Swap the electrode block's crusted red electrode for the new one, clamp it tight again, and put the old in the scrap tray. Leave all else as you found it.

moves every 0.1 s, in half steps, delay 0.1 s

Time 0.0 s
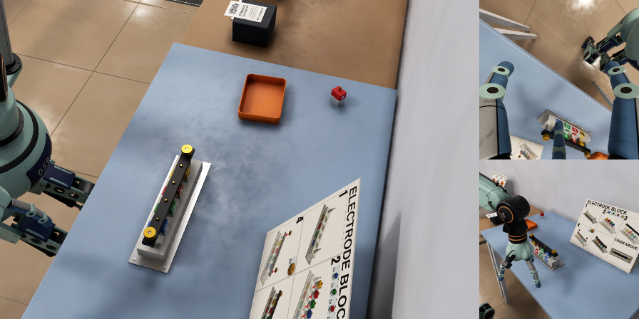C553 R396711366500600500514500599142t500418647i571541647m429541647e377623446

hold
R500496500
R500484500e497484500
R500470500e496468499
R500458500e496460499
R500448500e496460502
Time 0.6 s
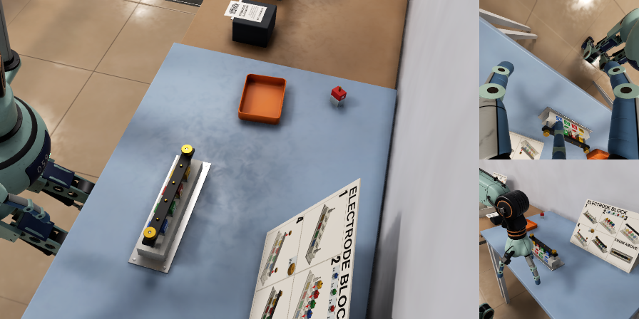C553 R396706366500600500514500599142t500418647i571541647m429541647e376619447

R501452498e496460502
R503460500e498462499
R502464501e498462499
R500460500e497460500
R500460500e498458499
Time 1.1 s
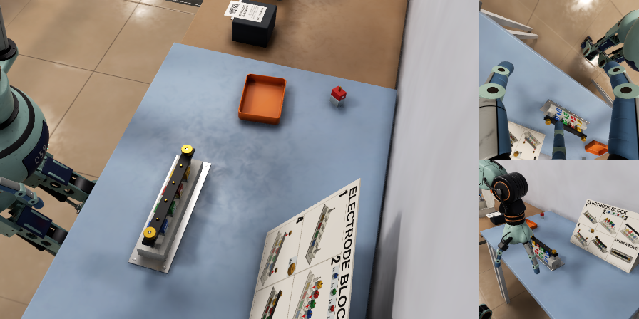C553 R396694366500600500514500599142t500418647i571541647m429541647e375609447

R500460500e498456499
R500460500e498456499
R500466500e500456497
R500482500e501466496
R500496500
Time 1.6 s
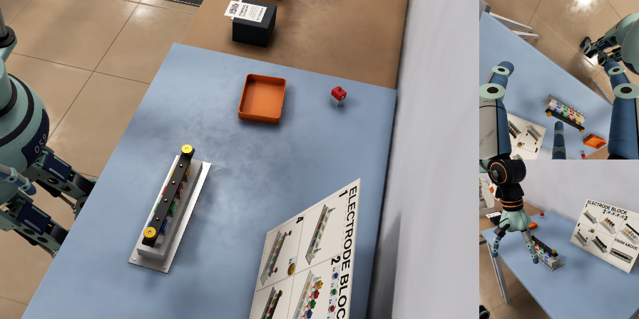C553 R396683366500600500514500599142t500418647i571541647m429541647e375597446

hold
hold
hold
hold
B502501499
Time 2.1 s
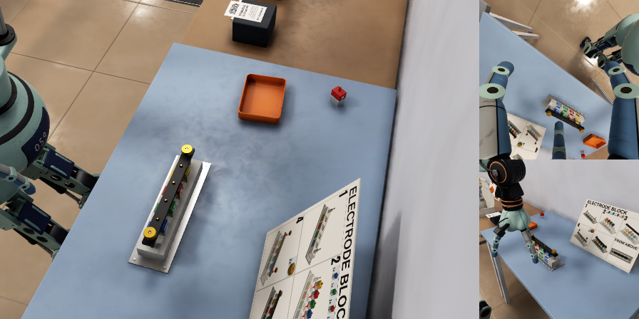C553 R396683366500600500514500599142t500418647i571541647m429541647e375595446

B508506496
B517513492
R505500503 B527521488
B534526484
B539529482
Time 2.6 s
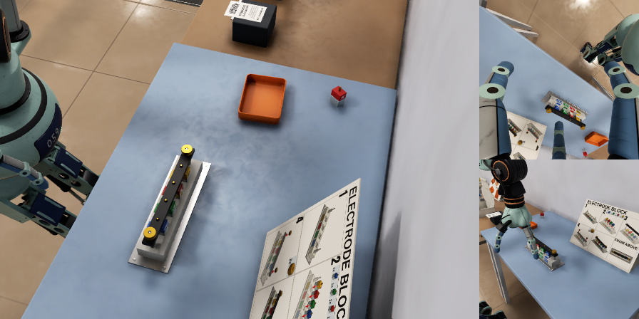C553 R402684370500600500517500599142t500418647i571541647m429541647e382595450

B542531480
B542532480
B540530481
B536527484
B529522487
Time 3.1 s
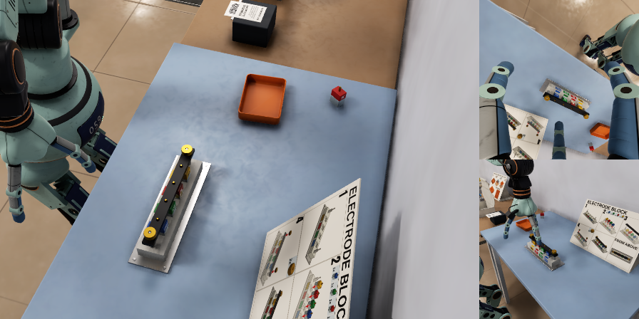C553 R421683381500600500524500597142t500418647i571541647m429541647e405595461

B520515490
B511508494
hold
hold
hold
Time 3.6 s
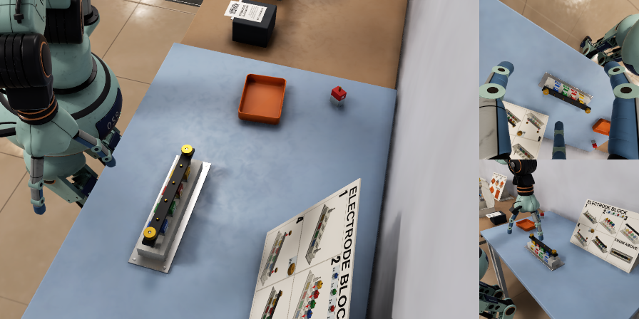C553 R427684384500600500527500596142t500418647i571541647m429541647e416595466

hold
hold
hold
hold
R510510500500532500500t500504500i496498500m504498500
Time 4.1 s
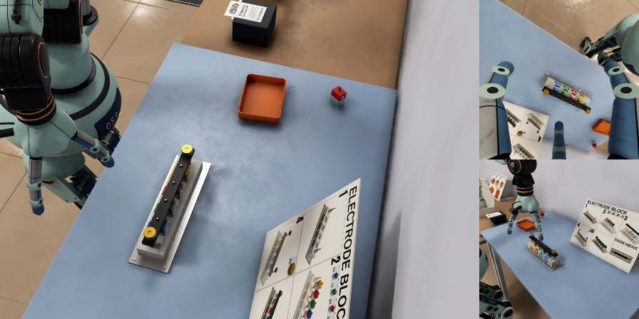C553 R426684383500600500527500596142t500418647i571541647m429541647e416595466

R520522499500566500500t500512500i490494500m510494500
R524524497500592500500i490494500m510494500
R523522494500608500500t500510499i491495499m509495499
R523522494500614500500t500506500i491495500m509495500
R523524494500616500500t500505500i490495500m510495500
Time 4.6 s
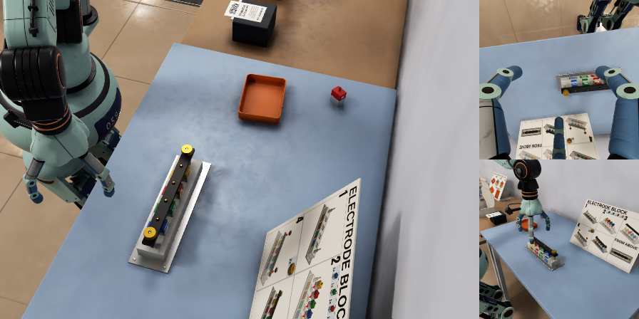C553 R432689383500600500586500551119t500432647i558534647m442534647e417596463

R523524494500614500500t500505500i490494500m510494500
R522524496498614499500t500507500i490494500m510494500
R524522497498614499500t500508500i490494500m510494500
R524522497500614500500t500508500i490494500m510494500
R525524496500614500500t500508500i490494500m510494500
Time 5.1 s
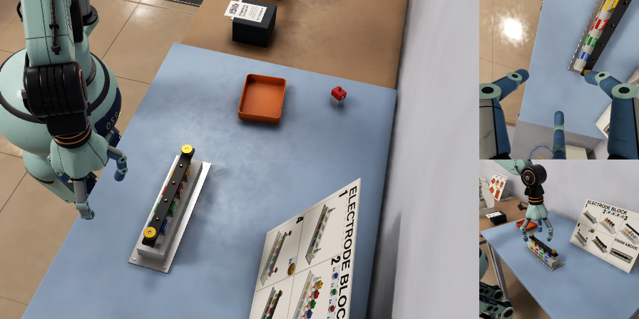C553 R438695382500600500585500447090t500442647i544525647m456525647e420598459

R525524496498616499500t500508500i490494500m510494500
R524522497498616499500t500509500i489494500m511494500
R526522498501616498500t500511500i489494500m511494500
R524524497501614498500t500512500i495497500m505497500
R522524496498616499500t500512500i495497500m505497500
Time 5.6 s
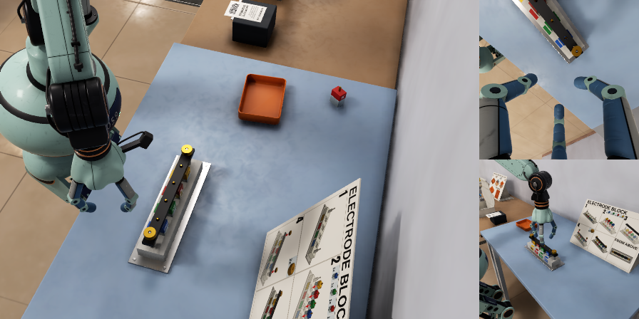C553 R445702381500600500492500400057t500456647i529517647m471517647e423600455

R522524496498614499500t500512500
R522524496500614500500t500502500i495497499m505497499
R524524497500614500500t500506498i489494496m511494496
R526524498500614500500t500503499i497498499m503498499
R524522497498614499500t500510498i492495497m508495497
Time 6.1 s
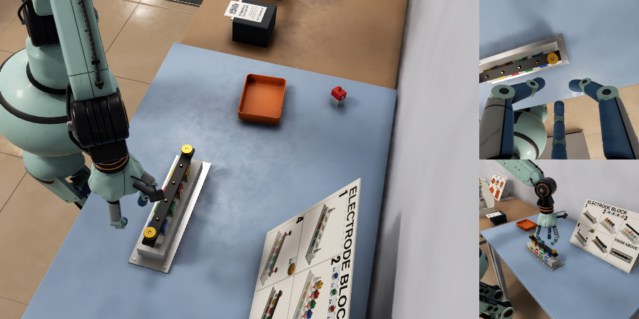C553 R452709380500600500408500461036t500468646i520512645m480512645e426603451

R524522497498618499500t500500501i503502501m497501501
R524522497500616500500t500500501i506503502m494503502
R523522494500612500500
R522522496500594500500
R521520498500572500500
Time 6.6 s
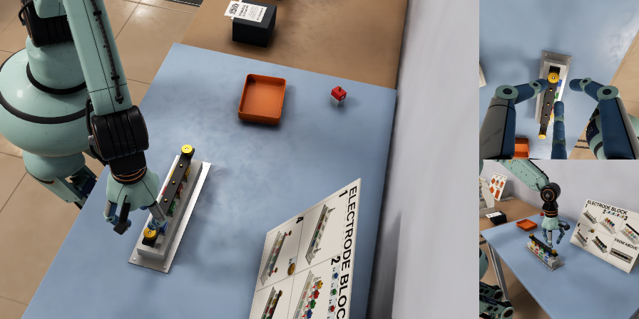C553 R458715379500600500422500563040t500471646i524514646m476513646e430606447

R513514499500540500500
R503504500498512499500
hold
R500498500500500500500
hold
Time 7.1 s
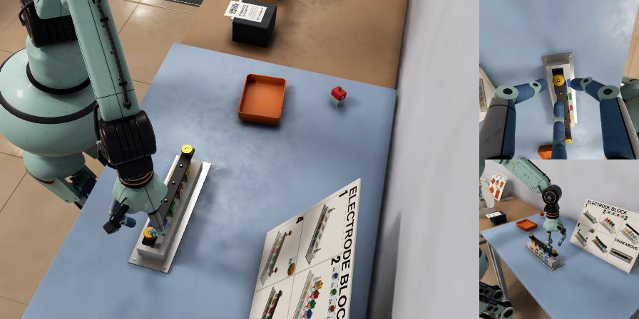C553 R460717379500600500440500580041t500471646i525514647m475514647e431608446

hold
R501516498
R501534498
R501542498
R500542500
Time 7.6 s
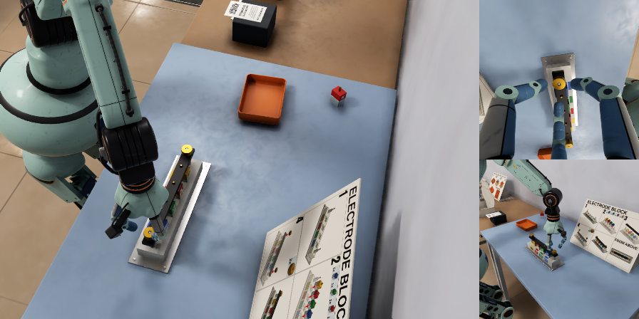C553 R461722378500600500440500580041t500471646i525514647m475514647e432609444

R500532500
R500524500
R502512501
hold
R500500500
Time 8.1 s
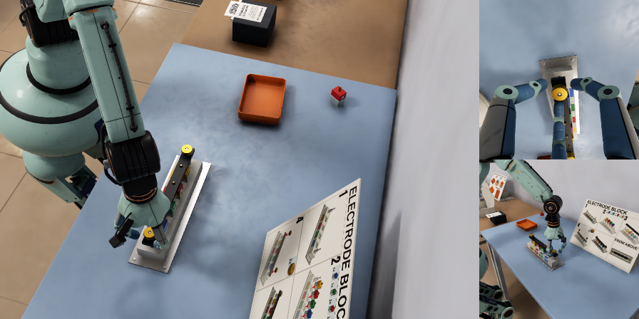C553 R461729378500600500440500580041t500471646i525514647m475514647e434612441

hold
Rt500505500i495498500m505498500
hold
Rt500505500i495498500m505498500
Rt500505500i495497500m505497500
Rt500505500i496497500m504497500
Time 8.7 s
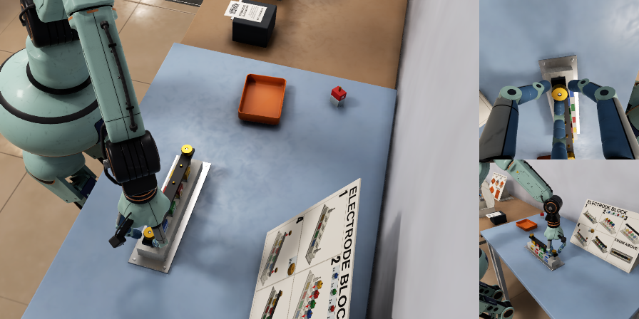C553 R461729378500600500440500580031t500477646i520512647m480512647e434612441

R500498500500498500500t500505500i495497500m505497500
Rt500505500i495497500m505497500
R498500499500498500500t500505500i499500500m505497500
Rt500503498i494497497m505497497
R499500502500498500500t500509495i487492492m513493492
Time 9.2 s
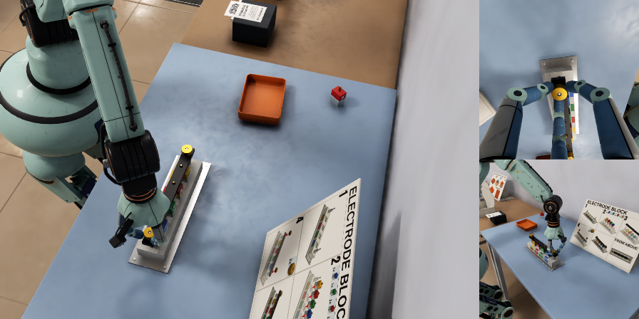C553 R461728378500600500439500579022t500482647i517510648m483509648e434612441

R499500502500490500500t500514492i481488488m519489487
R500500500500450500500t500511495i485492492m515493492
R500500500500408500500
R500498500500386500500i487491493
R500498500500382500500i488490493m517496492
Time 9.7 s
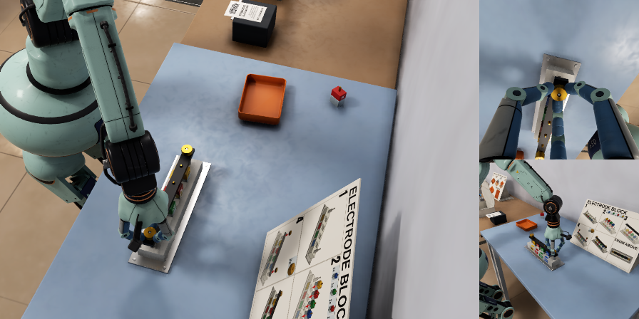C553 R461729378500600500409500543020t500483646i515510646m483507646e434612441

R500500500500382500500
R500500500500384500500t500512494i486489492m519495491
R500500500500382500500t500513493i484489490m520493489
R500500500500384500500t500515493i482488489m522492488
R500498500500384500500
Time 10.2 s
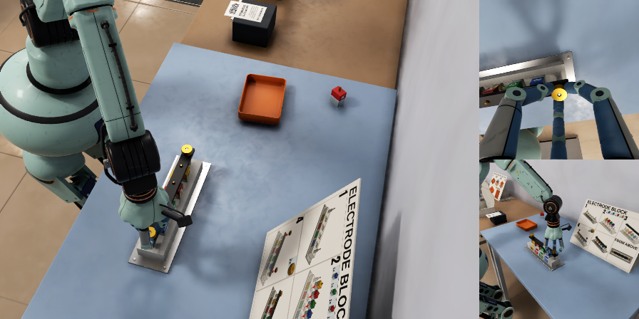C553 R461729378500600500422500437019t500483646i516509646m484508646e434612441

R500498500500382500500i481488489
R500500500500382500500m521491488
R501500498500384500500
R501500498500384500500
R500500500500384500500
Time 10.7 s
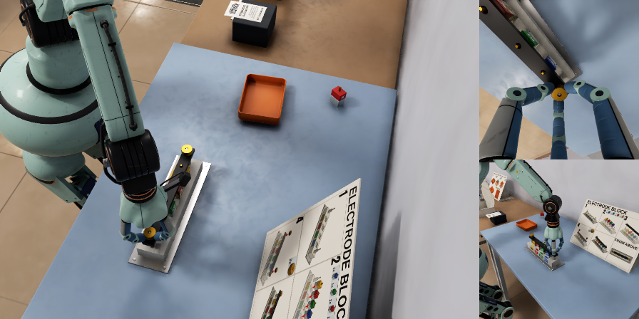C553 R461729378500600500521500402019t500483646i516508646m484508646e434612441

R500500500500384500500
R500500500500384500500
R500498500500382500500
R501498498500382500500
R503500500500382500500
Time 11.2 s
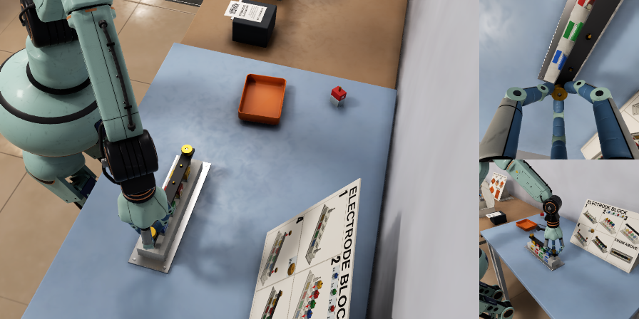C553 R460729378501600500597499476019t500483646i516508646m484508646e434611441

R502498501499384502500
R502498501499384502500
R502500501500384500500
R502500501500382500500
R502500501500382500500
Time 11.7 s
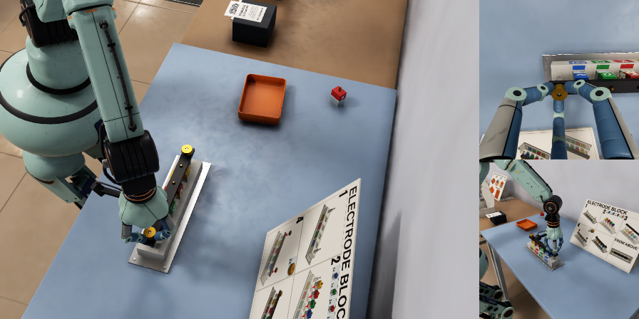C553 R461729378500600500565500576019t500483646i516508646m484508646e434612441

R502500501500386500500t500515492i480490489m521492488
R500500500500392500500
R499500502500432500500
hold
hold
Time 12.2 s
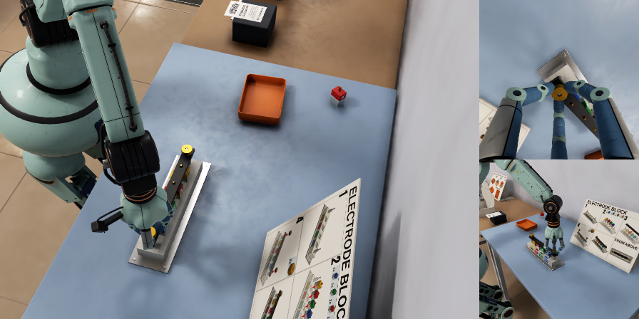C553 R461728378500600500486500599019t500483646i516508646m485509646e434612441

R500498503500500500500
Rt500511495i485492492m516493492
Rt500504499i494497498m506498498
R500500500500502500500t500499500i501501500m499501500
R500500500t500497500i502502500m497502500
R499500502500512500500t500495499i504502499m496503499
R500500500500552500500t500493500i505504500m494504500
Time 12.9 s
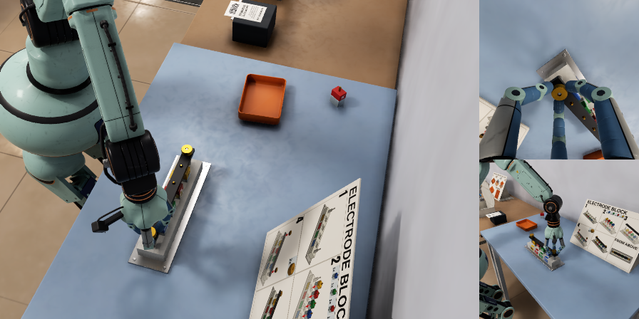C553 R461728378500600500487500599024t500480646i518510647m482510646e434612441

R500498500500594500500m496503500
R500498500500612500500
R500500500500616500500i501501500
R501500498500618500500
R500500500500616500500
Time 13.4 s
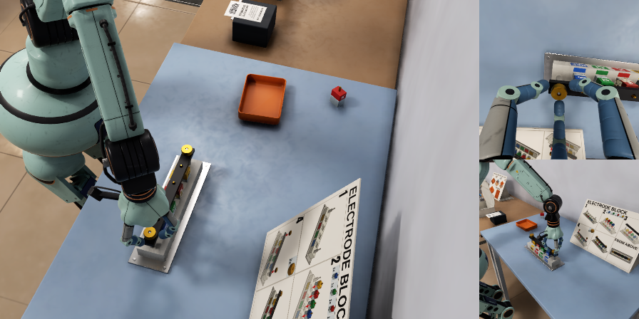C553 R461728378500600500571500571036t500474646i523513647m478513646e434612441

R500500500500618500500
R500500500500616500500
R500502500500616500500
R500502500500616500500
R500500500500614500500
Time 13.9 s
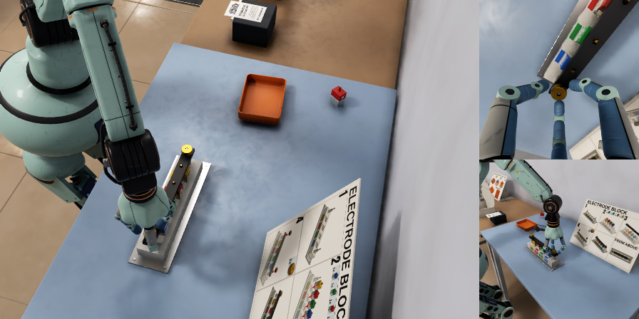C553 R461728378500600500594500467036t500474646i523513647m478513646e434612441

R500498500501616498500
R500500500501616498500
R501500498500616500500
R501500498500616500500
R500500500500616500500
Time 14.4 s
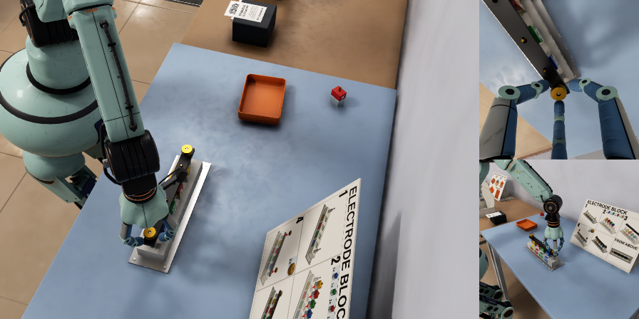C553 R461728378500600500513500401036t500474646i523513647m478513646e434612441

R499500502500616500500
R499500502500616500500
R500500500500618500500
R500500500500618500500
R500500500500618500500
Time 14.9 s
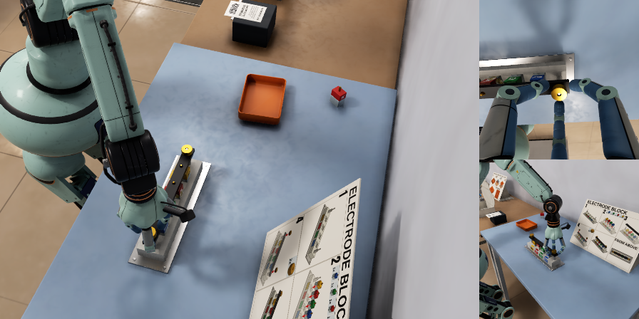C553 R461728378500600500417500444036t500474646i523513647m478513646e434612441

R500500500500618500500
R500500500500616500500
R500500500500616500500
R500500500500616500500
R500500500500608500500
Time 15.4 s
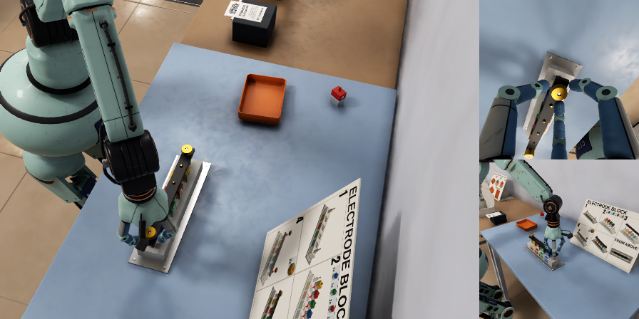C553 R461728378500600500414500550036t500474646i523513647m478513646e434612441

R500500500500568500500
R500500500500524500500
hold
hold
R500500500500498500500t500504500i496497500m503498500
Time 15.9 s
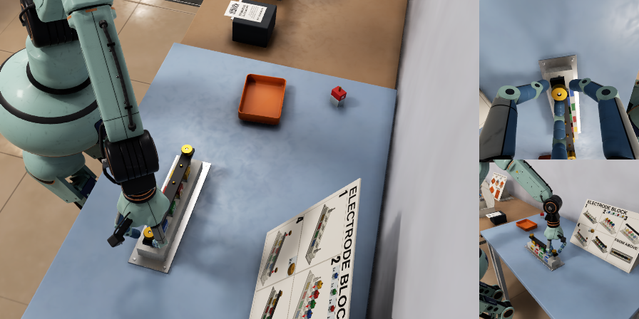C553 R461728378500600500442500581036t500474646i523513647m478513646e434612441

hold
R500500500500498500500t500504500i496497500m503498500
Rt500504500i495498500m504498500
R500500500500498500500t500504500i495498500m503498500
Rt500504500i495498500m503498500
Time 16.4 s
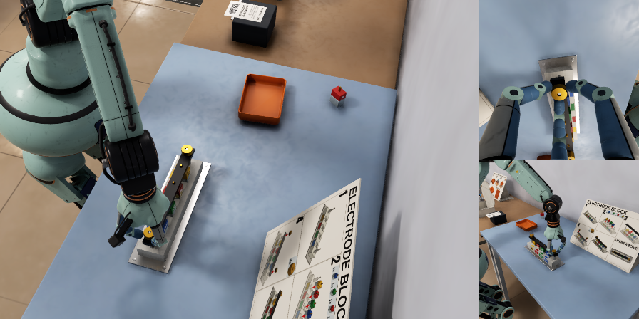C553 R461728378500600500440500580025t500480646i518510647m482511646e434612441

R499502502500498500500t500504500i500500499m504498500
R499502502500490500500t500502499i496497498m503498499
R500500500500450500500t500508496i488493494m510495495
R500500500500406500500t500513493i481489490m516491491
R500500500500388500500t500514494m517492491
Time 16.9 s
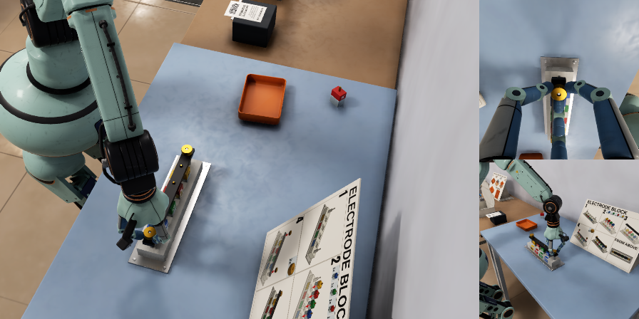C553 R460728378500600500421500561021t500482646i516509646m484509646e434612441

R500498500500384500500t500515493i481488489m518491490
R500498500500384500500i481488488m520491488
R500500500500384500500
R500500500500382500500
R500498500500384500500m520492489
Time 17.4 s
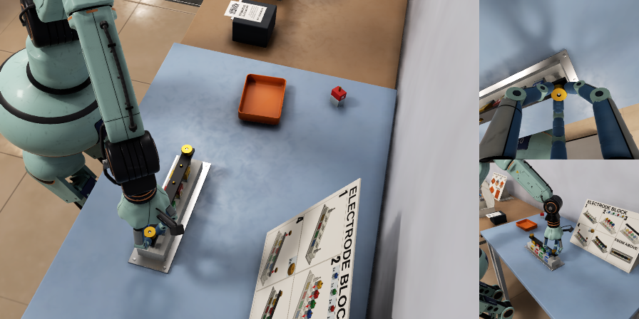C553 R461728378500600500410500457019t500482646i515509646m484508646e434612441

R500498500500384500500
R500500500500384500500
R500500500500384500500
R500500500500382500500
R500500500500384500500
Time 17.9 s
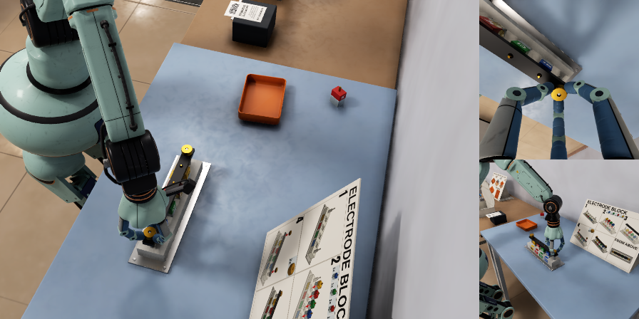C553 R461728378500600500499500400019t500482646i515509646m484508646e434612441

R500500500500384500500
R500500500500382500500
R500500500500384500500
R500500500500384500500
R500500500500382500500
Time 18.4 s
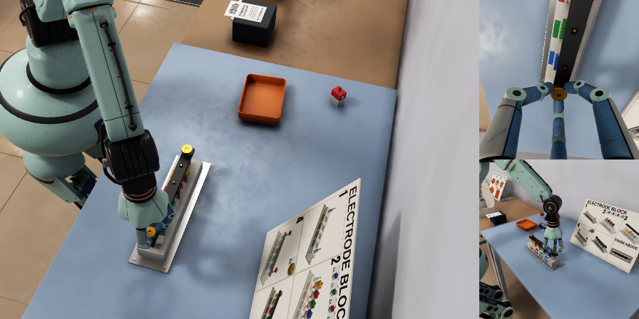C553 R461728378500600500589500454019t500482646i515509646m484508646e434612441

R500500500500382500500
R502500501500384500500
R502500501500384500500
R500500500500384500500t500515492i481489489m520493489
R500500500500382500500
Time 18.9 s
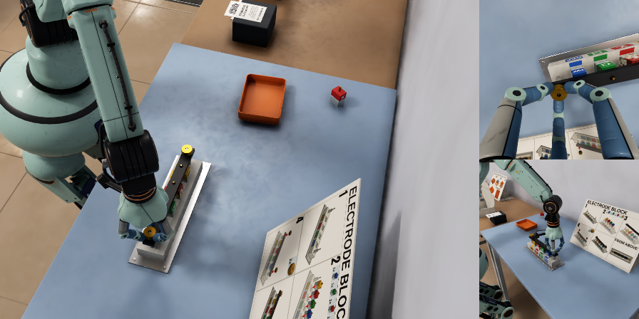C553 R461728378500600500580500560019t500482646i515508646m484508646e434612441

R502500501500384500500
R502500501500382500500
R502500501498390499500
R502500501498432499500
R502500501500476500500
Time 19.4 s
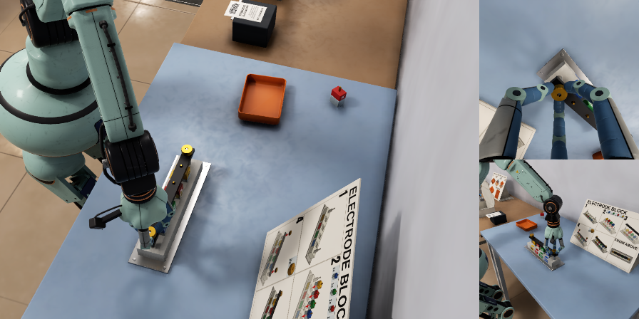C553 R461728378500600500489500599019t500483646i516508646m485509646e434612441

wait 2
Rt500507497i489494495m510496495
R500500500500502500500t500499500i499500500m500499500
Rt500498500i502501500m498501500
R500500500500512500500t500496500i503502500m497502500
R502500501500552500500t500494500i506503500m495504500
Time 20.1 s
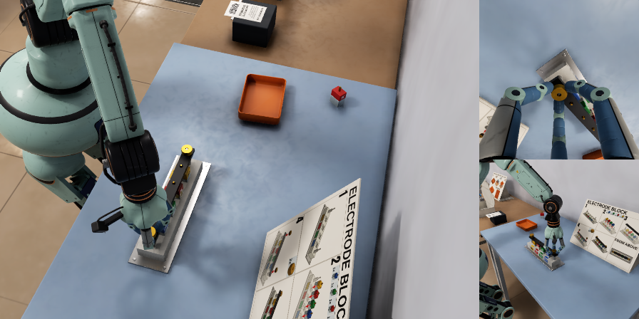C553 R461728378500600500485500599023t500481646i517509647m483509646e434612441

R502500501500594500500t500494500i506504499m495503500
R500500500500614500500i503503500
R500500500500618500500
R500500500500616500500
R500500500500616500500m500500501
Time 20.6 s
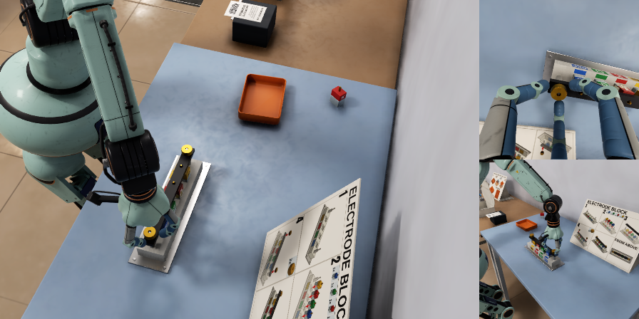C553 R461728378500600500563500578036t500474646i523513647m478513646e434612441

R500498500500618500500
R500498500500616500500
R500500500500616500500
R500502500500616500500
R500500500500618500500
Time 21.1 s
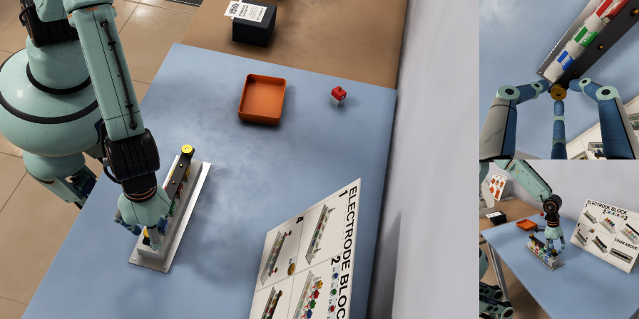C553 R461728378500600500598500479036t500474646i523513647m478513647e434611441

R500500500500618500500
R500500500501616498500
R500500500501616498500
R498500499500618500500
R500500500500616500500
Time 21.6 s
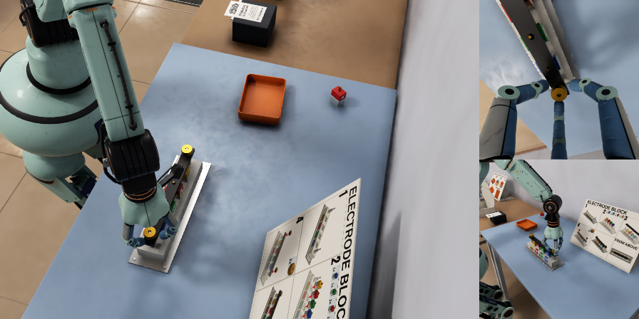C553 R461728378500600500524500403036t500474646i523513647m478513647e434612441

R500500500500616500500
R500500500500618500500
R500502500500616500500
R500502500500618500500
R500500500500618500500
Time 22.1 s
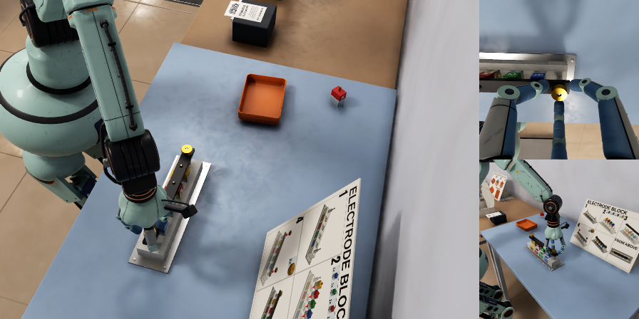C553 R461728378500600500423500436036t500474646i523513647m478513647e434612441

R500500500500618500500
R499500502500616500500
R499500502500618500500
R500498500500618500500
R500498500500608500500
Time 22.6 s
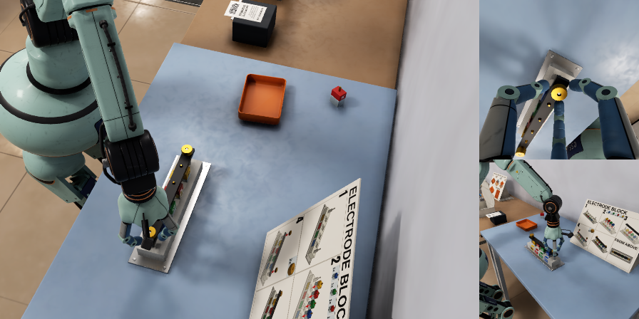C553 R460728378500600500409500541036t500474646i523513647m478513647e434612441

R500500500500568500500
hold
hold
hold
Rt500504501i495497500m505497500
hold
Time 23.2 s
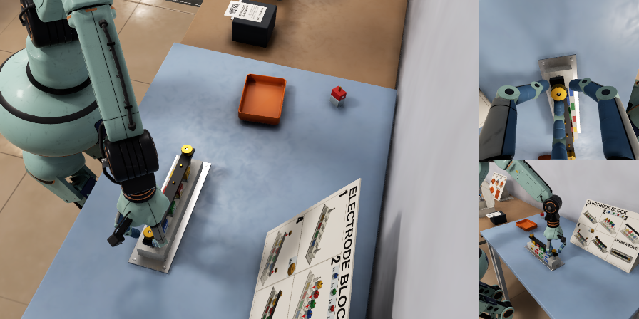C553 R460728378500600500441500581036t500474646i523513647m478513647e434611441

R501498498t500504501m505497500
R501498498499498502500t500506500i495497500m505497500
Rt500506500i495497500m505497500
R502500501500498500500t500506500i495497500m503498500
R500502500t500504498i495497497m505497497
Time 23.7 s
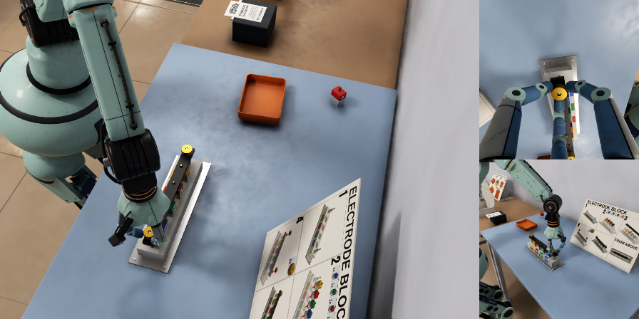C553 R461728378500600500441500580023t500481647i517510647m484509648e434611441

R501502498500490500500t500510495i487492493m513493493
R500502500500450500500t500515491i480488487m520489487
R500500500500406500500t500516492i479487487m521488487
R500500500500388500500
R500500500500384500500
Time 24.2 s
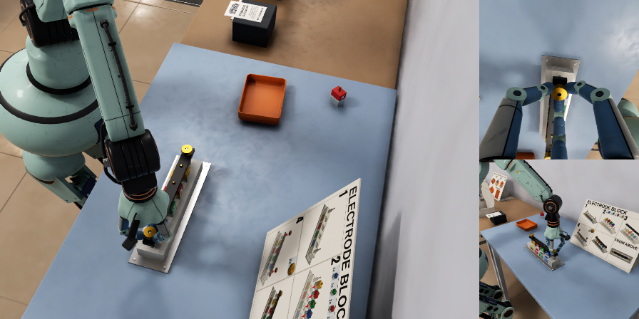C553 R461728378500600500415500553019t500483646i515510646m485508646e434612441

R501500498500382500500i481486487
R501500498500382500500
R501500498500384500500
R502500501500382500500i482486488m522490487
R502500501500384500500
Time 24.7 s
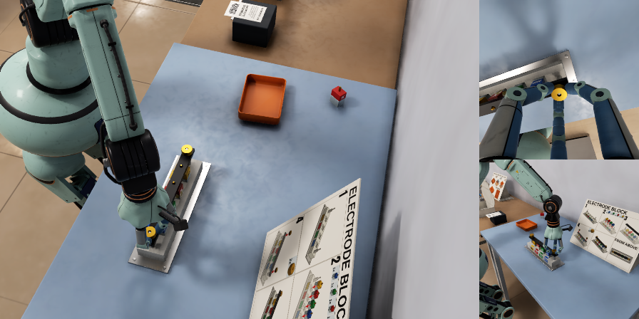C553 R461728378500600500415500447019t500483646i515510646m485508646e434612441

R501500498500384500500
R503500500500382500500
R502500501500384500500
R502500501500384500500
R502500501502384501500
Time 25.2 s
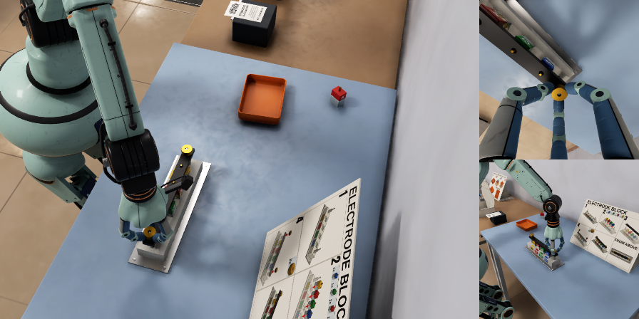C553 R460728378500600499509499400019t500483646i515510646m485508646e434611441

R502500501502382501500
R502500501500382500500
R502500501500384500500
R502500501500382500500
R502500501500382500500
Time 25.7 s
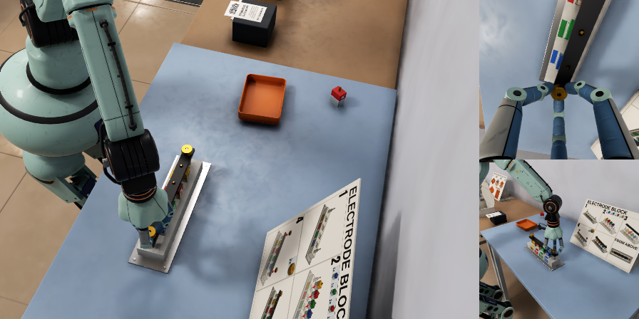C553 R461728378500600500593500464019t500482646i515510646m485508646e434612441

R502500501500384500500t500516492i482485488m522491488
R502500501500384500500
R500500500500384500500
R500500500500384500500
R500500500500384500500
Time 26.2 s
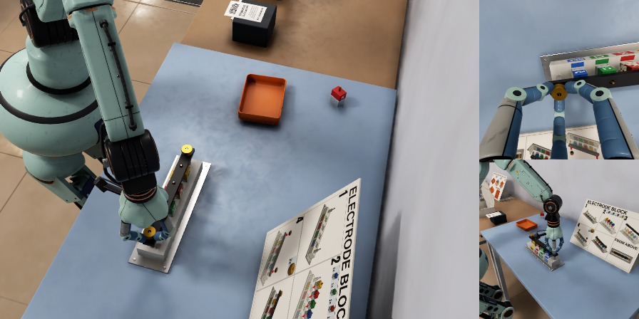C553 R461728378500600500574500568019t500482646i516509646m486509646e434612441

R500500500500382500500
R500500500500392500500i481487488m519490488
R498500499500432500500
R498500499500476500500
hold
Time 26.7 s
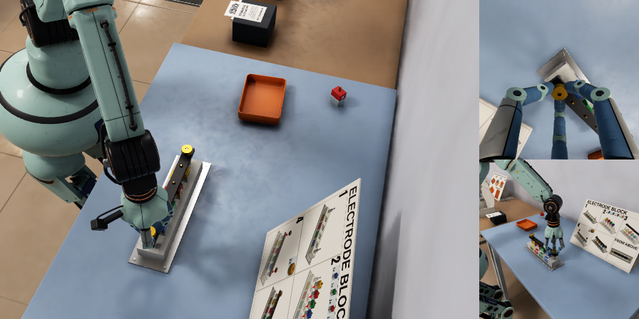C553 R461728378500600500488500599019t500482646i516509646m486509646e434612441

hold
Rt500512495i485489492m515492492
R500500500500502500500t500504499i495496498m505497498
Rt500499500i501500500m499501500
R500502500500512500500t500497500i503502500m497502500
R500502500500552500500t500495499i504502499m496502499
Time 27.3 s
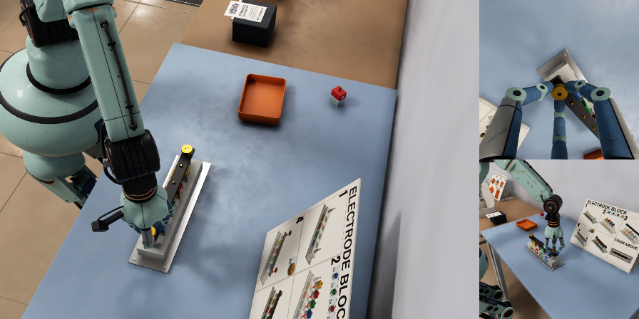C553 R461728378500600500487500599022t500481647i518510647m485510647e434612441

R500502500500594500500t500493500i506504500m493504500
R500500500500612500500i504502500m494503500
R500500500500616500500t500497500
R500500500500616500500m498500500
R500500500500618500500
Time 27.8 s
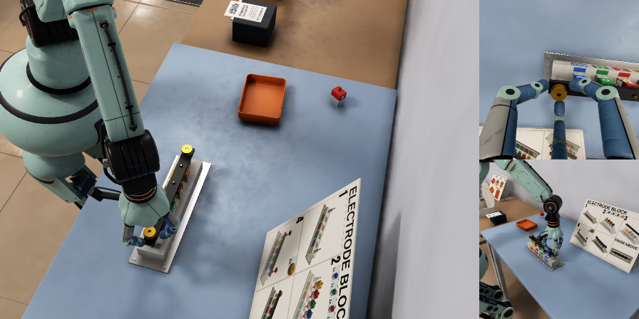C553 R461728378500600500571500570036t500474647i523513647m478513646e434612441

R500498500500616500500
R500498500500616500500
R500500500500618500500
R500500500500618500500
R500500500500618500500
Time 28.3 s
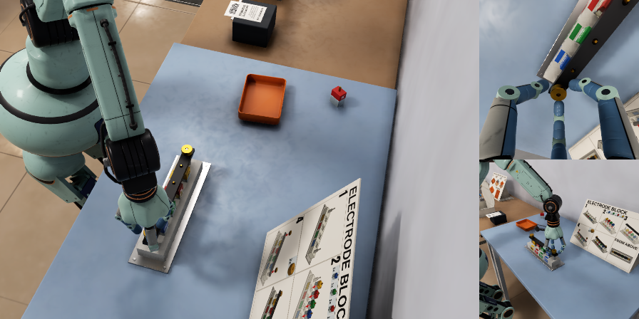C553 R461728378500600500594500467036t500474646i523513647m477513646e434611441

R500500500500616500500
R500500500501616498500
R500500500501618498500
R500500500500618500500
R500500500500616500500
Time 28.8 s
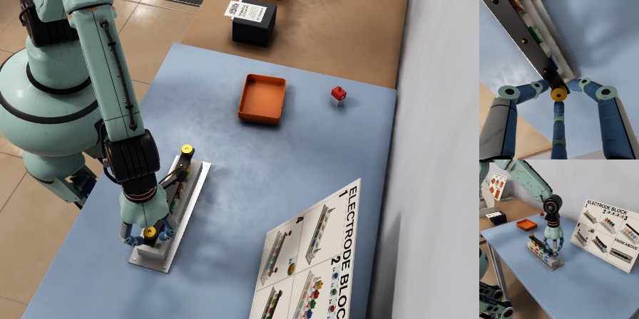C553 R461728378500600500512500401036t500474646i523513647m477513646e434612441

R500500500500616500500
R500500500500618500500
R500500500500616500500
R500500500500616500500
R500500500500616500500
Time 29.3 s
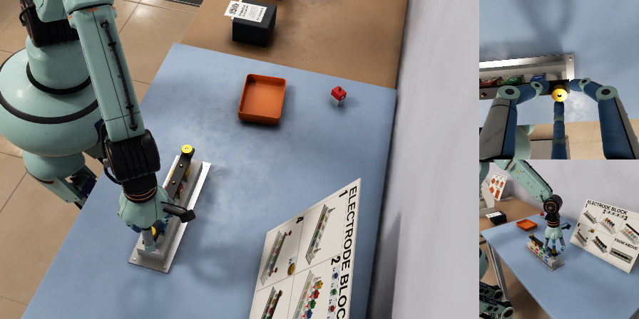C553 R461728378500600500416500446036t500474646i523513647m477513646e434612441

R500500500500616500500
R500500500500616500500
R500500500500618500500
R500500500500618500500
R500500500500608500500
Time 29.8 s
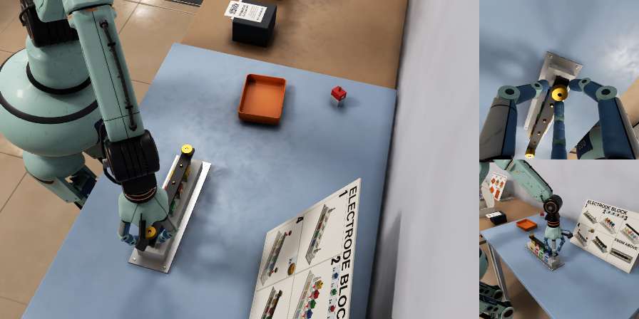C553 R461728378500600500414500551036t500474646i523513647m477513646e434612441

R500500500499566502500
R500500500499524502500
hold
hold
Rt500504500i495498500m504498500
R500500500500498500500
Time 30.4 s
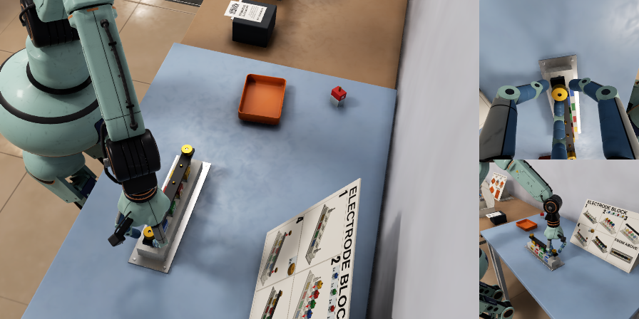C553 R461728378500600500442500581036t500474646i523513647m477513646e434612441

Rt500504500m504498500
R500500500500498500500t500504500i495497500m504498500
Rt500504500i496497500m504498500
R500500500500498500500t500504500i495497500m504498500
Rt500502500i500500499m504497500
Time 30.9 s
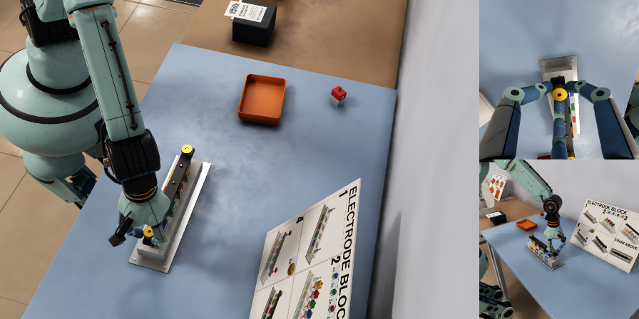C553 R461728378500600500441500580023t500480647i517510647m483510647e434612441

R500500500500490500500t500503499i494497497m504497498
R500500500500450500500t500509496i487492493m512493494
R500500500500406500500t500512494i484490491m514492491
R500500500500386500500i484489491m515493491
R501498498500382500500t500513494i483487490m517493491
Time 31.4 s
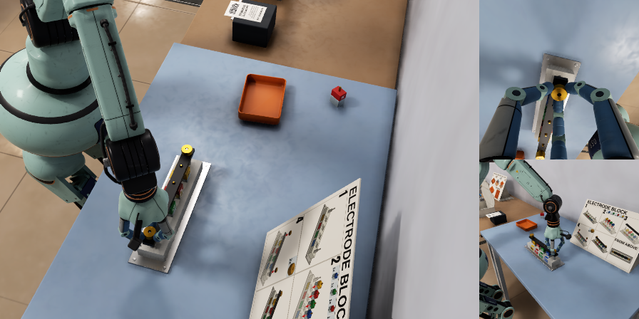C553 R461728378500600500410500543020t500482646i515511646m484507646e434611441

R501498498500382500500t500514493i482486488m519492489
R501498498500382500500i481485488m520492489
R501498498500382500500
R501498498500384500500t500514493i482485488
R501500498500384500500
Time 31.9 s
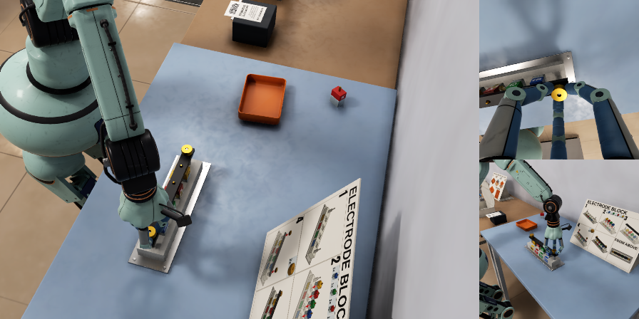C553 R461728378500600500421500438019t500482646i514510646m484507646e434612441

R501500498500382500500
R501500498500382500500
R500500500500382500500i483484488m521493489
R502500501502384501500
R502500501502384501500
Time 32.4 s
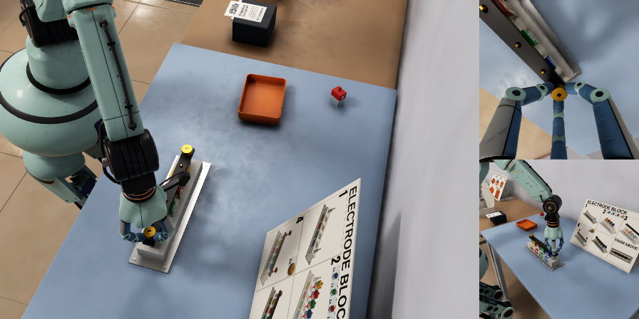C553 R460728378500600499521499402019t500482646i515510646m485508646e434611441

R502500501500382500500
R502500501500382500500
R502500501500384500500
R502500501500384500500
R500500503500382500500
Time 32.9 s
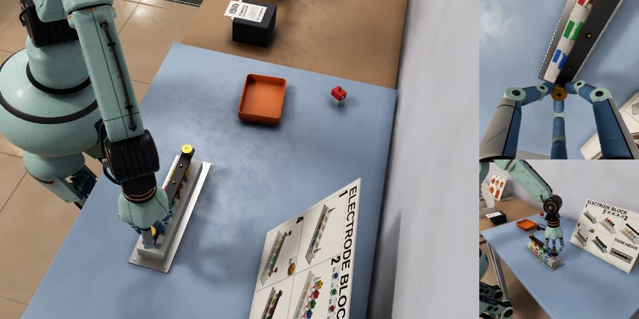C553 R461728378500600500597500476019t500482646i515509646m485508646e434612441

R500500503500382500500
R499500502500382500500
R499500502500382500500
R500500500500382500500
R500500500500382500500t500515492i483484488m520494489
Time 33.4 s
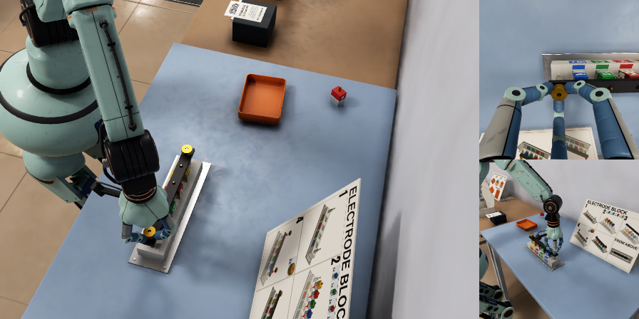C553 R461728378500600500564500576019t500482646i515509646m485508646e434612441

R500500500499382502500
R500500500500392500500
R498500499500432500500
R498500499498476499500i481485488m518492490
hold
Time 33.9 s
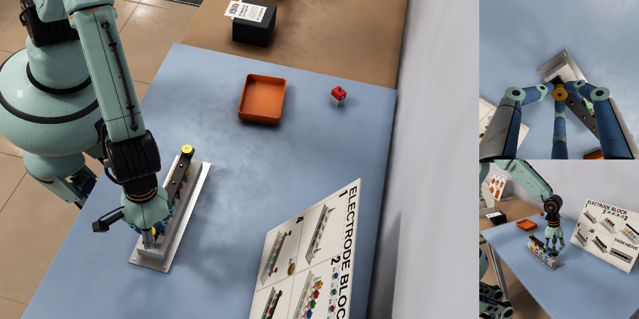C553 R461728378500600500484500599019t500482645i517509646m487509646e434612441

hold
R498498499500502500500t500511495i485488492m514494493
Rt500504499i495496498m505498498
R498498499500504500500t500499500i501500500m499501500
R498500499500512500500t500497500i503501500m498502500
R498500499500548500500t500495499i504502499m496502499
R500500500500588500500t500493500i505503500m494503500
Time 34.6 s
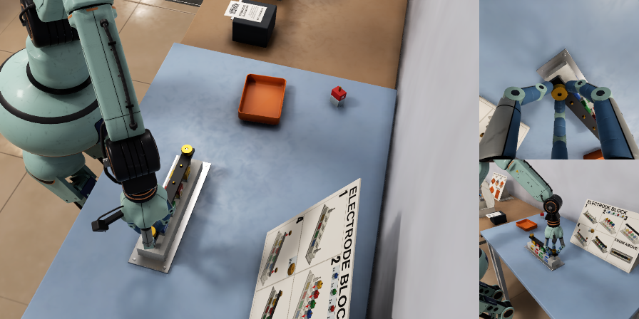C553 R461728378500600500488500599024t500480646i518510647m484511646e434612441

R500500500500606500500t500496500i504503500m493502500
R500500500500610500500t500498501i502502500
R500500500500610500500m498500501
R500500500500612500500
R500500500500612500500
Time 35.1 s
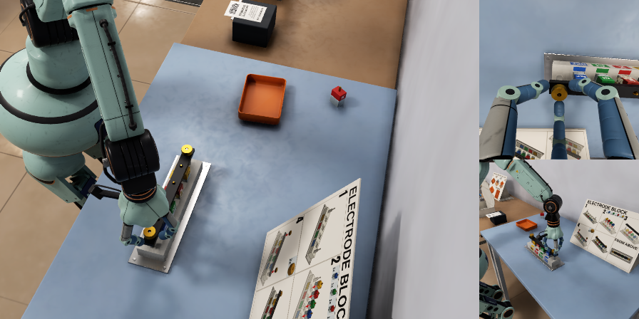C553 R461728378500600500574500568036t500474646i523513647m477513646e434611441

R500500500500610500500
R500500500500610500500
R500500500500610500500
R500500500500610500500
R500500500500612500500
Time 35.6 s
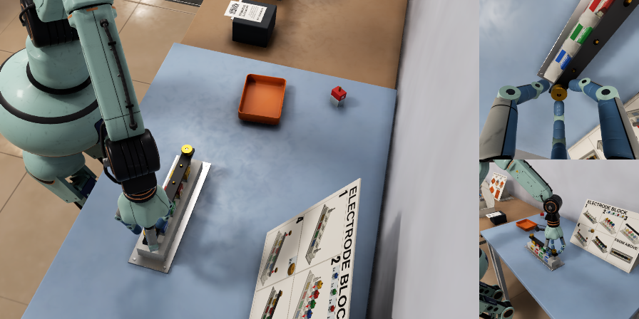C553 R461728378500600500595500469036t500474647i523513646m477513647e434611441

R500500500501612498500
R500500500501608498500
R500500500500610500500
R500500500500604500500
R500500500500564500500
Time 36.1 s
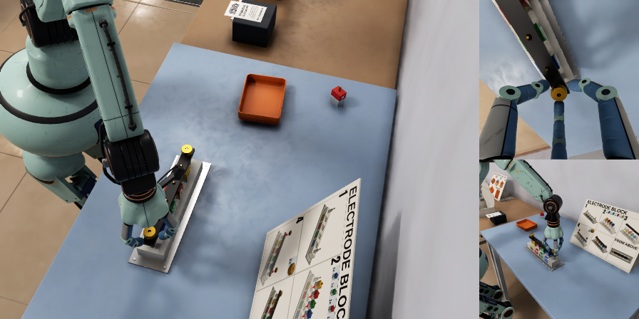C553 R461728378500600500520500402036t500474647i523513646m477513647e434612441

R500500500500522500500
hold
R500500500500500500500
hold
Rt500505500i496498500m505497500
hold
Rt500505500i496498500m505497500
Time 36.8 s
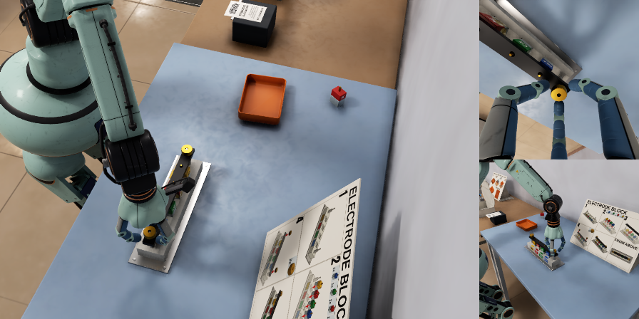C553 R461728378500600500491500400034t500475647i522512646m478512647e434612441

R500500500500498500500t500505500i496498500m505497499
Rt500505500i496498500m505497499
Rt500501500i496498500m501499500
R502500501500498500500t500499500i496497500
Rt500507497i493496497m509495496
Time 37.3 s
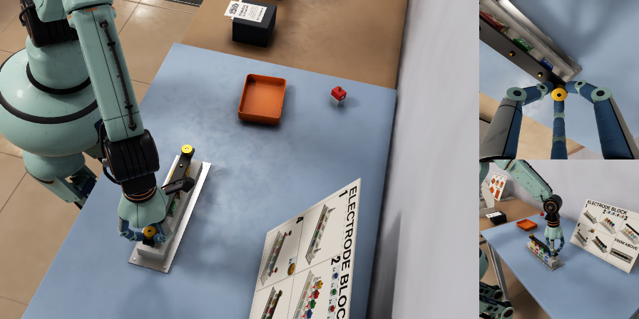C553 R461728378500600500492500400023t500481647i517510647m483510647e434612441

R500502500500490500500t500513494i487492492m516491491
R500500500500452500500t500513494i486492491m517491491
R500500500500414500500i487492492
R500500500500394500500t500512494i486492492m517491491
R500498500500392500500t500514494i484491491m519490490
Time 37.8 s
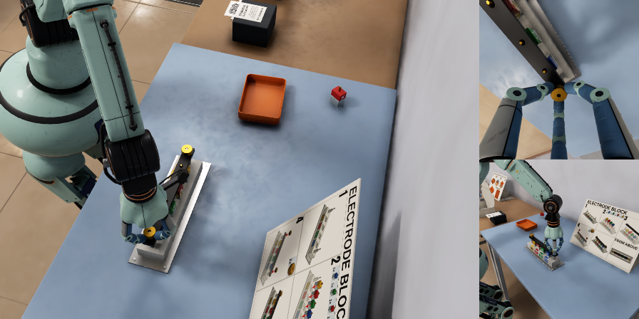C553 R461728378500600500528500404020t500482646i515509646m484509647e434612441

R500498500500392500500t500516493i483490490m521489488
R498500499500390500500t500516492i482489489m522488487
R498500499500390500500
R501498498500392500500m521488487
R501500498500390500500
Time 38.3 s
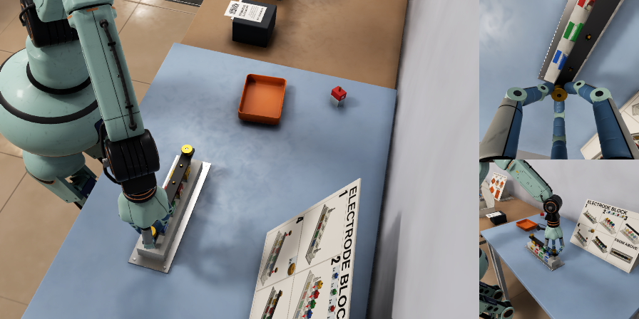C553 R460728378500600500597500475019t500483646i515509646m484509647e434612441

R500500500500392500500
R500498500500390500500
R501498498500390500500
R501500498500392500500
R500500500500392500500
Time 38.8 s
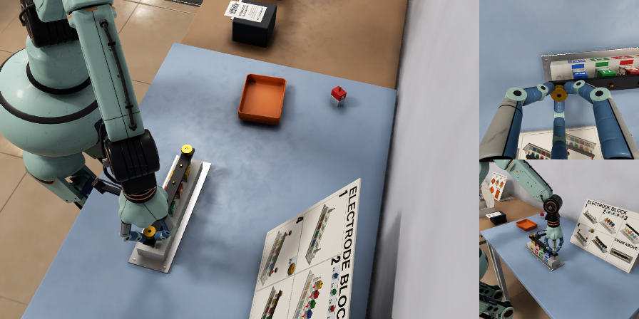C553 R461728378500600500570500571019t500483646i515508646m484509646e434612441

R500500500500390500500
R500498500500398500500i480491488
R500488500500438500500
R500476500500478500500
R499466502t500513494i484492491m518489490
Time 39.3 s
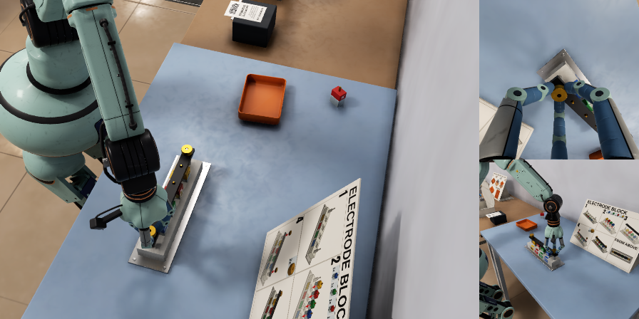C553 R461727378500600500489500599019t500483646i515509646m484509646e434611441

R499464502t500511495i487494493m515491492
R500478500
R500492500
Ri486493493
hold
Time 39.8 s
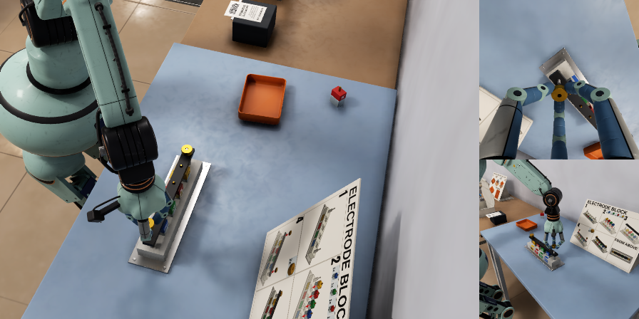C553 R460720378500600500488500599020t500483646i515509646m484509647e432609444

R497500500500506500500
R480500508500530500500
R460500516500558500500
R449502518500584500500t500512495i485493492m517491491
R445504520500604500500t500513494i483492491m519490490
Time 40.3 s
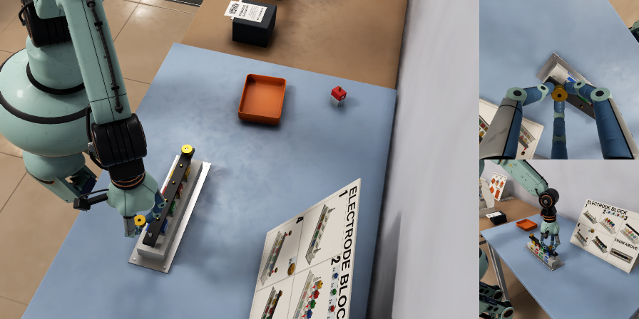C553 R455720380500600500519500598020t500483646i515509646m484510647e430607446

R447508519500608500500t500515493i481491490m521489488
R447512519500610500500t500516492i480490489m521488487
R451522517500610500500
R458530515502612501500m521487487
R474544509502612501500
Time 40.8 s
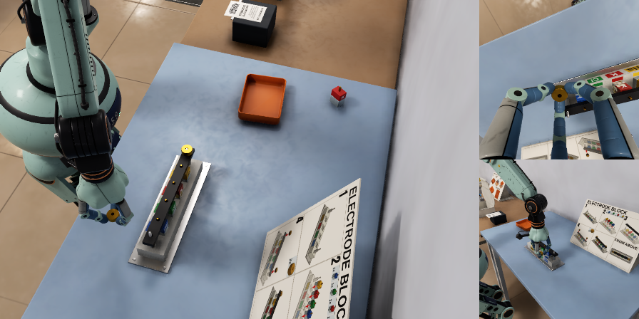C553 R440725386501600500594500533019t500484646i515509646m484510647e425604449

R490554503500610500500
R499560502500610500500
R500558503500606500500
R500556503500590500500
R502552501500566500500
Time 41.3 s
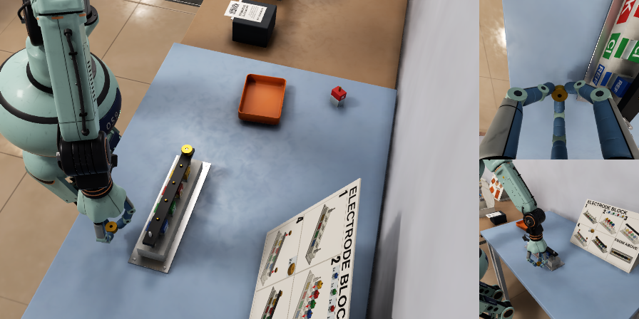C553 R438740387500600500577500436019t500484646i515509646m484510647e427609441

R502542501500536500500
R500530500500512500500i480491489m522488487
R500514500t500513494i482493491m519490489
R499504502t500510495i485495493m516492491
Rt500511494i484494492m517491491
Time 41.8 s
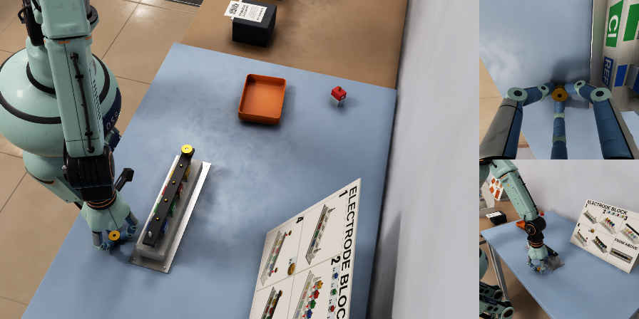C553 R438748387500600500560500420019t500484646i515510646m484510646e429614435

Rt501513494i482492491m519490490
R500502500t500510495i486494493m515491492
Rt500503499i495498498m505497498
R501502498t500499500i501501500m499501500
Rt500497500i503502500m497502500
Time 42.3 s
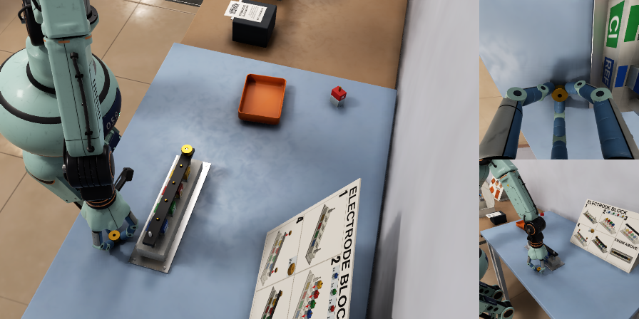C553 R438748387500600500560500420021t500483646i516510646m484510647e429614435

R500498500500500500500t500495500i504503500m496503500
R500476500500504500500t500488500i509505500m490505500
R500448503500514500500t500490500m492504500
R500422503500544500500t500494500i505502500m495502500
R505406506500576500500m499500500
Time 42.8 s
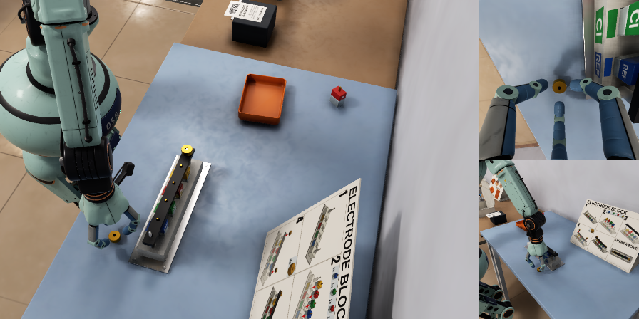C553 R438740387500600500552500415042t500471646i524515646m475515646e428611439

R525414527500596500500
R545432554502608501500
R560456571503610500500
R565472577501610498500
R566486580500610500500
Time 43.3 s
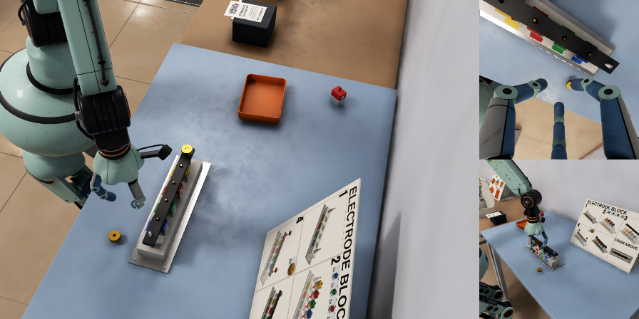C553 R449722399500600500461500408042t500471646i525515646m475515646e426600457

R566494580501610498500
R568496581501612498500
R566498580501612498500
R562502575501610498500
R557504569501608498500
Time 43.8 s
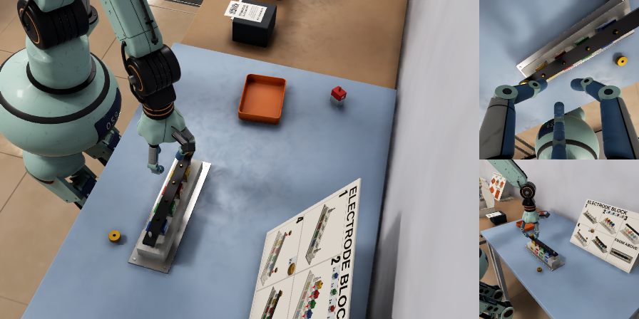C553 R467720421500600499401499488042t500471646i525515646m475515646e427597469

R544504553501586498500
R530502538501562498500
R513500519501534498500
R504500505
hold
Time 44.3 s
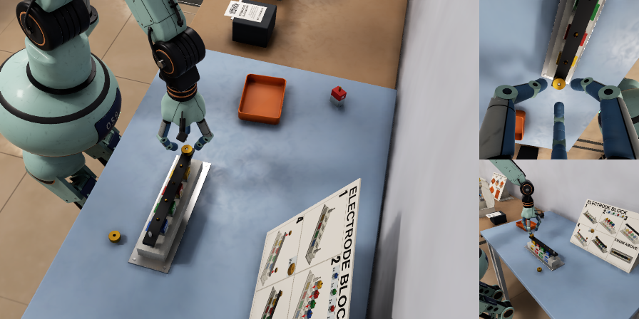C553 R476721432500600499411500546042t500471646i525515646m475515646e429597473

hold
R500518500
R499536502
R499538502
R500528500500502500500
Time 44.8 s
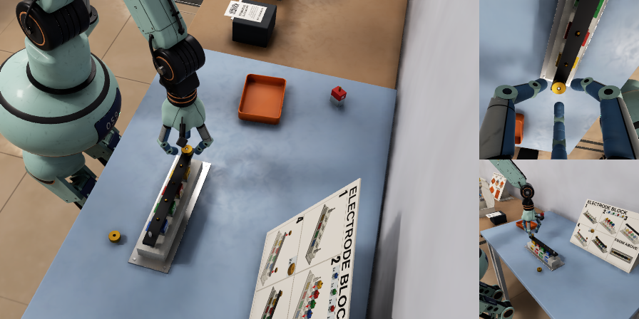C553 R475726432500600500411500546042t500471646i525515646m475515646e431598471

R500516500
hold
hold
hold
R500500500500498500500t500505500i496498500m504498500
hold
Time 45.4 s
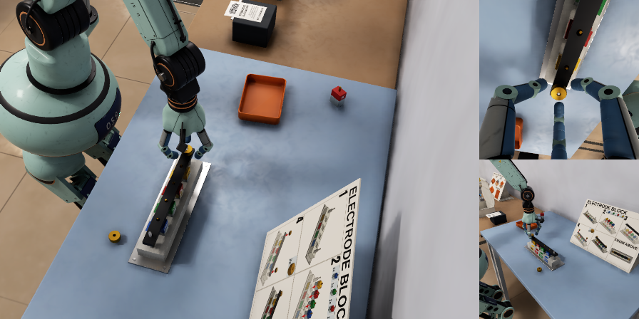C553 R475728432500600500412500547042t500471646i525515646m475515646e434599469

Ri496498500m504498500
R502500501500498500500t500505500i496498500m504498500
Ri496498500m504498500
Rt500504500i496498500m504498500
Rt500505500i496497500m504497500
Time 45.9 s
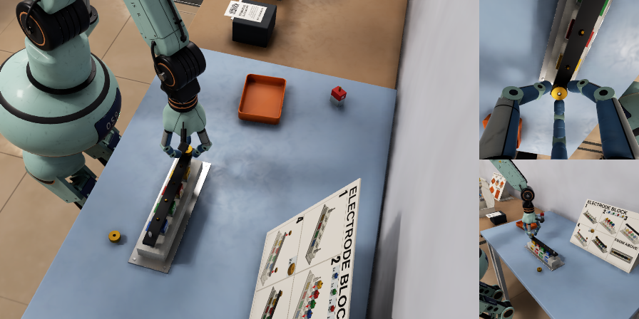C553 R476728432500600500411500545028t500479646i519511646m481511646e434599469

R498500499500498500500i496497500m504497500
Rt500499500i500499500m504497500
R500500500500490500500t500501499i499499499m501500499
R500500500500450500500t500508497i492495496m508496496
R500500500500406500500t500514494i484491492m515492492
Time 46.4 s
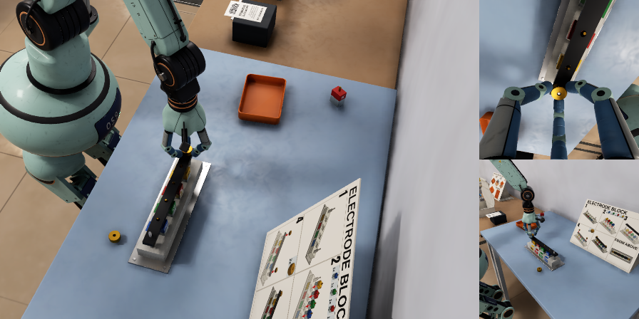C553 R476728432500600500407500537023t500480647i517510647m484509647e434599469

R500500500500388500500t500516493i482488490m518490490
R497500500500384500500t500516492i481487488m520490488
R498500499500384500500i481486488
R500500500502384501500i482486488m519491489
R500500500500382500500
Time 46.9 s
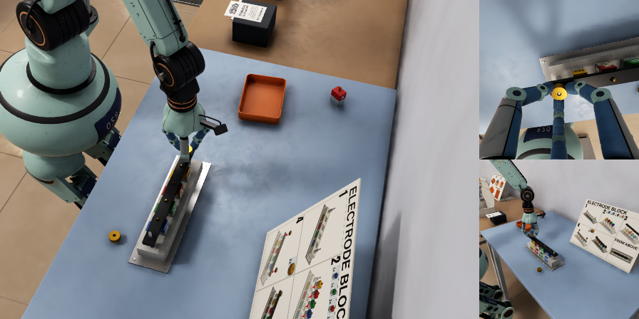C553 R475729432500600500422500437019t500482646i515511646m485508646e433599469

R500500500500382500500
R500500500500382500500
R500500500500384500500
R500500500500384500500
R502500501500384500500
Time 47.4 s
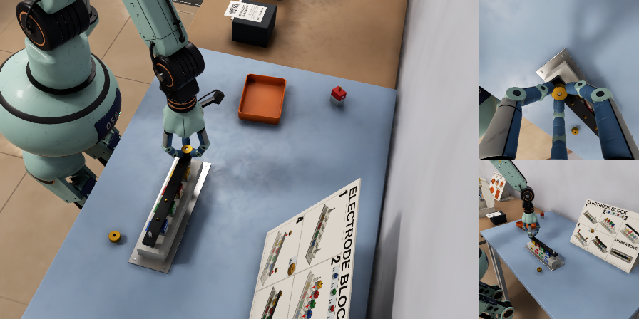C553 R475729432500600500522500403019t500483646i515511646m486508646e433599469

R502500501500384500500
R500500503500382500500
R500500503499384502500i482485488
R499500502499382502500
R499500502500384500500
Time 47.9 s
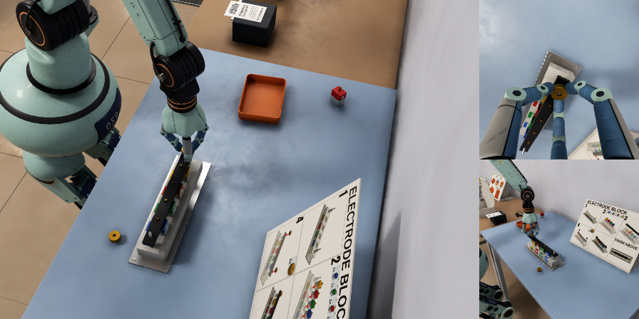C553 R476728432500600500597500477019t500483646i515510646m485508646e433599469

R499500502502384501500
R499500502500382500500
R499500502500384500500
R499500502499382502500
R499500502499382502500i483484489m519491489
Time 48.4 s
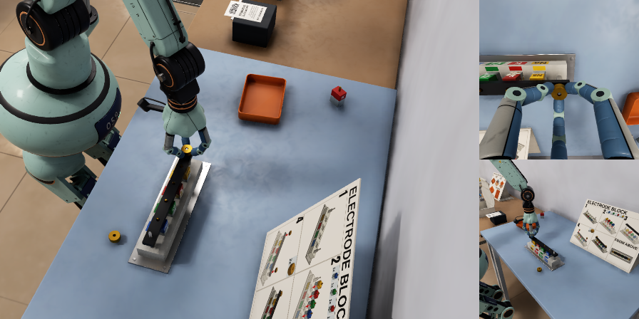C553 R476728432500600500564500577019t500483646i515510646m485508646e433599469

R499500502500384500500
R497500500500382500500
R497500500500382500500
R497500500500392500500
R498500499500432500500
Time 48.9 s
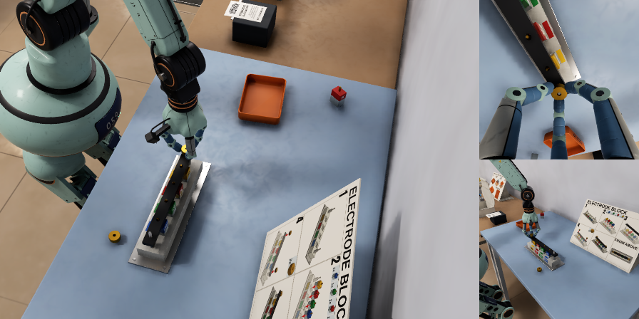C553 R476728432500600500460500592019t500482646i516509646m485508646e434599469

hold
hold
R498500499500500500500
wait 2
R498500499500502500500t500512495i486489492m515493493
Rt500504499i495496498m505498498
R498500499500504500500t500499500i501500500m499500500
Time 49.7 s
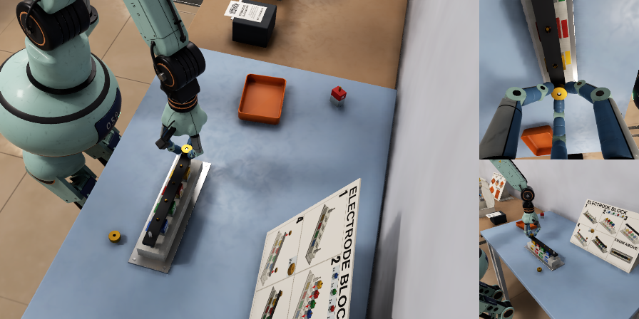C553 R476728432500600500442500582019t500482646i516509646m485508646e434599469

R498500499500512500500t500497500i503501500m497501500
R500502500500552500500t500495500i504502500m496502500
R500502500500594500500t500494500i506503500m494504500
R500500500500612500500i504503500
R500498500500616500500
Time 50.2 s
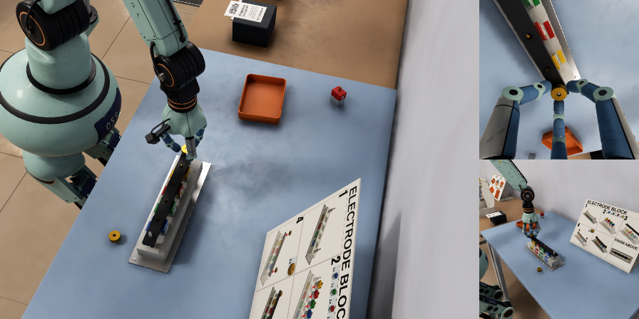C553 R476729432500600500478500597030t500477647i520511647m481511646e433599469

R500500500500618500500
R500500500500618500500
R500500500500618500500
R500500500500618500500
R500500500500616500500
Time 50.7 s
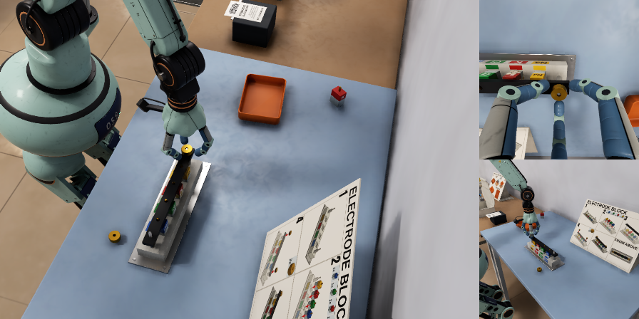C553 R475728432500600500578500563036t500474647i522513646m477513646e433599469

R500500500501618498500
R500500500501618498500
R500500500500618500500
R500500500502616501500
R500500500500616500500
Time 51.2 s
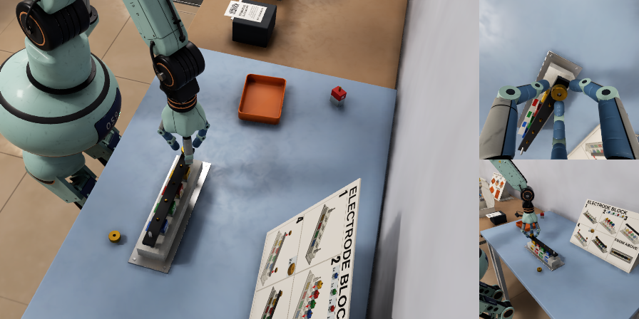C553 R475728432500600500591500458036t500474647i522513646m477513646e433599469

R500500500500618500500
R500500500500618500500
R500500500500618500500
R500500500500618500500
R500500500500618500500
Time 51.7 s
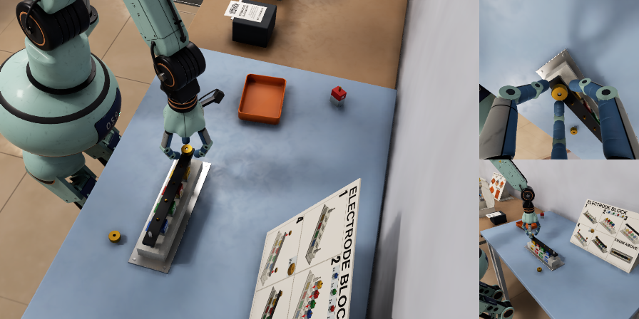C553 R475728432500600500503500400036t500474647i522513646m477513646e434599469

R500500500500618500500
R500500500498616499500
R500500500498616499500
R499500502500618500500
R500500500500616500500
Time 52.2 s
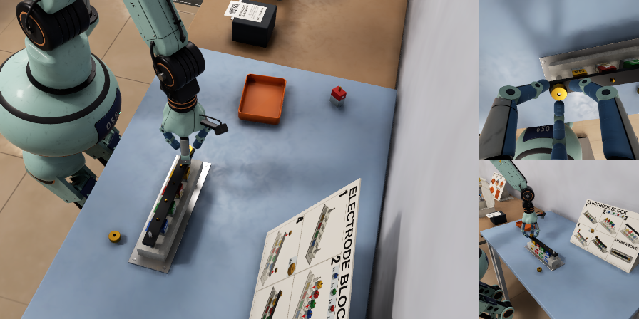C553 R475728432500600500411500454036t500474647i522513646m477513646e433599469

R501500498500618500500
R500500500500608500500
R500500500500566500500
R500500500500524500500
hold
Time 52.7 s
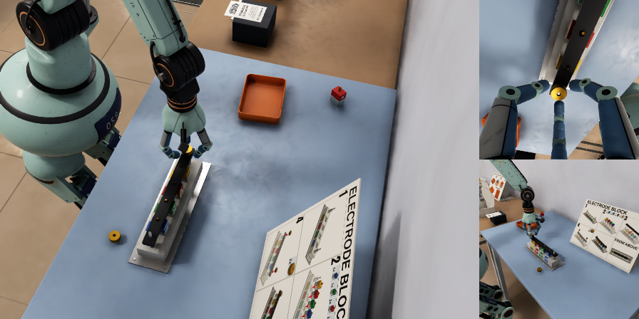C553 R475728432500600500411500546036t500474647i522513646m477513646e433599469

hold
Rt500505500i496497500m504498500
R500500500500498500500
Rt500505500m504498500
R500500500500498500500t500505500i496498500m504497500
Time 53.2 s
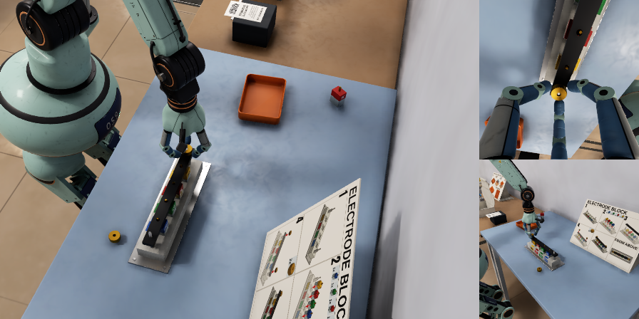C553 R475728432500600500412500547029t500478647i519511647m480512647e433599469

Rt500505500i496498500m504497500
R500500500500498500500t500501500i496498500m504497500
Ri498499500m504497500
R500500500500490500500t500507497i493496497m507496497
R500500500500450500500t500514494i486491492m514492492
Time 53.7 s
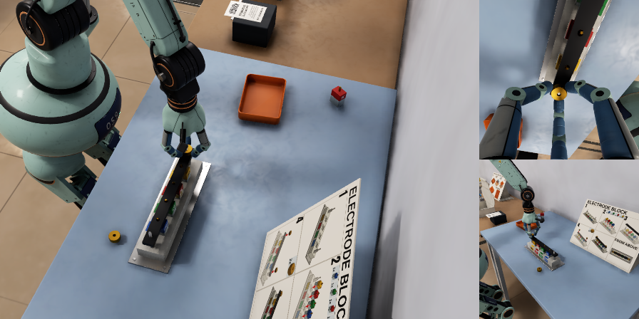C553 R475728432500600500411500545023t500480647i517510647m484509647e433599469

R500500500500406500500t500514494i486491492
R500500500500386500500t500514493i486490491m515493491
R500500500500384500500t500515493i484489490m516492490
R500498500500384500500t500516492i482487489m518491489
R500498500500384500500t500517492i482487488m519490489
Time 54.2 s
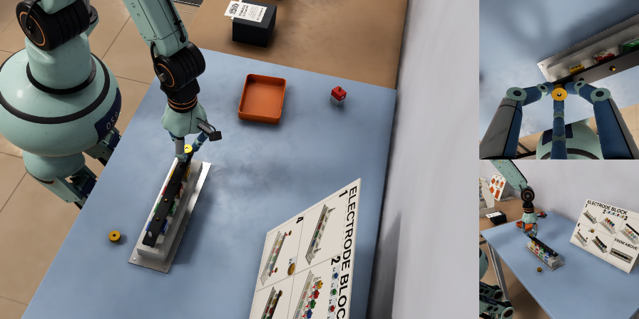C553 R476728432500600500410500456019t500482646i515510646m485508646e434599469

R500500500500384500500i482486488
R500500500500384500500
R500498500500384500500
R500498500500384500500
R500500500500382500500
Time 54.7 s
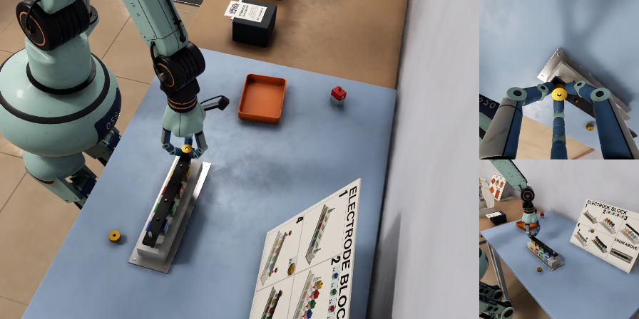C553 R475728432500600500499500400019t500483646i515510646m485508646e433599469

R500498500500384500500
R500498500500382500500
R500500500500384500500
R500498500500384500500
R500498500500382500500
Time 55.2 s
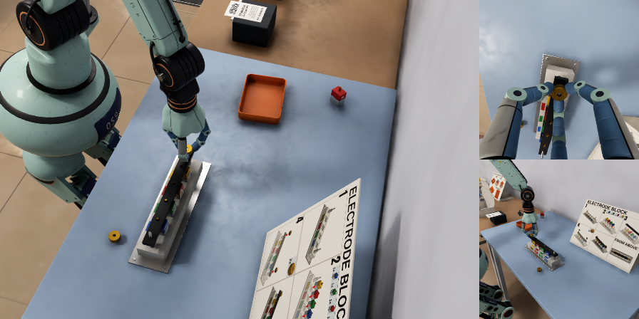C553 R475728432500600500589500455019t500483646i515510646m485508646e433599469

R500500500500382500500t500516492i483485488m520491489
R500500500500382500500
R499500502499384502500
R499500502500384500500
R499500502500382500500
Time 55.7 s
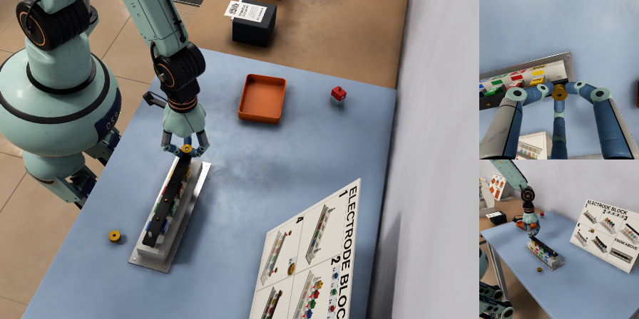C553 R476728432500600500580500561019t500483646i515510646m485509646e434599469

R499500502500384500500
R499500502500384500500
R497500500500384500500
R497500500500384500500
R497500500500390500500
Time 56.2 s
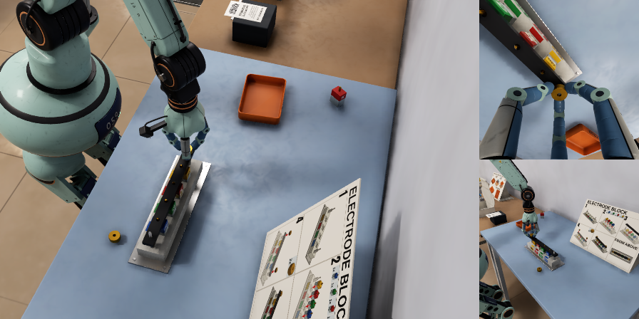C553 R476728432500600500481500598019t500483646i515510646m485509646e434599469

R497500500500434500500
R498500499500476500500
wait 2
R497500500500502500500t500512495i486489492m515493492
Rt500504499i495496498m505497498
R498498499500504500500t500499500i501501500m499501500
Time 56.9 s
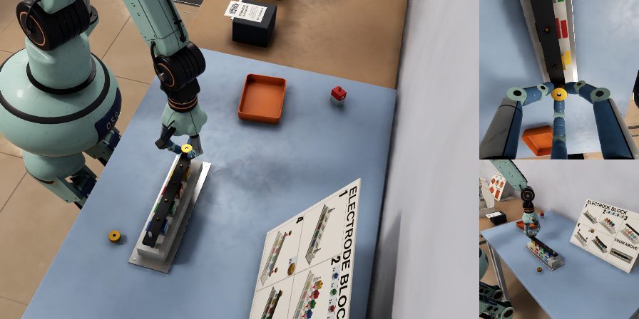C553 R476728432500600500443500582019t500482647i515510646m485509646e433599469

R498498499500512500500t500497500i503502500m497502500
R498500499500552500500t500495499i504502499m496503499
R500500500500594500500t500493499i506503500m494503500
R500500500500614500500i505502500m495503500
R500500500500616500500t500497500
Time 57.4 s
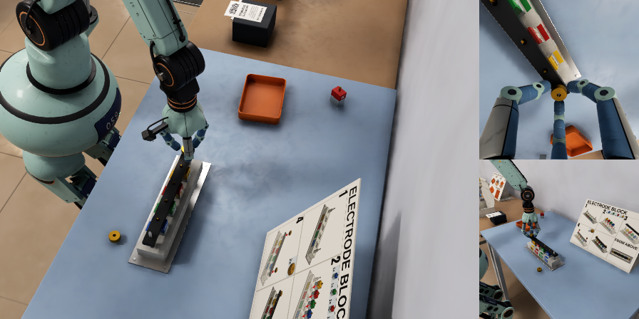C553 R475728432500600500489500599032t500475646i520512646m479512646e433599469

R500500500500616500500m499501500
R500500500500616500500
R500500500500616500500
R500500500500618500500
R500500500500616500500
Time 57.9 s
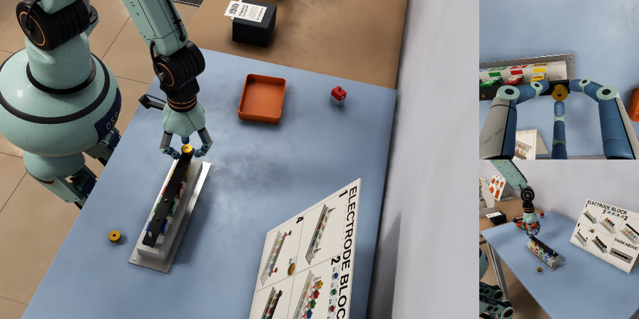C553 R475728432500600500585500553037t500473646i523513646m477513646e433599469

R500500500501616498500
R500500500501618498500
R500500500500616500500
R500500500500618500500
R500500500500616500500
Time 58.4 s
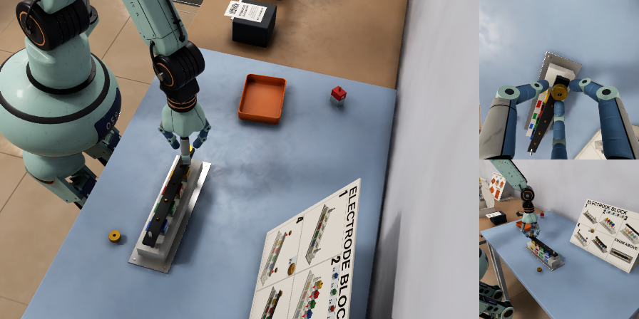C553 R475728432500600500586500448037t500473646i523513646m477513646e433599469

R500500500500618500500
R500500500500616500500
R500500500500616500500
R500500500500618500500
R500500500500616500500
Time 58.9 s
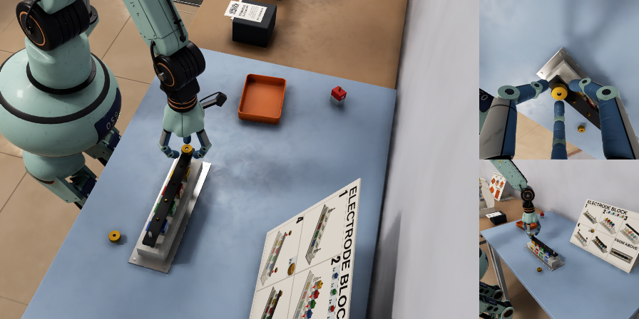C553 R475728432500600500490500400037t500473646i523513646m477513646e433599469

R500500500500616500500
R500500500500618500500
R500500500498618499500
R500500500498616499500
R499500502500618500500
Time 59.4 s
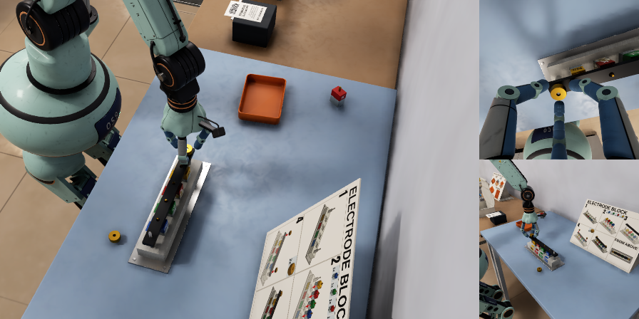C553 R475728432500600500407500465037t500473646i523513646m477513646e433599469

R500500500500616500500
R502500501500608500500
R502500501500568500500
R500500500500522500500
R500500500500504500500
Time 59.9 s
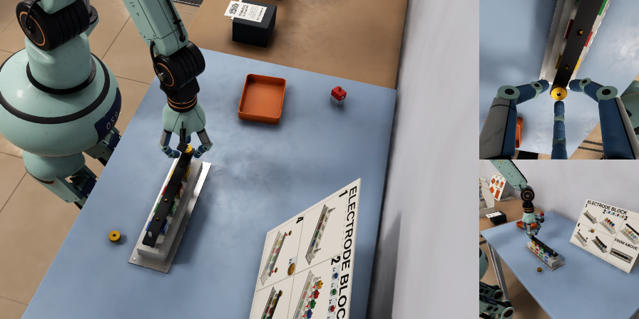C553 R475728432500600500412500547037t500473646i523513646m477513646e433599469

hold
hold
R500500500500498500500t500504500i497498500m504498500
hold
R500500500500498500500t500504500i497498500m504498500
Rt500504500i496498500m504497500
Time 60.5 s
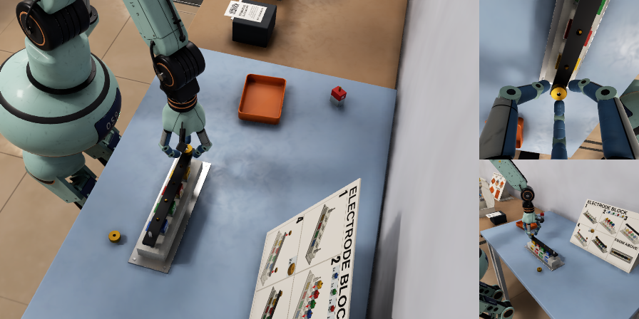C553 R475728432500600500412500547032t500476646i521512646m480512646e433599469

R500502500500498500500t500504500
Rt500504500i496498500m504497500
R500500500500498500500t500499500i496498500m504498500
R498500499500490500500t500499500i496498500m499500500
R498500499500450500500t500505498i496497498m505497498
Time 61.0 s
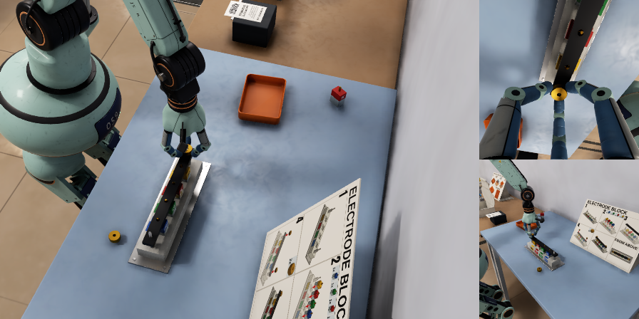C553 R476728432500600500411500546023t500480647i517510647m484510647e433599469

R500500500500406500500t500512495i490494494m512493493
R502500501500386500500t500517492i484489489m520489488
R500500500500384500500t500517492i483488489m520489488
R500500500500382500500i483487489
R500498500500382500500i484487489m518490489
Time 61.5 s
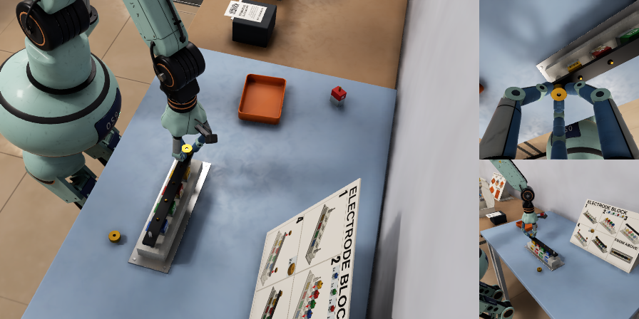C553 R475728432500600500406500467019t500482646i514510646m485508646e433599469

R500498500500384500500
R500498500500382500500i484486489
R500498500500382500500
R500498500500384500500
R499498502500384500500
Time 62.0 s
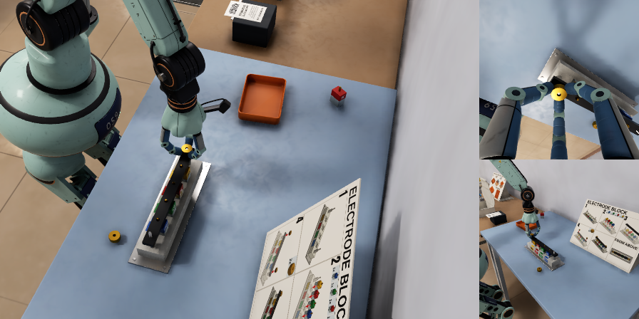C553 R475728432500600500489500401019t500482646i515510646m486508646e433599469

R499498502500382500500
R499498502500382500500
R499500502500384500500
R499500502500382500500
R499498502499384502500
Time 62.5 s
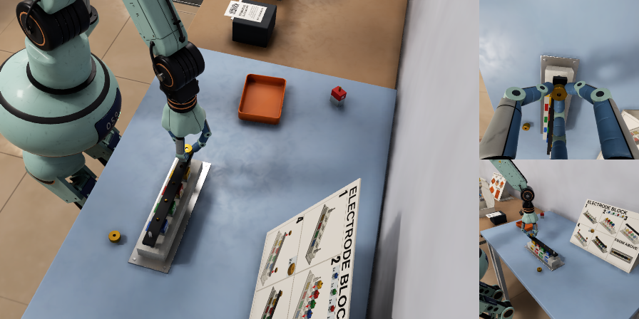C553 R476728432501600500584499446019t500482646i515510646m486509646e433599469

R499500502499386502500t500515493i484485489
R499500502502384501500
R499498502502384501500
R497500500500384500500
R497500500500382500500
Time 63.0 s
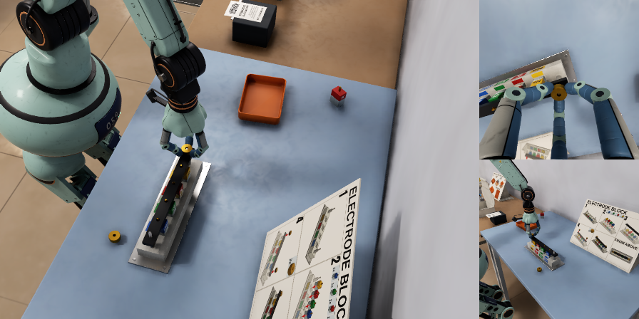C553 R476728432500600500586500551019t500482646i515510646m486509646e434599469

R497498500500384500500
R499500502500384500500
R500500500500382500500
R498498499500382500500i485484489
R500498500500392500500
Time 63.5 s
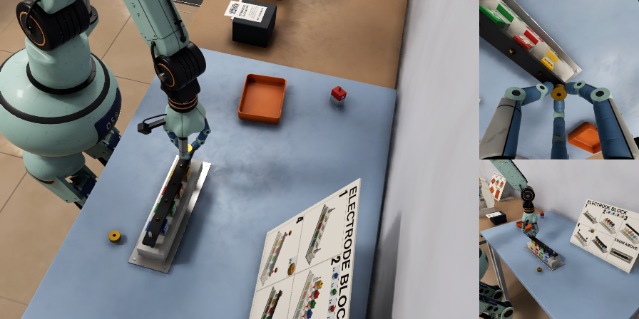C553 R476728432500600500492500600019t500482646i515510646m486508646e434599469

R500500500498432499500
R498500499498476499500
R501498498500496500500
hold
Rm516489490
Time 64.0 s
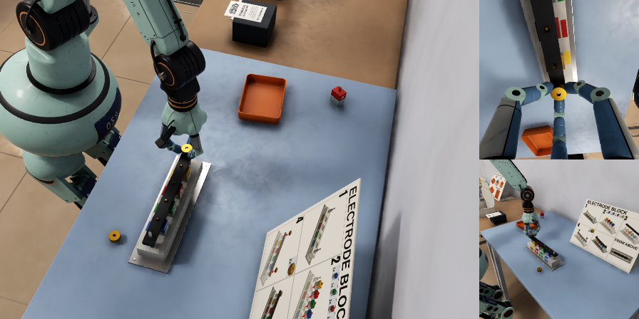C553 R476728432500600500443500582019t500482646i516509646m486509645e433599469

Rt500512495i487489492m512492493
Rt500504498i496496498m504497498
R501500498500502500500t500499500i501500500m499501500
Rt500497500i503501500m497502500
R498500499500510500500t500495500i504502500m496502500
R498500499500552500500t500493500i505502500m493503500
R500500500500594500500t500496500i504502500
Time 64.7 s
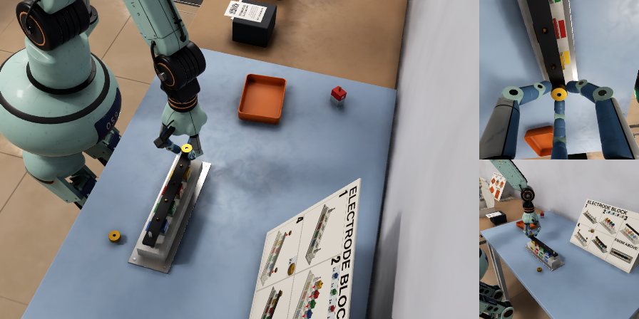C553 R476728432500600500451500587027t500477646i519511646m483511646e433599469

R500500500500612500500
R500500500500618500500
R500500500500618500500
R500500500500616500500
R500500500500616500500
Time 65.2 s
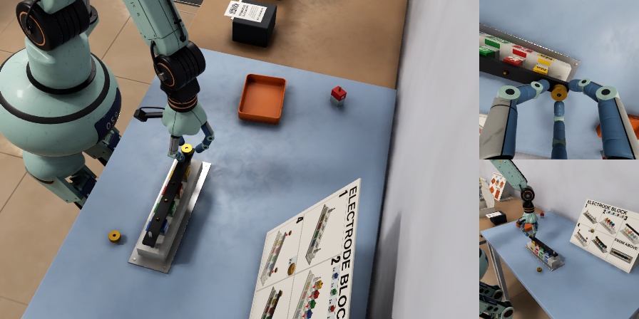C553 R476728432500600500553500585036t500474646i522513646m477513646e433599469

R500500500500618500500
R500500500500618500500
R500502500500618500500
R500500500500614500500
R500500500500616500500
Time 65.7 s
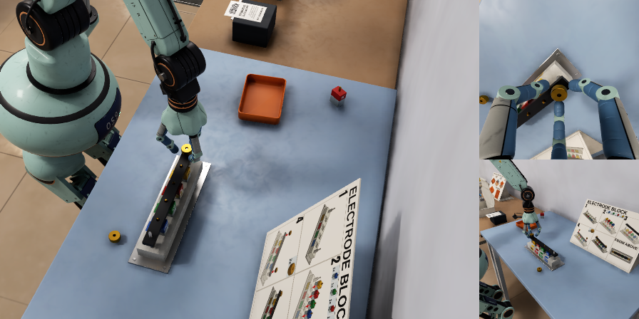C553 R476728432500600500600500490036t500474646i522513646m477513646e434599469

R500500500501618498500
R500500500501616498500
R498498499500616500500
R500500500500616500500
R500500500500618500500
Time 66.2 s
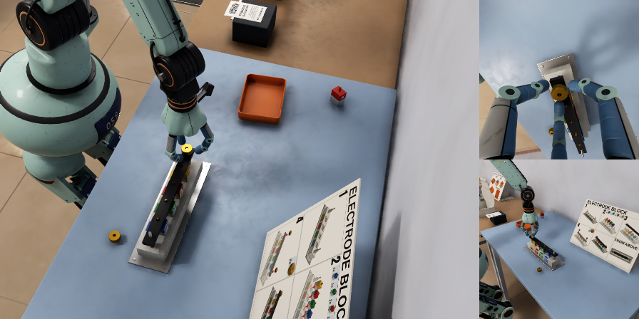C553 R475728432500600500536500407036t500474646i522513646m477513646e433599469

R500500500500618500500
R500500500500616500500
R500500500500616500500
R500500500500618500500
R500500500500618500500
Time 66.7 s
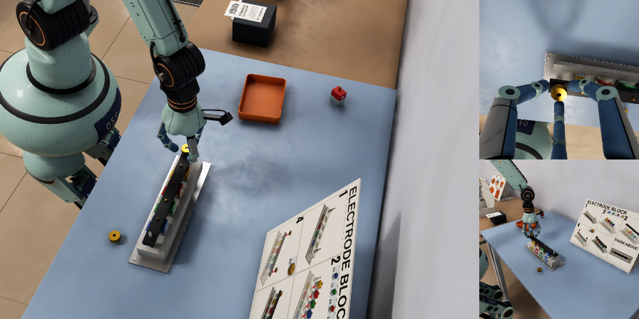C553 R476728432500600500432500427036t500474646i522513646m477513646e433599469

R500498500500616500500
R500498500500616500500
R500500500500616500500
R500500500500608500500
R500500500500566500500
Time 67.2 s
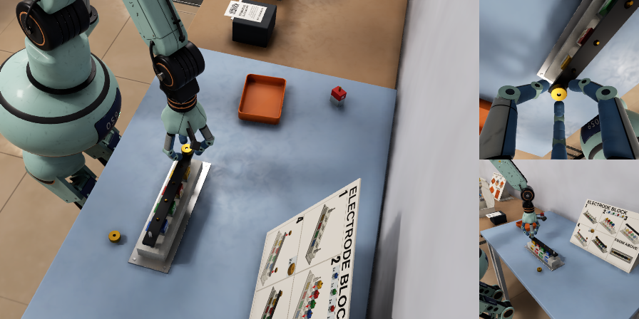C553 R476728432500600500404500528036t500474646i522513646m477513646e433599469

R502500501499524502500
hold
R500500500
Rt500505500i496498500m503498500
hold
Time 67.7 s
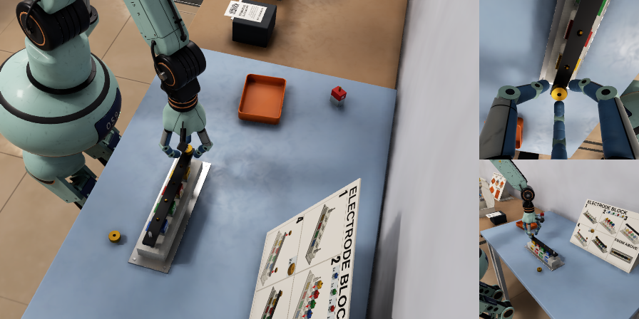C553 R476728432500600500412500547035t500474646i522513646m477513646e433599469

R499500502501498498500
Rt500504500i496498500m503498500
R500502500500498500500t500504500i496498500m503498500
Rt500499500
R500500500500498500500t500499500i501500500m503498501
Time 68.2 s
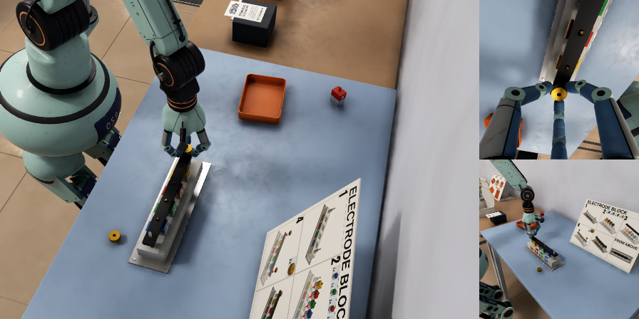C553 R476728432500600500411500545024t500480647i517510647m482510646e433599469

Ri501500500m503498501
R500500500500490500500m504498500
R500500500500450500500t500501500i499499500m501499500
R500500500500406500500t500506498i493496497m507496496
R500500500500386500500t500509496i488493494m511494494
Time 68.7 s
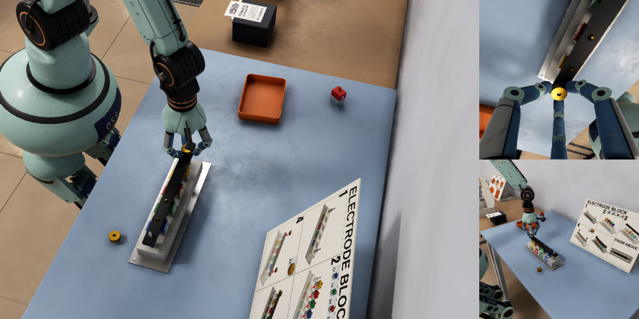C553 R475728432500600500402500520024t500479647i518510647m484509647e433599469

R501500498500384500500t500511495i485491492m515493492
R501500498500384500500t500512495i484490491m517492491
R500498500500384500500t500512494i483489490m519492489
R500498500500382500500t500514494i481488489m521491488
R500500500500384500500
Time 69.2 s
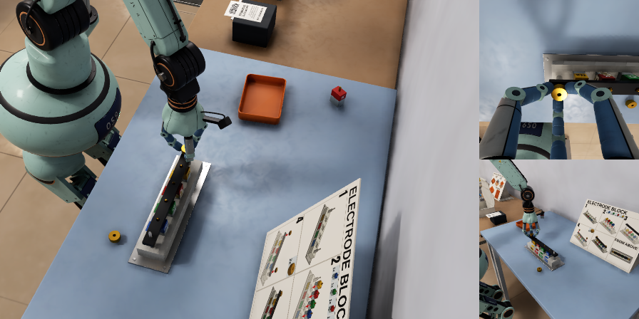C553 R475728432500600500438500421020t500482646i516510646m484507646e433599469

R502500501500382500500t500513493
R500498500500382500500
R500498500500382500500
R500500500500384500500
R500498500500384500500
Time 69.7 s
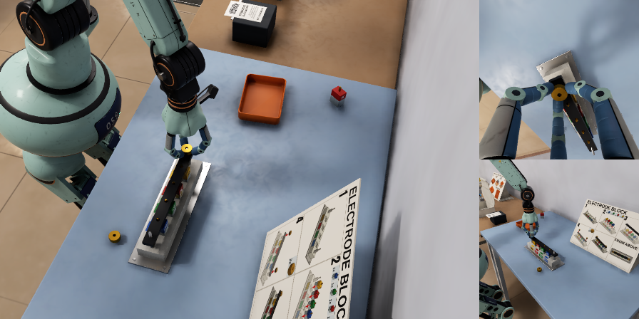C553 R475728432500600500544500410019t500483645i515510646m484507646e433599469

R502498501502384501500t500513494m522492488
R502498501502382501500
R499498502500384500500
R499500502500384500500
R500500503500382500500
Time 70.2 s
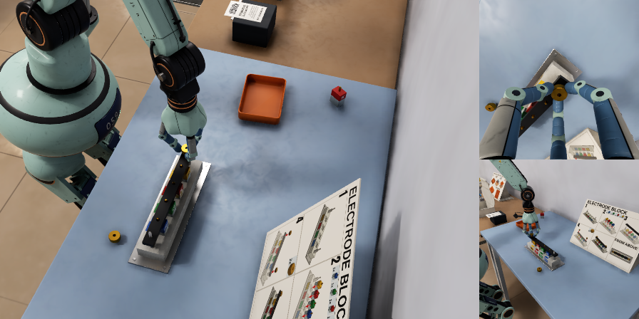C553 R476728432500600500600500499019t500482645i515510646m484507646e433599469

R500500503500382500500
R499500502500384500500
R499500502500384500500
R499500502500384500500m522493488
R498500499499384502500
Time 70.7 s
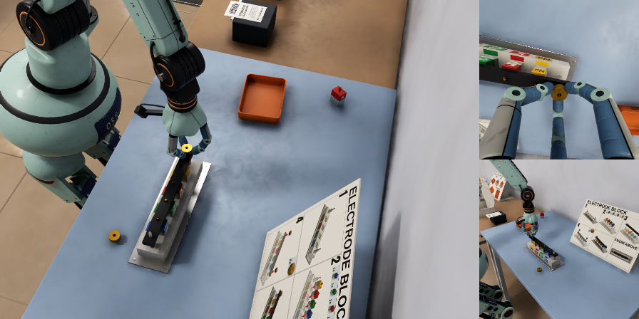C553 R476728432500600500545500589019t500482646i515509646m484507646e433599469

R500500500499384502500
R500500500500382500500
R498500499500390500500
R500500500500434500500
R500500500500478500500
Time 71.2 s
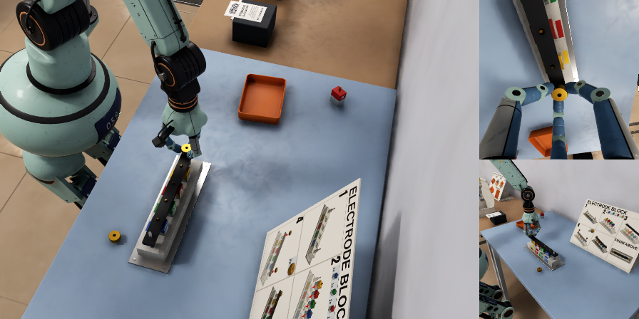C553 R476728432500600500446500584019t500483645i516510646m485508646e434599469

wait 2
Rt500509496i485491492m517494492
Rt500503499i495497498m506498498
R498498499500502500500t500499500i501500500m499500500
R498500499500510500500t500497500i503501500m497502500
R498500499500548500500t500495500i504502500m496503500
R500500500500588500500t500493500i506503500m494504500
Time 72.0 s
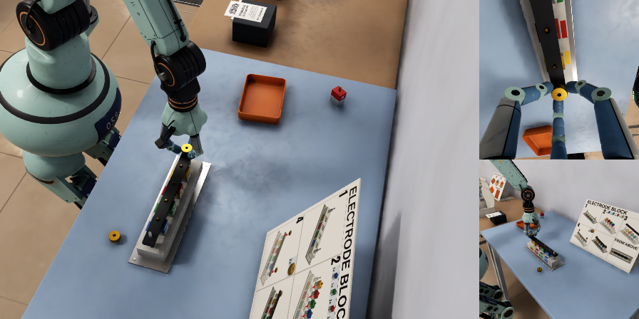C553 R476728432500600500445500583023t500481646i517510647m482509647e433599469

R500500500500606500500t500495501i504502500m495504500
R500502500500610500500m497502500
R500500500500610500500
R500500500500608500500
R500500500500608500500
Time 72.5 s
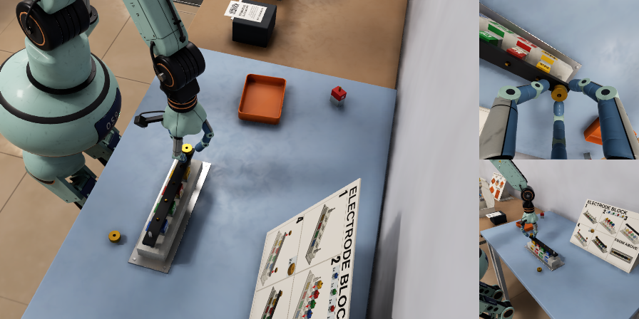C553 R476728432500600500536500593036t500474647i522513646m477513647e433599469

R500500500500610500500
R502500501500610500500
R502500501500610500500
R500500500500608500500
R497500500500610500500
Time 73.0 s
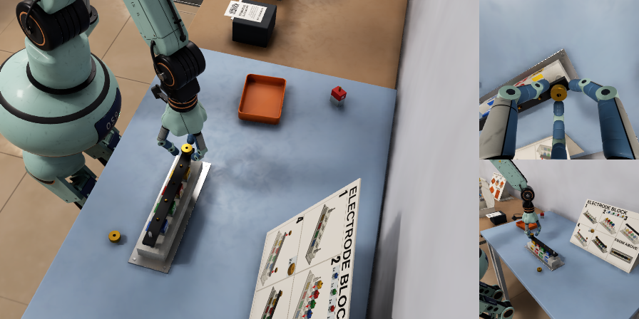C553 R476728432500600500599500516036t500474647i522513646m477513647e433599469

R499500502500612500500
R500500500500610500500
R500500500501608498500
R500500500501602498500
R500500500500564500500
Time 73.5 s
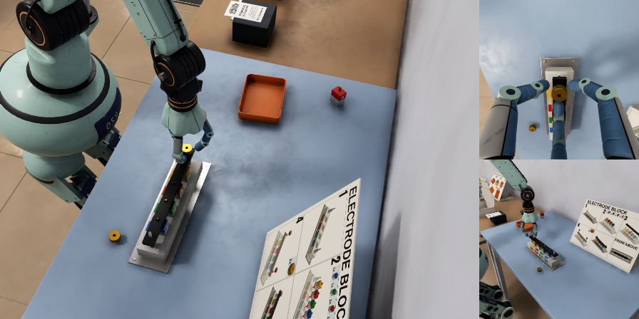C553 R475728432500600500563500422036t500474647i522513646m477513647e433599469

hold
hold
R500500500500500500500
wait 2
Rt500506500i496498500m505498500
R500500500500498500500
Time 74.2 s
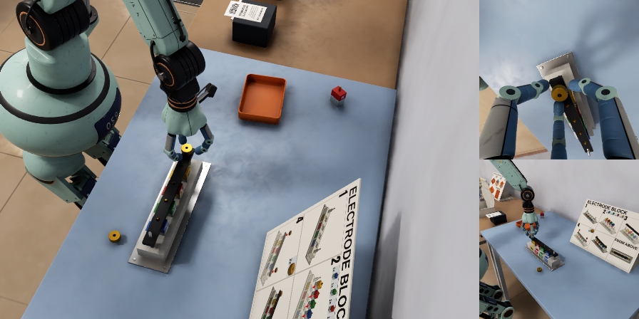C553 R475728432500600500539500408036t500474647i522513646m477513647e433599469

Rt500506500i496498500m505498500
Rt500506500i496498500m505497500
R500500500500498500500t500505500i496498500m505497500
Rt500501500i496498500m505497500
R500500500500498500500t500504498i495497498m505497498
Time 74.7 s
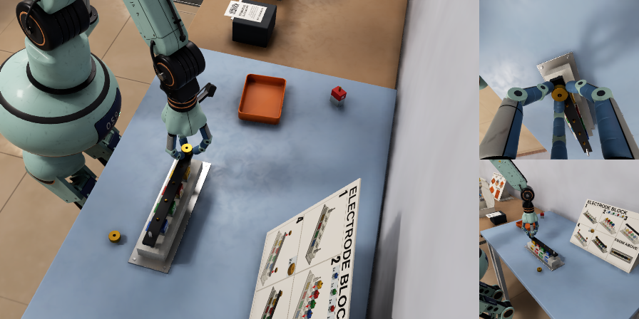C553 R475728432500600500540500408022t500482648i518510647m483510647e433599469

R500500500500490500500t500511495i488493494m512493493
R502500501500454500500t500517491i481489488m519489487
R501500498500414500500t500517491i480488488m520489487
R501500498500396500500i482488488m521490487
R501498498500390500500m521491488
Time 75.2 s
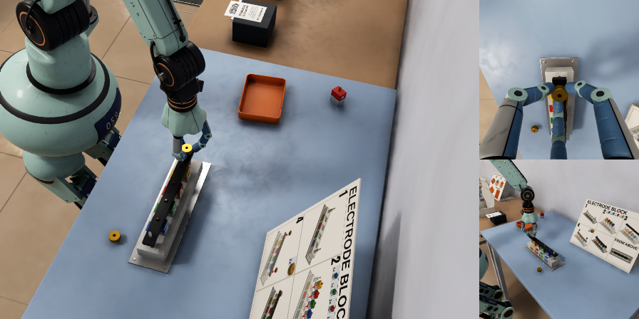C553 R475728432500600500576500435019t500484646i516510646m484508646e433599469

R501498498500392500500i482488489
R503500500500392500500
R503500500500390500500
R503498500500392500500
R502500501500392500500
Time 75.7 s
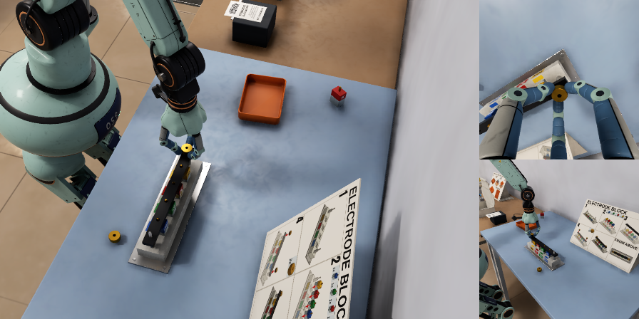C553 R475728432500600500595500532019t500483646i516509646m484508646e434599469

R502500501500390500500
R502500501500392500500
R502500501500392500500
R500500503500390500500
R500500503500390500500i482488489m521492488
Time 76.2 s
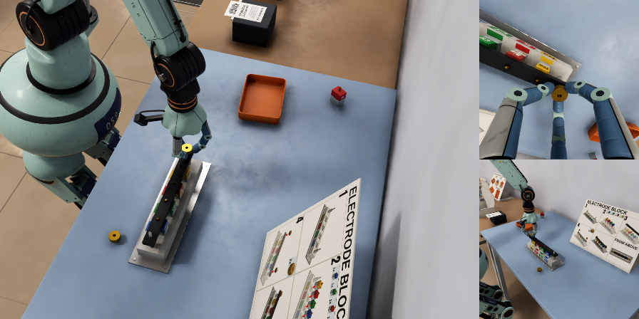C553 R476728432500600500521500598019t500483646i516509646m484508646e434599469

R499500502500392500500
R499498502500400500500
R499488502500438500500
R499476502500478500500
R498466499t500513493i484491491m518493490
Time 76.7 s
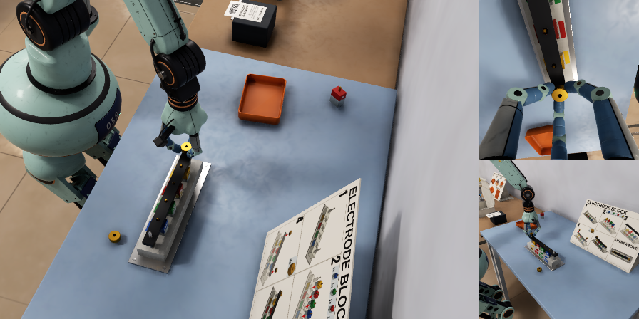C553 R476726432500600500445500584019t500484646i517508646m485509646e433599470

R498464499t500511495i487493493m515494492
R500476500i486493493
R500492500
Ri485493492
hold
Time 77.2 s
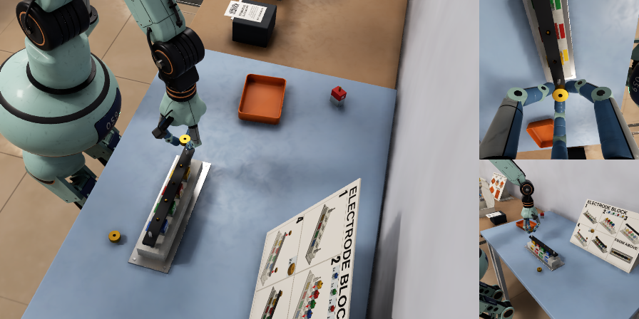C553 R475720432500600500445500583020t500484646i518509646m485510646e429597473

R500500503500504500500
R505500521500520500500
R512500542500540500500m514492493
R520506565500566500500
R525516579500588500500t500512495i482491491m516491491
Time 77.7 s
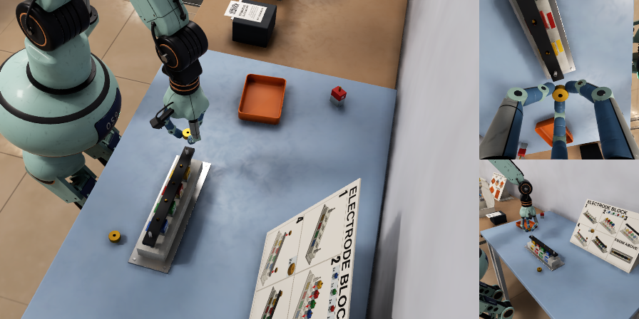C553 R477721438500600499465500594020t500484646i517509646m485510646e428596475

R522538574503598500500t500513494i481490490m518490490
R516560558501600498500t500515493i479489488m520489488
R507580532501598498500
R501590513501592498500
R499578502503572500500
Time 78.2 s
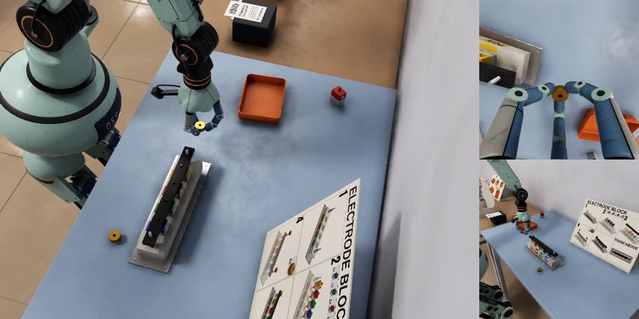C553 R482736453500600500553500585019t500484646i517509646m485509646e437599475

R500556497500544500500
R500536497500520500500
R500524500
R500512500
hold
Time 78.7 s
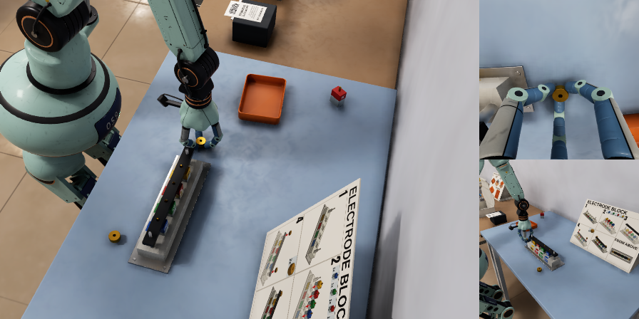C553 R482748453500600500575500566019t500485646i517509646m485509646e449607470

hold
R499504502500498500500t500507497i489495495m511495495
R499502502t500499500i499500500m501500500
Rt500498500i502501500m498501500
R500498500t500496500i503502500m497502500
R501474498500502500500t500489500i509505500m491505500
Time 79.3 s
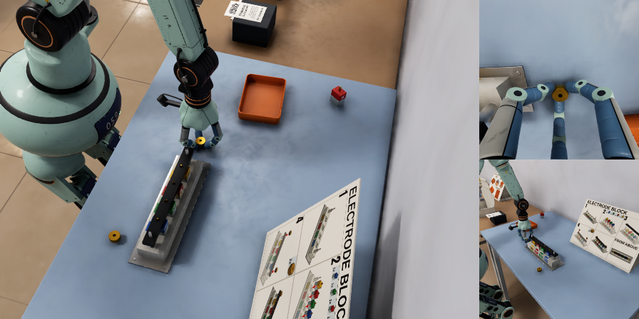C553 R481748453500600500574500567022t500483646i518510646m484510646e448607470

R501444498500506500500t500488500i509505500m491505500
R500416500500514500500t500492500i505503500m494504500
R499400492500524500500m498501500
R490412462500538500500
R479436429502548501500
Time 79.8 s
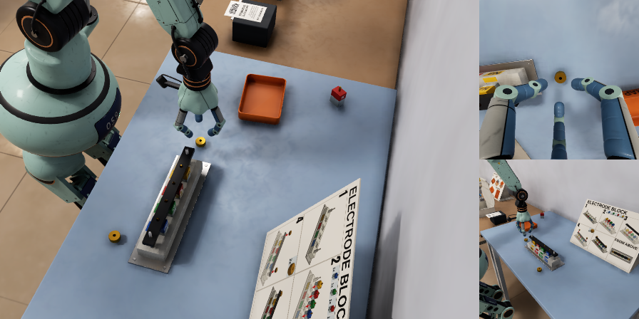C553 R482731453501600500581500558043t500471646i526515646m475515646e435598476

R472462404502556501500
R467484397499558502500
R467498394499558502500
R467506394499556502500
R471512399499550502500
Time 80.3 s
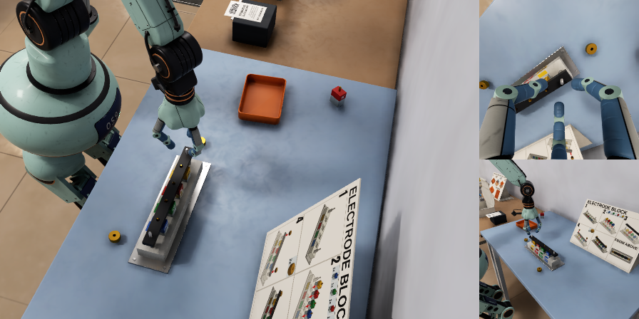C553 R474721428501600501599499510042t500471646i526515646m475514646e430597471

R477512408499546502500
R480510430497532500500
R486506454497518500500
R492502477497510500500
R497502493
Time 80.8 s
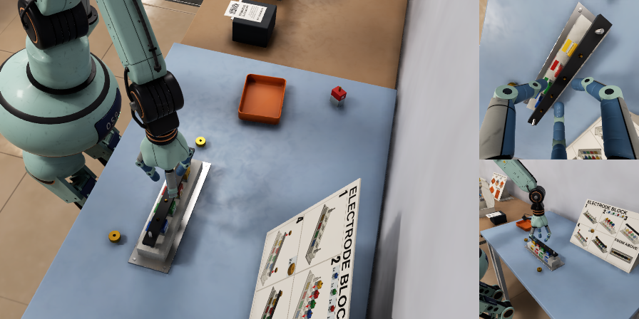C553 R468724407500600500597500475042t500471646i526515646m475514646e432602459

R500502500500500500500
hold
R500500500
Rt500506500i509505500m491505500
Ri512507502m488507502
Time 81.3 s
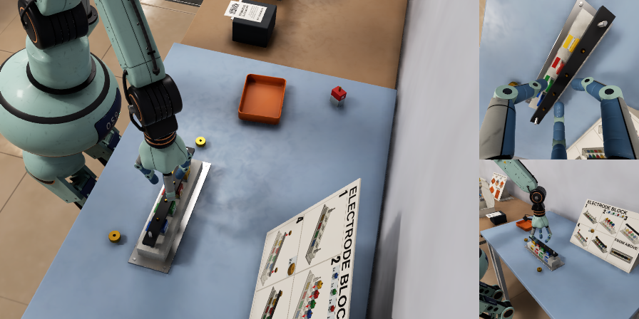C553 R467724406500600500596500473042t500471646i526515646m475514646e433602459

Ri512507502m488507502
Ri512507501m488507501
Ri510506499m490506499
Ri509505499m491505499
Ri507504499m492504499
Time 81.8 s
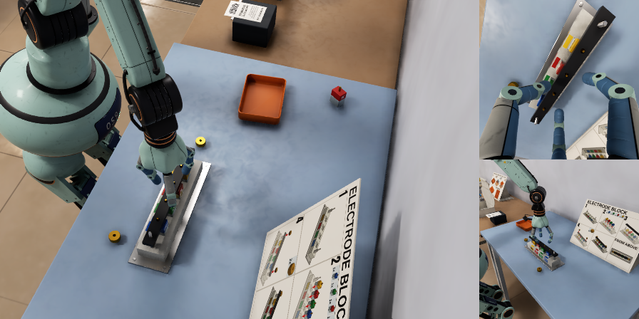C553 R468724406500600500596500473065t500477646i543525648m458524648e432602459

Rm495503499
hold
hold
R500518500
R501536498
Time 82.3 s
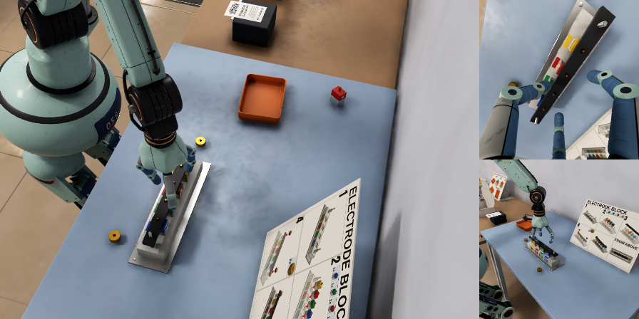C553 R468724406500600500596500473074t500477646i549528647m451528647e432602459

R501538498
R497532500
R490518503
R485510504
hold
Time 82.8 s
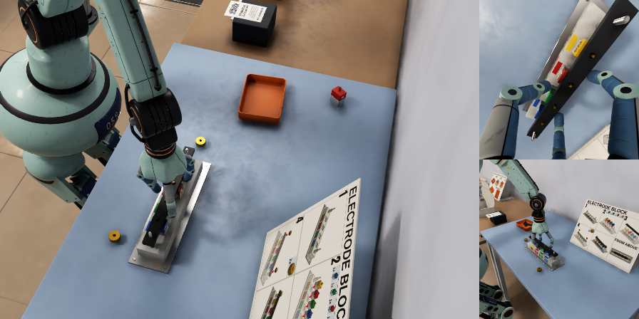C553 R466732406500600500596500473074t500477646i549528647m451528647e435605455

hold
Rm500499500
Ri500498499m500498500
Rt500508500
Rt500508501i499497499m500497501
Rt500508501m501497501
Rt500511499i499497501
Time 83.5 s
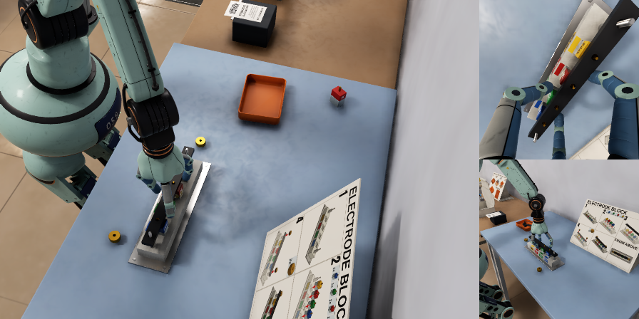C553 R466733406500600500596500473071t500483647i549528646m451528647e435605455

Rt500511497i500497501
R497500500i500497502m501498500
Rt500508497
hold
hold
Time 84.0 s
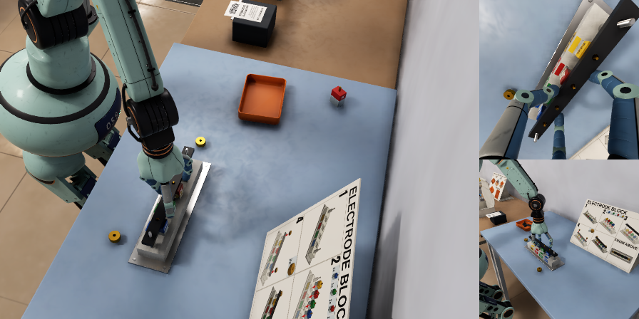C553 R465733406500600500596500473064t500492646i549528647m452528647e435605455

Rt500505497i499499498m500499499
Rt500507496i500499498m500498499
Rt500509495i502499498
Rt500509495i501496498m500495499
Rt500509495i500493499m500493499
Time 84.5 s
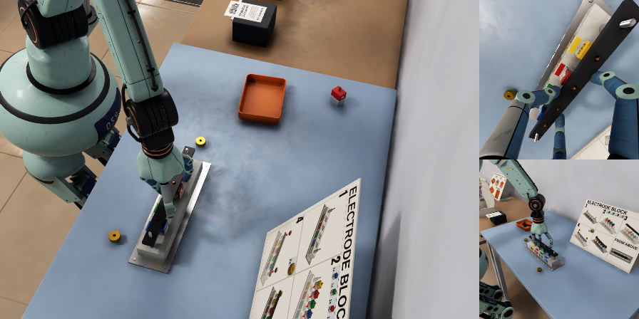C553 R465733406500600500596500473065t500495645i549531646m451530646e435605455

Rt500509496i499491501m500491500
R500498500
R500488500
R500478500
R500474500
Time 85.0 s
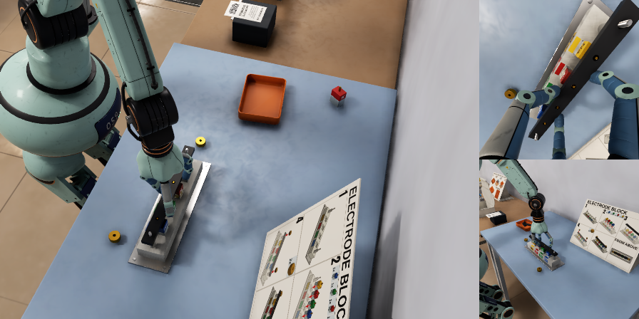C553 R465731406500600500596500473064t500494646i549529646m451529646e435604455

R500472500
R500470500
R501470498
R501482498
R500494500
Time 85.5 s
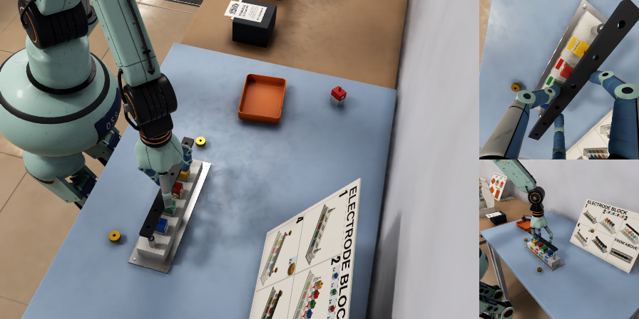C553 R465723406500600500596500473064t500494646i549529646m451528646e432601459

hold
hold
R523500494
R551498487
R573500480
R586506475
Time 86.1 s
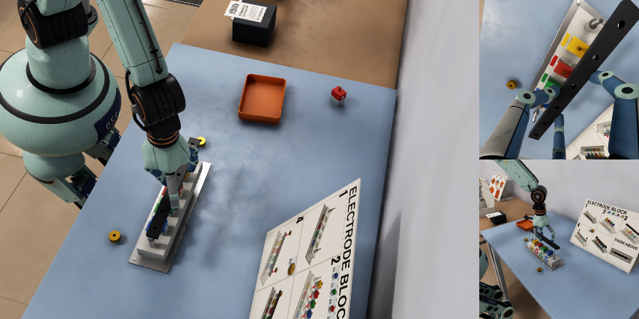C553 R471723405500600500596500473064t500494646i549529646m451528646e434603458

R583524475
R573544480
R545570488
R515588496
R500582500
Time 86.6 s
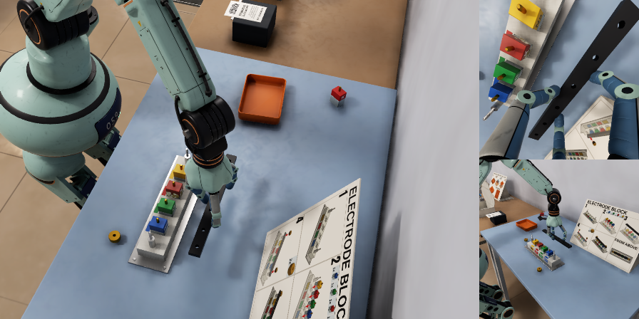C553 R490732399499600501596501473064t500494646i549529646m451528646e447614449

R496562502
R496542502
R499526502
R500512500
Rt500502498i500499500m501500500
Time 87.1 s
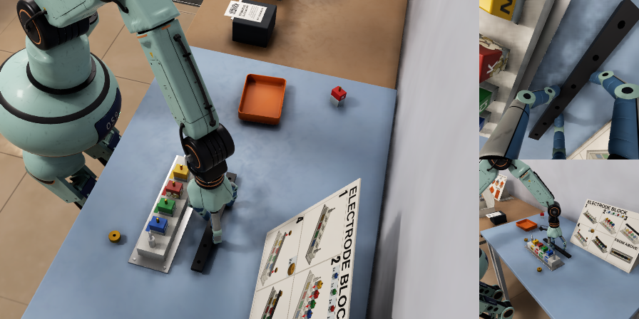C553 R490748399500600500596500473064t500494646i549529646m451528646e452621444

Rt500504497i499498501m501500501
Rt500506496i499497501
Rt500495498i505501501m494503500
Rt500494498i509503500m490505499
Rt500494498i512505499m487506498
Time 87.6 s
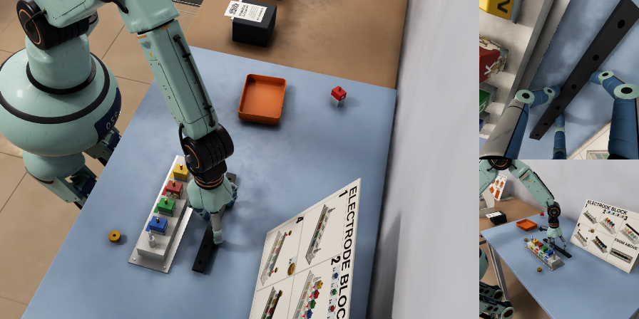C553 R490748399501600500596499473065t500493645i549529647m451530647e452621444

Rt500491500i513508497m494503499
Rt500495502i510507497m501499500
Ri501503499m505497501
Rt500500502i494497501m509495501
Rt500501502i492495502m511494502
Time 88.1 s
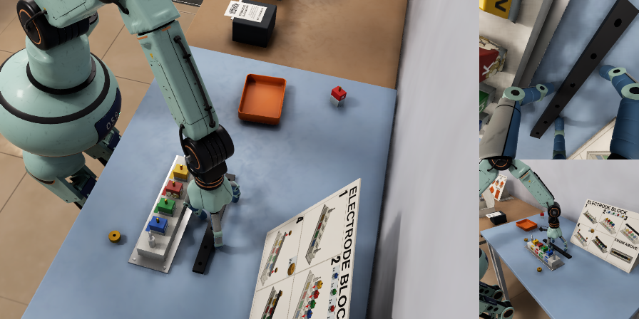C553 R490748399500600500596500473089t500483645i563537645m442534645e452621444

Rt500502502i493496501m512494501
hold
Rt500502501m503498501
Rt500501499m494503500
R501504498500500500500m487506499
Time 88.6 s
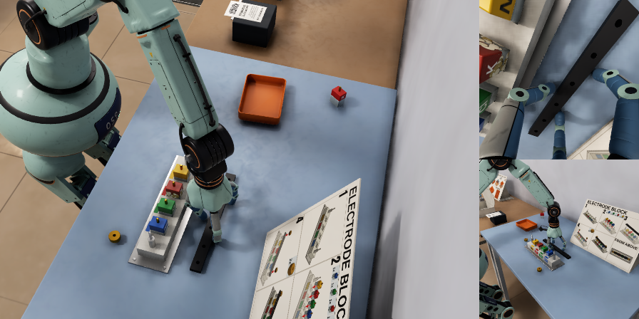C553 R490748399500600500596500473072t500485647i555533646m455528647e452621444

Rt500499497m486506498
R500500500t500498499m486507497
R499484502t500498500m488506497
R499462502i500499501m500501500
R502434501t500499502m506497502
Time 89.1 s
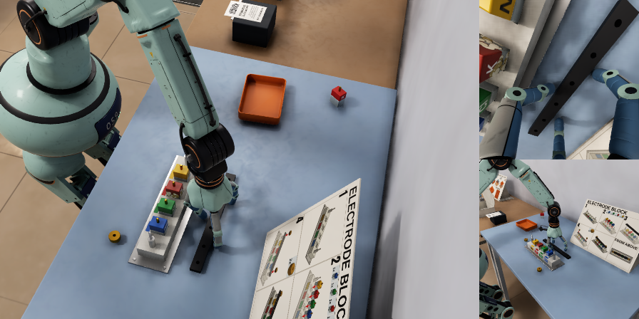C553 R490747399500600500596500473084t500484645i554532646m438536645e451620444

R498414503
R477412516t500500501m505497501
R454426527
R436454536
R427480542
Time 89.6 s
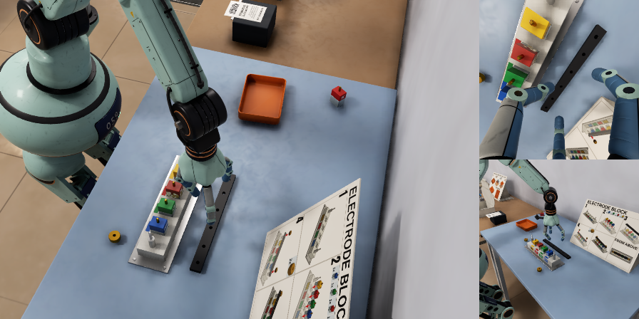C553 R485726403500600500596499473080t500483647i555532647m444533646e442608454

R439494535
R461498524
R482500512
hold
hold
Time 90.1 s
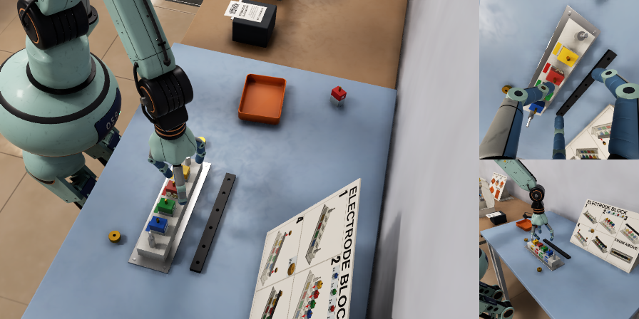C553 R472723410500600500596500473080t500483647i555532647m444532646e433601461

hold
R500508500t500486500i495497500m506496501
R500514500t500482500i490494500m511493501
R500518500i490494500m511493501
R500516500i490494500m510494500
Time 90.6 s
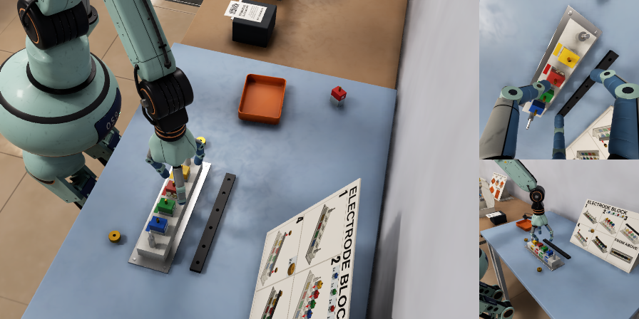C553 R472725410500600500596500473080t500472647i550529647m449529647e434602460

R500516500i490494500m510495500
R500516500i490494500m510494500
R500516500i490494500m510494500
R500514500t500502499i498499499m502499499
R500516500t500506498i494496498m506496498
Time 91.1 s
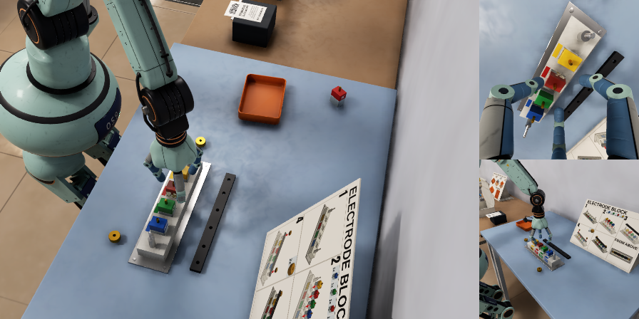C553 R472730410500600500596500473062t500465647i536520647m464521647e436604458

R500516500t500501499i497498499m503498499
R500516500t500505499i491495498m510494498
R500516500t500496501i499499501m502499501
R499518502i500500501
R499516502t500495501
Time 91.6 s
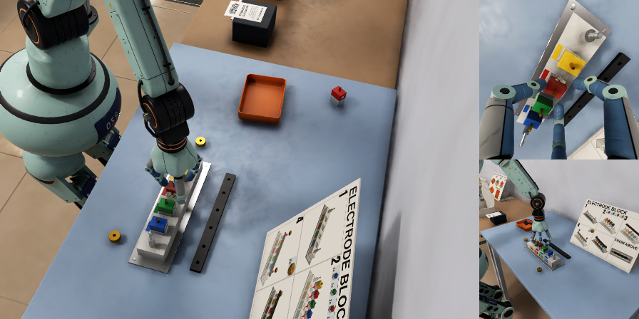C553 R472734410500600500596500473047t500469646i528516645m472516645e438605456

R499510502
hold
Rt500501500
Rt500501500
Rt500505500i496498500m505498500
hold
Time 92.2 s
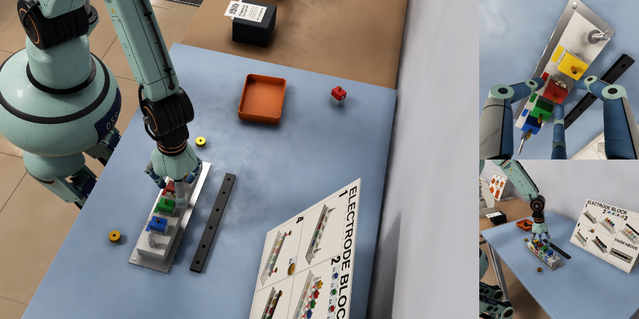C553 R471736411500600500596500473053t500466646i530517646m470517647e439606455

Rt500505500m505497500
Rt500505500i496498500m504497500
Rt500505500i496498500m504497500
Rt500499500m504497500
R501500498i496498500m505498500
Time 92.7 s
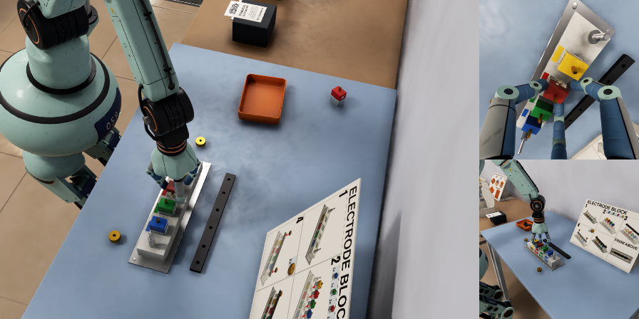C553 R471736411500600500596500473039t500472647i524514646m477513647e439606455

Ri496498500m505498500
Ri496498500m505498500
Ri496498500m505497500
Ri496498500m500499500
Ri496498500
Rt500505499i495497498m507496497
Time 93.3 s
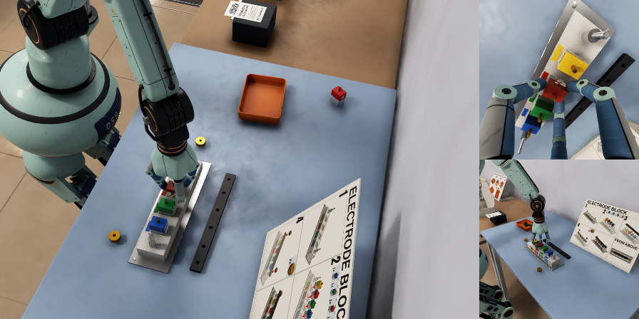C553 R472736410500600500596500473033t500469647i519511647m482510647e439606455

Rt500510497i491495495m513493494
R500500500t500511496i490494494m515493493
Rm513493494
R500496500t500509497
R500486500
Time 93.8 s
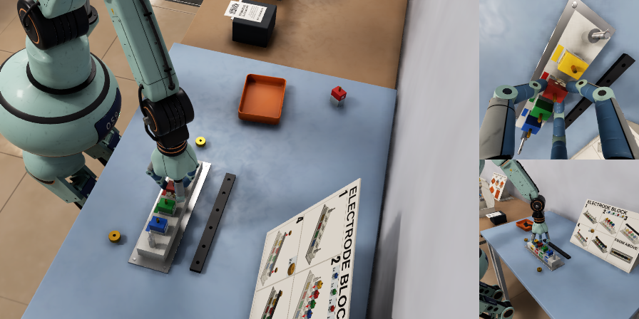C553 R471736410500600500596500473030t500471646i518510646m483510647e439606455

R500476500
R502472501
R502466501i489494494m513493493
R500454500t500510497i486493494m515492493
R500442497t500509497i488494494m513493493
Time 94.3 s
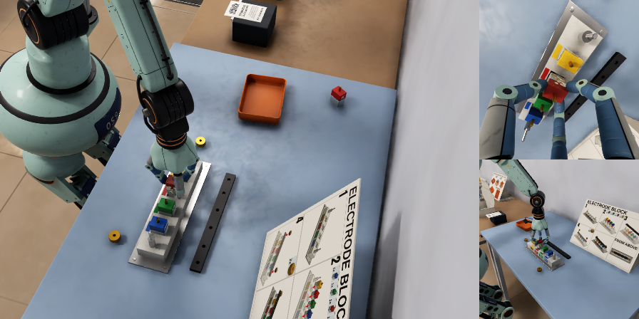C553 R472730411500600500596500473030t500471646i518510646m484510647e436604458

R501446498t500508497i489494495m512494494
R502458501
R502478501
hold
hold
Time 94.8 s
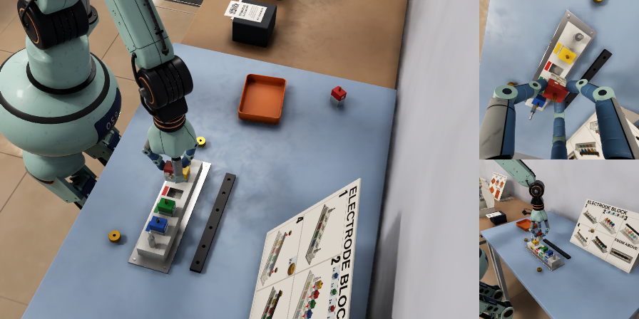C553 R472718411500600500596500473030t500471646i519510646m484510646e431600464

hold
R512498521500496500500
R526498543500490500500
R539498564500480500500
R545498578500470500500
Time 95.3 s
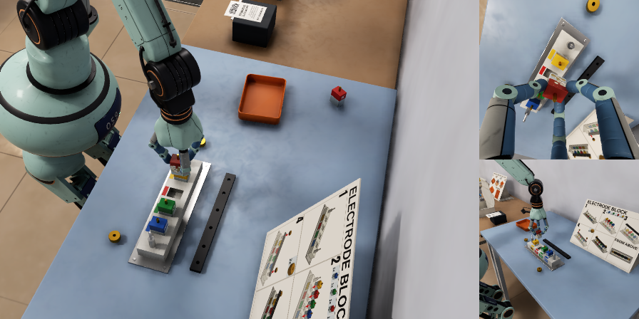C553 R476718417500600500598500479030t500471646i519510646m484510646e431599466

R550500586500460500500t500509497i487495494m512493494
R549502588500450500500t500510497i485494494m514492493
R550502589503444500500t500512496i484493492m515491492
R551498587503440500500i483492492m516491491
R554498587501438498500
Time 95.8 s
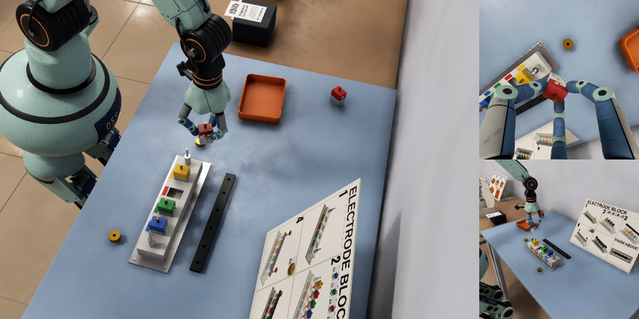C553 R489718440500600500597500523029t500472646i518511646m484509646e433598474

R556498588501438498500
R553500588503438500500
R550500589502438501500
R551500592502436501500
R552498590503438500500
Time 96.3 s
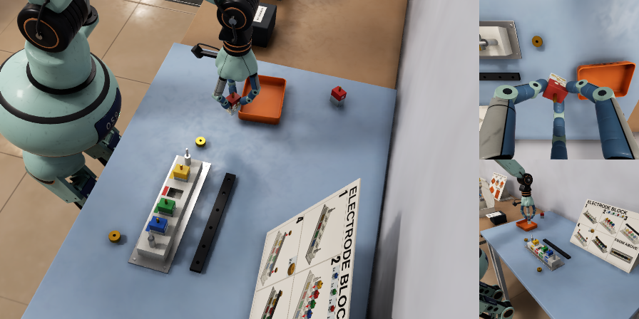C553 R504717465499600499567501574029t500472646i518511646m484509646e438599479

R553500588503444500500
R554504587501448498500
R549514583501456498500m517492491
R540522569501468498500
R527528546503478500500
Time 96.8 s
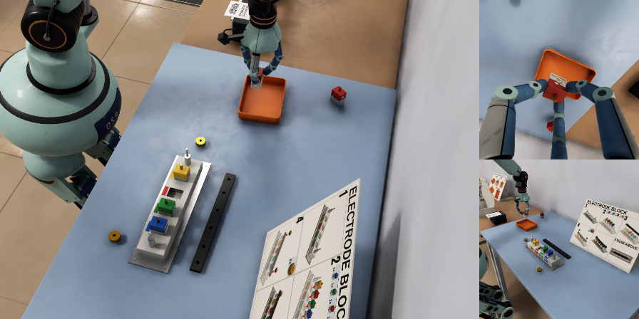C553 R518719489500600499525501597029t500472646i518511646m484509646e447604486

R513528519503488500500t500510497i486494493m515494493
R502518504501494498500t500508497i487494494m513495494
Ri488495495m512495495
hold
hold
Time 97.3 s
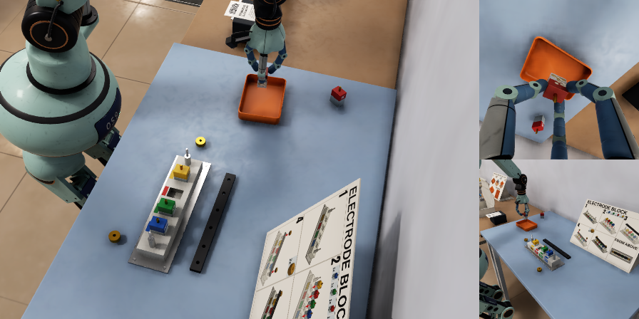C553 R520724493500600500516500599029t500472646i518511646m484510647e453607488

R504526498500502500500
R507552497
R506562499
R503560500t500508497i486493493m515494493
R500548500t500510497i484492492m516493492
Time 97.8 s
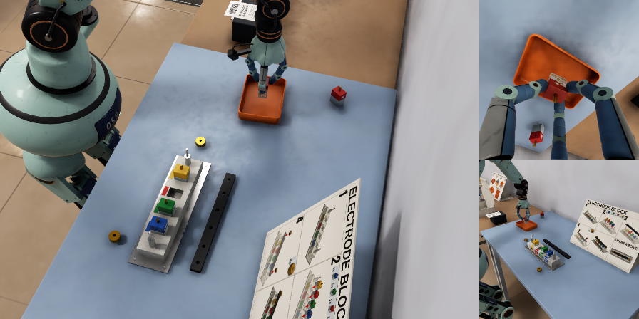C553 R521735493500600500517500599030t500472646i518511646m484510647e458611488

R500530500t500511496i483491491m518492490
R501514498t500509497i485493492m515493492
Rt500507498i487494494m513495494
R500500500i487495494
hold
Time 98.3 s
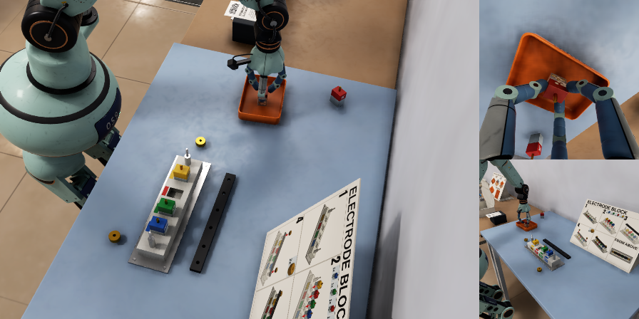C553 R521741492500600500517500599029t500472646i518511646m484510646e462614488

Rt500506498i490496496m509496496
R502500501t500502500i497499499m503499499
R502500501500498500500t500499500i501500500m499501500
Rt500497500i503501500m498501500
Rt500495500i504502500m496502500
Rt500492500i510506500m487507500
R500496500500502500500t500496500i508505500m489506500
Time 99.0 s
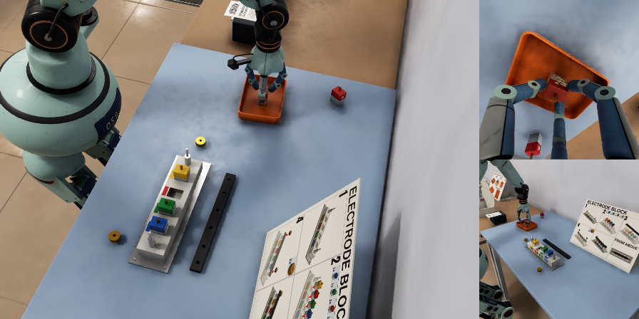C553 R522741493500600500516500599036t500469646i521512646m482511647e462614488

R500476500t500501500
R504454498500502500500t500503500
R518446498500514500500t500502500
R536450498500532500500
R560466498500562500500
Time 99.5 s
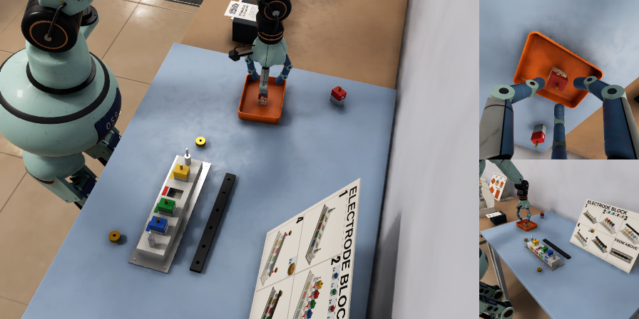C553 R523733492500600500521500598051t500467646i529517646m471517647e459612488

R574484498502588501500
R576498499502598501500
R574502498500602500500
R576502499498602499500
R578502501498602499500
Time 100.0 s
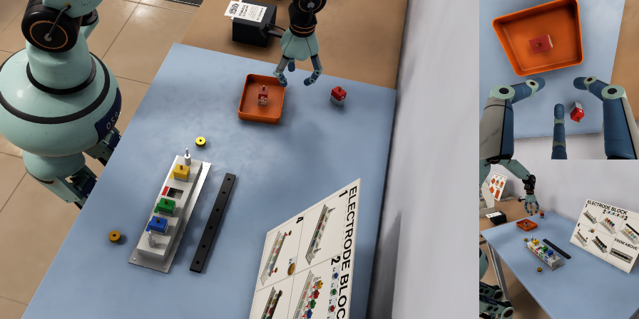C553 R542728492499600500585500553051t500467646i529517646m471517647e468620488

R579504502500604500500
R580504500501604498500
R579506499500604497500
R572506499500600497500
R557504498500584497500
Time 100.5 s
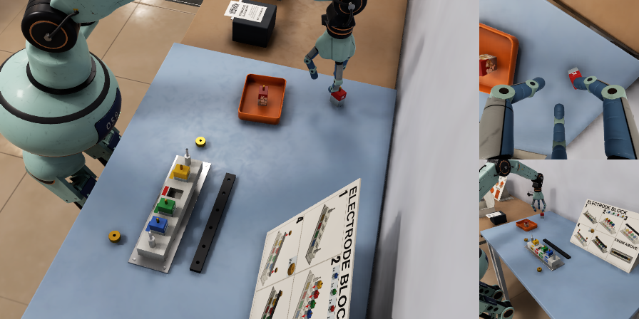C553 R564729492499600500591501459051t500467646i529517646m471517647e482639489

R540500499498564499500
R522500500500534500500
R507500500501512498500
hold
hold
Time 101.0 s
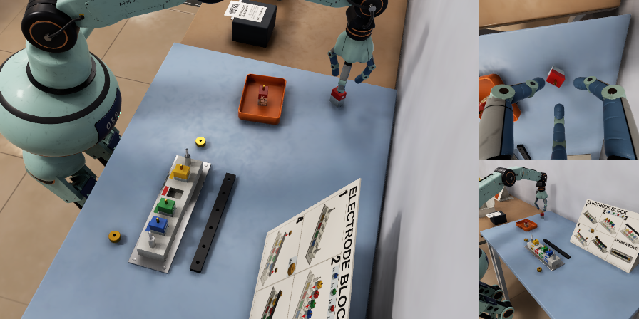C553 R573729492499600500561500420051t500467646i529517646m471517647e488652490

R498518499500500500500
R497536498500502500500
R497544498
R497540500
R499534502
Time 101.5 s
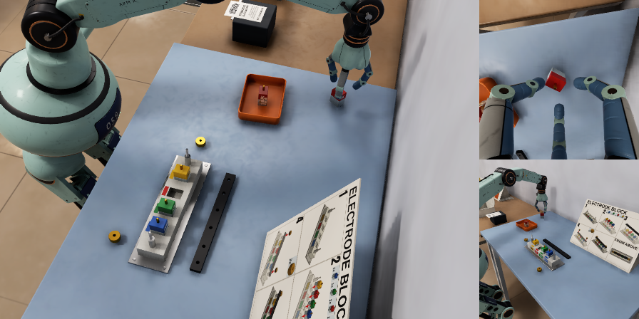C553 R572735491500600500560500420051t500467646i529517646m471517647e488653489

R502524501
R502512501
hold
R500500500
hold
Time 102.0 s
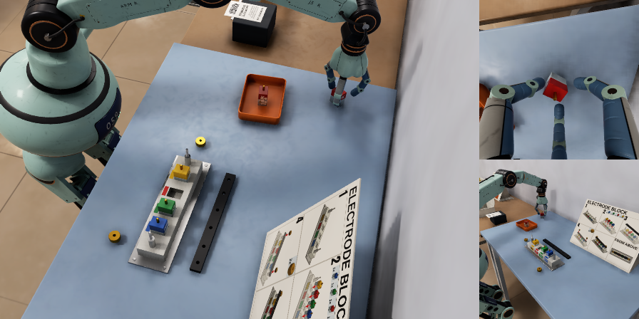C553 R572741492500600500560500420051t500467646i529517646m471517647e489655489

Rt500503500i497498501m505497500
Rm503498501
Ri497498501m503498501
Ri497498501m503498501
Ri496498501m503498501
Rm503498501
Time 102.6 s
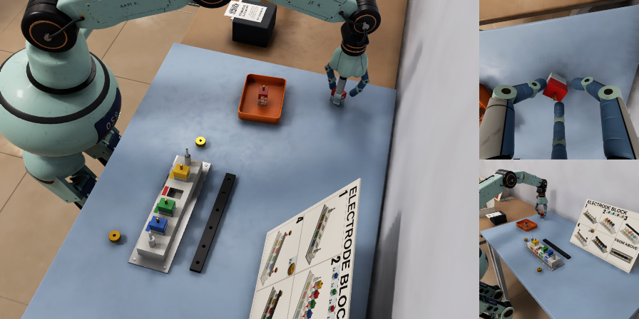C553 R573741492500600500560500420044t500469646i526515648m474515648e489655489

Ri496498501m503498501
Ri496498501m504498501
Ri496498500m505497500
Ri495497499m505497499
Ri495497499m506496498
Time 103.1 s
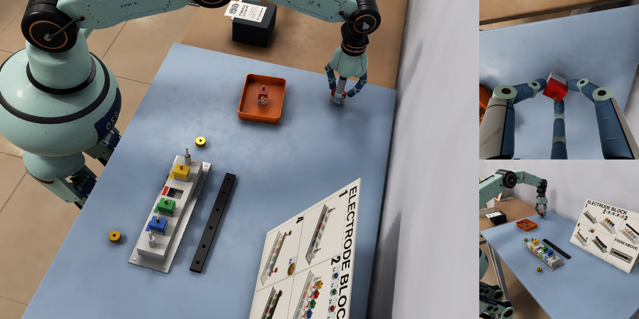C553 R573741492500600500560500420036t500469646i521512649m479512649e489655489

Ri495497499m506496498
hold
Rt500502500i495497499m506498499
Rt500503500i494498499
Rt500504500
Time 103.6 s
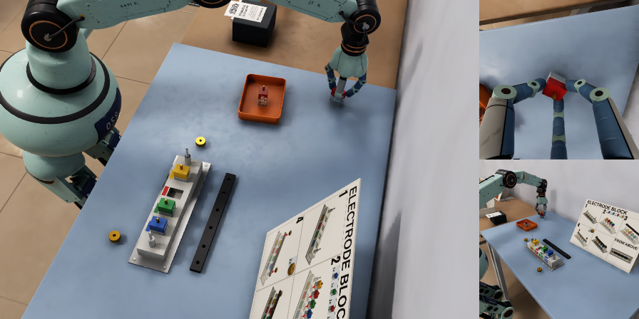C553 R573741492500600500560500420032t500469647i518510649m482509649e489655489

Rt500505499m505498498
R498498499
R497486500
R499466502
R499436502
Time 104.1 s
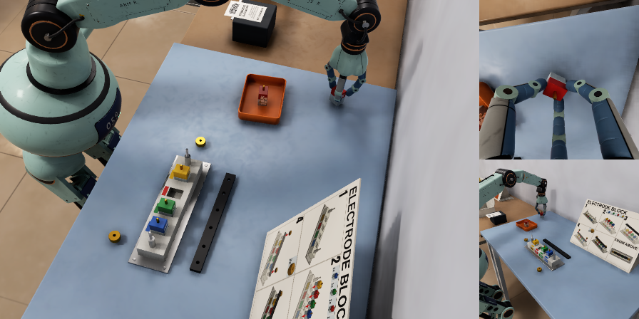C553 R572738492500600500560500420031t500470647i518510650m482510649e488654489

R495416497500498500500
R473414479500494500500
R445428459500492500500
R425448443500488500500
R415468433499486502500
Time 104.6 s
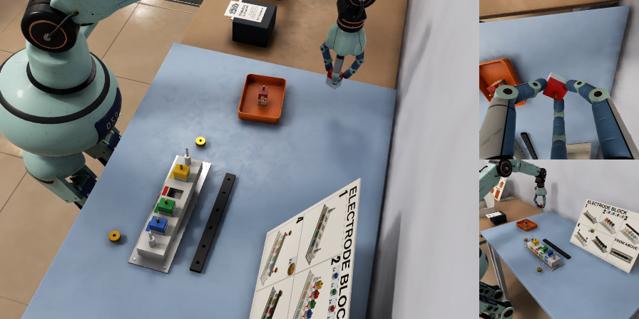C553 R564718486501600500564500423031t500470647i518511650m482510649e481638487

R413486429499484502500
R414496430500480503500
R414500428500480503500
R414500428499480502500
R414498430499480502500
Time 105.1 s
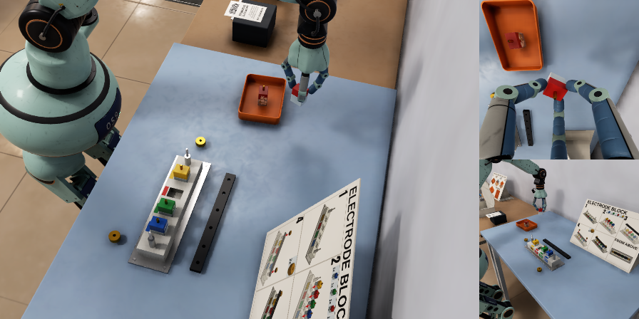C553 R540716466501600500576500435031t500471647i518511650m482510649e464617479

R414498430499480502500
R413500429499478502500
R413500429500480503500
R410500430500480503500
R410500430499480502500
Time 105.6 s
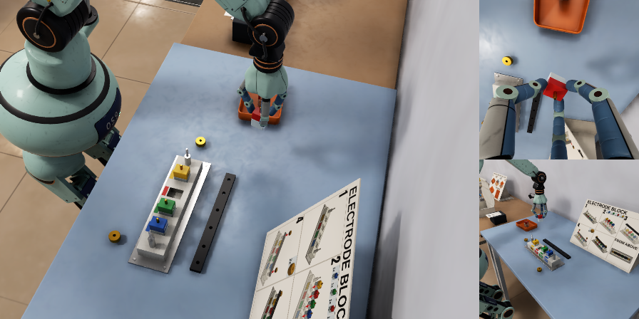C553 R516716447500600501587500451031t500471647i518511650m482510649e449606473

R410500430499480502500
R414498430499482502500
R416498429499484502500
R418500428499486502500
R416502429499488502500
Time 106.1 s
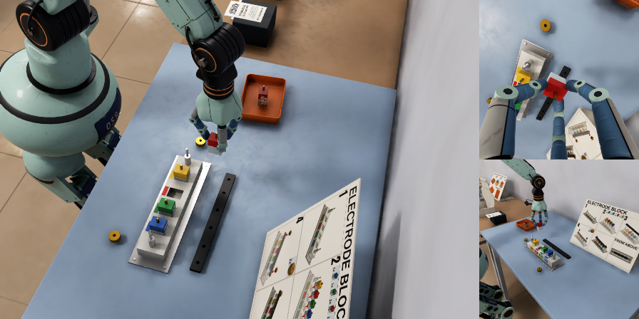C553 R492715427501600500595500467031t500471647i518511650m482510649e437601469

R417504430499492502500
R424516437499496502500
R436530448499498502500
R464536468499498502500
R489534488
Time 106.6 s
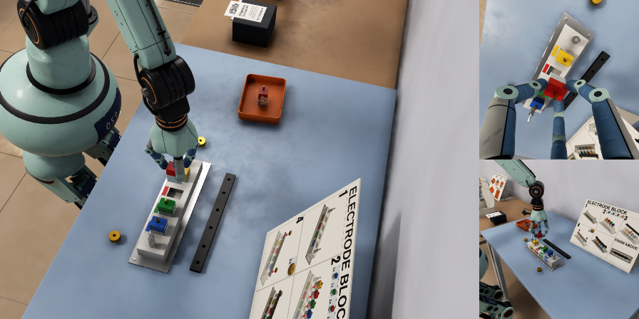C553 R472720411500600500596500473031t500471647i518511650m482510649e432600464

R500522500
R502508501
hold
hold
R501516498501504498500
R501532498502506497500
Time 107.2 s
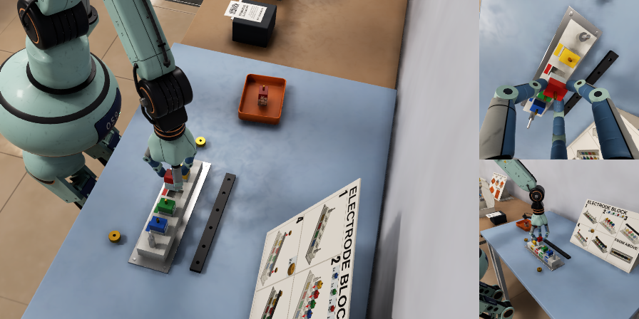C553 R471724410500600500596500474031t500471647i518511650m482510649e433602461

R500536497502506497500
R498530499
R499526502
R500520503
R500518503
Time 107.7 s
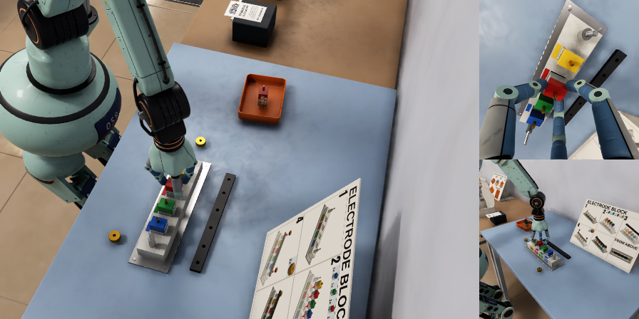C553 R471732410502600501595499470031t500471647i518511650m482510649e437605456

R500516500
R500510500
hold
hold
R500504500501500498500t500499500i497499499m503499499
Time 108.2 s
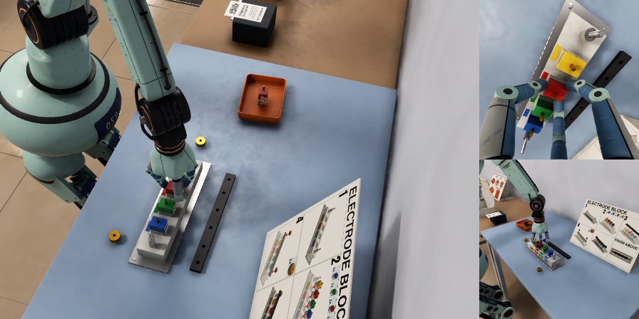C553 R471735410502600501595498470031t500471647i518510650m482510649e438606455

Rt500499500i500500501m501500500
R500502500500498500500t500498500i502501500m498501500
Rt500496500i504502500m496502500
Rt500490500i513507498m487508499
R502498501500502500500t500493500i512507497m488508498
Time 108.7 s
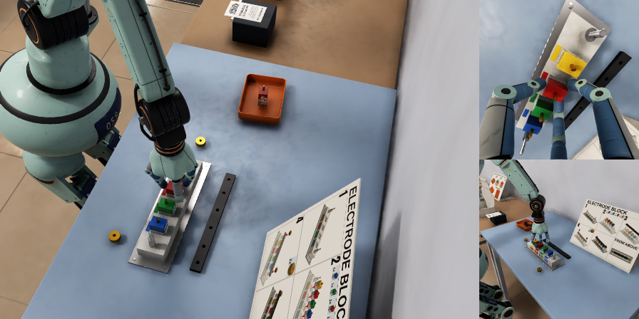C553 R471736410503600502596498471037t500467647i521512650m480511649e438606455

R502486501t500499500i508505498m492505498
R503470500t500505500i502501499m498502499
R505454496i499500499
R516446491
R544458475499500502500
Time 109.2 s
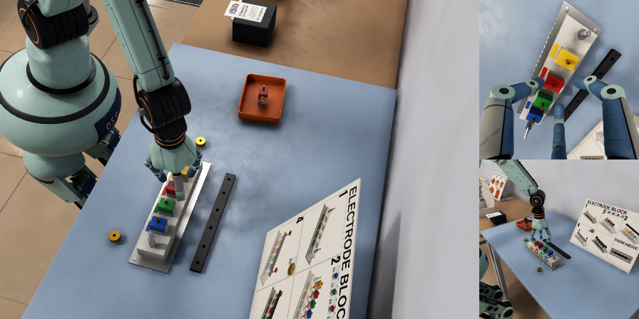C553 R473728410503600501595498470052t500466647i530517647m471517647e436604458

R572478460499498502500
R583496455500496503500
R579504460499496502500
R558504470497496500500
R538500478
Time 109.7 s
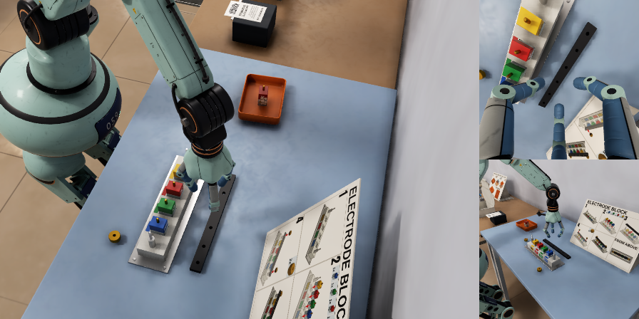C553 R491724400500600501596500472051t500467647i529517647m471517647e443610453

R516500487
R505502496500500500500
R500500500
hold
hold
hold
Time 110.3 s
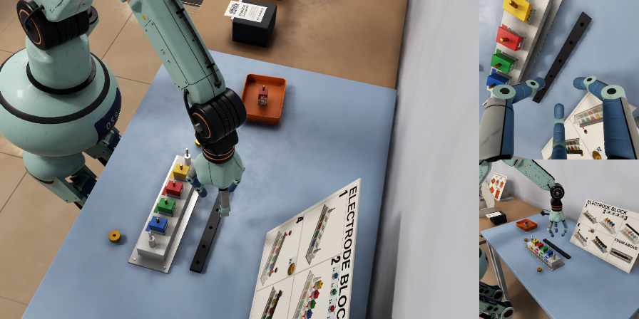C553 R495724398500600500596500473051t500467647i529517647m471517647e446613451

Rt500498501i502501501m499501501
Rt500486504i512507504m489506503
Rt500471504i527515504m473515503
Rt500463500i536521499m464521499
Rt500468496i531518496m469518496
Rt500478496
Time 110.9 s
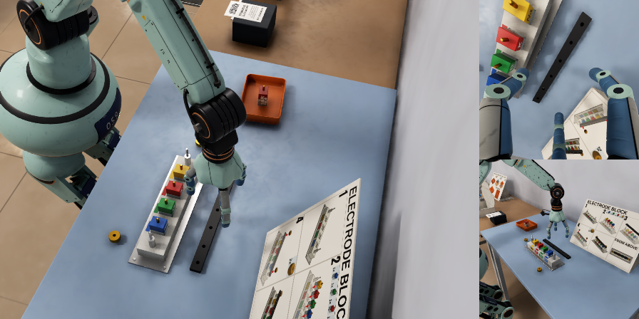C553 R495724398500600500596500473118t500434650i558534650m442534650e446613451

Rt500489497
hold
hold
R500506500t500503500i497498500m503498500
R500512500t500514500i490494500m510494500
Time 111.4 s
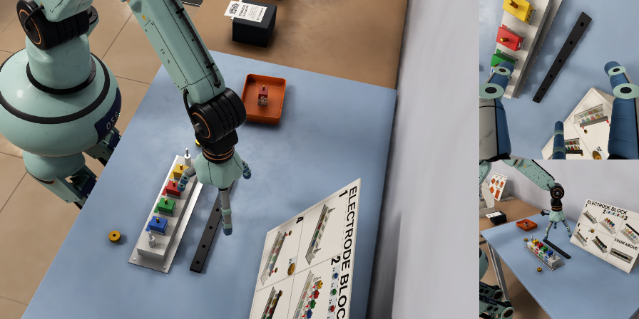C553 R495724398500600500596500473142t500418646i571541647m430541647e446613451

R502514501t500513500i490494500m510494500
R502514501t500510500i491495500m509494500
R500516500t500506500i491495500m509495500
R500518500i491495500m510494500
R500516500t500505500i491495500m510495500
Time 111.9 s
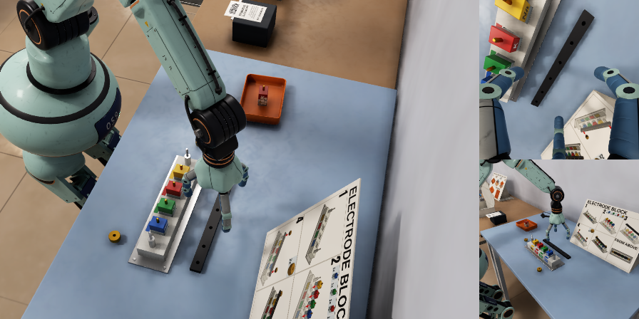C553 R495728398500600500596500473114t500434647i556533647m444532647e447614450

R500514500t500506500i491495500m510495500
R500514500t500507500i491495500m510494500
R502516501t500508500i491495500m510494500
R502516501t500508499i490494498m510494496
R500516500t500508500i490494495m510494492
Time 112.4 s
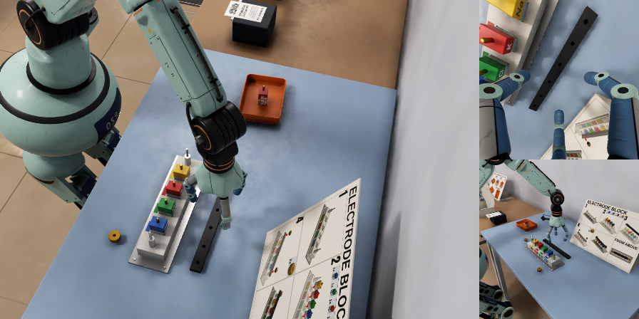C553 R495732398500600500596500473086t500444647i543525647m459524647e449616448

R500514500t500508499i490494490m511494487
R500514500t500510498i489494488m504497494
R500514500t500512493i496498494m503498494
R500516500t500512491i497498495m502499497
R500516500t500511489
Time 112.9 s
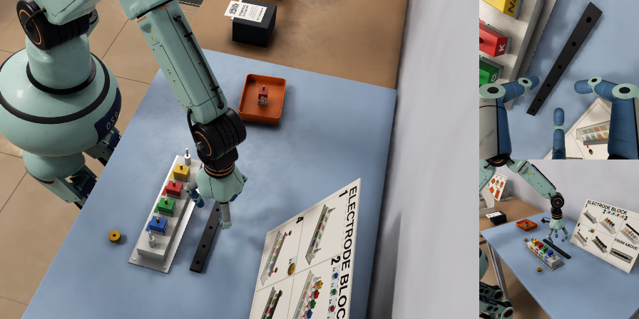C553 R495737398500600500596500473055t500460642i529517635m471517635e450618447

R499514502t500507497i496498497m503498499
R499514502t500498501i499500499m501500499
R500514500t500500499
Rt500501498i498499499m502499498
R500502500t500505497i495496497m506497497
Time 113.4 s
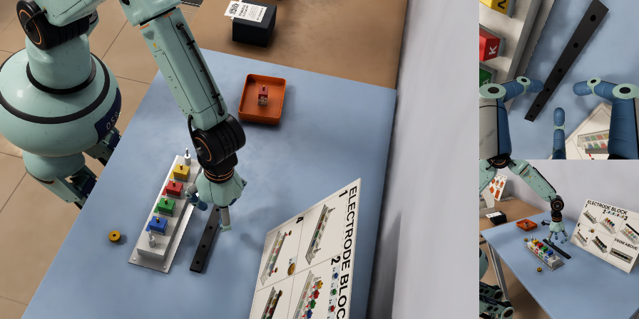C553 R495740398500600500596500473048t500466636i527516633m473516632e451619446

Rt500501497i501500500m499500500
Rt500500498
R500504500
R497518500m498501501
R496534502
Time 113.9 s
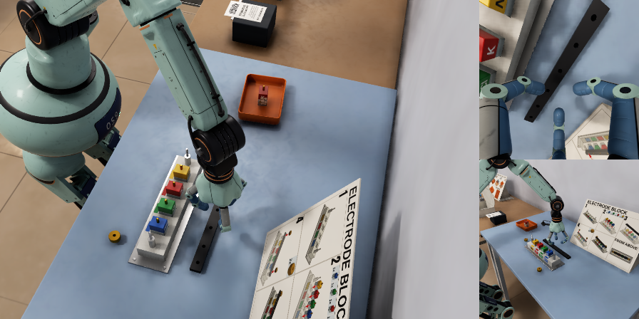C553 R495741398500600500596500473046t500468633i527515632m473515632e452620445

R497542500500502500500
R500540500
R500532500
R497522500
R497512500
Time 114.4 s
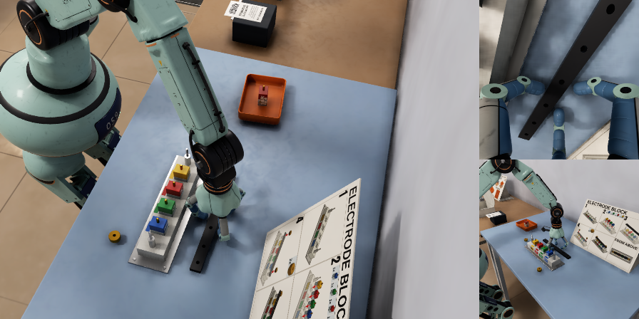C553 R494751398500600500596500472047t500468633i527516632m473516632e455625442

hold
hold
Rt500504500i496498500m504498500
R500504500500498500500
hold
R500504500500500500500t500505501i496498501m503498501
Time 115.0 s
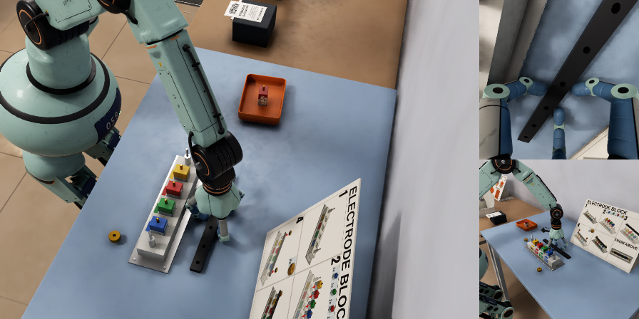C553 R494752398500600500596500473040t500472632i524514632m476514632e455625442

Rm503498501
Rt500504501i496498501m503498501
Rt500498500i496498500m504498500
R502504501i496497500m499500500
Ri496497500
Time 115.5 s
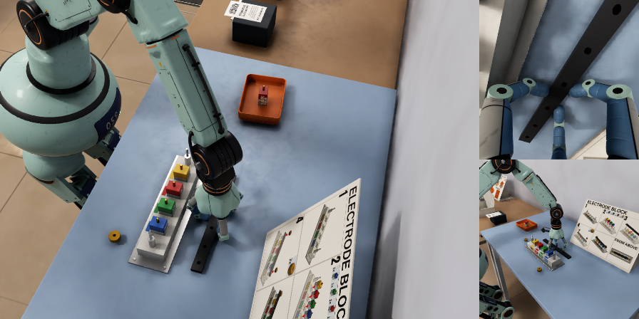C553 R494752398500600500596500473033t500474633i520512632m479512632e455625442

Rt500502499i499499499m502499499
Rt500505498i496497497m506497497
R498500499t500508497i493495495m510495495
R500488500m508495496
R502472501t500507497i493495496
R500446500t500508497i495494497m503495498
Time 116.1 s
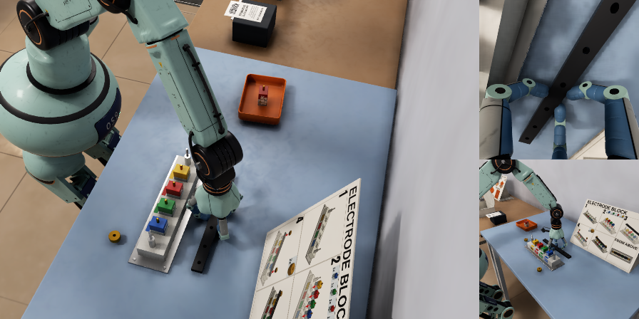C553 R494751398500600500596500473026t500475632i516511631m485511630e455625442

R497422500
R492406501i498494498m502494499
R482406505
R449430513t500507497i496495497m504495497
R416460522
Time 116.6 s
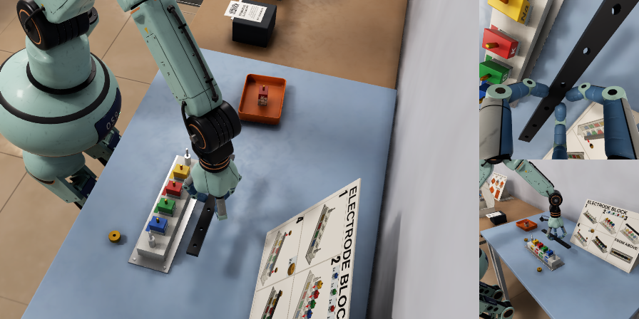C553 R492730399501600500596499473024t500475632i514511631m486511631e447614450

R411486523
R422500521
R444504514
R465502508
R484500501
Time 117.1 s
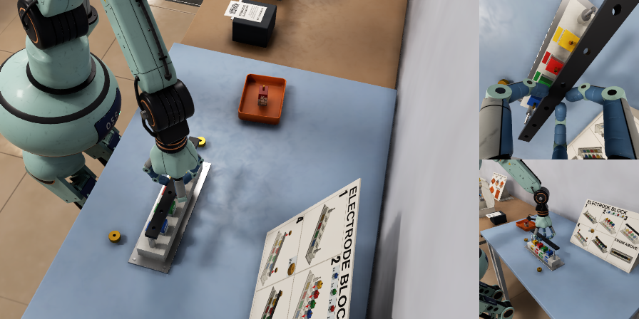C553 R472726404501600500596499473024t500475632i513511631m486511631e435604457

hold
hold
hold
R500506503500498500500
R502512504
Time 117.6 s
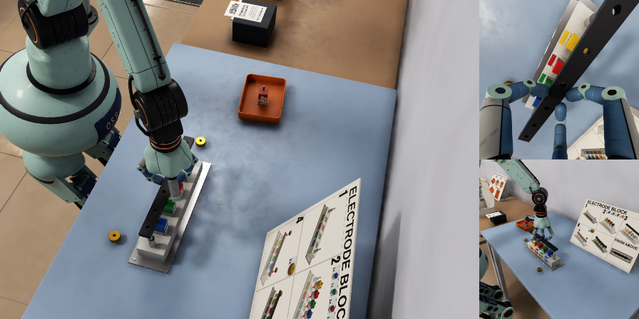C553 R470726404500600500596500473024t500475632i513511631m486511631e434603457

R502514504
R502514501
R500514500500498500500
R500512500
R500508500i498494497
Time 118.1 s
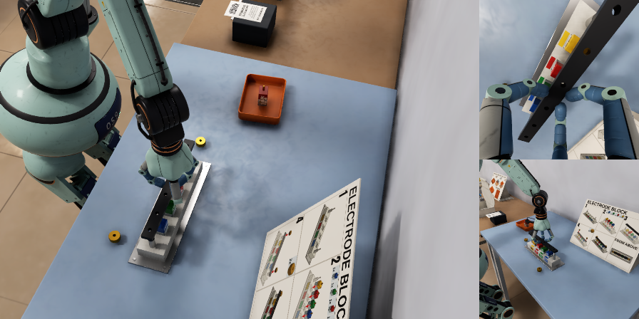C553 R470729405500600500597500474024t500475632i513511631m486511630e436605455

hold
hold
hold
R500510500
R500522500
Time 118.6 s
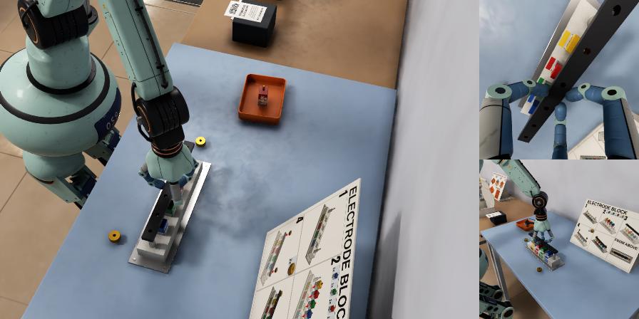C553 R470731405500600500597500475024t500475632i513511631m486511630e436605455

R500524500
R500520500
R499512502
hold
hold
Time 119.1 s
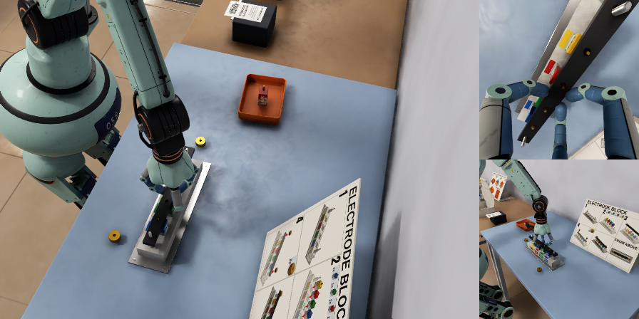C553 R470735405500600500597500475023t500475632i513511630m486511630e438607452

Rt500504498i499497499m501497499
Rt500500501i499500500m500499500
R500502500t500498500i502501500m498501500
R500502500500498500500t500496500i504502500m496502500
R500502500500500500500t500492501i511504501m490505501
R500498500t500494500i512504502m489504502
R498482499t500499500i509502502m492502502
R500466500
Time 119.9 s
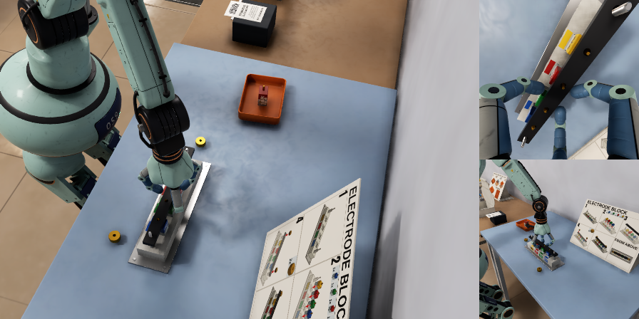C553 R470735405500600500597500475042t500467633i523515632m477515631e438607452

R504448512
R507442532500494500500
R516460560500480500500
R525484586502464501500
R526496596502448501500
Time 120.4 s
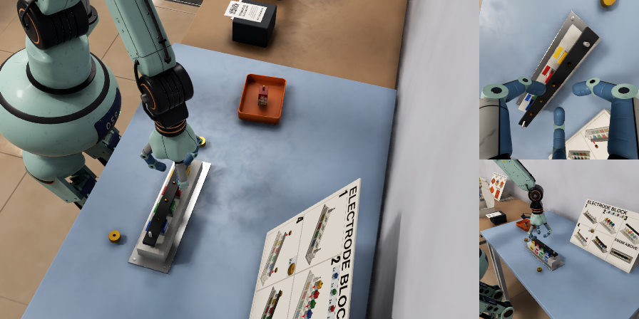C553 R473723415501600500599499485044t500470633i526515632m475515632e433601462

R522498598500438500500
R519500599500434500500
R520500597502432501500
R522500591502434501500
R523500579503442500500
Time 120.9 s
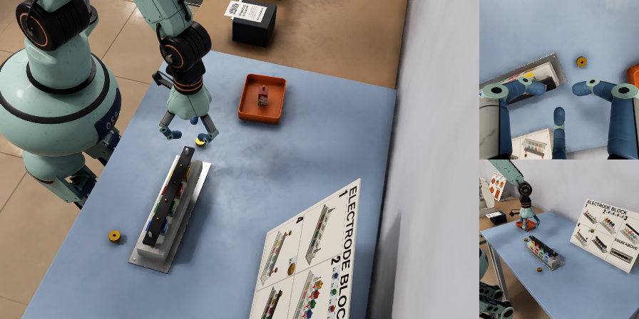C553 R479723442500600499590501544044t500470633i526515632m475515632e430597474

R518500559503458500500
R510502541503474500500
R503502519501488498500
R501500506
hold
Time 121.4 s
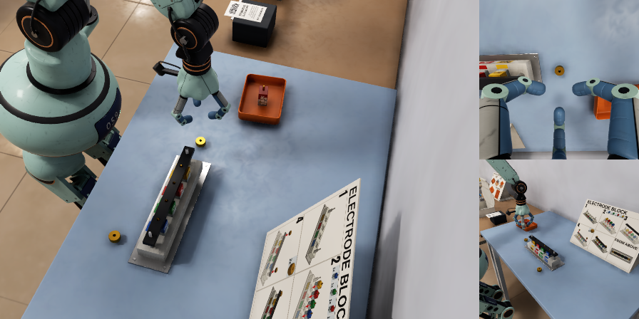C553 R482723454500600499574500568044t500470633i526515632m475515632e429596478

hold
Rt500498502i502501502m497501502
Rt500488509i512506510m488507510
Rt500469515i528516515m472516515
Rt500456511i537521512m463521512
Rt500463505i533519505m467519505
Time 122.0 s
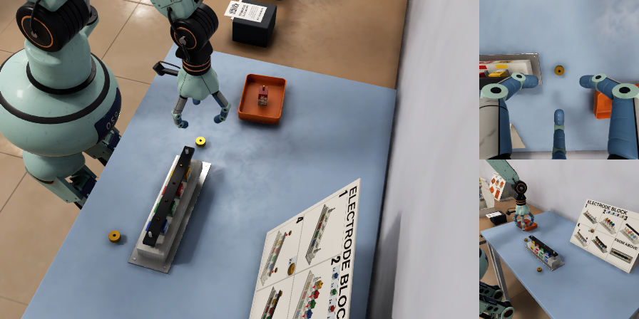C553 R482723454500600500574500567085t500449646i544525646m456525645e429596478

Rt500478499i520512499m479512499
hold
Rt500497499
hold
R500502500t500512500i490494500m510494500
R500508500502498501500
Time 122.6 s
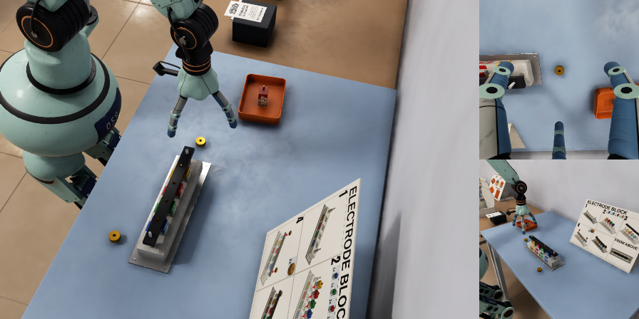C553 R482723454501600500574500567142t500418647i570541647m429541647e429596478

R500512500502494501500t500511500i491495500m510494500
R501514498500490500500t500507499i492495499m509495499
R500514500500486500500t500505500i491495500m509495500
R500512500500482500500t500505500i491495500m510494500
R502512501500478500500t500506500i490494500m510494500
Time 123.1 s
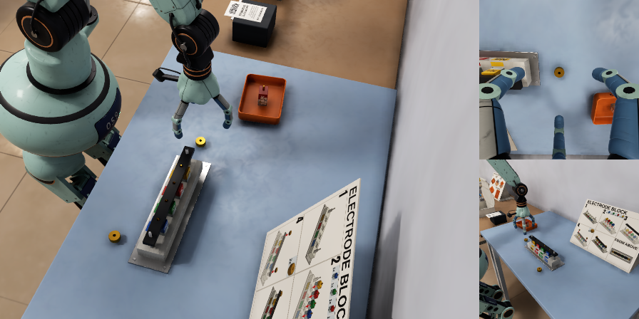C553 R482727454500600501568500574110t500435647i554531647m446531647e432597477

R502514501500476500500t500507500i490494500m510494500
R500514500498474499500t500508500i490494500m510494500
R500514500498474499500t500508500i490494500m510494500
R500514500500474500500t500508500i490494500m510494500
R500514500500474500500t500508500i490494500m510494500
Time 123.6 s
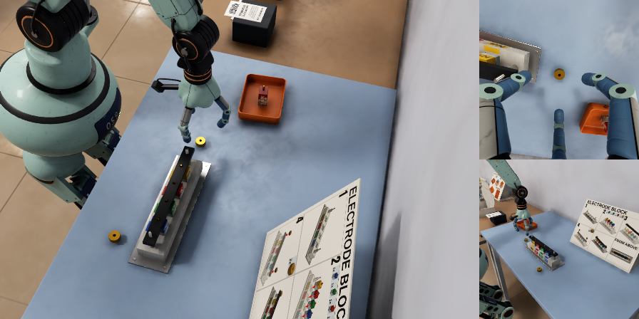C553 R482730454500600500548500588080t500446647i540523647m461522647e434598476

R498514499500474500500t500508500i489494500m511494500
R497514500500472500500t500511500i495497500m505497500
R500512500500472500500t500512500i495497500m505497500
R500512500500474500500t500512500
R500514500500476500500t500502499i495497499m505498499
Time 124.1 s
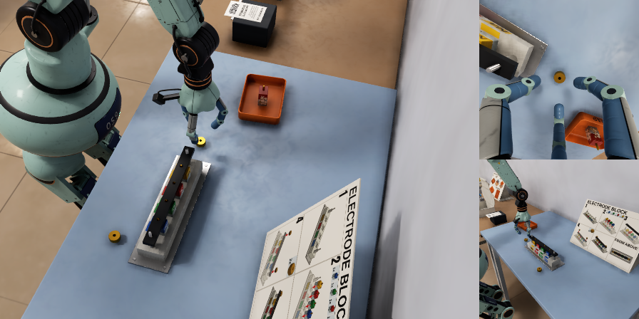C553 R482734454500600500524500597054t500461647i529517647m471516647e437600475

R500514500500478500500t500506498i489494497m511494497
R500512500500482500500t500504499i496498499m503498499
R499512502500486500500t500511498i491495497m508495497
R499514502500490500500t500500501i503502501m497502501
R500514500500494500500t500499501i506503501m494503501
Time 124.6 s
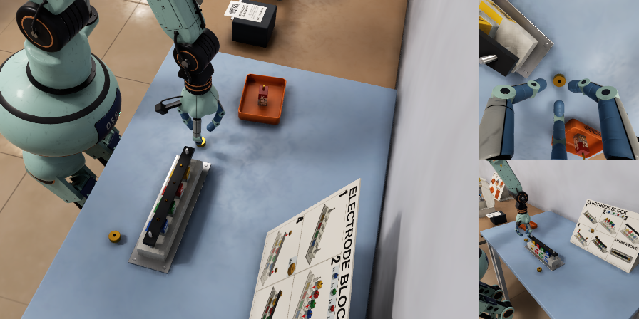C553 R482738454500600500506500600033t500472645i520511645m480511644e440601474

R500510500500496500500m493504502
hold
Ri502501501
hold
hold
R500520500
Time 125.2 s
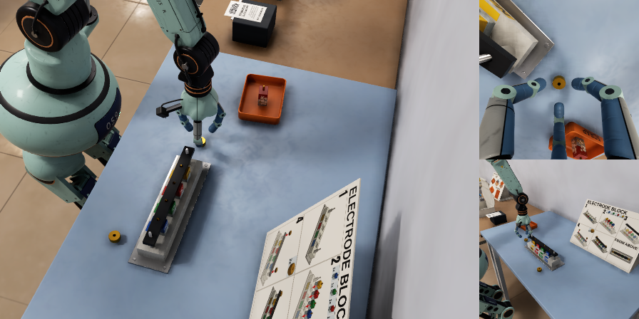C553 R482740454500600500504500600046t500469646i527515647m474515646e442602473

R499540502
R499540502
R500530500
R500516500
hold
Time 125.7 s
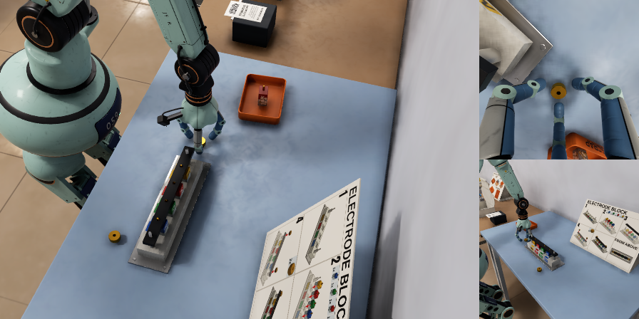C553 R482747454500600500504500600046t500469646i527515647m474515646e448606470

hold
Rt500505500i495497500m504498500
hold
Rt500505500i495497500m504498500
Rt500505500i495497500m504498500
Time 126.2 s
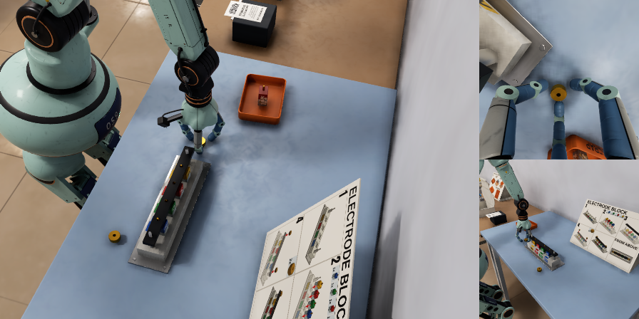C553 R482748454500600500504500600038t500473646i523513647m476514646e448607470

Rt500505500i495497500m504498500
Rt500505500i495497500m504498500
R501500498t500505500i495497500m504498500
Rt500505500i495497500m504498500
Rt500505500i495497500m504498500
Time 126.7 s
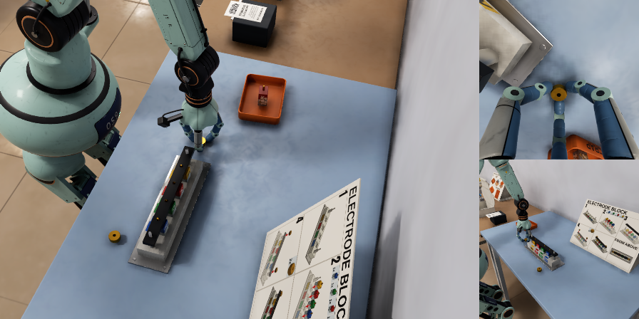C553 R482748454500600500504500600024t500480647i517509647m482511646e448607470

Rt500501500i498499499m500499500
Rt500506497i491495495m508495496
R502500501t500512494i484491490m515491491
R499482502500498500500t500516492i479488487m521488488
R497458500498494499500i480488488
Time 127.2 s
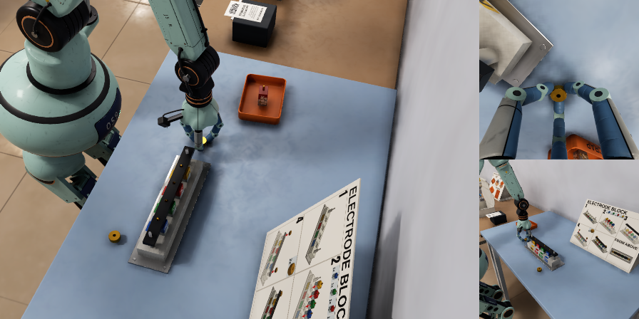C553 R482747454500600500504500600020t500482646i514508646m483510646e448607470

R498432499498484499500i481489489m519489489
R500414497500476500500t500516492i482489489
R499406487502468501500
R495412472502460501500
R487444442499458502500
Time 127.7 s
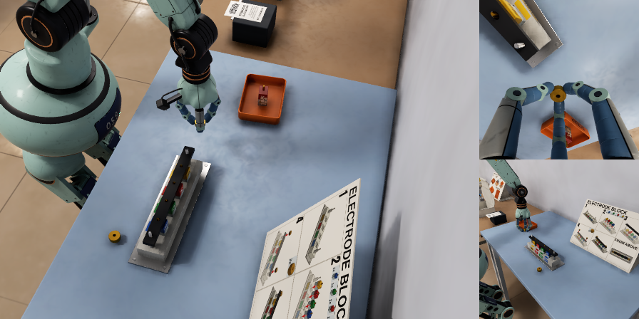C553 R481726452501600500482500598019t500482646i513508646m483510646e433598476

R480476417499460502500
R478494419502462501500
R481502436500466500500
R489512460497474500500
R494516481497484500500
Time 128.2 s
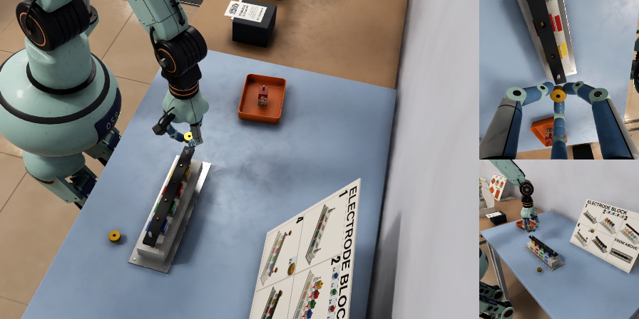C553 R476721433500600501449500586019t500482646i513508646m483510646e429597473

R497510493
hold
hold
hold
R498506499
R495512497i483489490m519488489
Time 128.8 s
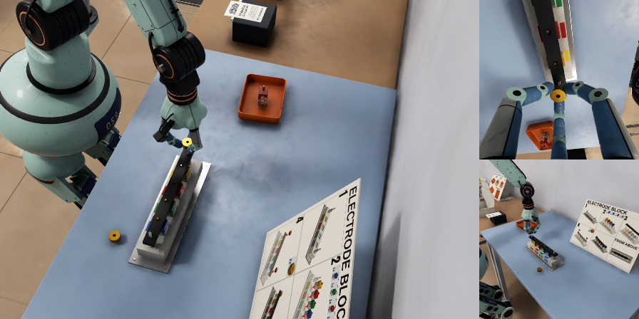C553 R476723432500600500445500583019t500482646i513508646m483510646e430597472

R496516499
R499514502
R502508501
hold
R500500500
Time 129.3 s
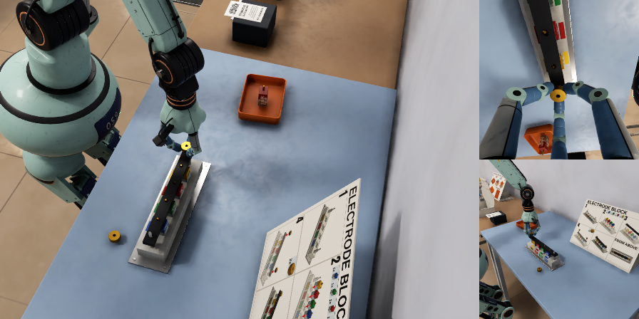C553 R475726432500600500445500583019t500482646i514508646m483510646e432598470

hold
R500502500
R500508500
R498514499500508500500
R498510499500548500500
R500502500500592500500
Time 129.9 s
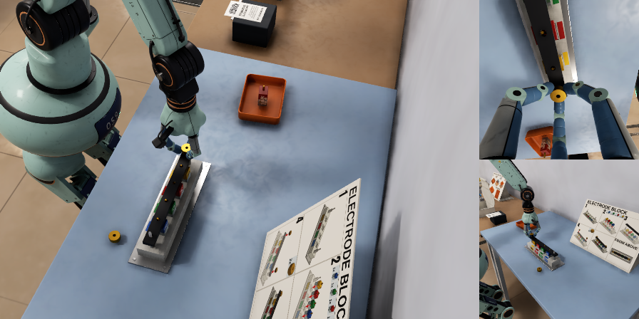C553 R475728432500600500452500587019t500483646i514508646m484510646e433599469

R501502498500614500500
R501504498500618500500
R500502497500618500500
R500502497500616500500i482488489m518486489
R500504497500620500500
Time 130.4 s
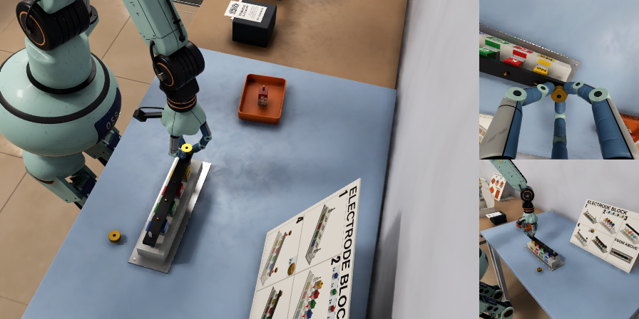C553 R475728432500600500553500585019t500483646i514508646m484511646e433599469

R501502498501618498500
R500502497501618498500
R500502497500618500500i481490489m517485489
R498502499500618500500
R498502499500616500500
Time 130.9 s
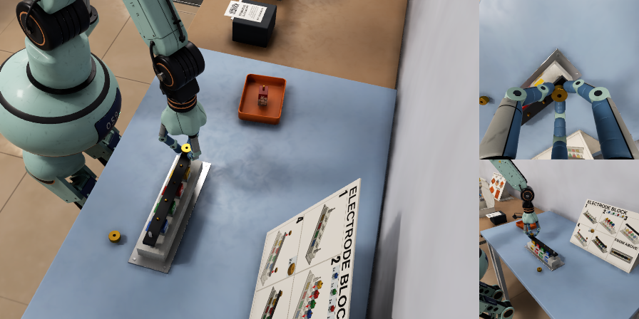C553 R475728432500600500599500490019t500483646i516507646m485511646e433599469

R498502499500618500500
R498502499500620500500i479491488m516485489
R498502499500618500500
R498500499500618500500
R498500499500620500500
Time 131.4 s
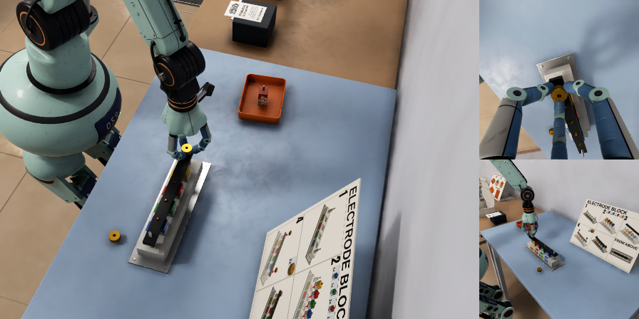C553 R476728432500600500535500406019t500483646i516507646m484510646e433599469

R498500499500620500500
R497500498500620500500
R497500498500620500500
R497500500500618500500
R497500500500618500500i480492489m517487489
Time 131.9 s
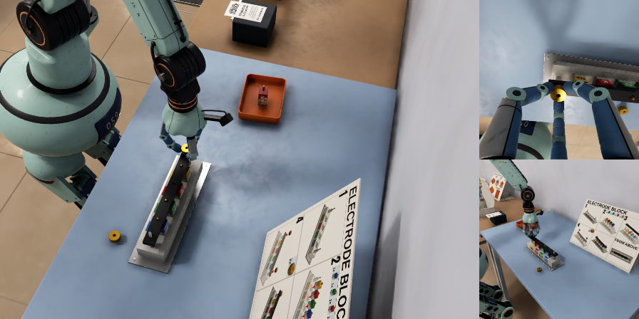C553 R476728432500600500431500427019t500482646i515507646m484509646e434599469

R497500500500620500500
R499500502500618500500
R499500502500616500500
R500500500500610500500
R500500500500568500500
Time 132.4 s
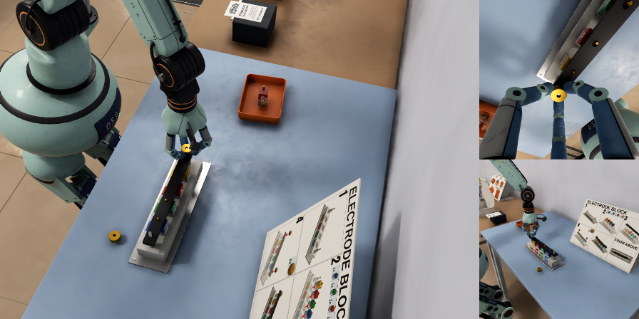C553 R475728432500600500405500530019t500482646i515508646m483509646e433599469

R500500500500524500500
Rt500513493i483493491m515489491
Rt500511495i487495494m512491494
Rt500508496i490496495m509493495
R502500501500498500500t500503499i496498499m503497499
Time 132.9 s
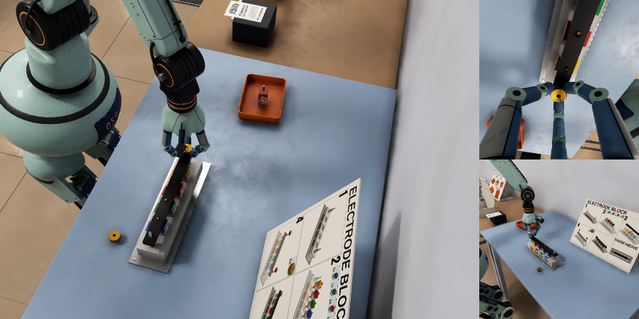C553 R475728432500600500413500549020t500482646i514508646m483509646e433599469

Rt500499500i501500500m499500500
R502500501500498500500t500497500i502501500m498501500
R503500502500490500500t500495500i504502500m496502500
R502500501500450500500t500493500i507504499m494503500
R500498500500406500500t500495500i507504499m497502500
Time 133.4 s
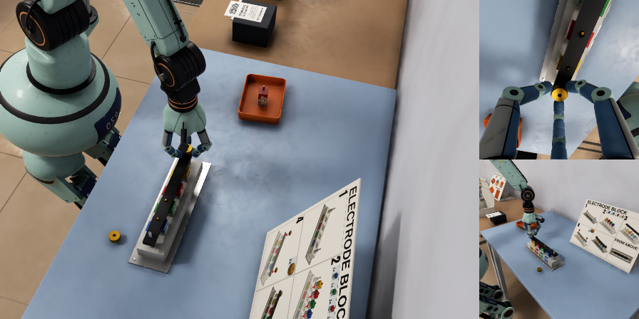C553 R476728432500600500409500540028t500478646i518510647m480511646e434599469

R500500500500388500500i504503500
R502500501500384500500
R500500500500384500500i499500500
R500500500500382500500
R500500500500384500500i499499500
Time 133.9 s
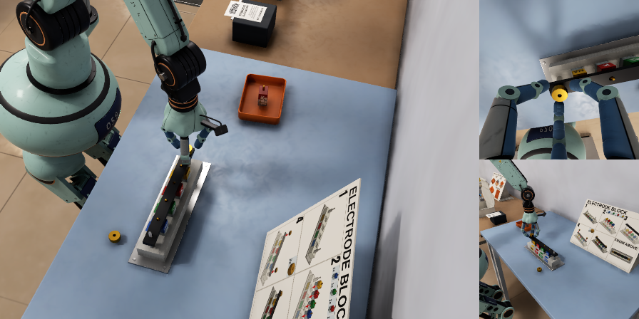C553 R476728432500600500421500439036t500474646i523513646m478513646e434599469

R500500500500384500500
R500500500500382500500
R498500499500382500500
R498500499500384500500
R500500500500384500500
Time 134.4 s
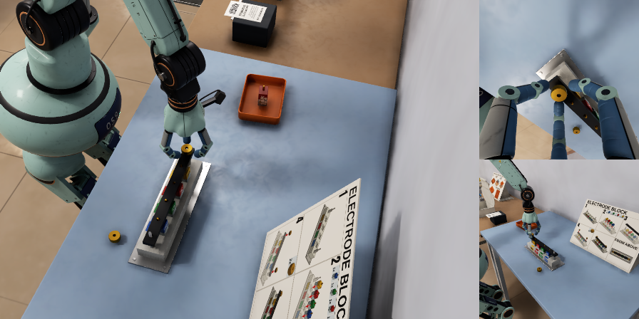C553 R476728432500600500520500402035t500474646i522513646m478513646e433599469

R500500500500384500500
R500500500500384500500
R500500500499384502500
R498500499499384502500
R500500500500382500500
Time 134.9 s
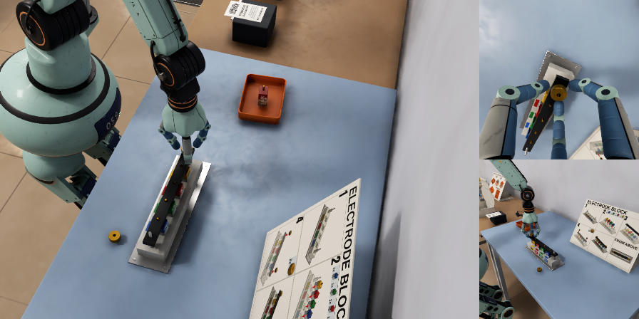C553 R476728432500600500597500474035t500474646i522513646m478513646e433599469

R500500500500384500500
R500500500500382500500
R500500500500384500500
R500500500499384502500
R500500500499382502500
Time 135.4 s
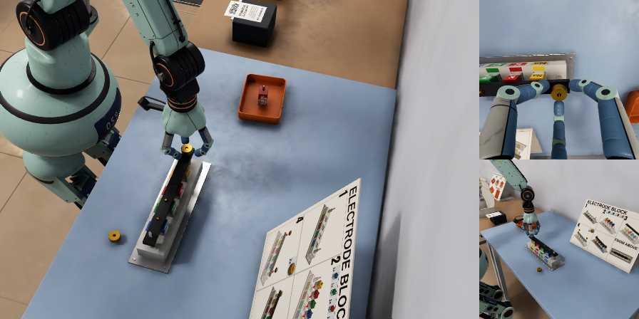C553 R476728432500600500566500575035t500474646i522513646m478513646e433599469

R502500501500384500500
R502500501500384500500
R500498500500384500500
R500500500500390500500
R500500500500434500500
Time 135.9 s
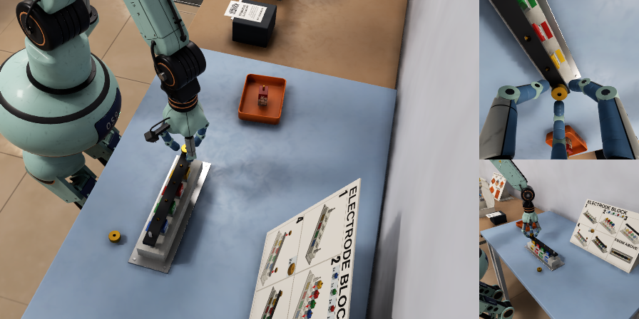C553 R476728432500600500463500593035t500474646i522513646m478513646e433599469

R500500500500476500500
hold
hold
Rt500504500i496498500m504498500
R500500500500502500500
Rt500504500i496498500m504498500
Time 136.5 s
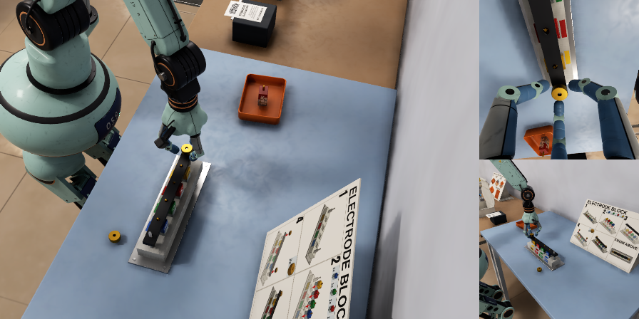C553 R476728432500600500445500584034t500475646i522512646m478512646e433599469

R498502499500502500500t500504500i496498500m504498500
Rt500504500i496498500m504498500
R500500500500502500500t500504500i496498500m504498500
Rt500499500i499500500m501500500
R498500499500510500500t500505498i492495496m508495496
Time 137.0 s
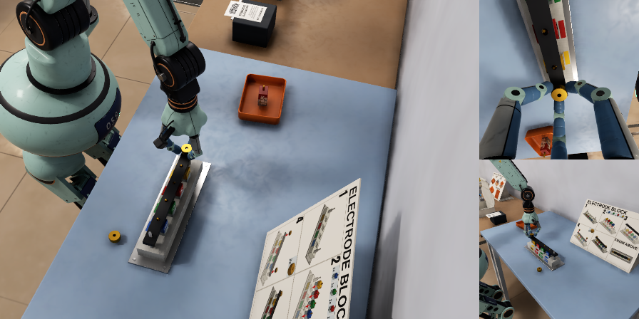C553 R476728432500600500447500585023t500481647i517510647m483510647e433599469

R498500499500550500500t500511494i485491491m515491491
R500500500500594500500t500516492i480488487m520488487
R500500500500614500500i481490489
R500498500500616500500i481491489
R500498500500616500500m518487489
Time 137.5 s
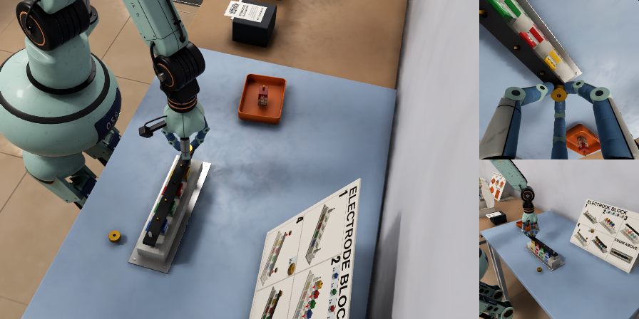C553 R475728432500600500503500600019t500482645i515508646m485510646e433599469

R502498501500616500500
R502498501500618500500m518486489
R500498500500616500500
R500498500500618500500
R500500500500618500500
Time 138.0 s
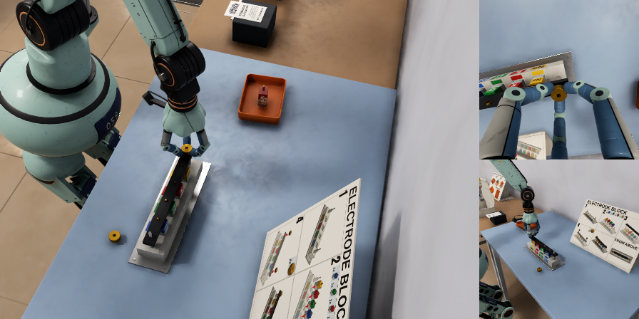C553 R476728432500600500591500542019t500482645i515508646m485510646e433599469

R500498500500618500500
R500498500500616500500
R500498500500616500500i481492489m518486488
R500498500501616498500
R500498500501616498500
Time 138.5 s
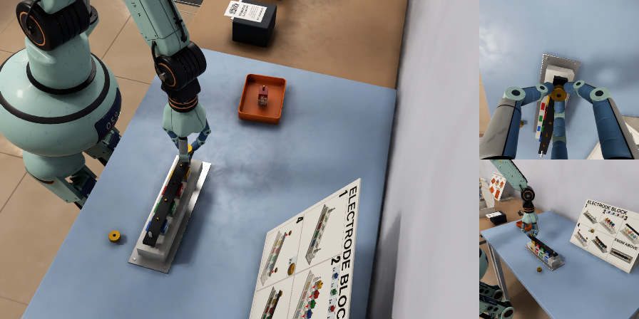C553 R476728432499600500577500437019t500482645i515508646m485510646e434599469

R500498500500618500500
R500498500500618500500
R500498500500616500500
R497498500500616500500
R499498502500616500500
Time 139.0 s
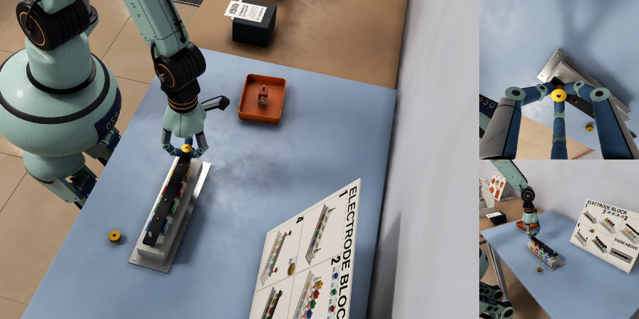C553 R476728432500600500477500403019t500482645i514509645m484509646e434599469

R499498502500616500500
R500498500500618500500i482492490m518485488
R499498502500616500500
R499496502500616500500
R500498503499618502500
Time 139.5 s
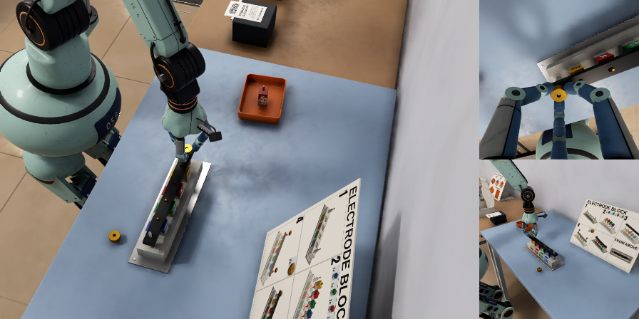C553 R476728432500600500403500477019t500482645i515509646m484509646e434599469

R500498503499608502500
R502496501500568500500
hold
R502498501
R502498501500500500500
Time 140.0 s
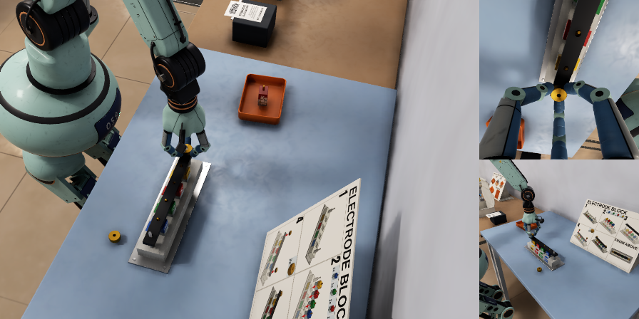C553 R475728432500600500413500549019t500482645i515509646m484509646e434599469

hold
Rt500510495i486494493m514489491
Rt500504499i495498498m505496498
Rt500499500i501500500m499500500
R502498501498496499500t500497500i503502500m497501500
R502500501500488500500t500495500i504502500m496502500
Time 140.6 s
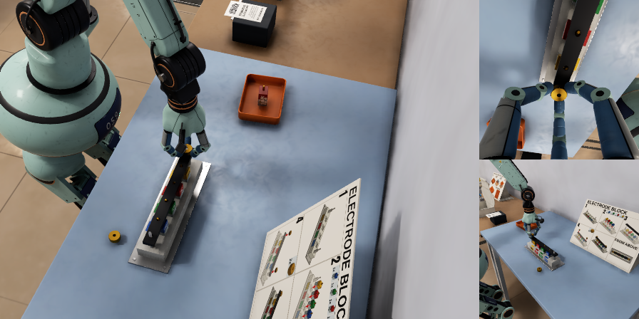C553 R476728432500600500413500549023t500481646i516510646m483510647e434599469

R500500500500450500500t500493500i505503500m495503500
R500500500500406500500t500496500i505503500
R499500502500386500500t500498500i503502500
R500500500500384500500
R500500500500384500500t500499501
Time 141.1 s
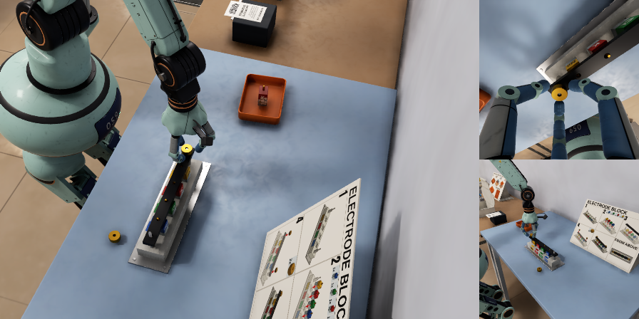C553 R476728432500600500402500480035t500475646i522513646m478513647e434599469

R500500500500384500500
R500500500500382500500
R500500500500384500500
R500500500500384500500
R500500500500384500500
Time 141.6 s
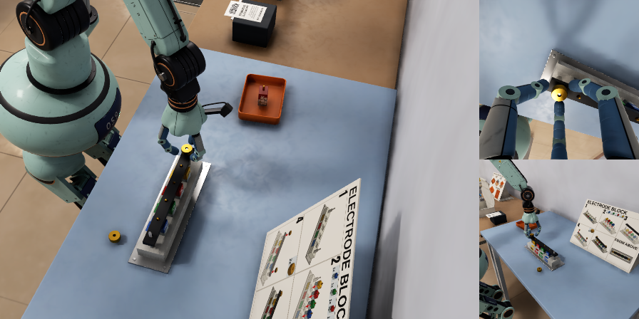C553 R476728432500600500475500403036t500474647i522513646m478513647e433599469

R500500500500384500500
R500500500502382501500
R500500500502384501500
R500500500500384500500
R500500500500384500500
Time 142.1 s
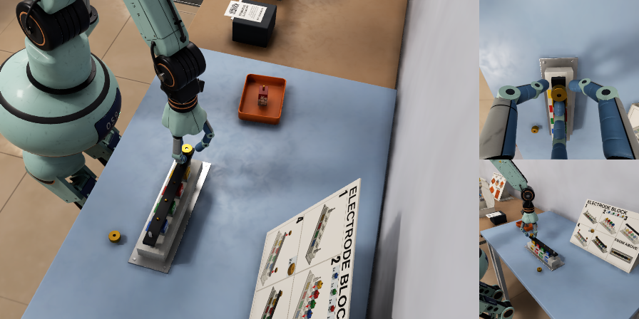C553 R476728432500600500575500434036t500474647i522513646m478513647e434599469

R500500500500382500500
R500500500500384500500
R500500500500384500500
R500500500500384500500
R500500500500382500500
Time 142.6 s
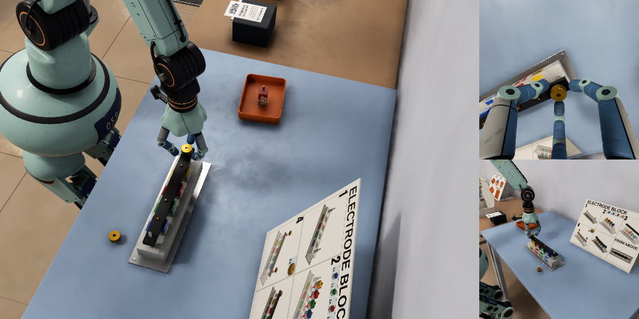C553 R476728432500600500592500538036t500474647i522513646m478513647e434599469

R500500500500382500500
R501500498500384500500
R501500498500384500500
R498500499500382500500
R497500500498384499500
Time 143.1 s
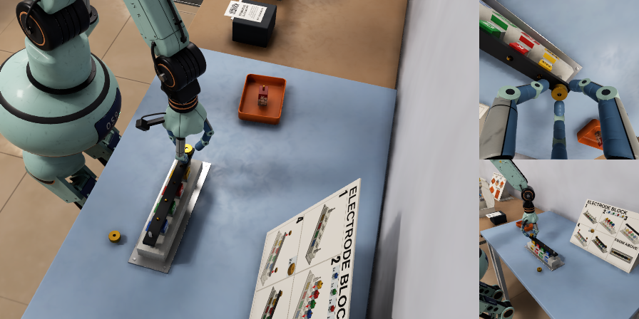C553 R476728432500600500505500600036t500474647i522513646m478513647e434599469

R499500502498392499500
R500500500500432500500
hold
R500500500500498500500
hold
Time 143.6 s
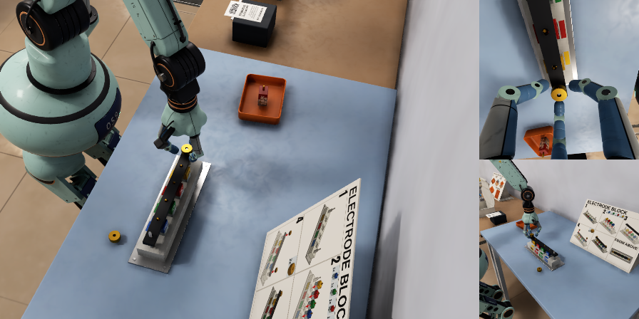C553 R476728432500600500445500584036t500474647i522513646m478513647e434599469

Rt500506500i497498500m504497500
hold
Rt500506500i497498501m504497500
R500500500500502500500t500506500i496498500m505497500
Rt500506500i496498500
R500500500500502500500t500500499i495497500m505497500
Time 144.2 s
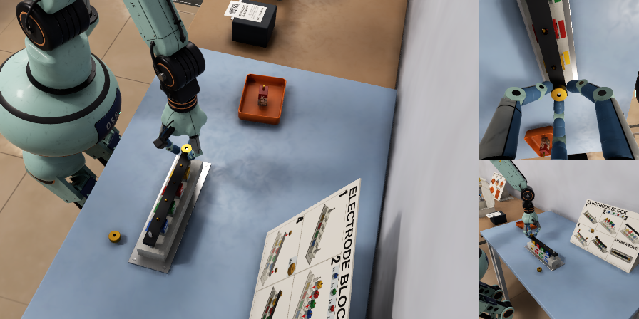C553 R476728432500600500446500584024t500481647i518511647m483510647e433599469

Ri496497500m500500499
R500500500500502500500t500507497i496497498m505497497
R500500500500510500500t500514495i489494494m513493493
R500500500500550500500t500516494i486492492m516491492
R500500500500594500500
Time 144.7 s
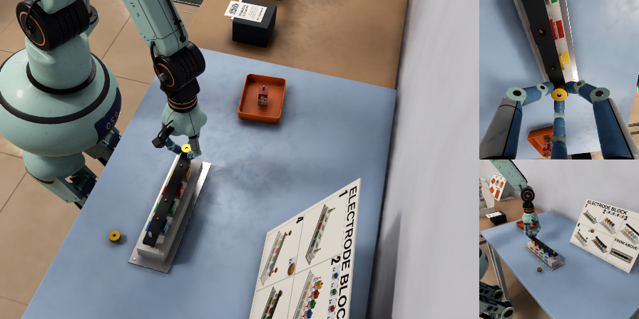C553 R476728432500600500454500589020t500482647i516509647m485510646e433599469

R499500502500614500500i485492491m515488491
R499500502500616500500t500515493i483492490m516486490
R500500500500616500500t500517492i481491489m518485489
R500500500500616500500i481491489m519485488
R502500501500618500500
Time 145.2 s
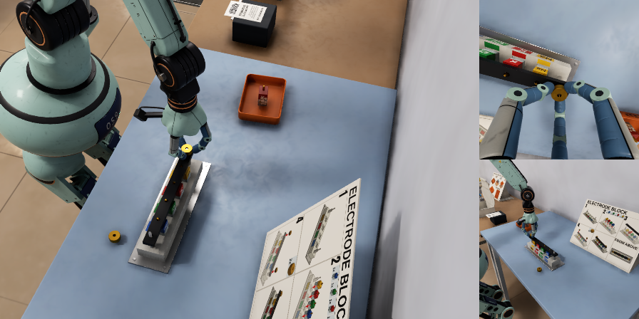C553 R475728432500600500555500583019t500483647i515508646m485510646e434599469

R502498501500616500500
R500498500501616498500
R500500500501618498500
R500500500500618500500
R500498500500618500500i480491489m518484488
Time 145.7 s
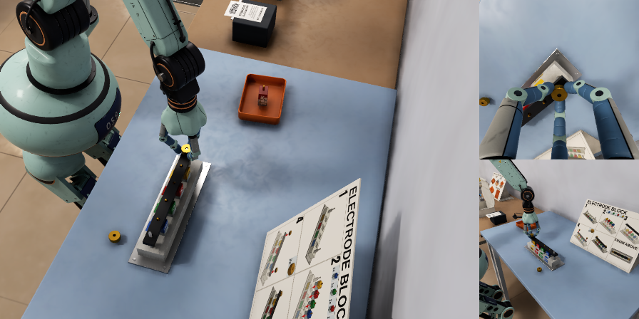C553 R475728432500600500599500487019t500483647i515508646m485510646e433599469

R501498498500616500500
R501500498500618500500
R500500500500616500500
R500500500501614498500
R498500499498616499500
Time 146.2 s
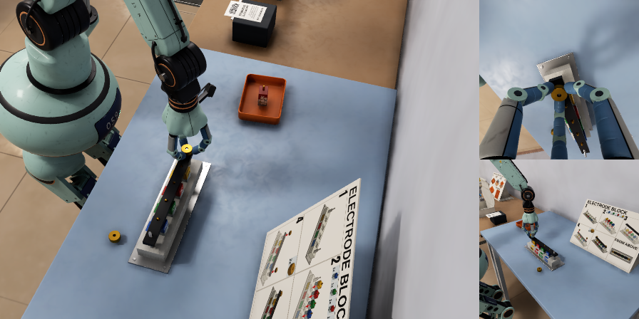C553 R476728432500600500532500405019t500483647i515509646m485510646e434599469

R498498499500616500500
R500498500500618500500
R498500499500618500500
R500500500498616499500i481492488m518483487
R499500502500616500500
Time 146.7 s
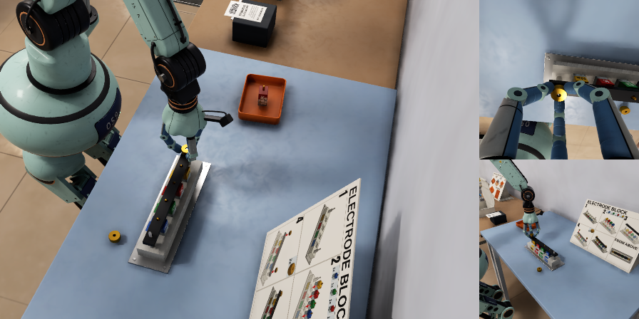C553 R476729432500600500429500429019t500483647i515509646m485509646e434599469

R499498502500616500500
R500498500500618500500
R499498502500616500500
R500498500499608502500
R502498501499566502500
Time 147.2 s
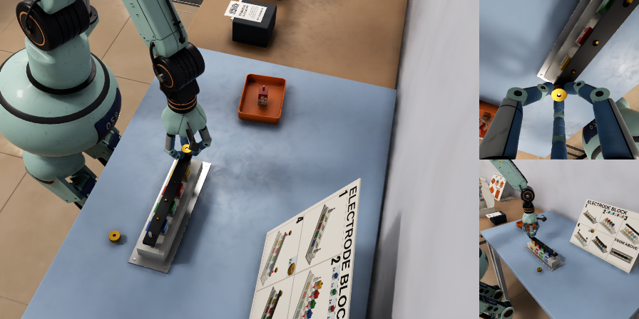C553 R476729432500600500405500531019t500482647i514509646m484509647e434599469

R502498501500524500500
hold
hold
R502498501500498500500t500509496i490495495m510491494
Rt500499500i500499500m501500500
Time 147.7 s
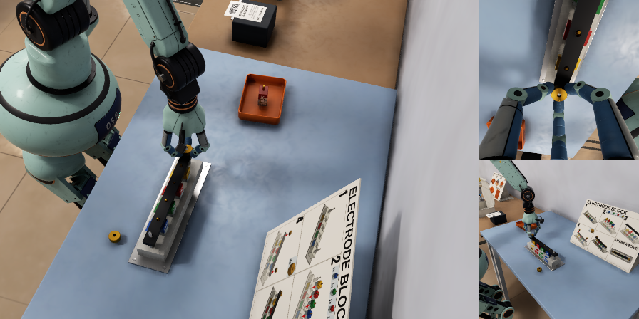C553 R476729432500600500413500549019t500483647i514510646m484509647e434599469

R502498501500498500500t500498500i502501500m498501500
R502500501500490500500t500496500i503502500m496502500
R500500500500448500500t500492499i506503499m494503499
R500500500500406500500i507503500m495503500
R500500500500388500500t500496500i505502500
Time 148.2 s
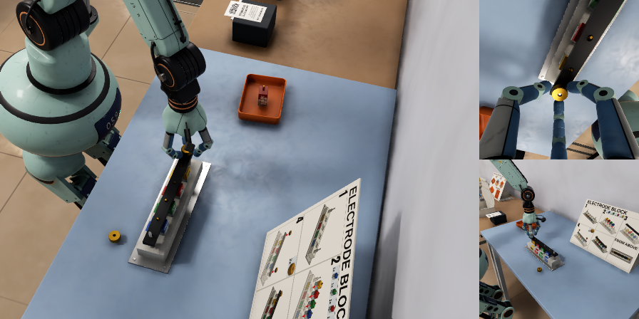C553 R476728432500600500403500524031t500476647i520512646m479511646e434599469

R499500502500382500500i502500500
R497500500500382500500i500499500
R498500499500384500500
R500500500500382500500
R500500500500382500500
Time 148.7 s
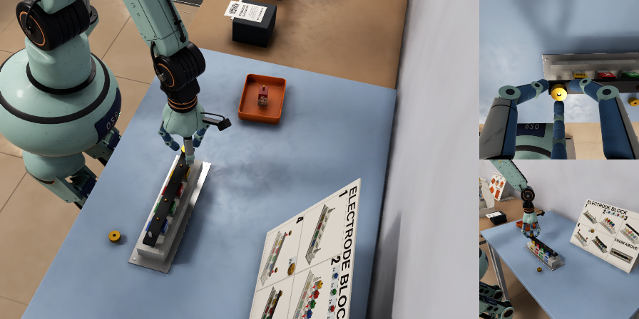C553 R476728432500600500435500424036t500474647i523513646m477513647e434599469

R500500500500382500500
R500500500500382500500
R500500500500384500500
R500500500500384500500
R500502500500382500500
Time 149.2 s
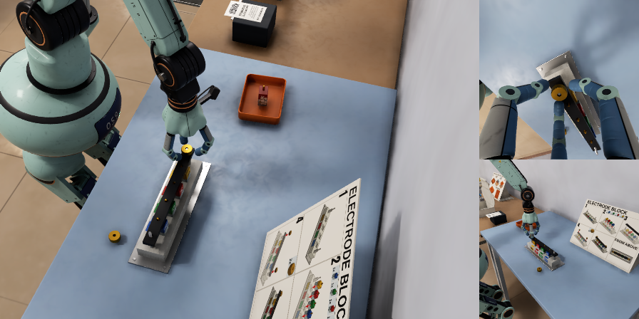C553 R476728432500600500540500408036t500474647i523513646m477513647e434599469

R500502500500384500500
R500500500500384500500
R500498500500382500500
R500500500500384500500
R500500500499384502500
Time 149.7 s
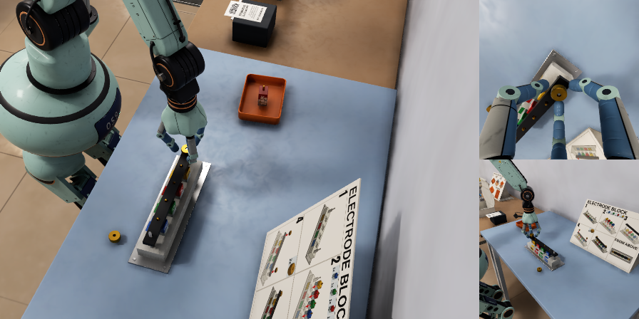C553 R476728432501600500600499496036t500474647i523513646m477513647e433599469

R500500500499382502500
R500500500500382500500
R500500500500384500500
R500500500500384500500
R500500500500382500500
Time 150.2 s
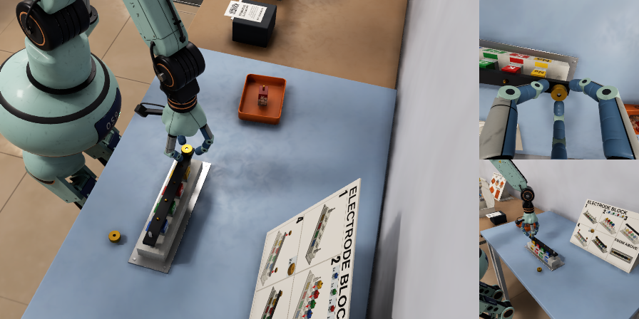C553 R476729432500600500548500588036t500474647i523513646m477513647e434599469

R500500500500382500500
R500500500500384500500
R500500500500392500500
R500498500500432500500
R500498500500476500500
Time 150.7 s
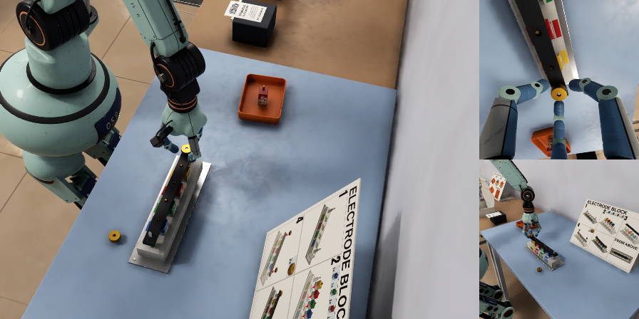C553 R476728432500600500448500586036t500474647i523513646m477513647e434599469

R500500500
hold
Rt500506500i497498501m505498500
hold
R500500500500502500500t500506500i496498500m505497500
Rt500506500i495497500m505497500
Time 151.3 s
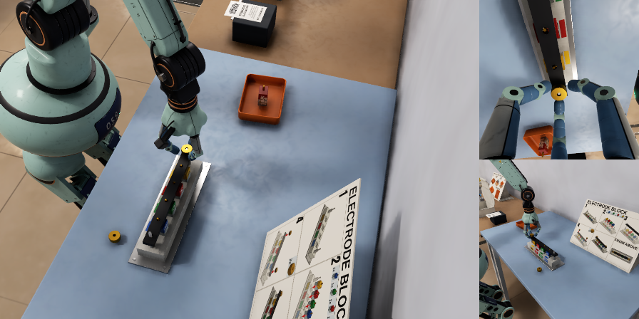C553 R476728432500600500445500584029t500479647i521511647m481511647e434599469

R500500500500502500500t500506500i495497500m504497500
Rt500500499i495498500m505497500
R500500500500502500500t500504498i496498498m504497498
Rt500511495i489494494m511493494
R500500500500510500500t500517492i482490489m518490488
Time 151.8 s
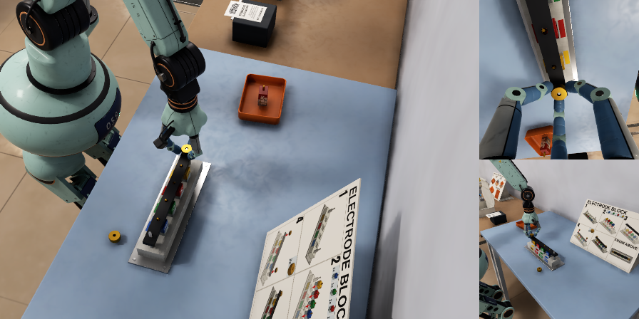C553 R476728432500600500447500585022t500481647i517509647m484509647e434599469

R500500500500550500500t500518491i480488488m520488487
R500500500500594500500
R499498502500612500500t500517492
R499498502500616500500
R499498502500618500500
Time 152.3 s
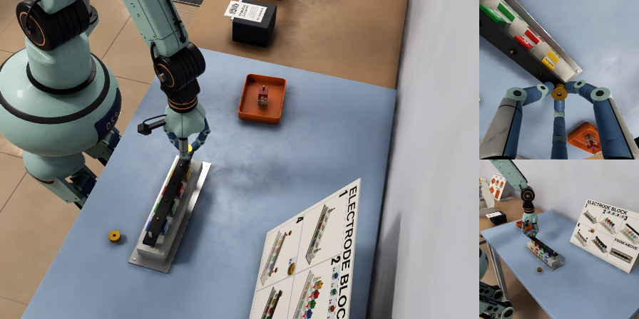C553 R476729432500600500514500599019t500482647i516509646m486509646e434599469

R499498502500618500500
R499498502500616500500
R499500502500616500500
R499500502500618500500
R499498502500616500500
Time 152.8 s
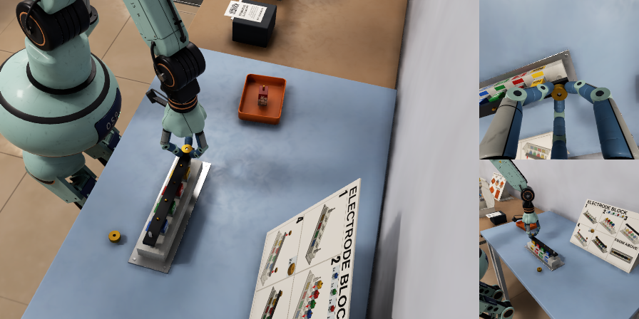C553 R476729432500600499595500531019t500483647i516509646m486509646e434599469

R502500501501616498500
R502500501501618498500
R502500501500618500500
R502500501500618500500
R502498501500616500500
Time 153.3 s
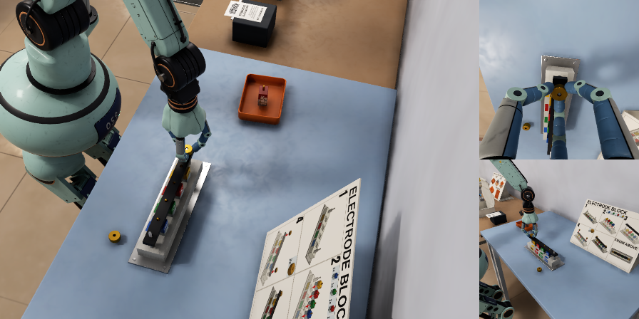C553 R475729432500600500570500429019t500483647i516509646m486509646e434599469

R502500501500618500500
R502500501498618499500
R503500500498618499500
R503500500501616498500i481487488m518488488
R501500498501616498500
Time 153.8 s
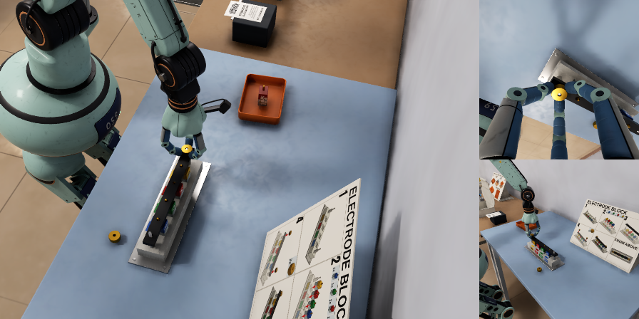C553 R475729432500600500467500406019t500483647i516509646m486509646e434599469

R501498498500616500500
R501498498499618502500
R501498498499616502500
R501498498498618499500
R501498498498618499500
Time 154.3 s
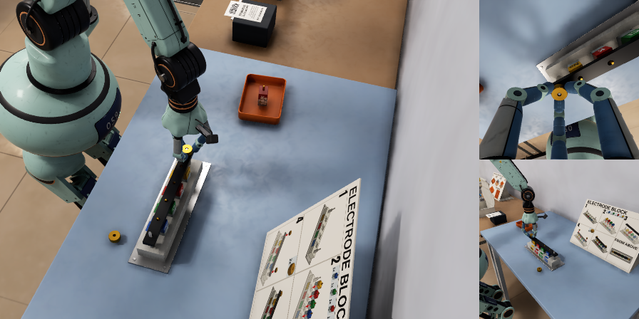C553 R476729432500600500401500488019t500483647i516509646m486509646e434599469

R500498497500608500500
R500498497500568500500
R500498497500524500500
hold
Ri482486488m518487489
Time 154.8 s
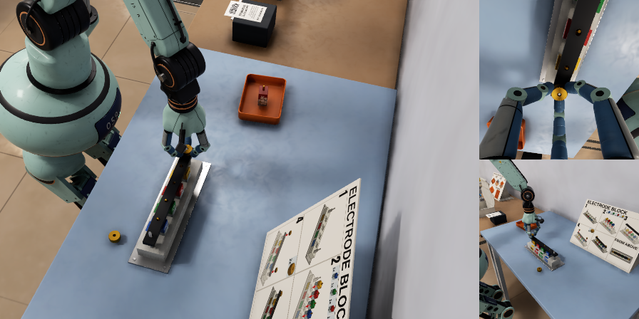C553 R476729432500600500413500550019t500483647i516509646m485509646e434599469

Rt500513494i486489492m514490492
Rt500504499i495496498m505497498
Rt500499500i501501500m499501500
R501500498500498500500t500497500i503502500m498502500
R500500500500488500500t500495499i504502499m496502499
R498500499500450500500t500492499i507503499m494503499
R498500499500410500500t500494500i504502500
R500500500500394500500t500497500
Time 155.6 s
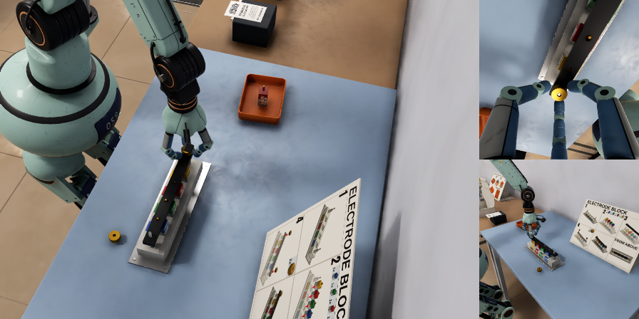C553 R476729432500600500403500525033t500475646i521512646m480512646e434599469

R500500500500390500500
R500500500500388500500
R500500500500388500500
R500500500500388500500
R500500500500390500500
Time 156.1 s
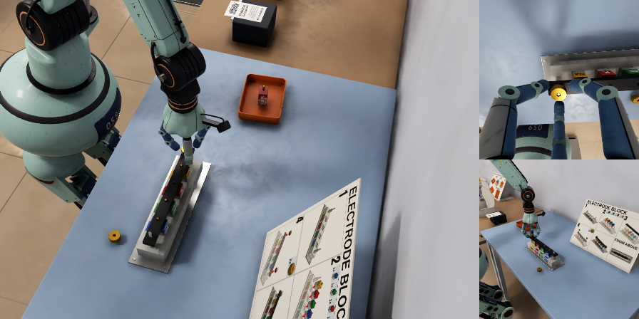C553 R476729432500600500431500428036t500474646i523513646m477513646e434599469

R500500500500390500500
R500500500500390500500
R499500502500388500500
R499500502500388500500
R500500500500390500500
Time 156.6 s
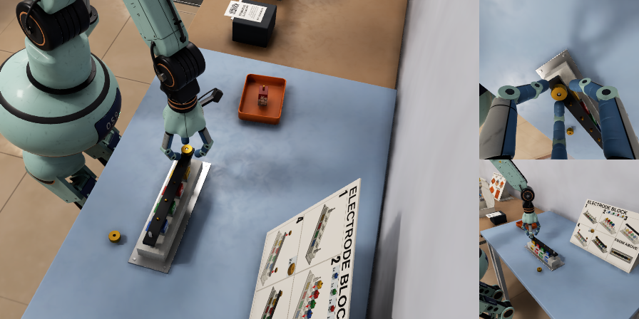C553 R475729432500600500529500404036t500474646i523513646m477513646e434599469

R500500500500396500500
R500500500500434500500
hold
hold
hold
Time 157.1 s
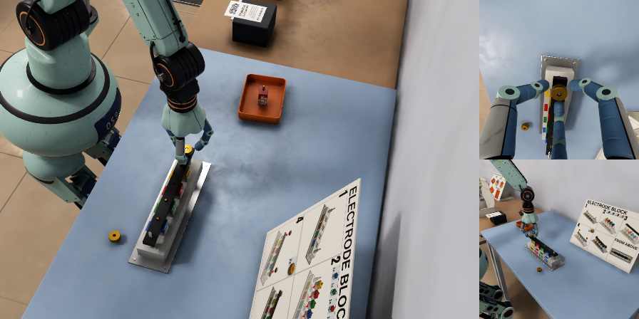C553 R476729432500600500578500438036t500474646i523513646m477513646e433599469

Rt500504500i496498500m503498500
hold
Rt500504500i496498500
R500500500500502500500t500504500i496498500m503498500
Rt500504500i496498500m503498500
R501500498500502500500t500504500i496497500
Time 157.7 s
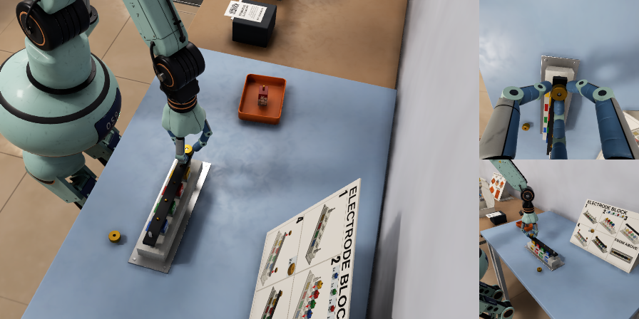C553 R476729432500600500578500437026t500479646i518511646m481511646e434599469

Rt500499500i496497500m503498500
R502500501500510500500t500499500i501500500m503498501
R502500501500548500500m503498501
R500500500500586500500t500504499i495497498m503498499
R500502500500606500500t500510496i487493494m510494494
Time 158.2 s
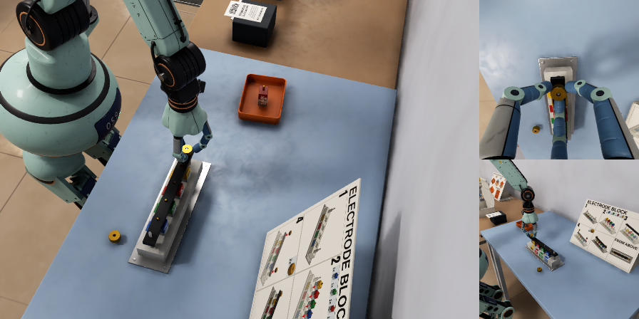C553 R476728432500600500559500419024t500479647i517510647m483510648e434599469

R499500502500610500500t500515493i480489489m517490489
R500500500500608500500t500516492i478489487m519488487
R500498500500610500500m518488488
R500498500500608500500i479488488
R499498502500608500500m517489489
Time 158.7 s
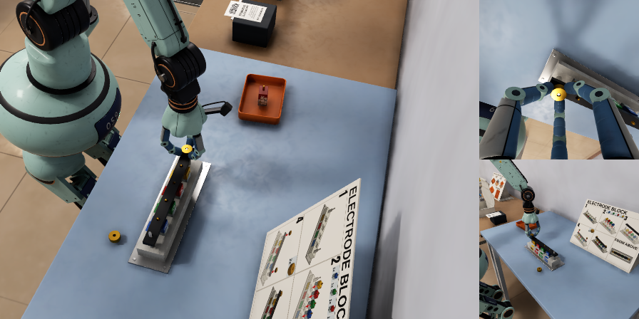C553 R476729432500600500461500408019t500482646i515509646m485510646e434599469

R499498502500610500500
R502498501500610500500
R502498501500608500500
R500498500500608500500
R500498500500610500500
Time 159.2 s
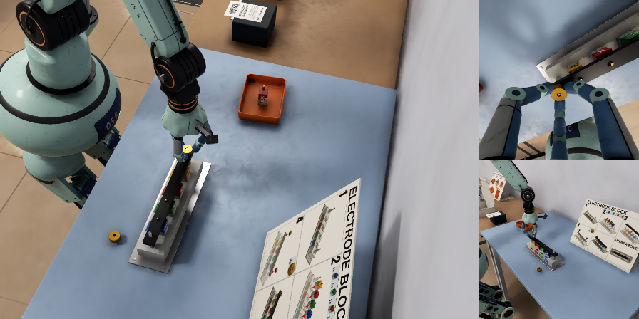C553 R476729432500600500401500487019t500482646i515509646m485510646e434599469

R500498500500602500500
R500498500500562500500
hold
Rt500512494i482489489m514491492
Rt500510496i485490492m511493494
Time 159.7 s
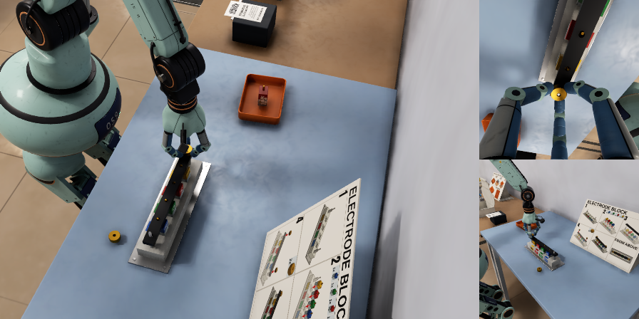C553 R475729432500600500410500544020t500482646i515509646m485510646e434599469

Ri485490491
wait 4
Rt500505498i492495496m506496497
Rt500500499i499500500m501500500
Rt500498500i502501500m498501500
R500494500500496500500t500496500i503502500m497502500
R500474500500474500500t500489500i510506499m491505499
R493456493500448500500i511506499m490505500
R471462465500420500500t500493500i508505500
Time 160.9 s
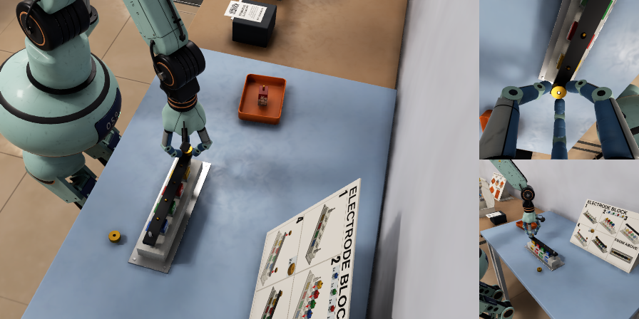C553 R476726432500600500407500536030t500476646i519511647m481512646e432598470

R448476434500400500500
R434490420500392500500i501500500m499500500
R431498417499390502500
R432500419499390502500
R434502417499388502500
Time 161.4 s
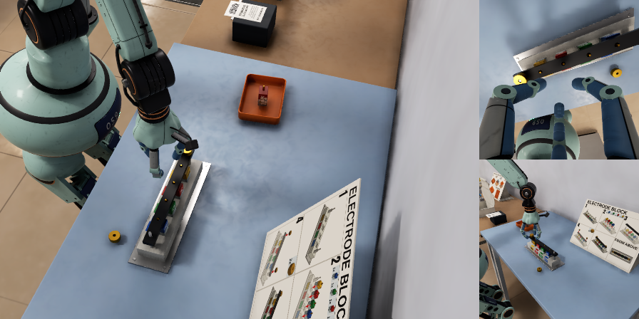C553 R462720416500600500414500449046t500469646i527515646m473516646e427597467

R435504418499390502500
R435508418499390502500
R436522421499390502500
R441538427499390502500
R461560451500390500500
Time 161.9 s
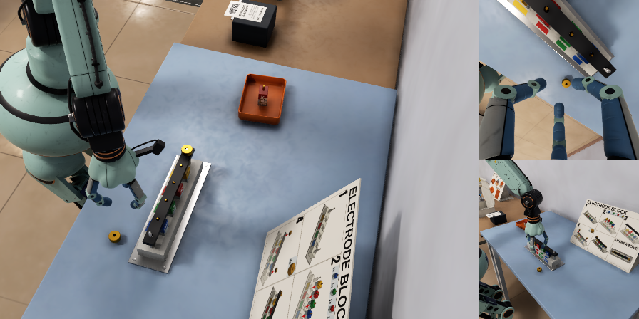C553 R444722393500600500501500400046t500469646i527515646m473516646e425601454

R483574476498394499500
R496566492497412500500
R500546500499434502500
R502522501499466502500
R500506500498490499500
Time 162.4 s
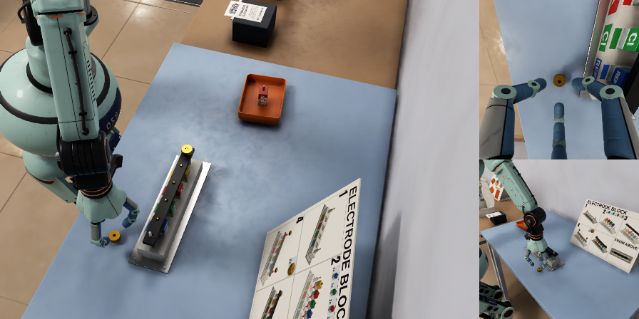C553 R438738386500600501578501437046t500469646i527515646m473516646e427609440

hold
R500500500500500500500
hold
R502504501
R502522501
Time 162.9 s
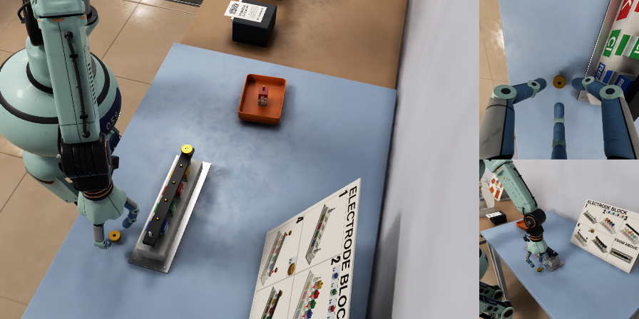C553 R438739386500600500581500441046t500469646i527515646m473516646e427609440

R501540498
R501540498
R500530500
R499514502
hold
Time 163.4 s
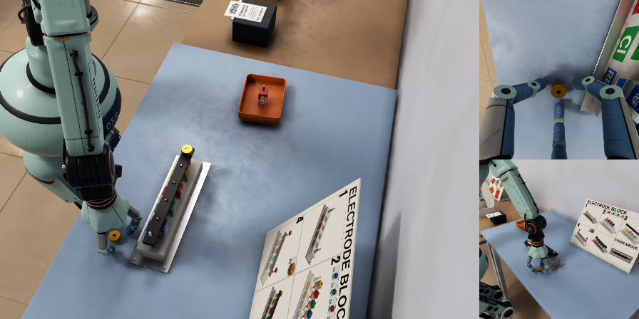C553 R439747386500600500580500441046t500469646i527515646m473516646e429613435

R500500500
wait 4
R500502500
hold
hold
hold
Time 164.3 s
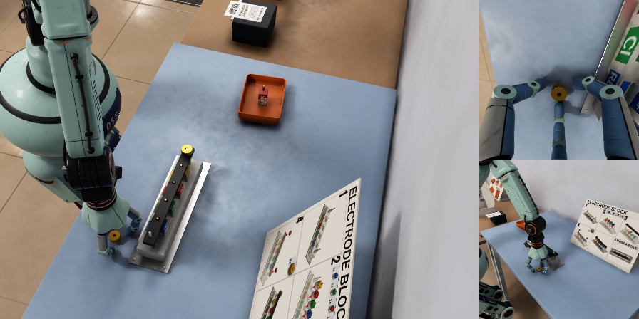C553 R438748386500600500580500441046t500469646i527515646m473516646e429614435

Rt500504500i496498500m504498500
hold
Rt500504500m504498500
Rt500504500i496498500m504498500
R499500502t500504500i496498500m504498500
Rt500504500m504498500
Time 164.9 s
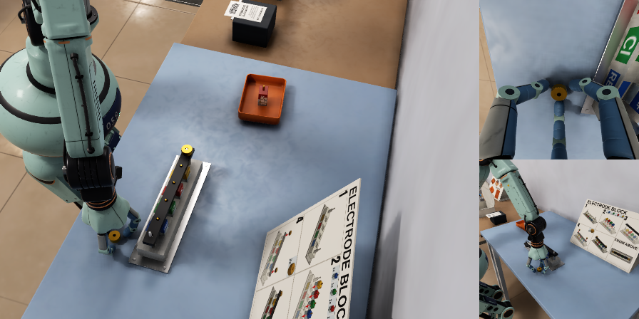C553 R438748386500600500580500441035t500475646i522513646m478513646e429614435

Rt500504500i496498500m504497500
Rt500504500i496498500m504497500
Rt500504500m504497500
Rt500504500i496498500m504498500
Rt500499500i499499500m502499500
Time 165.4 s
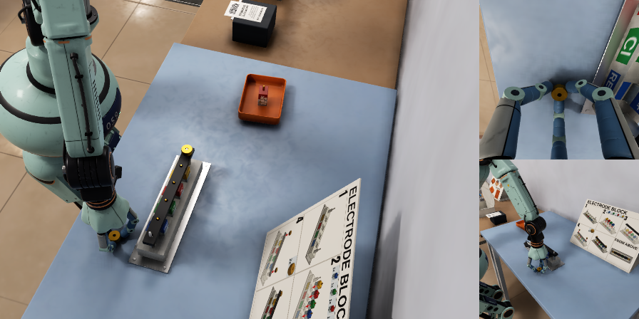C553 R438748386500600500580500441023t500481647i518510647m484509647e429614435

R499498502500498500500t500505498i493496497m507496497
R500482500500488500500t500511495i486492492m515492492
R501462498500472500500t500517492i480489488m520489487
R500442500500442500500t500515492m519489488
R500430500500412500500m518490489
R502424501500398500500
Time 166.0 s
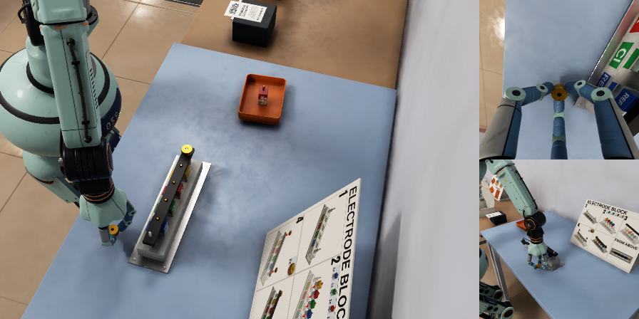C553 R438740386500600500593500462019t500482646i516510646m486508646e427610440

R507426500500396500500t500514493i482488489
R526436491500396500500
R549450483500394503500
R563474476500394503500
R568494472500396500500
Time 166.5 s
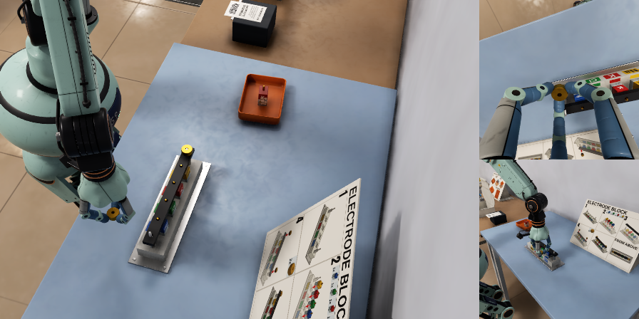C553 R444722385500600500582500557019t500482646i516509646m486508646e426604449

R563502473501396498500
R555504477501398498500
R536510486500414500500
R519514494498434499500
R507510497498464499500
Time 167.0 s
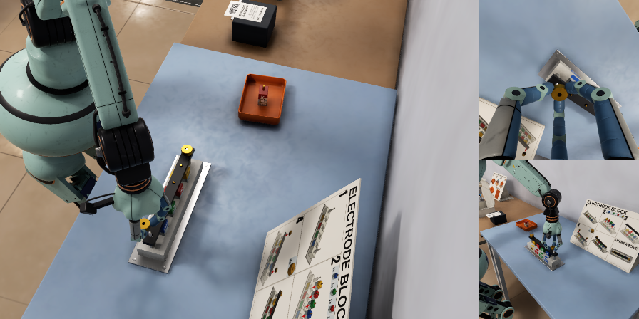C553 R459722378499600500503500600019t500482646i516509646m486508646e432609444

hold
hold
R502506501
R503514502
R502516501
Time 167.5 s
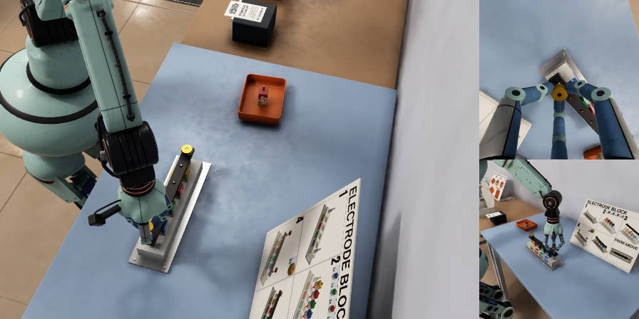C553 R460724378500600500487500599019t500482646i516509646m486508646e433610443

R500514500
R500510500
hold
hold
hold
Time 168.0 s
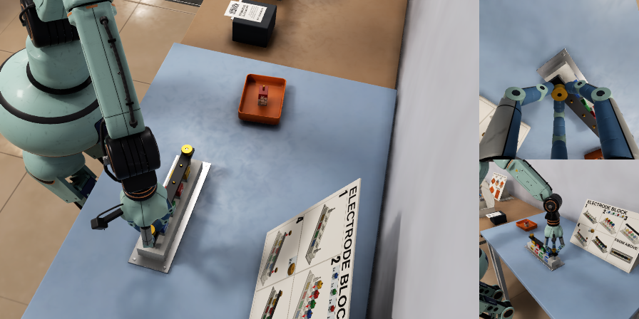C553 R461727378500600500487500599019t500482646i516509646m486508646e434611442

R500506500
R500512500500508500500
R500508500500548500500
R500502500500592500500i482487489m517490490
R497502500501614498500
R499502502501618498500
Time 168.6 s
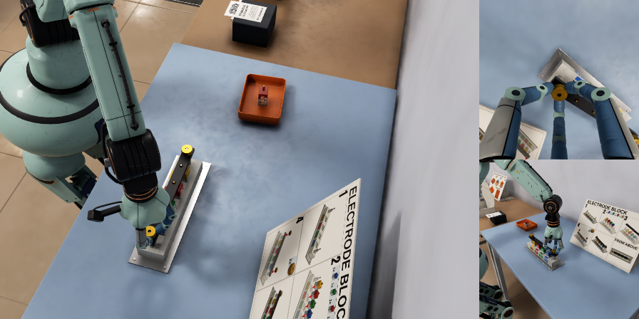C553 R461728378500600500523500597019t500482646i516509646m486508646e434612441

R499502502500616500500
R499502502500618500500
R499502502500618500500
R500502503502616501500
R499502504501616498500
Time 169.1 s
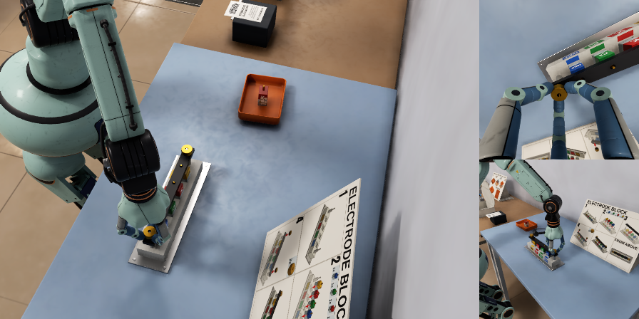C553 R461728378500600499598500521019t500482646i516509646m486508646e434612441

R498502503500616500500
R499502504500616500500
R500502503500618500500
R500502503501616498500
R500502503501616498500
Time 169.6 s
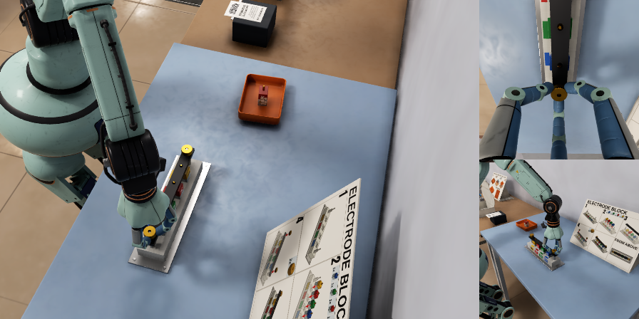C553 R460728378500600499563500422019t500482646i516509646m486508646e434612441

R500502503500618500500
R503502502500618500500
R503502502500616500500
R502502501500618500500
R502502501500616500500
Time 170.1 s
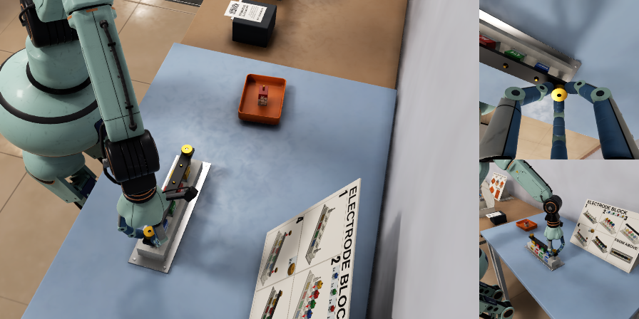C553 R460728378500600500458500409019t500482646i516509646m486508646e434612441

R502502501500616500500
R502502501498618499500
R503502500498618499500
R503500500500616500500
R503500500500616500500
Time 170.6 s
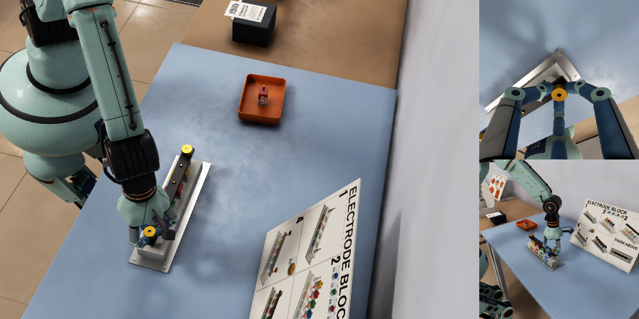C553 R460728378500600500400500498019t500482646i516509646m486508646e434612441

R501502498500616500500
R501500498500610500500
R501500498500570500500
hold
hold
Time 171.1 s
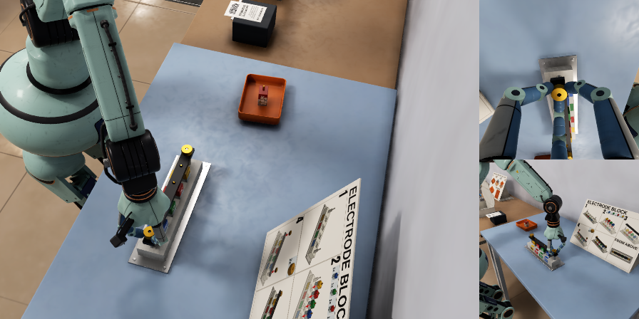C553 R461728378500600500440500580019t500482646i516509646m486508646e434612441

R500500500500500500500i483487489m516489490
hold
Rt500511495i487490492m512492493
Rt500504499i495497498m505497498
R498500499500498500500t500499500i501501500m499501500
Rt500497500i502502500m497502500
R498500499500490500500t500495500i504502500m496503500
R500500500500450500500t500494500i505503500m494504500
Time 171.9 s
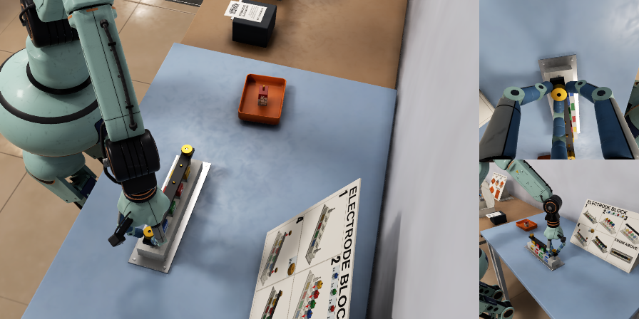C553 R461728378500600500441500581023t500480646i517510646m484509646e434612441

R500498500500406500500t500496500
R500498500500386500500
R500500500500384500500
R500500500500386500500
R500500500500384500500
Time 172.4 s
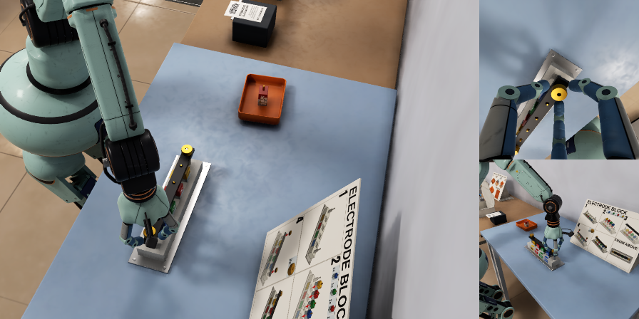C553 R460728378500600500401500512035t500474646i522513646m478513646e434611441

R500500500500384500500
R499500502500384500500
R500500500500384500500
R500500500500382500500
R500500500500382500500
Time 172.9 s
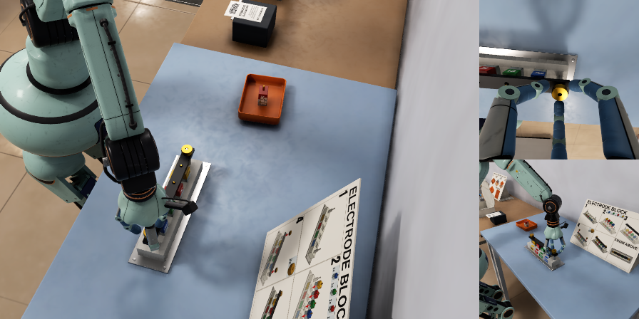C553 R460728378500600500444500417035t500474646i522513646m478513646e434611441

R500500500502384501500
R500500500502384501500
R500500500500384500500
R500500500500382500500
R500500500500384500500
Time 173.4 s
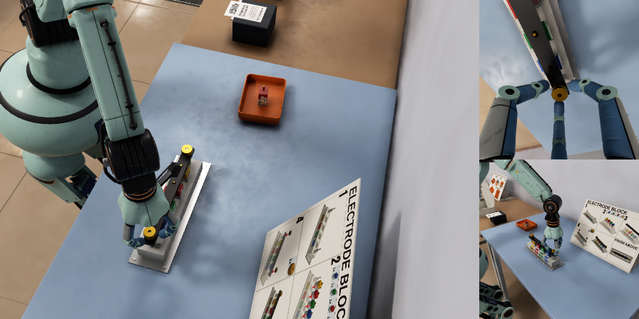C553 R460728378500600500550500413035t500474646i522513646m478513646e434611441

R500500500500382500500
R500500500500382500500
R500500500500384500500
R500500500500386500500
R500500500500386500500
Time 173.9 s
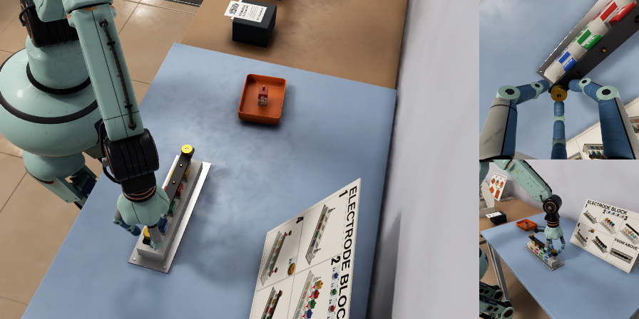C553 R460728378500600500600500507035t500474646i522513646m478513646e434611441

R500500500500382500500
R500500500499382502500
R500500500499384502500
R500500500500384500500
R500500500500392500500
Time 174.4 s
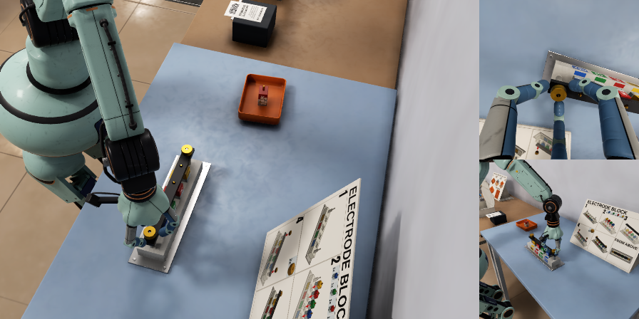C553 R460728378500600500538500593035t500474646i522513646m478513646e434611441

R500500500500434500500
R500500500500478500500
hold
hold
Rt500504500i497498500m503498500
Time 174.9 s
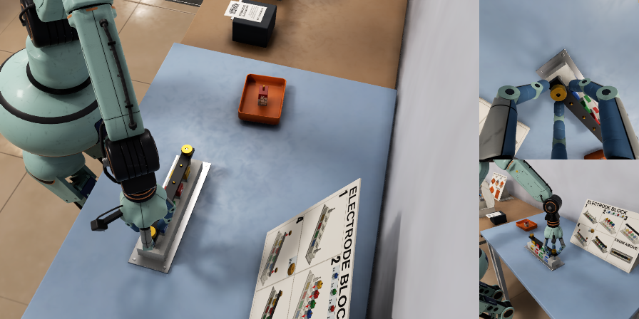C553 R460728378500600500487500599035t500474646i522513646m478513646e434611441

R500500500500502500500
Rm504498501
R501500498500502500500t500504500i497498500m504498500
Ri497498500m504498500
R500500500500502500500t500504501i497498501m505497500
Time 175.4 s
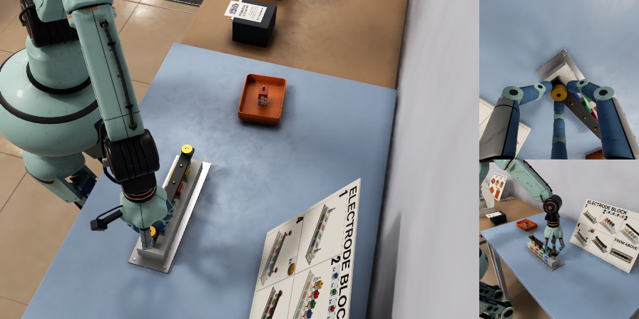C553 R460728378500600500488500599026t500480646i519511646m482510647e434611441

Rt500504500i497498500
R499500502500510500500t500499500i496498500m500500499
R499500502500550500500t500504498i495498498m505497497
R499502502500594500500t500511495i488494494m513492493
R500500500500612500500t500517492i483491490m519488489
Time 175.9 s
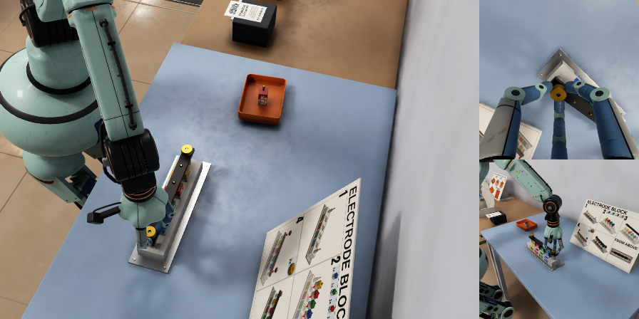C553 R460728378500600500516500599022t500480647i516509646m484510646e434611441

R500500500500616500500t500518491i482490489m520486487
R500500500500616500500t500517492m519485488
R500500500500616500500t500516492
R500500500500616500500i483491490m518484488
R500500500500616500500
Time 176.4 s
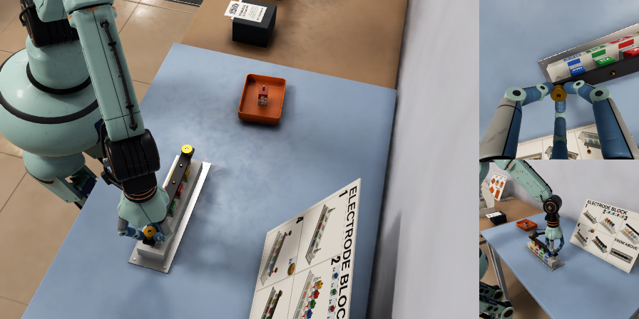C553 R461728378500600500595500530019t500482646i515508646m486511646e434611441

R498498499500616500500
R498498499500616500500
R497498500500616500500i482491490m517483488
R497498500500616500500
R497498500500618500500
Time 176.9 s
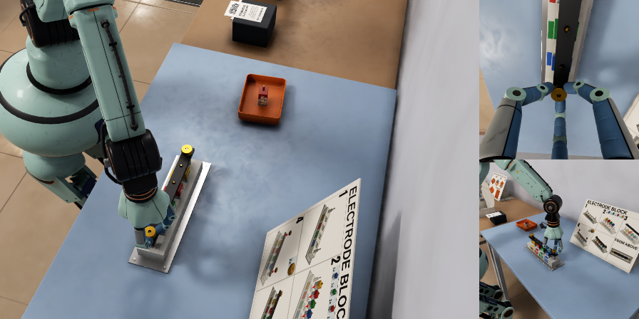C553 R461728378500600500570500429019t500482646i515508646m486511646e434612441

R497498500498618499500
R497498500498616499500m517482488
R497498500500616500500
R497498500501618498500
R499498502500618500500
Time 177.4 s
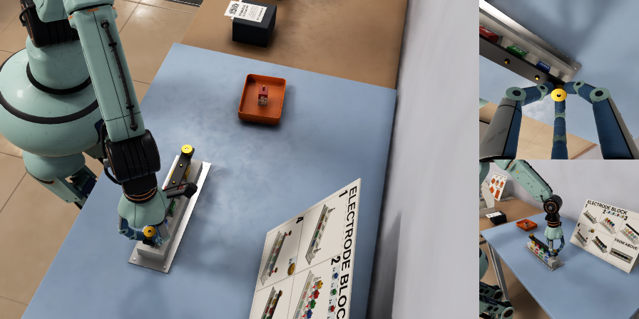C553 R461728378500600500467500406019t500482646i515508646m486510646e434612441

R498498503500616500500i482492490m516482488
R499498502500618500500
R499498502500616500500
R499498502500618500500
R500498503500618500500
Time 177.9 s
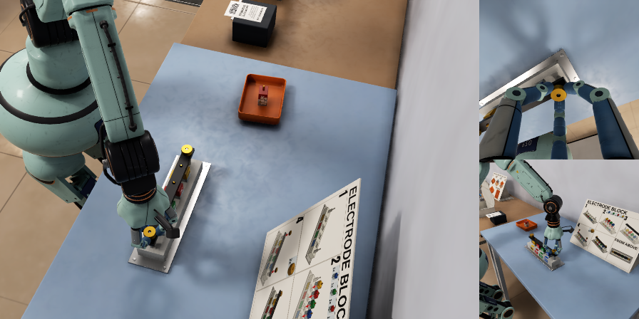C553 R460728378500600500401500488019t500482646i514508646m485509646e434612441

R500498503500616500500m516481488
R500498503500618500500
R500498503500608500500
R502498501500566500500
R502498501500524500500
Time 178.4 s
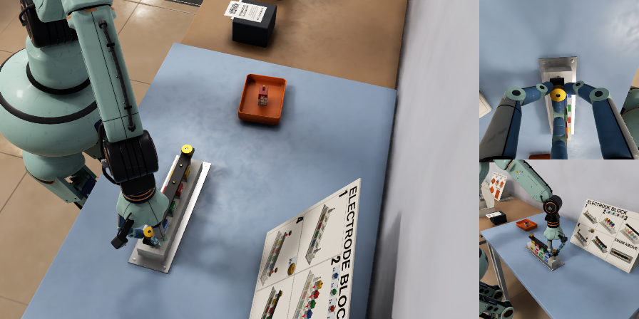C553 R460728378500600500439500579019t500481646i514508646m484508646e434612441

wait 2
Rt500513494i488494493m514488491
Rt500504498i496498498m505495497
Rt500499500i501501500m499500500
R503500500500490500500t500497500i503502500m497501500
R503500500500448500500t500495500i504502500m495502500
R500500500500404500500t500494500i507504500m493504500
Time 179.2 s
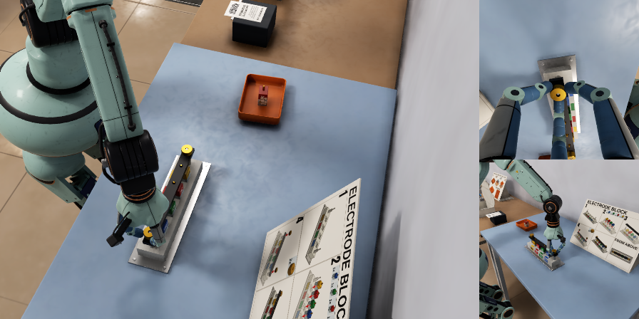C553 R460728378500600500441500580023t500479647i516510646m483510647e434612441

R500500500500386500500t500496500i507503500m495503500
R500500500500384500500i504502501m498502500
R500500500500384500500
R500500500500384500500
R500500500500384500500
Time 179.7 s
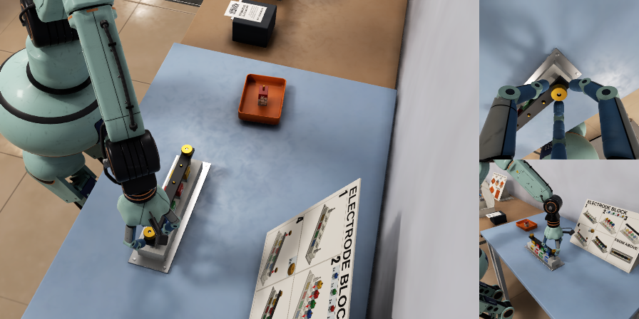C553 R460728378500600500400500492036t500474647i523513647m477513647e434612441

R500500500500382500500
R500500500501382498500
R500500500501384498500
R500500500500384500500
R500500500500382500500
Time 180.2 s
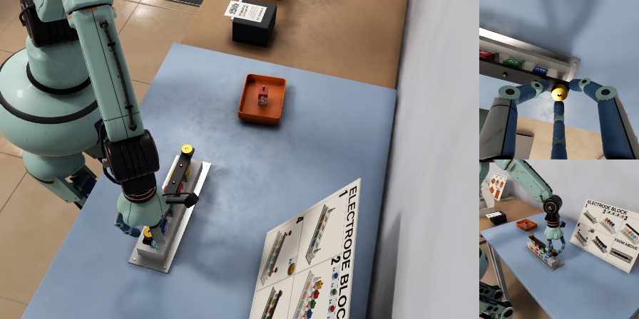C553 R460728378500600500463500407036t500474647i523513647m477513647e434612441

R500500500500384500500
R498500499500384500500
R500500500500384500500
R500500500500384500500
R500500500500382500500
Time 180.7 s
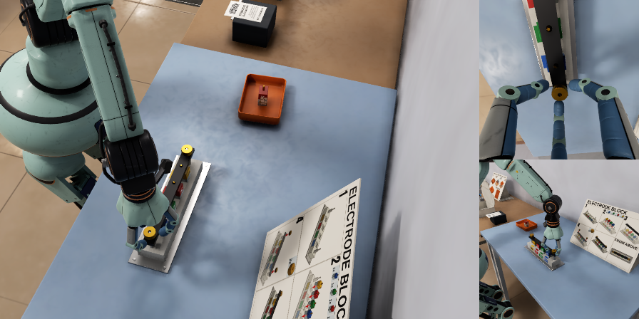C553 R460728378500600500567500426036t500474647i523513647m477513647e434611441

R500500500500382500500
R500500500500384500500
R502500501499384502500
R502500501499384502500
R500498500500384500500
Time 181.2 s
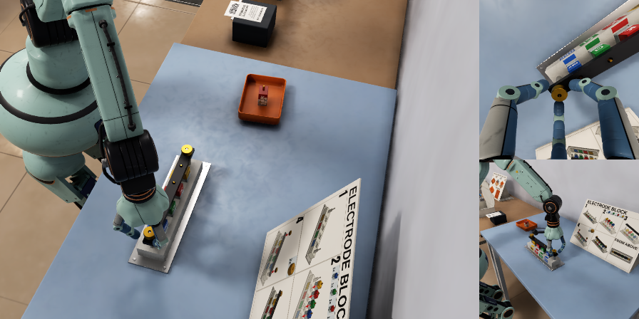C553 R460728378500600500596500528036t500474647i523513647m477513647e434611441

R500498500500384500500
R500500500500382500500
R500502500500382500500
R500500500500394500500
R500500500500432500500
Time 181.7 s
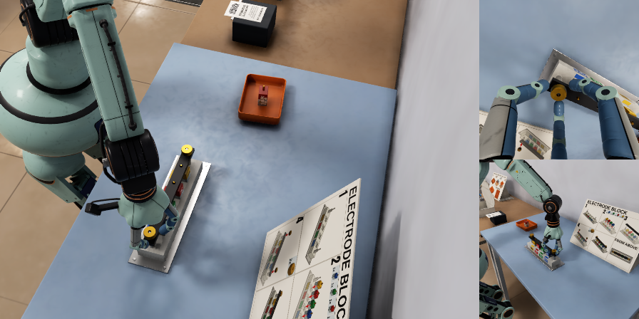C553 R460728378500600500518500598036t500474647i523513647m477513647e434612441

R500500500500476500500
hold
hold
R500500500500502500500t500505500i495497500m505498500
hold
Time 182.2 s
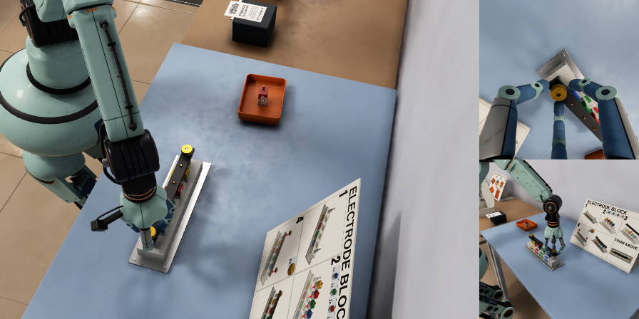C553 R460728378500600500487500599036t500474647i523513647m477513647e434612441

R500500500500502500500t500505500i495497500m505497500
Rt500505500i495497500m505497500
R500500500500502500500t500505500i495497500m505497500
Rt500500499i495497500m505497500
R500500500500502500500t500504498i495497497m505497497
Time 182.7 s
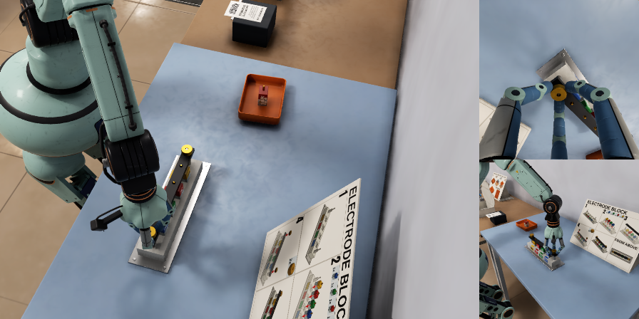C553 R460728378500600500489500599023t500480647i517510647m484510647e434612441

R499502502500510500500t500510495i487493492m512493493
R498502499500550500500t500517493i481489488m518489488
R498500499500594500500t500518492i480489488m520488488
R500498500500612500500
R500498500500616500500t500516492m519487488
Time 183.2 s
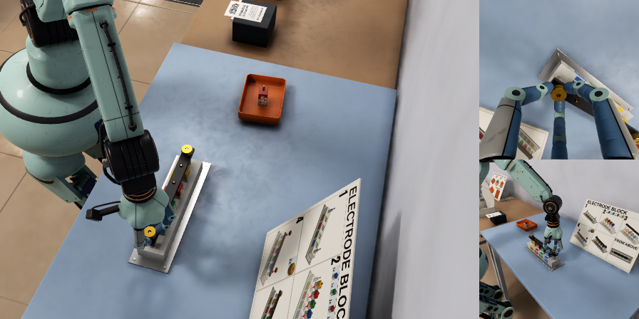C553 R460728378500600500526500597019t500482646i515508646m485510646e434612441

R500498500500618500500
R499498502500616500500i480489488m518486488
R499498502500616500500
R499498502500618500500
R499498502500616500500
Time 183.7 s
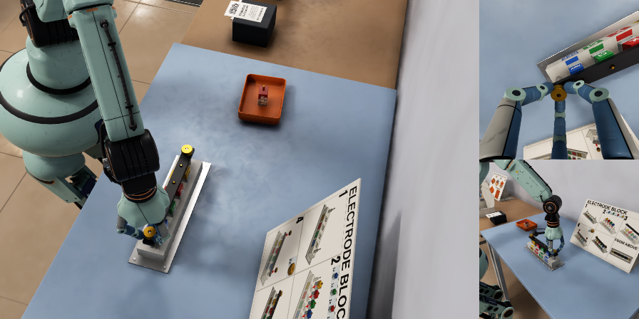C553 R461728378500600500598500519019t500482646i515508646m485510646e434611441

R500498500500618500500
R500498500500618500500
R498498499501616498500m518485488
R499498502501616498500
R499498502500618500500
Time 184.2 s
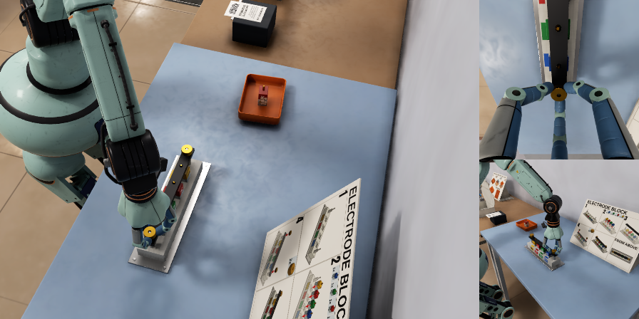C553 R461729378500600500561500421019t500482646i515508646m486510646e434612441

R499498502500616500500
R499498502500614500500
R499498502500616500500
R499498502500618500500i480490488m517484488
R499498502500616500500
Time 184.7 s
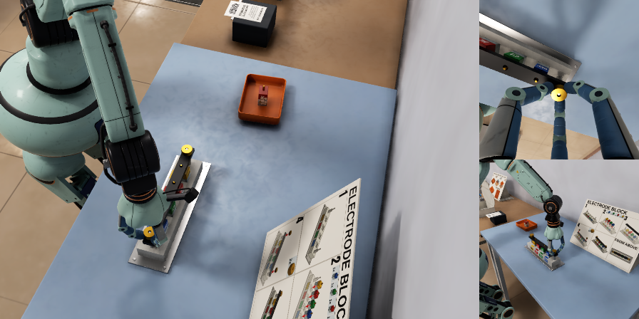C553 R461729378500600500456500410019t500482646i515508646m485510646e434612441

R499498502500616500500
R499498502500618500500
R499498502500618500500
R500498503500616500500i481487488m519487487
R500498503500616500500
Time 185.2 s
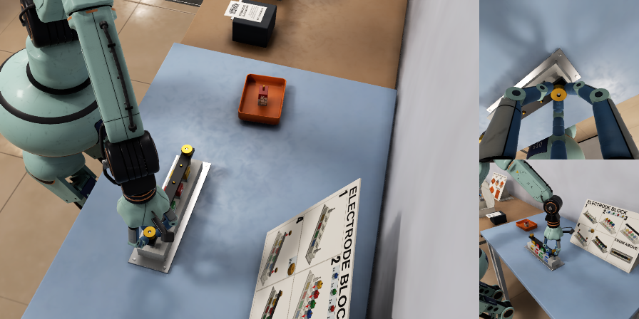C553 R460729378500600500400500500019t500482646i514510646m484508646e434612441

R502498501500618500500
R502498501499608502500
R502498501499568502500
R500498500500524500500i482487488m519488488
hold
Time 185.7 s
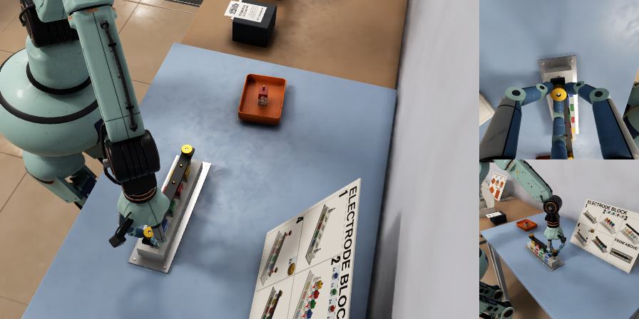C553 R460729378500600500442500581019t500482646i514509646m485508646e434612441

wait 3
R500496500
hold
hold
Rt500508497i491493495m510494495
Rt500499500i499500500m501500500
Rt500498500i502501500m498501500
R500498500500490500500t500496500i503502500m497502500
R500498500500448500500t500494499i507503499m494503499
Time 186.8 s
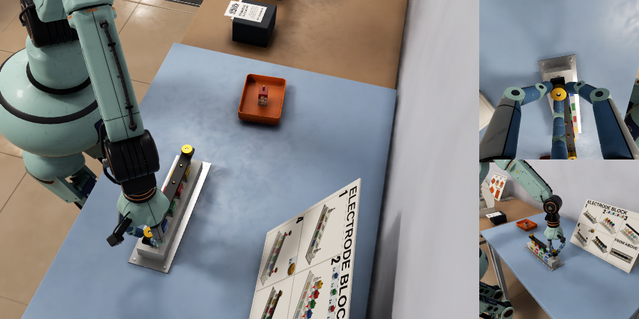C553 R460728378500600500443500582023t500479647i516510647m483509647e434612441

R500500500500406500500t500495500m494504500
R500500500500388500500m496503500
R500500500500382500500
R500500500500384500500
R500500500500382500500
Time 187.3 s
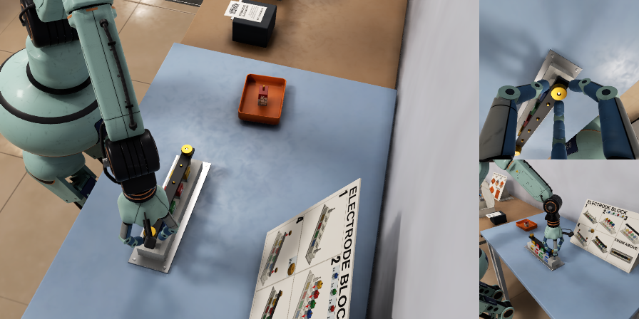C553 R460728378500600500401500514036t500474646i522513646m477513647e434611441

R500500500500384500500
R500500500500382500500
R500500500500384500500
R500500500500384500500
R498500499500382500500
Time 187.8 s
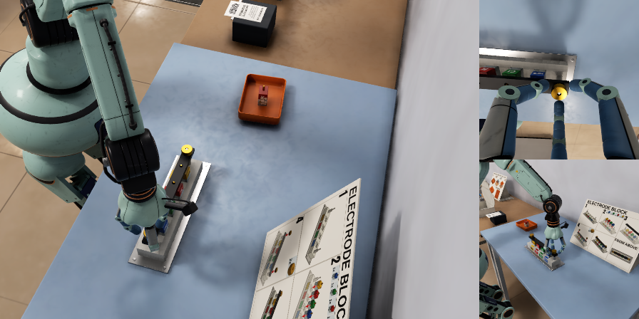C553 R460728378500600499443500418036t500474647i523513646m477513647e434611441

R498500499502384501500
R500500500502384501500
R502500501500384500500
R500500500500384500500
R500500500500382500500
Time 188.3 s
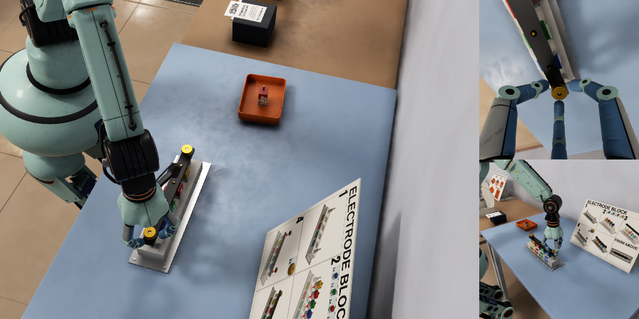C553 R460728378500600500549500413036t500474647i523513646m477513647e434611441

R500500500500384500500
R500500500500384500500
R500500500500384500500
R500500500500382500500
R500500500500384500500
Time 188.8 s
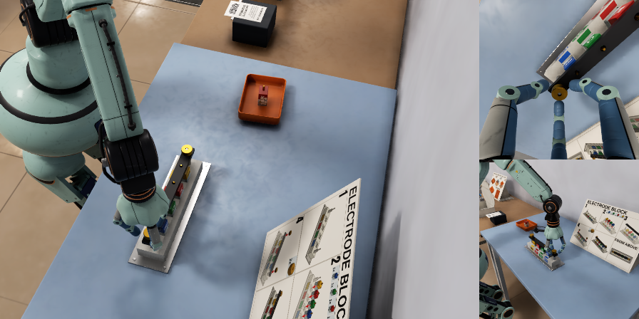C553 R460728378500600500600500506036t500474647i523513646m477513647e434611441

R502500501500384500500
R502500501499384502500
R500500500499384502500
R500500500500382500500
R500500500500392500500
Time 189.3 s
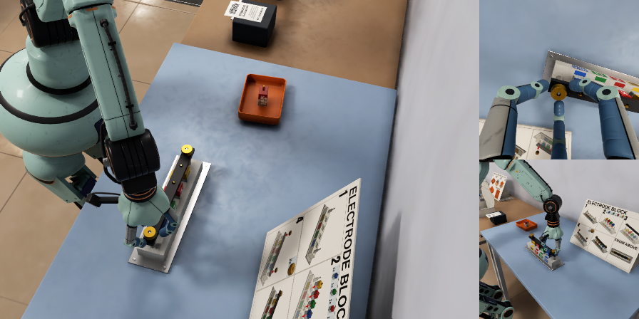C553 R460728378500600500538500592036t500474647i523513646m477513647e434611441

R500500500500432500500
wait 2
R500500500500500500500
hold
Rt500505500i497498500m504498500
hold
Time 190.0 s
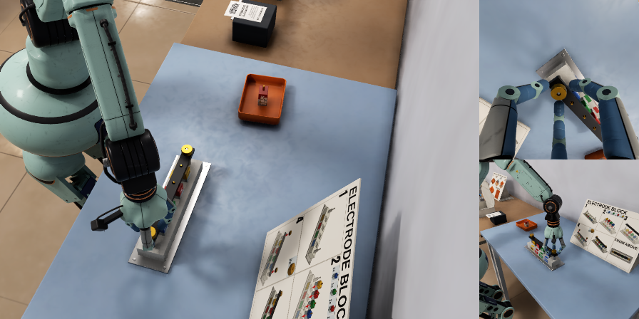C553 R461728378500600500487500599036t500474647i523513646m477513647e434611441

R500502500500502500500t500505500i497498500m504498500
Rt500505500i497498500m504497500
Rt500505500i497498500m504497500
R500498500500502500500t500502500i497498500m504497500
Rt500499500i496498501m505498500
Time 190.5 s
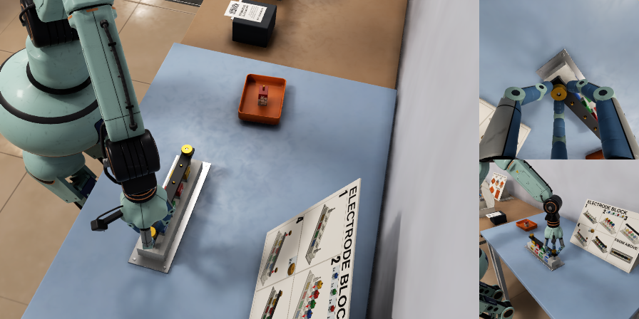C553 R461728378500600500488500599024t500481647i519511646m483510647e434612441

R500500500500502500500i496498500m500500499
R500500500500510500500t500505498i497498498m505497497
R498502499500550500500t500512495i489494493m513493493
R498502499500594500500t500514494i486492492m516491492
R498500499500612500500t500513494i485492492m516490491
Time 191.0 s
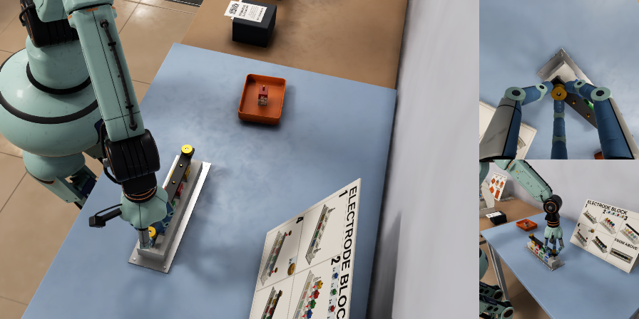C553 R461728378500600500506500600021t500481647i516509646m484509646e434612441

R497498500500616500500t500514494i484491491m518489490
R499498502500616500500t500515493i482490490m519488489
R500498500500616500500t500516492i481489489m520487487
R500498500500616500500
R499498502500616500500
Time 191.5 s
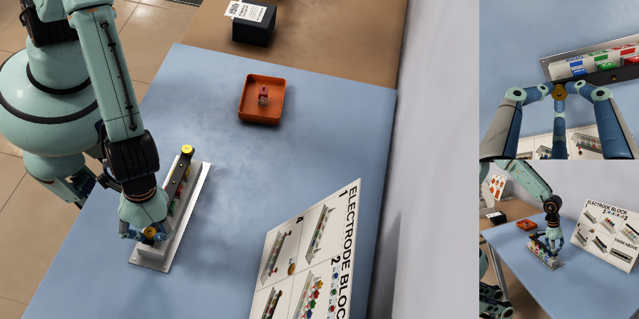C553 R460728378500600500591500541019t500483646i516509646m485509646e434612441

R499498502500618500500
R500498500500616500500
R500498500500616500500
R502498501500618500500
R502498501500618500500
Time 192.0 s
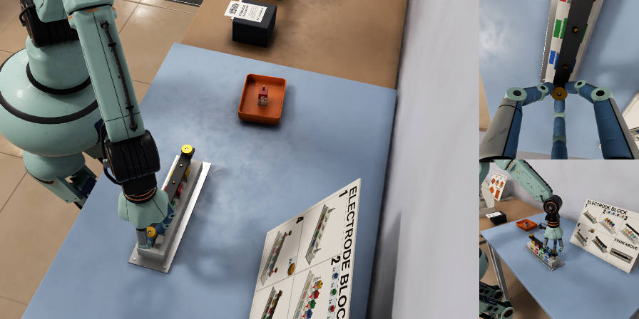C553 R460728378500600500578500437019t500483646i516509646m486509646e434612441

R500498500498616499500
R500498500498616499500
R499496502500616500500i481490489
R500498500500618500500
R500498500500616500500
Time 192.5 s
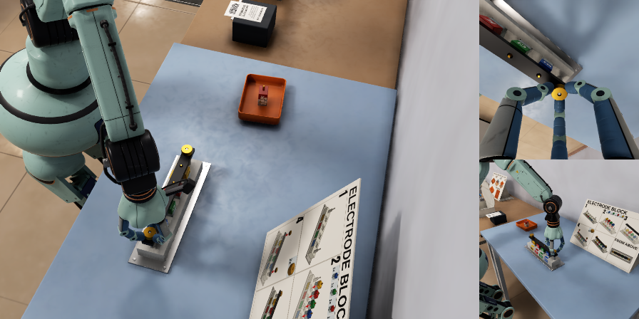C553 R460728378500600500477500403019t500483646i516509646m486509646e434612441

R500496500498614499500
R500498500498618499500
R500498500500616500500
R500498500500616500500
R498498499500618500500
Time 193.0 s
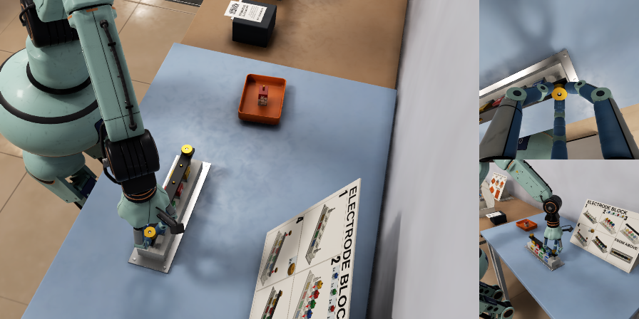C553 R461728378500600500403500477019t500483646i516509646m486509646e434612441

R498498499500616500500
R498498499500616500500
R498498499500608500500
R497498500500566500500
R497498500500524500500
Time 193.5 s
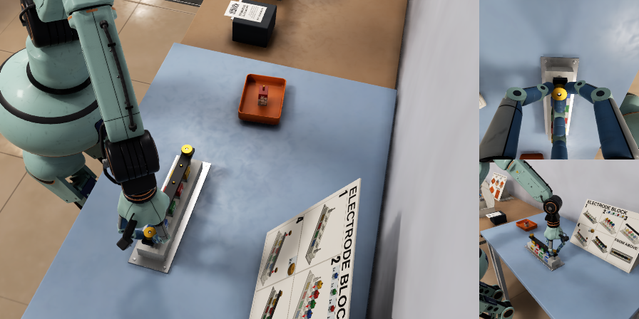C553 R461729378500600500434500575019t500483646i516510646m486509646e434612441

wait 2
Rt500512494i486493492m515491491
Rt500504498i495497498m505497498
R499498502500496500500t500499500i501500500m499500500
R499498502500488500500t500497500i503502500m497501500
R499500502500450500500t500496500i504503500m496502500
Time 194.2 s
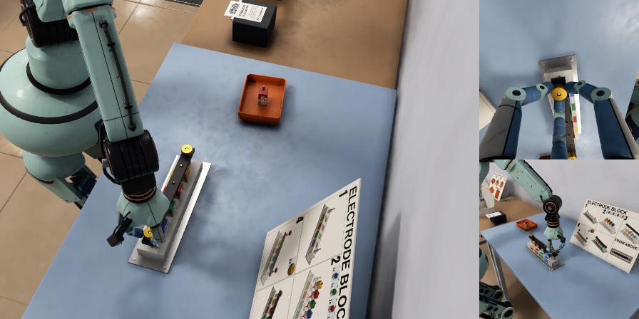C553 R461728378500600500442500582022t500481647i517510646m484510647e434611441

R500500500499410502500t500494500i506504500m494504500
R500500500499390502500i504502500m495503500
R500500500500388500500
R498500499502388501500i501500500
R498500499500386500500
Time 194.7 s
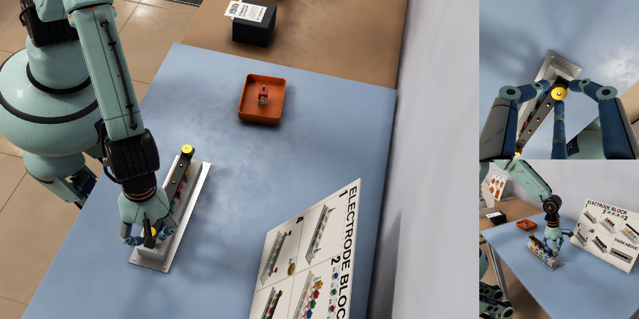C553 R460728378500600500401500516035t500474647i522513646m478513646e434611441

R500500500500386500500
R500500500500388500500
R500500500500388500500
R500500500500388500500
R502500501500386500500
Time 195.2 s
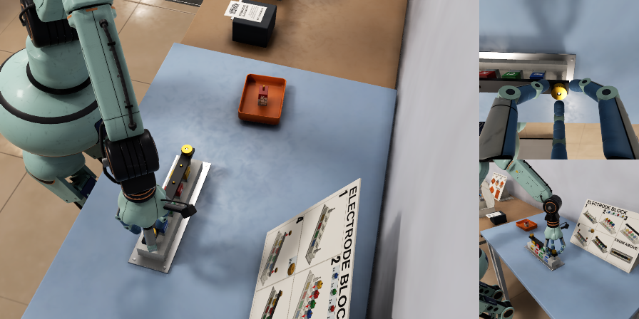C553 R460728378500600500439500421036t500474647i523513646m478513646e434611441

R502500501502386501500
R500500500502388501500
R500500500500388500500
R500500500500386500500
R500500500500394500500
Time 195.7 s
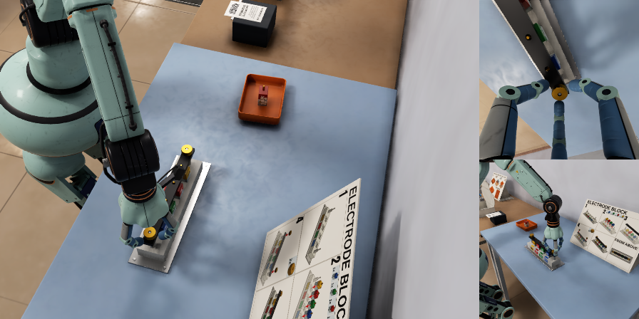C553 R460728378500600500540500409036t500474647i523513646m478513646e434611441

R500500500500434500500
hold
hold
hold
R500500500500500500500
Rt500505500i497498501m504498500
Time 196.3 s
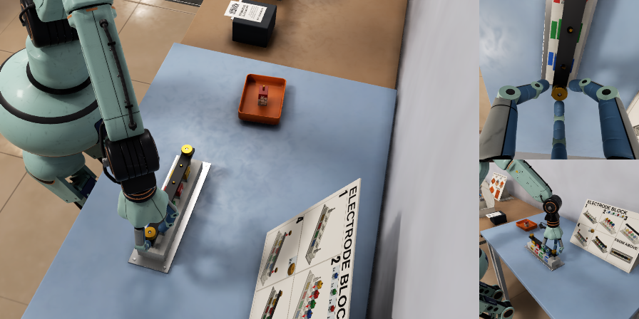C553 R460728378500600500580500440036t500474647i523513646m478513646e434611441

R498500499
R498500499500502500500t500505500i496498500m504498500
R501500498t500505500i495497500m504497500
Rt500505500i495497500m504497500
R500500500500502500500t500505500i495497500m504497500
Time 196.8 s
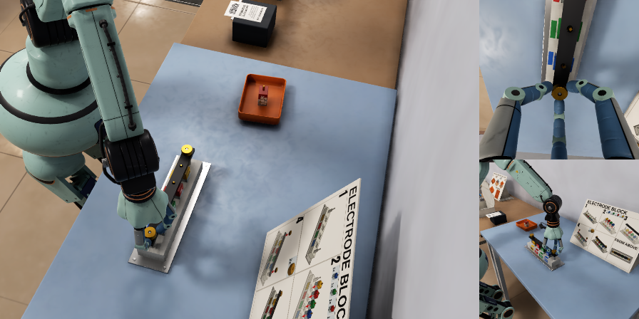C553 R460728378500600500580500440024t500481647i518510647m482510647e434611441

Rt500502499i498499499m501499499
R500500500500502500500t500507496i491495495m509495495
R500500500500510500500t500513493i483490490m516491491
R500500500500548500500t500516492i479488487m520488488
R500500500500588500500
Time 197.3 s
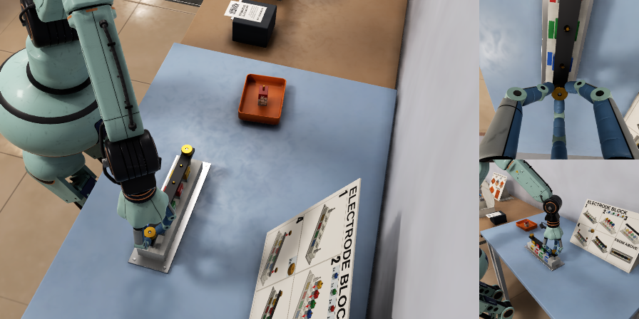C553 R460728378500600500574500432020t500483646i516509646m484509646e434612441

R500500500500606500500i479490488
R500498500500610500500i479491488m518489489
R500498500500610500500
R500498500500612500500
R500498500500612500500
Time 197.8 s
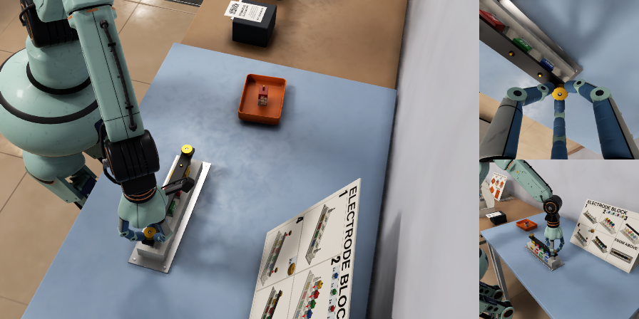C553 R460728378500600500482500402019t500483646i517508646m485509646e434612441

R500498497500612500500
R500498497498610499500i478492488m517488489
R500498497498612499500
R500498497500612500500
R498498499500612500500
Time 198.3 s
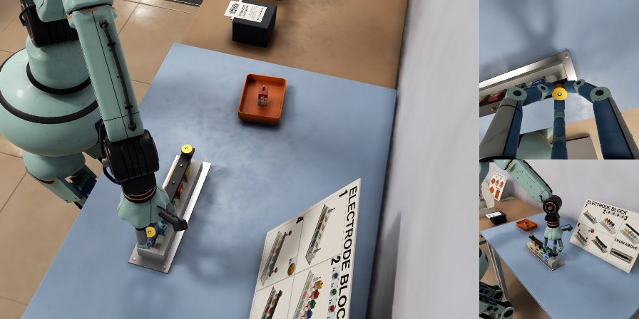C553 R461728378500600500406500467019t500483646i517507646m485509646e434612441

R498498499500612500500
R498498499500612500500i478494488
R497498500500612500500
R497498500500604500500i476496488m515485489
R497498500502566501500
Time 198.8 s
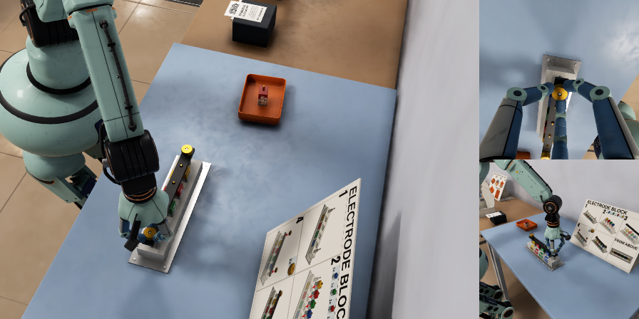C553 R461729378501600500425501566019t500483646i518505646m487512646e434612441

Ri475498488m514483489
hold
Ri475500488m514482489
Rt500512494i482496491m512489492
Rt500504498i493500498m504495498
Rt500499500i501501500m499501500
Rt500497500i502502500m497501500
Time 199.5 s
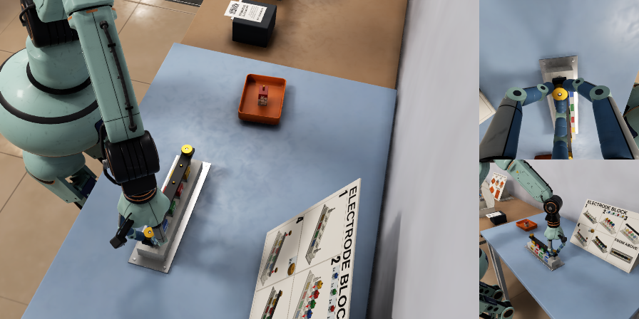C553 R461728378500600500438500579021t500482646i518505646m486512646e434612441

R497496500t500496500i504503500m496502500
R497478500t500486500i512510500m486506500
R495456504t500485499i509509500m488504500
R490436518t500490500i506508500m491502500
R483426532t500498500
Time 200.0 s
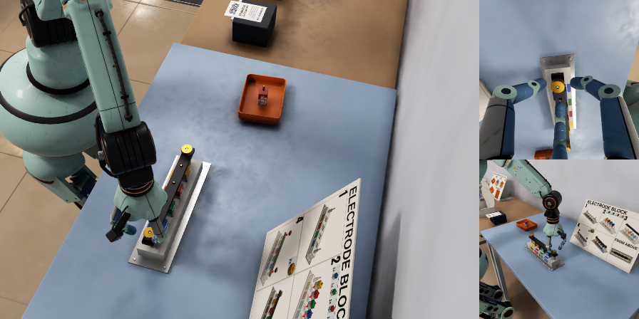C553 R460722379500600500438500579047t500467646i528514646m474517646e432609443

R473428549
R466438562
R469456554
R479474537
R490488518
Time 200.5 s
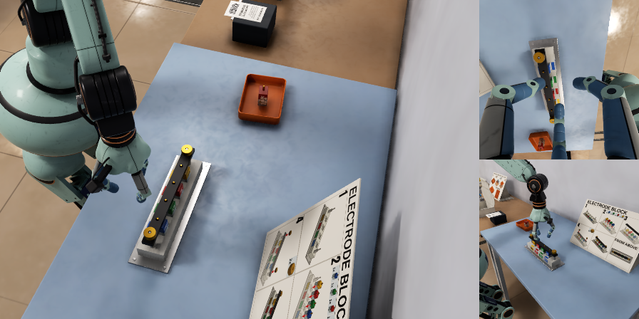C553 R452705392501600500438501579049t500467646i529516646m472516646e424599460

hold
hold
hold
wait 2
R500502500
hold
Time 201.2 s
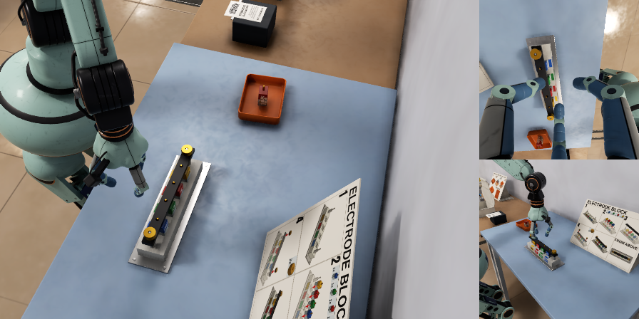C553 R452705393500600500438500579049t500467646i529516646m472516646e423598462

hold
hold
hold
hold
hold
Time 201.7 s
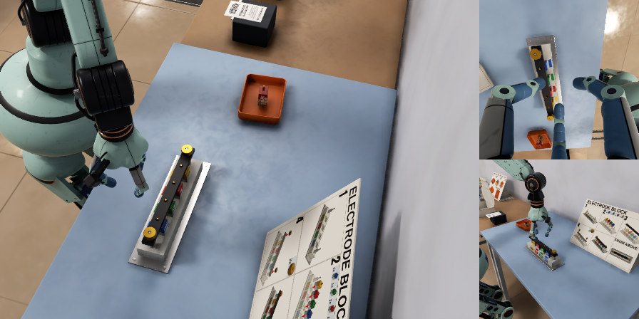C553 R452705393500600500438500579049t500467646i529516646m472516646e423598462

hold
hold
hold
hold
hold
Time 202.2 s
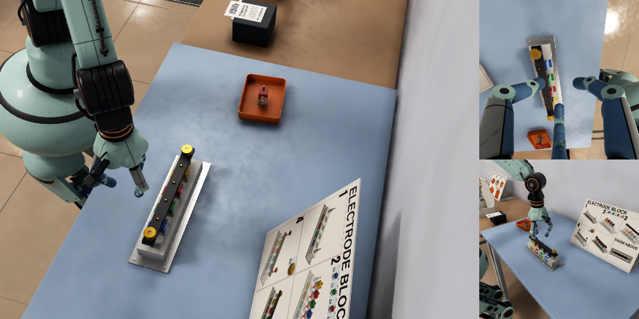C553 R452705393500600500438500579049t500467646i529516646m472516646e423598462

done
